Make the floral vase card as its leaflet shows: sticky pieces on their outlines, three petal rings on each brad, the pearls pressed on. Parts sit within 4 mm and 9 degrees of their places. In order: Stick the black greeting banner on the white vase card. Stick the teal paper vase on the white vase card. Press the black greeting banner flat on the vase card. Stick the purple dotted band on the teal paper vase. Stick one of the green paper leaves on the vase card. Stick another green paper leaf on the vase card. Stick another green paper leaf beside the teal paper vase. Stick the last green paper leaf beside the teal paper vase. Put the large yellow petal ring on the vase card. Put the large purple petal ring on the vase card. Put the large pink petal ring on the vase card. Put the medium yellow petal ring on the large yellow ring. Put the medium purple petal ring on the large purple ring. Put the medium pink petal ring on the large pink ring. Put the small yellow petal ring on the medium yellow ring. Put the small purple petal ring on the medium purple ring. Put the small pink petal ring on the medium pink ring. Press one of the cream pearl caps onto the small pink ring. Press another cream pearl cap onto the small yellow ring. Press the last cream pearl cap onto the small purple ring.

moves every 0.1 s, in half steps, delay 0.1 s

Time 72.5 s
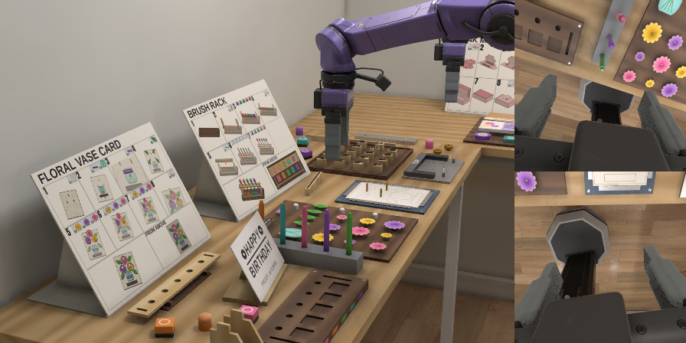C518 R611610729499600497525503597094e682560773 L539618644503600502524497597094e605545598

hold
R500496500 L500496500
R500484500e500484500 L500484500e500484500
R500466500e500466500 L500466500e500466500
R500448500e502450499 L502448499e500450500
R502436499e502442496 L502436499e503446500
R502438499e502444496 L502438499e503446500
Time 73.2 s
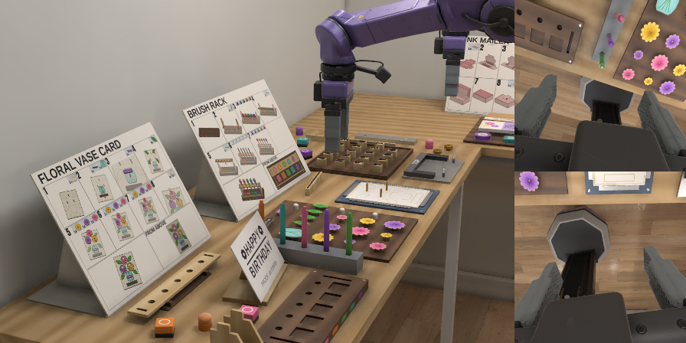C518 R611604729499600497525503597094e682553773 L539611644503600502524497597094e605538598

R500446500e500448500 L500446500e500448500
R500450500e498450501 L500450500e500448500
R500450500e500448500 L498450501e500448500
R500450500e500448500 L500450500e500448500
R500452500e500450500 L500450500e499450498
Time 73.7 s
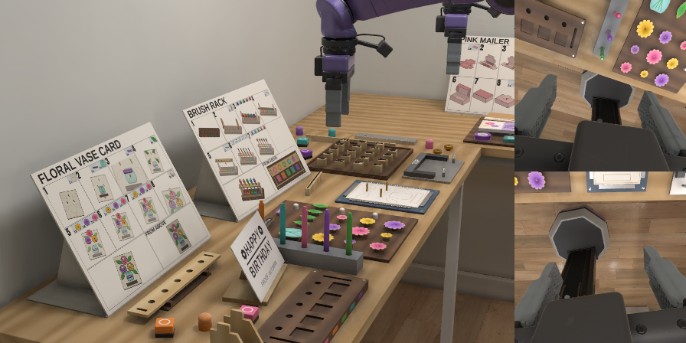C518 R611591729499600497525503597094e682541773 L539599644503600502524497597094e605526598

R500460500e498454504 L502460499e497452500
R500476500 L500476500
R500490500
hold
hold
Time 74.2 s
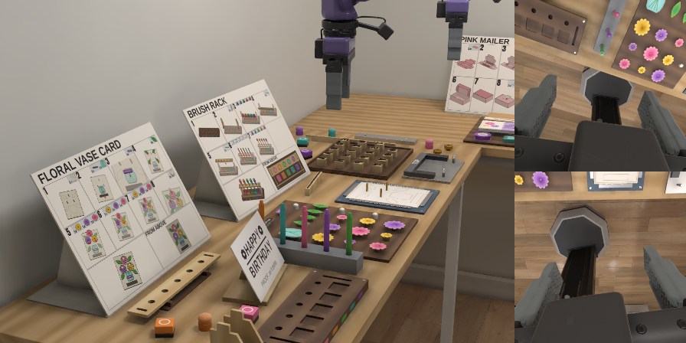C518 R611585729499600497525503597094e682535773 L539593644503600502524497597094e605520598

hold
hold
B500500502
B500500509
B500500521
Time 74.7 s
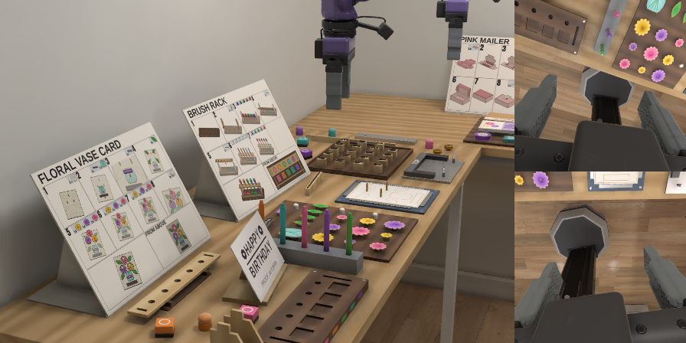C518 R610585728499600497524503597094e681535773 L539593643503600502523497597094e605520597

L499500496 B500500534
B500500546
R498498494 B500500556
B500500564
L500500497 B500500570
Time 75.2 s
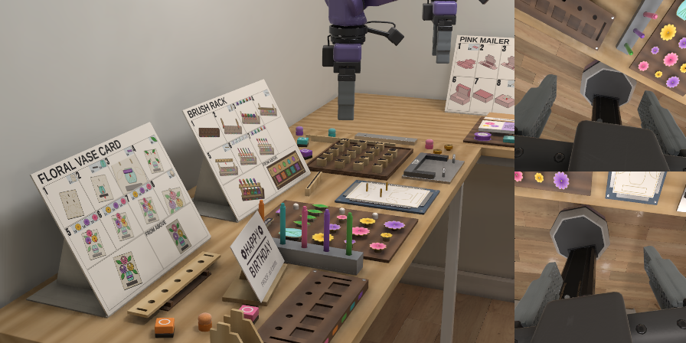C518 R597585714500600497507503600094e659535771 L542593617502600503506497600094e616520584

B500500574
B500500577
L502498499 B500500578
B500500576
B500500572
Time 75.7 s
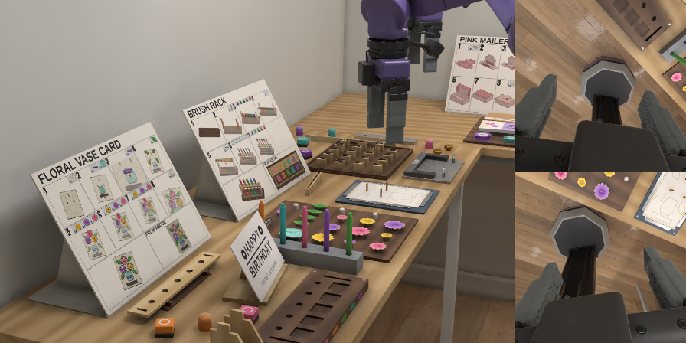C518 R583585687500600497479503598094e626535759 L557593578501600503477497597094e637520568

B500500566
B500500558
B500500548
L500500503 B500500537
B500500526
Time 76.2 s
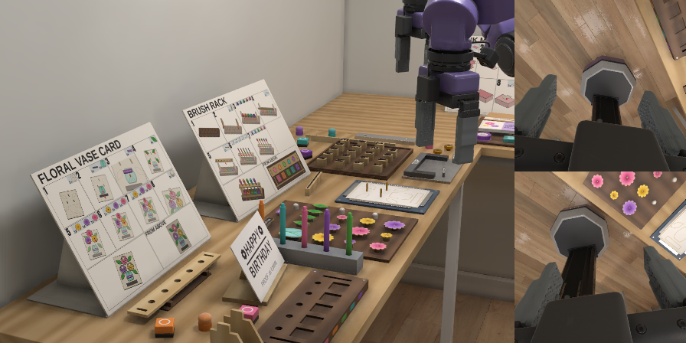C518 R577585666501600498459503591094e605535745 L574593554500600504458497591094e654520560

R500500503 L498500504 B500500513
R501500504 B505500503
B517500499
B533500499
B546500500
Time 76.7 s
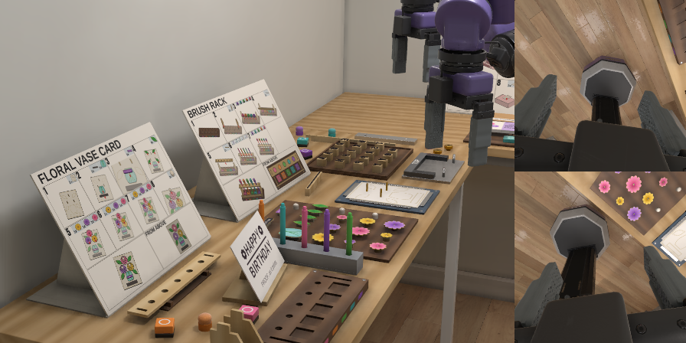C518 R572584662500600497457503590094e596535741 L571591550500600503456497590094e650520556

B553500500
B555500500
B550500500
L506494505 B540500500
B525500499
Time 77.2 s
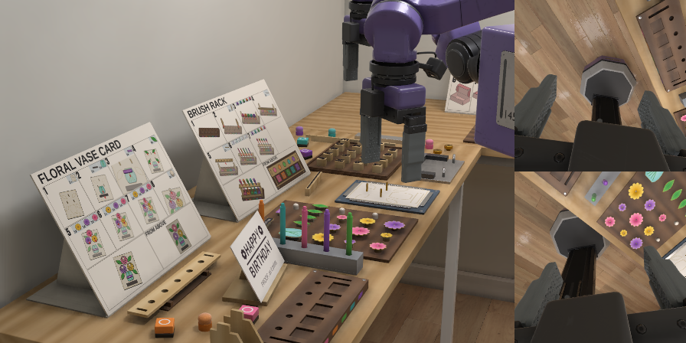C518 R545585648501600498457503590094e573535729 L545593537501600504456497590094e626520545

B510500498
B501500491
B499500480
B499500465
R495502504 L495502504 B500500453
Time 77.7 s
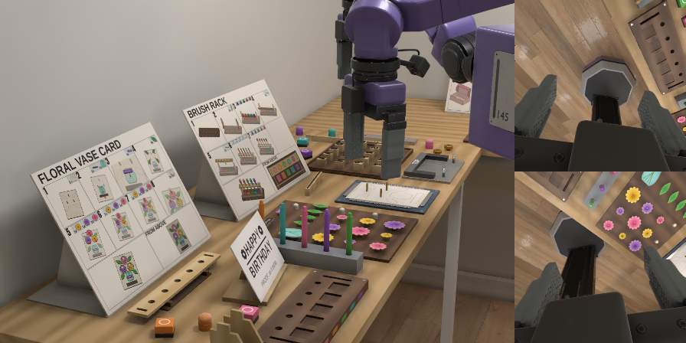C518 R547585656500600498464502593094e576535732 L537592545500600504463497593094e619520546

B500500443
B500500435
L501498504 B500500428
B500500424
R504498502 B500500423
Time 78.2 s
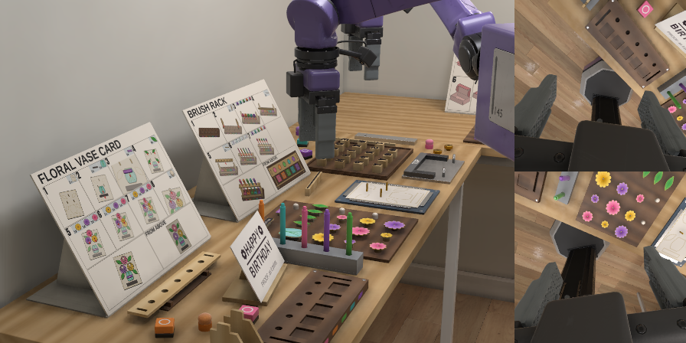C518 R554585679500600497486503599094e602535748 L519593574502600503485497599094e598520556

B500500425
B500500428
B500500433
B500500441
R500500497 B500500451
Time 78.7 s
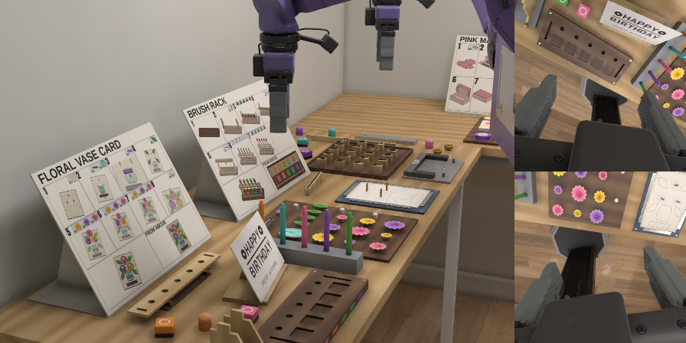C518 R569585703499600497512503599094e634536757 L508593610502600503511497599094e580520573

B500500463
L499500496 B500500476
L498500494 B500500489
R496498495 L500500493
R499498496
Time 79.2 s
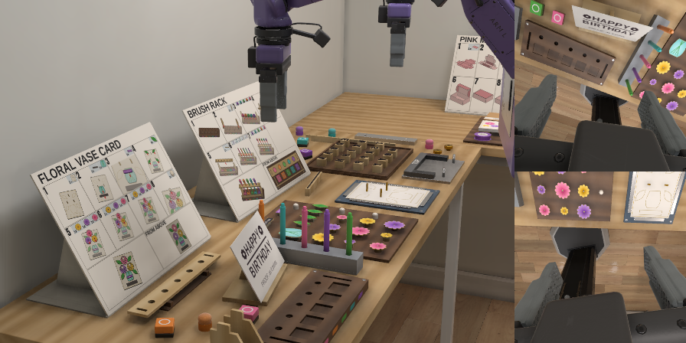C518 R575585709499600497520503598094e643535757 L507593621503600502519497598094e575520578

hold
hold
hold
hold
hold
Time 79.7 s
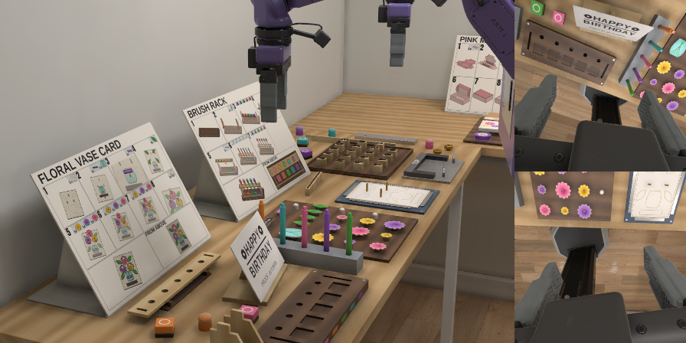C518 R574585709499600497520503598094e643535757 L507593620503600503519497598094e575520578

hold
R494506499
R486514498e482506503
R472526496500502500500e466512505
R458538494500504500500e450518507
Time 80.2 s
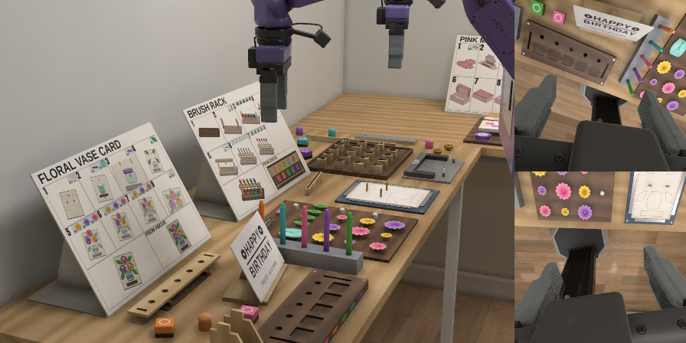C518 R572587709499600498520503598094e640536758 L507592620502600503519497598094e576520578

R441552491500506500500e437518502
R427564489500508500500
R419572488498508501500
R415576486500508503500
R415576486500508503500
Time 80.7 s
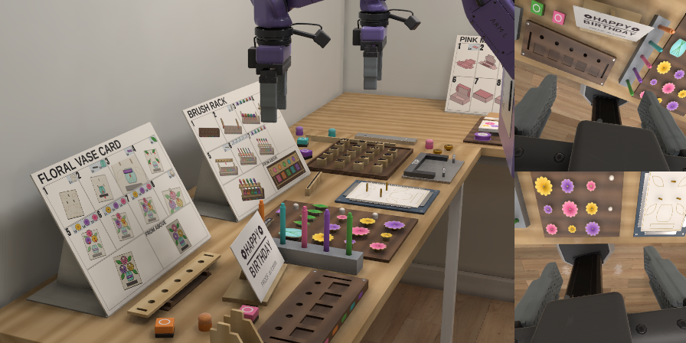C518 R557601706500600497525502597094e625537755 L507593620502600503519497598094e576520578

R418574486500508503500
R429566488500506503500
R441556491500504503500
R458540494500504503500
R472526496
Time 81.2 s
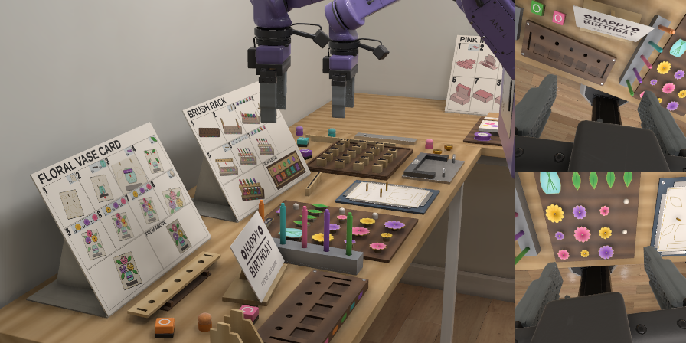C518 R542614704500600498530502595094e611539749 L507593620503600503519497598094e576520578

R486512498
hold
R497500500
hold
hold
R494504499
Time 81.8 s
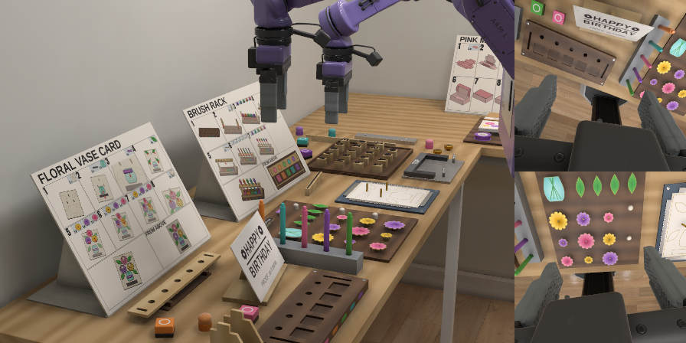C518 R540616704499600497530503595094e609539748 L507593620503600503519497598094e576520578

R486510498500502500500
R475520496
R461530494500504500500
R444544492500504500500e448524474
R430554489500506500500
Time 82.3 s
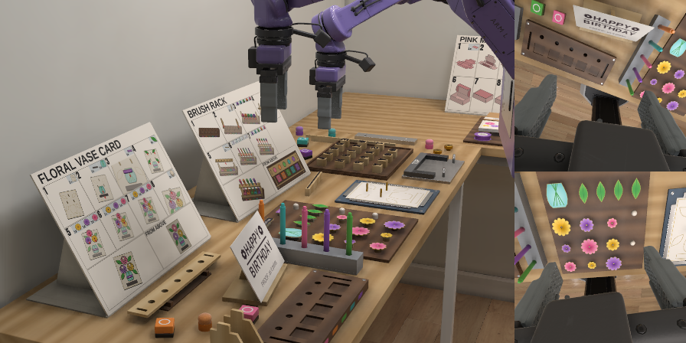C518 R534621703499600498532503595094e603541745 L507592620502600503519497598094e576520578

R422560485500506500500
R419564485
R417564485500506503500e434552451
R418564486500506503500
R419562488500506503500
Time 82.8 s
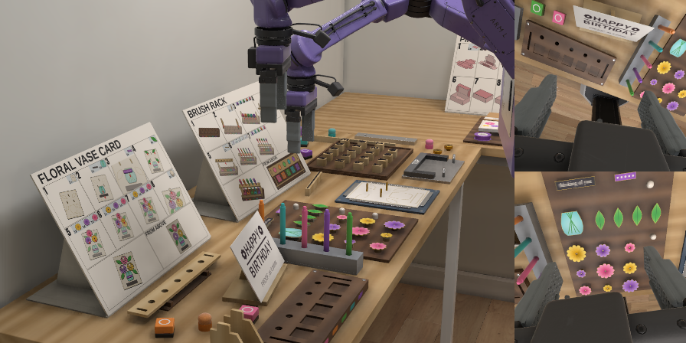C518 R515636700500600497537502593094e588551735 L507593620502600503519497598094e576520578

R420560489500506503500
R428552491
R441544491501504502500
R458530494501504502500
R472520496
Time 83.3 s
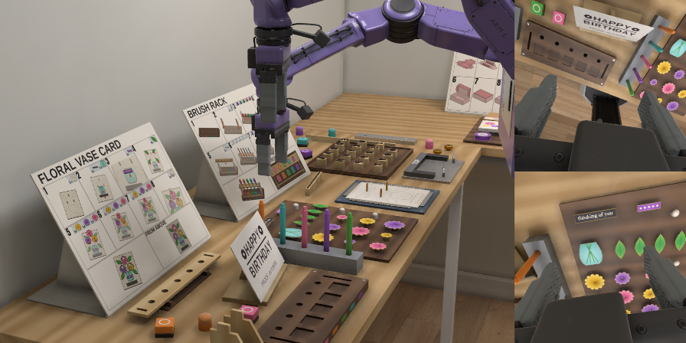C518 R502645698500600498540502592094e578563723 L507593620503600503519497598094e576520578

R486510498
hold
hold
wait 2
R498508501
R498520501
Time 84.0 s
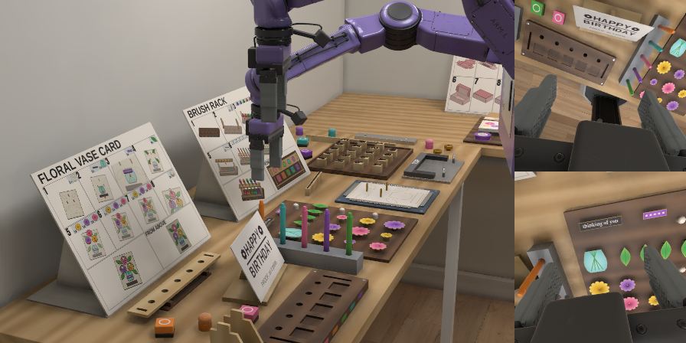C518 R501647698499600498540502592094e577565721 L507593620503600503519497598094e576520578

R497540502e496530498
R495558504
R494582505
R494600505
R495598506
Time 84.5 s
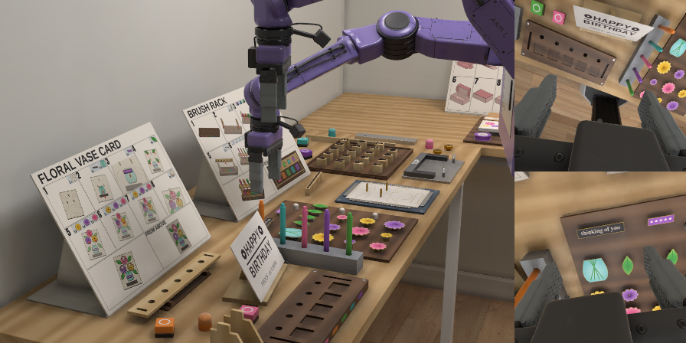C518 R500659699499600498540502592094e576575718 L507593620503600503519497598094e575520578

R495584504
R495560504500502503500
R497540502
R498522501
hold
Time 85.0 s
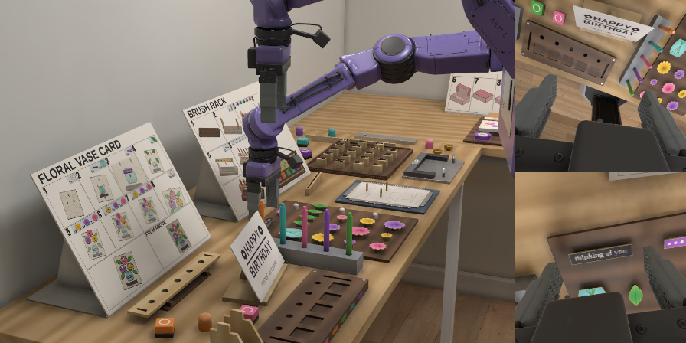C518 R499674700499600497541503591094e575584714 L507593620503600503519497598094e575520578

hold
hold
hold
R498502501
R498506501
R500512500
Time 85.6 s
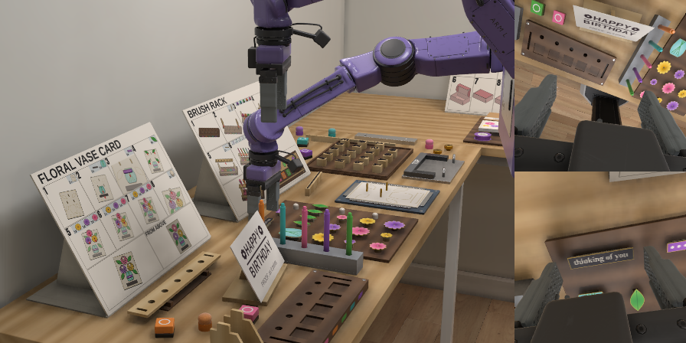C518 R499675700498600498541503591094e575585713 L507593620503600503519497598094e575520578

R500518500
R500522500
R500522500
R500518500
R500514500
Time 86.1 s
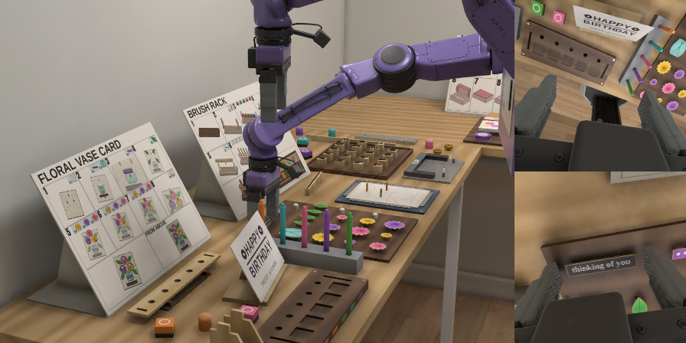C518 R499679700499600497541503591094e575588711 L507593620503600503519497598094e575520578

hold
R500502500
hold
hold
R500500500500500500497
hold
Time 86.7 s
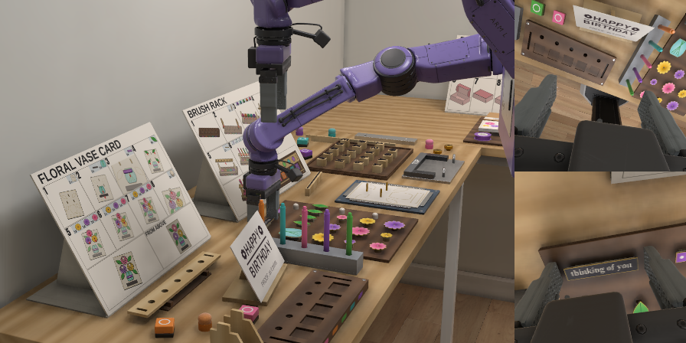C518 R498680700498600498541503591091e575589711 L507593620503600503519497598094e575520578

R500500500500500500497
hold
R500498500500500500497
hold
R500500500500500500497
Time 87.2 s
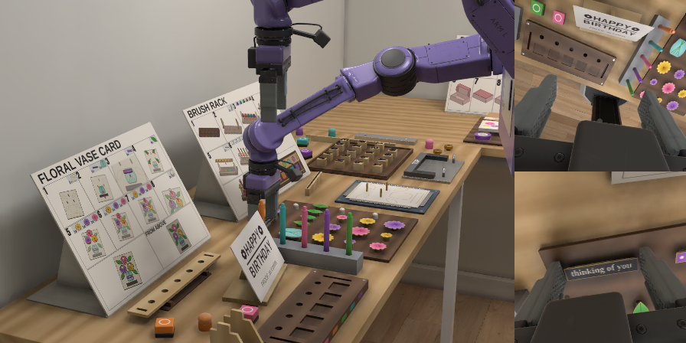C518 R498680700498600498541503591085e575589710 L507593620503600503519497598094e575520578

hold
R502500499500500500497
hold
R502500499500500500497
hold
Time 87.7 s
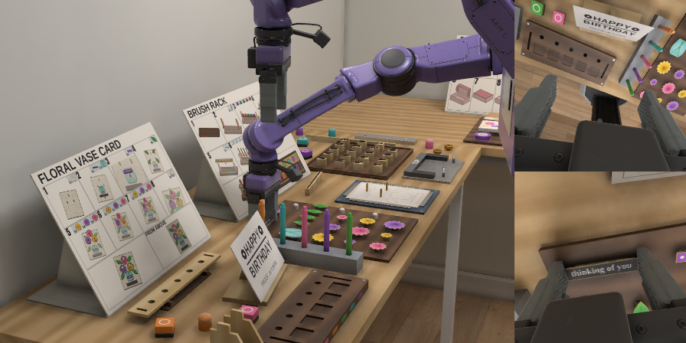C518 R498680700498600498541503591079e575589711 L507593620503600503519497598094e575520578

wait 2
R500490500
R500478500
R502460503e500470527
R509448506
R533446518
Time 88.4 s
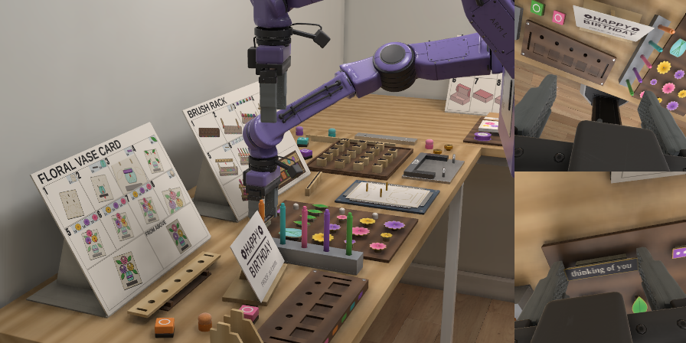C518 R499676700498600498541503591079e575584715 L507593620503600503519497598094e575520578

R564452533
R589464546
R604474550
R609482554e560438595
R611484552
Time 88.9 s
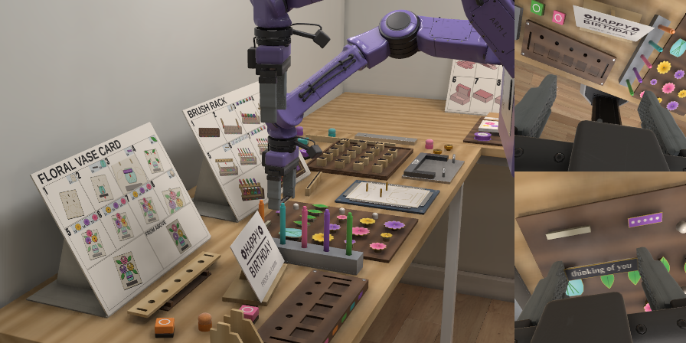C518 R514667708497600498541503591079e584566735 L507593620503600503519497598094e575520578

R608486552
R608486552e575462574
R608488552
R609488554500500497500
R609486554e590482565
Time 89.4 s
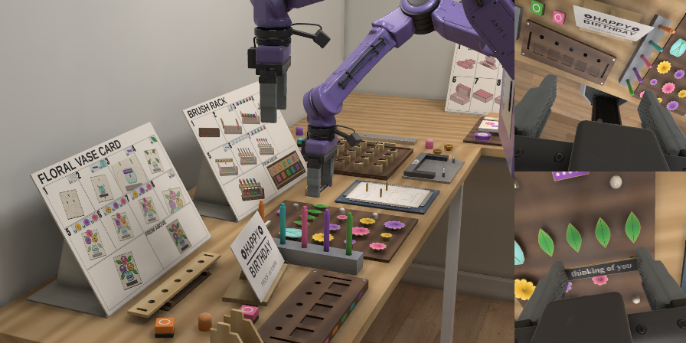C518 R537664719497600497541503591079e601558752 L507593620503600503519497598094e576521578

R609486554
R609486554
R609488554e620510558
R610488555
R608488552
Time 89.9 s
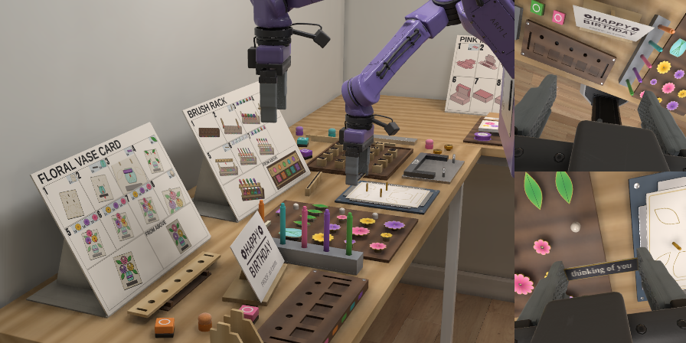C518 R561660731498600497541503591079e626558765 L507593620503600503519497598094e575520578

R587492540e634568533
R564496530
R546498518
R539498516e603666488
R539498516
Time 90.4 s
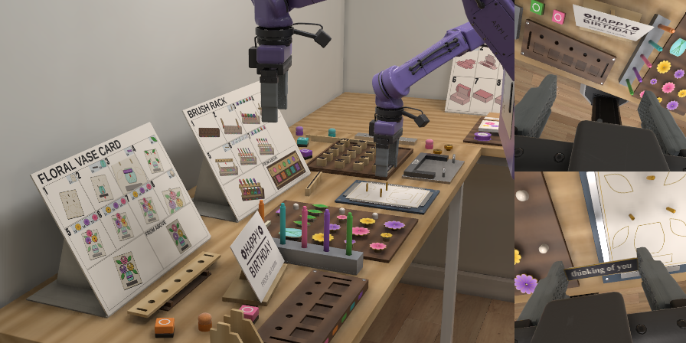C518 R577659738498600497541504591079e653581770 L507592620503600503519497598094e576521578

R560502530
R579504546
R587506550e613582431
R581506549
R564506540
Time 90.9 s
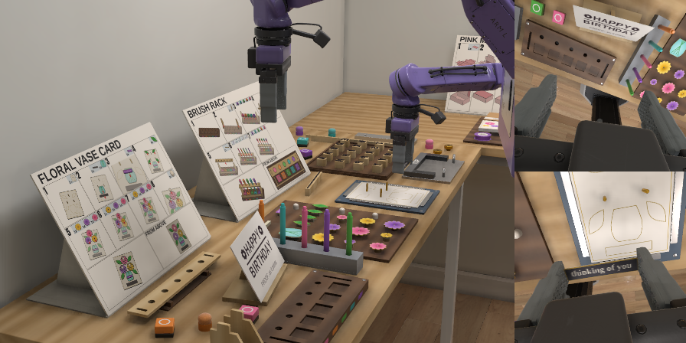C518 R590659745497600497541504591079e676605757 L507593620503600503519497598094e575520578

R546506528
R529504519
hold
hold
hold
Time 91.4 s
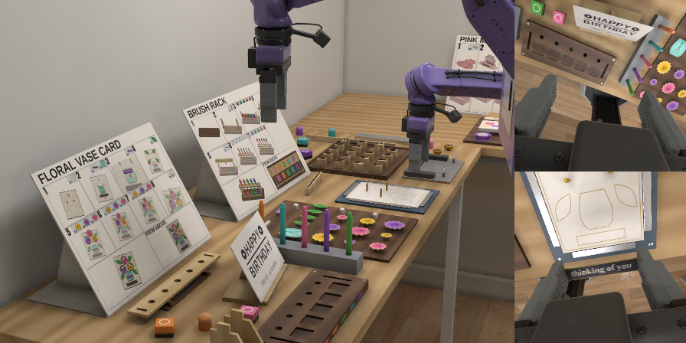C518 R598659749498600498541503591079e683607752 L507593620503600503519497598094e575520578

R500502500
R500508500
R499516498e499510496
R497530500
R498544501
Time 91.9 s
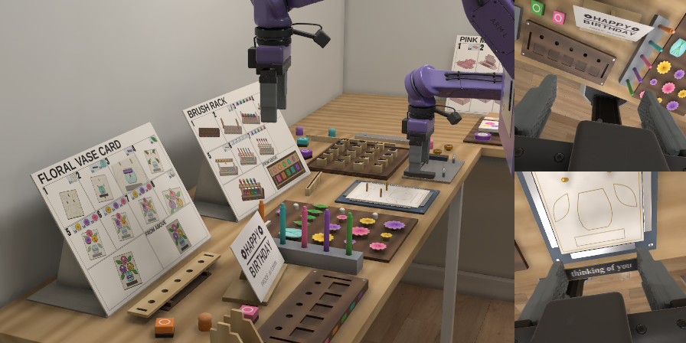C518 R598662749499600498541503591079e682608752 L507593620503600503519497598094e576520578

R500562500e499522486
R500572500
R500570500e499528481
R500560500
R499544498
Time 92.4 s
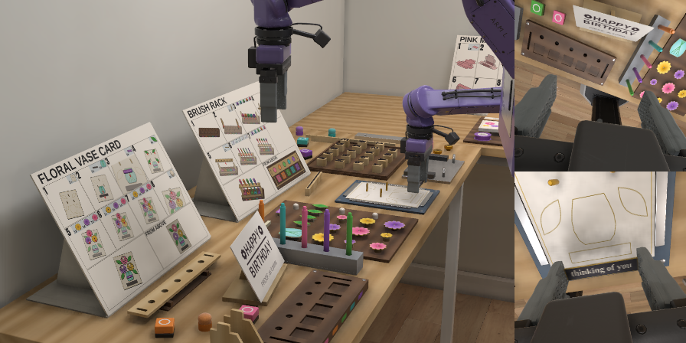C518 R598676750499600498541503591079e682612749 L507593620503600503519497598094e575520578

R499530498
R500516500
hold
hold
hold
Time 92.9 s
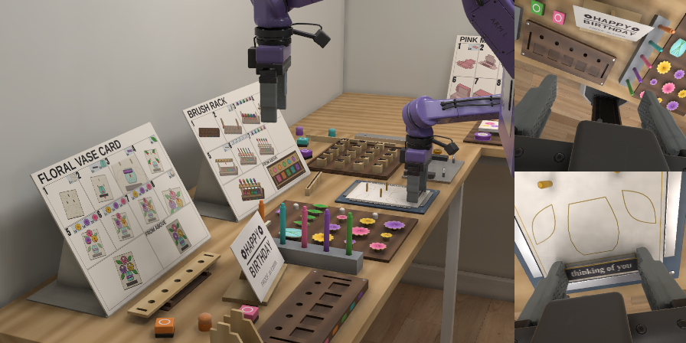C518 R598680750499600498541503591079e682613748 L507593620503600503519497598094e575520578

hold
R500502500
R500506500
R500508500e499508496
R500506500
R499506498
R500508500
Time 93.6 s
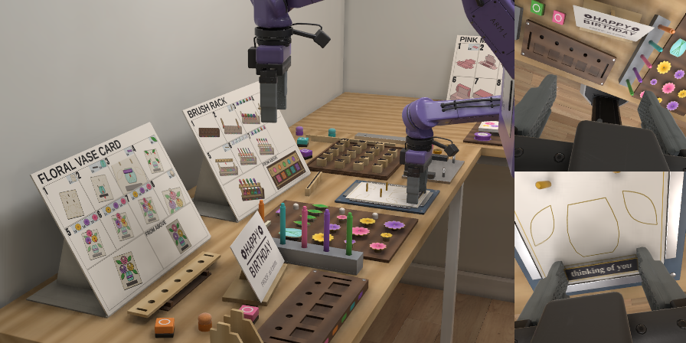C518 R597681750499600498541503591079e682614748 L507593620503600503519497598094e575520578

hold
R500510500
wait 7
R502508499
R502504499
R502502499
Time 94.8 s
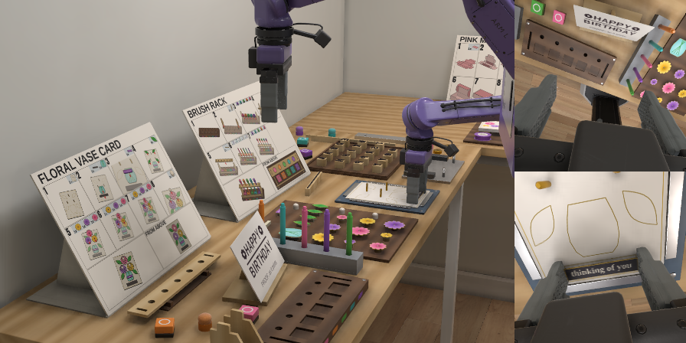C518 R597681750498600498541503591079e681614748 L507593620503600503519497598094e576520578

hold
R502500499
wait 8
R500498500
hold
R500496500
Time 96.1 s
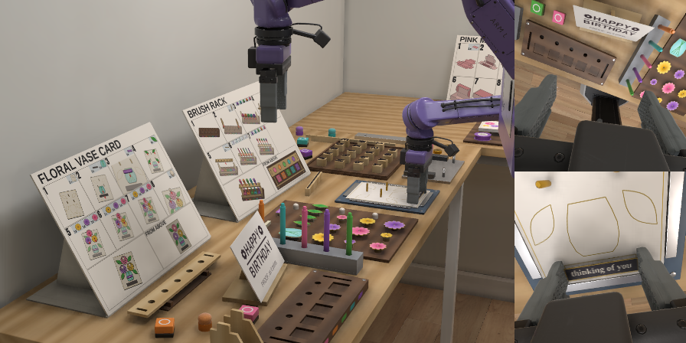C518 R598681749499600498541503591079e682614748 L507593620503600503519497598094e576520578

hold
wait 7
R500502500
R500504500
R500504500
hold
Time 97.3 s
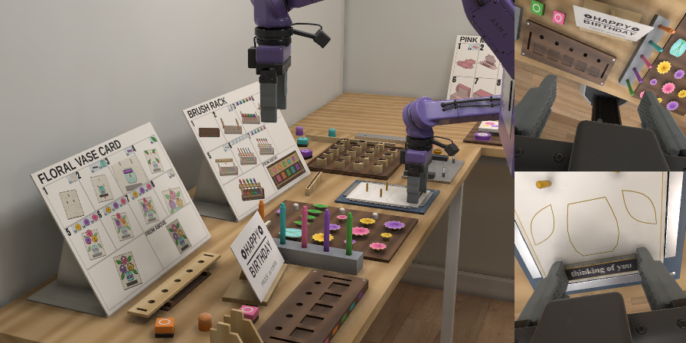C518 R598681750499600498541503591079e682614748 L507593620503600503519497598094e576520578

hold
R500502500500500500509
hold
hold
hold
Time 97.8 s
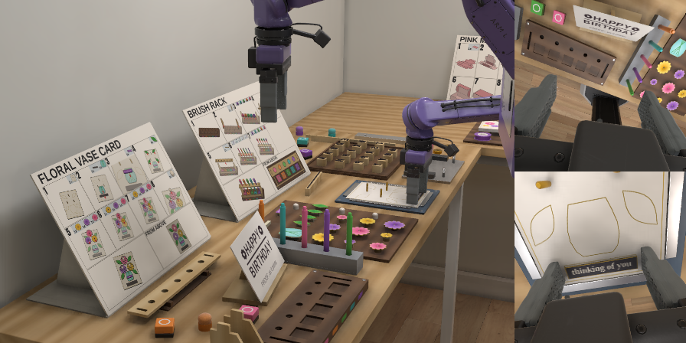C518 R598681749499600498541503591088e682614748 L507593620503600503519497598094e576520578

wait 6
R500498500
R500494500e500504497
R500490500
R500490500
R500492500
hold
hold
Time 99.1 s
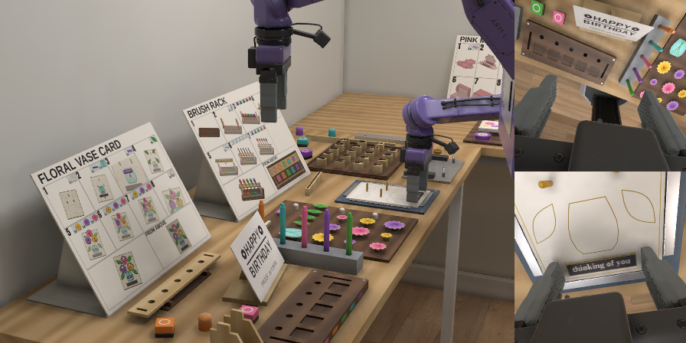C518 R598679750499600498541503591088e682614748 L507592620503600503519497598094e576520578

hold
R500500500500500500497
hold
R502500499500500500497
hold
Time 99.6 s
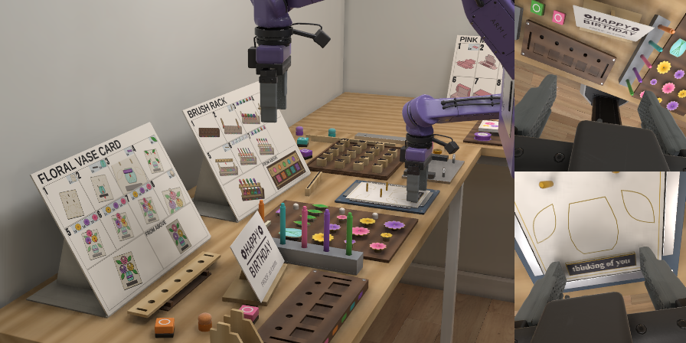C518 R598679750499600498541503591082e682614748 L507593620503600503519497598094e576520578

R502500499500502500497
hold
R500500500500500500497
hold
R500500500500500500497
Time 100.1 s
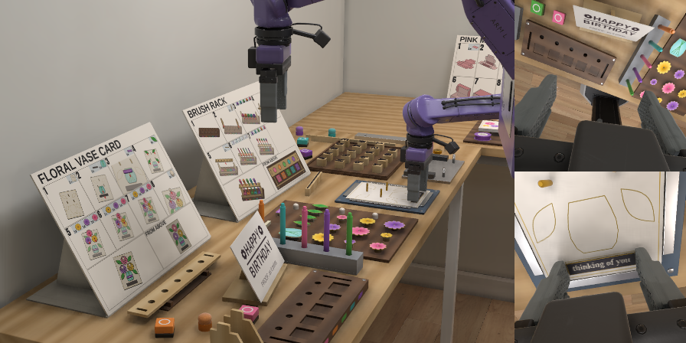C518 R598679749499600498541503591076e682614748 L507593620503600503519497598094e576520578

hold
R500498500500500500497
hold
R500500500500500500497
hold
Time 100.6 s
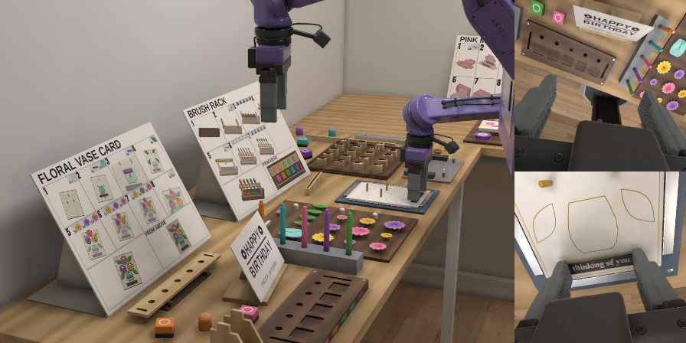C518 R598679750499600498541503591067e682614748 L507593620503600503519497598094e576520578

R500500500500500500497
hold
R500500500500500500497
hold
R500500500500500500497
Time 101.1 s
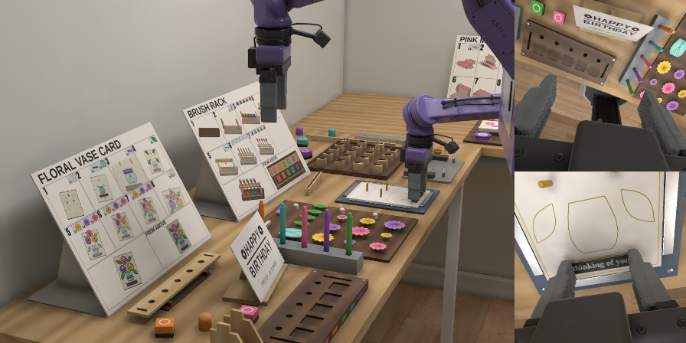C518 R598679750499600498541503591061e682614748 L507593620503600503519497598094e576520578

hold
R500498500500500500497
hold
R500500500500500500497
hold
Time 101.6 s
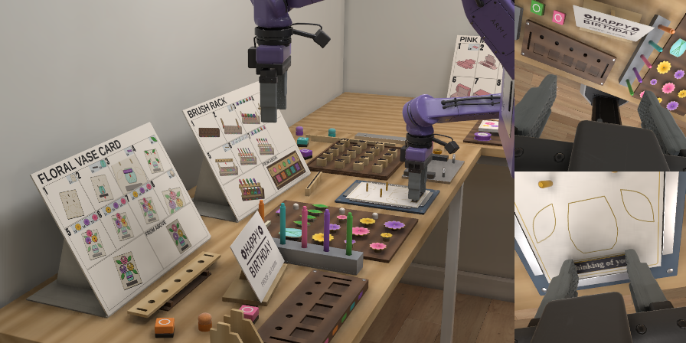C518 R598679750499600498541503591052e682613748 L507593620503600503519497598094e576520578

R500500500500500500497
hold
R499500498500500500497
hold
R500500500500500500497
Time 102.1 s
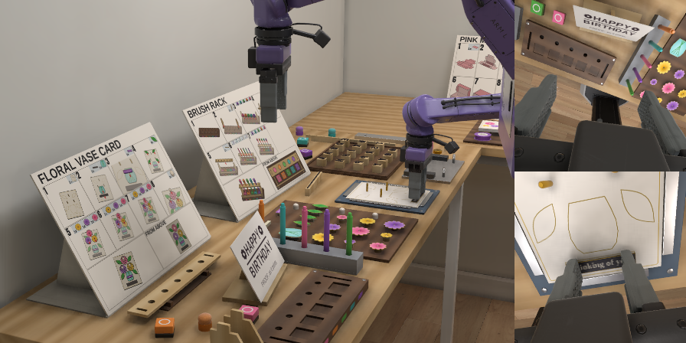C518 R598679749499600498541503591046e682613748 L507593620503600503519497598094e576520578

hold
R500500500500500500497
hold
R502500499500500500497
hold
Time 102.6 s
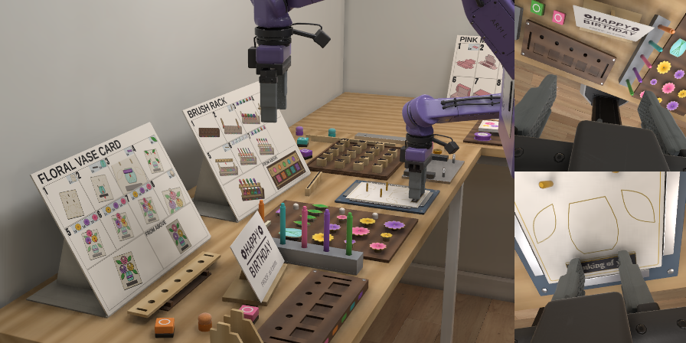C518 R598679749499600498541503591037e682613748 L507593620503600503519497598094e576520578

R500500500500500500497
hold
R500500500500500500497
hold
hold
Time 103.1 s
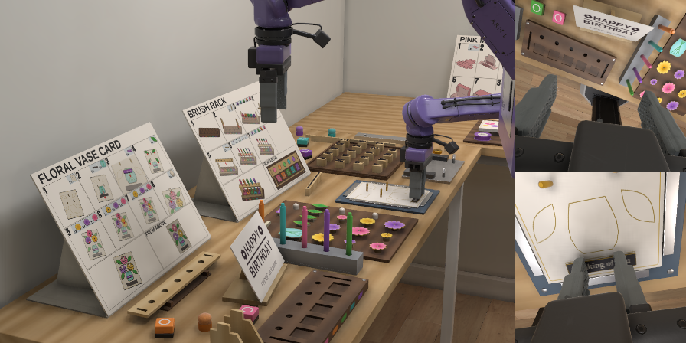C518 R598679749499600498541503591031e682613748 L507593620503600503519497598094e576520578

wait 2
R500502500
R500504500500500500503
R500504500
R500506500e501506494
R500506500500500500497
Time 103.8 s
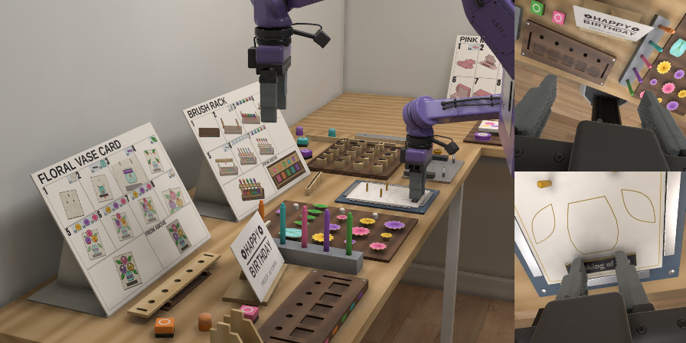C518 R598680750499600498541503591034e682614748 L507593620503600503519497598094e576520578

R500508500
R500508500
R500510500
hold
hold
R500510500500500500503
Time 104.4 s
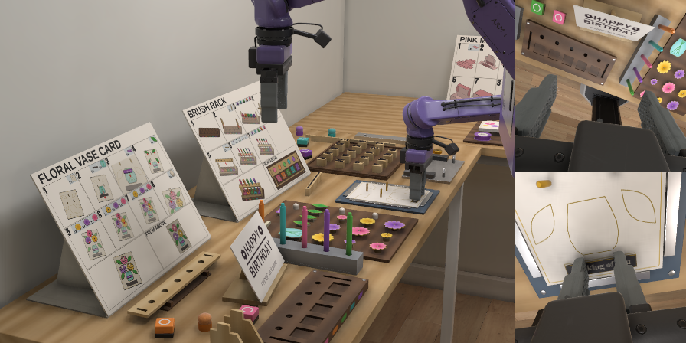C518 R598680750499600498541502591031e682614748 L507592620502600503519497598094e575520578

R500510500500500500503
R500510500500500500497
hold
hold
hold
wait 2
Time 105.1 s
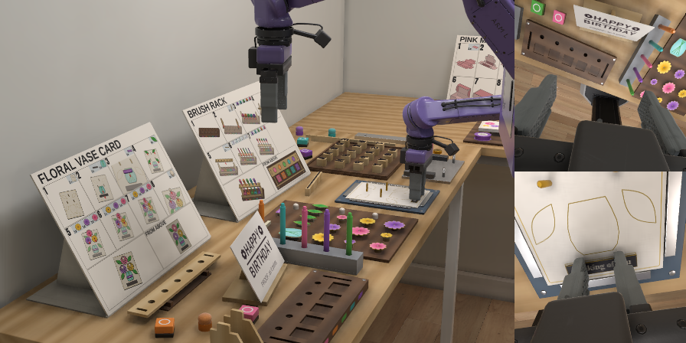C518 R598680749498600498541502591031e682614748 L507592620502600503519497598094e576520578

hold
R500502500
R500490500
R497470500e499492506
R493452498
R492452496
R494464495
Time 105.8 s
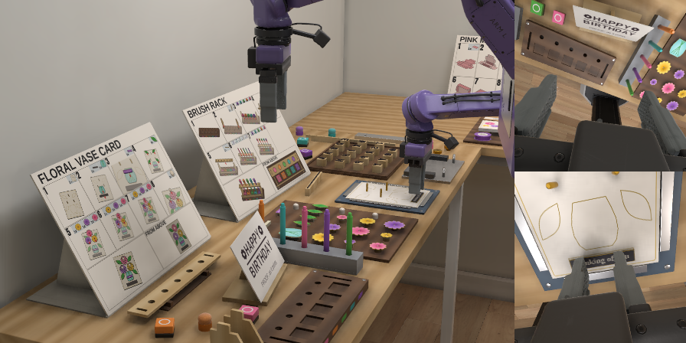C518 R597674749498600498541503591031e681612750 L507592620503600503519497598094e576520578

R495480496
hold
hold
hold
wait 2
R501500502e498482511
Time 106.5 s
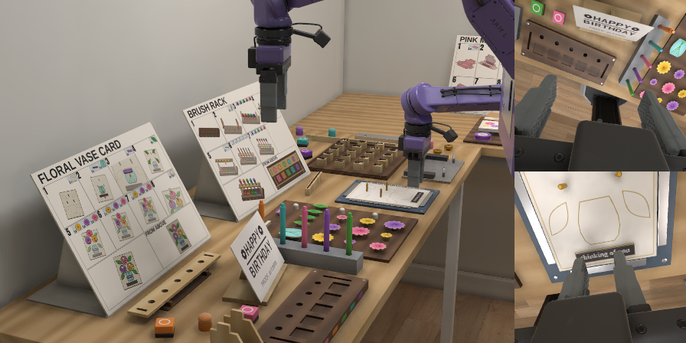C518 R596671749498600498541502591031e681610751 L507592620503600503519497598094e576520578

Re495458526
Re490440537
R500500500500500500533e486436538
R494498495e481444534
R487498489
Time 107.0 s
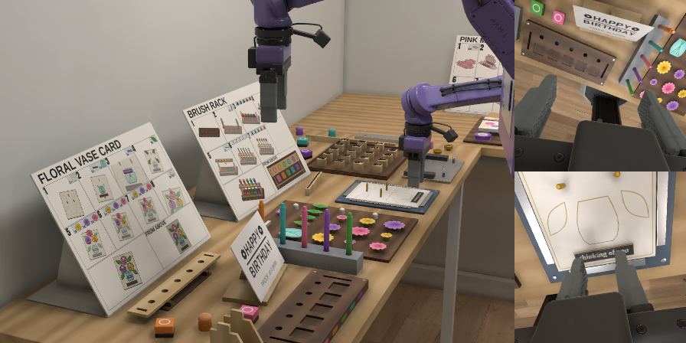C518 R596672749499600498541502591062e679599758 L507593620503600503519497598094e576520578

R475496479e461466531
R462492468
R444488454
R431484444
R424484437
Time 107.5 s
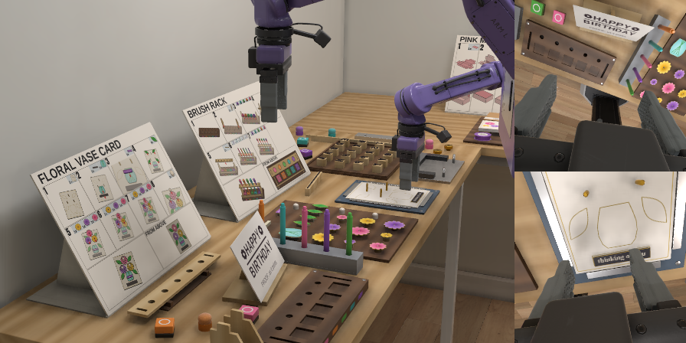C518 R588670743499600498541502591064e662588767 L507592620502600503519497598094e576520578

R421482437
R418484436
R415490429
R411496426
R410500425
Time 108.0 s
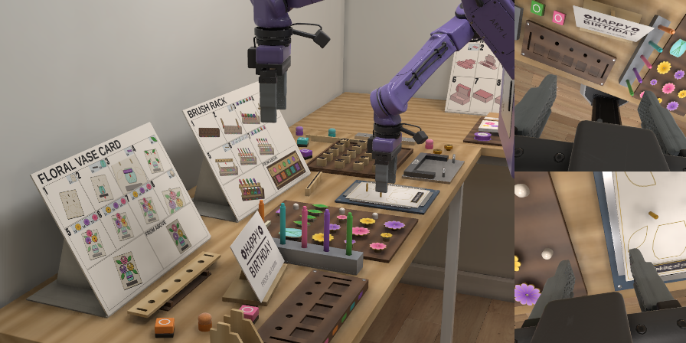C518 R571667729499600499541501591064e624562765 L507593620502600503519497598094e576520578

R408502426
R407502427e396496443
R407502427
R409500428
R409500428
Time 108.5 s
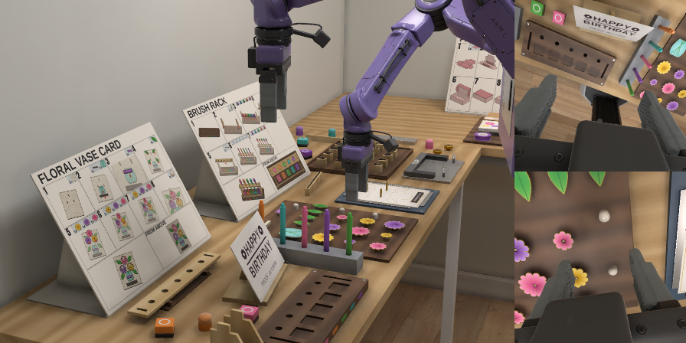C518 R551668713499600499541501591064e600560752 L507593620502600503519497598094e575520578

R408498429
R408498429e436524433
R408500429
R409502430
R412506431
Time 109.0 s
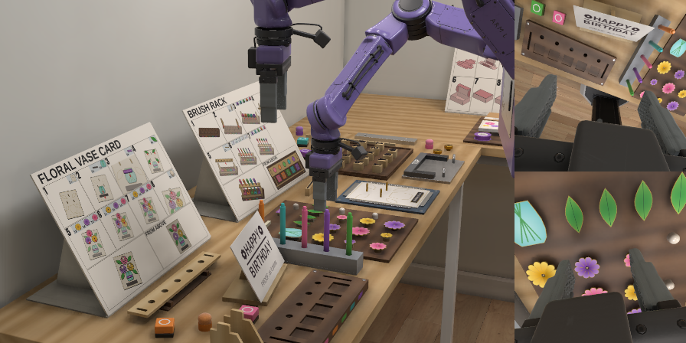C518 R531668698499600498541502591064e585564736 L507593620503600503519497598094e576521578

R423512440
R439522451
R455526466
R469524478
R482516489498500501500
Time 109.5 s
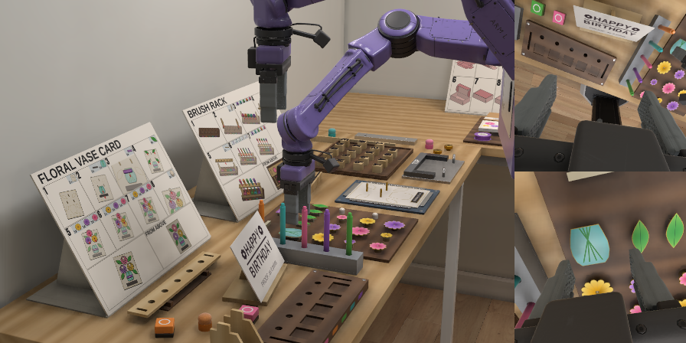C518 R517672686499600498541502591064e577572723 L507593620503600503519497598094e576521578

R492508496
hold
hold
hold
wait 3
R500502503e501508504
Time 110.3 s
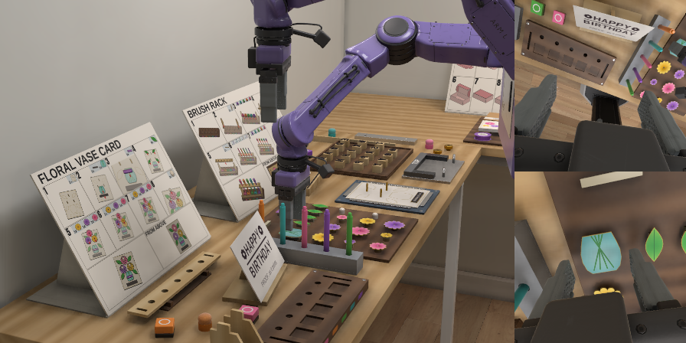C518 R515673685499600498541503591064e577573722 L507593620503600503519497598094e576521578

R500506503
R500514503
R500518500
R500522500
R500522500
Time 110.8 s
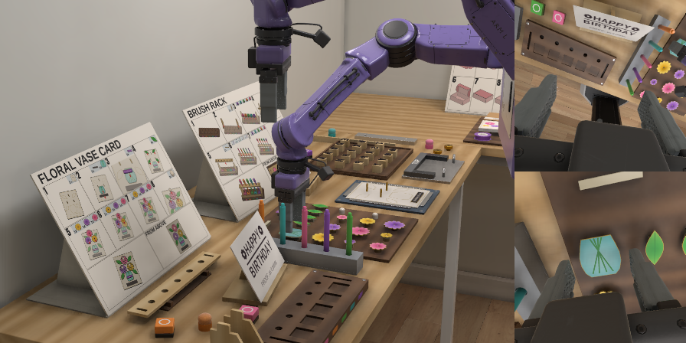C518 R515676686499600498541503591064e577576722 L507593620503600503519497598094e576521578

R500518500
R500512500
R500506500
hold
hold
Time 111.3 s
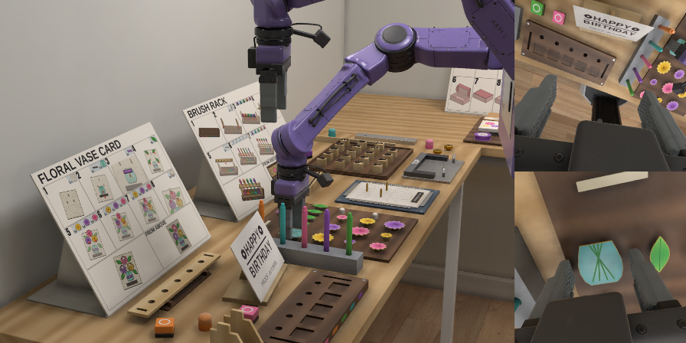C518 R515679686499600498541503591064e576578721 L507593620503600503519497598094e576521578

R500500500
hold
R500500500500500500497
hold
R500500500500500500497
hold
R500500500500500500497
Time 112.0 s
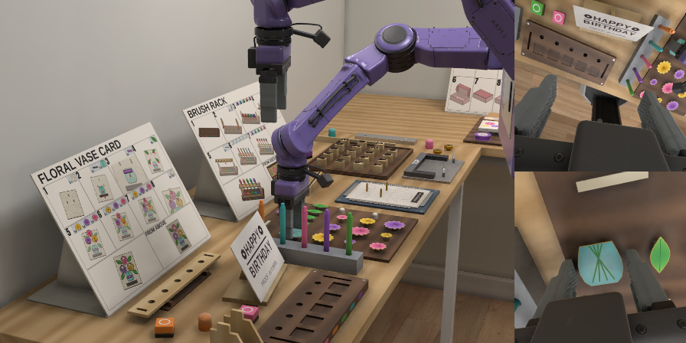C518 R515679686499600498541503591058e576578721 L507593620503600503519497598094e576521578

hold
R500500500500500500497
hold
R500500500500500500497
hold
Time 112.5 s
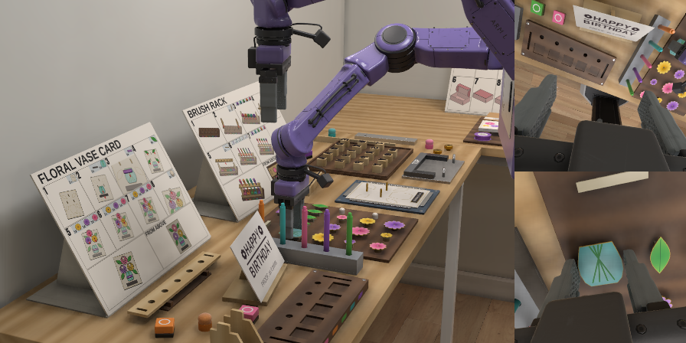C518 R515679686499600498541503591050e576578721 L507593620503600503519497598094e576521578

R501500502500500500497
hold
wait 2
R500490500
R500478500
R501460502
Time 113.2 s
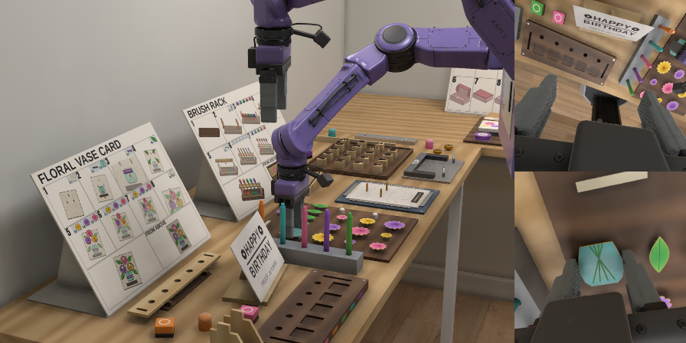C518 R515677686499600498541503591049e577577721 L507593620503600503519497598094e576521578

R509448508e511464524
R530450527
R555464551
R577482570e546456583
R588492579
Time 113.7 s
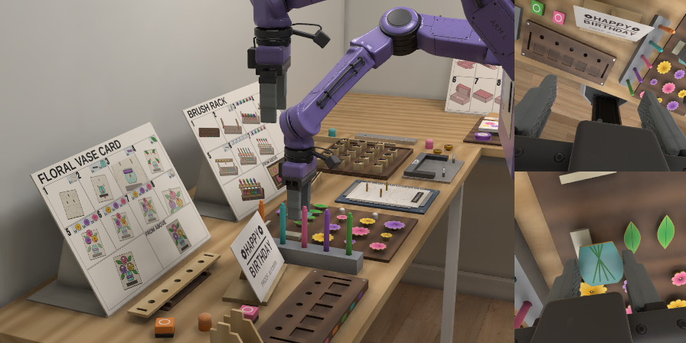C518 R522669693498600498541503591049e582567732 L507593620503600503519497598094e576521578

R592498581
R594502580e568476582
R594502580
R592502581
R592500584e586492573
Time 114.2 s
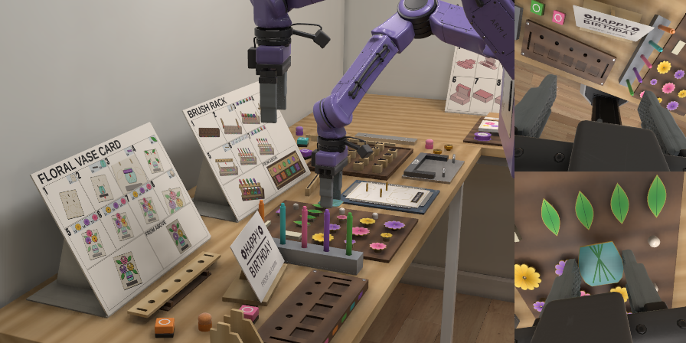C518 R542669711498600497541503591049e597561749 L507593620503600503519497598094e575520578

R592502584
R593502583
R593502583e612512564
R593500583
R595500584502500499500
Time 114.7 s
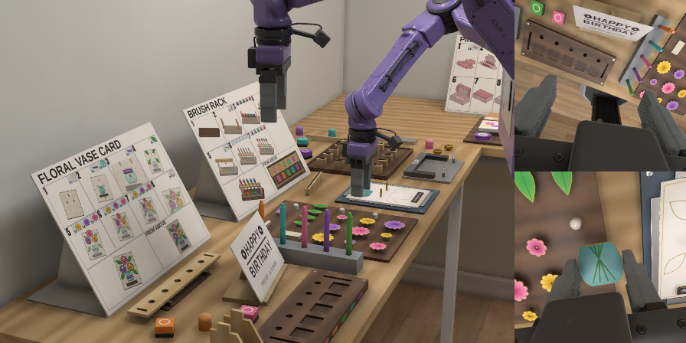C518 R562668729498600497541503591049e620562764 L507593620503600503519497598094e575520578

R593500586
R592502584e677598528
R587512580
R582524574
R565538561
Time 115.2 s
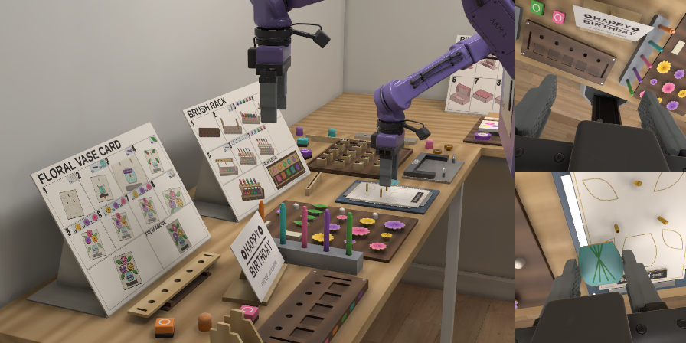C518 R581669746498600497541504591049e658586768 L507592620503600503519497598094e575520578

R548548549
R531544535
R517532523
R509518513
hold
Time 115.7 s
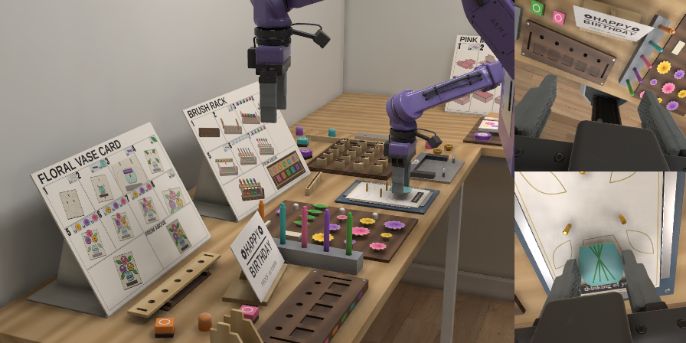C518 R588677754499600498541503591049e667594764 L507593620503600503519497598094e575520578

hold
hold
hold
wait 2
R499502498
R499506496
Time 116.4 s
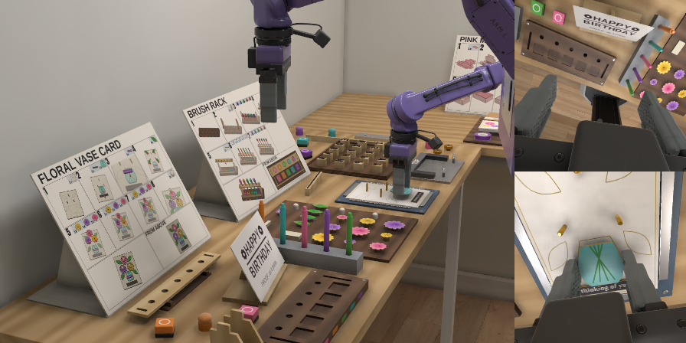C518 R588678754499600498541503591049e667594764 L507593620503600503519497598094e575520578

R498508497
R499510498
R500510500
R500508500
R500506500
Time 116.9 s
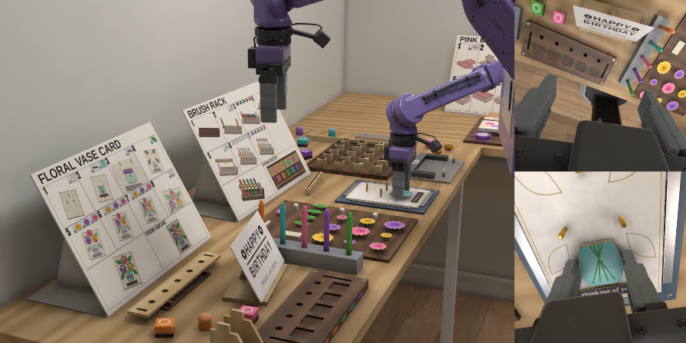C518 R588680754499600498541502591049e666593765 L507593620503600503519497598094e576520578

R500506497
R499506498
R499506498
R500506500
hold
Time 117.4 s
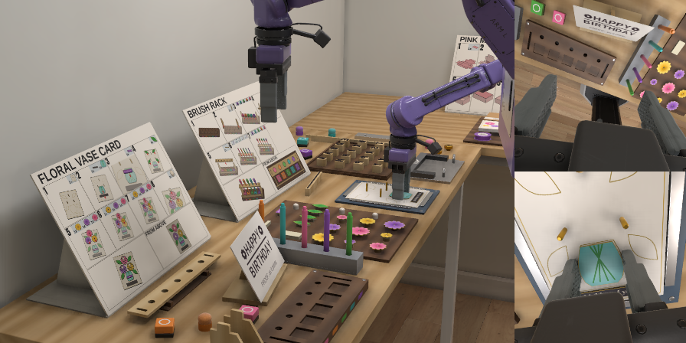C518 R588681753499600498541502591049e665593765 L507592620503600503519497598094e575520578

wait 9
R502504499
R502500499
hold
R502498499
hold
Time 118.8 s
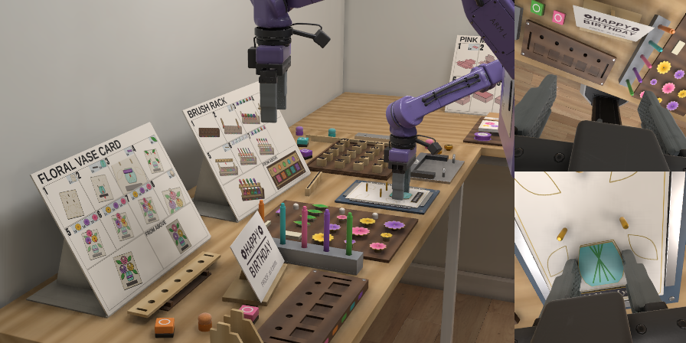C518 R588681753499600498541502591049e665593765 L507593620503600503519497598094e576520578

R500496500
hold
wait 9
R502500499
hold
hold
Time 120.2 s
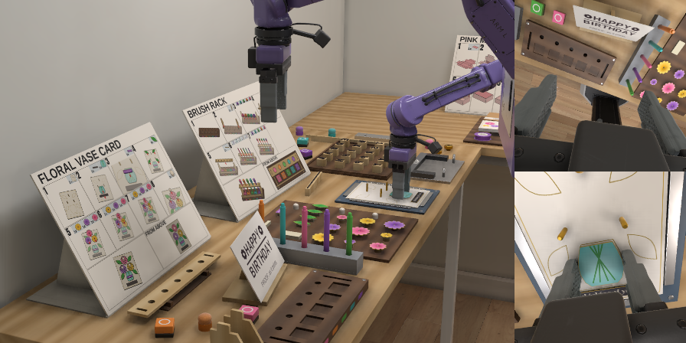C518 R588680753499600498541502591049e666593765 L507593620503600503519497598094e576520578

hold
R500502500
R500504500
R500506500
R500508500
R502510499
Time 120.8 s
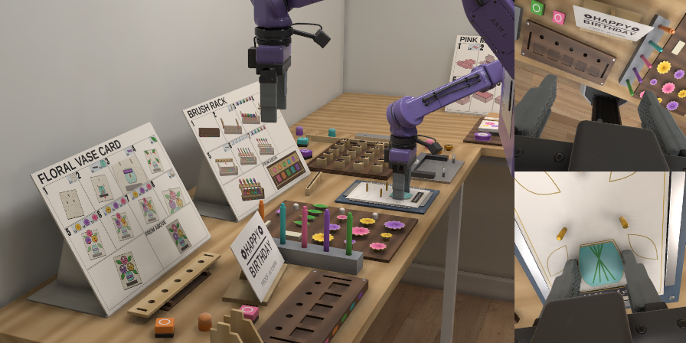C518 R588681753499600498541502591049e665592765 L507592620503600503519497598094e575520578

R502512499
R502514499e500506497
hold
hold
hold
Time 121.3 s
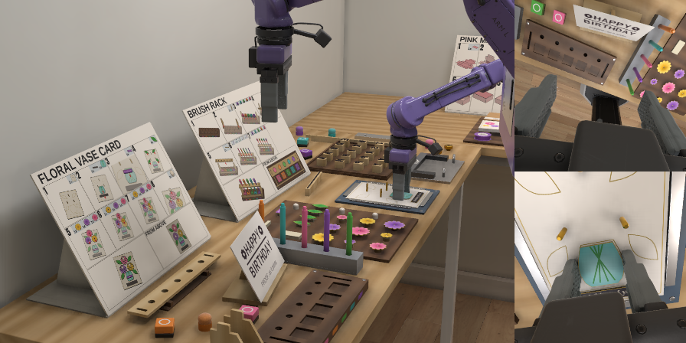C518 R588681753498600498541502591049e665593765 L507592620502600503519497598094e575520578

hold
hold
hold
hold
hold
R502514499
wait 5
R502510499
R503506500
R503504500
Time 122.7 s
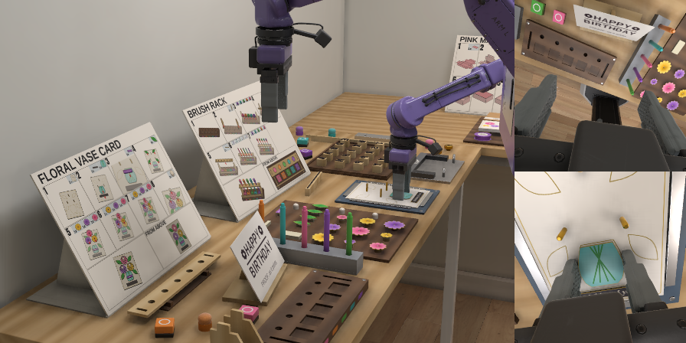C518 R588681753499600498541502591049e665593765 L507592620502600503519497598094e575520578

R502500499
R502498499
hold
R500496500
R500498500
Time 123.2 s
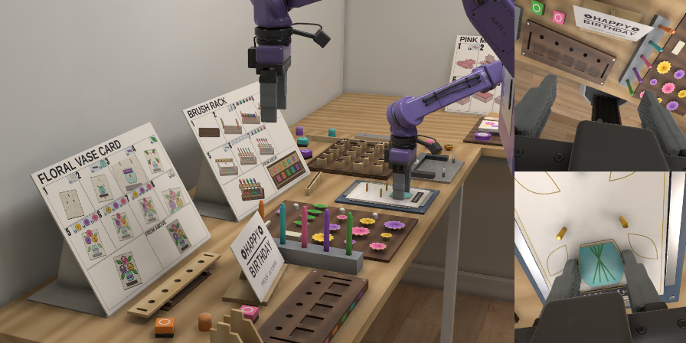C518 R588681753499600498541502591049e666593765 L507592620503600503519497598094e575520578

hold
hold
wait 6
R500502500
hold
hold
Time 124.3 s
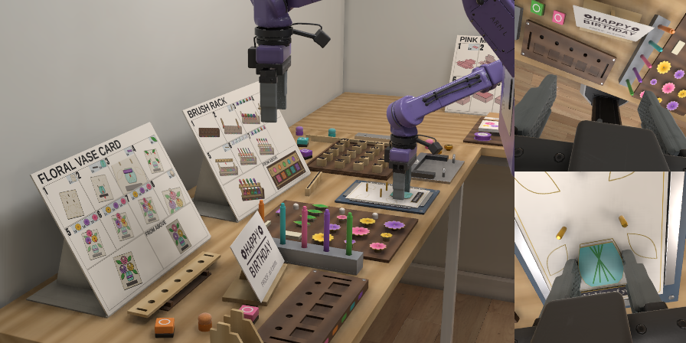C518 R588681753499600498541503591049e666593765 L507592620503600503519497598094e575520578

hold
R500500500500500500509
hold
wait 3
R502498499
R502494499
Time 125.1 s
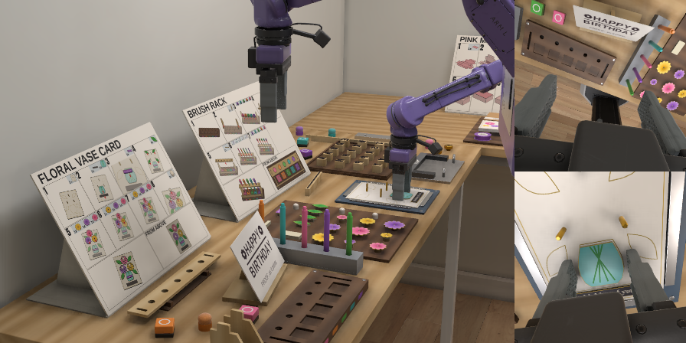C518 R588681753499600498541503591058e666593765 L507593620503600503519497598094e575520578

R502490499
R500490500
R500492500
hold
hold
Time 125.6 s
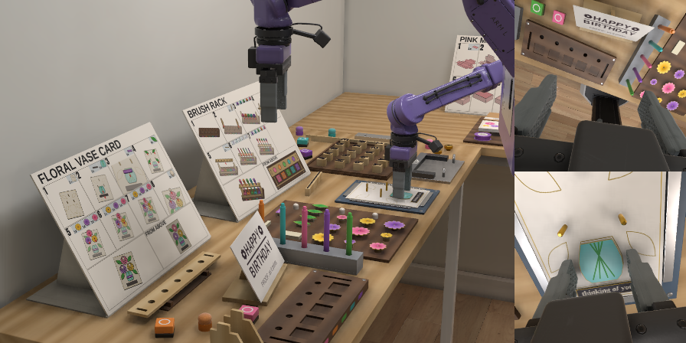C518 R588679753499600498541503591058e667593765 L507593620503600503519497598094e575520578

hold
R500500500500500500460
R500500500500500500460
R500500500500500500464
hold
hold
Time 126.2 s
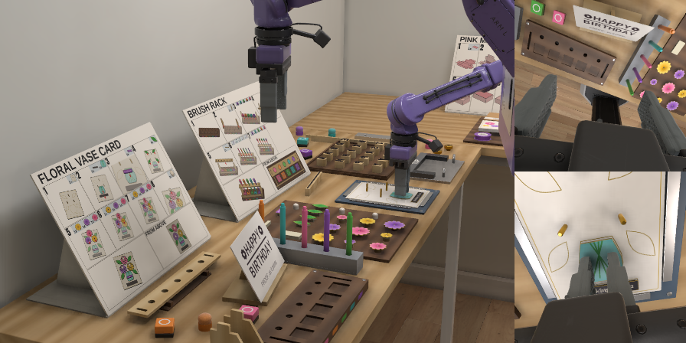C518 R588679753499600498541503591016e667593765 L507593620503600503519497598094e575520578

R500502500
R500504500
R500506500
R500506500
R500508500
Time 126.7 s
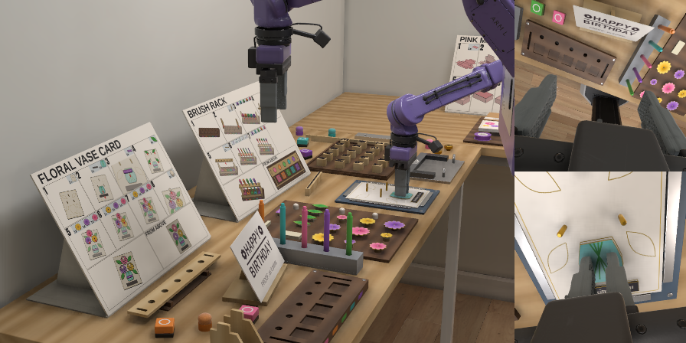C518 R588680753499600498541503591016e666593765 L507593620503600503519497598094e575520578

R499508498
R499510498
R500512500
R500514500
hold
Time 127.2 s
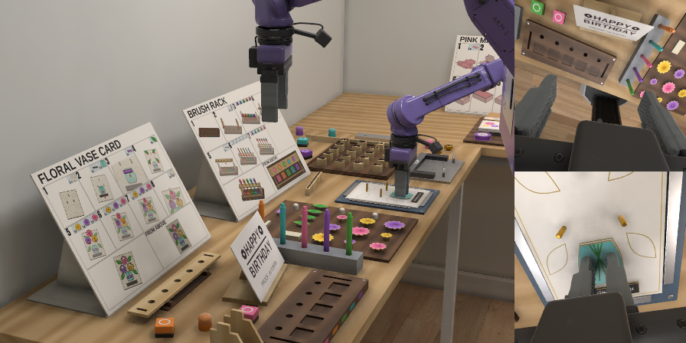C518 R588680753499600498541502591016e665592765 L507592620502600503519497598094e575520578

hold
hold
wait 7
R499508498e506510498
R500502500
R500494500
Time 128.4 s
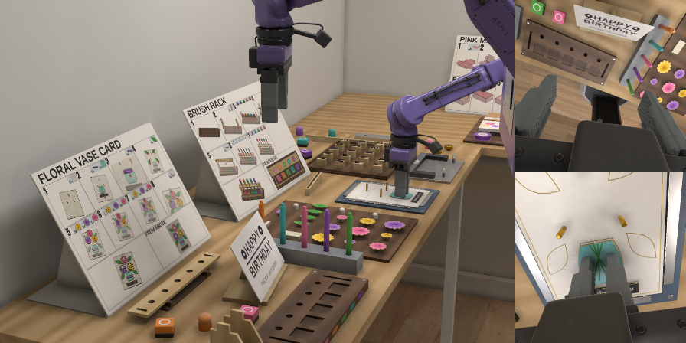C518 R588680753499600498541502591016e666593765 L507593620502600503519497598094e575520578

R502488499
hold
hold
hold
hold
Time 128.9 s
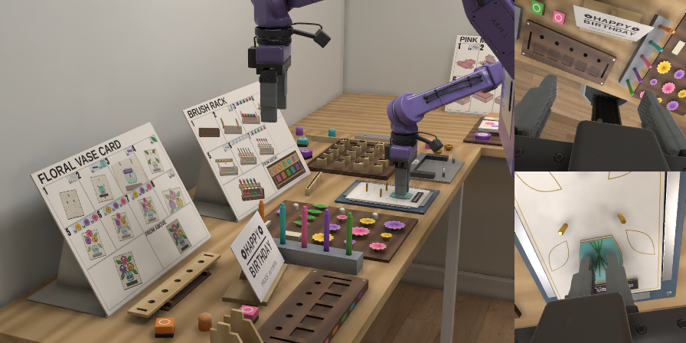C518 R589679753499600498541503591016e667594765 L507592620503600503519497598094e576520578

R498500501
R500500500500500500540
R503498498500500500540
R508500494500500500540
R514500492500500500533
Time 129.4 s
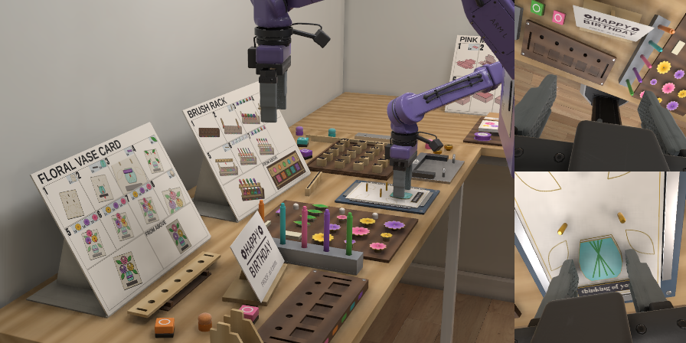C518 R589679753499600498541503591065e668594764 L507592620503600503519497598094e576520578

R523500491
R533500488
R539500486
R537504485
R529508489
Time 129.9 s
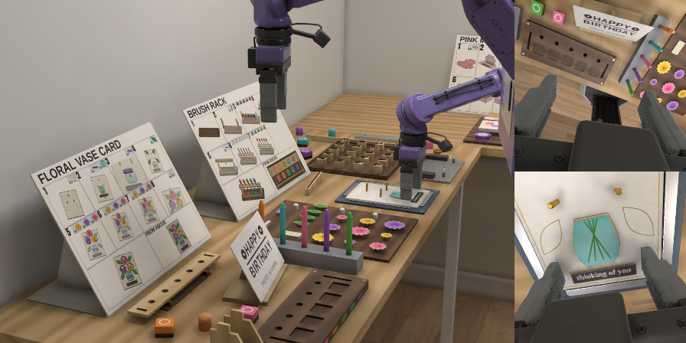C518 R596679750498600498541503591088e676597760 L507592620503600503519497598094e575520578

R517512493
R508512497e505508494
hold
R500504500
hold
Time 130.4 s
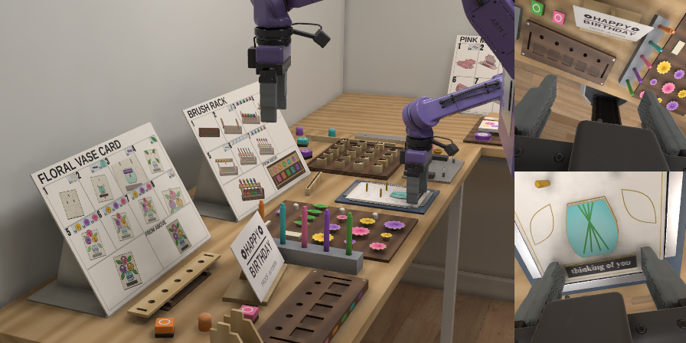C518 R598681750499600498541503591088e677598759 L507593620503600503519497598094e576520578

hold
hold
R500500500500500500497
hold
R500500500500500500497
hold
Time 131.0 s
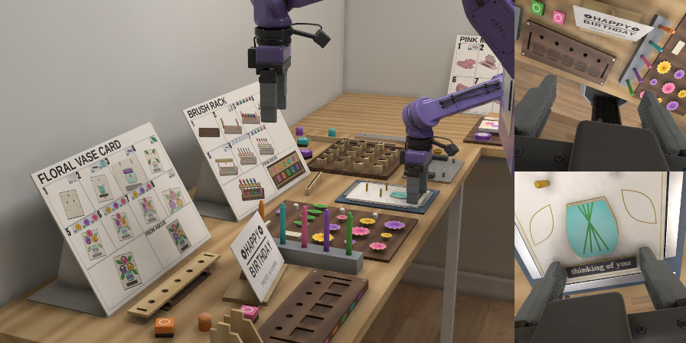C518 R598681750499600498541503591082e677598759 L507593620503600503519497598094e575520578

R500500500500500500497
hold
R500500500500500500497
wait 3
R500498500
R500496500
hold
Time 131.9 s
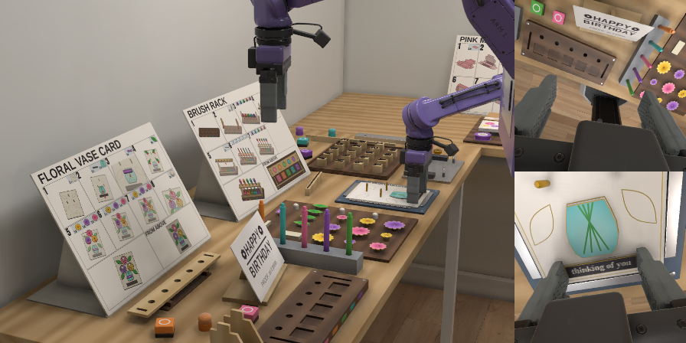C518 R598681750499600498541503591079e677598759 L507593620503600503519497598094e575520578

hold
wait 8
R500502500
hold
R500502500
hold
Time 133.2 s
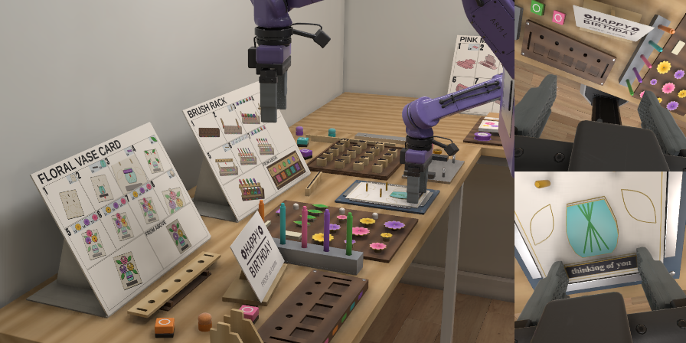C518 R598681750499600498541503591079e677598759 L507593620503600503519497598094e575520578

hold
R500500500500500500508
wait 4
R499496498
R499494498
R500490500
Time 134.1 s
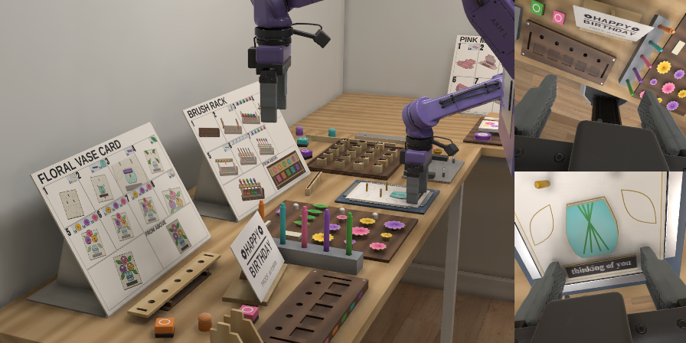C518 R598680750499600498541503591087e677598759 L507593620503600503519497598094e575520578

R502492499
hold
hold
hold
R503500500500500500460
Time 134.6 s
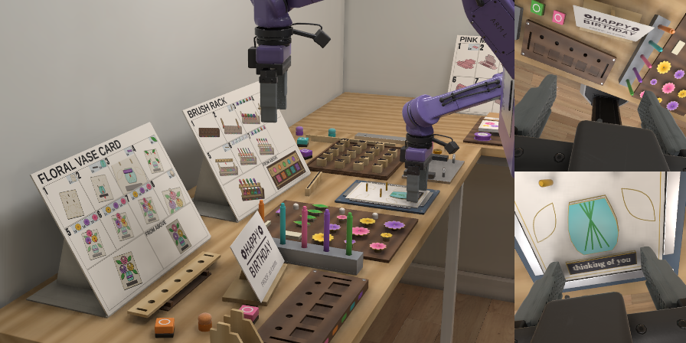C518 R598679749499600498541503591087e678598759 L507593620503600503519497598094e575520578

R504500499500500500460
R503500498500500500460
R502500499500500500479
R500504500
R500506500
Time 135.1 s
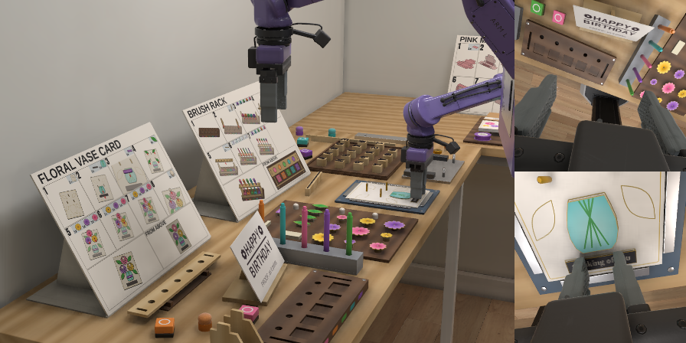C518 R598679749499600498541503591030e678598758 L507593620503600503519497598094e575520578

R500510500
R500510500
R500510500
R500514500
R500516500
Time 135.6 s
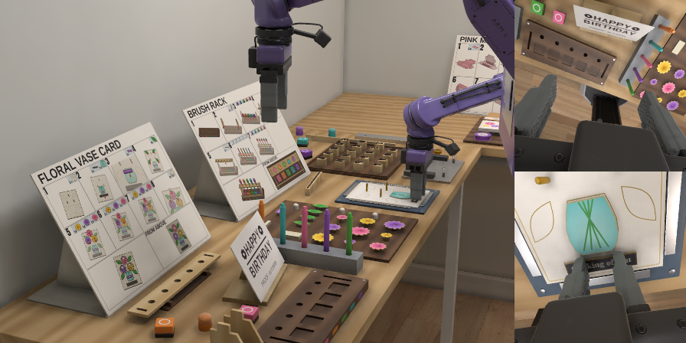C518 R598680749499600498541502591030e678598759 L507592620502600503519497598094e575520578

R500518500
hold
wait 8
R500510500
R500502500
R500484500e510504493
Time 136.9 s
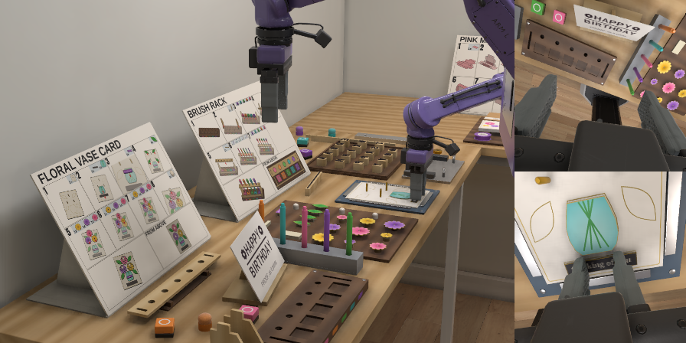C518 R598680749499600498541502591030e677598759 L507593620502600503519497598094e576520578

R497466500
R492450496
R490446493
R487456492
R489470496
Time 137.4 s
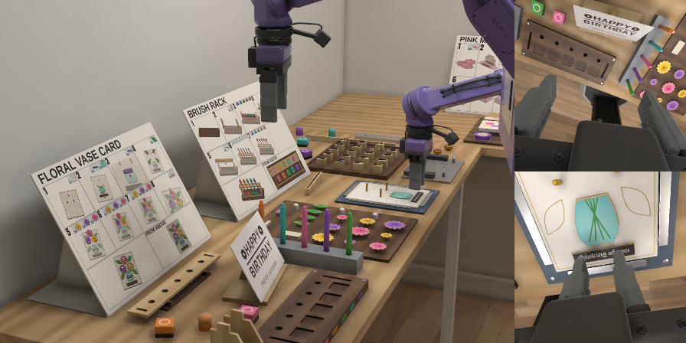C518 R596671748499600498541503591030e678597759 L507592620503600503519497598094e575520578

R492486499
hold
hold
hold
R492500496500500500526
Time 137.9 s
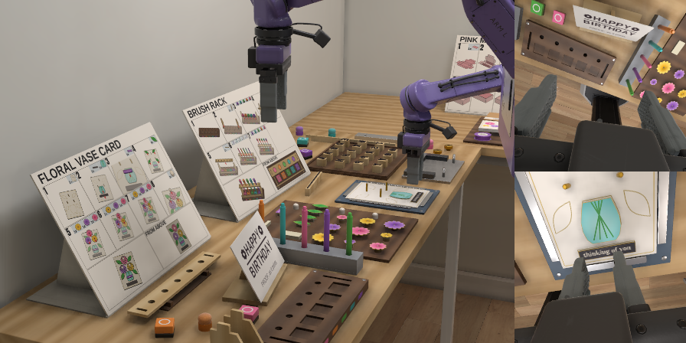C518 R595669748499600498541503591030e677596760 L507592620503600503519497598094e575520578

R481500494
R460500490e452482526
R443498483
R422498475
R408498473e341376548
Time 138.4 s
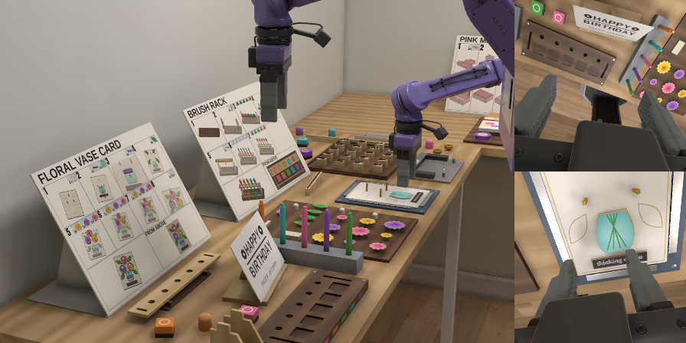C518 R586669745499600497541503591056e664589766 L507592620502600502519497598094e575519578

R395496473e313356526
R387496469
R380496459
R381498456
R380498459e370474452
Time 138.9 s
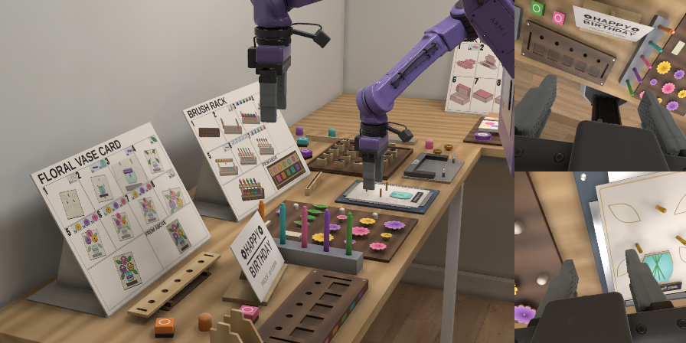C518 R563669739500600498541502591056e625564766 L507593620502600503519497598094e575520578

R382498458
R380498459
R380498459e403512442
R379500460
R380500459
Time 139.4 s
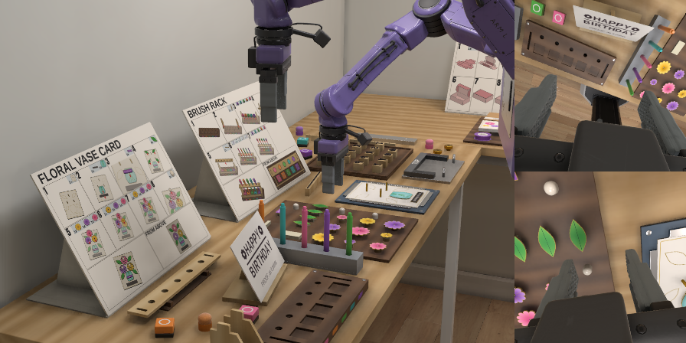C518 R537669731500600498541502591056e601564754 L507592620502600503519497598094e576520578

R382502461e419538431
R387504461
R403514467
R423524473
R447526482
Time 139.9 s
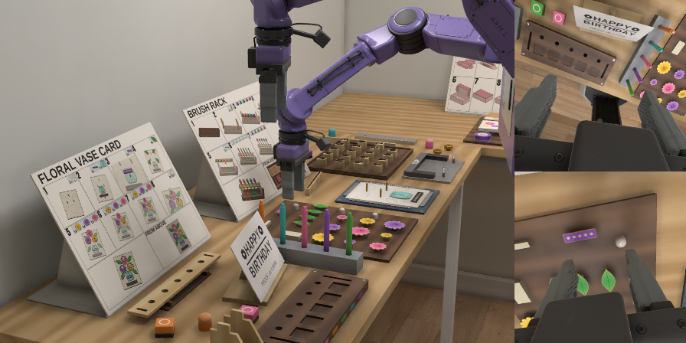C518 R514671724500600498541502591056e585573738 L507593620503600503519497598094e575520578

R466522488
R484514495
R493508498
hold
hold
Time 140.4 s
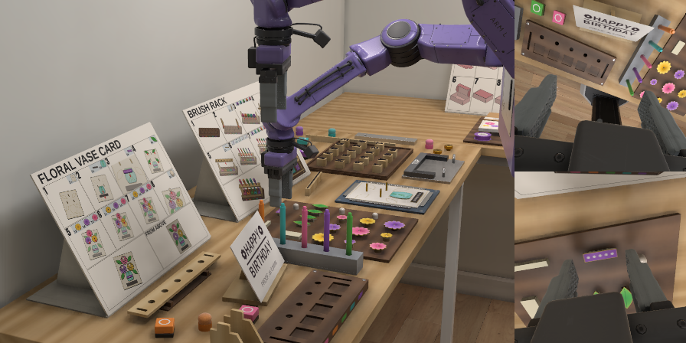C518 R509674722499600498541503591056e582577734 L507593620503600503519497598094e575520578

hold
R500502500
R500506500
R502512499
R502518499
R502522499
R500522500
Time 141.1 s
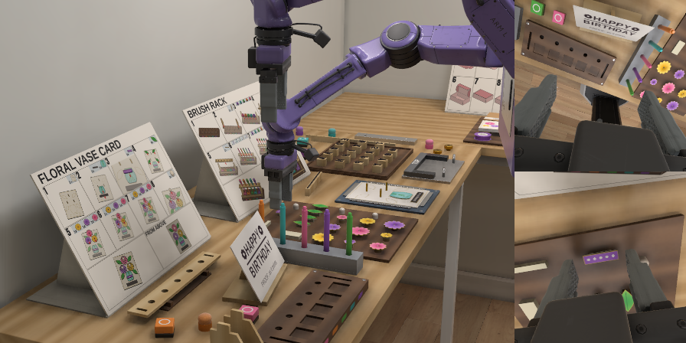C518 R509676722499600498541503591056e582579733 L507593620503600503519497598094e575520578

R500518500
R500512500
hold
hold
hold
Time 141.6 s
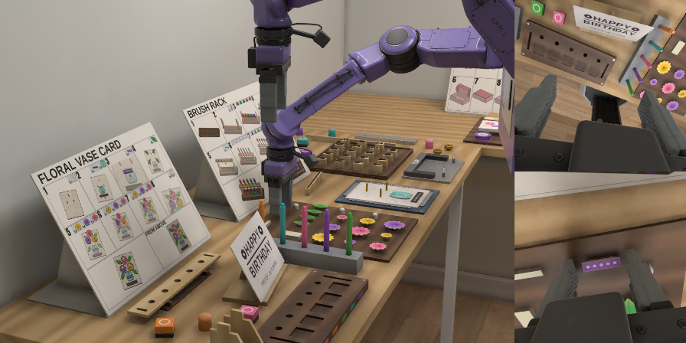C518 R509679722499600498541503591056e582581732 L507593620503600503519497598094e575520578

R500500500500500500497
hold
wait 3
R500500500500500500497
R500500500500500500497
R500500500500500500497
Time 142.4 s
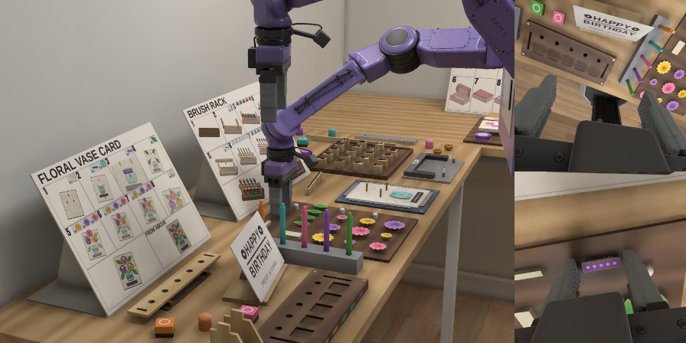C518 R509679722499600498541503591050e582581732 L507593620503600503519497598094e575520578

R502500499500500500497
R503500500500500500497
R501500502500500500497
R500500500500500500497
R500500500500500500497
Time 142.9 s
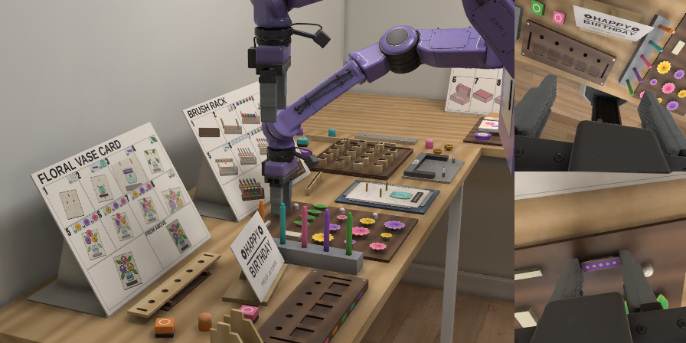C518 R509679722499600498541503591042e582581732 L507593620503600503519497598094e575520578

R500500500500500500497
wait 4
R500490500
R500480500e506490511
R503460500 Le500502500
R511448504
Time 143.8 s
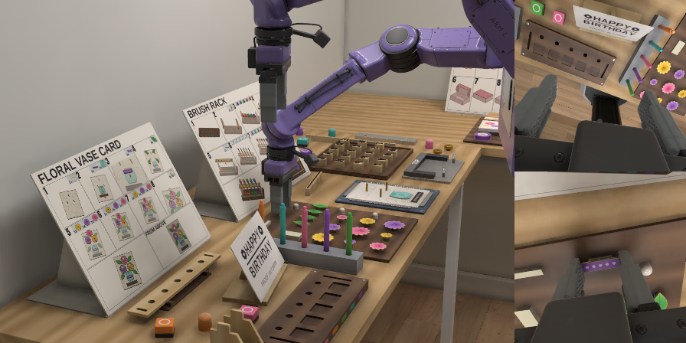C518 R509677722499600497541503591041e582579733 L507593620503600503519497598094e576521578

R535448514e529448546
R568462525 Le500500500
R594478533
R607492538
R611496540
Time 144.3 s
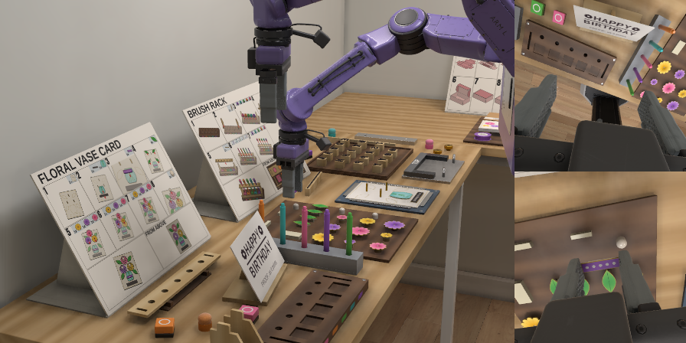C518 R521669727498600498541503591041e593568747 L507593620503600503519497598094e575520578

R612500541
R612502541
R612502541
R612502541
R614502543e606504553
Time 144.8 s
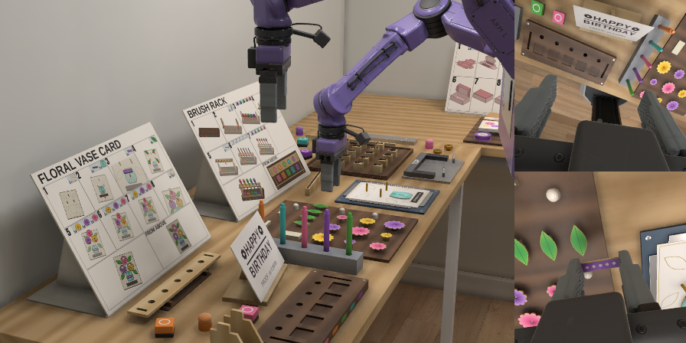C518 R545668736498600498541503591041e612563761 L507593620503600503519497598094e575520578

R614502543
R614500543
R614500543e647552538
R612502541e671594523 Le500502500
R608508539
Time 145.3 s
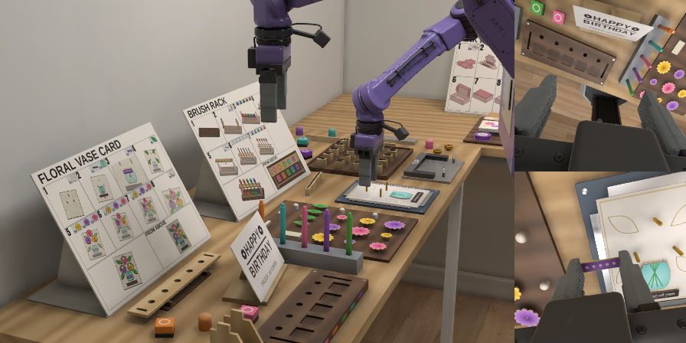C518 R570668745498600497541503591041e643572770 L507592620503600503519497598094e575520578

R601520535
R580534531
R560544528e578568467
R539542519
R523532511
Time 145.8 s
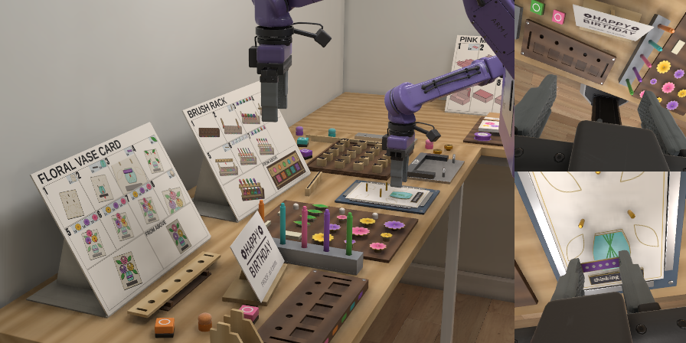C518 R588674752498600497541504591041e668594764 L507592620503600503519497598094e575520578

R512518506
hold
hold
hold
hold
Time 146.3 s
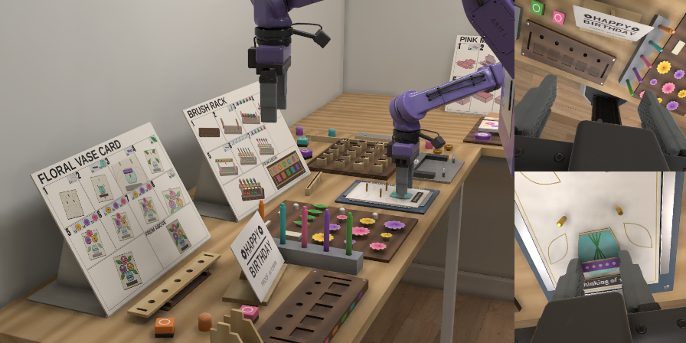C518 R590677753499600497541503591041e669594764 L507593620503600503519497598094e575520578

R500504497
R500506497
R500510497
R502510499
R500510500
R500508500
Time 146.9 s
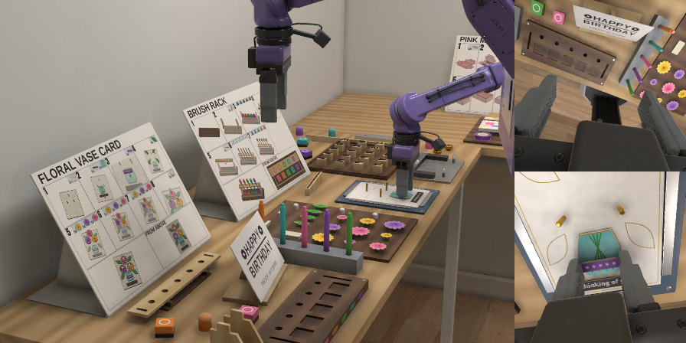C518 R590679752499600497541503591041e668594764 L507593620503600503519497598094e575520578

R500506500
R500506500
hold
hold
hold
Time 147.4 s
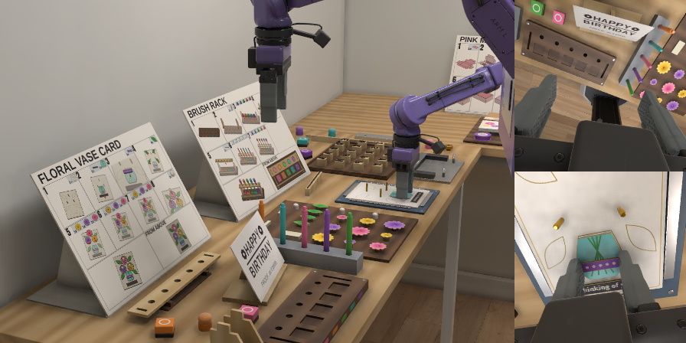C518 R590680753499600498541503591041e668594764 L507593620503600503519497598094e575520578

hold
hold
R500500500500500500509
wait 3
R500498500
R499494498
R500492497
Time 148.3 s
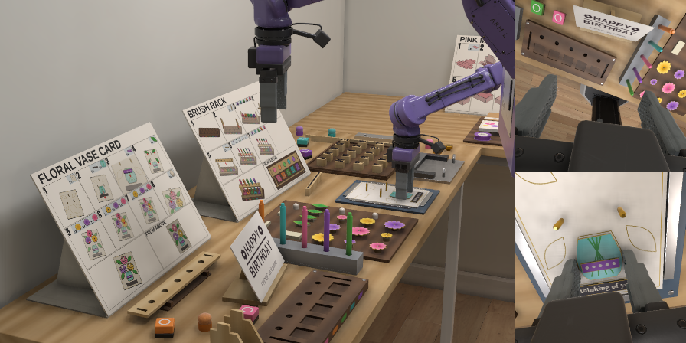C518 R590680753499600498541503591050e668593764 L507593620503600503519497598094e575520578

R502490499
R500492500
R500494500
hold
hold
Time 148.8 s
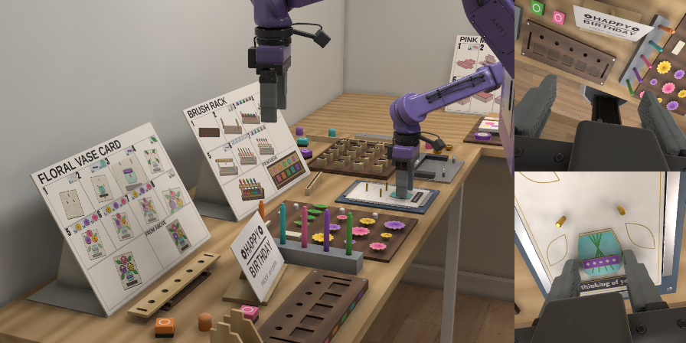C518 R590678752499600497541503591050e668594764 L507593620503600503519497598094e575520578

hold
R500500500500500500460
R500500500500500500460
R500500500500500500471
hold
hold
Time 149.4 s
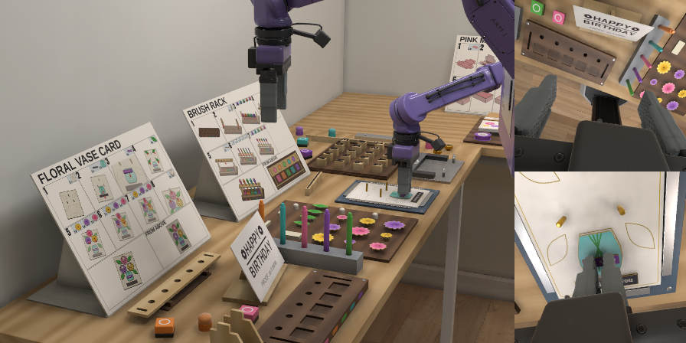C518 R590678752499600497541503591009e668594764 L507593620503600503519497598094e575520578

hold
R500502500
R500506500
R500508500
R500508500
R500510500
R500510500
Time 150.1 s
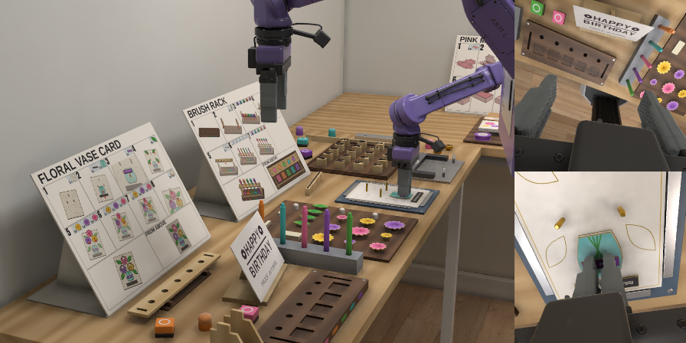C518 R590679753499600497541503591009e668593764 L507593620503600503519497598094e575520578

R500512500
hold
hold
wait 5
R503506500
R501498502e511510494
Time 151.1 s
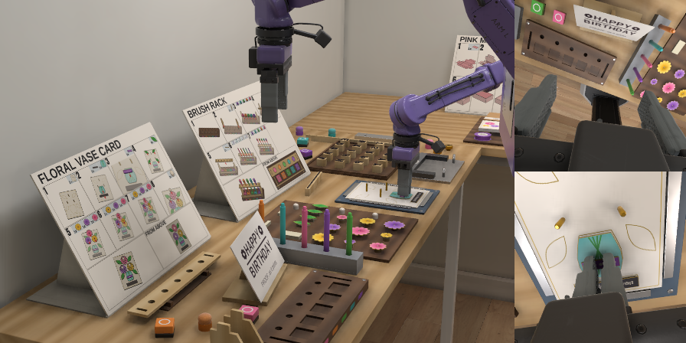C518 R590680752499600498541502591009e667593765 L507592620502600503519497598094e575520578

R500482500
R499466498
R494454495
R490454493
R487462492
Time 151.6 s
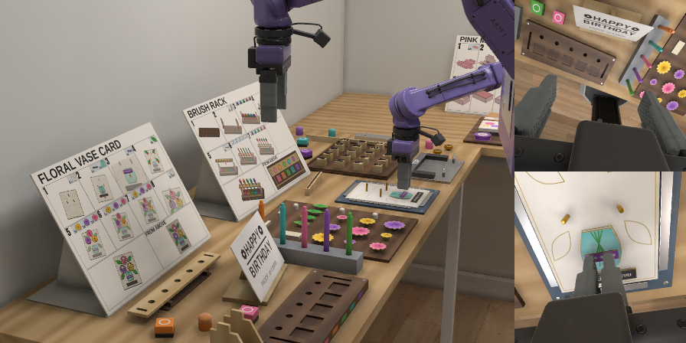C518 R589673752499600497541503591009e669594764 L507592620503600503519497598094e575520578

R488474497
R493486498
hold
hold
hold
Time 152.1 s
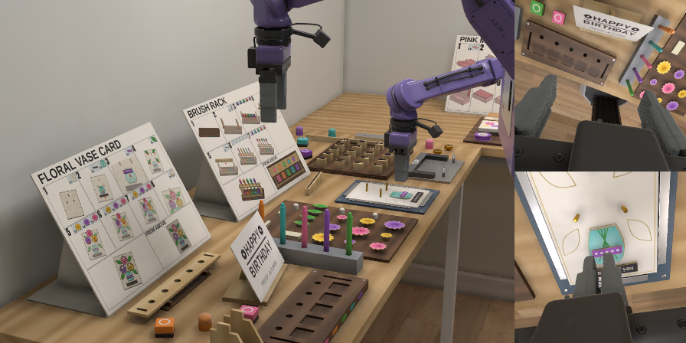C518 R588669751499600497541503591009e668592764 L507592620503600503519497598094e575520578

hold
R489500496500500500524
R478500491
R461500484
R446498478
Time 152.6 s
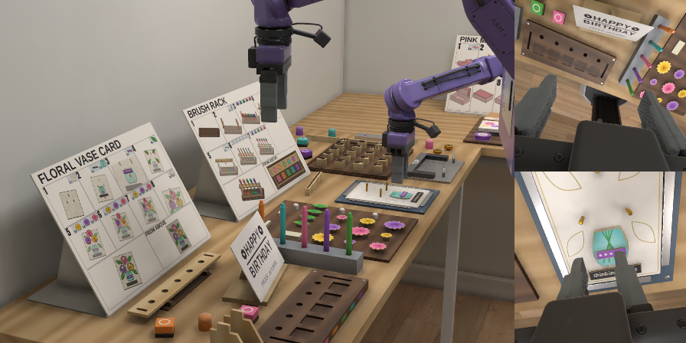C518 R584669750499600497541503591033e663589767 L507592620502600503519497598094e575520578

R427496472
R412494465e337370508
R396496460
R387498451
R384500447
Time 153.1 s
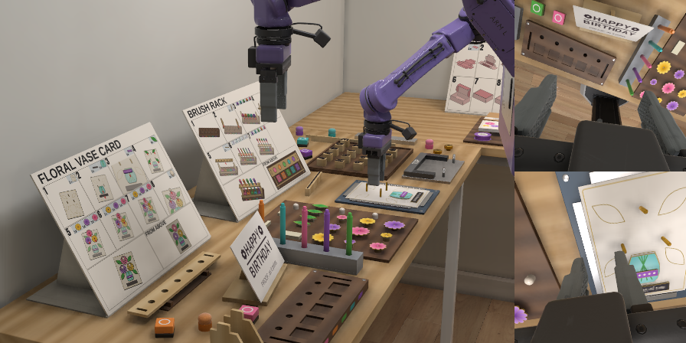C518 R565669743500600498541502591033e629565768 L507593620503600502519497598094e575519578

R384498447e373482449
R385498448
R392500451
R406510457
R427522465
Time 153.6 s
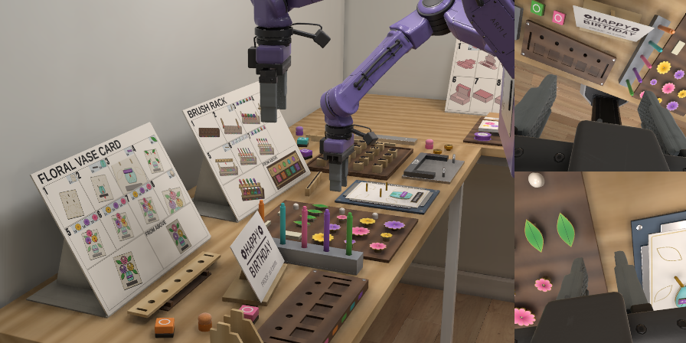C518 R541669733500600498541502591033e604563756 L507592620502600503519497598094e576520578

R451526477
R469522485
R484514492
hold
hold
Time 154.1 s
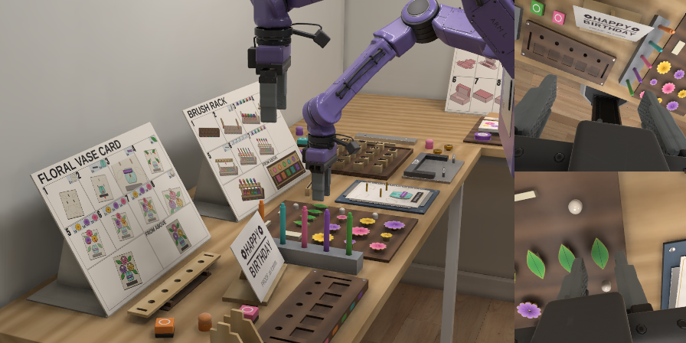C518 R534673729499600498541503591033e597566751 L507593620503600503519497598094e575520578

R500500500
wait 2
R501502502e504508505
R501506502
R501512502
R500518500
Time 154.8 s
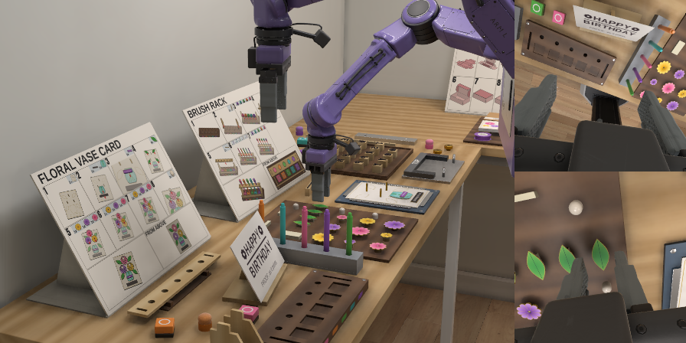C518 R534674729499600497541503591033e597567751 L507593620503600503519497598094e575520578

R500522500
R500522500
R501516502
R501512502
hold
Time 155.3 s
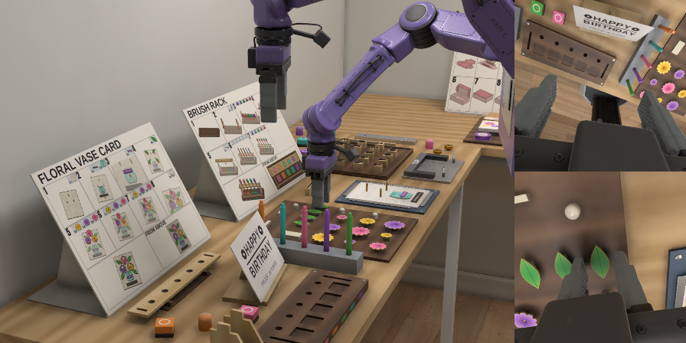C518 R534678730499600498541503591033e596569751 L507593620503600503519497598094e575520578

hold
hold
R500500497500500500497
hold
R500500500500500500497
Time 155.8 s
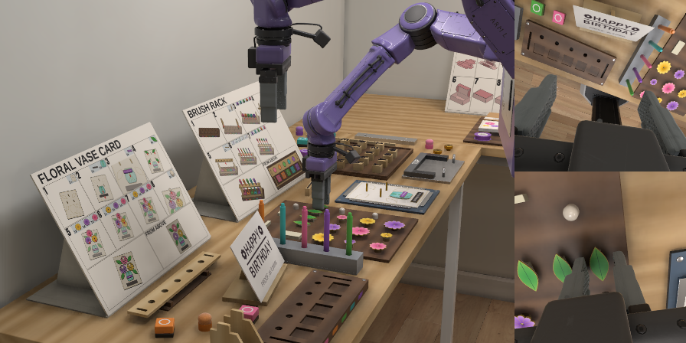C518 R534679729499600497541503591030e596569750 L507593620503600503519497598094e575520578

R500500500
R500500500500500500497
hold
R500500500500500500497
hold
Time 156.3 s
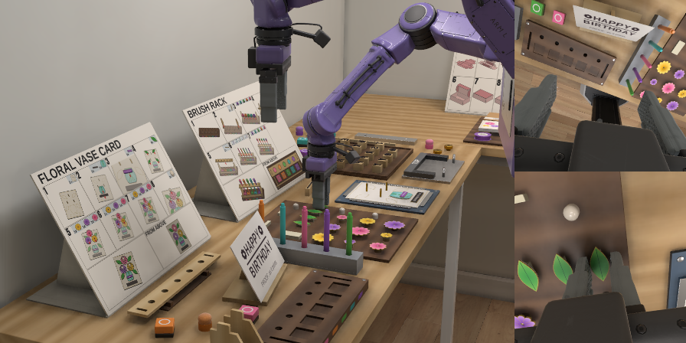C518 R534679729499600497541503591021e596569750 L507593620503600503519497598094e575520578

R501500502500500500497
hold
hold
hold
hold
R499490498
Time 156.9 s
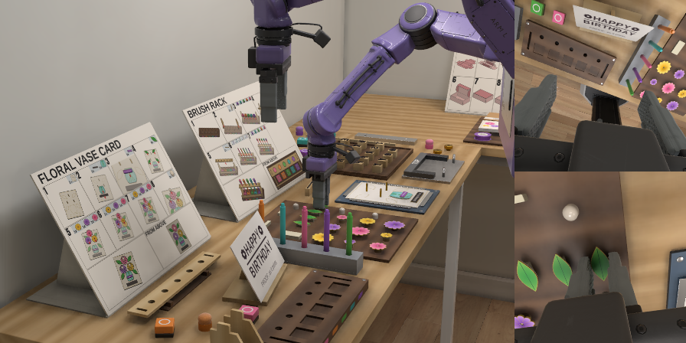C518 R534679730499600497541503591020e596569750 L507593620503600503519497598094e575520578

R500480500
R501460502
R506450505500504500500
R519452523500516500500e535472524
R538468542500528500500
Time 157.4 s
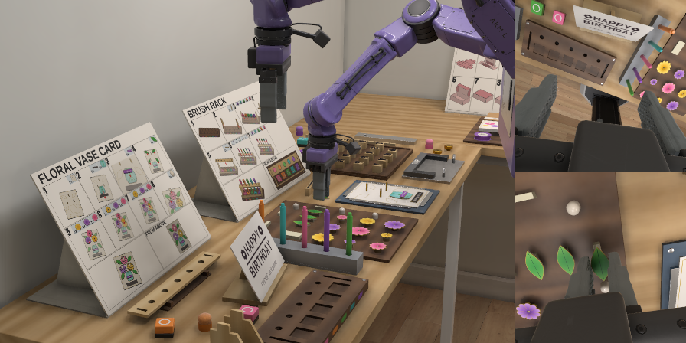C518 R535671731498600498544503590020e599565753 L507593620503600503519497598094e575520578

R550484558500538500500
R556494566500542500500
R559500566500544500500e562496536
R559500566499544498500
R557500564500544497500
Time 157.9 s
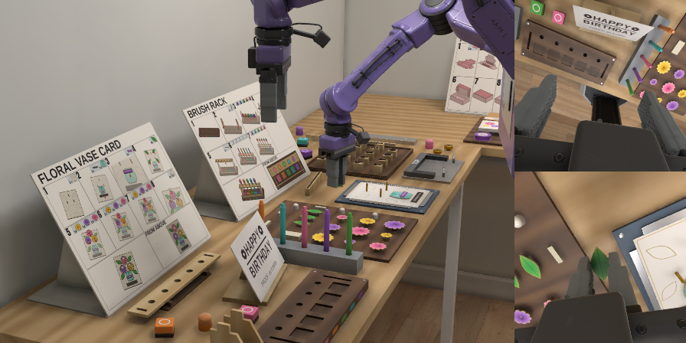C518 R548669745497600498569503572020e613562761 L507593620503600503519497598094e575521578

R557500564500544497500
R557502564502544499500e566506529
R557502567500544500500
R558500569500544500500
R558500569500542500500
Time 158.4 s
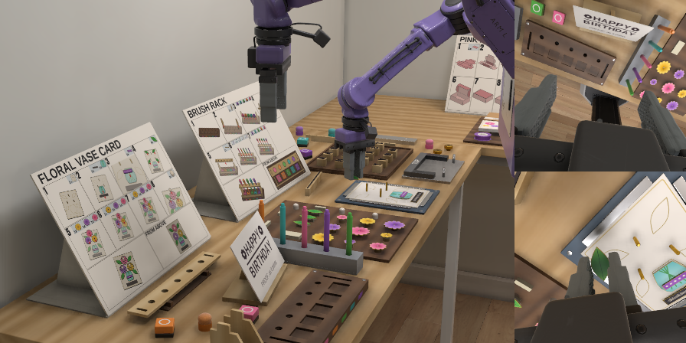C518 R560669759497600499589503545020e628564767 L507593620503600503519497598094e575520578

R557500564502542499500
R555504561502540499500e575534514
R543520548502532499500
R531538535500520500500
R517542520500510500500
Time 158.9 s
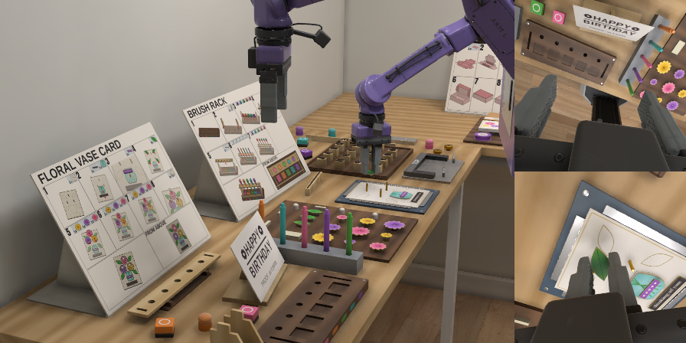C518 R572672771497600499598503520020e641569770 L507592620503600503519497598094e575520578

R509534508
R502518503
R500508500
hold
hold
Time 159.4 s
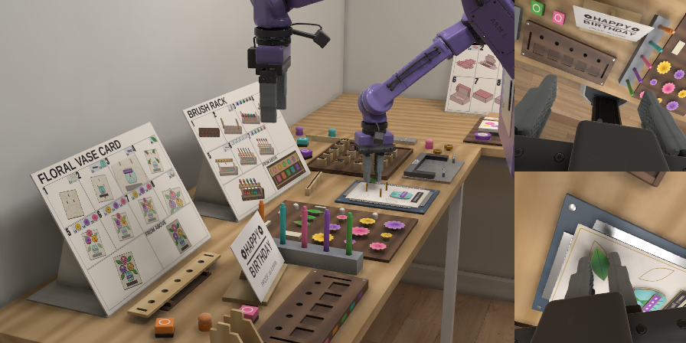C518 R573677772497600499598503518020e639569770 L507593620503600503519497598094e575520578

hold
R497502500
R496506498
R496510498
R499514498
R500512500
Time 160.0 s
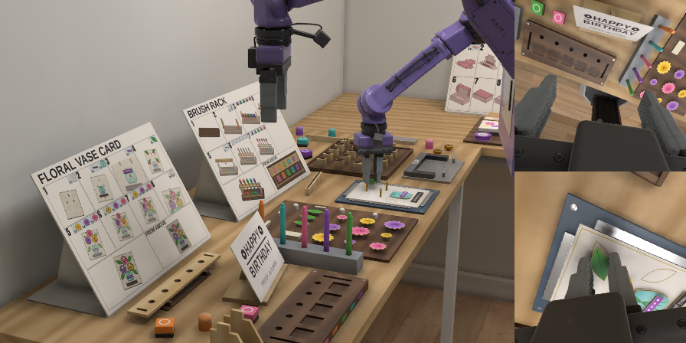C518 R572678772497600500598503518020e637569769 L507593620503600503519497598094e575520578

R500510500
R500508500
R500508500
R502506499
R500504500
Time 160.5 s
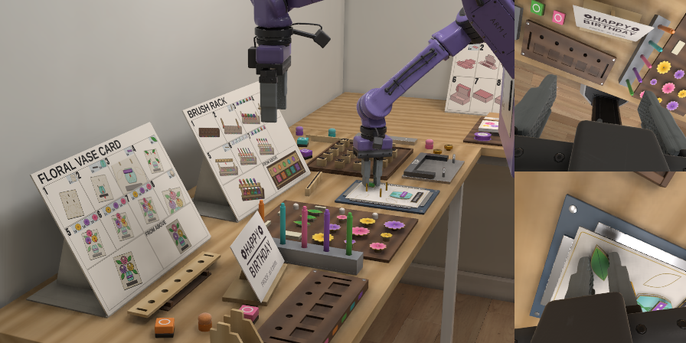C518 R572680772497600500598503518020e635569769 L507593620503600503519497598094e575520578

R500502500
hold
hold
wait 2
R500500500500500500506
hold
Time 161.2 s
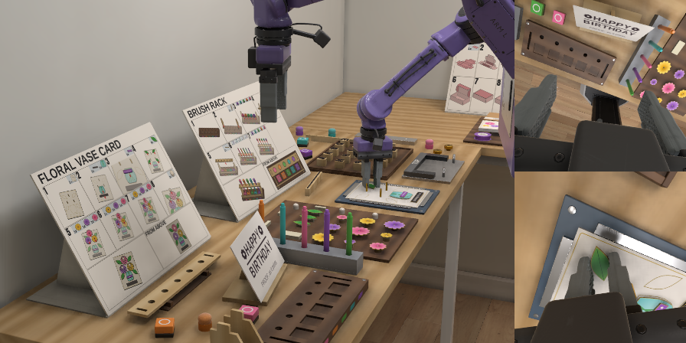C518 R572681772497600499598503518025e635569769 L507593620503600503519497598094e575520578

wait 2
R502498499
R502496499
R500492500
R500490500
hold
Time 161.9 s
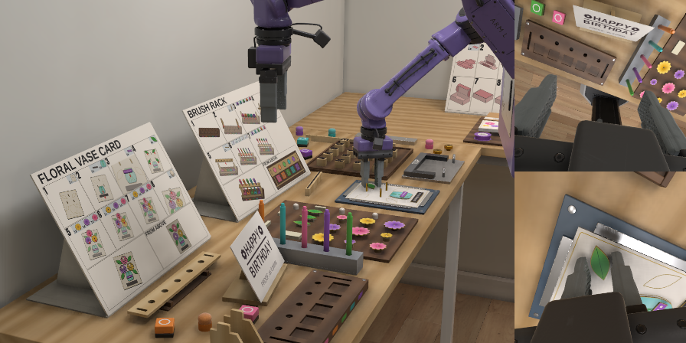C518 R572680772497600500598503518026e636569769 L507593620503600503519497598094e575520578

R502496499
hold
hold
hold
R500500500500500500480
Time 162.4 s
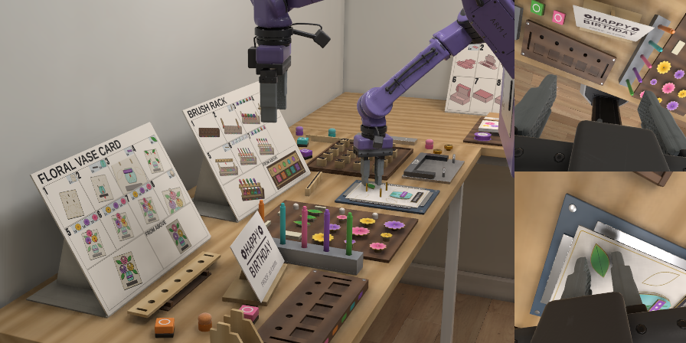C518 R572679772497600499598503518026e636569769 L507593620503600503519497598094e575520578

hold
hold
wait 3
R500502500
R500506500
R500508500
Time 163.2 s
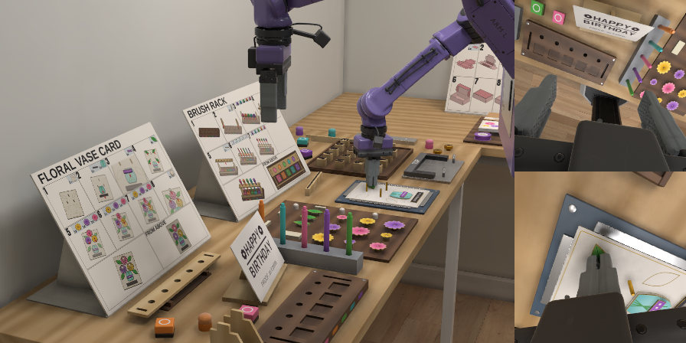C518 R572680772497600499598503518002e636569769 L507593620503600503519497598094e575520578

R500508500
R500510500
R500510500
R500512500
hold
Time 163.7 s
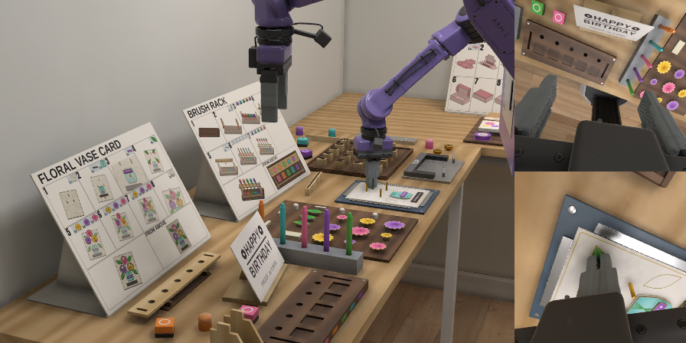C518 R572680772497600500598503518002e635569769 L507592620502600503519497598094e575520578

R500512500499500498500
hold
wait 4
R500506500
R500498500
R500490500e517504503
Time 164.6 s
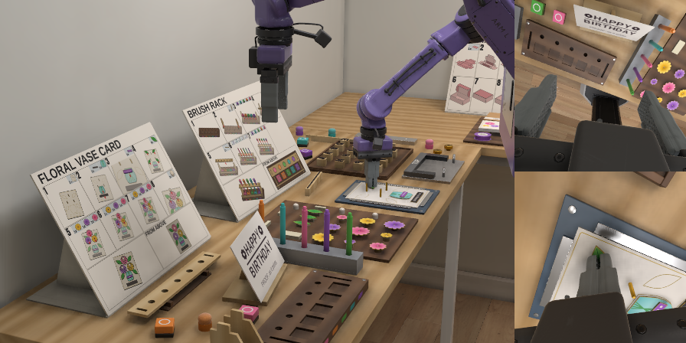C518 R572680772497600500598503518002e634569769 L507592620502600503519497598094e575520578

R499482498
R500482497
hold
hold
hold
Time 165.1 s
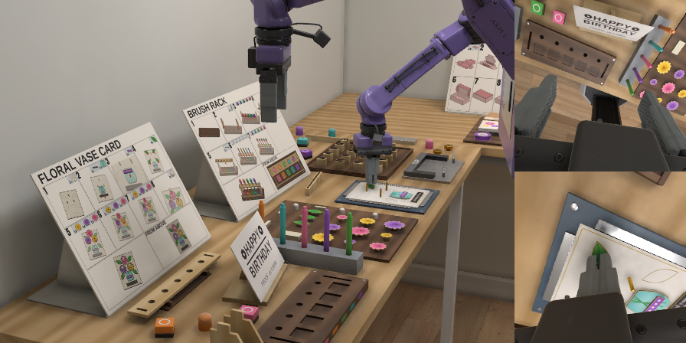C518 R572678772497600499598503518002e637569769 L507592620503600503519497598094e576520578

hold
R500492500500500500531
R500480500
R499462496500498500500
R493452488500494500500
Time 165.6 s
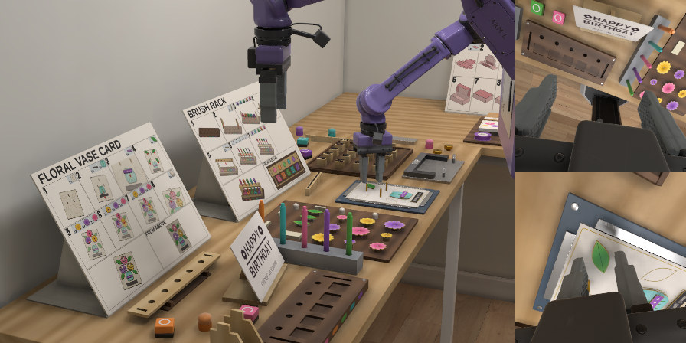C518 R572676772497600499598503518033e639569769 L507593620503600503519497598094e576520578

R477460469500482500500
R460474450502472499500e457474492
R446490433502462499500
R439496424500460500500
R437500422500458500500
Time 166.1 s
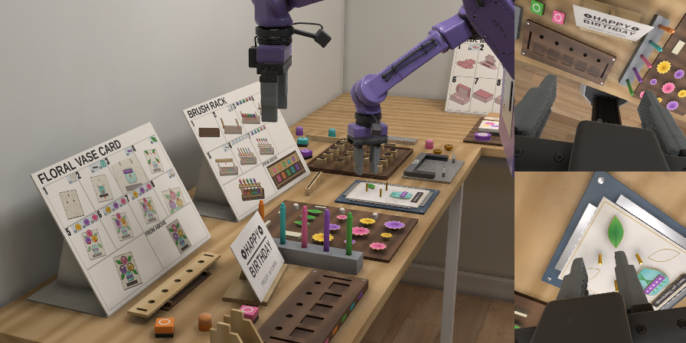C518 R565669763498600500593502536033e631564767 L507592620502600503519497598094e576520578

R439500421498458501500
R440500422498458501500e424492471
R440498422498458501500
R442498421498456501500
R441500420500456500500e432504465
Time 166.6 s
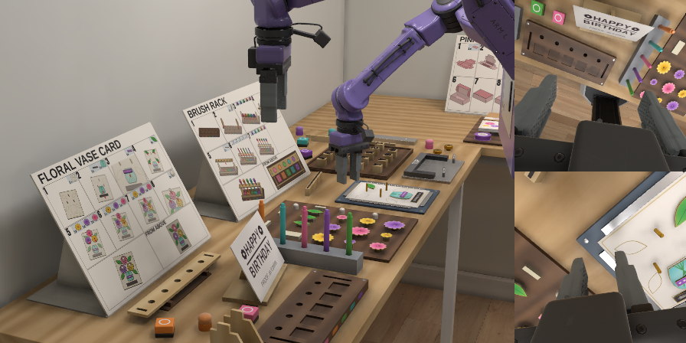C518 R551669746498600499577502563033e613561761 L507592620502600503519497598094e576521578

R440500422500458500500
R440500422500458500500
R441500424498460501500
R443500426498460501500
R451508437500468503500
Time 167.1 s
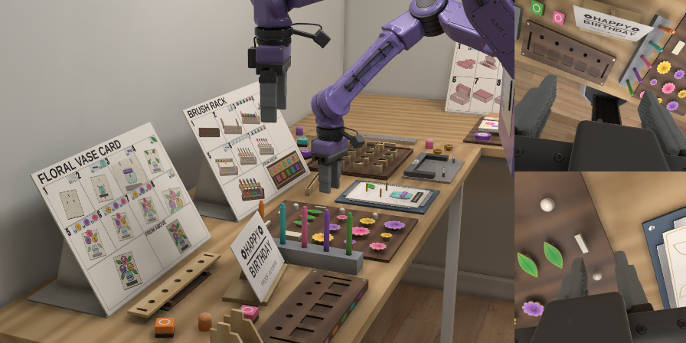C518 R537669729499600498553502584033e599563752 L507593620503600503519497598094e575520578

R462518448501476502500e461524467
R474524465
R485522479500494500500
R493514490
hold
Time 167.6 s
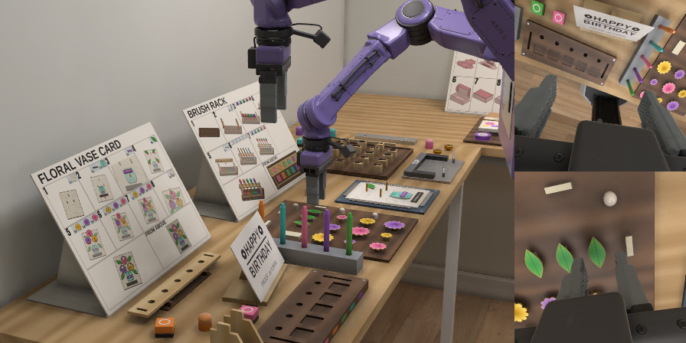C518 R530673720499600498541502591033e592567746 L507593620503600503519497598094e576521578

hold
hold
R500502500
R498506501
R498512501
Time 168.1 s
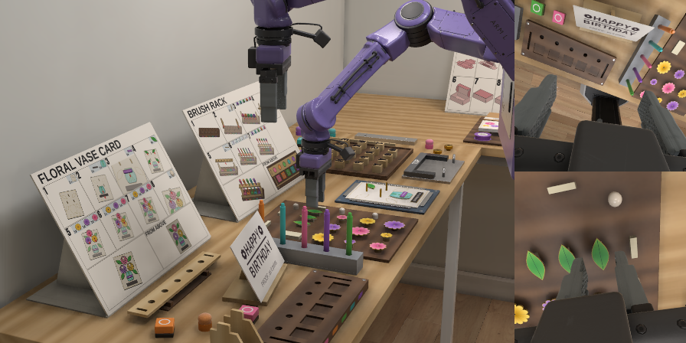C518 R530674720499600498541502591033e592567746 L507593620503600503519497598094e576521578

R500518500
R500522500
R500522500
R500518500
R500512500
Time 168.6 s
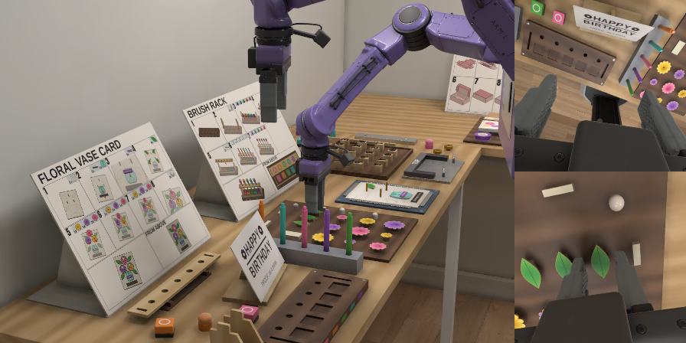C518 R530678720499600498541502591033e591570745 L507593620503600503519497598094e576521578

R500506500
hold
hold
R500500500498500501497
hold
R500500500500500500497
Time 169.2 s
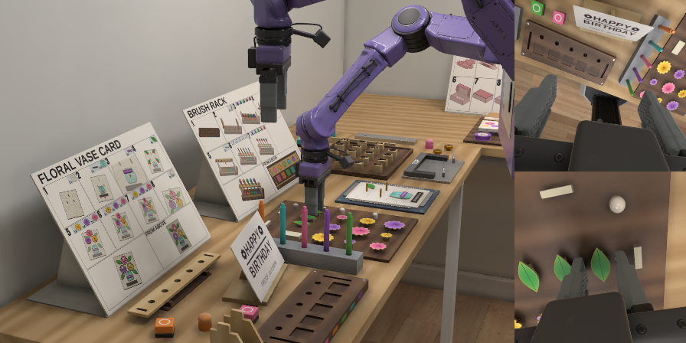C518 R530679720499600498541503591030e591570745 L507593620503600503519497598094e576521578

hold
R500500500500500500497
hold
R500500500500500500497
hold
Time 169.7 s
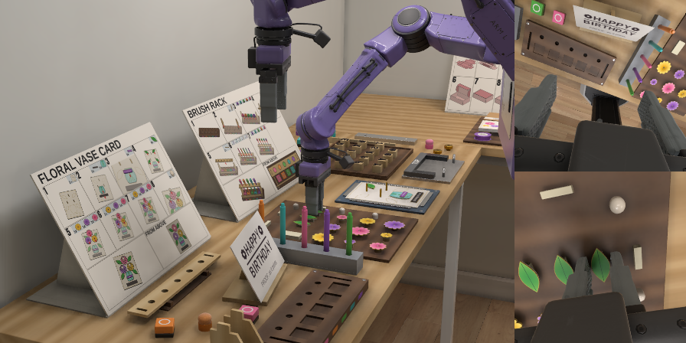C518 R530679720499600497541503591021e591570745 L507593620503600503519497598094e576521578

R502500499500500500497
hold
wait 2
R502490499
R502480499
R501460502
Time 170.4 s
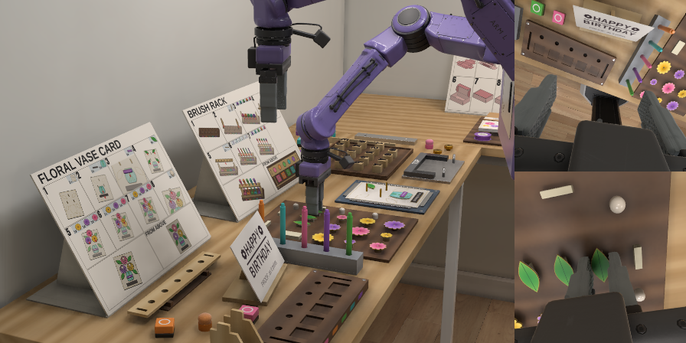C518 R530678720499600498541503591020e591569745 L507593620503600503519497598094e576521578

R504446505500496500500
R519450519500484500500e531474529
R533466535500472500500
R544484547500462500500
R551494552500458500500
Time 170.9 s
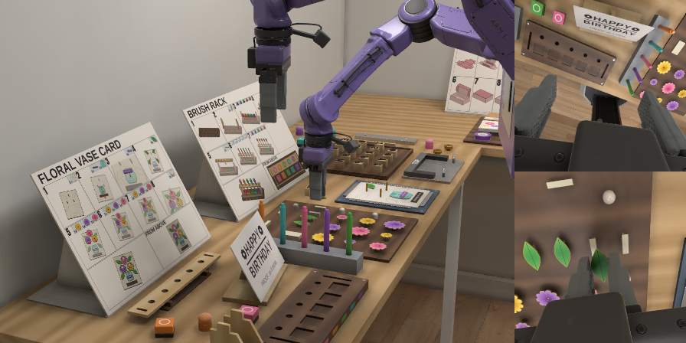C518 R533669723498600497531503595020e598564751 L507593620503600503519497598094e575520578

R552498554502456499500
R551500552502456499500e559510543
R552500551502456499500
R554502552499458498500
R554500552500458500500
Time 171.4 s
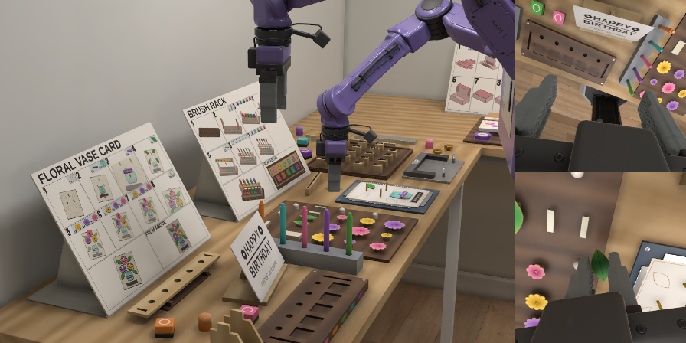C518 R544669735499600498498502600020e611566761 L507593620503600503519497598094e576521578

R552500554500456500500
R551498552502456499500
R552500551502456499500
R552500551502458499500
R550504548500460500500
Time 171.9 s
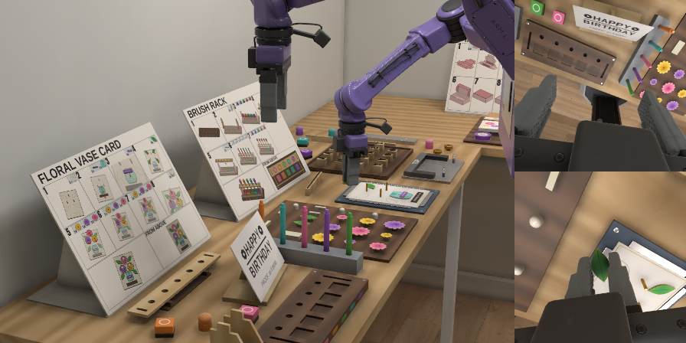C518 R556669746500600498466502594020e627569767 L507593620503600503519497598094e576521578

R540520540500470500500
R529538529500480500500
R515542517
R506536508502496499500
R502520503
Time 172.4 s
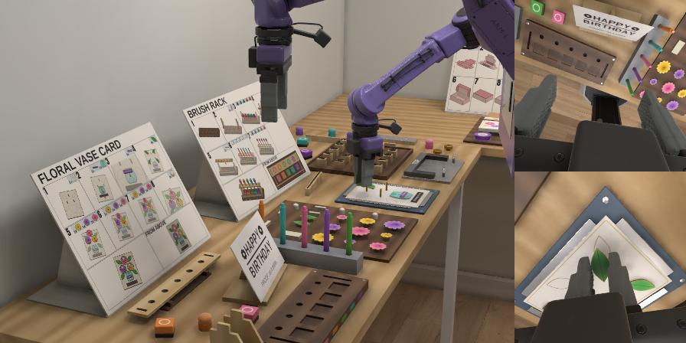C518 R563675753501600498449502586020e632572769 L507593620503600503519497598094e576521578

hold
R502502499500500500500
hold
hold
R496502501
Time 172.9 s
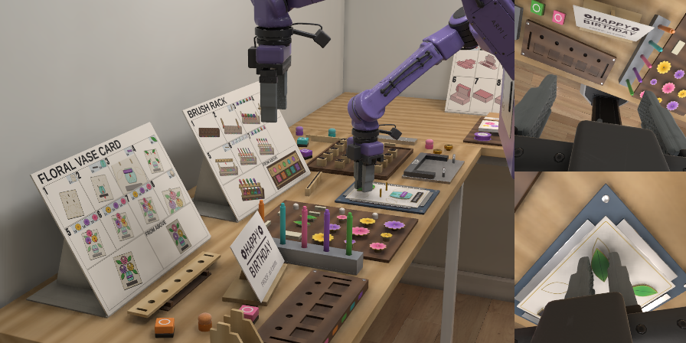C518 R563677753501600498449502586020e631572768 L507592620503600503519497598094e576521578

R494506499
R494512499
R497514500
R500512500e494508499
R500510500
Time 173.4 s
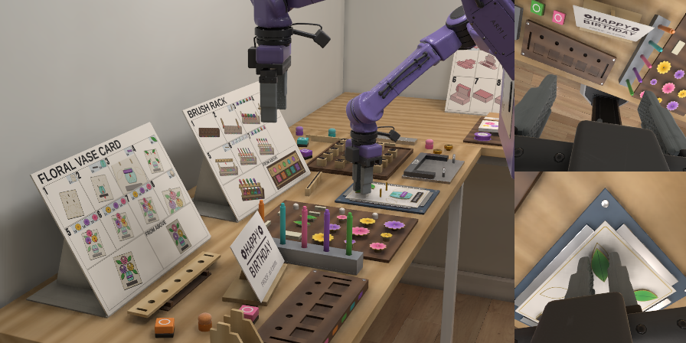C518 R562679753501600498449502586020e629572768 L507593620503600503519497598094e576521578

R500508500
R500508500
R500506500
R500504500
hold
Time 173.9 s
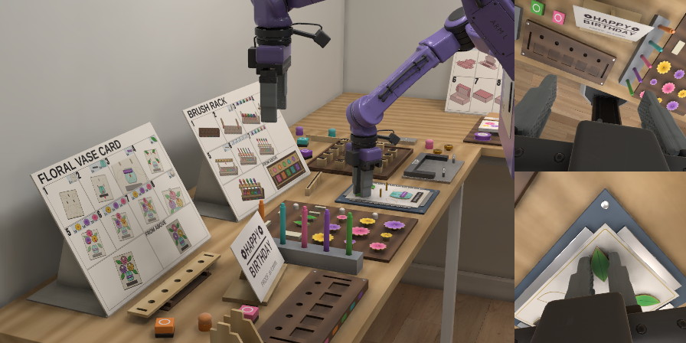C518 R562680753501600498449502586020e628573768 L507593620503600503519497598094e576521578

hold
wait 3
R500500500500500500506
hold
hold
hold
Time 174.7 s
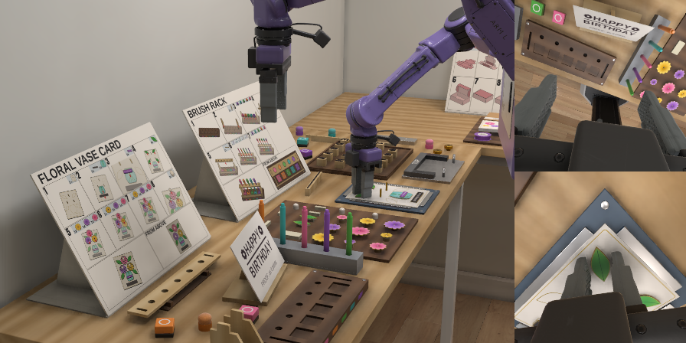C518 R562681753501600498449502586026e628573768 L507593620503600503519497598094e576521578

R499498498
R499496498
R499492498
R500490500
hold
hold
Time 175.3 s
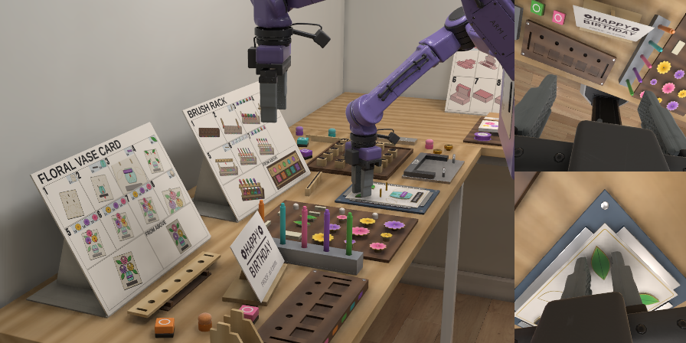C518 R562679753501600498449502586026e628573768 L507593620503600503519497598094e576521578

hold
R500498500500500500480
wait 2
R502500499
hold
R500502500
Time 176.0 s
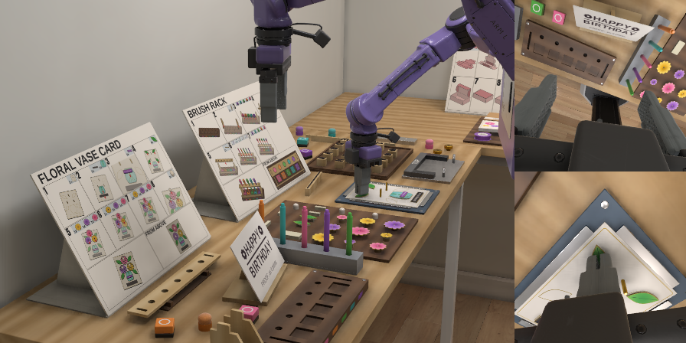C518 R562679753501600498449502586002e629573768 L507593620503600503519497598094e576521578

R500502500
R500504500
R500506500
R500508500
R500510500
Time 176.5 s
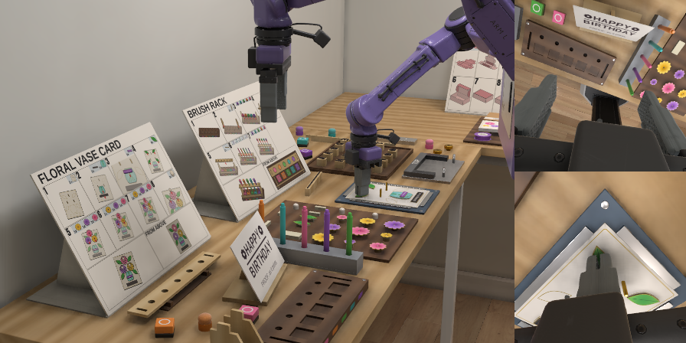C518 R562680753501600498449502586002e628573768 L507593620503600503519497598094e576521578

R500510500
R500512500
hold
hold
hold
hold
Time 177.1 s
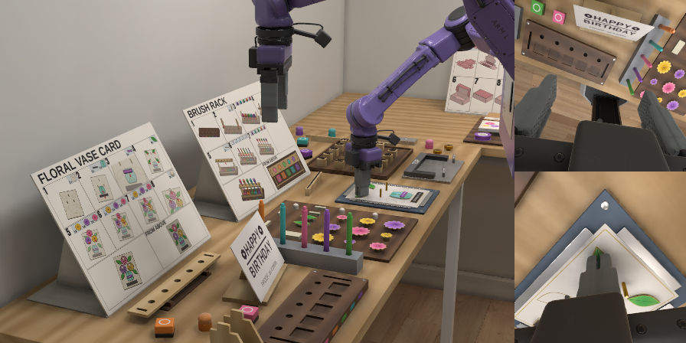C518 R562680753501600498449502586002e627573768 L507592620502600503519497598094e576521578

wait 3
R500506500
R500498500
R500488500
R502480499
R502482499
hold
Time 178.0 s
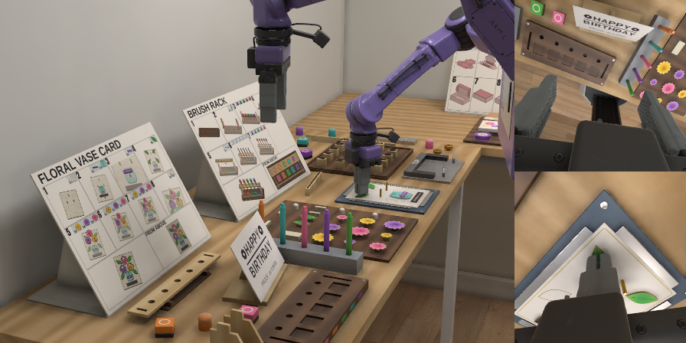C518 R562678753501600498449502586002e629572768 L507593620503600503519497598094e576521578

hold
hold
hold
hold
R500490500500500500531
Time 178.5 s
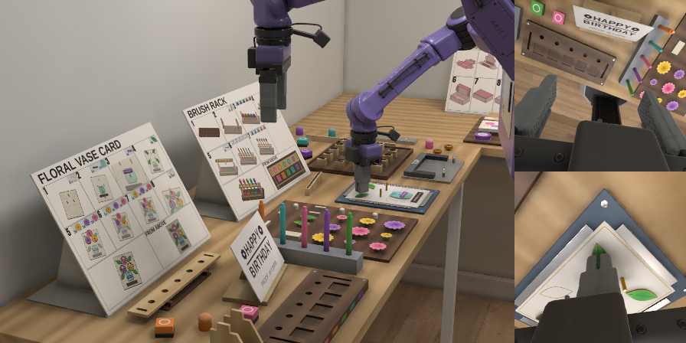C518 R562678753501600498449502586002e629572768 L507593620503600503519497598094e576521578

R499480498
R498462497500502500500
R493452490500506500500
R480458473500516500500e493490498
R467474455500528500500
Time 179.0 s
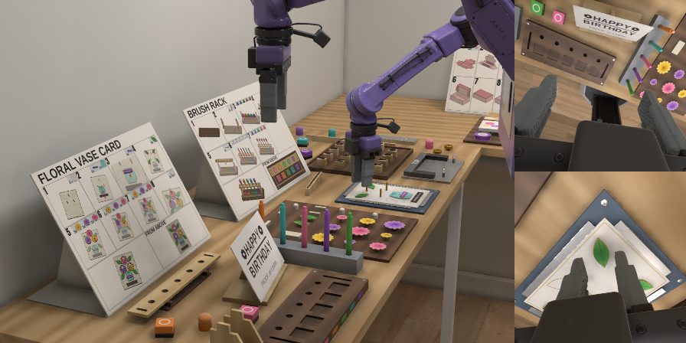C518 R560670750500600498454502589033e632570768 L507592620503600503519497598094e576521578

R456490440499538498500
R450496435500542500500
R449500434500542500500
R447498435500542500500e427486469
R449498434498542501500
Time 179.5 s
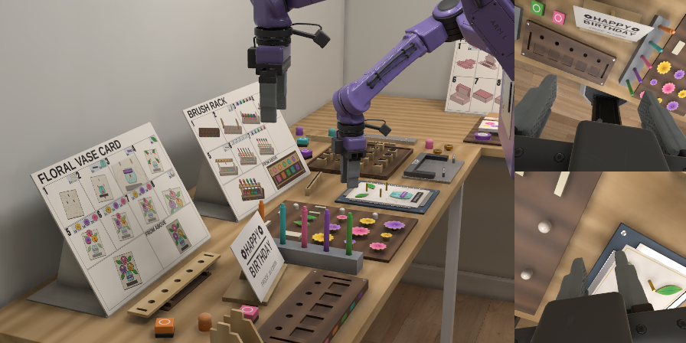C518 R550669738501600498481502598033e616566763 L507593620503600503519497598094e576521578

R449500434498542501500
R449502434498542501500
R450500435500542500500
R450500435500542500500e438496454
R450498435500542500500
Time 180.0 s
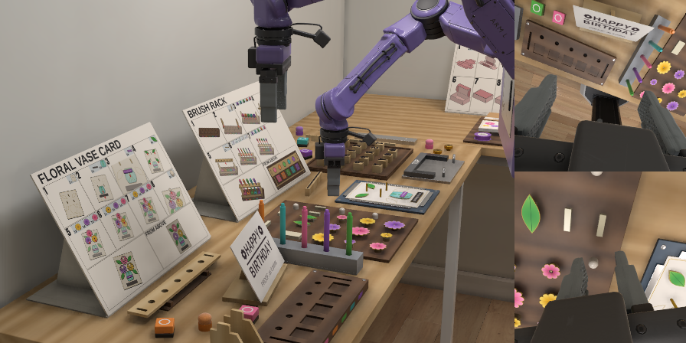C518 R539669724500600498513502599033e601564754 L507593620503600503519497598094e575520578

R451500437498540501500
R453502440498538501500
R458508446498532501500
R464518455501524502500e462516458
R476524468501514502500
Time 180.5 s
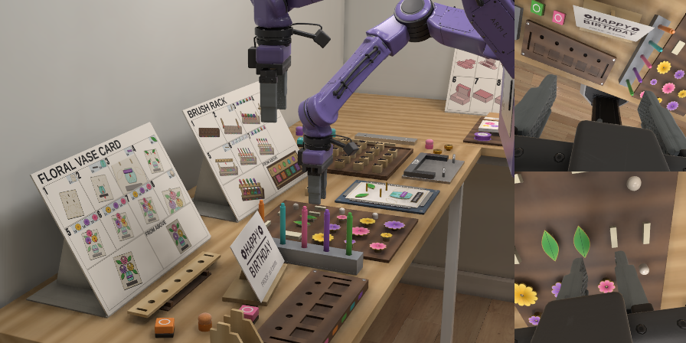C518 R529671712499600498539503592033e590565743 L507593620503600503519497598094e575520578

R485522479
R494514492
R498506497
hold
hold
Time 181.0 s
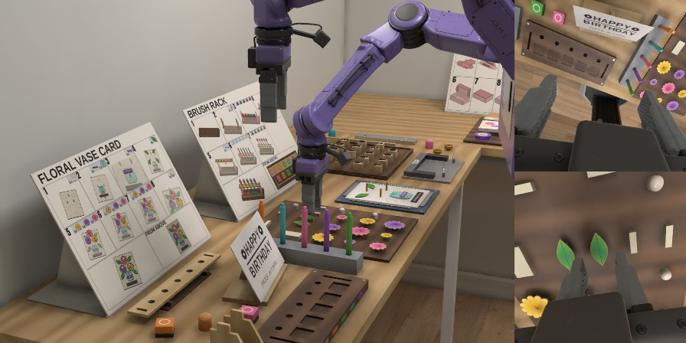C518 R527674709499600498541502591033e587567740 L507592620503600503519497598094e576521578

R500504500
R500506503
R500512503
R498518501
R500522500
R500522500
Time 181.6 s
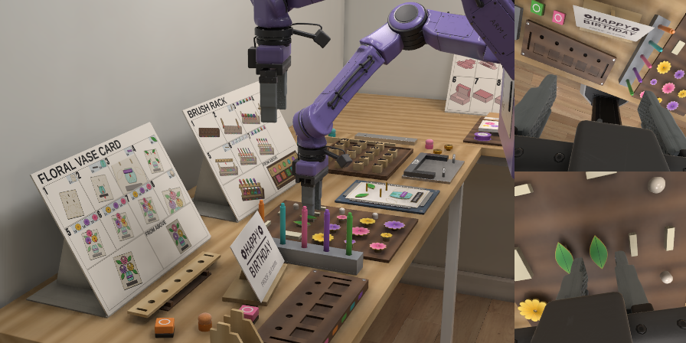C518 R527676710499600498541503591033e587569740 L507593620503600503519497598094e576521578

R500516500
R500512500
hold
hold
hold
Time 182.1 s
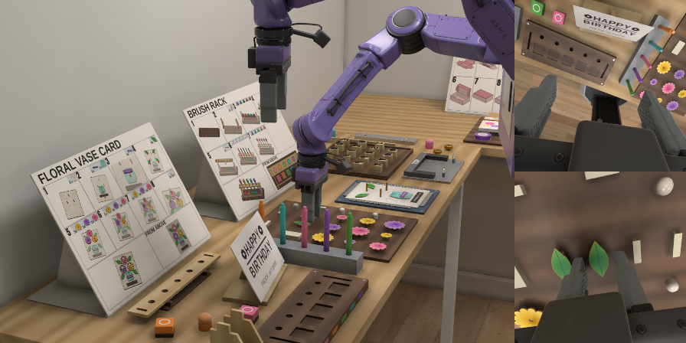C518 R527679710499600498541502591033e586570739 L507593620503600503519497598094e576521578

R500500500500500500497
hold
R500500500500500500497
hold
R500500500500500500497
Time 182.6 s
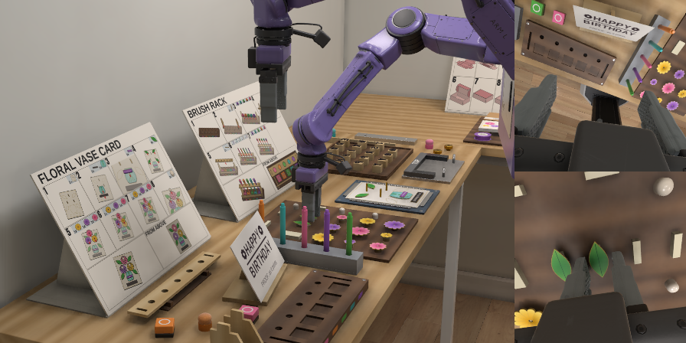C518 R527679710499600498541502591027e586570739 L507593620503600503519497598094e576521578

hold
R500500500500500500497
hold
R500500500500500500497
hold
hold
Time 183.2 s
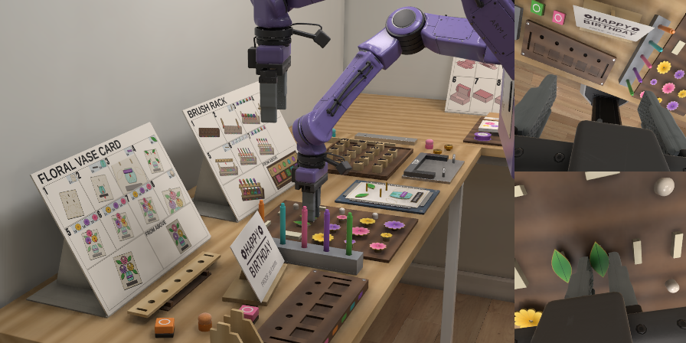C518 R527679710499600498541502591020e586570739 L507593620503600503519497598094e576521578

hold
R502490499
R502478499
R503460500
R508448507500498500500e520470520
R531452525500490500500
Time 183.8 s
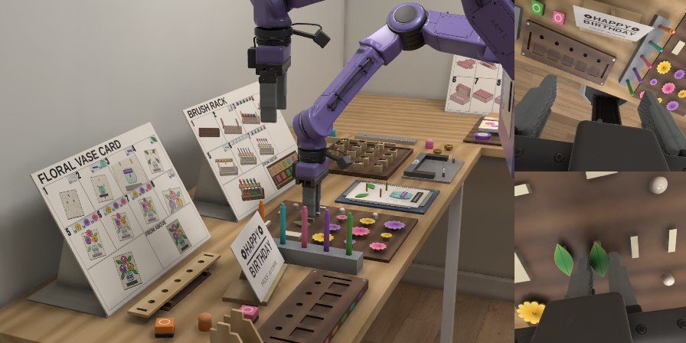C518 R528673710498600498541503591020e588567740 L507593620503600503519497598094e576521578

R554466547500482500500
R577484567499476498500
R587494575499474498500e579490573
R591500577499472498500
R591502577502472499500
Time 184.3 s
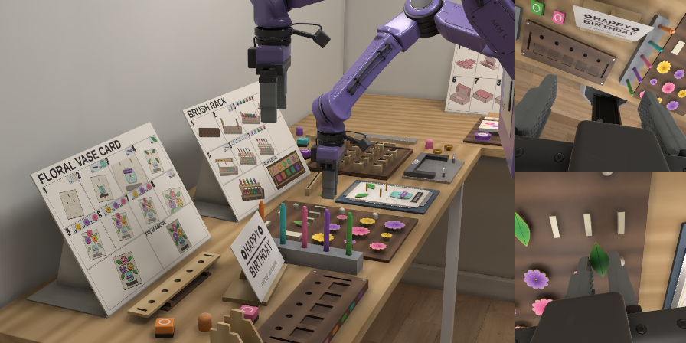C518 R543669723499600497525503597020e603562754 L507592620503600503519497598094e575520578

R590500578502472499500e602510564
R591500580502472499500
R592500581500472497500
R589502581500472500500
R589502581500472500500
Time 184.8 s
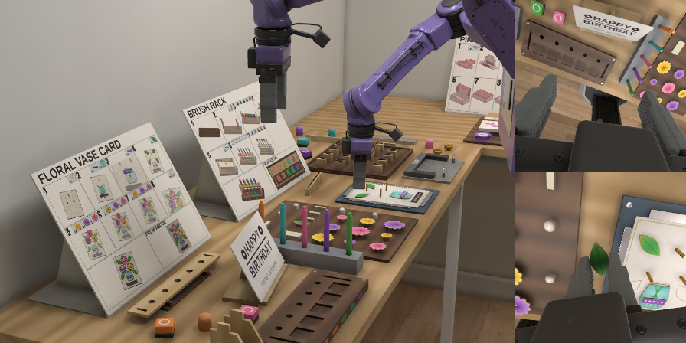C518 R564669742499600497502503600020e627566767 L507593620503600503519497598094e575520578

R591502580502472499500e652574524
R590502578500470497500
R591504577500470497500
R589504576502472499500
R586508573502474499500
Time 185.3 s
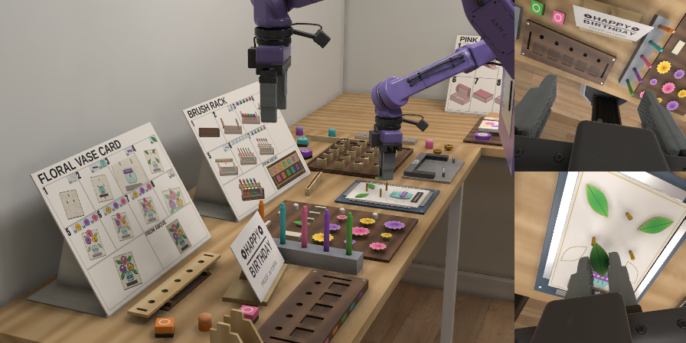C518 R581669757499600496482503598020e662588767 L507593620503600503519497598094e575520578

R568522559503480498500
R548538542
R525542524
R512534513502498499500
R505520506
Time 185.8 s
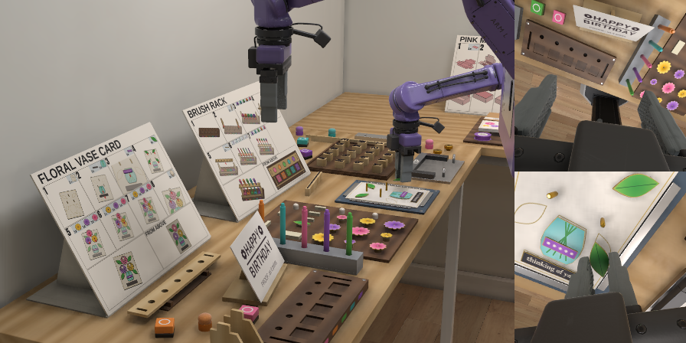C518 R591675765500600497473502596020e673596762 L507593620503600503519497598094e575520578

hold
hold
hold
hold
R500504500
R500508500
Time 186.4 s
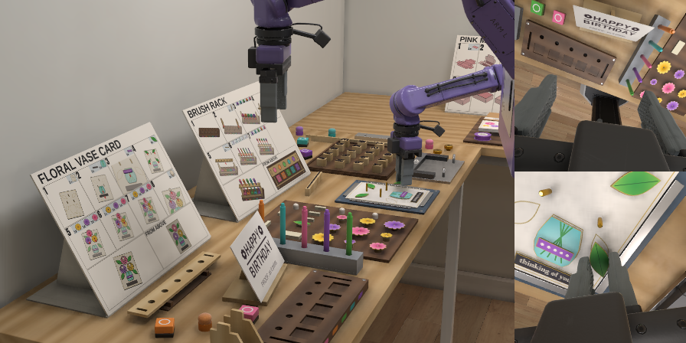C518 R591677765500600498473502596020e673596762 L507593620503600503519497598094e575520578

R500512500
R500512500
R500512500
R500512500
R499510498
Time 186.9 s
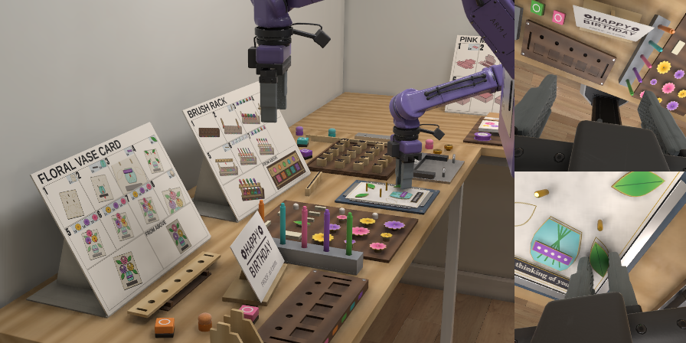C518 R591679765500600498473502596020e672595762 L507593620503600503519497598094e575520578

R499508498
hold
R500504500
hold
hold
hold
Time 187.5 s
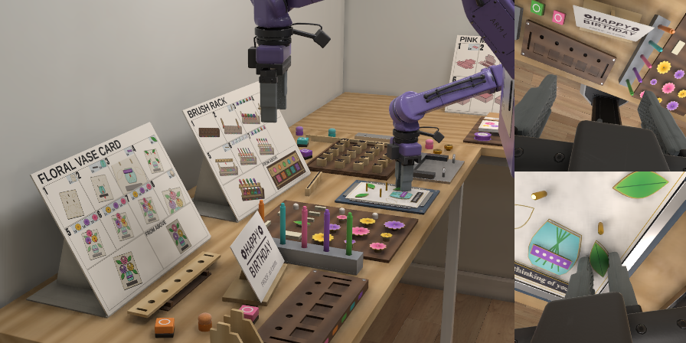C518 R591681765500600498473502596020e671595763 L507593620503600503519497598094e575520578

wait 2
R500502500499500498504
hold
R500502503500500500500
hold
R498500501
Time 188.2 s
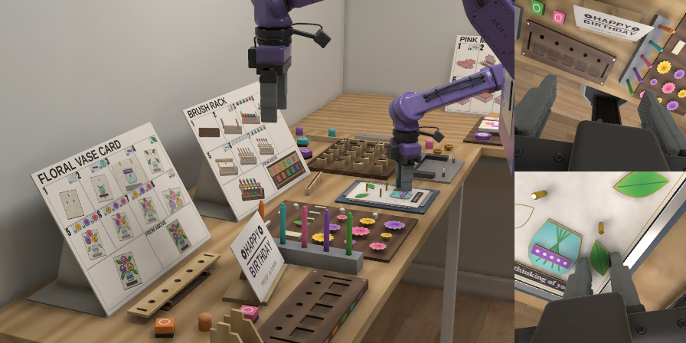C518 R591681765501600497473503596024e671595763 L507593620503600503519497598094e575520578

R498496501
R498494501
R500492500
R502492499
hold
hold
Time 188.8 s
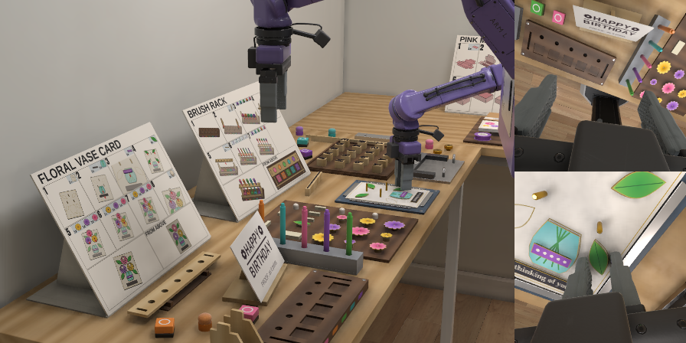C518 R591679765500600497473503596024e671595763 L507593620503600503519497598094e575520578

R500500500
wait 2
R494500499500500500482
R490498497
R490500497
hold
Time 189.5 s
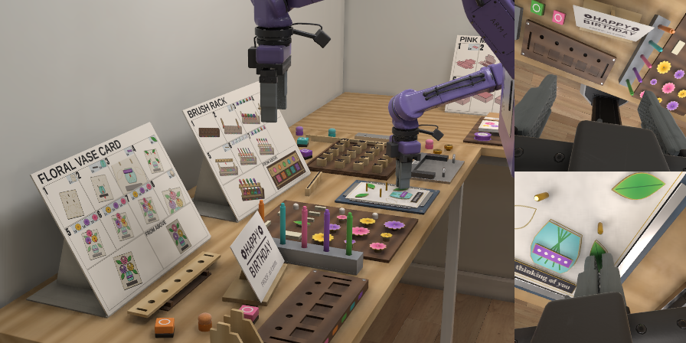C518 R590679765500600497473503596002e670594763 L507592620503600503519497598094e575520578

R499504498
R500506500
R500508500
R500510500
R500510500
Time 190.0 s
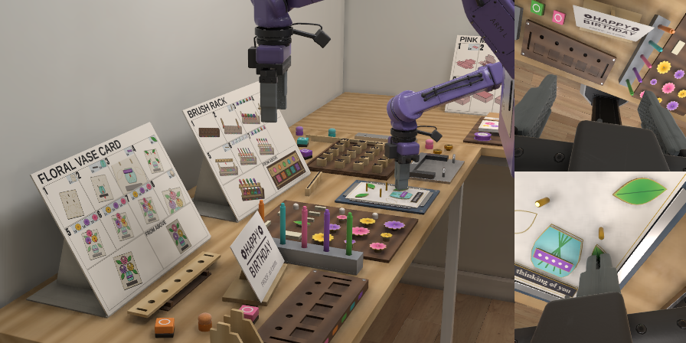C518 R590680765500600497473503596002e669594764 L507592620503600503519497598094e575520578

R500512500
R500514500
hold
hold
hold
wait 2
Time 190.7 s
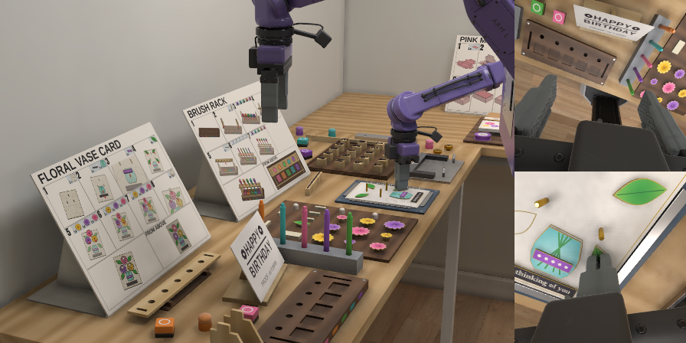C518 R590680765500600498473502596002e669593764 L507592620502600503519497598094e575520578

hold
R500506500
R500498500e508508494
R500488500
R500482500
R502482499
hold
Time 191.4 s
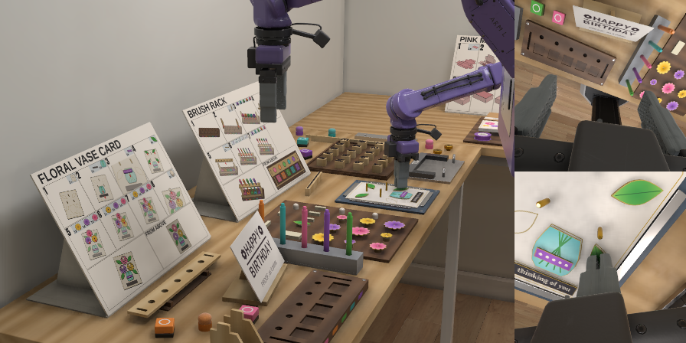C518 R590678765500600497473503596002e670594763 L507593620503600503519497598094e575520578

hold
hold
hold
R500492500500500500531
R499480498
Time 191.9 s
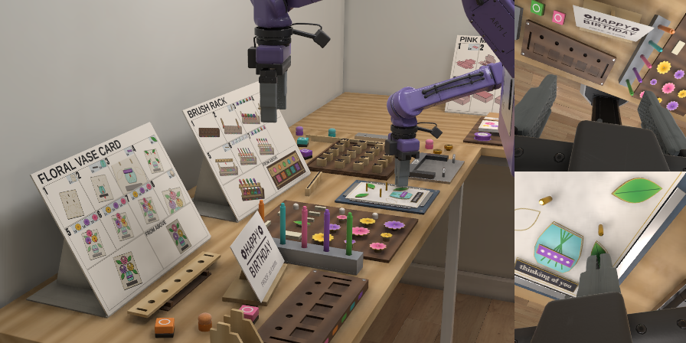C518 R590677765500600497473503596024e671594763 L507593620503600503519497598094e575520578

R495462494500502500500
R488452487500504500500
R464460465500512500500
R439476441500518500500e423446537
R420490422500524500500
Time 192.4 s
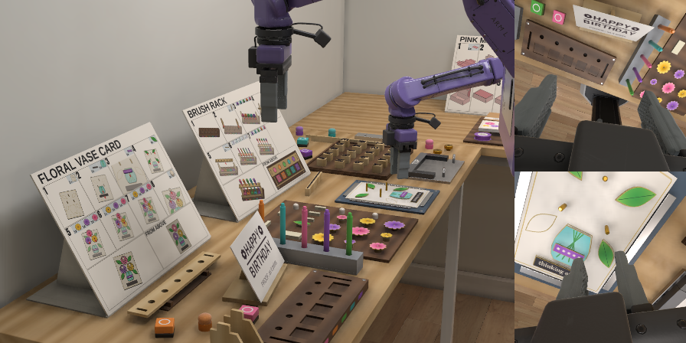C518 R584670760500600498479502598033e666590766 L507592620502600503519497598094e575520578

R414496414499526498500e343378534
R411496414499528498500
R411496414500528500500
R412498411498528501500
R412500408498526501500
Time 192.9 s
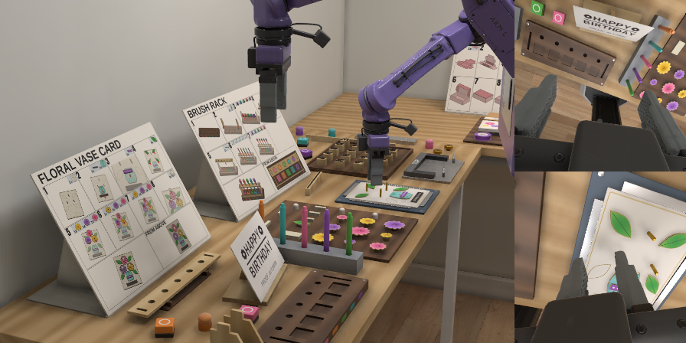C518 R565669742501600498499502600033e630566768 L507593620503600503519497598094e575520578

R412500408498526501500
R412500408498526501500
R411500409500528503500
R409500410500528503500e401496434
R409500410500528503500
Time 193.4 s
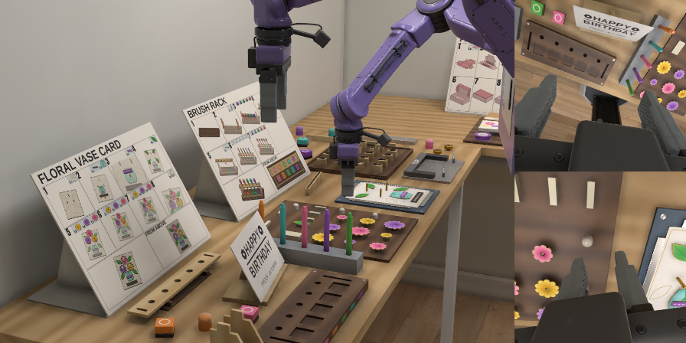C518 R546669723500600498519502598033e603560755 L507593620503600503519497598094e575520578

R410500412498526501500
R411500414498526501500
R417500417498526501500e434520424
R429508428500522503500
R444516444500516503500
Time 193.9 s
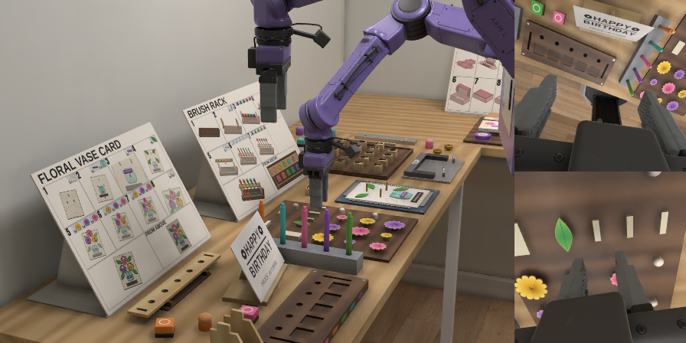C518 R528670705500600498538502592033e586564738 L507593620503600503519497598094e576521578

R463522463
R477522479
R491516492
R496508498498500501500
hold
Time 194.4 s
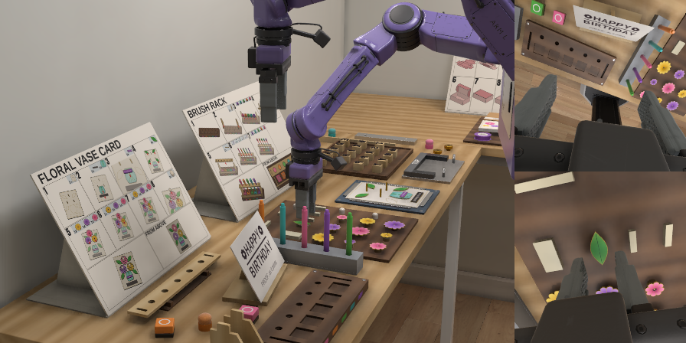C518 R523674700499600498541502591033e582567732 L507593620503600503519497598094e576521578

hold
hold
R500502500
R498506501
R498512501
R498516501
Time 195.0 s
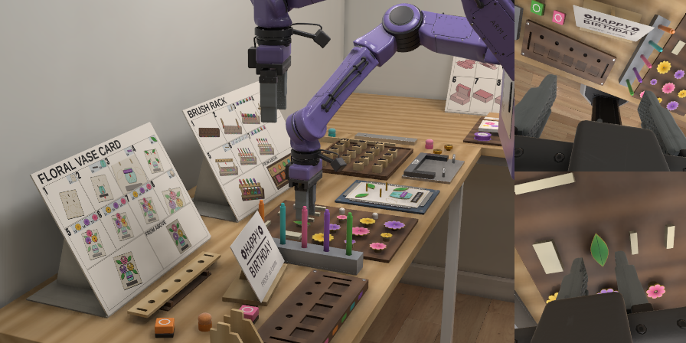C518 R523675700499600498541503591033e582568732 L507593620503600503519497598094e576521578

R498520501
R498522501
R500518500
R500512500
R500506500
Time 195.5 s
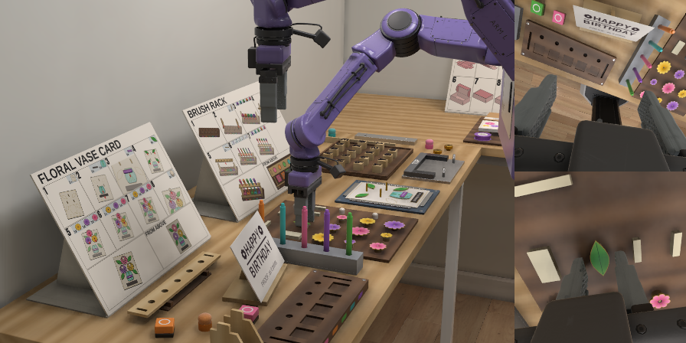C518 R523679700499600498541503591033e581571731 L507593620503600503519497598094e576521578

hold
hold
hold
R500500500500500500497
hold
R500500500500500500497
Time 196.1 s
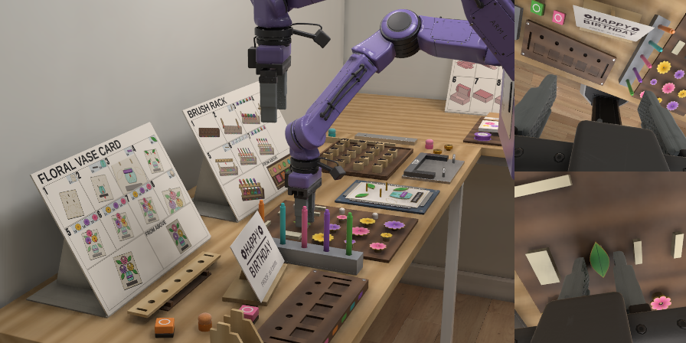C518 R523679700499600498541503591030e581571731 L507593620503600503519497598094e576521578

hold
R500500500500500500497
hold
R500500500500500500497
hold
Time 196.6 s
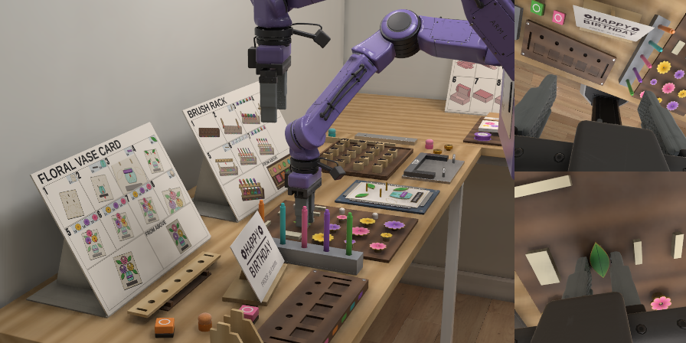C518 R523679700499600498541503591021e581571731 L507593620503600503519497598094e576521578

R500500500500500500497
hold
hold
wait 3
R501490502
R501480502
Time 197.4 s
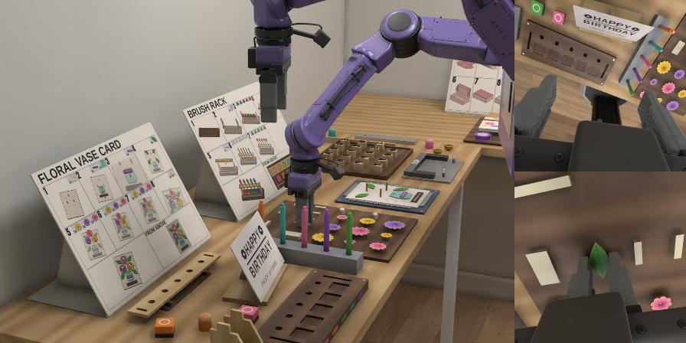C518 R523679700499600498541503591020e581571731 L507593620503600503519497598094e576521578

R501460502e511478514
R508448504500502500500
R530452520500510500500
R557466540500520500500
R579482556500528500500e551456559
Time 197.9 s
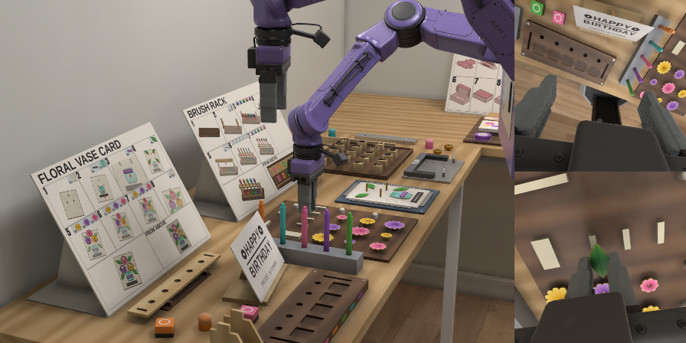C518 R529670704498600498548503588020e585563736 L507593620503600503519497598094e576521578

R589492564500530500500
R594498567499532498500
R595500569500532497500
R595502569500532497500e570476558
R594502570502532499500
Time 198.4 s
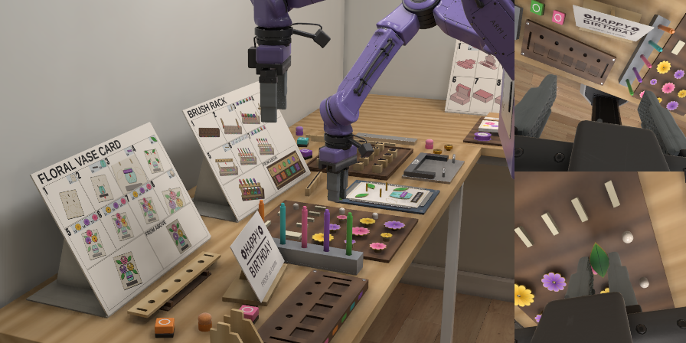C518 R547669718498600498565503576020e599555749 L507593620503600503519497598094e576521578

R595502569500534500500
R595500569500534500500e586488553
R596500566499534498500
R594500567500532497500
R594502567500532497500e604504540
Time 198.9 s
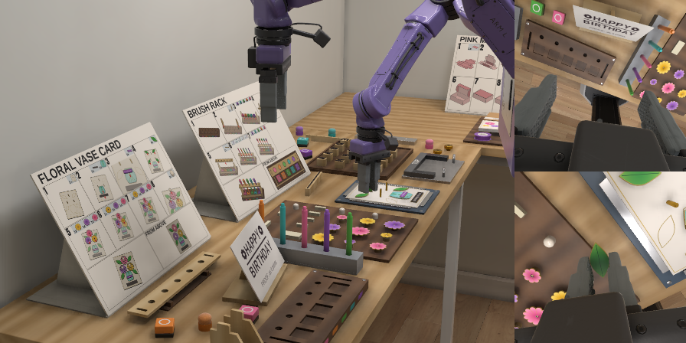C518 R568669732497600498582504557020e619553761 L507593620503600503519497598094e575520578

R589506564502530499500
R570522548502522499500
R545540531502514499500e531524515
R523544518
R510536510
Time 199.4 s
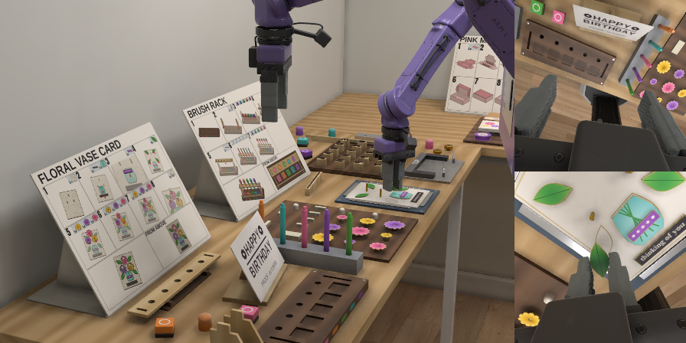C518 R582674742497600499590503544020e633556766 L507592620502600503519497598094e575520578

hold
hold
hold
R502500499
hold
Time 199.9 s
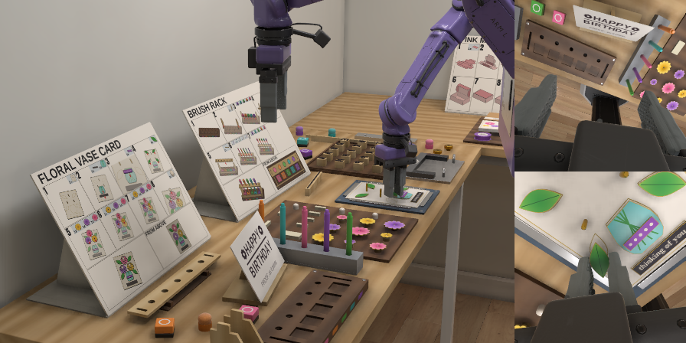C518 R582676742497600499590503544020e632557766 L507592620503600503519497598094e575520578

hold
R498504501
R497508502
R497510502
R500512503
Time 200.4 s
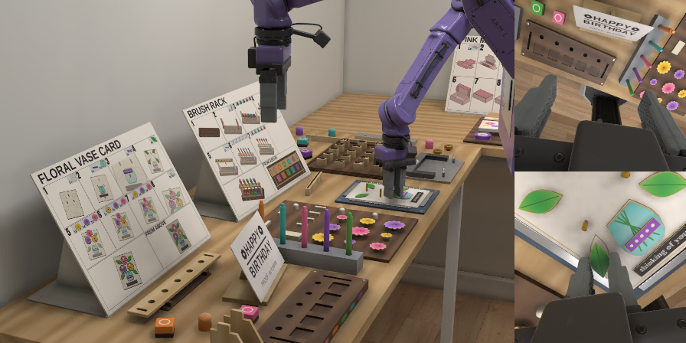C518 R582678743497600499590503544020e631558766 L507593620503600503519497598094e575520578

R500512500
R500512500
R500510500
R500506500
R500504500
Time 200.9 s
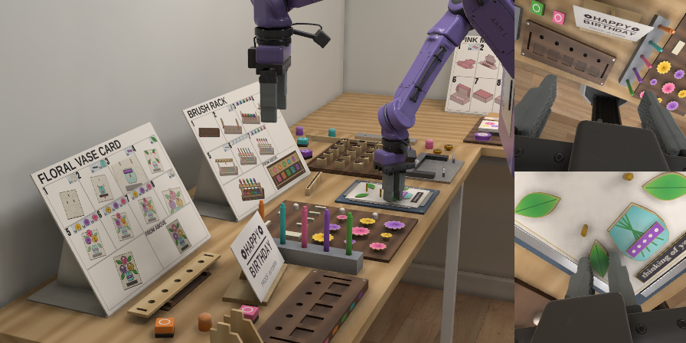C518 R582680743497600499590503544020e629559766 L507593620503600503519497598094e575520578

R500504500
hold
hold
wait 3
R500500500500500500504
hold
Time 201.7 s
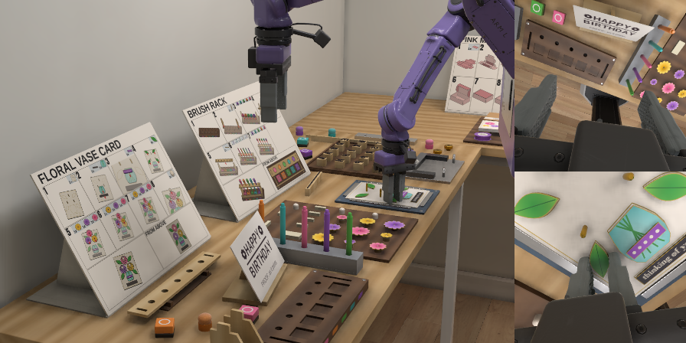C518 R582680743497600499590503544024e629560766 L507593620503600503519497598094e575520578

hold
hold
R500498500
R500496500
R500494500
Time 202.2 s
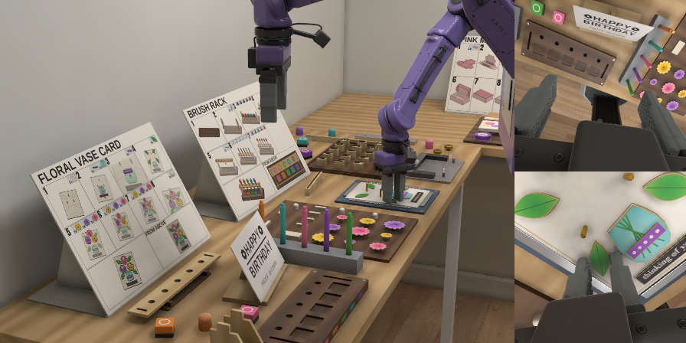C518 R582680743497600499590503544024e629559766 L507593620503600503519497598094e575520578

R500492500
R500492500e508500501
hold
hold
hold
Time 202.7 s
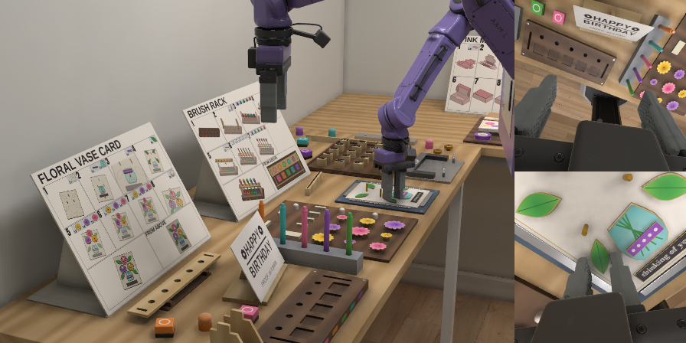C518 R582679743497600499590503544024e630559766 L507593620503600503519497598094e575520578

hold
R498500504500500500482
R494500509
hold
R498502504
R501504502
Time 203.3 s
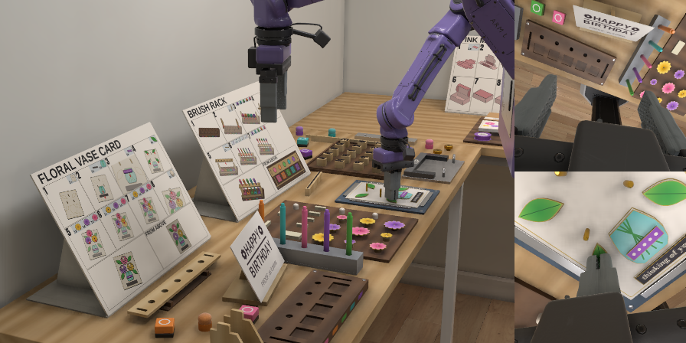C518 R581679744497600499590503544002e630559767 L507593620503600503519497598094e575520578

R500506500
R500508500
R500510500
R500510500
R500512500
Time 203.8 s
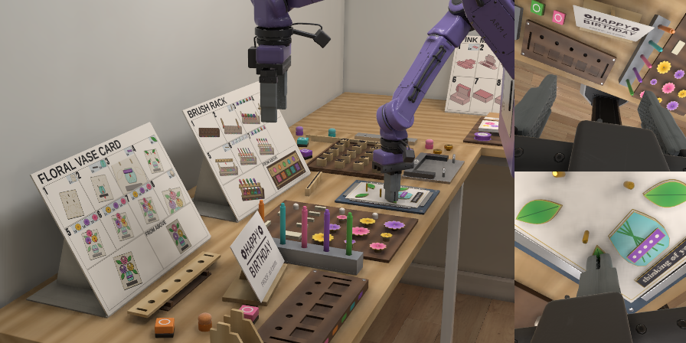C518 R581680744497600499590503544002e630560766 L507592620502600503519497598094e575520578

hold
hold
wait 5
R500506500
R500498500
R500490500
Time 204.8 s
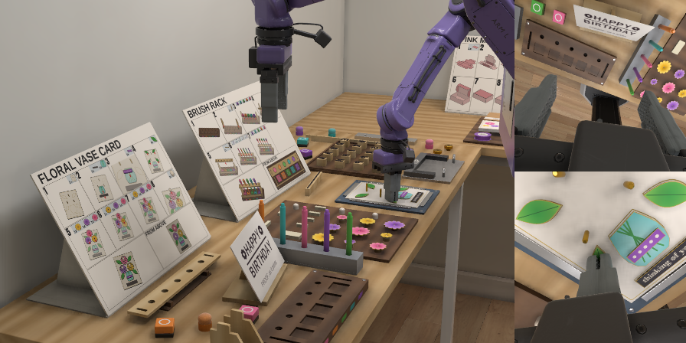C518 R581680744497600499590503544002e629560766 L507593620503600503519497598094e575520578

R500482500e517494503
R502482499
hold
hold
hold
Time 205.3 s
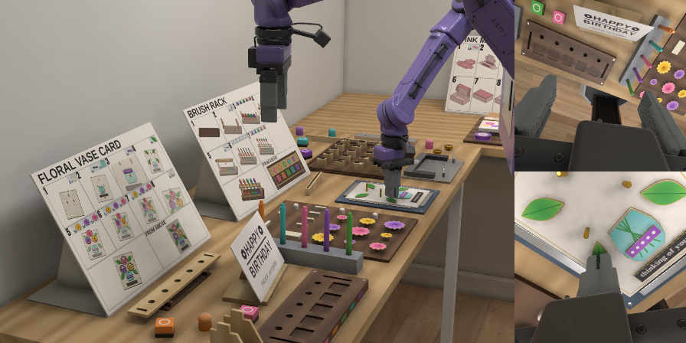C518 R581678744497600499590503544002e632559767 L507592620502600503519497598094e575520578

hold
R500492500500500500540
R502480499500500500540
R499460496500500500540
R492448489500496500527e515472494
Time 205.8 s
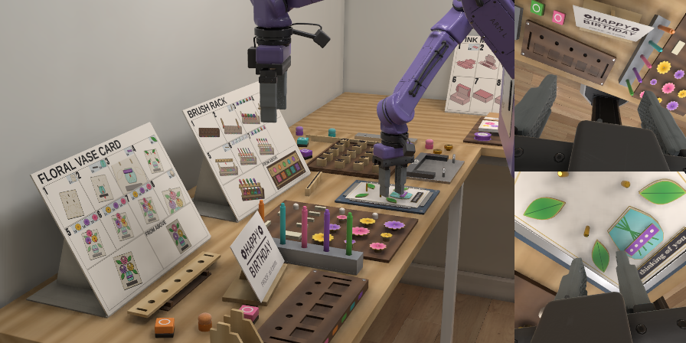C518 R581675744497600499590503544042e633557766 L507593620503600503519497598094e575520578

R471452464500488500500
R451470434500480500500
R438486412502474499500
R431498399499470498500e388492459
R428500396499468498500
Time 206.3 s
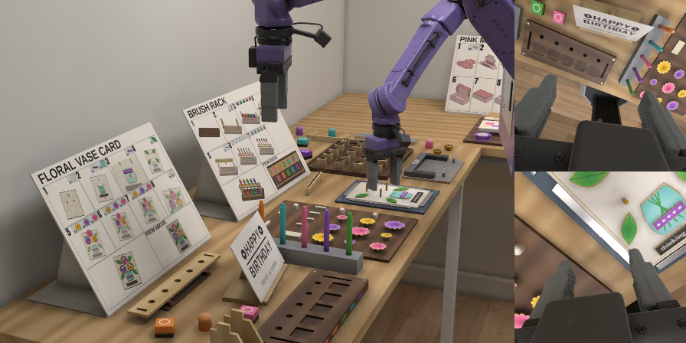C518 R569668728498600499581502558063e620552761 L507593620503600503519497598094e576520578

R427502395498468501500e395504446
R427502397498468501500
R427500395498470501500e409512438
R427500395498470501500
R427498395498470501500
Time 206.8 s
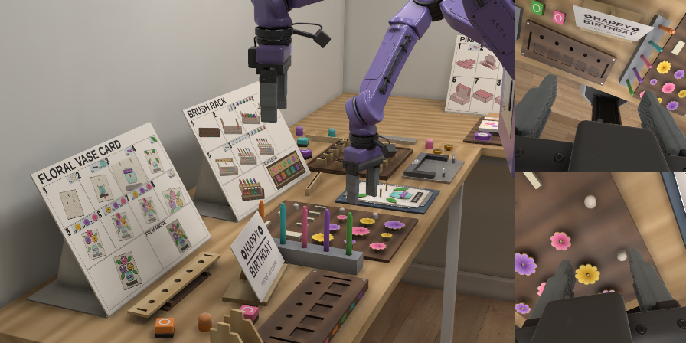C518 R555668708499600499567502574063e598553748 L507592620502600503519497598094e576520578

R426500396498468501500e429524431
R427500397498468501500
R428500399498468501500
R432500404498470501500e449534431
R441508417498476501500
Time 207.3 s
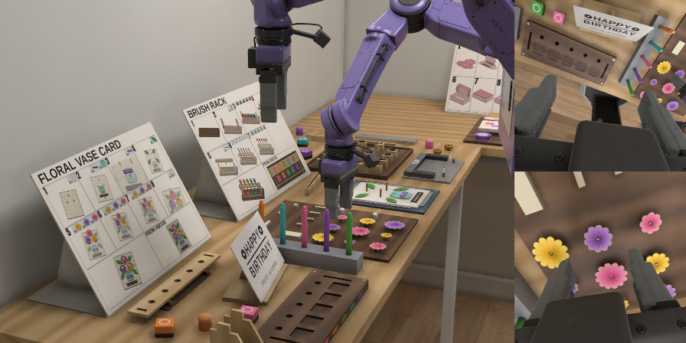C518 R538668684499600498546502589063e584558732 L507593620503600503519497598094e576520578

R454518434498484501500
R469524458498490501500
R482524476
hold
hold
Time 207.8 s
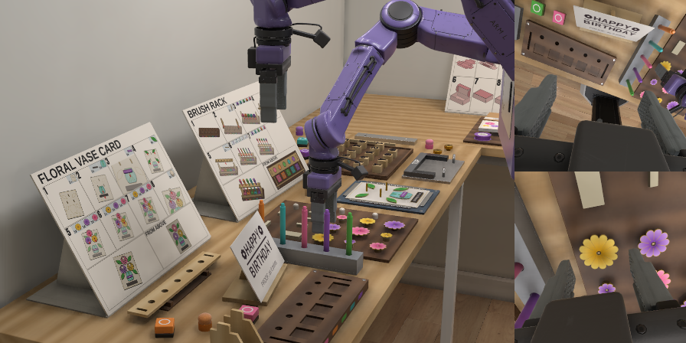C518 R532673677499600497541503591063e578565723 L507593620503600503519497598094e576521578

hold
hold
R498502501501502502500
R498504501501504502500
R498508501500508500500
R498512501500512500500
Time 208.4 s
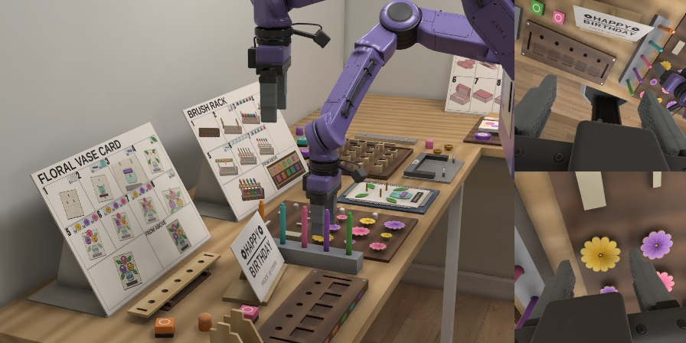C518 R532673677499600498543503590063e578565723 L507593620503600503519497598094e576521578

R498518501500518500500
R498522501500520500500e495514496
R500520500500520500500
R500518500500516500500
R498514501500512500500
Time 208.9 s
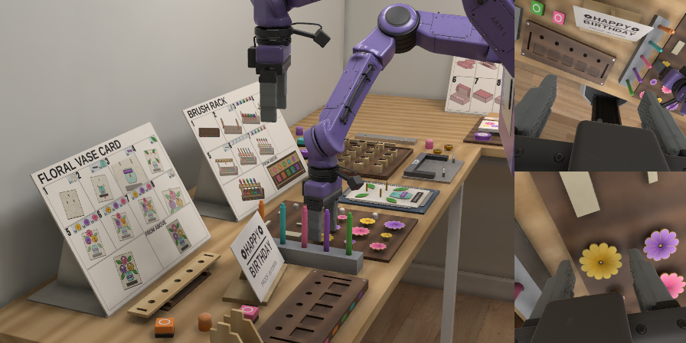C518 R532677677499600498555502584063e577567722 L507593620503600503519497598094e575519578

R500508500500508500500
hold
R500500500
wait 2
R500500500500500500497
hold
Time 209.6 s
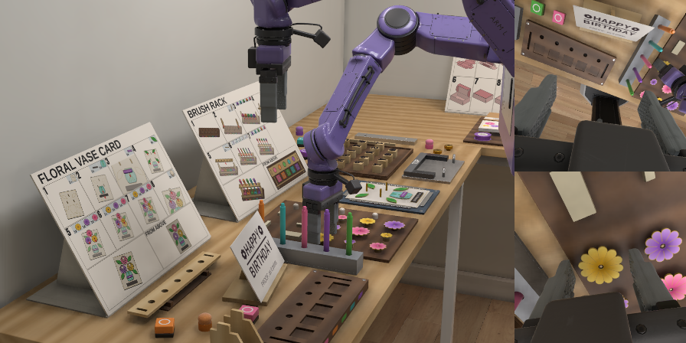C518 R532678677498600498558502582063e577568721 L507593620503600503519497598094e575519578

R500500500500500500497
hold
R500500500500500500497
hold
R500500500500500500497
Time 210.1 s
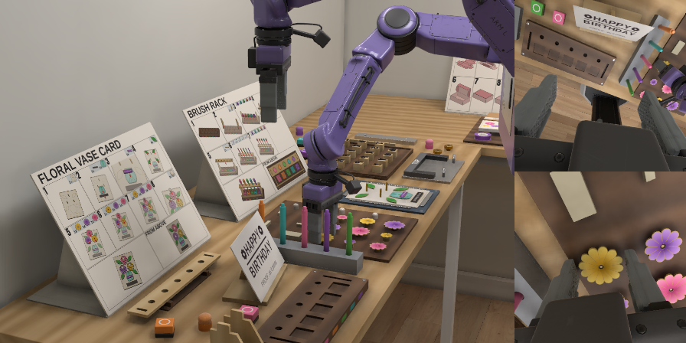C518 R532679677499600498558502582054e577568721 L507593620503600503519497598094e575519578

hold
R500500500500500500497
hold
R500500500500500500497
hold
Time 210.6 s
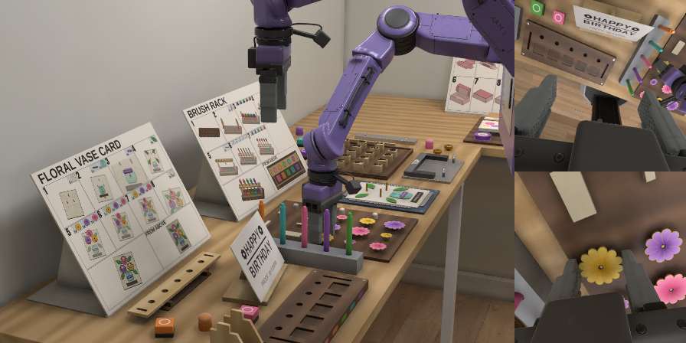C518 R532679677499600498558502582047e577568721 L507593620503600503519497598094e575519578

hold
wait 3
R503490500
R503478500
R501460502
R505448506e514466519
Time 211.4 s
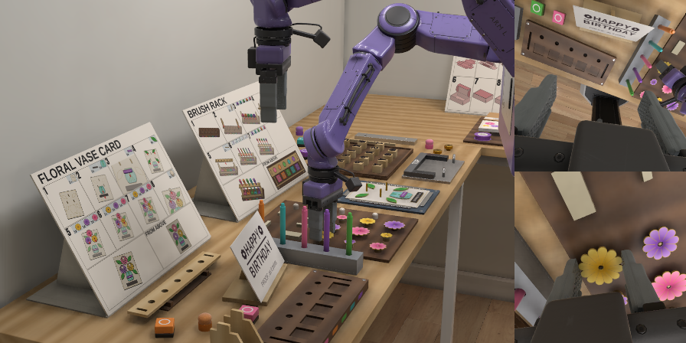C518 R532675677499600498558502582047e578565722 L507593620503600503519497598094e575519578

R518450534500502500500
R536462565
R549480590e547466577
R556492603500502500500
R561498606e560484585
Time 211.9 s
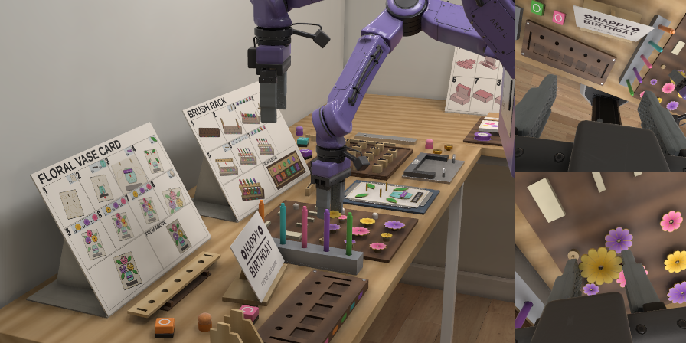C518 R539668691498600498559503581047e586557734 L507592620503600503519497598094e575520578

R561500606500504500500
R561502606
R560502605e576494573
R561502606500502497500
R560500608e588506569
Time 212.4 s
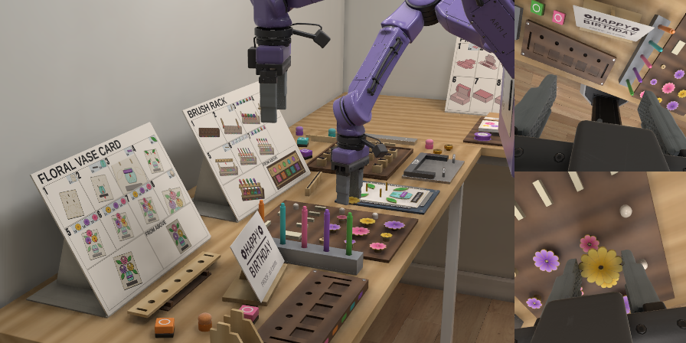C518 R552668714497600497560504580047e602555751 L507593620503600503519497598094e575520578

R558500609502502499500
R558502609502502499500e600514561
R558502609502504499500
R560502608
R560500608e615536542
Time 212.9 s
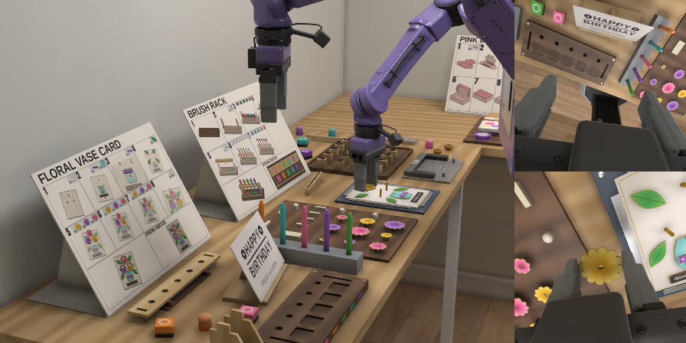C518 R565668737498600497562504579047e624558764 L507593620503600503519497598094e575520578

R560500608502502499500
R558500602
R553504592502502499500e591532512
R547512577e547496500
R539520566e511472494
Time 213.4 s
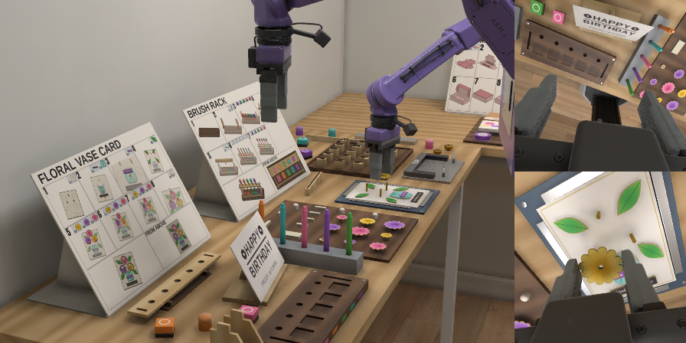C518 R577669758497600497562504578047e646566769 L507592621503600503519497598094e575520578

R527524550503502498500e495476496
R514524529e489490498
R508520514
hold
R501502502
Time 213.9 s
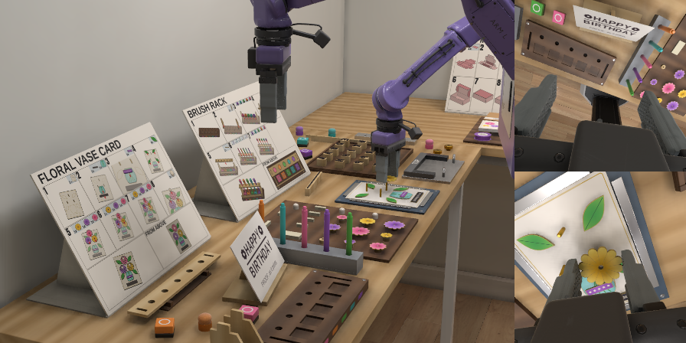C518 R581673765498600498563503578047e645563769 L507593620503600503519497598094e576521578

hold
hold
hold
hold
R498502501e493496500
R497502502
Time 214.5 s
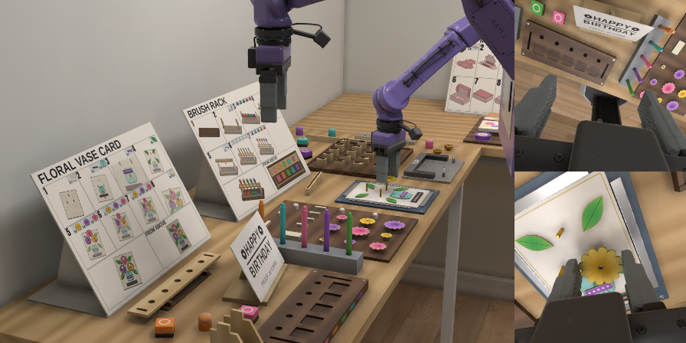C518 R581673765498600498563502577047e645563769 L507593620503600503519497598094e576520578

R497504502e484490499
R498504501
R500504500e488490497
hold
hold
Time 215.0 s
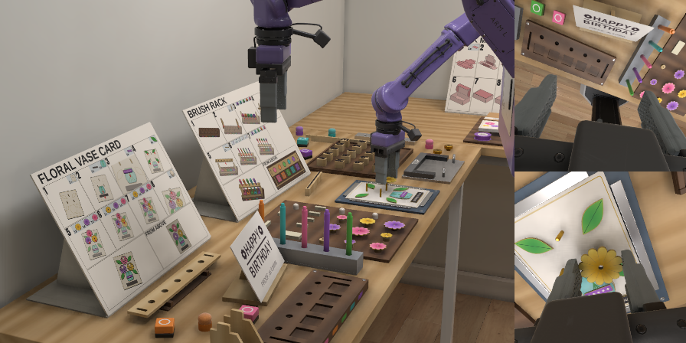C518 R580674765498600498563502577047e643562769 L507593620503600503519497598094e575520578

hold
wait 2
R500502500
R500506500
R500510500
R500510500
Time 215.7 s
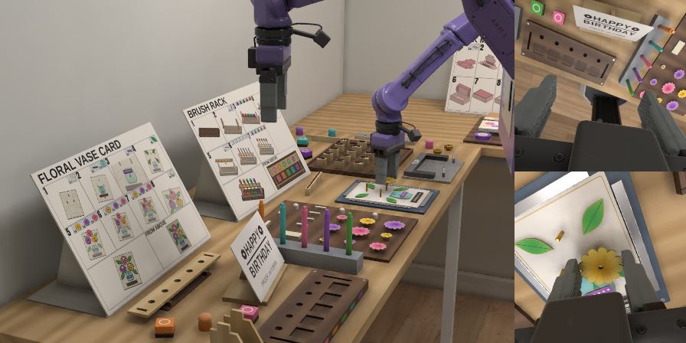C518 R580675765498600498563502577047e642562769 L507593620503600503519497598094e576520578

R500512500
R500512500
R500514500
R500514500
R500514500
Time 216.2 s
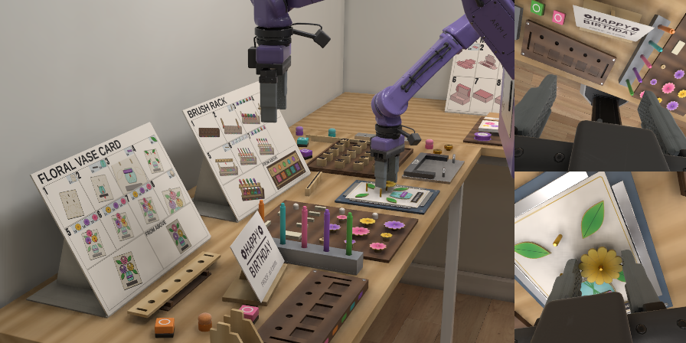C518 R580678765498600498563502577047e642564769 L507593620503600503519497598094e576520578

R499512498
R499510498
R499508498
hold
hold
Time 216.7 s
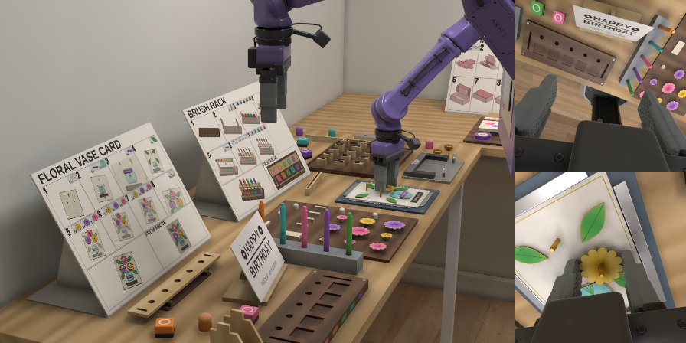C518 R580680765498600498563502577047e641566769 L507593620503600503519497598094e576520578

hold
hold
hold
R502500499500500500506
hold
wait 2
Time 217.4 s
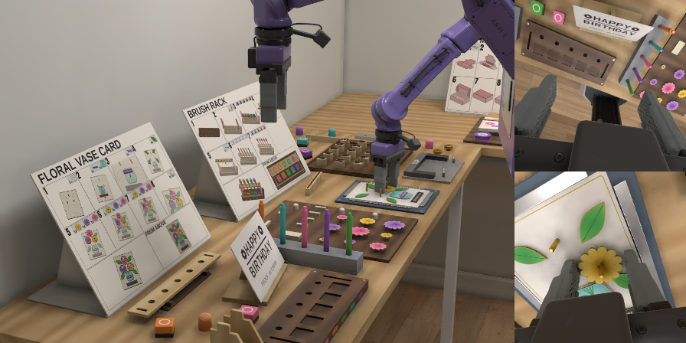C518 R580680765498600498563502577053e641566769 L507593620503600503519497598094e575520578

R500498500
R498496501
R500492500
R500488500e510500500
R500488500
hold
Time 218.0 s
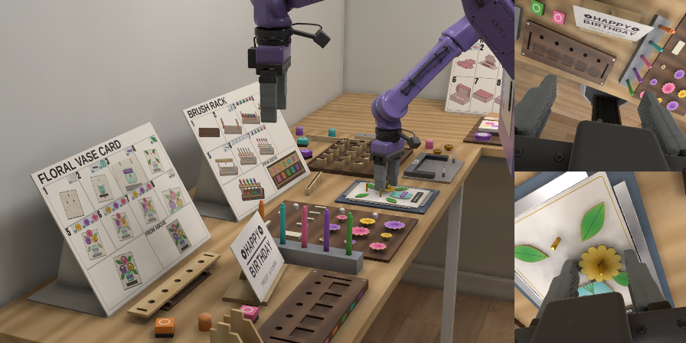C518 R580679765498600498563502578053e642565769 L507593620503600503519497598094e576521578

hold
hold
R500492500500500500508
R502480499
R501462494
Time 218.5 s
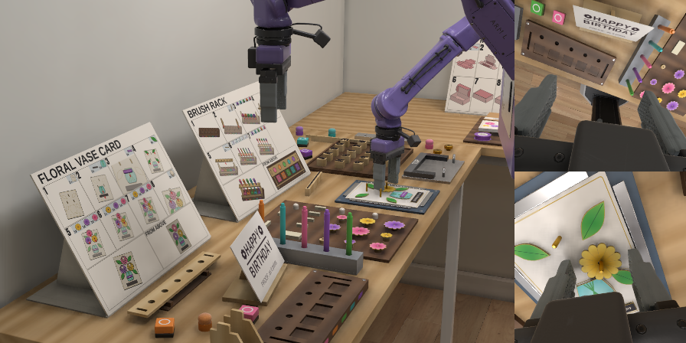C518 R580677765498600498563503577061e642564769 L507593620503600503519497598094e576521578

R499450486500498500500e494446489
R496456454500494500500e477442485
R493472420500490500500
R494488395499488498500
R493496383499486498500e452484488
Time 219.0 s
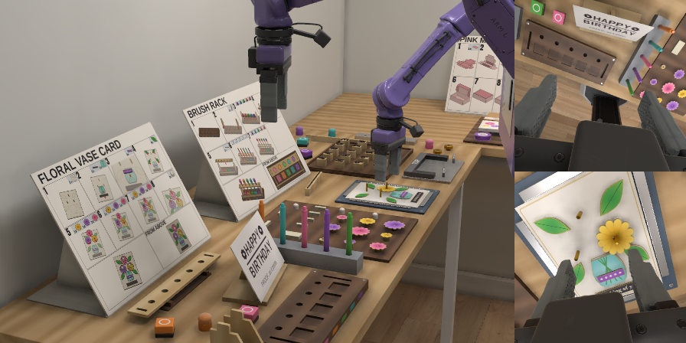C518 R579669754498600498559502580061e637554766 L507593620503600503519497598094e575520578

R494498380499484498500
R494500380498484501500e435492483
R494500380498484501500
R493500379498486501500e420490469
R491500377498484501500
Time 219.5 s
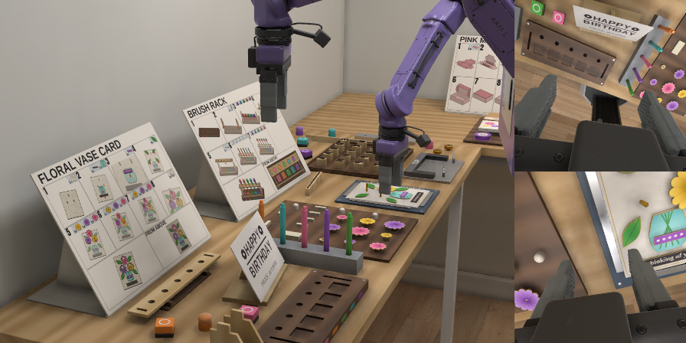C518 R578669728499600498550502587061e621551761 L507592620502600502519497598094e575520578

R491498377498484501500e411494454
R493498379498484501500
R493500386498486501500
R495508402498488501500e424506444
R495514422
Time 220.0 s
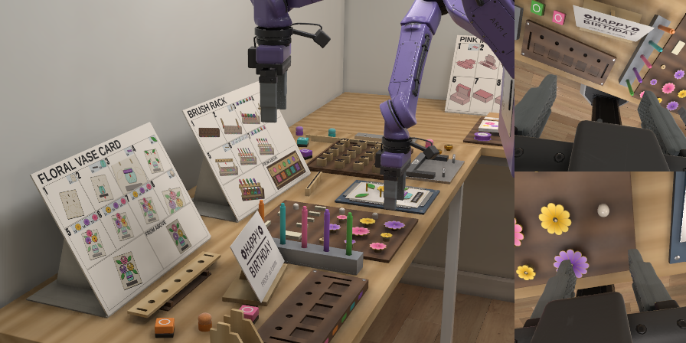C518 R576670702499600498540502592061e602549749 L507593620503600503519497598094e575520578

R496520448
R497520470497498500500
R498514487
hold
R499502498500500500500
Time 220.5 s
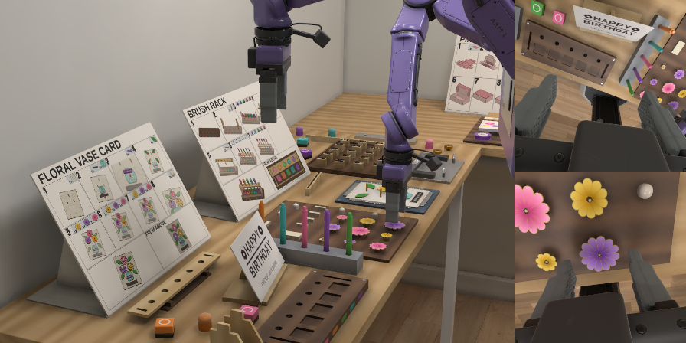C518 R575673695499600497538503592061e595552744 L507593620503600503519497598094e575520578

hold
hold
hold
hold
R500502500
R500506500
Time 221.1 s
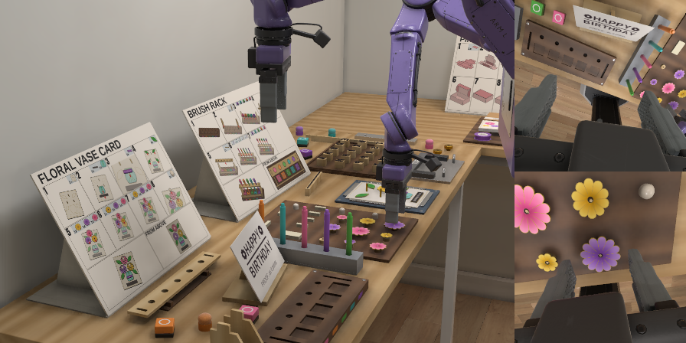C518 R575673695499600497538503592061e595552744 L507593620503600503519497598094e575520578

R498512501
R498518501
R498520501
R500522500e493520500
R500516500
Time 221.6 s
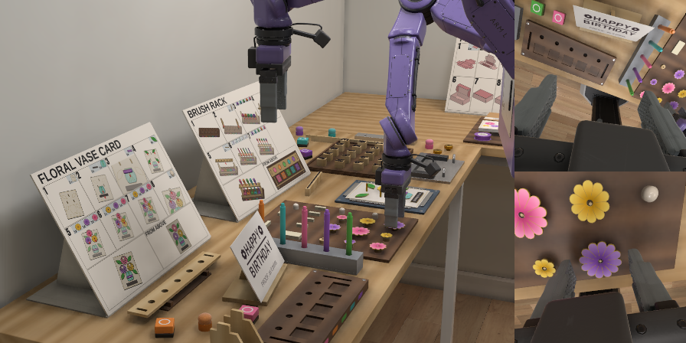C518 R575677695499600498538503592061e593555743 L507593620503600503519497598094e575520578

R500512500
hold
hold
R500502500
hold
hold
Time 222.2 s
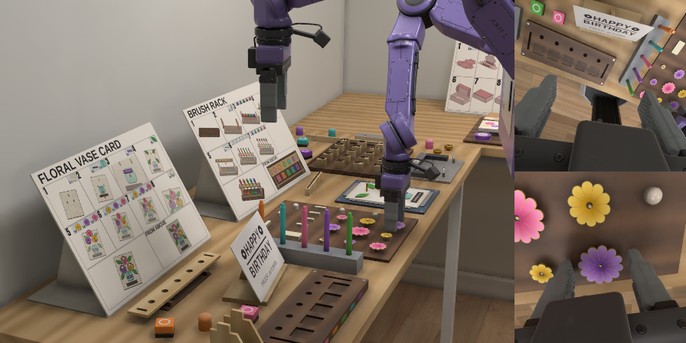C518 R575679695499600497538503592061e593557743 L507593620503600503519497598094e576520578

R500500500500500500497
hold
R500498500500500500497
hold
R500500500500500500497
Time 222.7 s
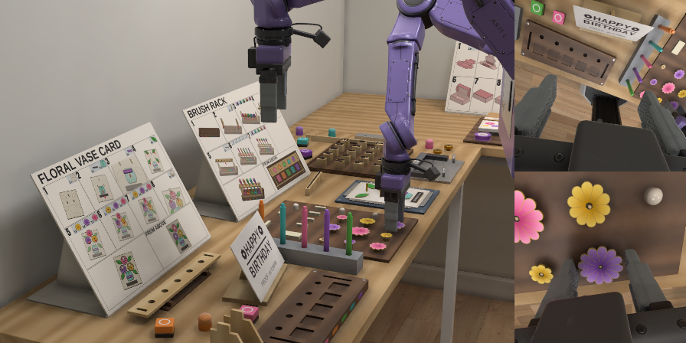C518 R575679695499600497538503592055e593557743 L507593620503600503519497598094e575520578

hold
R500500500500500500497
hold
R502500499500500500497
hold
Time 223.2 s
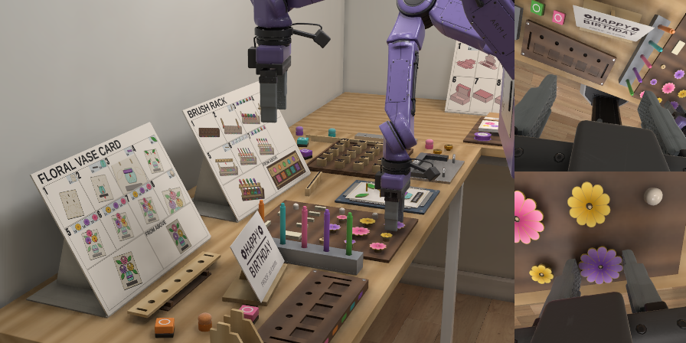C518 R575679695499600497538503592046e593557743 L507593620503600503519497598094e575520578

R502500499500500500497
R500500500
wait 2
R500492500
R500480500
R501464502
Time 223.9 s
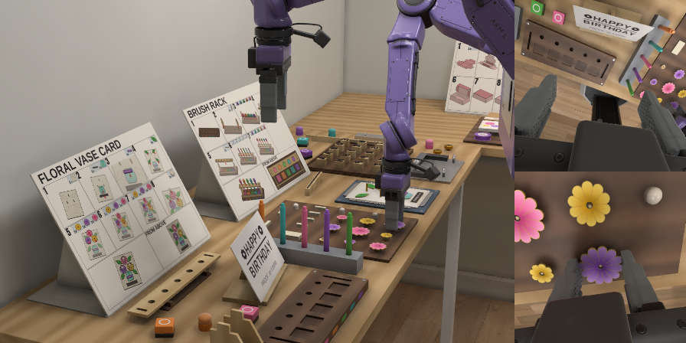C518 R575677695499600497538503592046e593556743 L507593620503600503519497598094e575520578

R500452507500498500500
R500450530500488500500e545468531
R498458558500476500500
R499474583500468500500
R498490596500464500500e578502559
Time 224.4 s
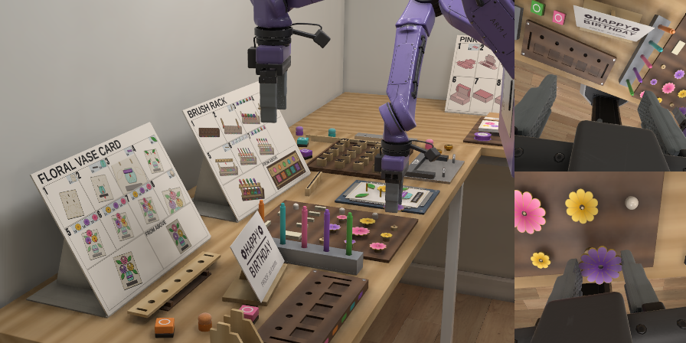C518 R574668703499600497527503596046e604549751 L507593620503600503519497598094e575520578

R500498602502462499500
R500500602502460499500e582518554
R500500602503460500500
R500502602501460502500
R500502602503460500500e578524535
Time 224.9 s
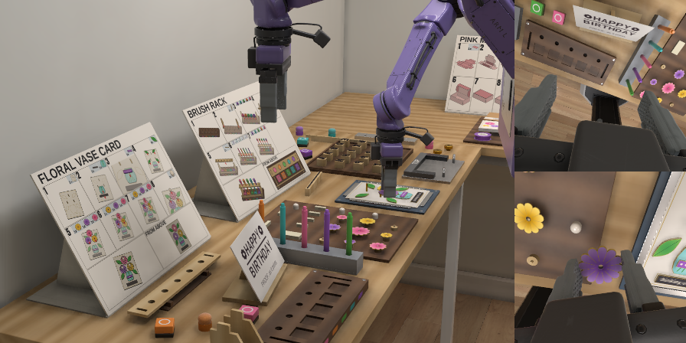C518 R574668725499600497498503600046e622553762 L507593620503600503519497598094e575520578

R499502603502460499500
R500502602502460499500
R500504597502462499500e560530520
R501512582502470499500
R501522562502478499500
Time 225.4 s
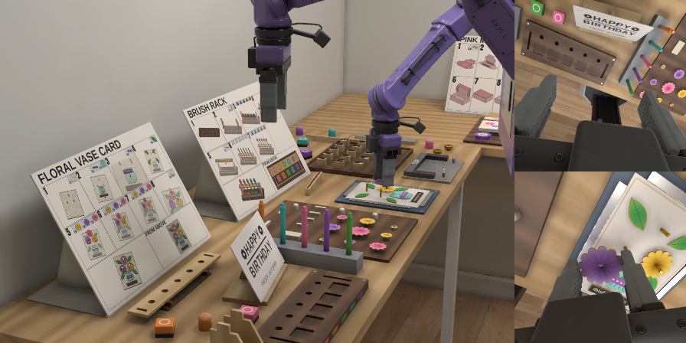C518 R574669746500600497470503595046e637559768 L507592620503600503519497598094e575520578

R500528540
R500524520
R499516508
R500506503501500502500
hold
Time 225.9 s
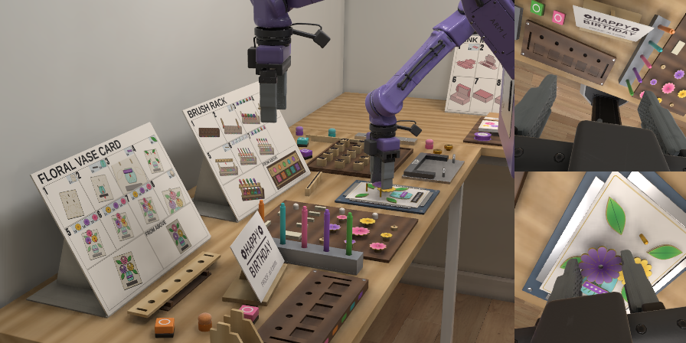C518 R574673751501600497465503593046e636562768 L507593620503600503519497598094e575520578

hold
hold
hold
R499502498
R499504498
R499506498
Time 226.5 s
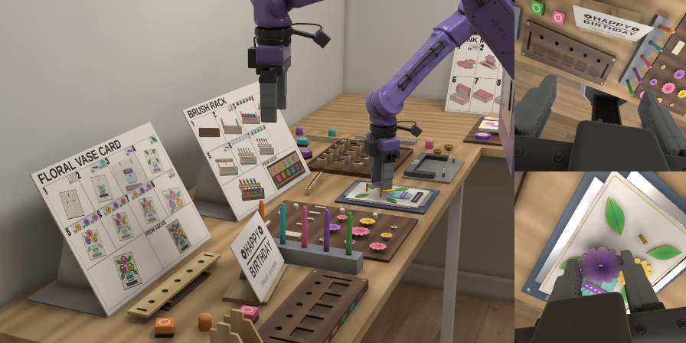C518 R574674751501600498465503594046e636562768 L507593620503600503519497598094e575520578

R500508500
R500510500
R500512500
R500510500
R500510500
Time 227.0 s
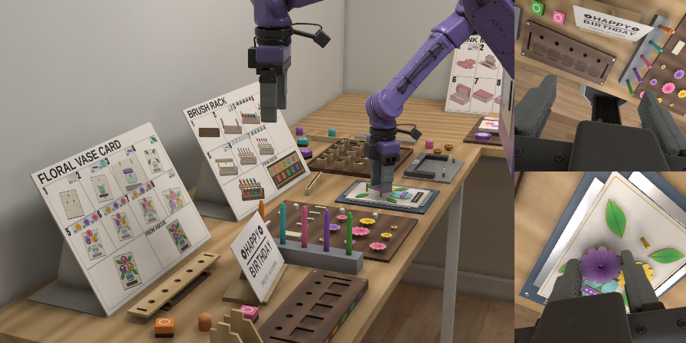C518 R574676751501600498465502594046e634562768 L507593620503600503519497598094e575520578

R500510500
R500510500
R500510500
R502510499
R500510500
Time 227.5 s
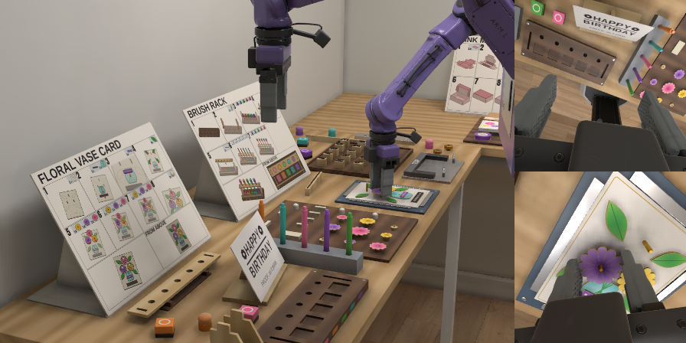C518 R574678751501600498465503594046e632563768 L507593620503600503519497598094e575520578

R500510500
R500508500
hold
hold
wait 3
R500500500500500500507
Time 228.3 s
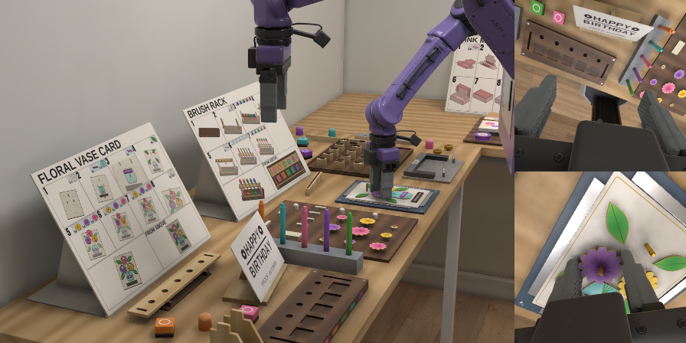C518 R574679751501600498465502594046e631563768 L507593620503600503519497598094e575520578

hold
hold
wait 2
R500496500
R500492500e510504503
R500488500
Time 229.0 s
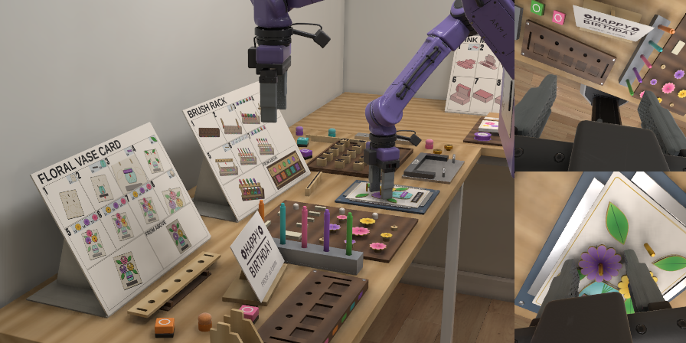C518 R574679751501600498465503594053e632563768 L507593620503600503519497598094e575520578

R500488500
hold
hold
hold
R499490498500500500508
R500480497
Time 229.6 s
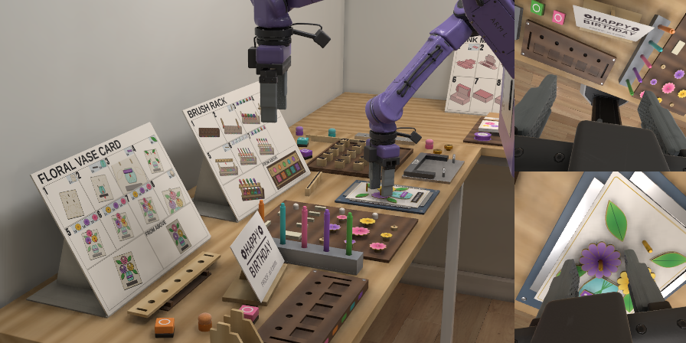C518 R574678751501600498465502594053e634563768 L507593620503600503519497598094e575520578

R500462493
R497452482500504500500
R485460456500512500500e487476492
R475476426500518500500
R466490401499524498500
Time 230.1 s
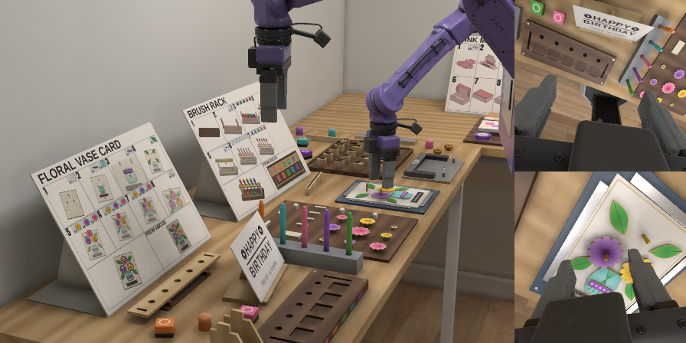C518 R573670747500600498468502595061e633559767 L507592620503600503519497598094e575520578

R465496389499526498500e399466460
R465500385500526500500
R466500383500526500500e400480449
R466498383498526501500
R466498383498528501500
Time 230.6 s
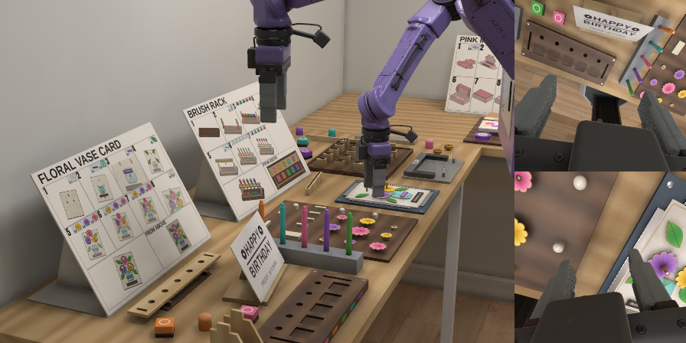C518 R564669721500600498489502599061e610552756 L507592620503600503519497598094e575520578

R465500385498528501500
R465500385498526501500e418494426
R464500387498526501500
R468502392498524501500
R472508409498520501500
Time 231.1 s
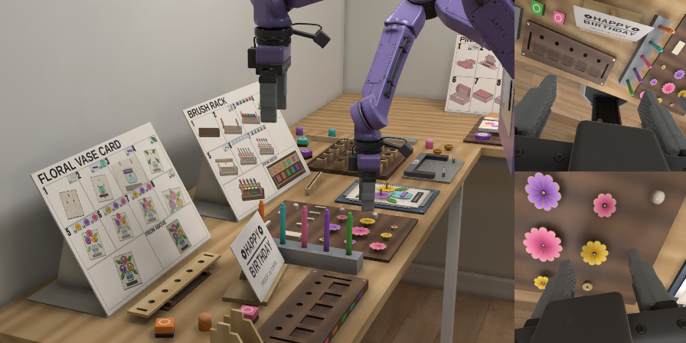C518 R557669699500600498508502600061e592550739 L507593620503600503519497598094e575520578

R478516427497516500500e458516446
R484520452
R490520473
R494514489
hold
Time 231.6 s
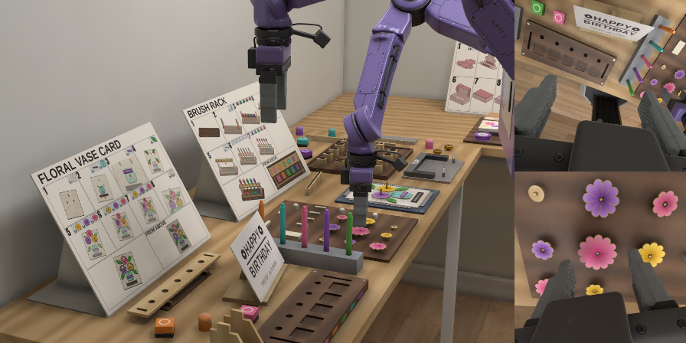C518 R553673686500600497517503599061e585554731 L507593620503600503519497598094e576521578

hold
hold
R500502500
R500506500
R500514500
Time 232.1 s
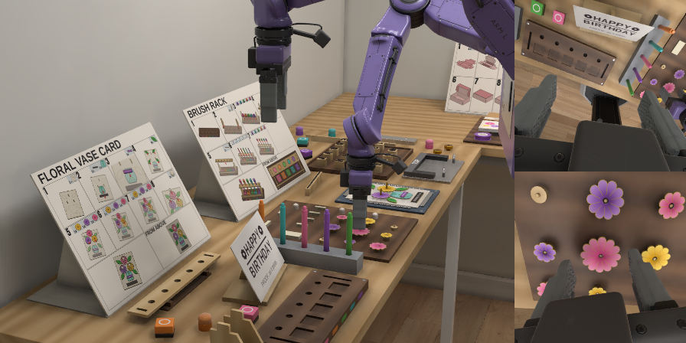C518 R553673686500600497517503599061e585554731 L507593620503600503519497598094e576521578

R500518500
R500522500
R500520500
R500518500
R500512500
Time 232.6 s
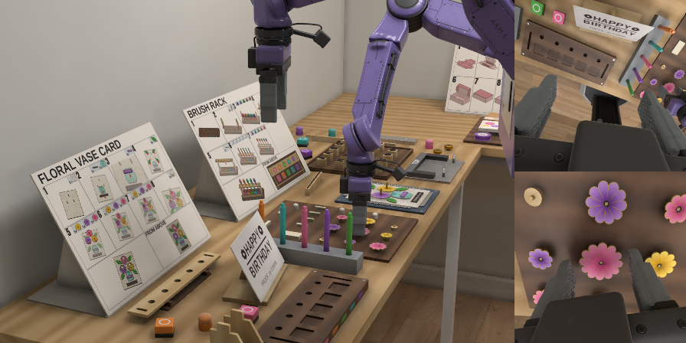C518 R553678686500600497517503599061e583557729 L507593620503600503519497598094e576521578

hold
R500502500
hold
hold
R500500500501500502497
Re501502504
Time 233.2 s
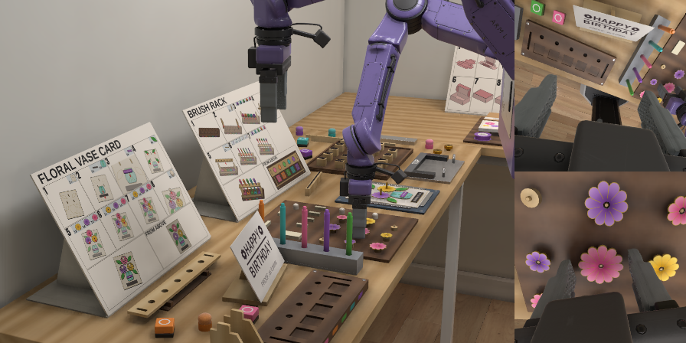C518 R553679686499600497517503599061e583557729 L507593620503600503519497598094e576521578

R500500500500500500500
R502500499500500500497
hold
R500500500500500500497
hold
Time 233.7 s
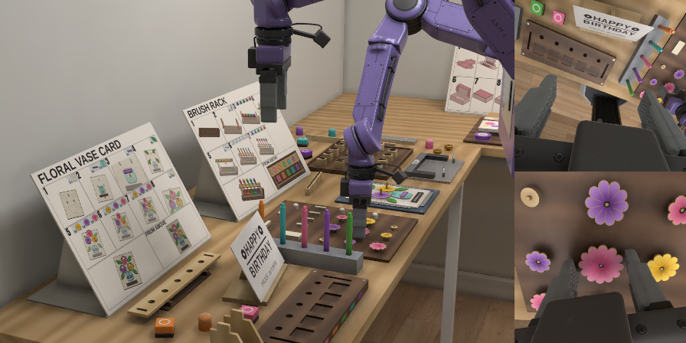C518 R553679686499600498516503599052e583558730 L507593620503600503519497598094e575520578

R500498500500500500497
hold
R500500500500500500497
hold
R500500500500500500497
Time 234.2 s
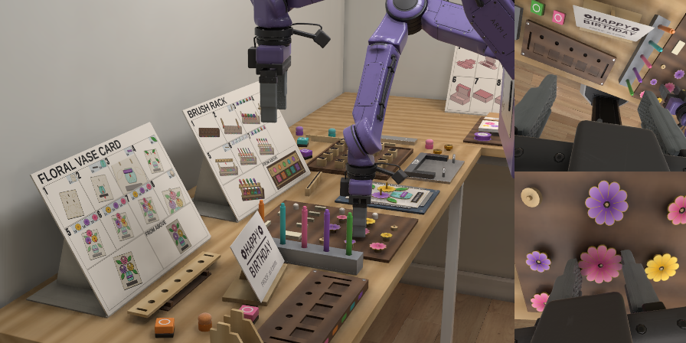C518 R553679686499600497516503599046e583558730 L507593620503600503519497598094e575520578

hold
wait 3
R500490500
R500480500
R501460502
R504448509
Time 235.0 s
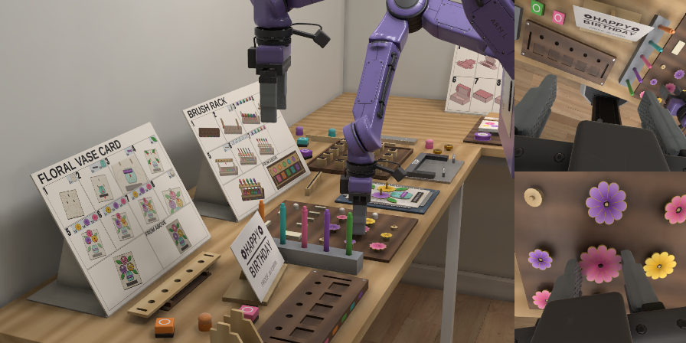C518 R553675686499600497516503599046e584555730 L507593620503600503519497598094e575520578

R508450538e536468543
R512464573
R516482600
R519494613e564498577
R521498616
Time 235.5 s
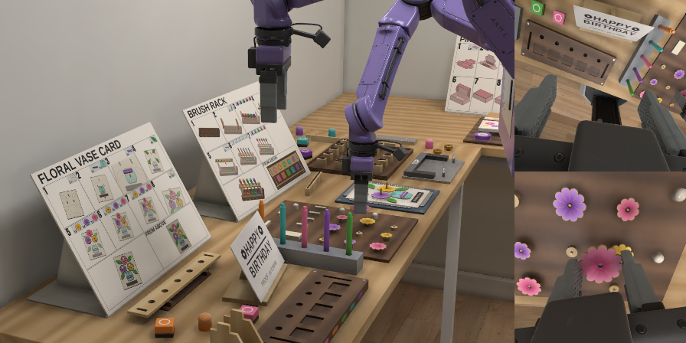C518 R556668701499600497516503599046e595550743 L507593620503600503519497598094e575520578

R521498619e576508573
R521498619
R521500619e581516562
R522502618
R521502619
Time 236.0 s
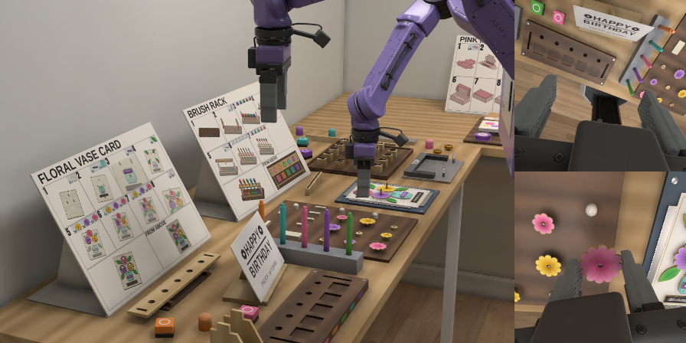C518 R560668727499600497516503599046e612553758 L507593620503600503519497598094e576521578

R519502617e578524545
R519500617
R518500616
R518502611e563530525
R516510595
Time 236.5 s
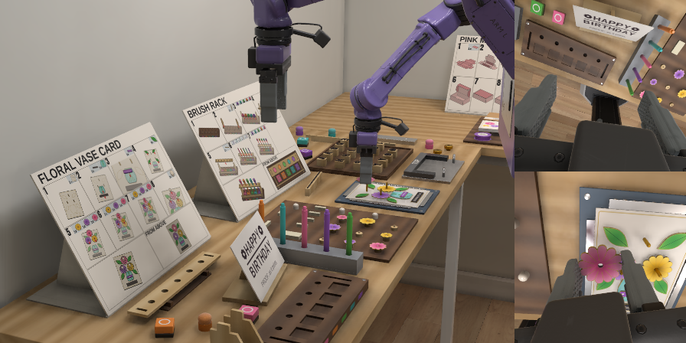C518 R565668752499600497516503599046e629558766 L507593620503600503519497598094e575520578

R513520572
R509524546
R505526524
R500516510
R500508503
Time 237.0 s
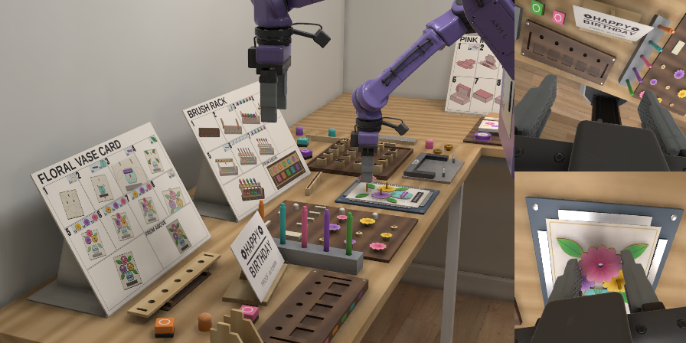C518 R567673762499600497516503599046e631562767 L507593620503600503519497598094e576521578

hold
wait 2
R500502500
hold
R503504500
R503504500
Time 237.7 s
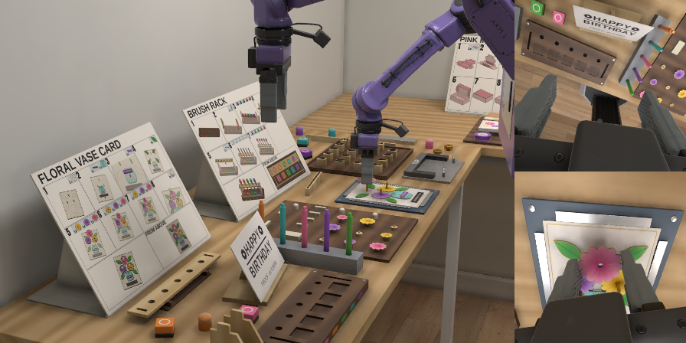C518 R567673763499600498516503599046e631562767 L507593620503600503519497598094e576521578

R502504499
R500502500
hold
hold
hold
hold
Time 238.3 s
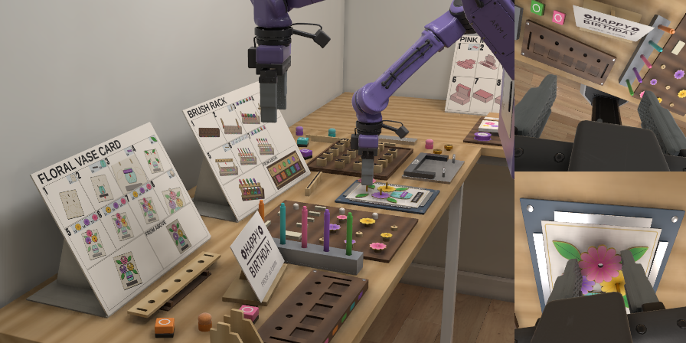C518 R567674763499600497516503599046e631563767 L507593620503600503519497598094e576521578

R502504499
R502508499
R500510500
R500510500
R500510500
R500510500
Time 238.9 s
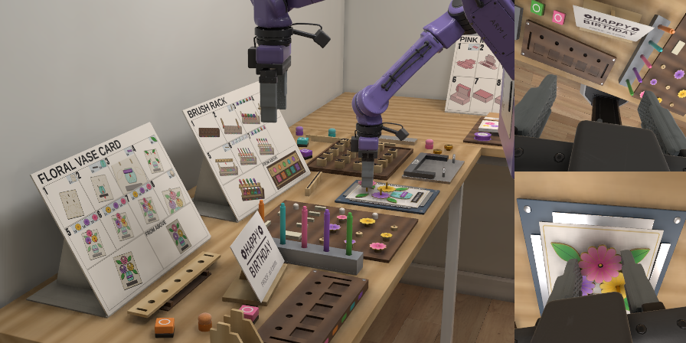C518 R567676763499600497516503599046e629563767 L507593620503600503519497598094e576521578

R500510500
R502510499
R500510500
R500510500
R500510500
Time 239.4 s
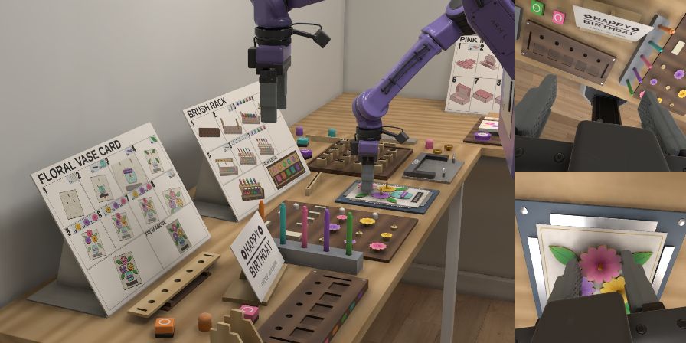C518 R567679763499600497517503599046e628564767 L507593620503600503519497598094e576521578

R500508500
hold
hold
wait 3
R502500499500500500507
hold
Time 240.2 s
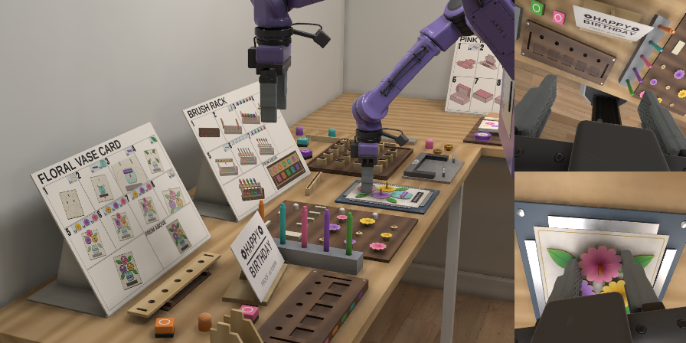C518 R567679763499600497516503599049e627564767 L507593620503600503519497598094e576521578

hold
hold
R500498500
R500496500
R500494500
R500490500
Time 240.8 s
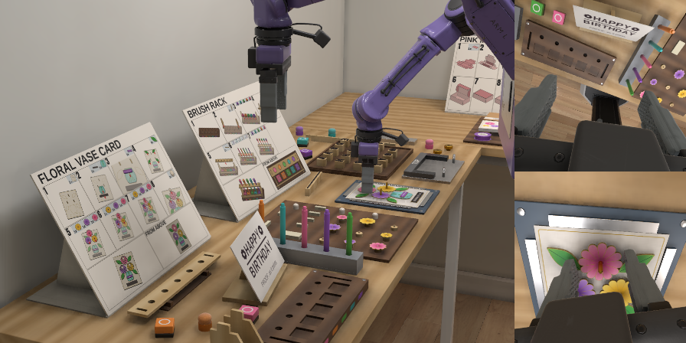C518 R567679763499600497516503599053e628564767 L507593620503600503519497598094e576521578

R500488500
hold
hold
hold
R500490500500500500496e511502504
R500480500
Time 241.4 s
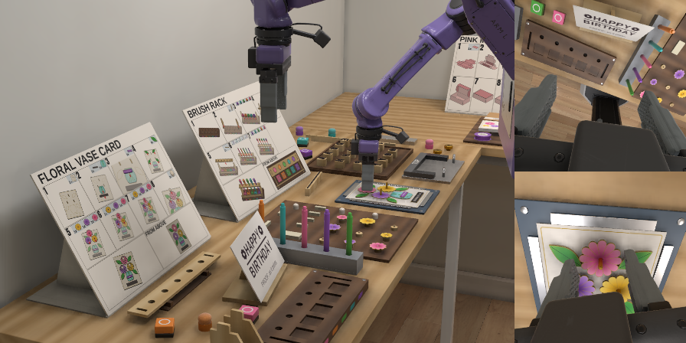C518 R567677763499600497516503599053e629563767 L507593620503600503519497598094e576520578

R500462493
R499452478500502500500
R497460445500508500500
R491476414500514500500e472472486
R489492391500518500500
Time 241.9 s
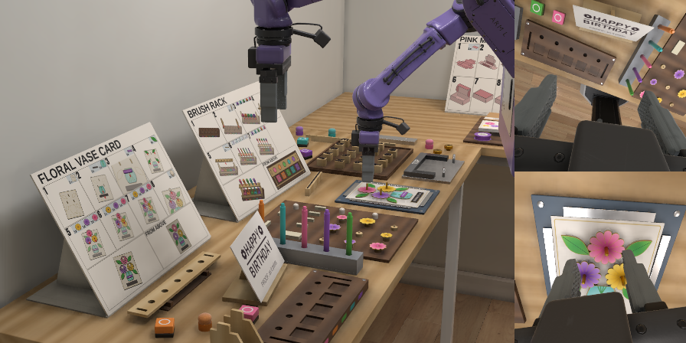C518 R567670757499600497519503598049e630559767 L507592621503600503519497598094e575520578

R487496381499518498500e431468471
R487498378499520498500
R487498378499520498500e419472458
R489500377500520500500
R487500375498518501500e420480445
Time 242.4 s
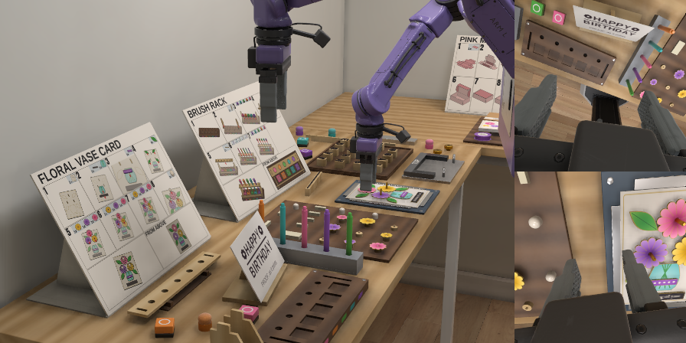C518 R564669732499600498533502594049e613552758 L507593620503600503519497598094e575520578

R487500378498518501500
R488502382498518501500e425488439
R490508398498516501500
R492514419498512501500
R494520448
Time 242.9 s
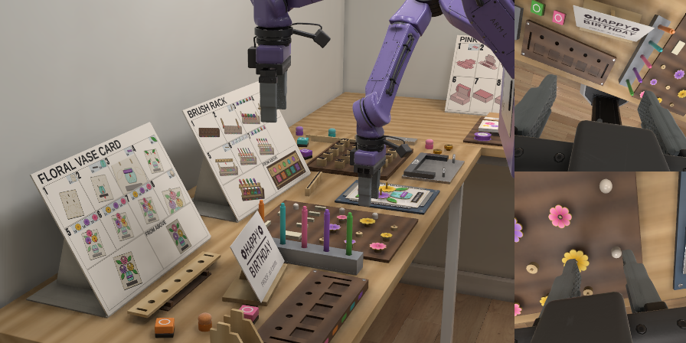C518 R561670705499600499546502589049e597549745 L507593620503600503519497598094e575520578

R496520468
R498516484
hold
R500502500
hold
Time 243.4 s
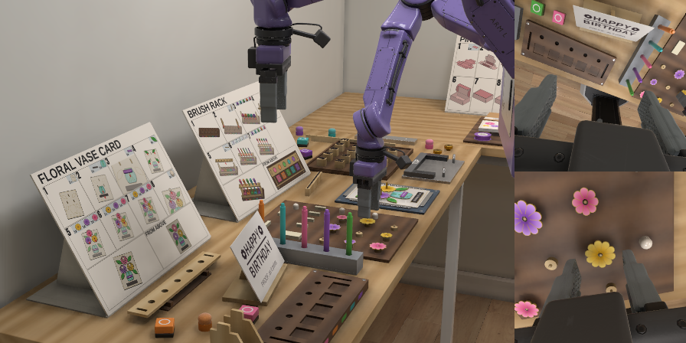C518 R560673701498600498547502588049e593551741 L507593620503600503519497598094e575520578

hold
hold
R500502500
R498506501
R498512501
R498518501
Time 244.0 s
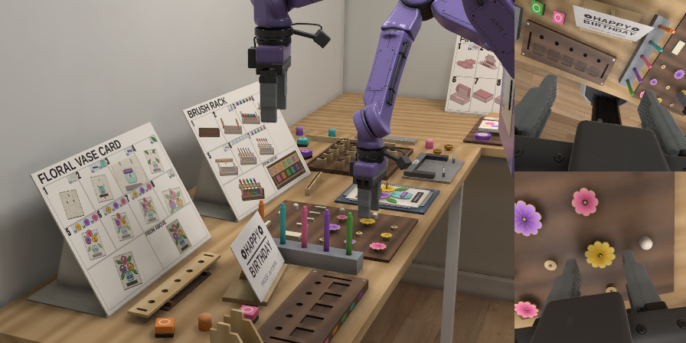C518 R560674701498600498547503588049e592552741 L507593620503600503519497598094e575520578

R498522501
R498522501e493520500
R500518500
R500512500
R500506500
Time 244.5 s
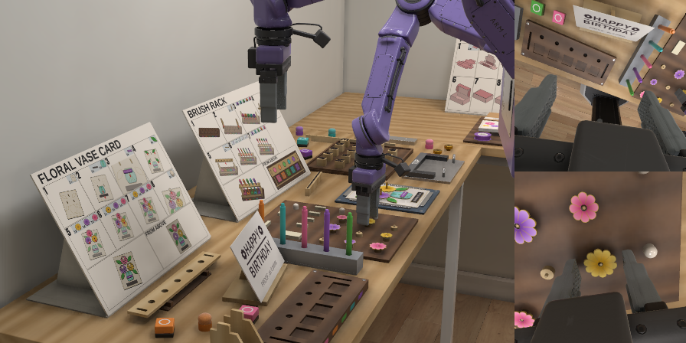C518 R560678702498600498547503588049e591555741 L507593620503600503519497598094e575520578

hold
hold
hold
R500500500499500498497
hold
R500500500500500500497
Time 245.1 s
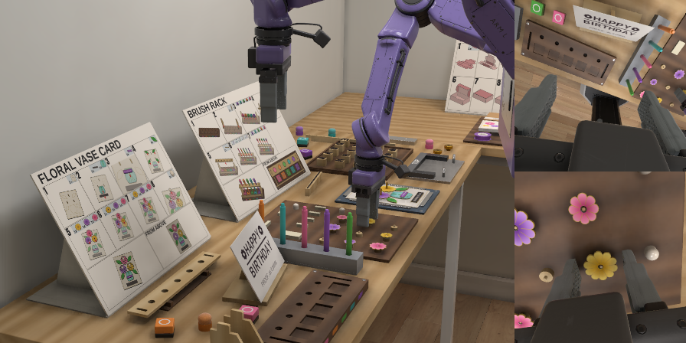C518 R560679702499600498547503588046e591555741 L507593620503600503519497598094e575520578

hold
R500498500500500500497
hold
R500500500500500500497
hold
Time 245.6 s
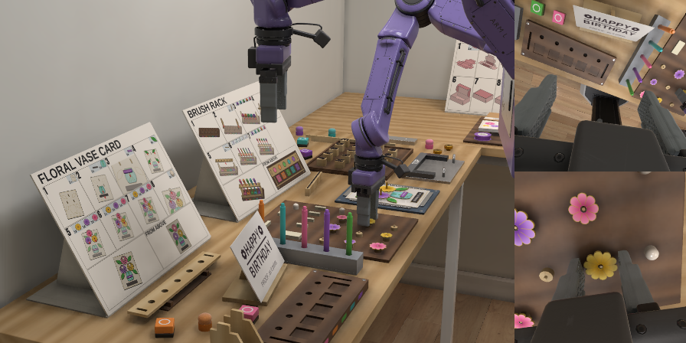C518 R560678702499600498547503588037e591555741 L507593620503600503519497598094e575520578

R500500500500500500497
hold
R500500500500500500497
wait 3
R502490499
R502480499
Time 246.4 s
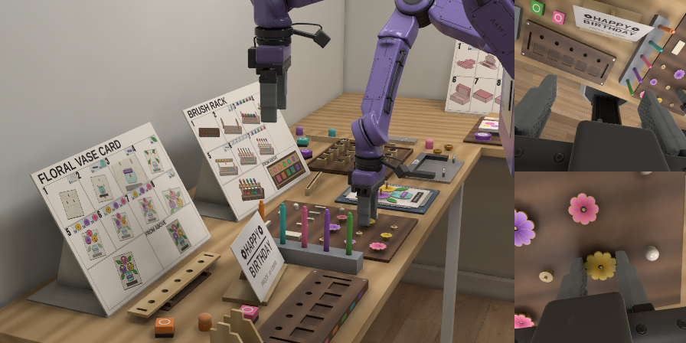C518 R560679702499600498547503588035e591555741 L507593620503600503519497598094e575520578

R501462502
R504450509
R511450539e550470538
R523462568
R530480595e577494567
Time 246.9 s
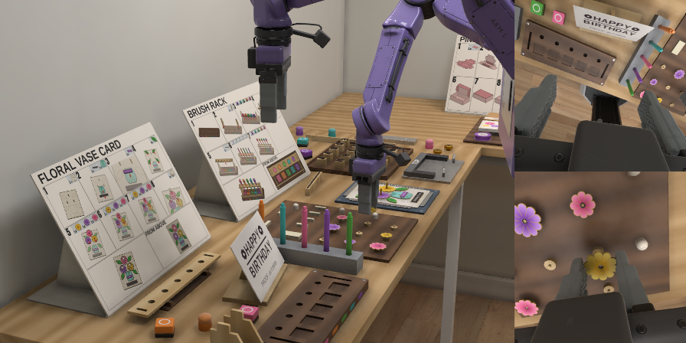C518 R561670705498600498547503588035e599549746 L507593620503600503519497598094e575520578

R534494607
R538500612e587510565
R538502612
R536500613502498499500e596518553
R536500613
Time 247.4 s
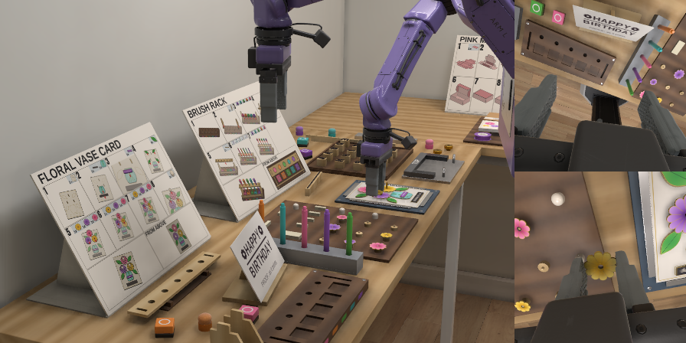C518 R569668728498600497547503588035e619550760 L507593620503600503519497598094e575520578

R534500614
R536502613e590522531
R536502613
R536502605
R531510589e550514510
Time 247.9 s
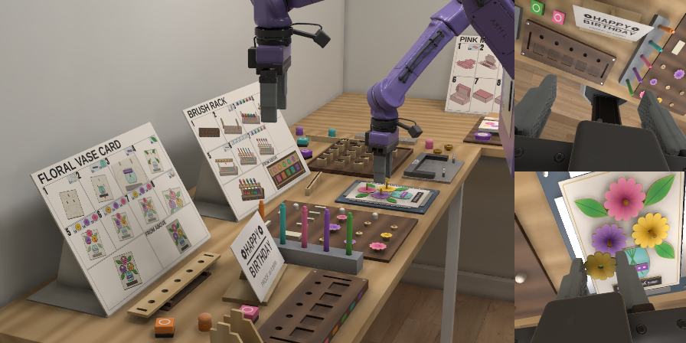C518 R576668753498600497546503589035e638555766 L507593620503600503519497598094e575520578

R524520569
R515526544
R509524526
R503516510
hold
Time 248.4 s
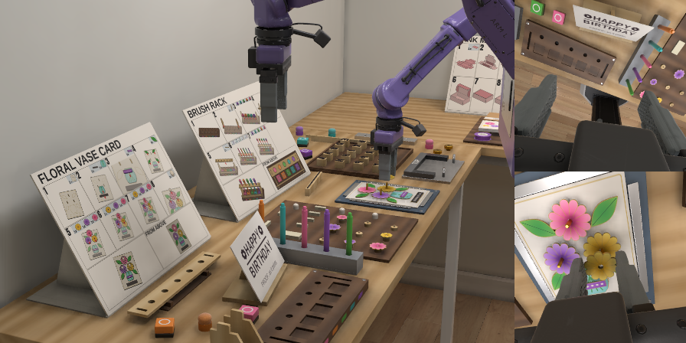C518 R580673764499600497546503589035e642559768 L507593620503600503519497598094e575520578

hold
hold
hold
R498500501
R498502501
R498504501
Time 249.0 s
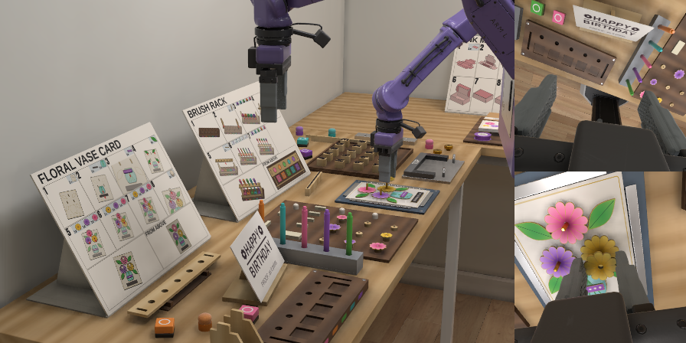C518 R580673765499600498546502589035e641559768 L507593620503600503519497598094e575520578

hold
R500504500
hold
hold
hold
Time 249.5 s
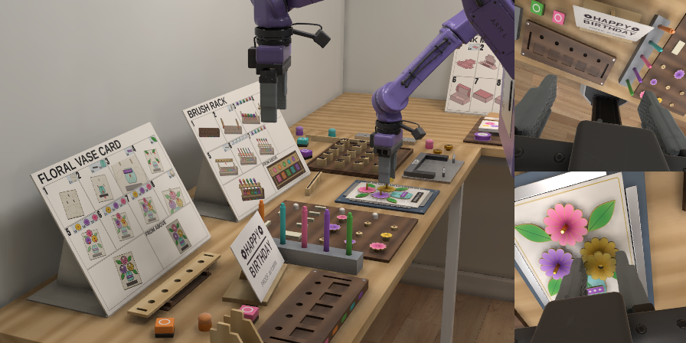C518 R580674765499600498546502589035e641560768 L507593620503600503519497598094e575520578

hold
R499502498
R499504498
R499508498
R500510500
R502510499e505514504
R502510499
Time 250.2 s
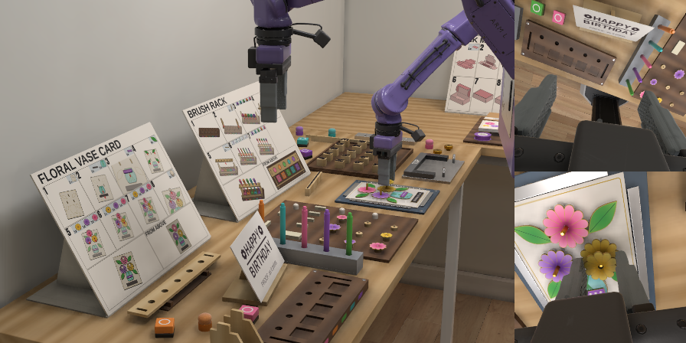C518 R580676765499600498546502589035e641561768 L507593620503600503519497598094e575520578

R499510498
R500512500
R500512500
R500512500
hold
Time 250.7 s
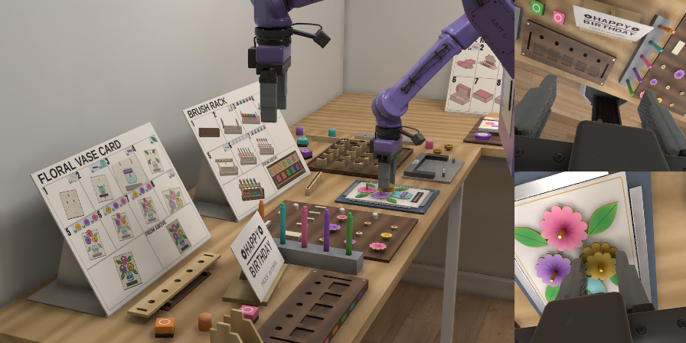C518 R580678765499600498546502589035e641564769 L507593620503600503519497598094e575520578

hold
hold
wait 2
R500500500500500500507
hold
hold
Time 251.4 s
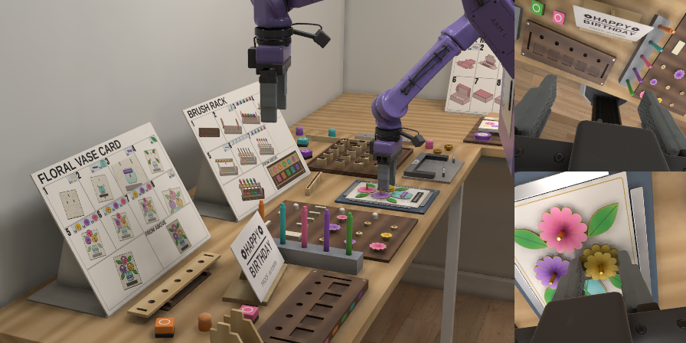C518 R580679765499600498546502589042e641564769 L507593620503600503519497598094e575520578

hold
R500498500
R499496498
R499492498
R502488499
R502488499
hold
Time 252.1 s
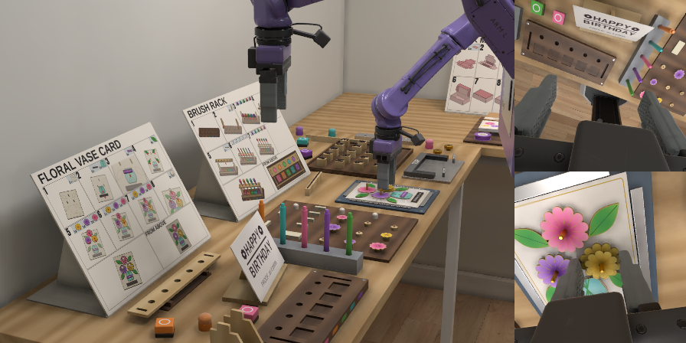C518 R580677764499600498546502589042e641563769 L507593620503600503519497598094e575520578

R500496500
hold
hold
R500490500500500500507
R499480498
R496464491500498500500
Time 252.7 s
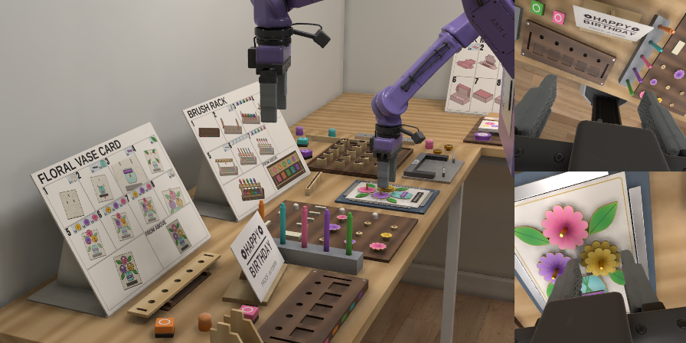C518 R580676765499600498546502589049e641561768 L507593620503600503519497598094e575520578

R489456478500496500500e502470493
R473464450500492500500
R457480425500490500500
R447494408500488500500
R441498397500486500500e410486479
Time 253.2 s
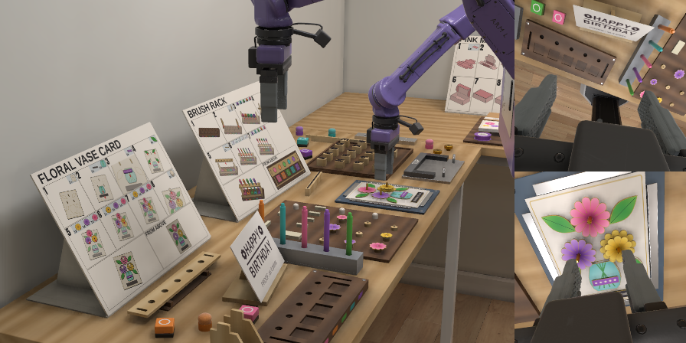C518 R575669755499600498542502591049e635557767 L507592620502600503519497598094e575520578

R439498394498486501500
R439498391498484501500
R441498390498484501500e400488455
R441498390498484501500
R441500390498486501500
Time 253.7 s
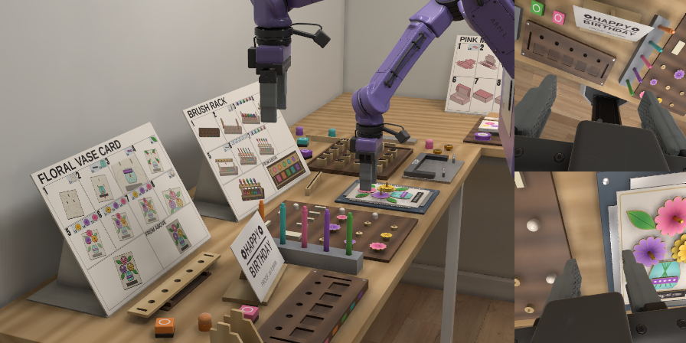C518 R562669733499600498532502595049e612553758 L507593620502600503519497598094e575520578

R438500392498486501500e412502441
R438502392498486501500
R439500394498486501500
R442500394498486501500e430512432
R442500398498486501500
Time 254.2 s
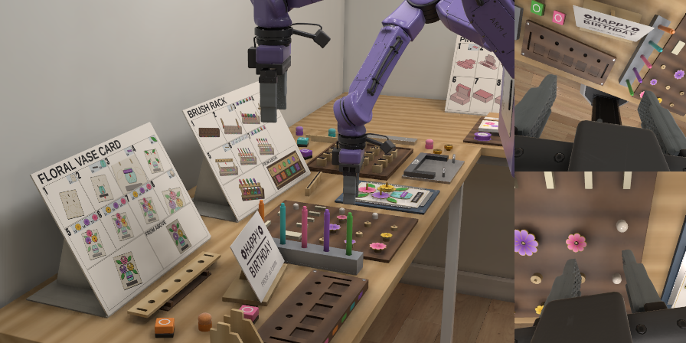C518 R548669709500600498521502598049e594554744 L507593620503600503519497598094e575520578

R450508412498488501500
R461514430498492501500
R474520455
R485520473e481522481
R493514488
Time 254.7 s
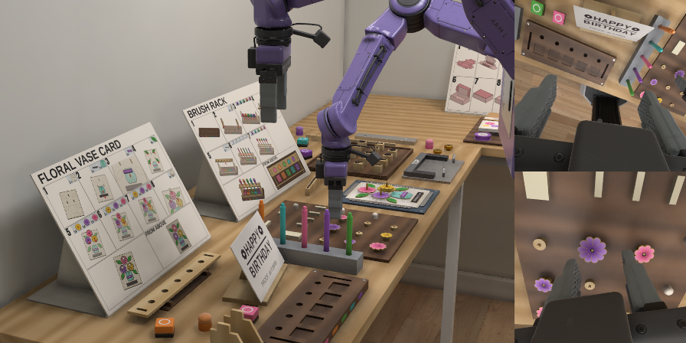C518 R539672693500600498515502599049e585558733 L507593620503600503519497598094e575520578

hold
hold
hold
R498502501
R498506501
R498512501
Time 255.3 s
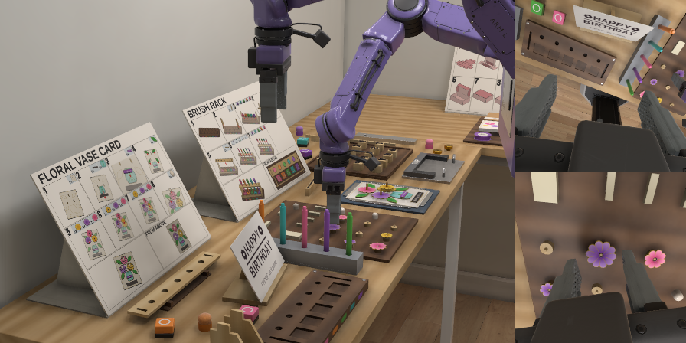C518 R539673692499600497515503599049e584560733 L507593620503600503519497598094e575520578

R498518501
R498522501
R501522502
R500516500
R500512500
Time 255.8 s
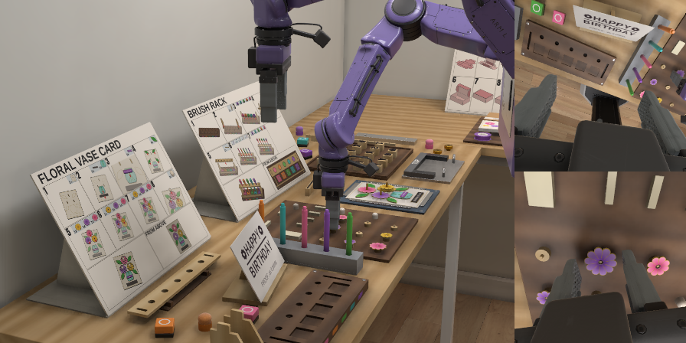C518 R538678692499600497515503599049e583562732 L507593620503600503519497598094e575520578

hold
hold
R500500500
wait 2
R500500500500500500497
R500500500500500500496
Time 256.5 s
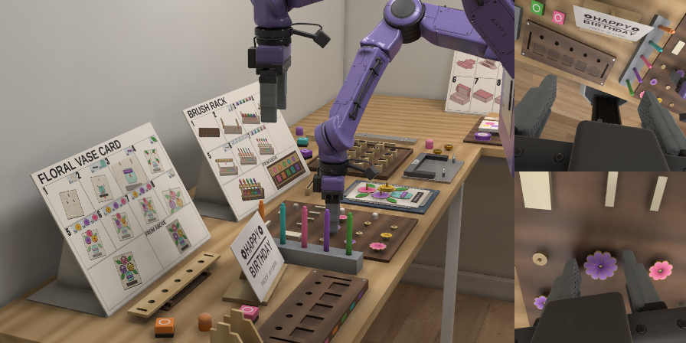C518 R538678692499600497515503599045e583563732 L507593620503600503519497598094e575520578

R500500500500500500497
hold
R500500500500500500497
hold
R500500500500500500497
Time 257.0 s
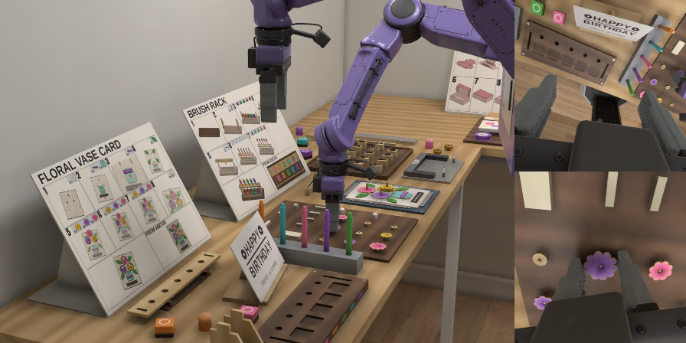C518 R538679692499600497515503599039e583563732 L507593620503600503519497598094e575520578

hold
R500500500500500500497
hold
hold
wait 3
R500490500
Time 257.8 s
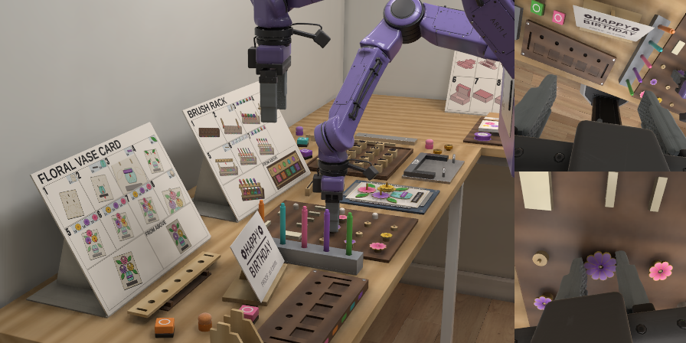C518 R538679692499600497515503599035e583563732 L507593620503600503519497598094e575520578

R502478499
R501458502
R506446508e520468520
R521450535500506500500
R539464566500510500500
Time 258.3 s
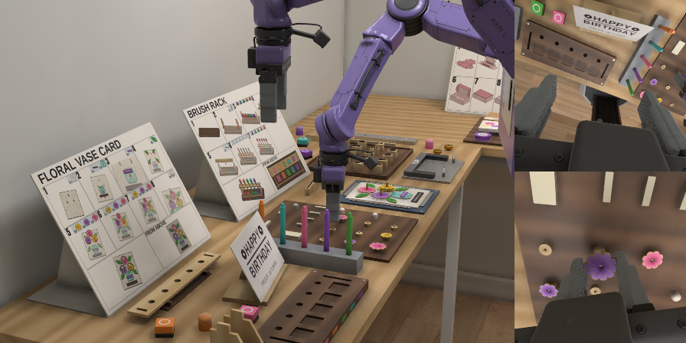C518 R539670694499600497515503599035e586557735 L507593620503600503519497598094e575520578

R554482590500514500500e561472566
R562492601500516500500
R564498604500518497500e573488573
R564498604502518499500
R564500607502518499500
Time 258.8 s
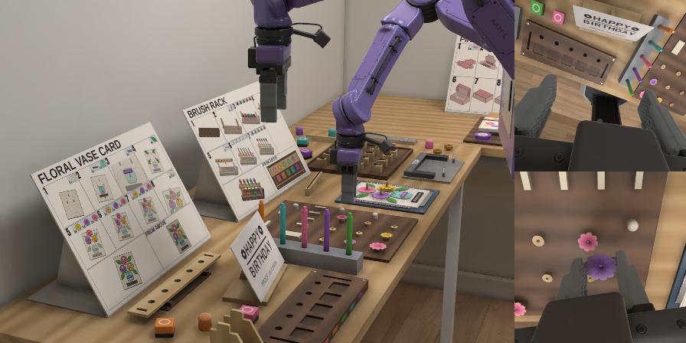C518 R552668715499600497527503596035e601552750 L507592620503600503519497598094e575520578

R564500607500518500500e592500564
R565500609500518500500
R567502607502518499500e603514556
R566502606502516499500
R562504601500516497500
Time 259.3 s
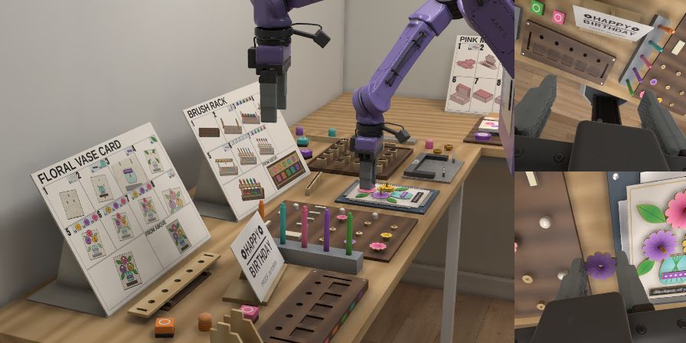C518 R566668739498600497540503592035e623554763 L507593620503600503519497598094e575520578

R552512584500512497500e580524528
R541522562502510499500
R524528539
R512526523
R506518511
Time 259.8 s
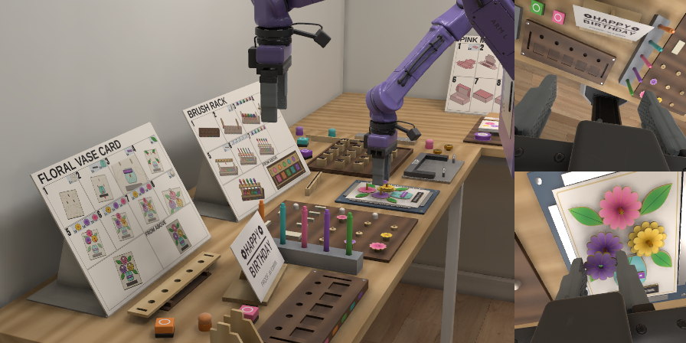C518 R575672751498600497546503589035e634558767 L507592620503600503519497598094e576521578

hold
hold
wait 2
R500502500
R497504500
R497506500
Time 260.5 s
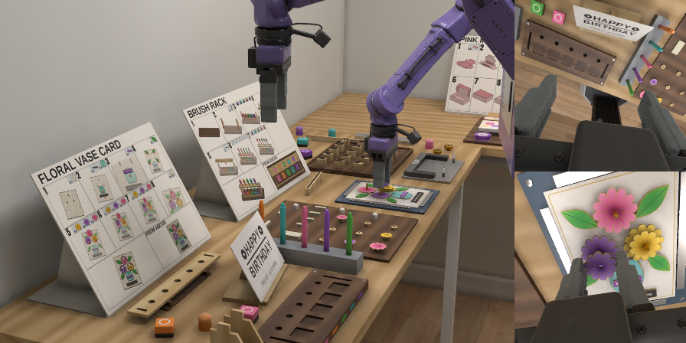C518 R575673752498600498546503589035e634559767 L507593620503600503519497598094e576521578

R499508498
R500510500
R500512500
R500512500
R500510500
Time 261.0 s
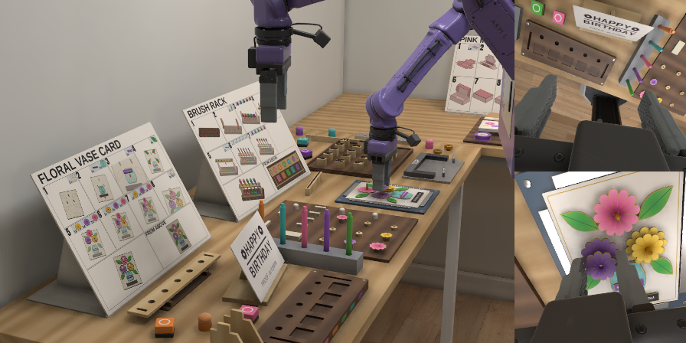C518 R575675752498600498546503589035e632559767 L507593620503600503519497598094e576521578

R500510500
R500510500
R500512500
R500512500
R500510500
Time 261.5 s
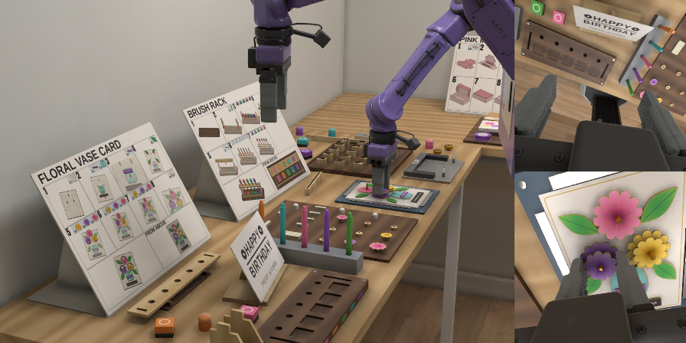C518 R575678752498600498546503589035e630560767 L507593620503600503519497598094e576521578

Re500508503
hold
hold
R500500500
hold
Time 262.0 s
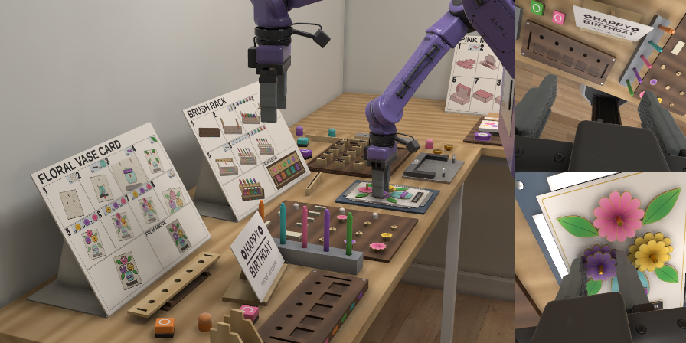C518 R575679752498600498546503589035e630561767 L507593620503600503519497598094e575520578

hold
R500498500500500500507
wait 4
R499498498
R500494500
R500488500
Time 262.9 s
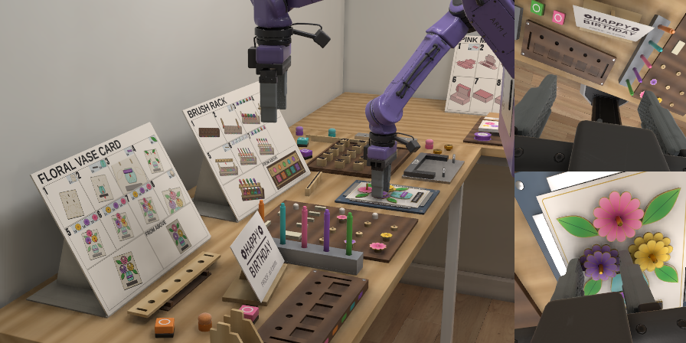C518 R574679752498600498546503589042e630561767 L507593620503600503519497598094e575520578

R502488499
hold
hold
hold
hold
R500490500500500500507
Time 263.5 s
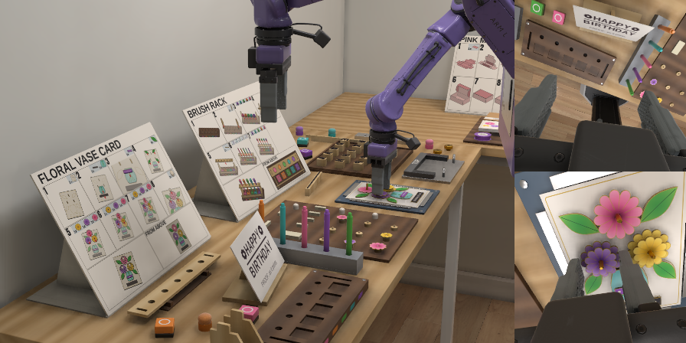C518 R574677752498600498546503589042e631560767 L507593620503600503519497598094e575520578

R500480500
R500464493
R499456481e516482498
R492464452
R487478422
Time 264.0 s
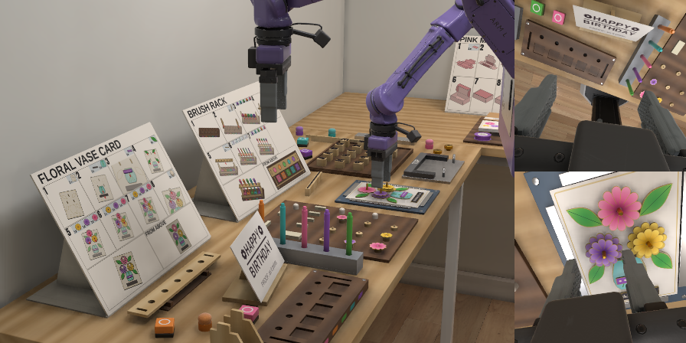C518 R574670749498600498546503589049e634557767 L507592620503600503519497598094e575520578

R484492397e432476475
R484498387499498498500
R483500383
R483500383e412484455
R485500382
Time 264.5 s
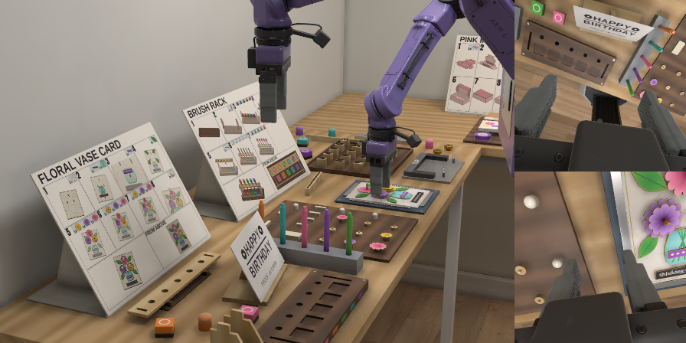C518 R570669725499600498545502589049e616551759 L507593620503600503519497598094e575520578

R483500383498498501500e414492444
R483498383
R483498383e419496433
R483498383
R483500383e429504423
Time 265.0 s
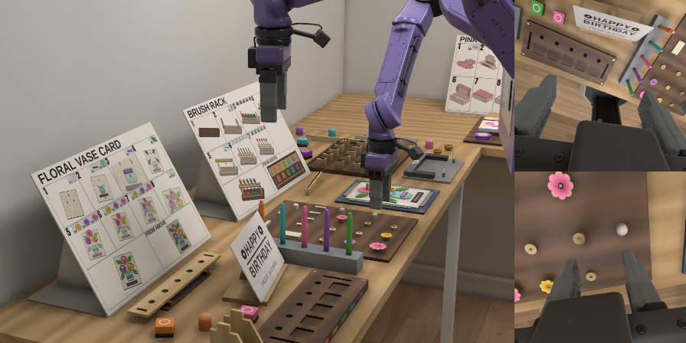C518 R567669700499600498544502590049e597549745 L507593620503600503519497598094e575520578

R483500383500498500500
R483500383e441510420
R483498386
R484502390498498501500
R488508407e462518431
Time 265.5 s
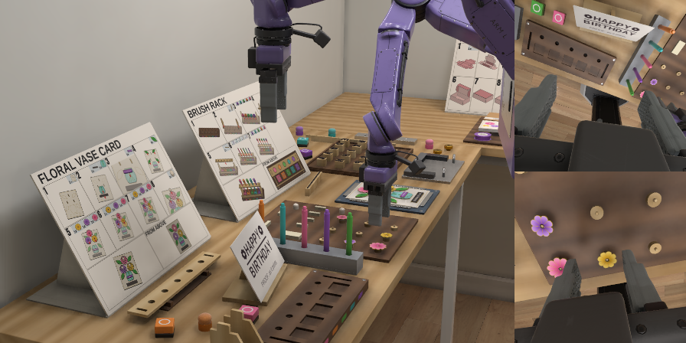C518 R563669675499600499543502590049e584551726 L507593620503600503519497598094e576520578

R490516426
R494520452
R496520471
R498514487
hold
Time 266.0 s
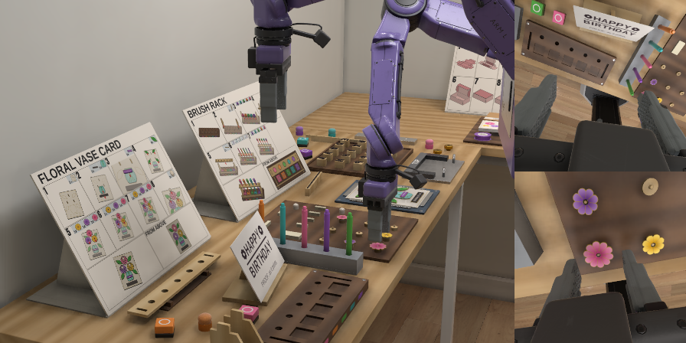C518 R561673664499600498543502590049e579555717 L507593620503600503519497598094e576520578

hold
hold
R500502500
R500506500
R500512500
R498516501
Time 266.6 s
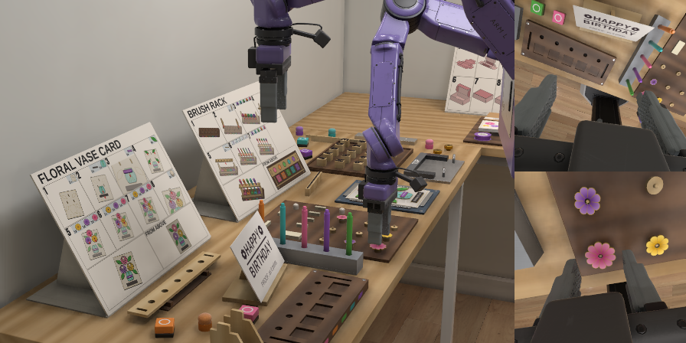C518 R561674664499600498543503590049e578556717 L507593620503600503519497598094e576520578

R498520501
R498520501
R500518500
R500512500
R500508500
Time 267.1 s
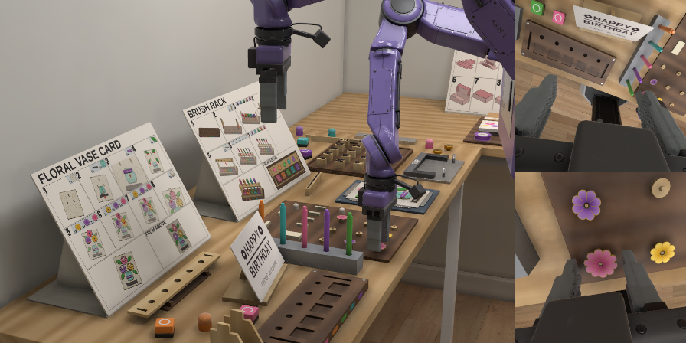C518 R561678664499600498543502590049e577558715 L507593620503600503519497598094e576520578

hold
hold
hold
R500498500500500500497
R500498500500500500496
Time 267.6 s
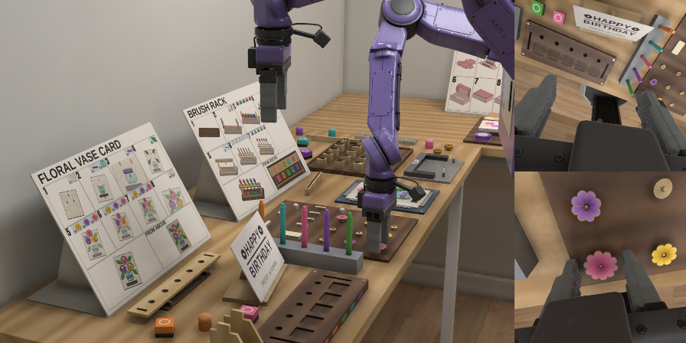C518 R561679664499600498543503590046e577559715 L507593620503600503519497598094e576520578

R500500500500500500497
hold
R500500500500500500497
hold
R500500500500500500497
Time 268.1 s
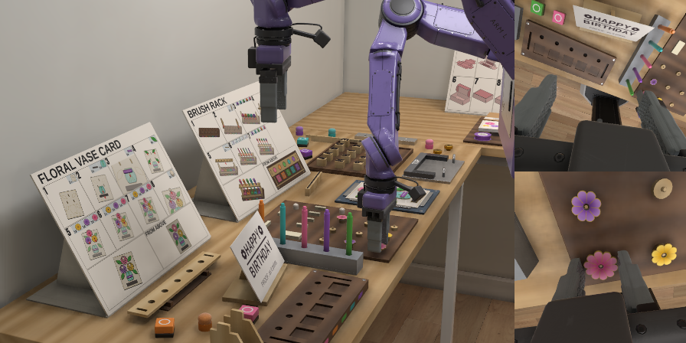C518 R561679664499600498543503590040e577559715 L507593620503600503519497598094e576520578

hold
R500500500500500500497
hold
R502498499500500500497
hold
hold
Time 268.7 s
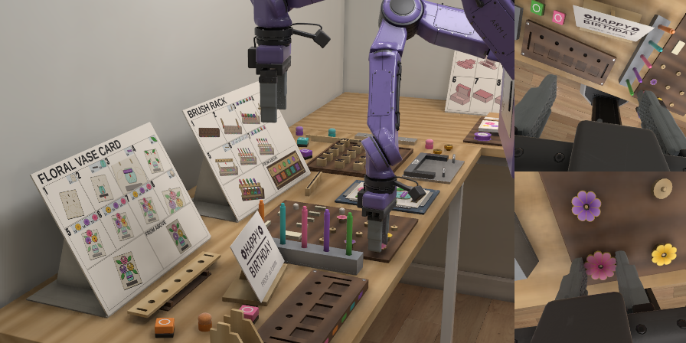C518 R561678664499600498543503590035e577559715 L507593620503600503519497598094e576520578

R500500500500500500496
R500500500500500500508
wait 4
R500492500e502500509
R500480500
R500462503
R500448510
R502450540e527464547
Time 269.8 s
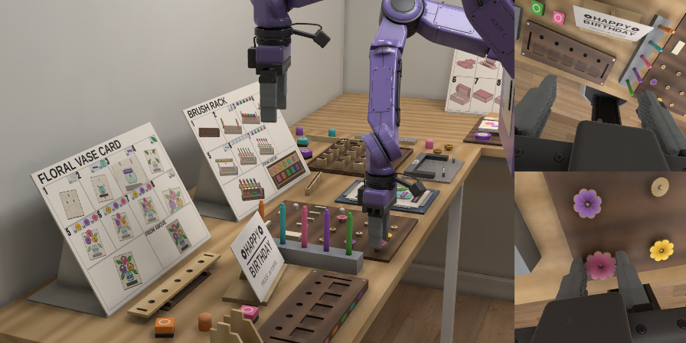C518 R561674664498600498543503590035e579555718 L507593620503600503519497598094e575520578

R505462574
R508480601
R508492616500502500500e551488589
R509498620
R509500620
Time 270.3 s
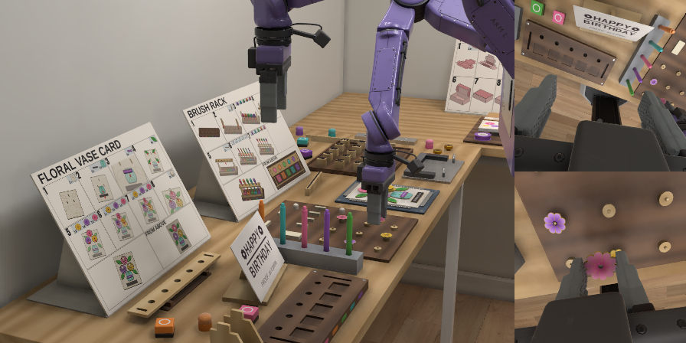C518 R562668682498600497543503590035e589550735 L507593620503600503519497598094e575520578

R508500618e566502583
R506500620502502499500
R506502620e575510574
R506502620
R508502618e579514563
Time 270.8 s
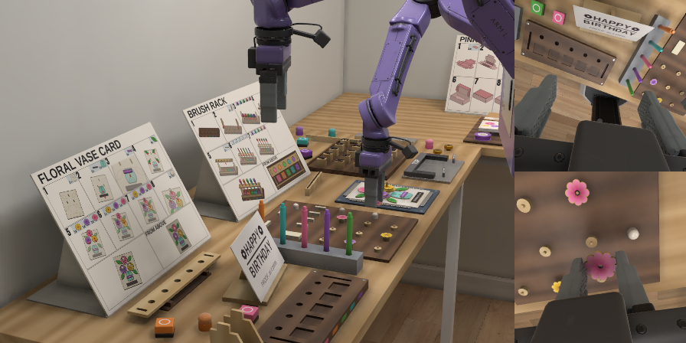C518 R564668708498600497544503590035e605551752 L507593620503600503519497598094e575520578

R506500620
R506500620502502499500e580520551
R506500620
R507500621
R507500621e571528532
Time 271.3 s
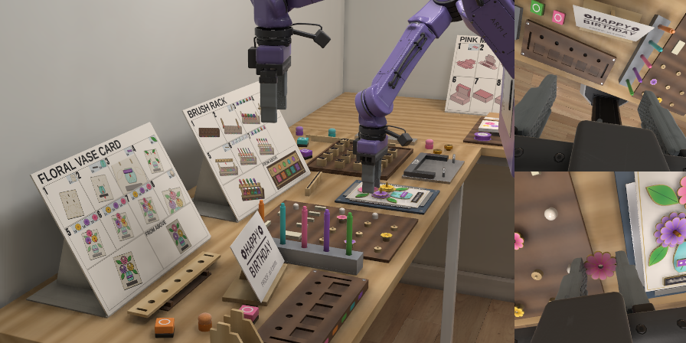C518 R566668734499600497545503589035e622556763 L507593620503600503519497598094e575520578

R508500618
R509502613
R506510595503502500500e538526514
R503520575
R500526547
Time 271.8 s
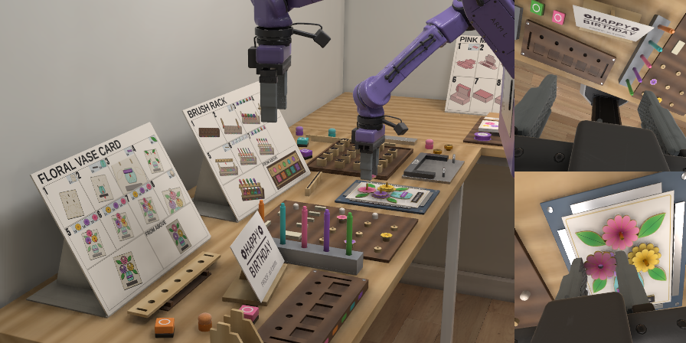C518 R567669758499600497545503589035e633562768 L507592620503600503519497598094e575520578

R498524524
R499516508
hold
hold
R500500500
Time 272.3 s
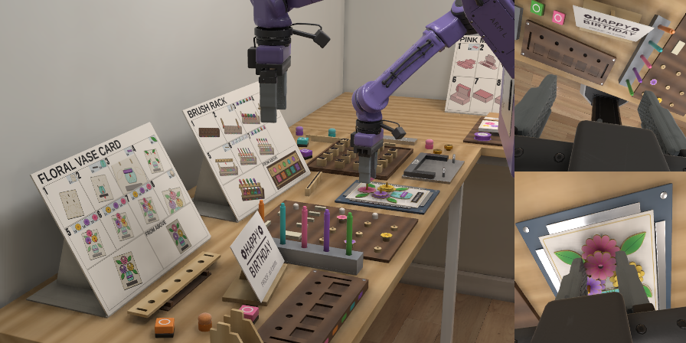C518 R567673763499600498546502589035e632563768 L507593620503600503519497598094e575520578

hold
hold
hold
R500502500
R500504500
R500506500
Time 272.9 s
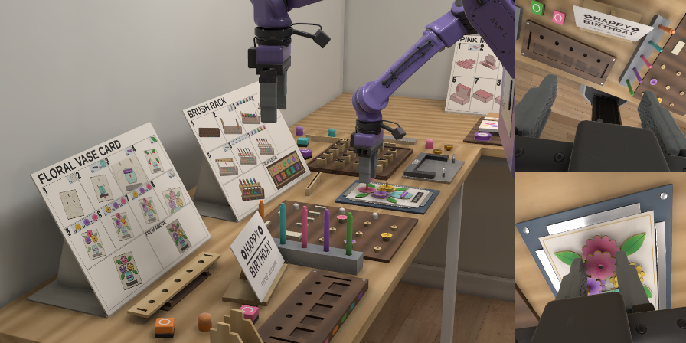C518 R567673763499600498546502589035e631563768 L507593620503600503519497598094e575520578

R500510500
R500510500
R500512500
R500510500
R500512500
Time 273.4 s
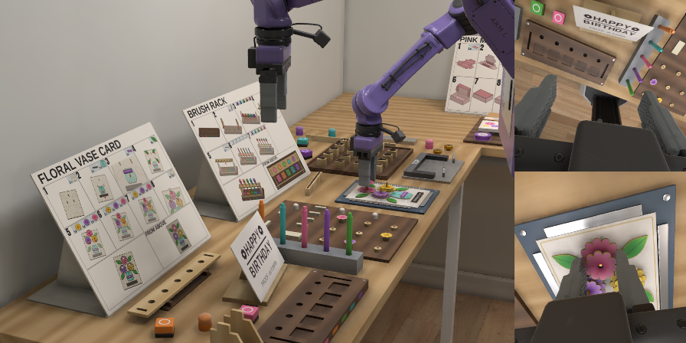C518 R567676763499600498546502589035e630564767 L507593620503600503519497598094e575520578

R500510500
R500512500
R500512500
R500510500
R500506500
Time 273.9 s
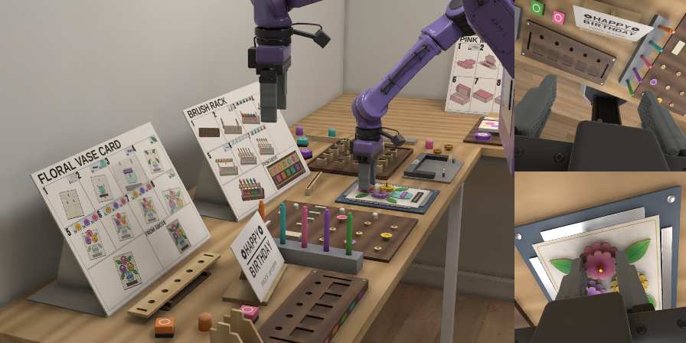C518 R567678763499600498546502589035e628564767 L507593620503600503519497598094e575520578

hold
hold
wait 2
R500500500500500500514
R500500500500500500507
hold
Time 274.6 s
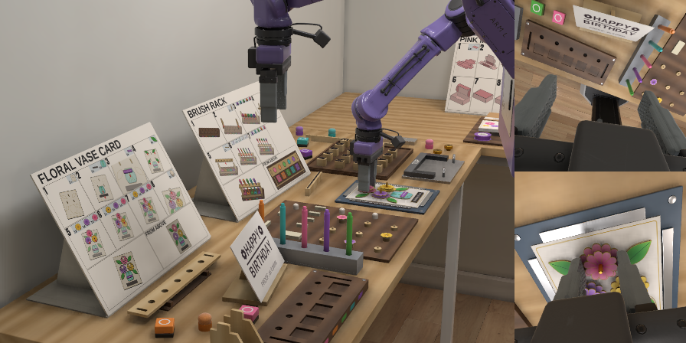C518 R567679763499600498546502589044e628564767 L507593620503600503519497598094e575520578

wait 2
R502496499
R500492500
R500488500
R500488500
hold
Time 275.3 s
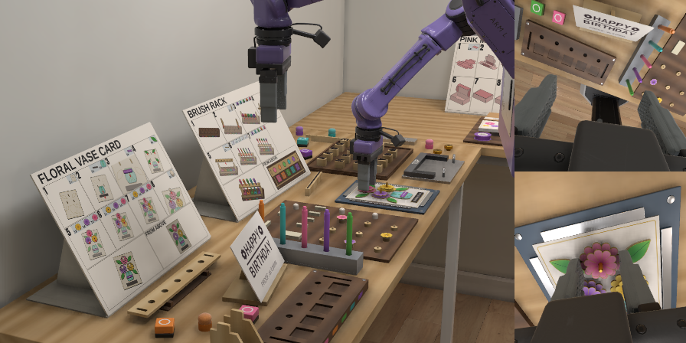C518 R567677763498600498546502589042e629564767 L507593620503600503519497598094e575520578

hold
hold
R500490500500500500496e512504503
R502480499
R500464490
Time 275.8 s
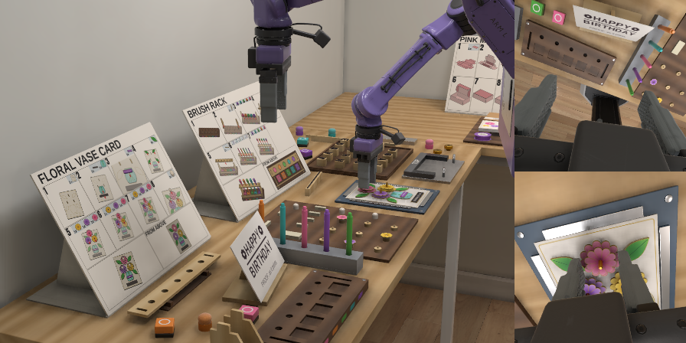C518 R567676763499600498546502589038e631564768 L507593620503600503519497598094e575520578

R502454476
R500462443
R502478412499498498500e481476491
R502492389
R504498380500496500500
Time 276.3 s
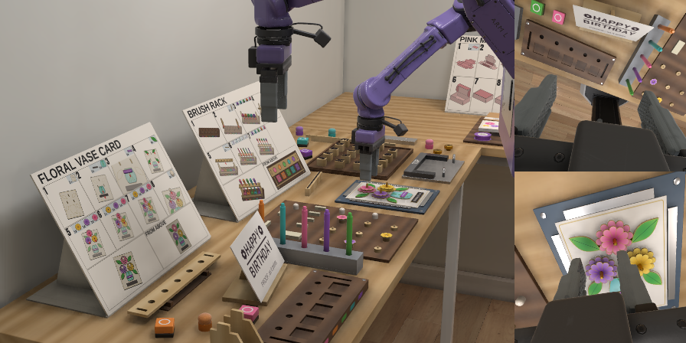C518 R567669752499600498545503589038e630559766 L507592620503600503519497598094e575520578

R504500378e438472474
R503500379
R501500377497498500500e428480463
R501500377497496500500
R500500376e419486451
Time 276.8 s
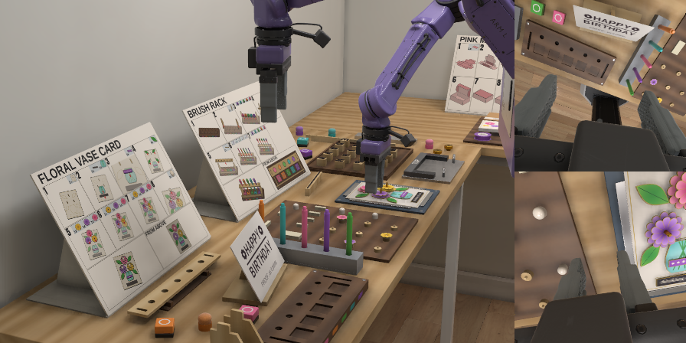C518 R567669723499600498543502590038e614553759 L507593620503600502519497598094e576520578

R500500376
R502500374498498501500e418492436
R505500375498496501500
R504500378e425500426
R502502382
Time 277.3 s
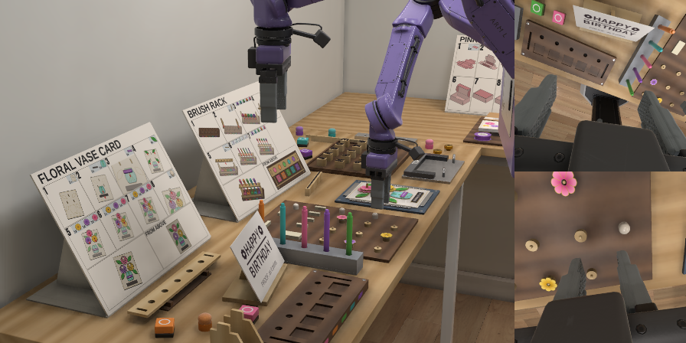C518 R568669699499600498541502591038e596551744 L507593620503600503519497598094e575520578

R502508399500498500500
R502514419e452514441
R502520446
R502520469
R501514487
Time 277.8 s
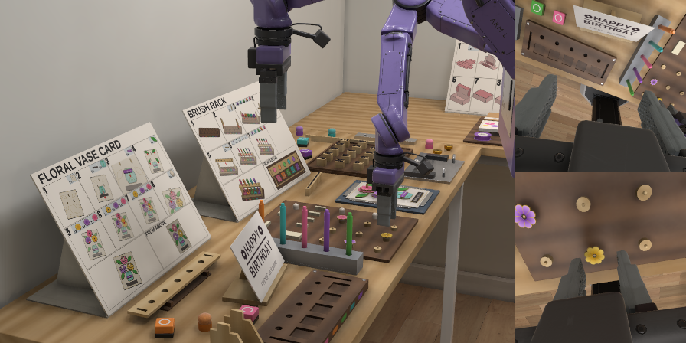C518 R568672680499600499540502591038e585553732 L507593620503600503519497598094e575520578

hold
hold
hold
R500504500
R501506502
R501512502
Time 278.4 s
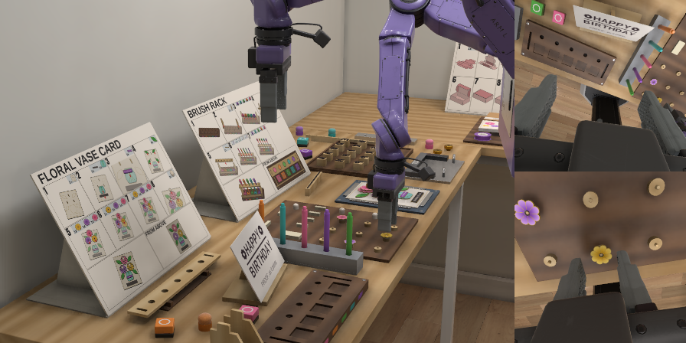C518 R568673679499600498540502591038e585554731 L507593620503600503519497598094e575520578

R500518503
R498522501
R498522501
R500518500
R501512502
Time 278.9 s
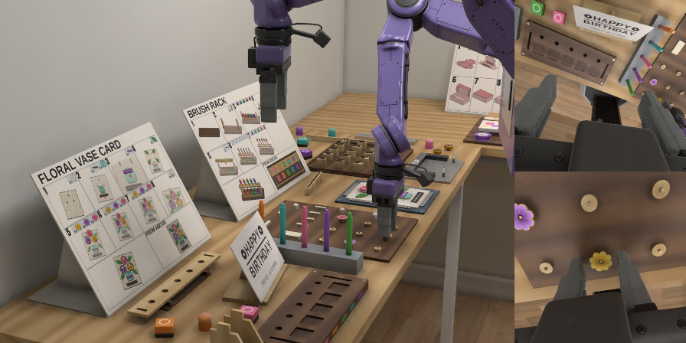C518 R568677679499600498540502591038e583557730 L507593620503600503519497598094e575520578

R500506500
hold
hold
hold
R500500500500500500497
R500500500500500500496
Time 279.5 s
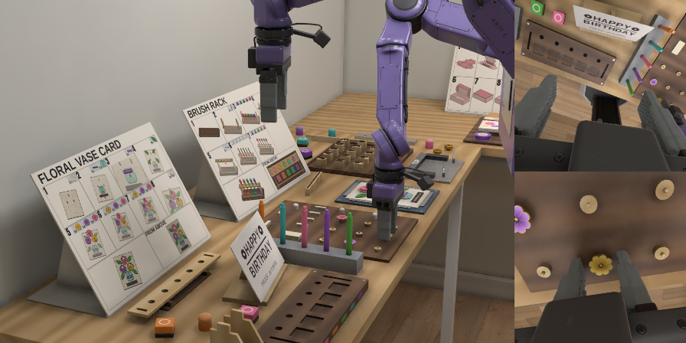C518 R568679679499600498540502591038e583558730 L507593620503600503519497598094e575520578

R501500502500500500497
hold
R500500500500500500497
hold
R500500500500500500497
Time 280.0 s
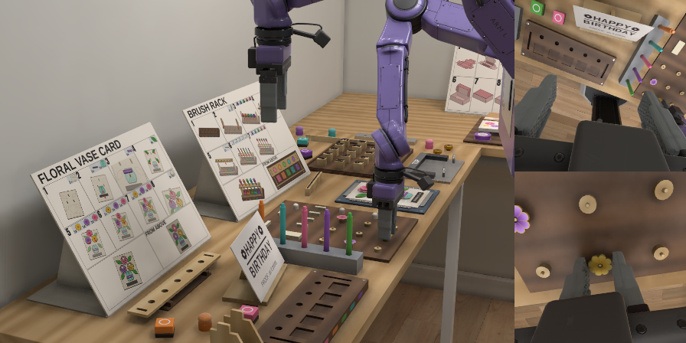C518 R568679679499600498540502591029e583558730 L507593620503600503519497598094e575520578

hold
R500500500500500500497
hold
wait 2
R502490499
R502480499
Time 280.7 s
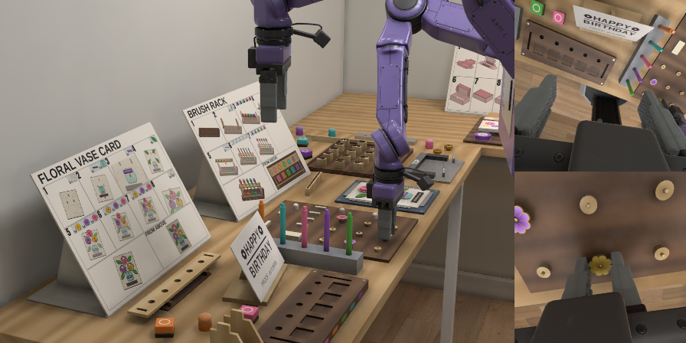C518 R568679679499600498540502591025e583557730 L507593620503600503519497598094e575520578

R501462502e517476517
R502450509
R506450538500498500500
R509460570500496500500
R514478597e568484582
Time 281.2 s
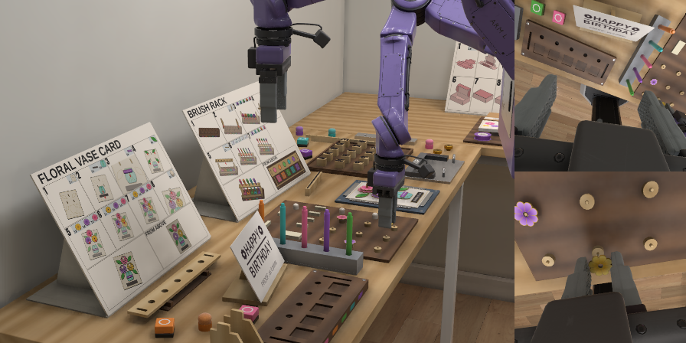C518 R568670683498600498540502592025e590551736 L507593620503600503519497598094e576520578

R516492610499496498500
R515500615499496498500
R517502617500494500500
R515502615e591508570
R515500615503494500500
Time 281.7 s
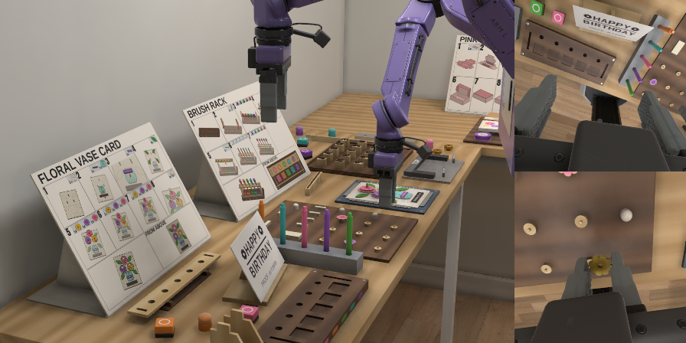C518 R572668707498600497537504593025e608550754 L507593621503600503519497598094e575520578

R517500617e597518558
R518502619502494499500
R518502619
R517500617502496499500e592524534
R517500617502496499500
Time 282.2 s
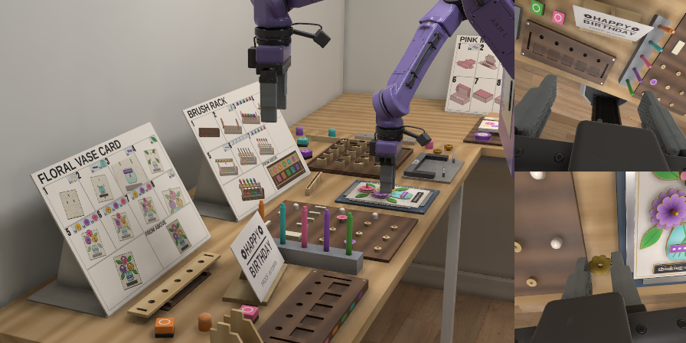C518 R575668732498600497533504594025e630555765 L507593620503600503519497598094e575520578

R517500617502494499500
R517500617e564516510
R514502614503496500500e540500503
R513512595503496500500e514494499
R510520574
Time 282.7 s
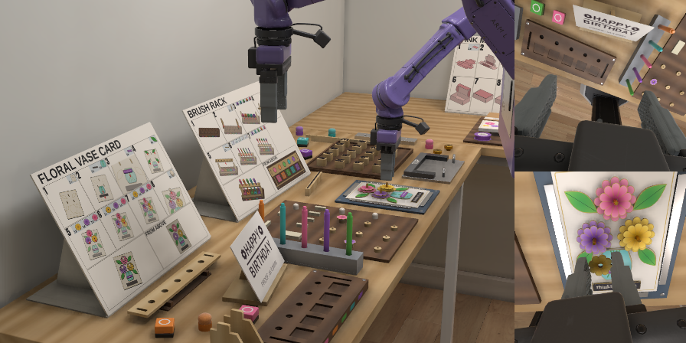C518 R579668757498600496530504595025e643557768 L507592620503600503519497598094e575520578

R507526547
R502522526502500499500
R501514512
hold
R501502502
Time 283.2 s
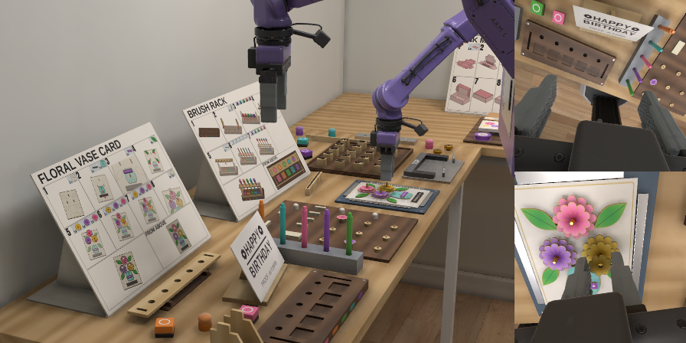C518 R580673765499600497529503596025e642560768 L507593620503600503519497598094e575520578

hold
hold
R500502497
hold
R500504497
R500504497
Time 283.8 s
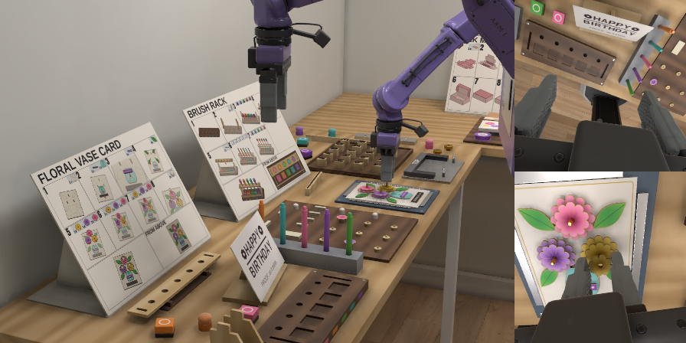C518 R580674764499600497529503596025e642560768 L507593620503600503519497598094e575520578

hold
hold
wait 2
R501502502
R501506502
R500508500
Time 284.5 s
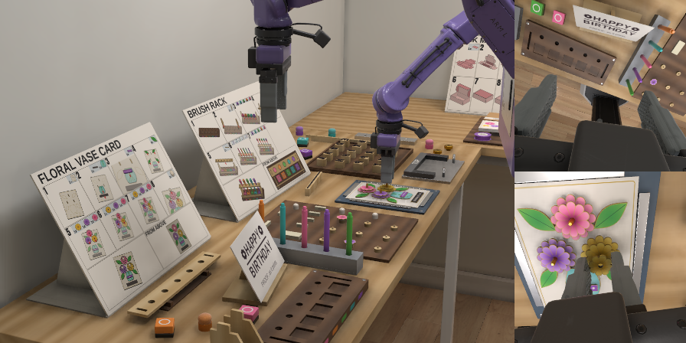C518 R580674764499600497529503596025e642561768 L507593620503600503519497598094e575520578

R502510499
R502510499
R500510500
R500510500
R500510500
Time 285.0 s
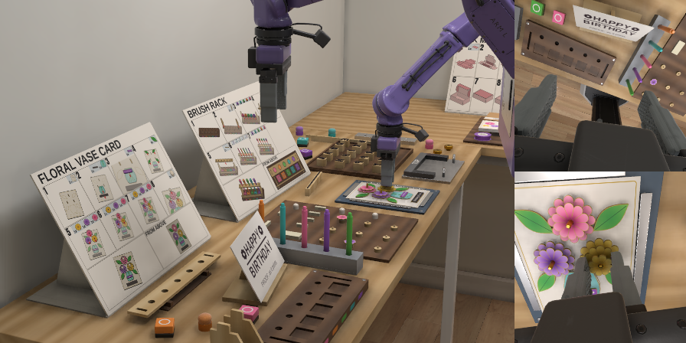C518 R580677764499600497529503596025e642562769 L507593620503600503519497598094e575520578

hold
hold
hold
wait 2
R500500500500500500507
hold
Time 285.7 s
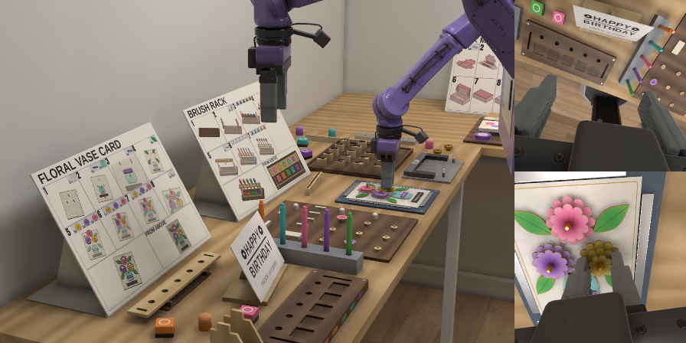C518 R580677764499600497529503596032e641563769 L507593620503600503519497598094e575520578

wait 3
R502498499
R502492499
R500488500e506494498
R499486498
hold
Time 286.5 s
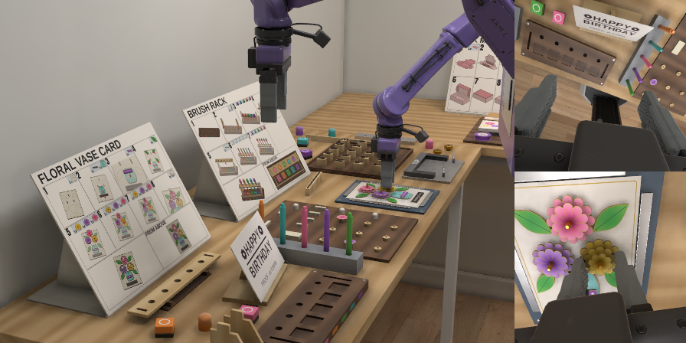C518 R581676764499600497529503596032e642562769 L507593620503600503519497598094e576521578

hold
hold
hold
R500492500500500500506
R499482498
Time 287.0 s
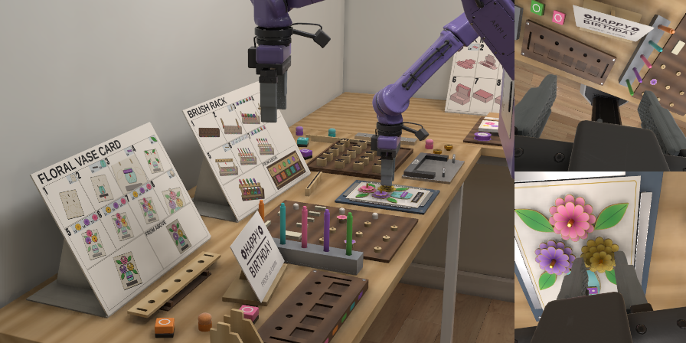C518 R581675764499600497529503596038e642561768 L507593620503600503519497598094e576521578

R496468488
R491462474500504500500e497470492
R482470446500508500500
R471484420500512500500
R465494402500512500500e438490491
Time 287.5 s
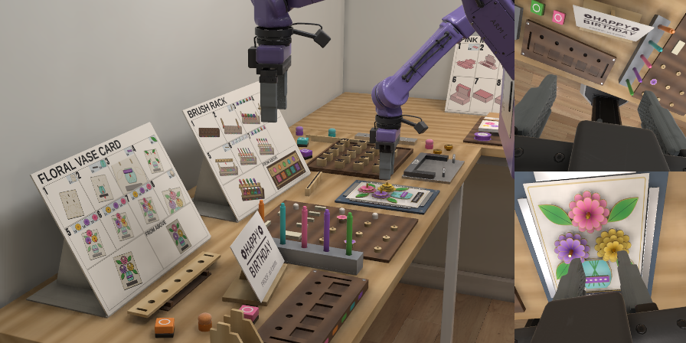C518 R578669757499600498533503594038e639556767 L507592620502600503519497598094e576521578

R462498394500514500500
R461500390500514500500e412484475
R460502388500514500500
R460500385498514501500
R461500387498514501500e406484450
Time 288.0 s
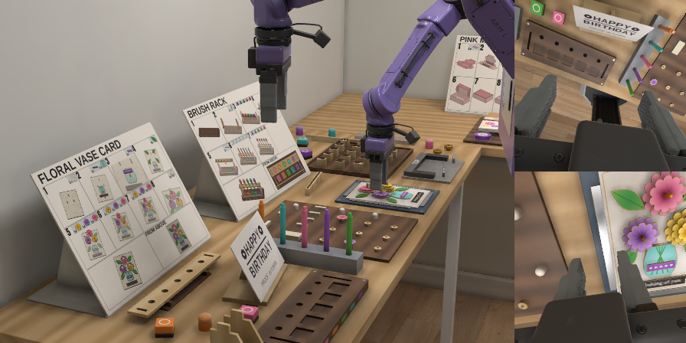C518 R569669733499600499542501591038e619552760 L507593620503600503519497598094e575520578

R461500387498514501500
R462500388498514501500
R461498390498516501500e418492436
R461498390498516501500
R461498390498516501500
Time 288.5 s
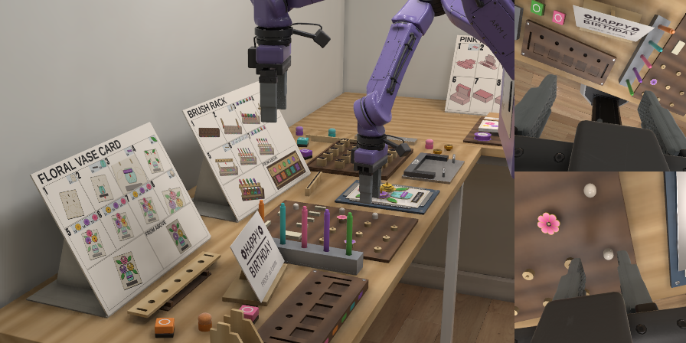C518 R561669709499600499552502585038e599549747 L507592620503600503519497598094e576520578

R461498390498514501500e433502425
R460500388498514501500
R461500390498514501500
R460500392498514501500e450512422
R464500397498514501500
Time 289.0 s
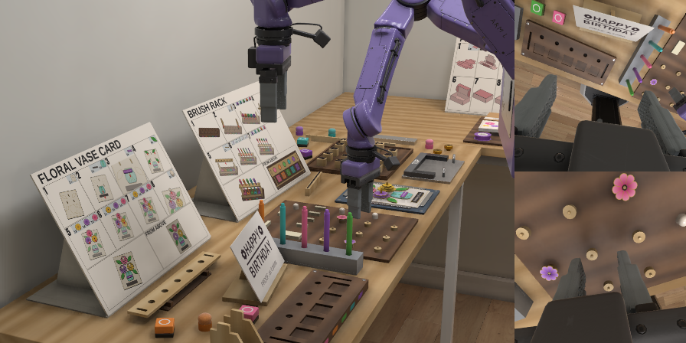C518 R552669685498600499561502579038e585550729 L507593620503600503519497598094e576520578

R469506411498512501500
R477514428
R484520452
R491520474e486522481
R494514489
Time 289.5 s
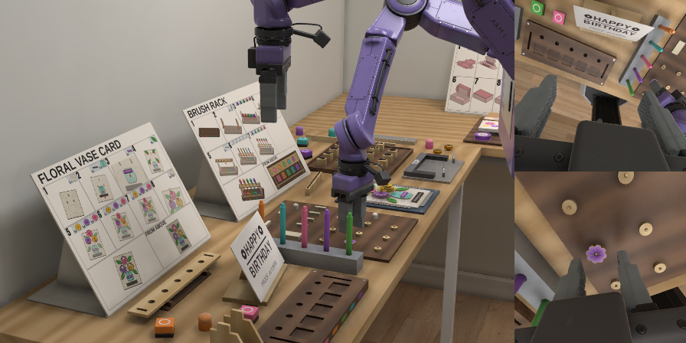C518 R547673670498600498566502575038e579554717 L507593620503600503519497598094e576520578

R498506497
hold
hold
hold
R500502500
R500506503
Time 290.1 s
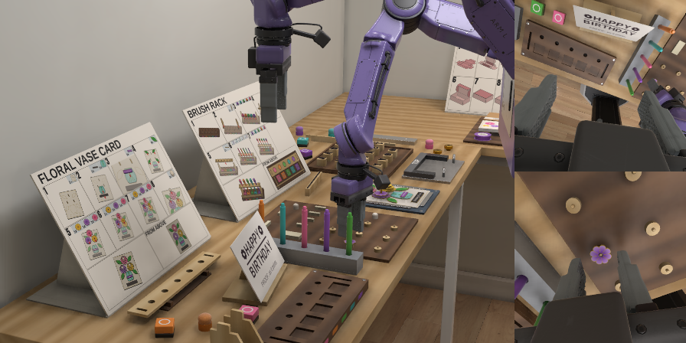C518 R547673670498600498566503575038e578555717 L507593620503600503519497598094e575520578

R500514503
R498518501
R500520500
R500520500500502500500
R502518499
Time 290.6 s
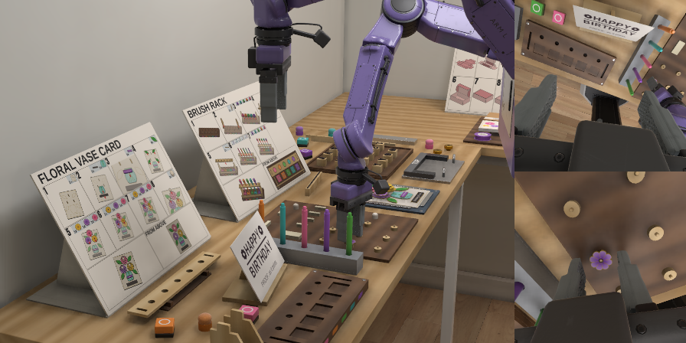C518 R547677670498600498566503575038e578558716 L507593620503600503519497598094e575520578

R500514500
hold
R500502500
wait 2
R500500500500500500497
R500500500500500500496
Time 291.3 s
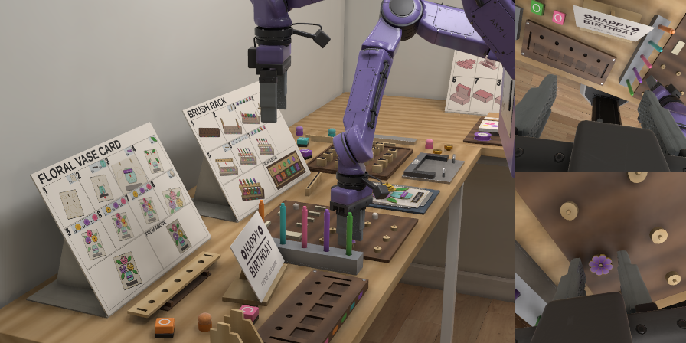C518 R547678670498600498566503575038e577559715 L507593620503600503519497598094e575520578

R500500500500500500497
hold
R500500500500500500497
hold
R500500500500500500497
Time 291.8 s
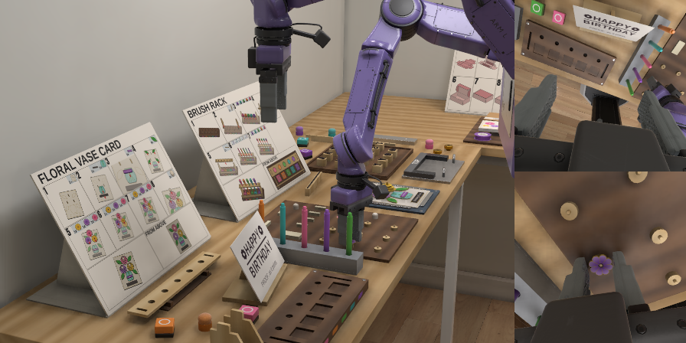C518 R547679670498600498566503575029e577559715 L507593620503600503519497598094e575520578

hold
R500500500500500500497
hold
hold
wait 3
R502490499
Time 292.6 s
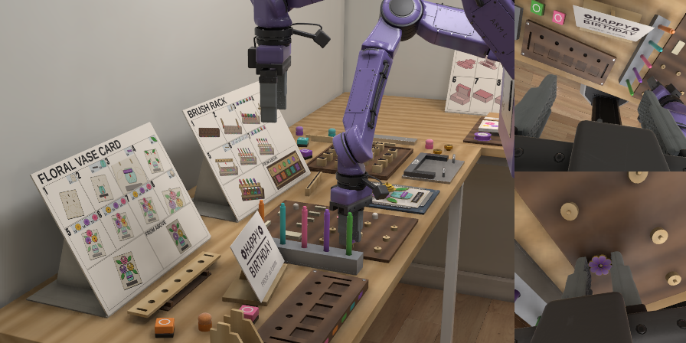C518 R547679670498600498566503575025e577559715 L507593620503600503519497598094e575520578

R503480500
R501462502e510478517
R504450509500498500500
R512450536500494500500
R523460568500490500500
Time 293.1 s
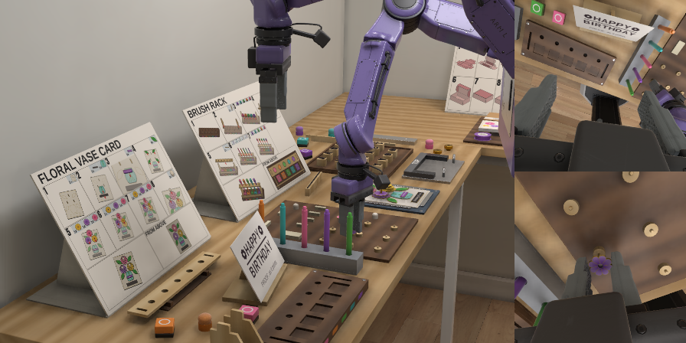C518 R548671672498600498565503576025e580553719 L507593620503600503519497598094e575520578

R532478593500486500500e544474580
R538490606500484500500
R539498610500482497500e552494588
R538500612500482497500
R538502609502482499500e563500583
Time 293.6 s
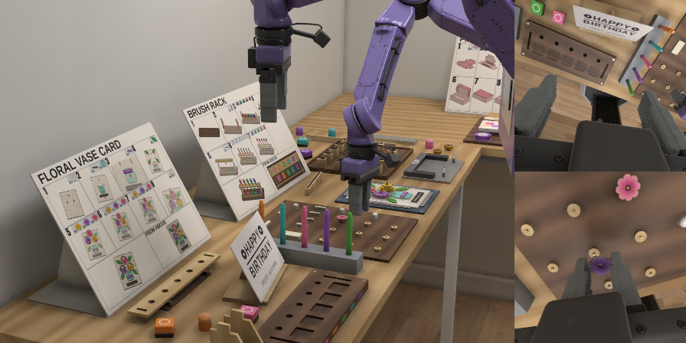C518 R555668694498600497556503583025e591549737 L507592620503600503519497598094e575520578

R538502609502484499500
R539500610502484499500
R539500610500484500500e583508575
R539500610500484500500
R539500610502484499500e593516566
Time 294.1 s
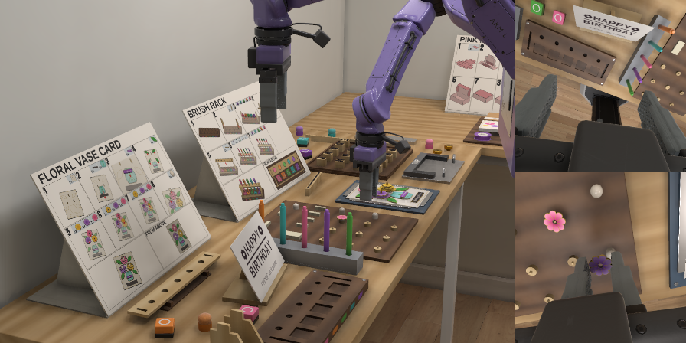C518 R563668718498600497545504589025e608550754 L507592620503600503519497598094e575520578

R539500610502482499500
R539500610502482499500
R538502609503484500500e599526544
R537504604503484500500
R530514587502488499500
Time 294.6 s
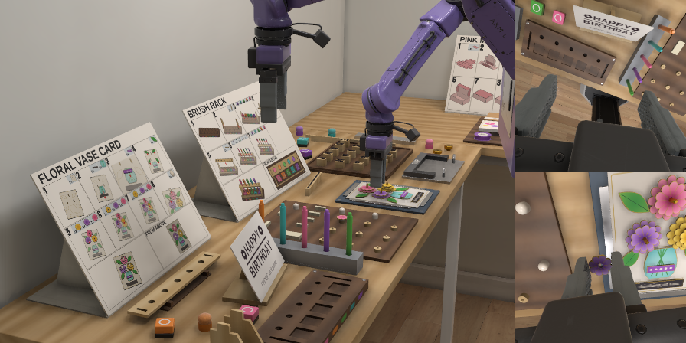C518 R572668742498600497533503594025e630555765 L507593620503600503519497598094e575520578

R523522568502490499500e542528516
R514526542
R506524525
R501516512
hold
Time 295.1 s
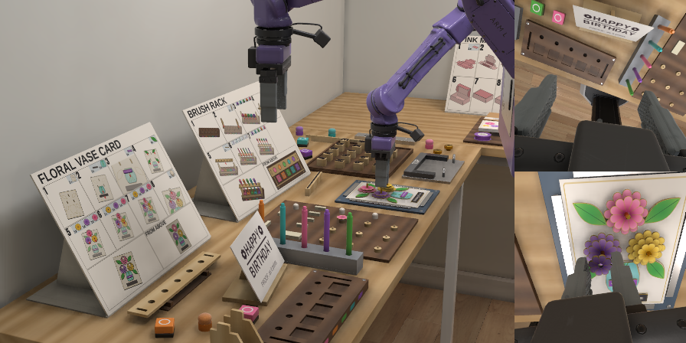C518 R575673751499600497528503596025e635560768 L507593620503600503519497598094e575520578

hold
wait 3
R500504500
R500506500
R502508499
R500510500
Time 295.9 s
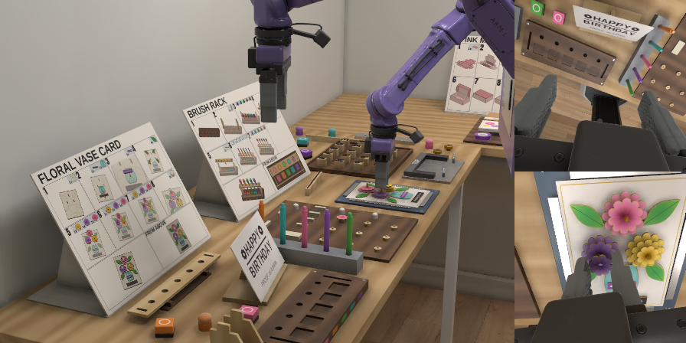C518 R575674751499600498529503596025e634560768 L507593620503600503519497598094e575520578

R500510500
R500512500
R500512500
R500510500
R500510500
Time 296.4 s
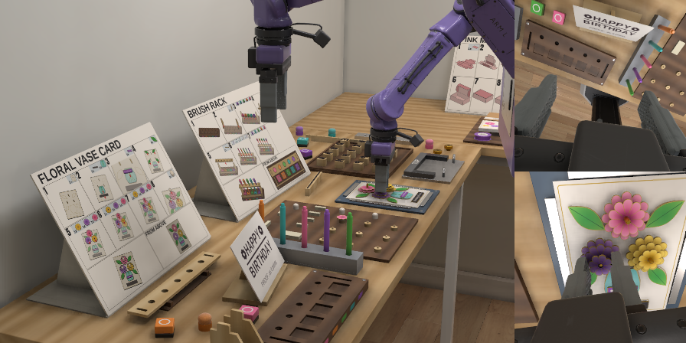C518 R575676751499600498529502596025e632561767 L507593620503600503519497598094e575520578

R500508500
hold
hold
hold
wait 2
R500500500500500500506
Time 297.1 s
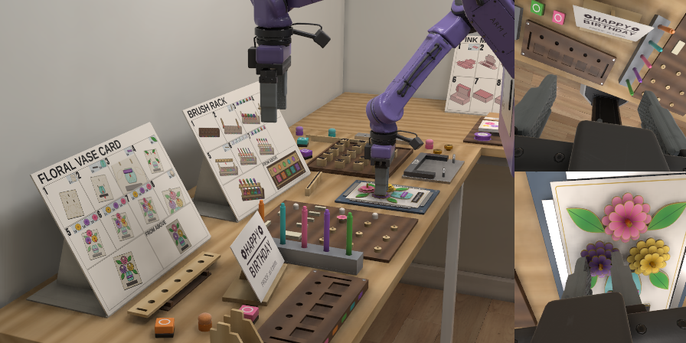C518 R575678751499600498529503596025e632561767 L507593620503600503519497598094e575520578

hold
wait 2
R502498499
R502496499
R500492500e511502502
R500488500
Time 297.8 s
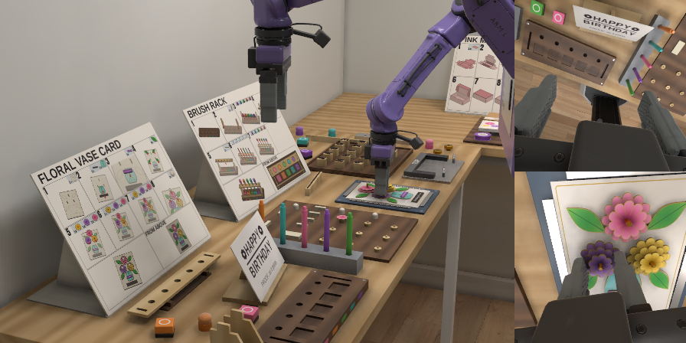C518 R575677751499600498529503596031e632561767 L507593620503600503519497598094e575520578

R500488500
hold
hold
hold
R500490500500500500506
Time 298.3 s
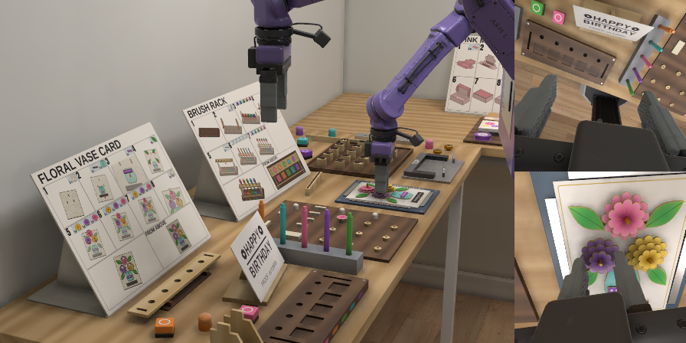C518 R575676751499600498529503596031e634561767 L507592620503600503519497598094e576521578

R499480498
R494468489
R485462473e494482495
R466470448500498500500
R450484425500496500500
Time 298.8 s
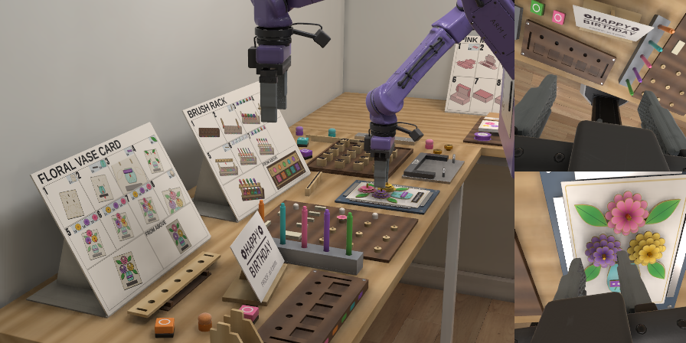C518 R572669748499600498528503596037e633558767 L507592621502600503519497598094e575520578

R437496405
R431500397500494500500e388482453
R430500392
R430500392498494501500
R433500393e408500439
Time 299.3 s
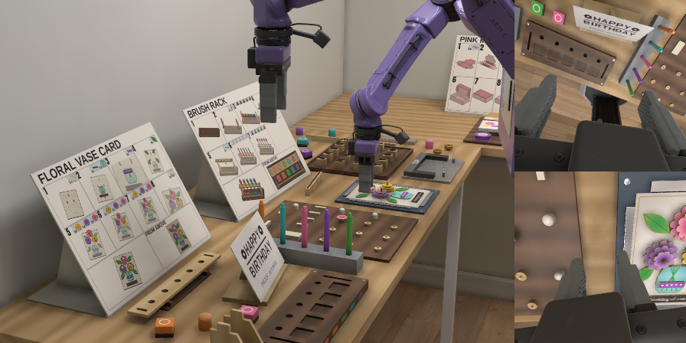C518 R559669729499600498525502597037e609553756 L507593620503600503519497598094e575520578

R435500399498496501500
R444506414498496501500
R456514433
R471520457
R483522473
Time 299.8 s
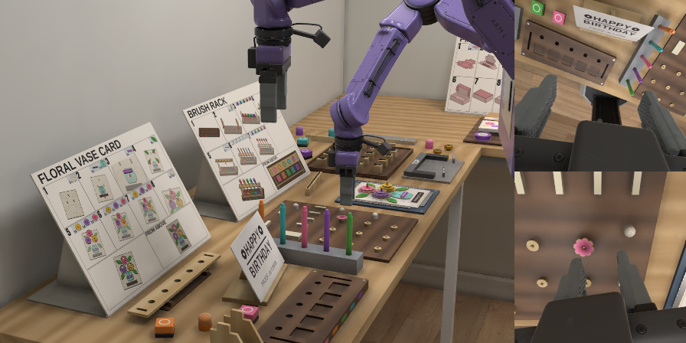C518 R547671710499600498523502597037e594555744 L507593620503600503519497598094e576520578

hold
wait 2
R500500500
hold
hold
R500504500
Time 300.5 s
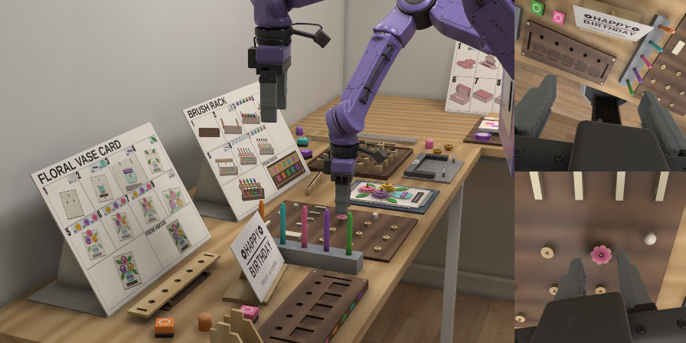C518 R545673707499600498523503597037e592556743 L507593620503600503519497598094e576520578

R500506500
R500512500e497514502
R500518500
R501522502
R501522502
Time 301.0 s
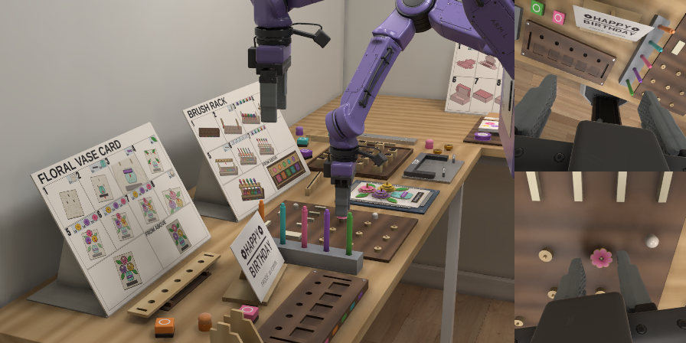C518 R545676708499600497522503597037e591559743 L507593620503600503519497598094e575520578

R501518502
R500512500
R500506500
hold
hold
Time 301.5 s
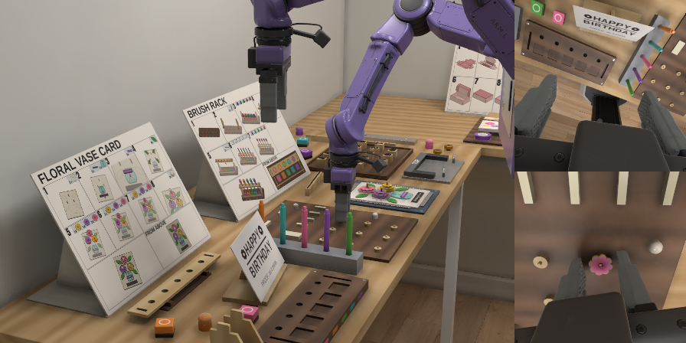C518 R545679708499600498523503597037e590560742 L507593620503600503519497598094e575520578

hold
R500500500500500500497
R500500500500500500508
R500500500500500500497
hold
R500500500500500500497
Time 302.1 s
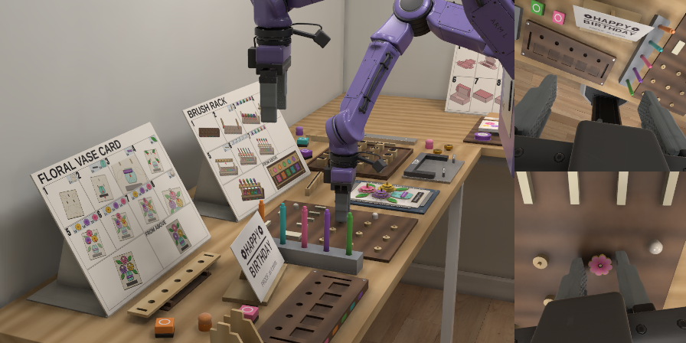C518 R545679708499600498523503597031e590560742 L507593620503600503519497598094e575520578

hold
R500500500500500500497
hold
R502498499500500500497
hold
R500500500
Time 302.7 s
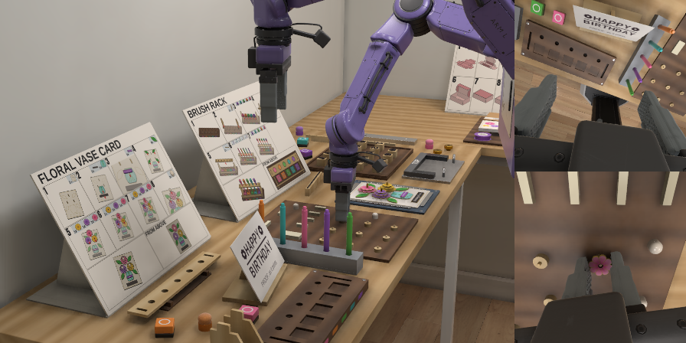C518 R546679708499600498523503597025e590560742 L507593620503600503519497598094e575520578

R500500500
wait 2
R500490500
R500480500
R501460502
R506446511e527470520
R517450540
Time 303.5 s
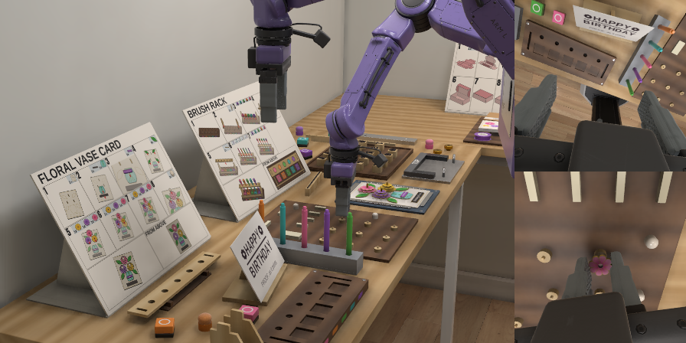C518 R546673708499600498522503597025e593556744 L507593620503600503519497598094e575520578

R528464571499502498500
R540482598499504498500e574494563
R544492610
R544498614502504499500e585510561
R543500615502504499500
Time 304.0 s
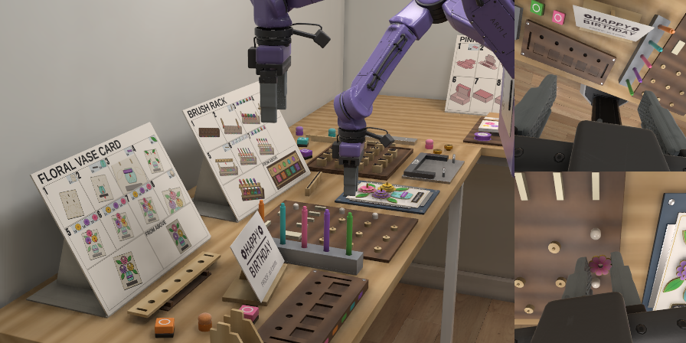C518 R553668728499600497525503597025e609555756 L507593621503600503519497598094e575520578

R544500614502504499500
R544500614502504499500e590522545
R546500613502504499500
R542504608500504500500
R536512593500504500500
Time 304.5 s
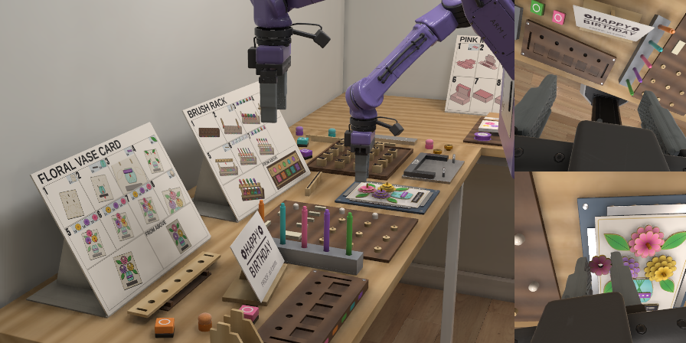C518 R563668752499600497527503596025e628560766 L507593620503600503519497598094e575521578

R528522571
R516526545
R508526524
R503518510
hold
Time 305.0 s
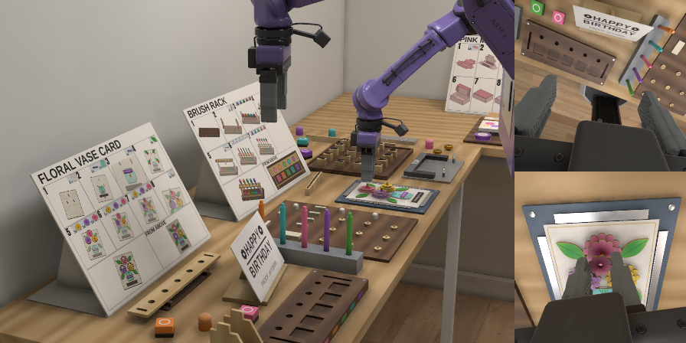C518 R567673762499600497528503596025e632563768 L507593620503600503519497598094e576520578

hold
hold
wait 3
R499502498
R500506500
R500510500
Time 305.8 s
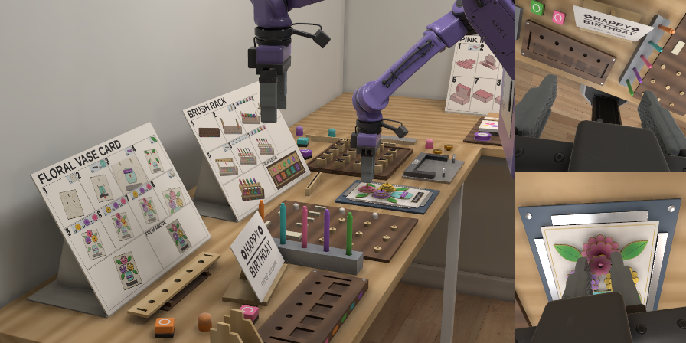C518 R567674762499600497528503596025e632563768 L507593620503600503519497598094e576520578

R500510500
R500512500
R502512499e496508501
R500510500
R500510500
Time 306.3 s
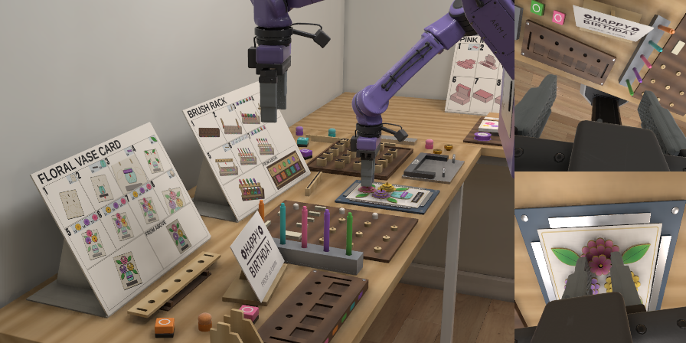C518 R567676762499600497528503596025e631564768 L507592620503600503519497598094e575520578

R500510500
R500508500
hold
hold
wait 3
R500500500500500500507
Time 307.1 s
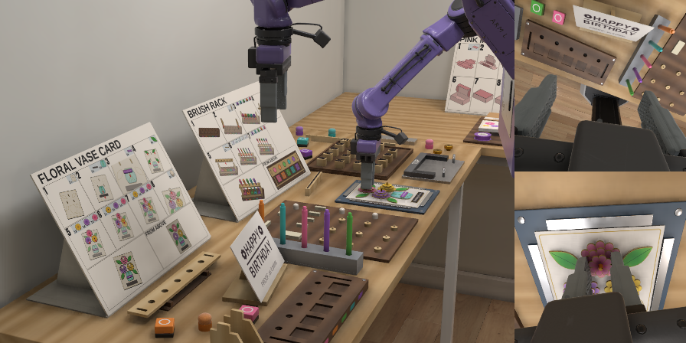C518 R567678763499600497528503596025e630565767 L507593620503600503519497598094e575520578

hold
hold
hold
R502498499
R502496499
R500494500
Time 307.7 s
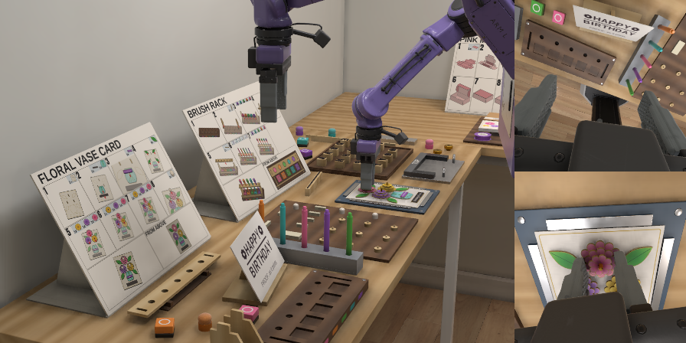C518 R567677763499600497528503596032e630565767 L507593620503600503519497598094e575520578

R500490500
R500488500
hold
hold
hold
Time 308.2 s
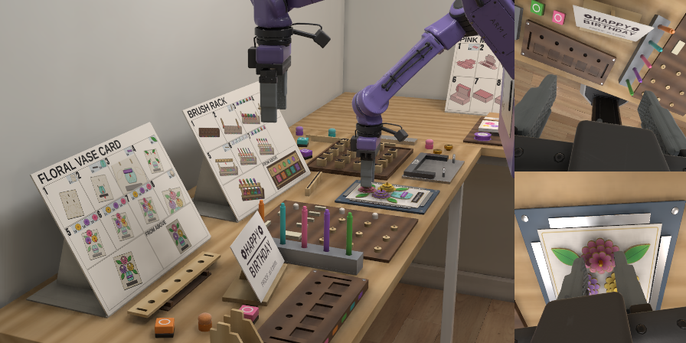C518 R567676763499600497528503596032e631564768 L507593620503600503519497598094e575520578

hold
R502492499500500500496
R500482497
R496468491500502500500
R490462480e506488498
R478468457502504499500
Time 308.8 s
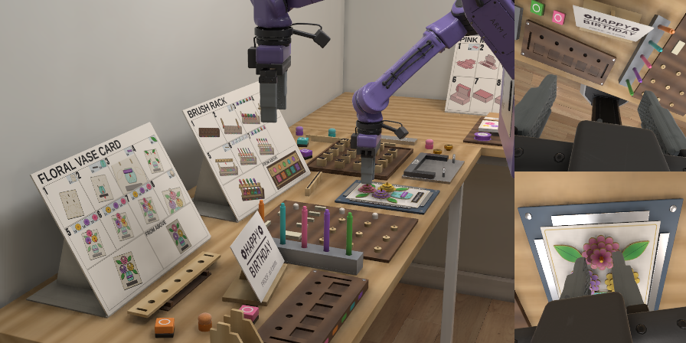C518 R567672762499600497529503596028e633562768 L507593620503600503519497598094e575520578

R466482433502506499500
R457494415500510500500e427472475
R453498406500510500500
R453500403500510500500e421482464
R453498403498510501500
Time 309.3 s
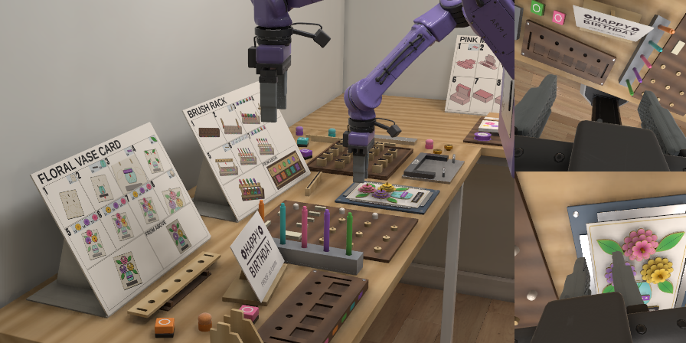C518 R559669746499600498535502594028e618557762 L507593620503600503519497598094e575520578

R454498404498510501500
R454500407498508501500
R462512421500506500500e435502459
R470522440
R482526461498502501500
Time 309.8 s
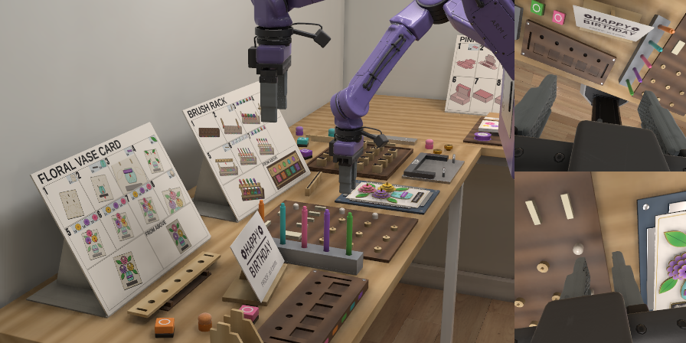C518 R549670727499600498540502591028e602556752 L507592620502600503519497598094e576520578

R490522480
R496514491
hold
hold
hold
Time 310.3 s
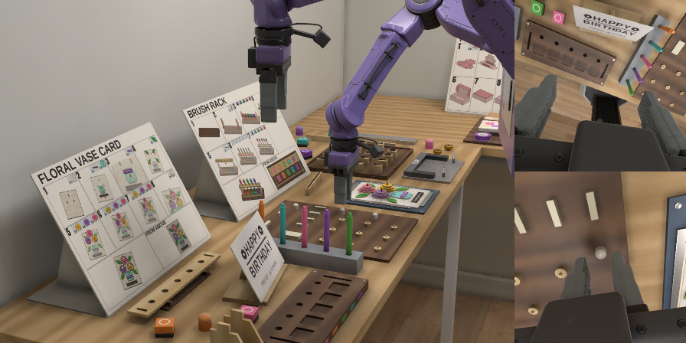C518 R547674723499600498541503591028e599557750 L507593620503600503519497598094e575520578

hold
hold
R501504502
R501508502
R500516500
R500520500
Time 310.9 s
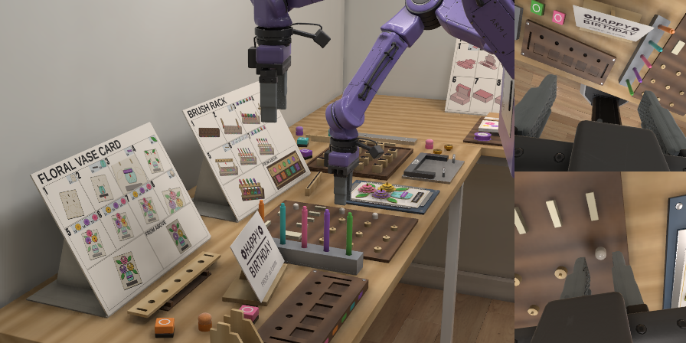C518 R547674723499600498541503591028e599558750 L507593620503600503519497598094e575520578

R500524500
R501526502
R501522502
R500514500
R500508500
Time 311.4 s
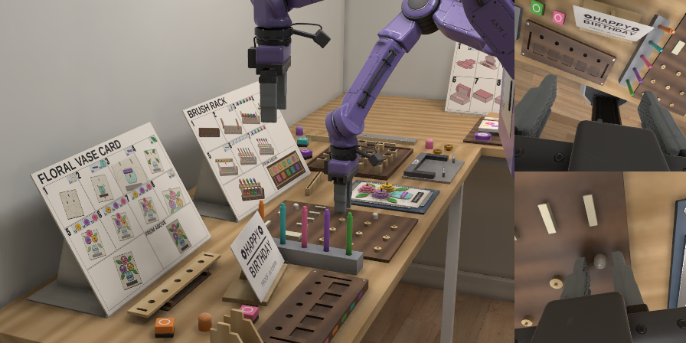C518 R547679723499600498541503591028e597561749 L507593620503600503519497598094e575520578

hold
hold
hold
R500500500500500500493
hold
R500500500500500500493
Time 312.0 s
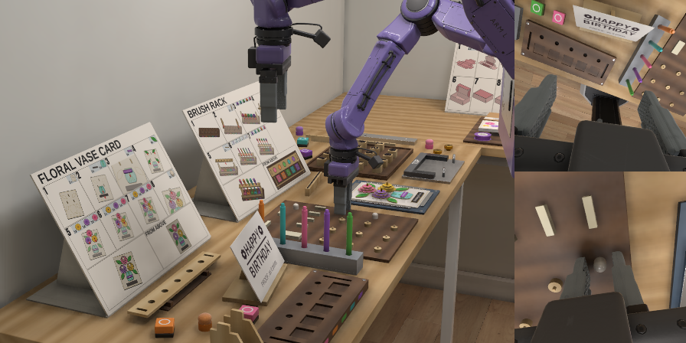C518 R547680723498600498541503591021e597561749 L507593620503600503519497598094e575520578

hold
R500498500500500500495
hold
R500500500500500500495
R502500499
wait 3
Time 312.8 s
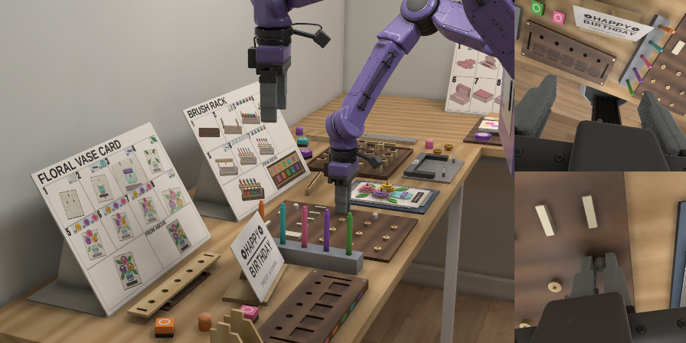C518 R547680723499600498541503591013e597561749 L507593620503600503519497598094e575520578

R500492500
R500480500
R500462500
R504448505e525474514
R514444529
R529450556
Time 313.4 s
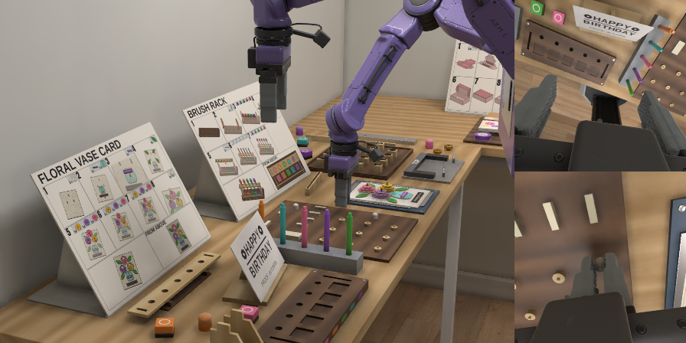C518 R547673724498600498541503591013e601556751 L507593620503600503519497598094e575520578

R542468581e577490550
R548484596
R553498602
R553502605e588520545
R552502604
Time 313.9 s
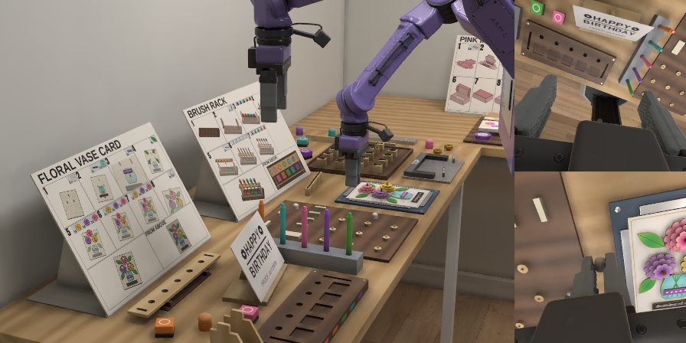C518 R557668742498600497541504591013e619556762 L507593621503600503519497598094e575520578

R550502598
R543510582e565528524
R535522564
R522528541
R509526523
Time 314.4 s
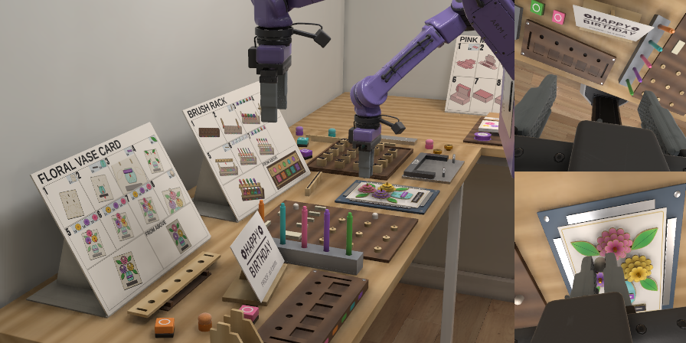C518 R567670760498600497541503591013e632562767 L507592620503600503519497598094e576521578

R504516509
hold
hold
hold
R500500500
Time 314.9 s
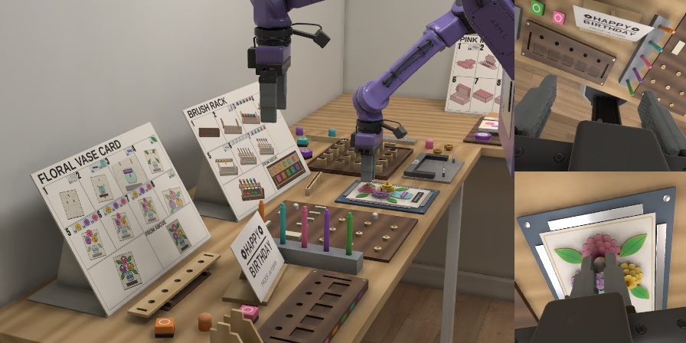C518 R567673762499600498541503591013e632563768 L507593620503600503519497598094e576521578

hold
hold
R500502500
R500504500
R500506500
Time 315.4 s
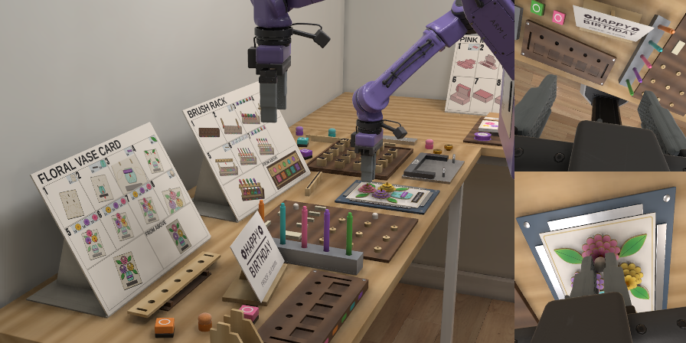C518 R567673762499600498541503591013e632563767 L507593620503600503519497598094e576521578

R500506500
hold
R498502501
hold
R500500500
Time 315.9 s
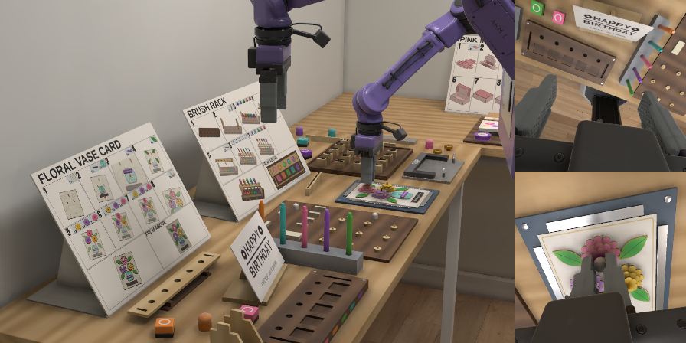C518 R567674763499600498541503591013e631563767 L507593620503600503519497598094e576521578

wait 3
R499502498
hold
R502504499
R502504499
R502506499
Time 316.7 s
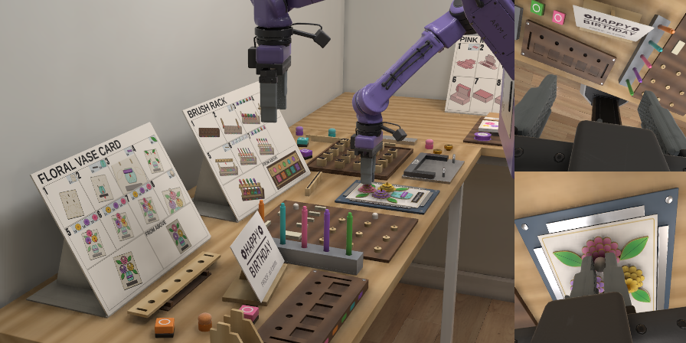C518 R567675762498600498541503591013e631563767 L507593620503600503519497598094e576521578

hold
R500504500
R500504500
R500504500
R500504500
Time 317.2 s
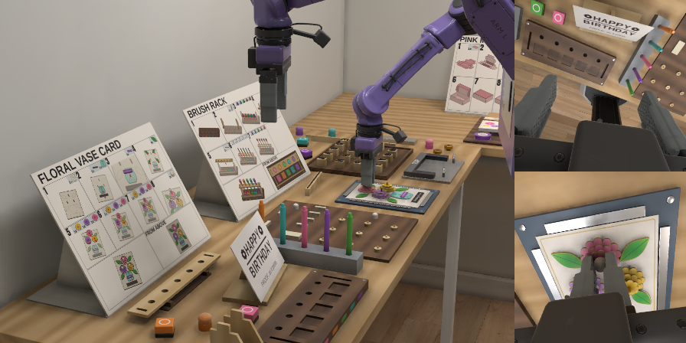C518 R567676763499600498541503591013e630563767 L507593620503600503519497598094e576521578

R500504500
R500504500
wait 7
R500506500
hold
R502508499
R502510499
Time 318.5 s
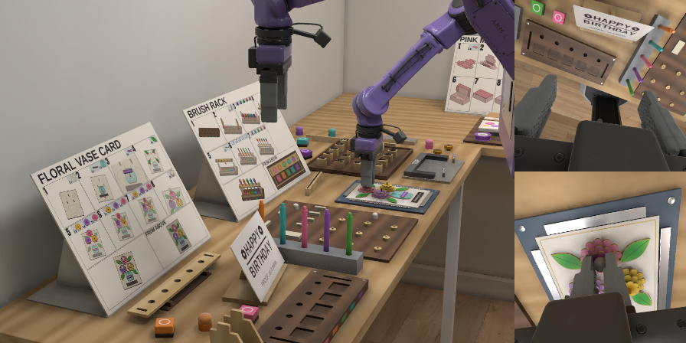C518 R567676763498600498541503591013e629563767 L507592620502600503519497598094e576521578

hold
R502512499
R502514499
R502516499
hold
hold
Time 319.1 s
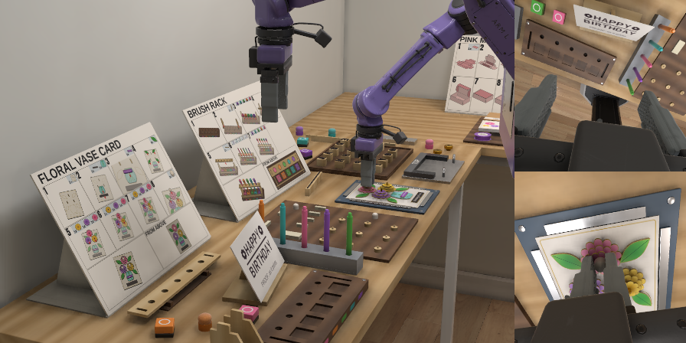C518 R567676763498600498541502591013e629563767 L507592620502600503519497598094e576521578

R502518499
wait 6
R502514499
R502510499
R502506499
R502502499e507506502
R502500499
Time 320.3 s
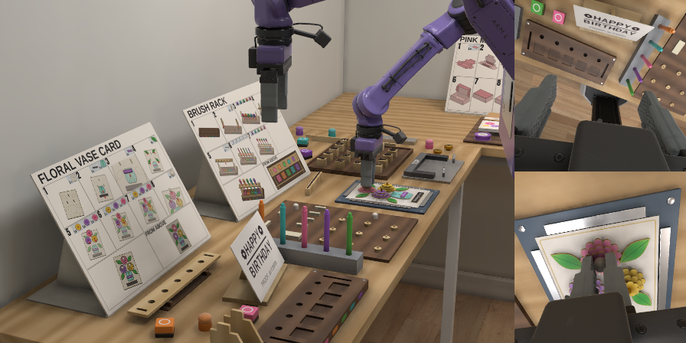C518 R567676763498600498541503591013e630563767 L507593620503600503519497598094e576521578

R502498499
hold
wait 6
R500498500
hold
R502496499
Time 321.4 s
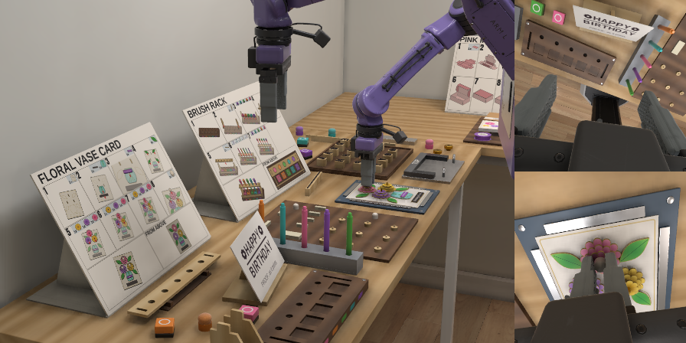C518 R567676763498600498541503591013e631564767 L507593620503600503519497598094e576521578

hold
hold
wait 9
R499502498
R499504498
R499504498
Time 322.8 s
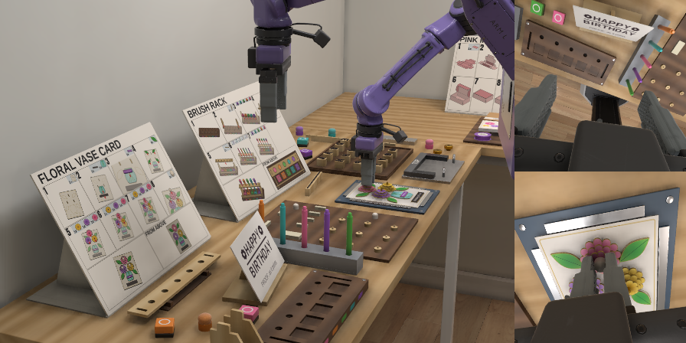C518 R567676763499600498541503591013e630564767 L507592620503600503519497598094e576521578

hold
hold
R502502499500500500515
R502502499500500500511
R500502500
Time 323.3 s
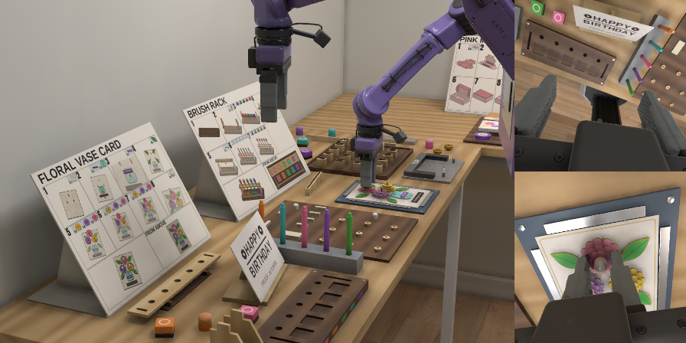C518 R567676762499600498541502591024e630564767 L507593620503600503519497598094e576521578

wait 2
R500498500
R500496500
R502490499
R502488499
R500490500
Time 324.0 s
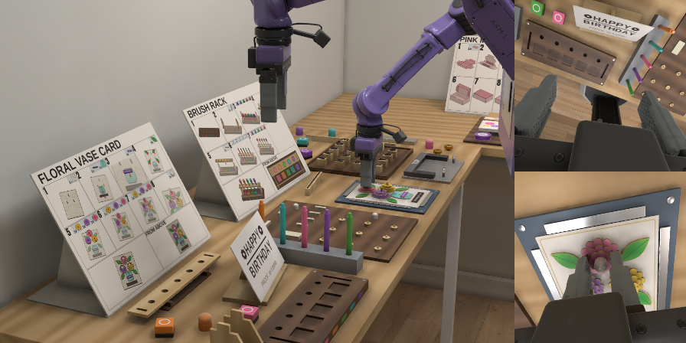C518 R567675762499600498541503591024e631563767 L507593620503600503519497598094e576521578

R500494500
hold
hold
hold
R500490500500500500504
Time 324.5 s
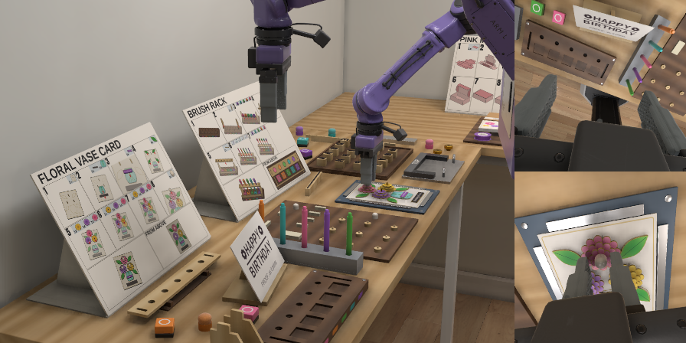C518 R567674762499600498541503591024e631563767 L507593620503600503519497598094e576521578

R500480497
R501468487e520494503
R500462473
R498470444
R499484414e474476489
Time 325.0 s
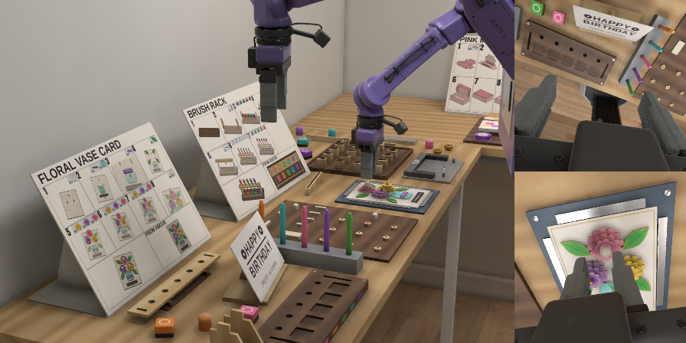C518 R567668758498600498541503591028e634561767 L507592621503600503519497598094e576520578

R499496394
R499500384
R501500383e437472475
R501500383
R502500384
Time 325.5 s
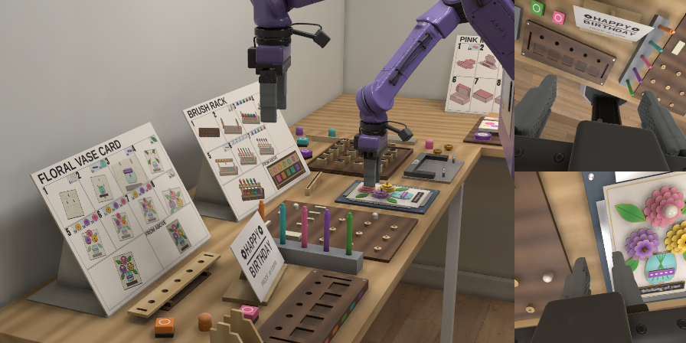C518 R567668734499600498541502591028e621554762 L507592620503600503519497598094e575520578

R501502390e430484462
R500514408
R497526432
R499532458
R501528477
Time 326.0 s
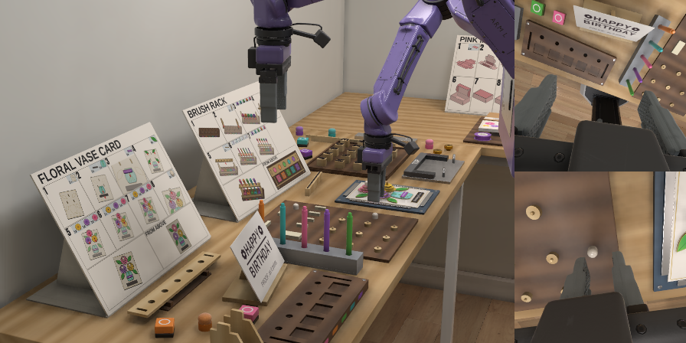C518 R567671716499600498541502591028e607553754 L507593620503600503519497598094e575520578

R500516490
hold
hold
R500500500
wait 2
R500504500
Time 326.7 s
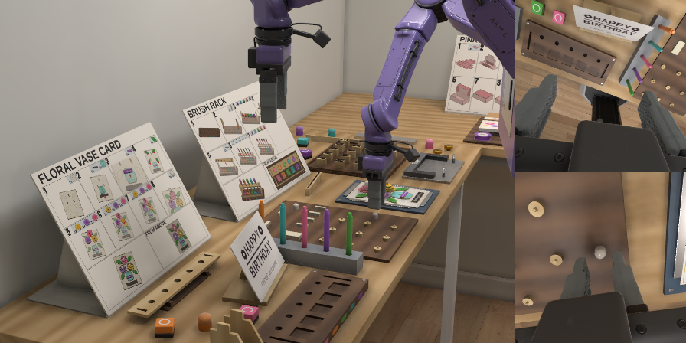C518 R567673714499600498541503591028e605554754 L507593620503600503519497598094e575520578

R500508500
R500516500
R500522500
R500526500
R500526500
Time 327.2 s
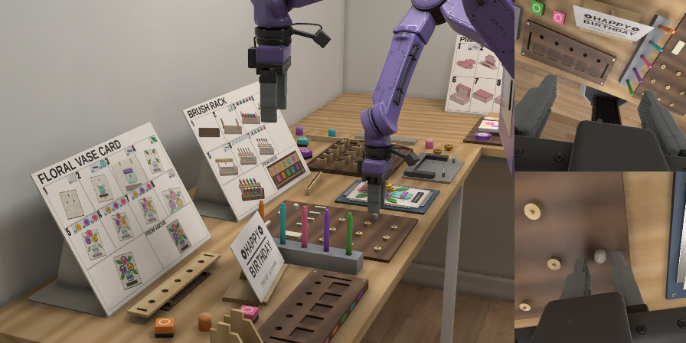C518 R567677714499600498541502591028e603556753 L507593620503600503519497598094e575520578

R500520500e493518500
R500514500
hold
hold
hold
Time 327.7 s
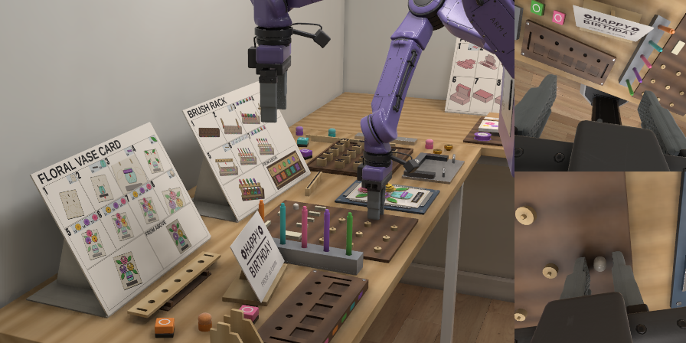C518 R566680714499600498541503591028e602558753 L507593620503600503519497598094e575520578

R499500498500500500493
hold
hold
R500500500500500500493
hold
R500500500500500500495
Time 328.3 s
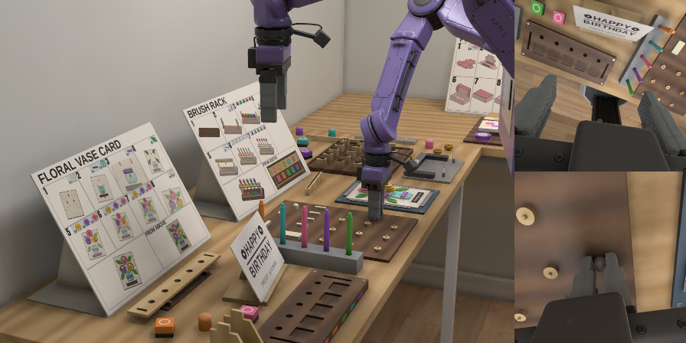C518 R566680714499600498541503591014e601558753 L507593620503600503519497598094e575520578

hold
R502500499500500500495
R502500499500500500504
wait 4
R500490500
R501480502
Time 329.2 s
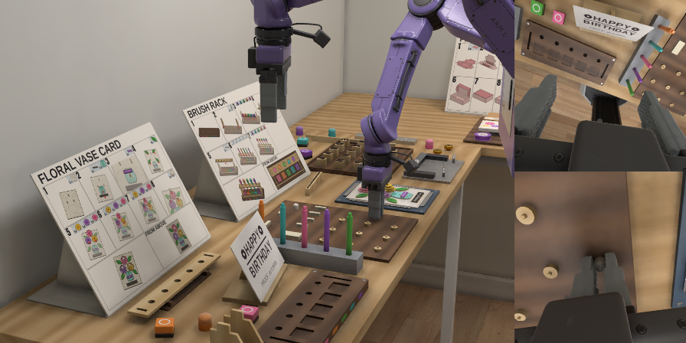C518 R566680714499600498541503591013e602558753 L507593620503600503519497598094e575520578

R501462502
R504448505
R506440525e555470524
R512444551
R519462580
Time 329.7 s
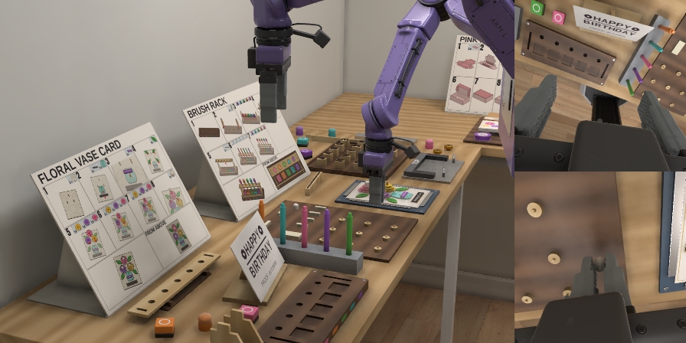C518 R567669718498600498541503591013e611552757 L507593620503600503519497598094e575521578

R528480601e598508549
R531494613
R533500615
R533502615e598530532
R533502612
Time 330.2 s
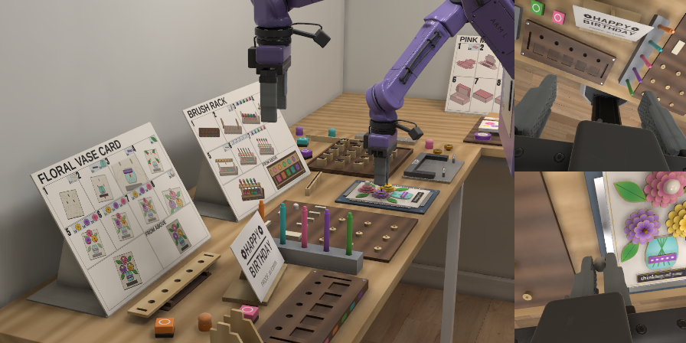C518 R574667741498600497541503591013e633556766 L507593621503600503519497598094e575520578

R534504609
R532508603e540490500
R527518587e509480496
R519528566e489484496
R511532539
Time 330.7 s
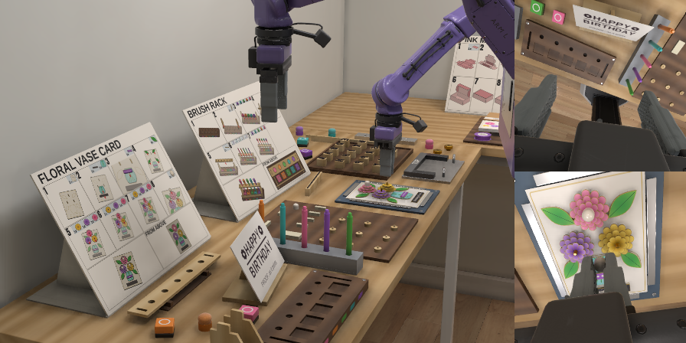C518 R580669762499600497541503591013e641556767 L507592620503600503519497598094e575520578

R505528521
R502518509
R502508503
hold
hold
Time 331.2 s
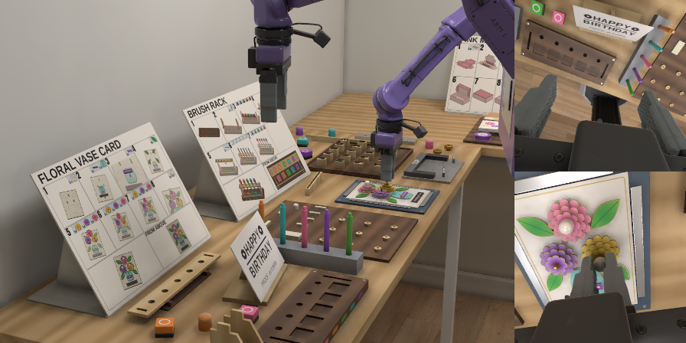C518 R581673764499600498541503591013e640558768 L507592620503600503519497598094e575520578

hold
R500502500
R500504500
R500506500
R500506500
hold
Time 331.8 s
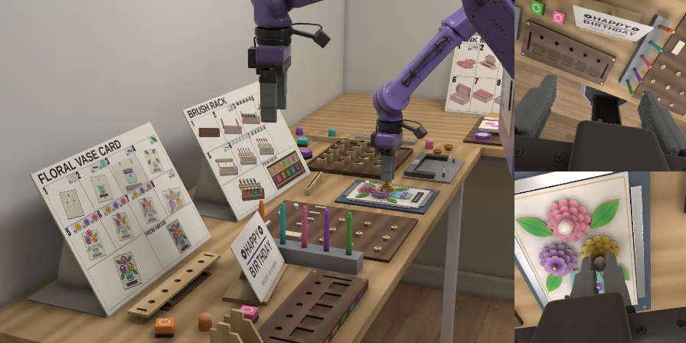C518 R581674764499600498541503591013e640558768 L507593620503600503519497598094e575520578

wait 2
R500500500
R500502500
hold
R500504500
R500504500
R500506500
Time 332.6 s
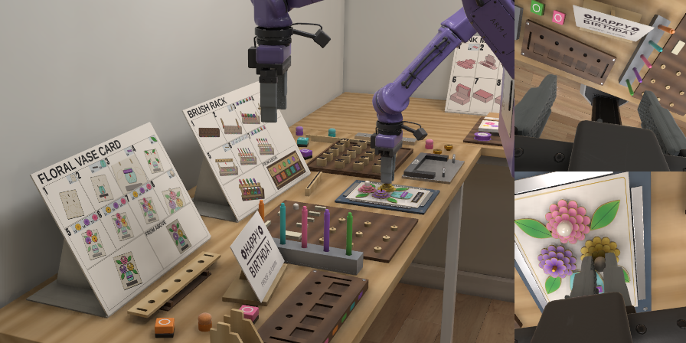C518 R581675764499600498541502591013e640559768 L507593620503600503519497598094e575520578

R500506500
hold
R500504500
hold
R500504500
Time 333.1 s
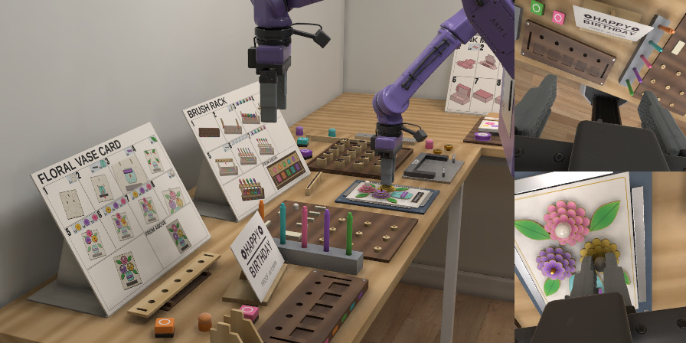C518 R581676764499600498541503591013e640560768 L507593620503600503519497598094e575520578

R500504500
hold
R500504500
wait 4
R500506500
hold
R500508500
R500510500
hold
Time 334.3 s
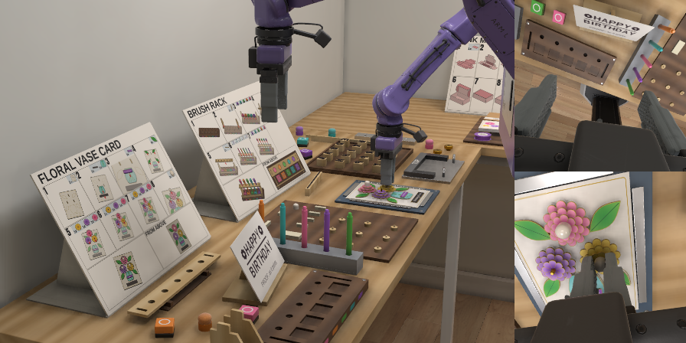C518 R581676764499600498541502591013e639560768 L507592620502600503519497598094e575520578

R501512502
R501514502
hold
R501516502
R501518502
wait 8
R501514502
R501508502
R501504502
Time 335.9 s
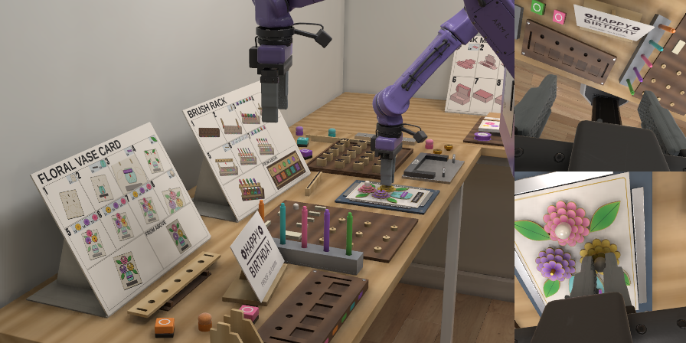C518 R580676764498600498541502591013e639560768 L507592620502600503519497598094e575520578

R500502500
R500500500
hold
hold
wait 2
R500502500500500500514
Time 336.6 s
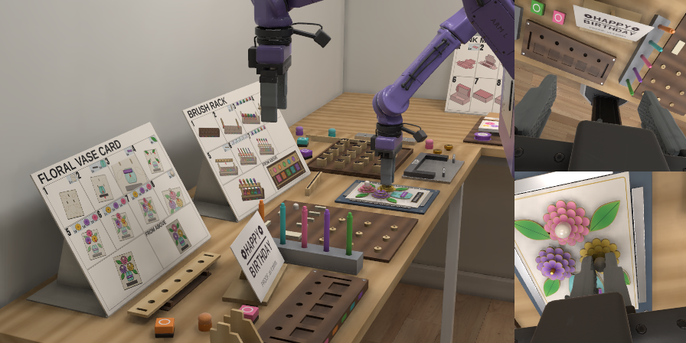C518 R581676764499600498541502591013e639559768 L507592620503600503519497598094e575520578

R500502500500500500511
hold
hold
hold
R502496499
R500494500
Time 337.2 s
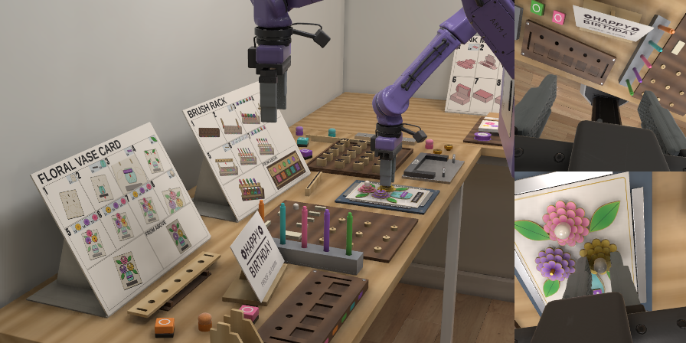C518 R581676765499600498541502591024e639559768 L507592620503600503519497598094e575520578

R500488500e507496500
R500488500
hold
hold
hold
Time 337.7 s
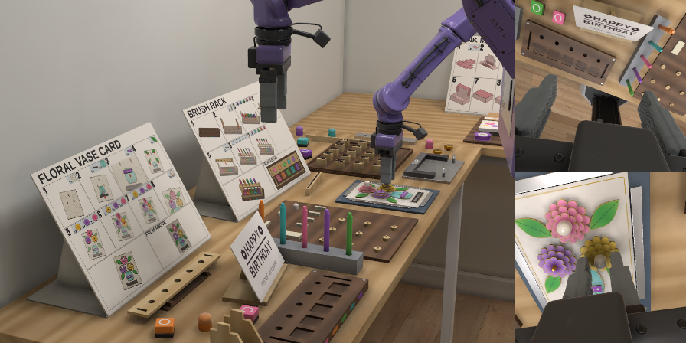C518 R581674764499600498541502591024e640558768 L507592620503600503519497598094e575520578

hold
R500492500500500500504
R497482500
R491468494
R478462487
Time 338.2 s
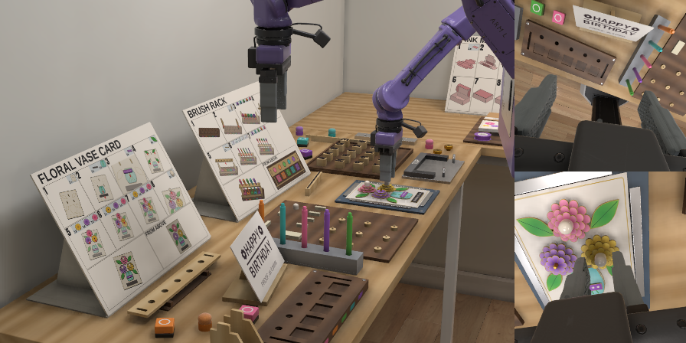C518 R580672764499600498541502591028e640556767 L507592620503600503519497598094e575520578

R450468472
R423482460
R406496450
R397500444e397502474
R394500441
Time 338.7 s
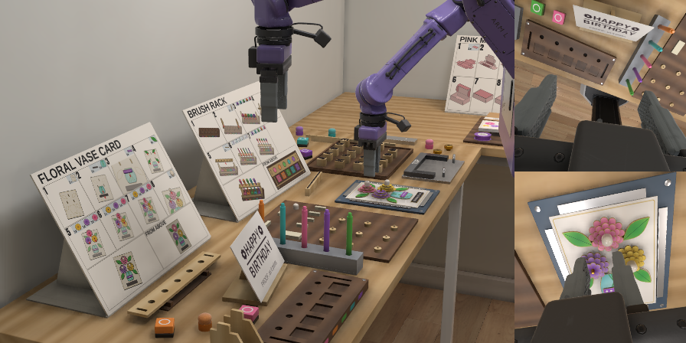C518 R565668756499600498541502591028e626555764 L507593621502600503519497598094e576520578

R395498438
R395498438
R393500440e407516452
R393500442
R393500442
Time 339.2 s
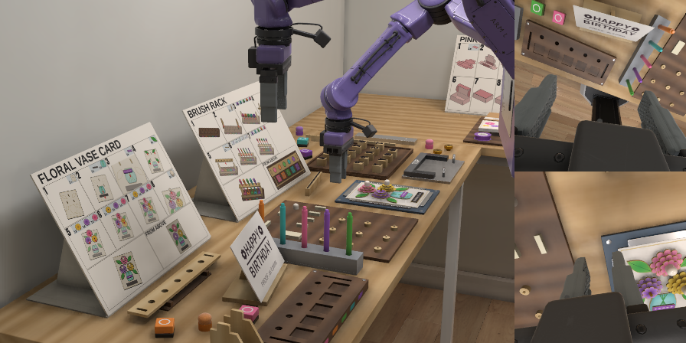C518 R542668744500600498541502591028e604556754 L507592620502600503519497598094e576520578

R397500444
R401502446
R418514456
R438528466
R462532478
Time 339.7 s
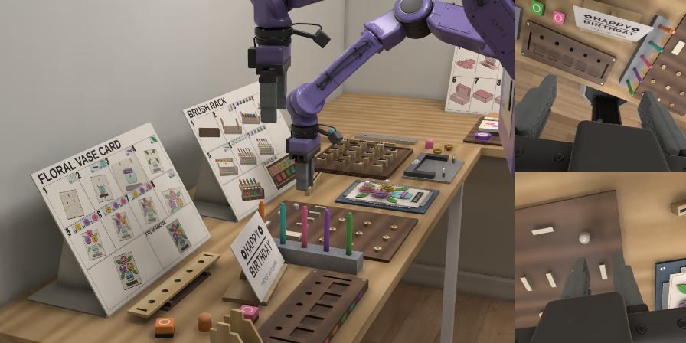C518 R522670733500600498541502591028e589564742 L507593620503600503519497598094e575520578

R477528489
R490516497
R497508500
hold
hold
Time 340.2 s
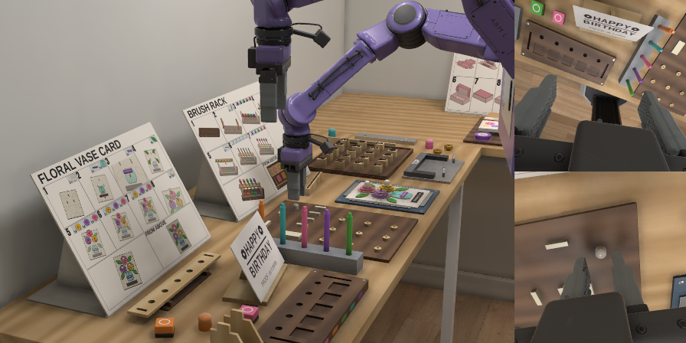C518 R519674731499600498541502591028e586567739 L507592620503600503519497598094e575520578

hold
R498504501
R500508503e501510504
R501514502
R501522502
R498526501
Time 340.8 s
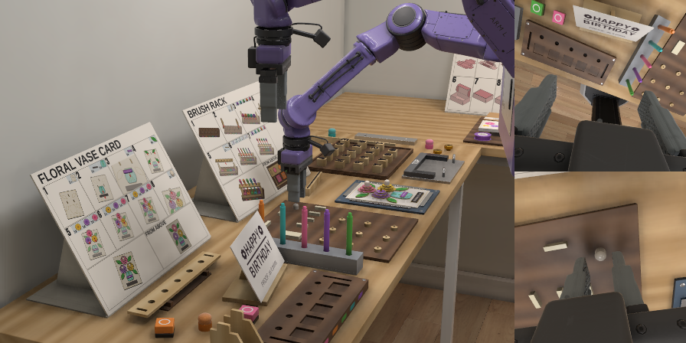C518 R519676732499600498541502591028e586569739 L507593620503600503519497598094e575520578

R500526500
R500520500
R500514500
hold
R500502500
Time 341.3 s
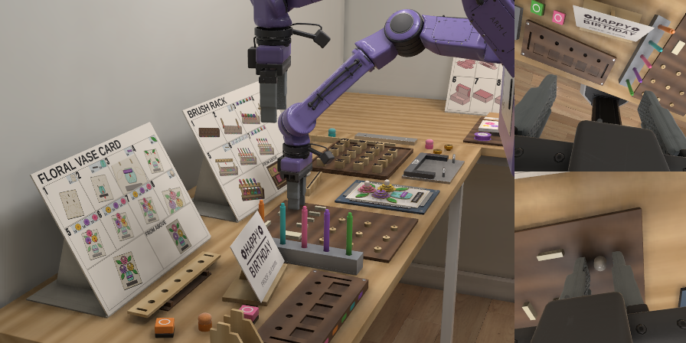C518 R519680732499600498541502591028e585572738 L507593620503600503519497598094e575520578

hold
hold
R500500500500500500493
hold
R500500500500500500493
hold
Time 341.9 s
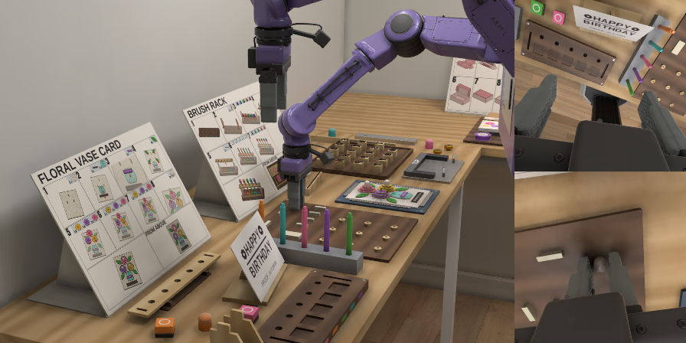C518 R519680732499600498541502591014e585572738 L507593620503600503519497598094e575520578

R500500500500500500495
hold
hold
hold
R500500500500500500495
R500500500500500500504
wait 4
R500492500
R500480500
R500462500
R504448502
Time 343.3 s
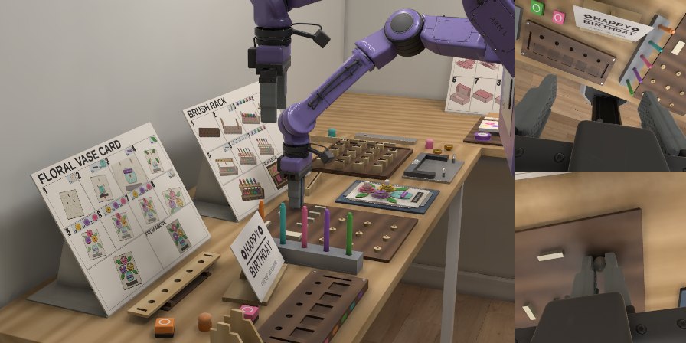C518 R519678732499600498541503591012e586570739 L507593620503600503519497598094e575520578

R523440508e527452527
R546442516
R573460525
R593480531
R605494534e573464555
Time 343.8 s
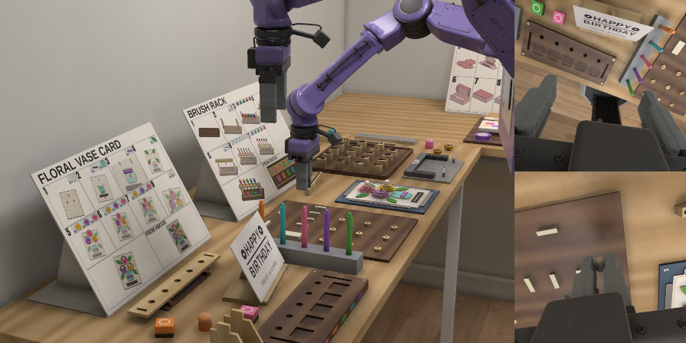C518 R527667735498600498541503591012e595558747 L507593620503600503519497598094e575520578

R611500535
R612502537
R610500538
R608500539e586484546
R607500538
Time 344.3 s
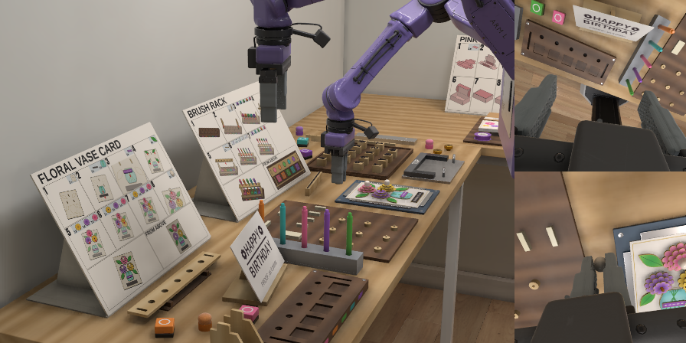C518 R551667743498600498541503591012e613552758 L507593620503600503519497598094e575520578

R605502537
R601506535e594504533
R583518528
R560530520
R535534514
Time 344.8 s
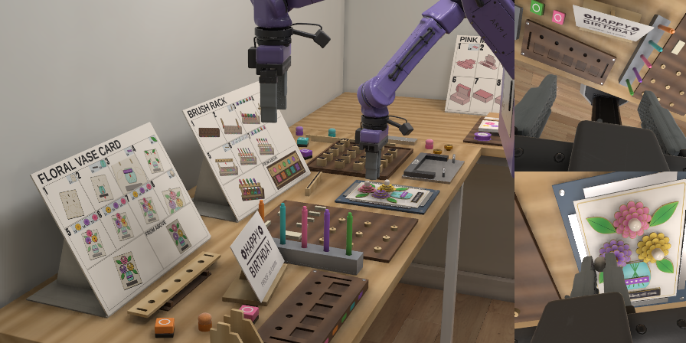C518 R573669751498600498541503591012e631553765 L507592620503600503519497598094e576521578

R518530507
R507518502
R503508500
hold
hold
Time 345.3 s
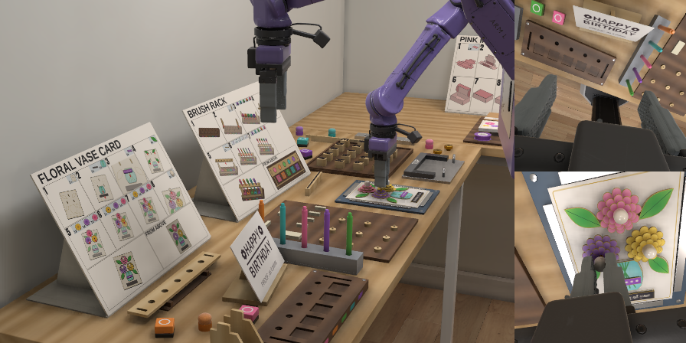C518 R575673751499600498541502591012e630555765 L507593620503600503519497598094e576521578

hold
hold
R499502498
R500504500
R500506500
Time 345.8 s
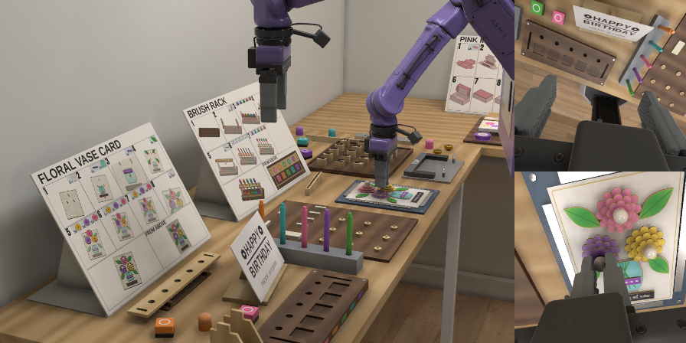C518 R575673751499600498541503591012e630555765 L507593620503600503519497598094e576521578

R500506500
R500506500
hold
hold
hold
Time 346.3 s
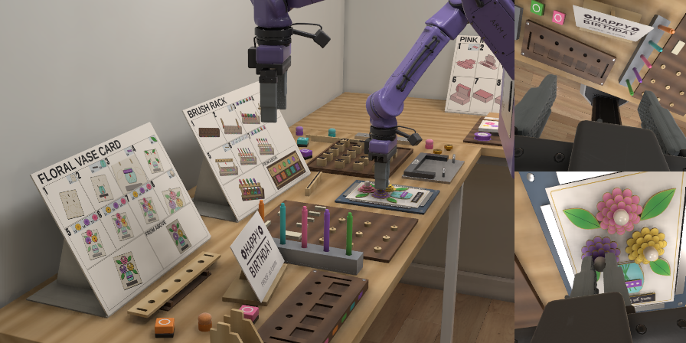C518 R575674751499600498541502591012e629555765 L507593620503600503519497598094e576521578

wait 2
R500502500
hold
R500504500
R500504500
R500504500e504508505
R500504500
R500504500
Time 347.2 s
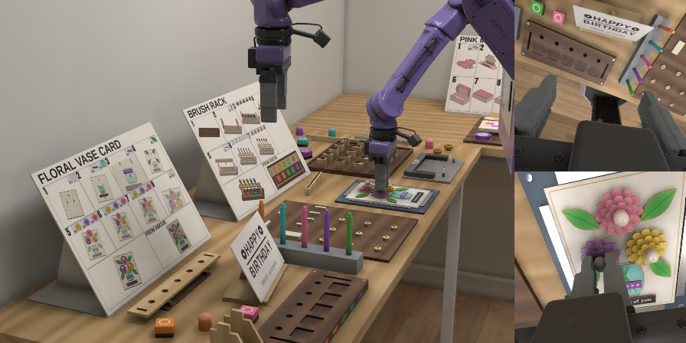C518 R575675752499600498541502591012e629556766 L507592620503600503519497598094e575520578

R500506500
R500504500
R500504500
hold
hold
hold
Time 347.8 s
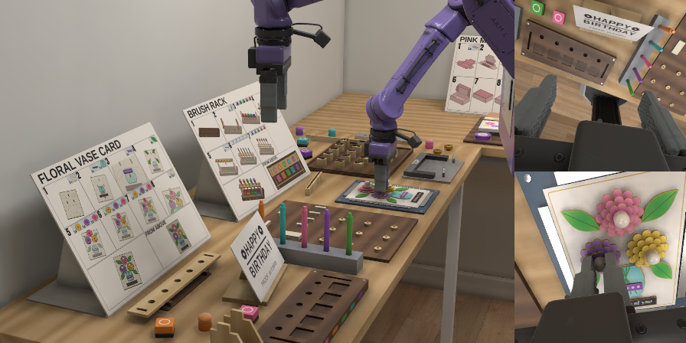C518 R575676752499600498541502591012e629557766 L507593620503600503519497598094e575520578

hold
R502504499
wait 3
R500506500
hold
R500508500
R500510500
R501512502
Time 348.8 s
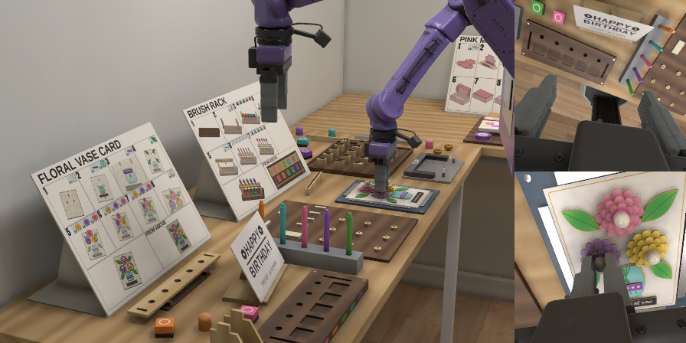C518 R575676752499600498541502591012e629557766 L507592620502600503519497598094e575520578

hold
R501514502
R501516502
hold
R501518502
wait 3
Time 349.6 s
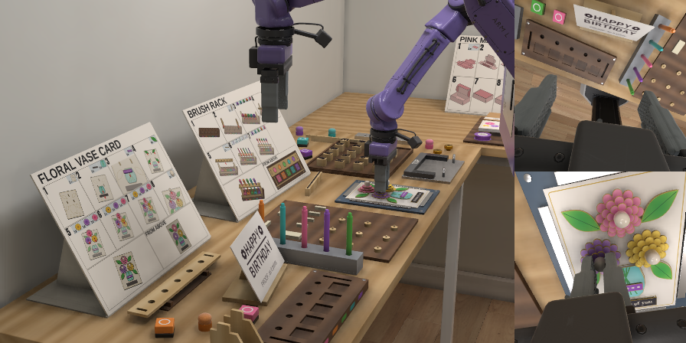C518 R575676752498600498541502591013e628557766 L507592620502600503519497598094e575520578

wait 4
R501514502
R501510502
R500506500
R500502500
R500500500
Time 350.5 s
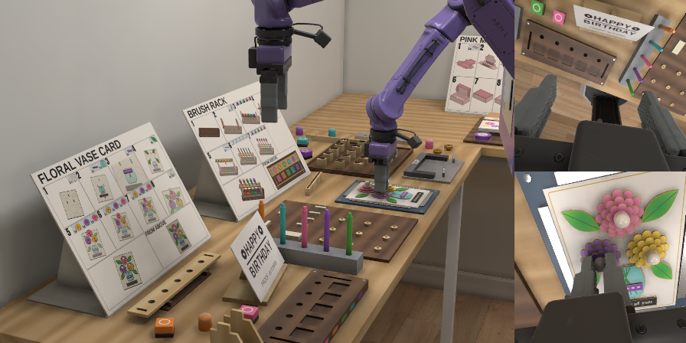C518 R575676752499600498541502591012e629557766 L507592620503600503519497598094e575520578

hold
hold
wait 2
R500502500500500500514
R500502500500500500511
hold
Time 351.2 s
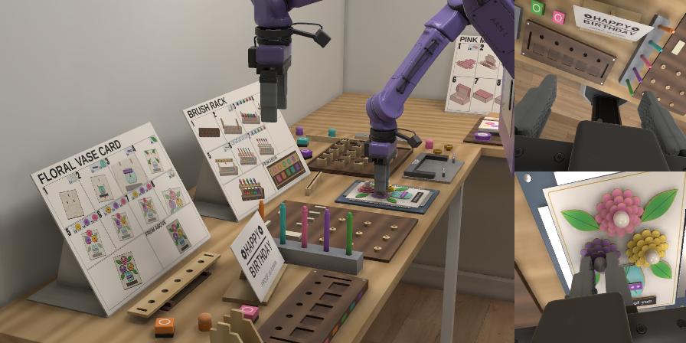C518 R575676752499600498541502591024e629557765 L507592620503600503519497598094e575520578

hold
hold
R502496499
R500492500
R500488500
R500488500
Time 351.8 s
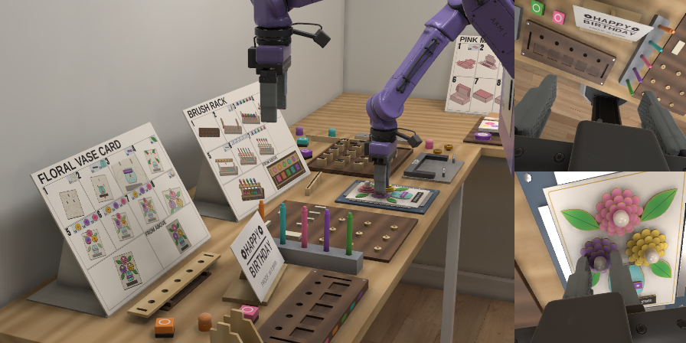C518 R575675752499600498541502591023e629556765 L507593620503600503519497598094e575520578

hold
hold
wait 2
R500492500500500500540
R500480500500500500540
R500462500500500500540e526486501
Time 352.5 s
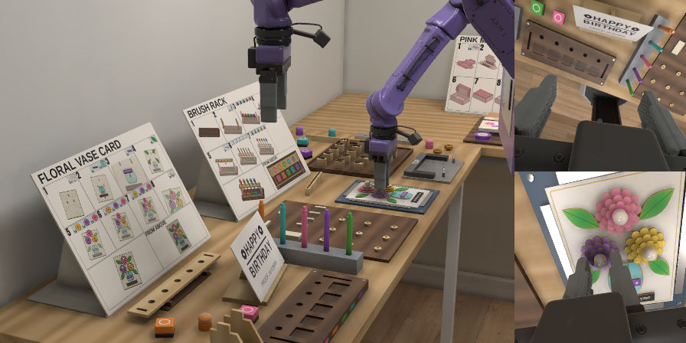C518 R575673752499600498541502591038e630555765 L507593620503600503519497598094e575520578

R504446499500500500540
R520430497
R539418496e543418471
R560420498e536388448
R573426498e523372423
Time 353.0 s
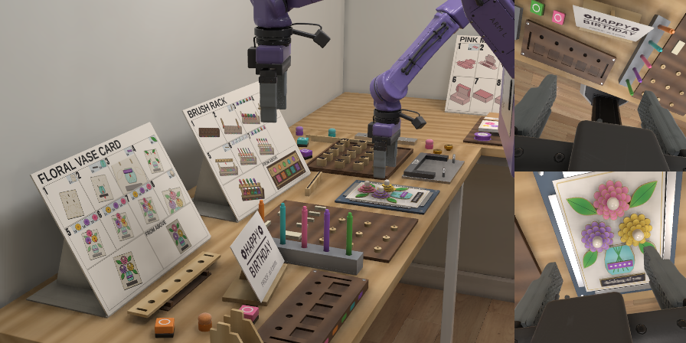C518 R579660751498600498541503591094e639542761 L507593621503600503519497598094e575520578

R573438498e502374409
R564448500e484388400
R546462501e474416415
R531476502e478446437
hold
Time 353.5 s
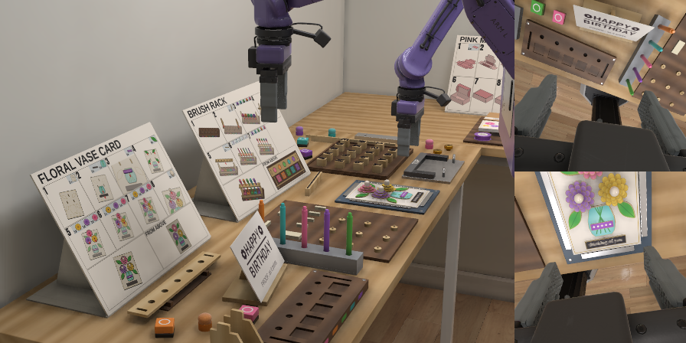C518 R592648751498600498541503591094e637520743 L507592620503600503519497598094e575520578

R507496502
hold
hold
hold
hold
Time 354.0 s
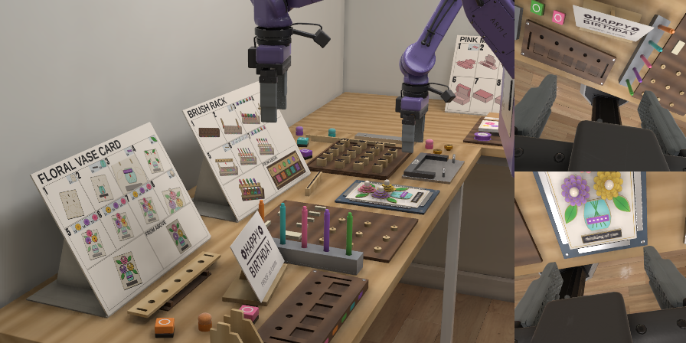C518 R594647751499600498541503591094e637519741 L507593621503600503519497598094e575520578

hold
hold
hold
hold
hold
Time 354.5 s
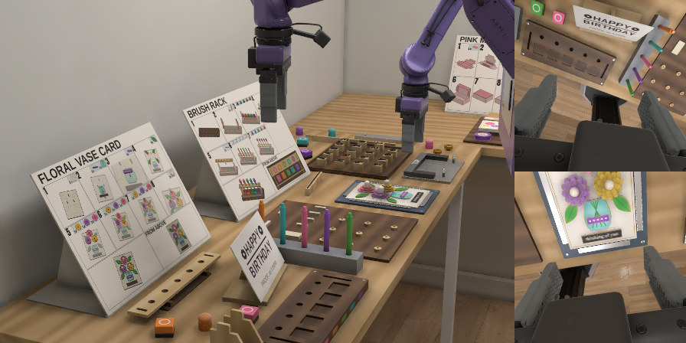C518 R594647751499600498541502591094e637519741 L507593620503600503519497598094e575520578

hold
hold
hold
hold
hold
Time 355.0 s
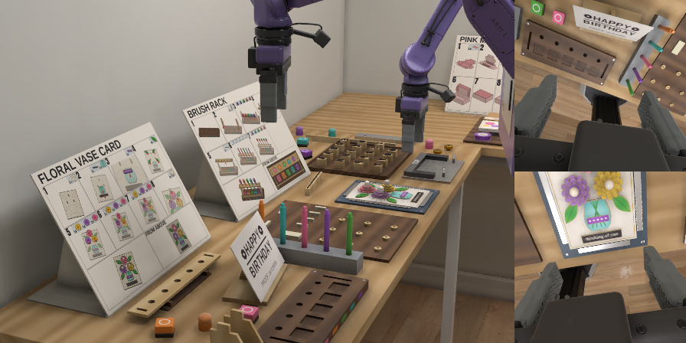C518 R594647751499600498541502591094e637519741 L507593620503600503519497598094e575520578

done
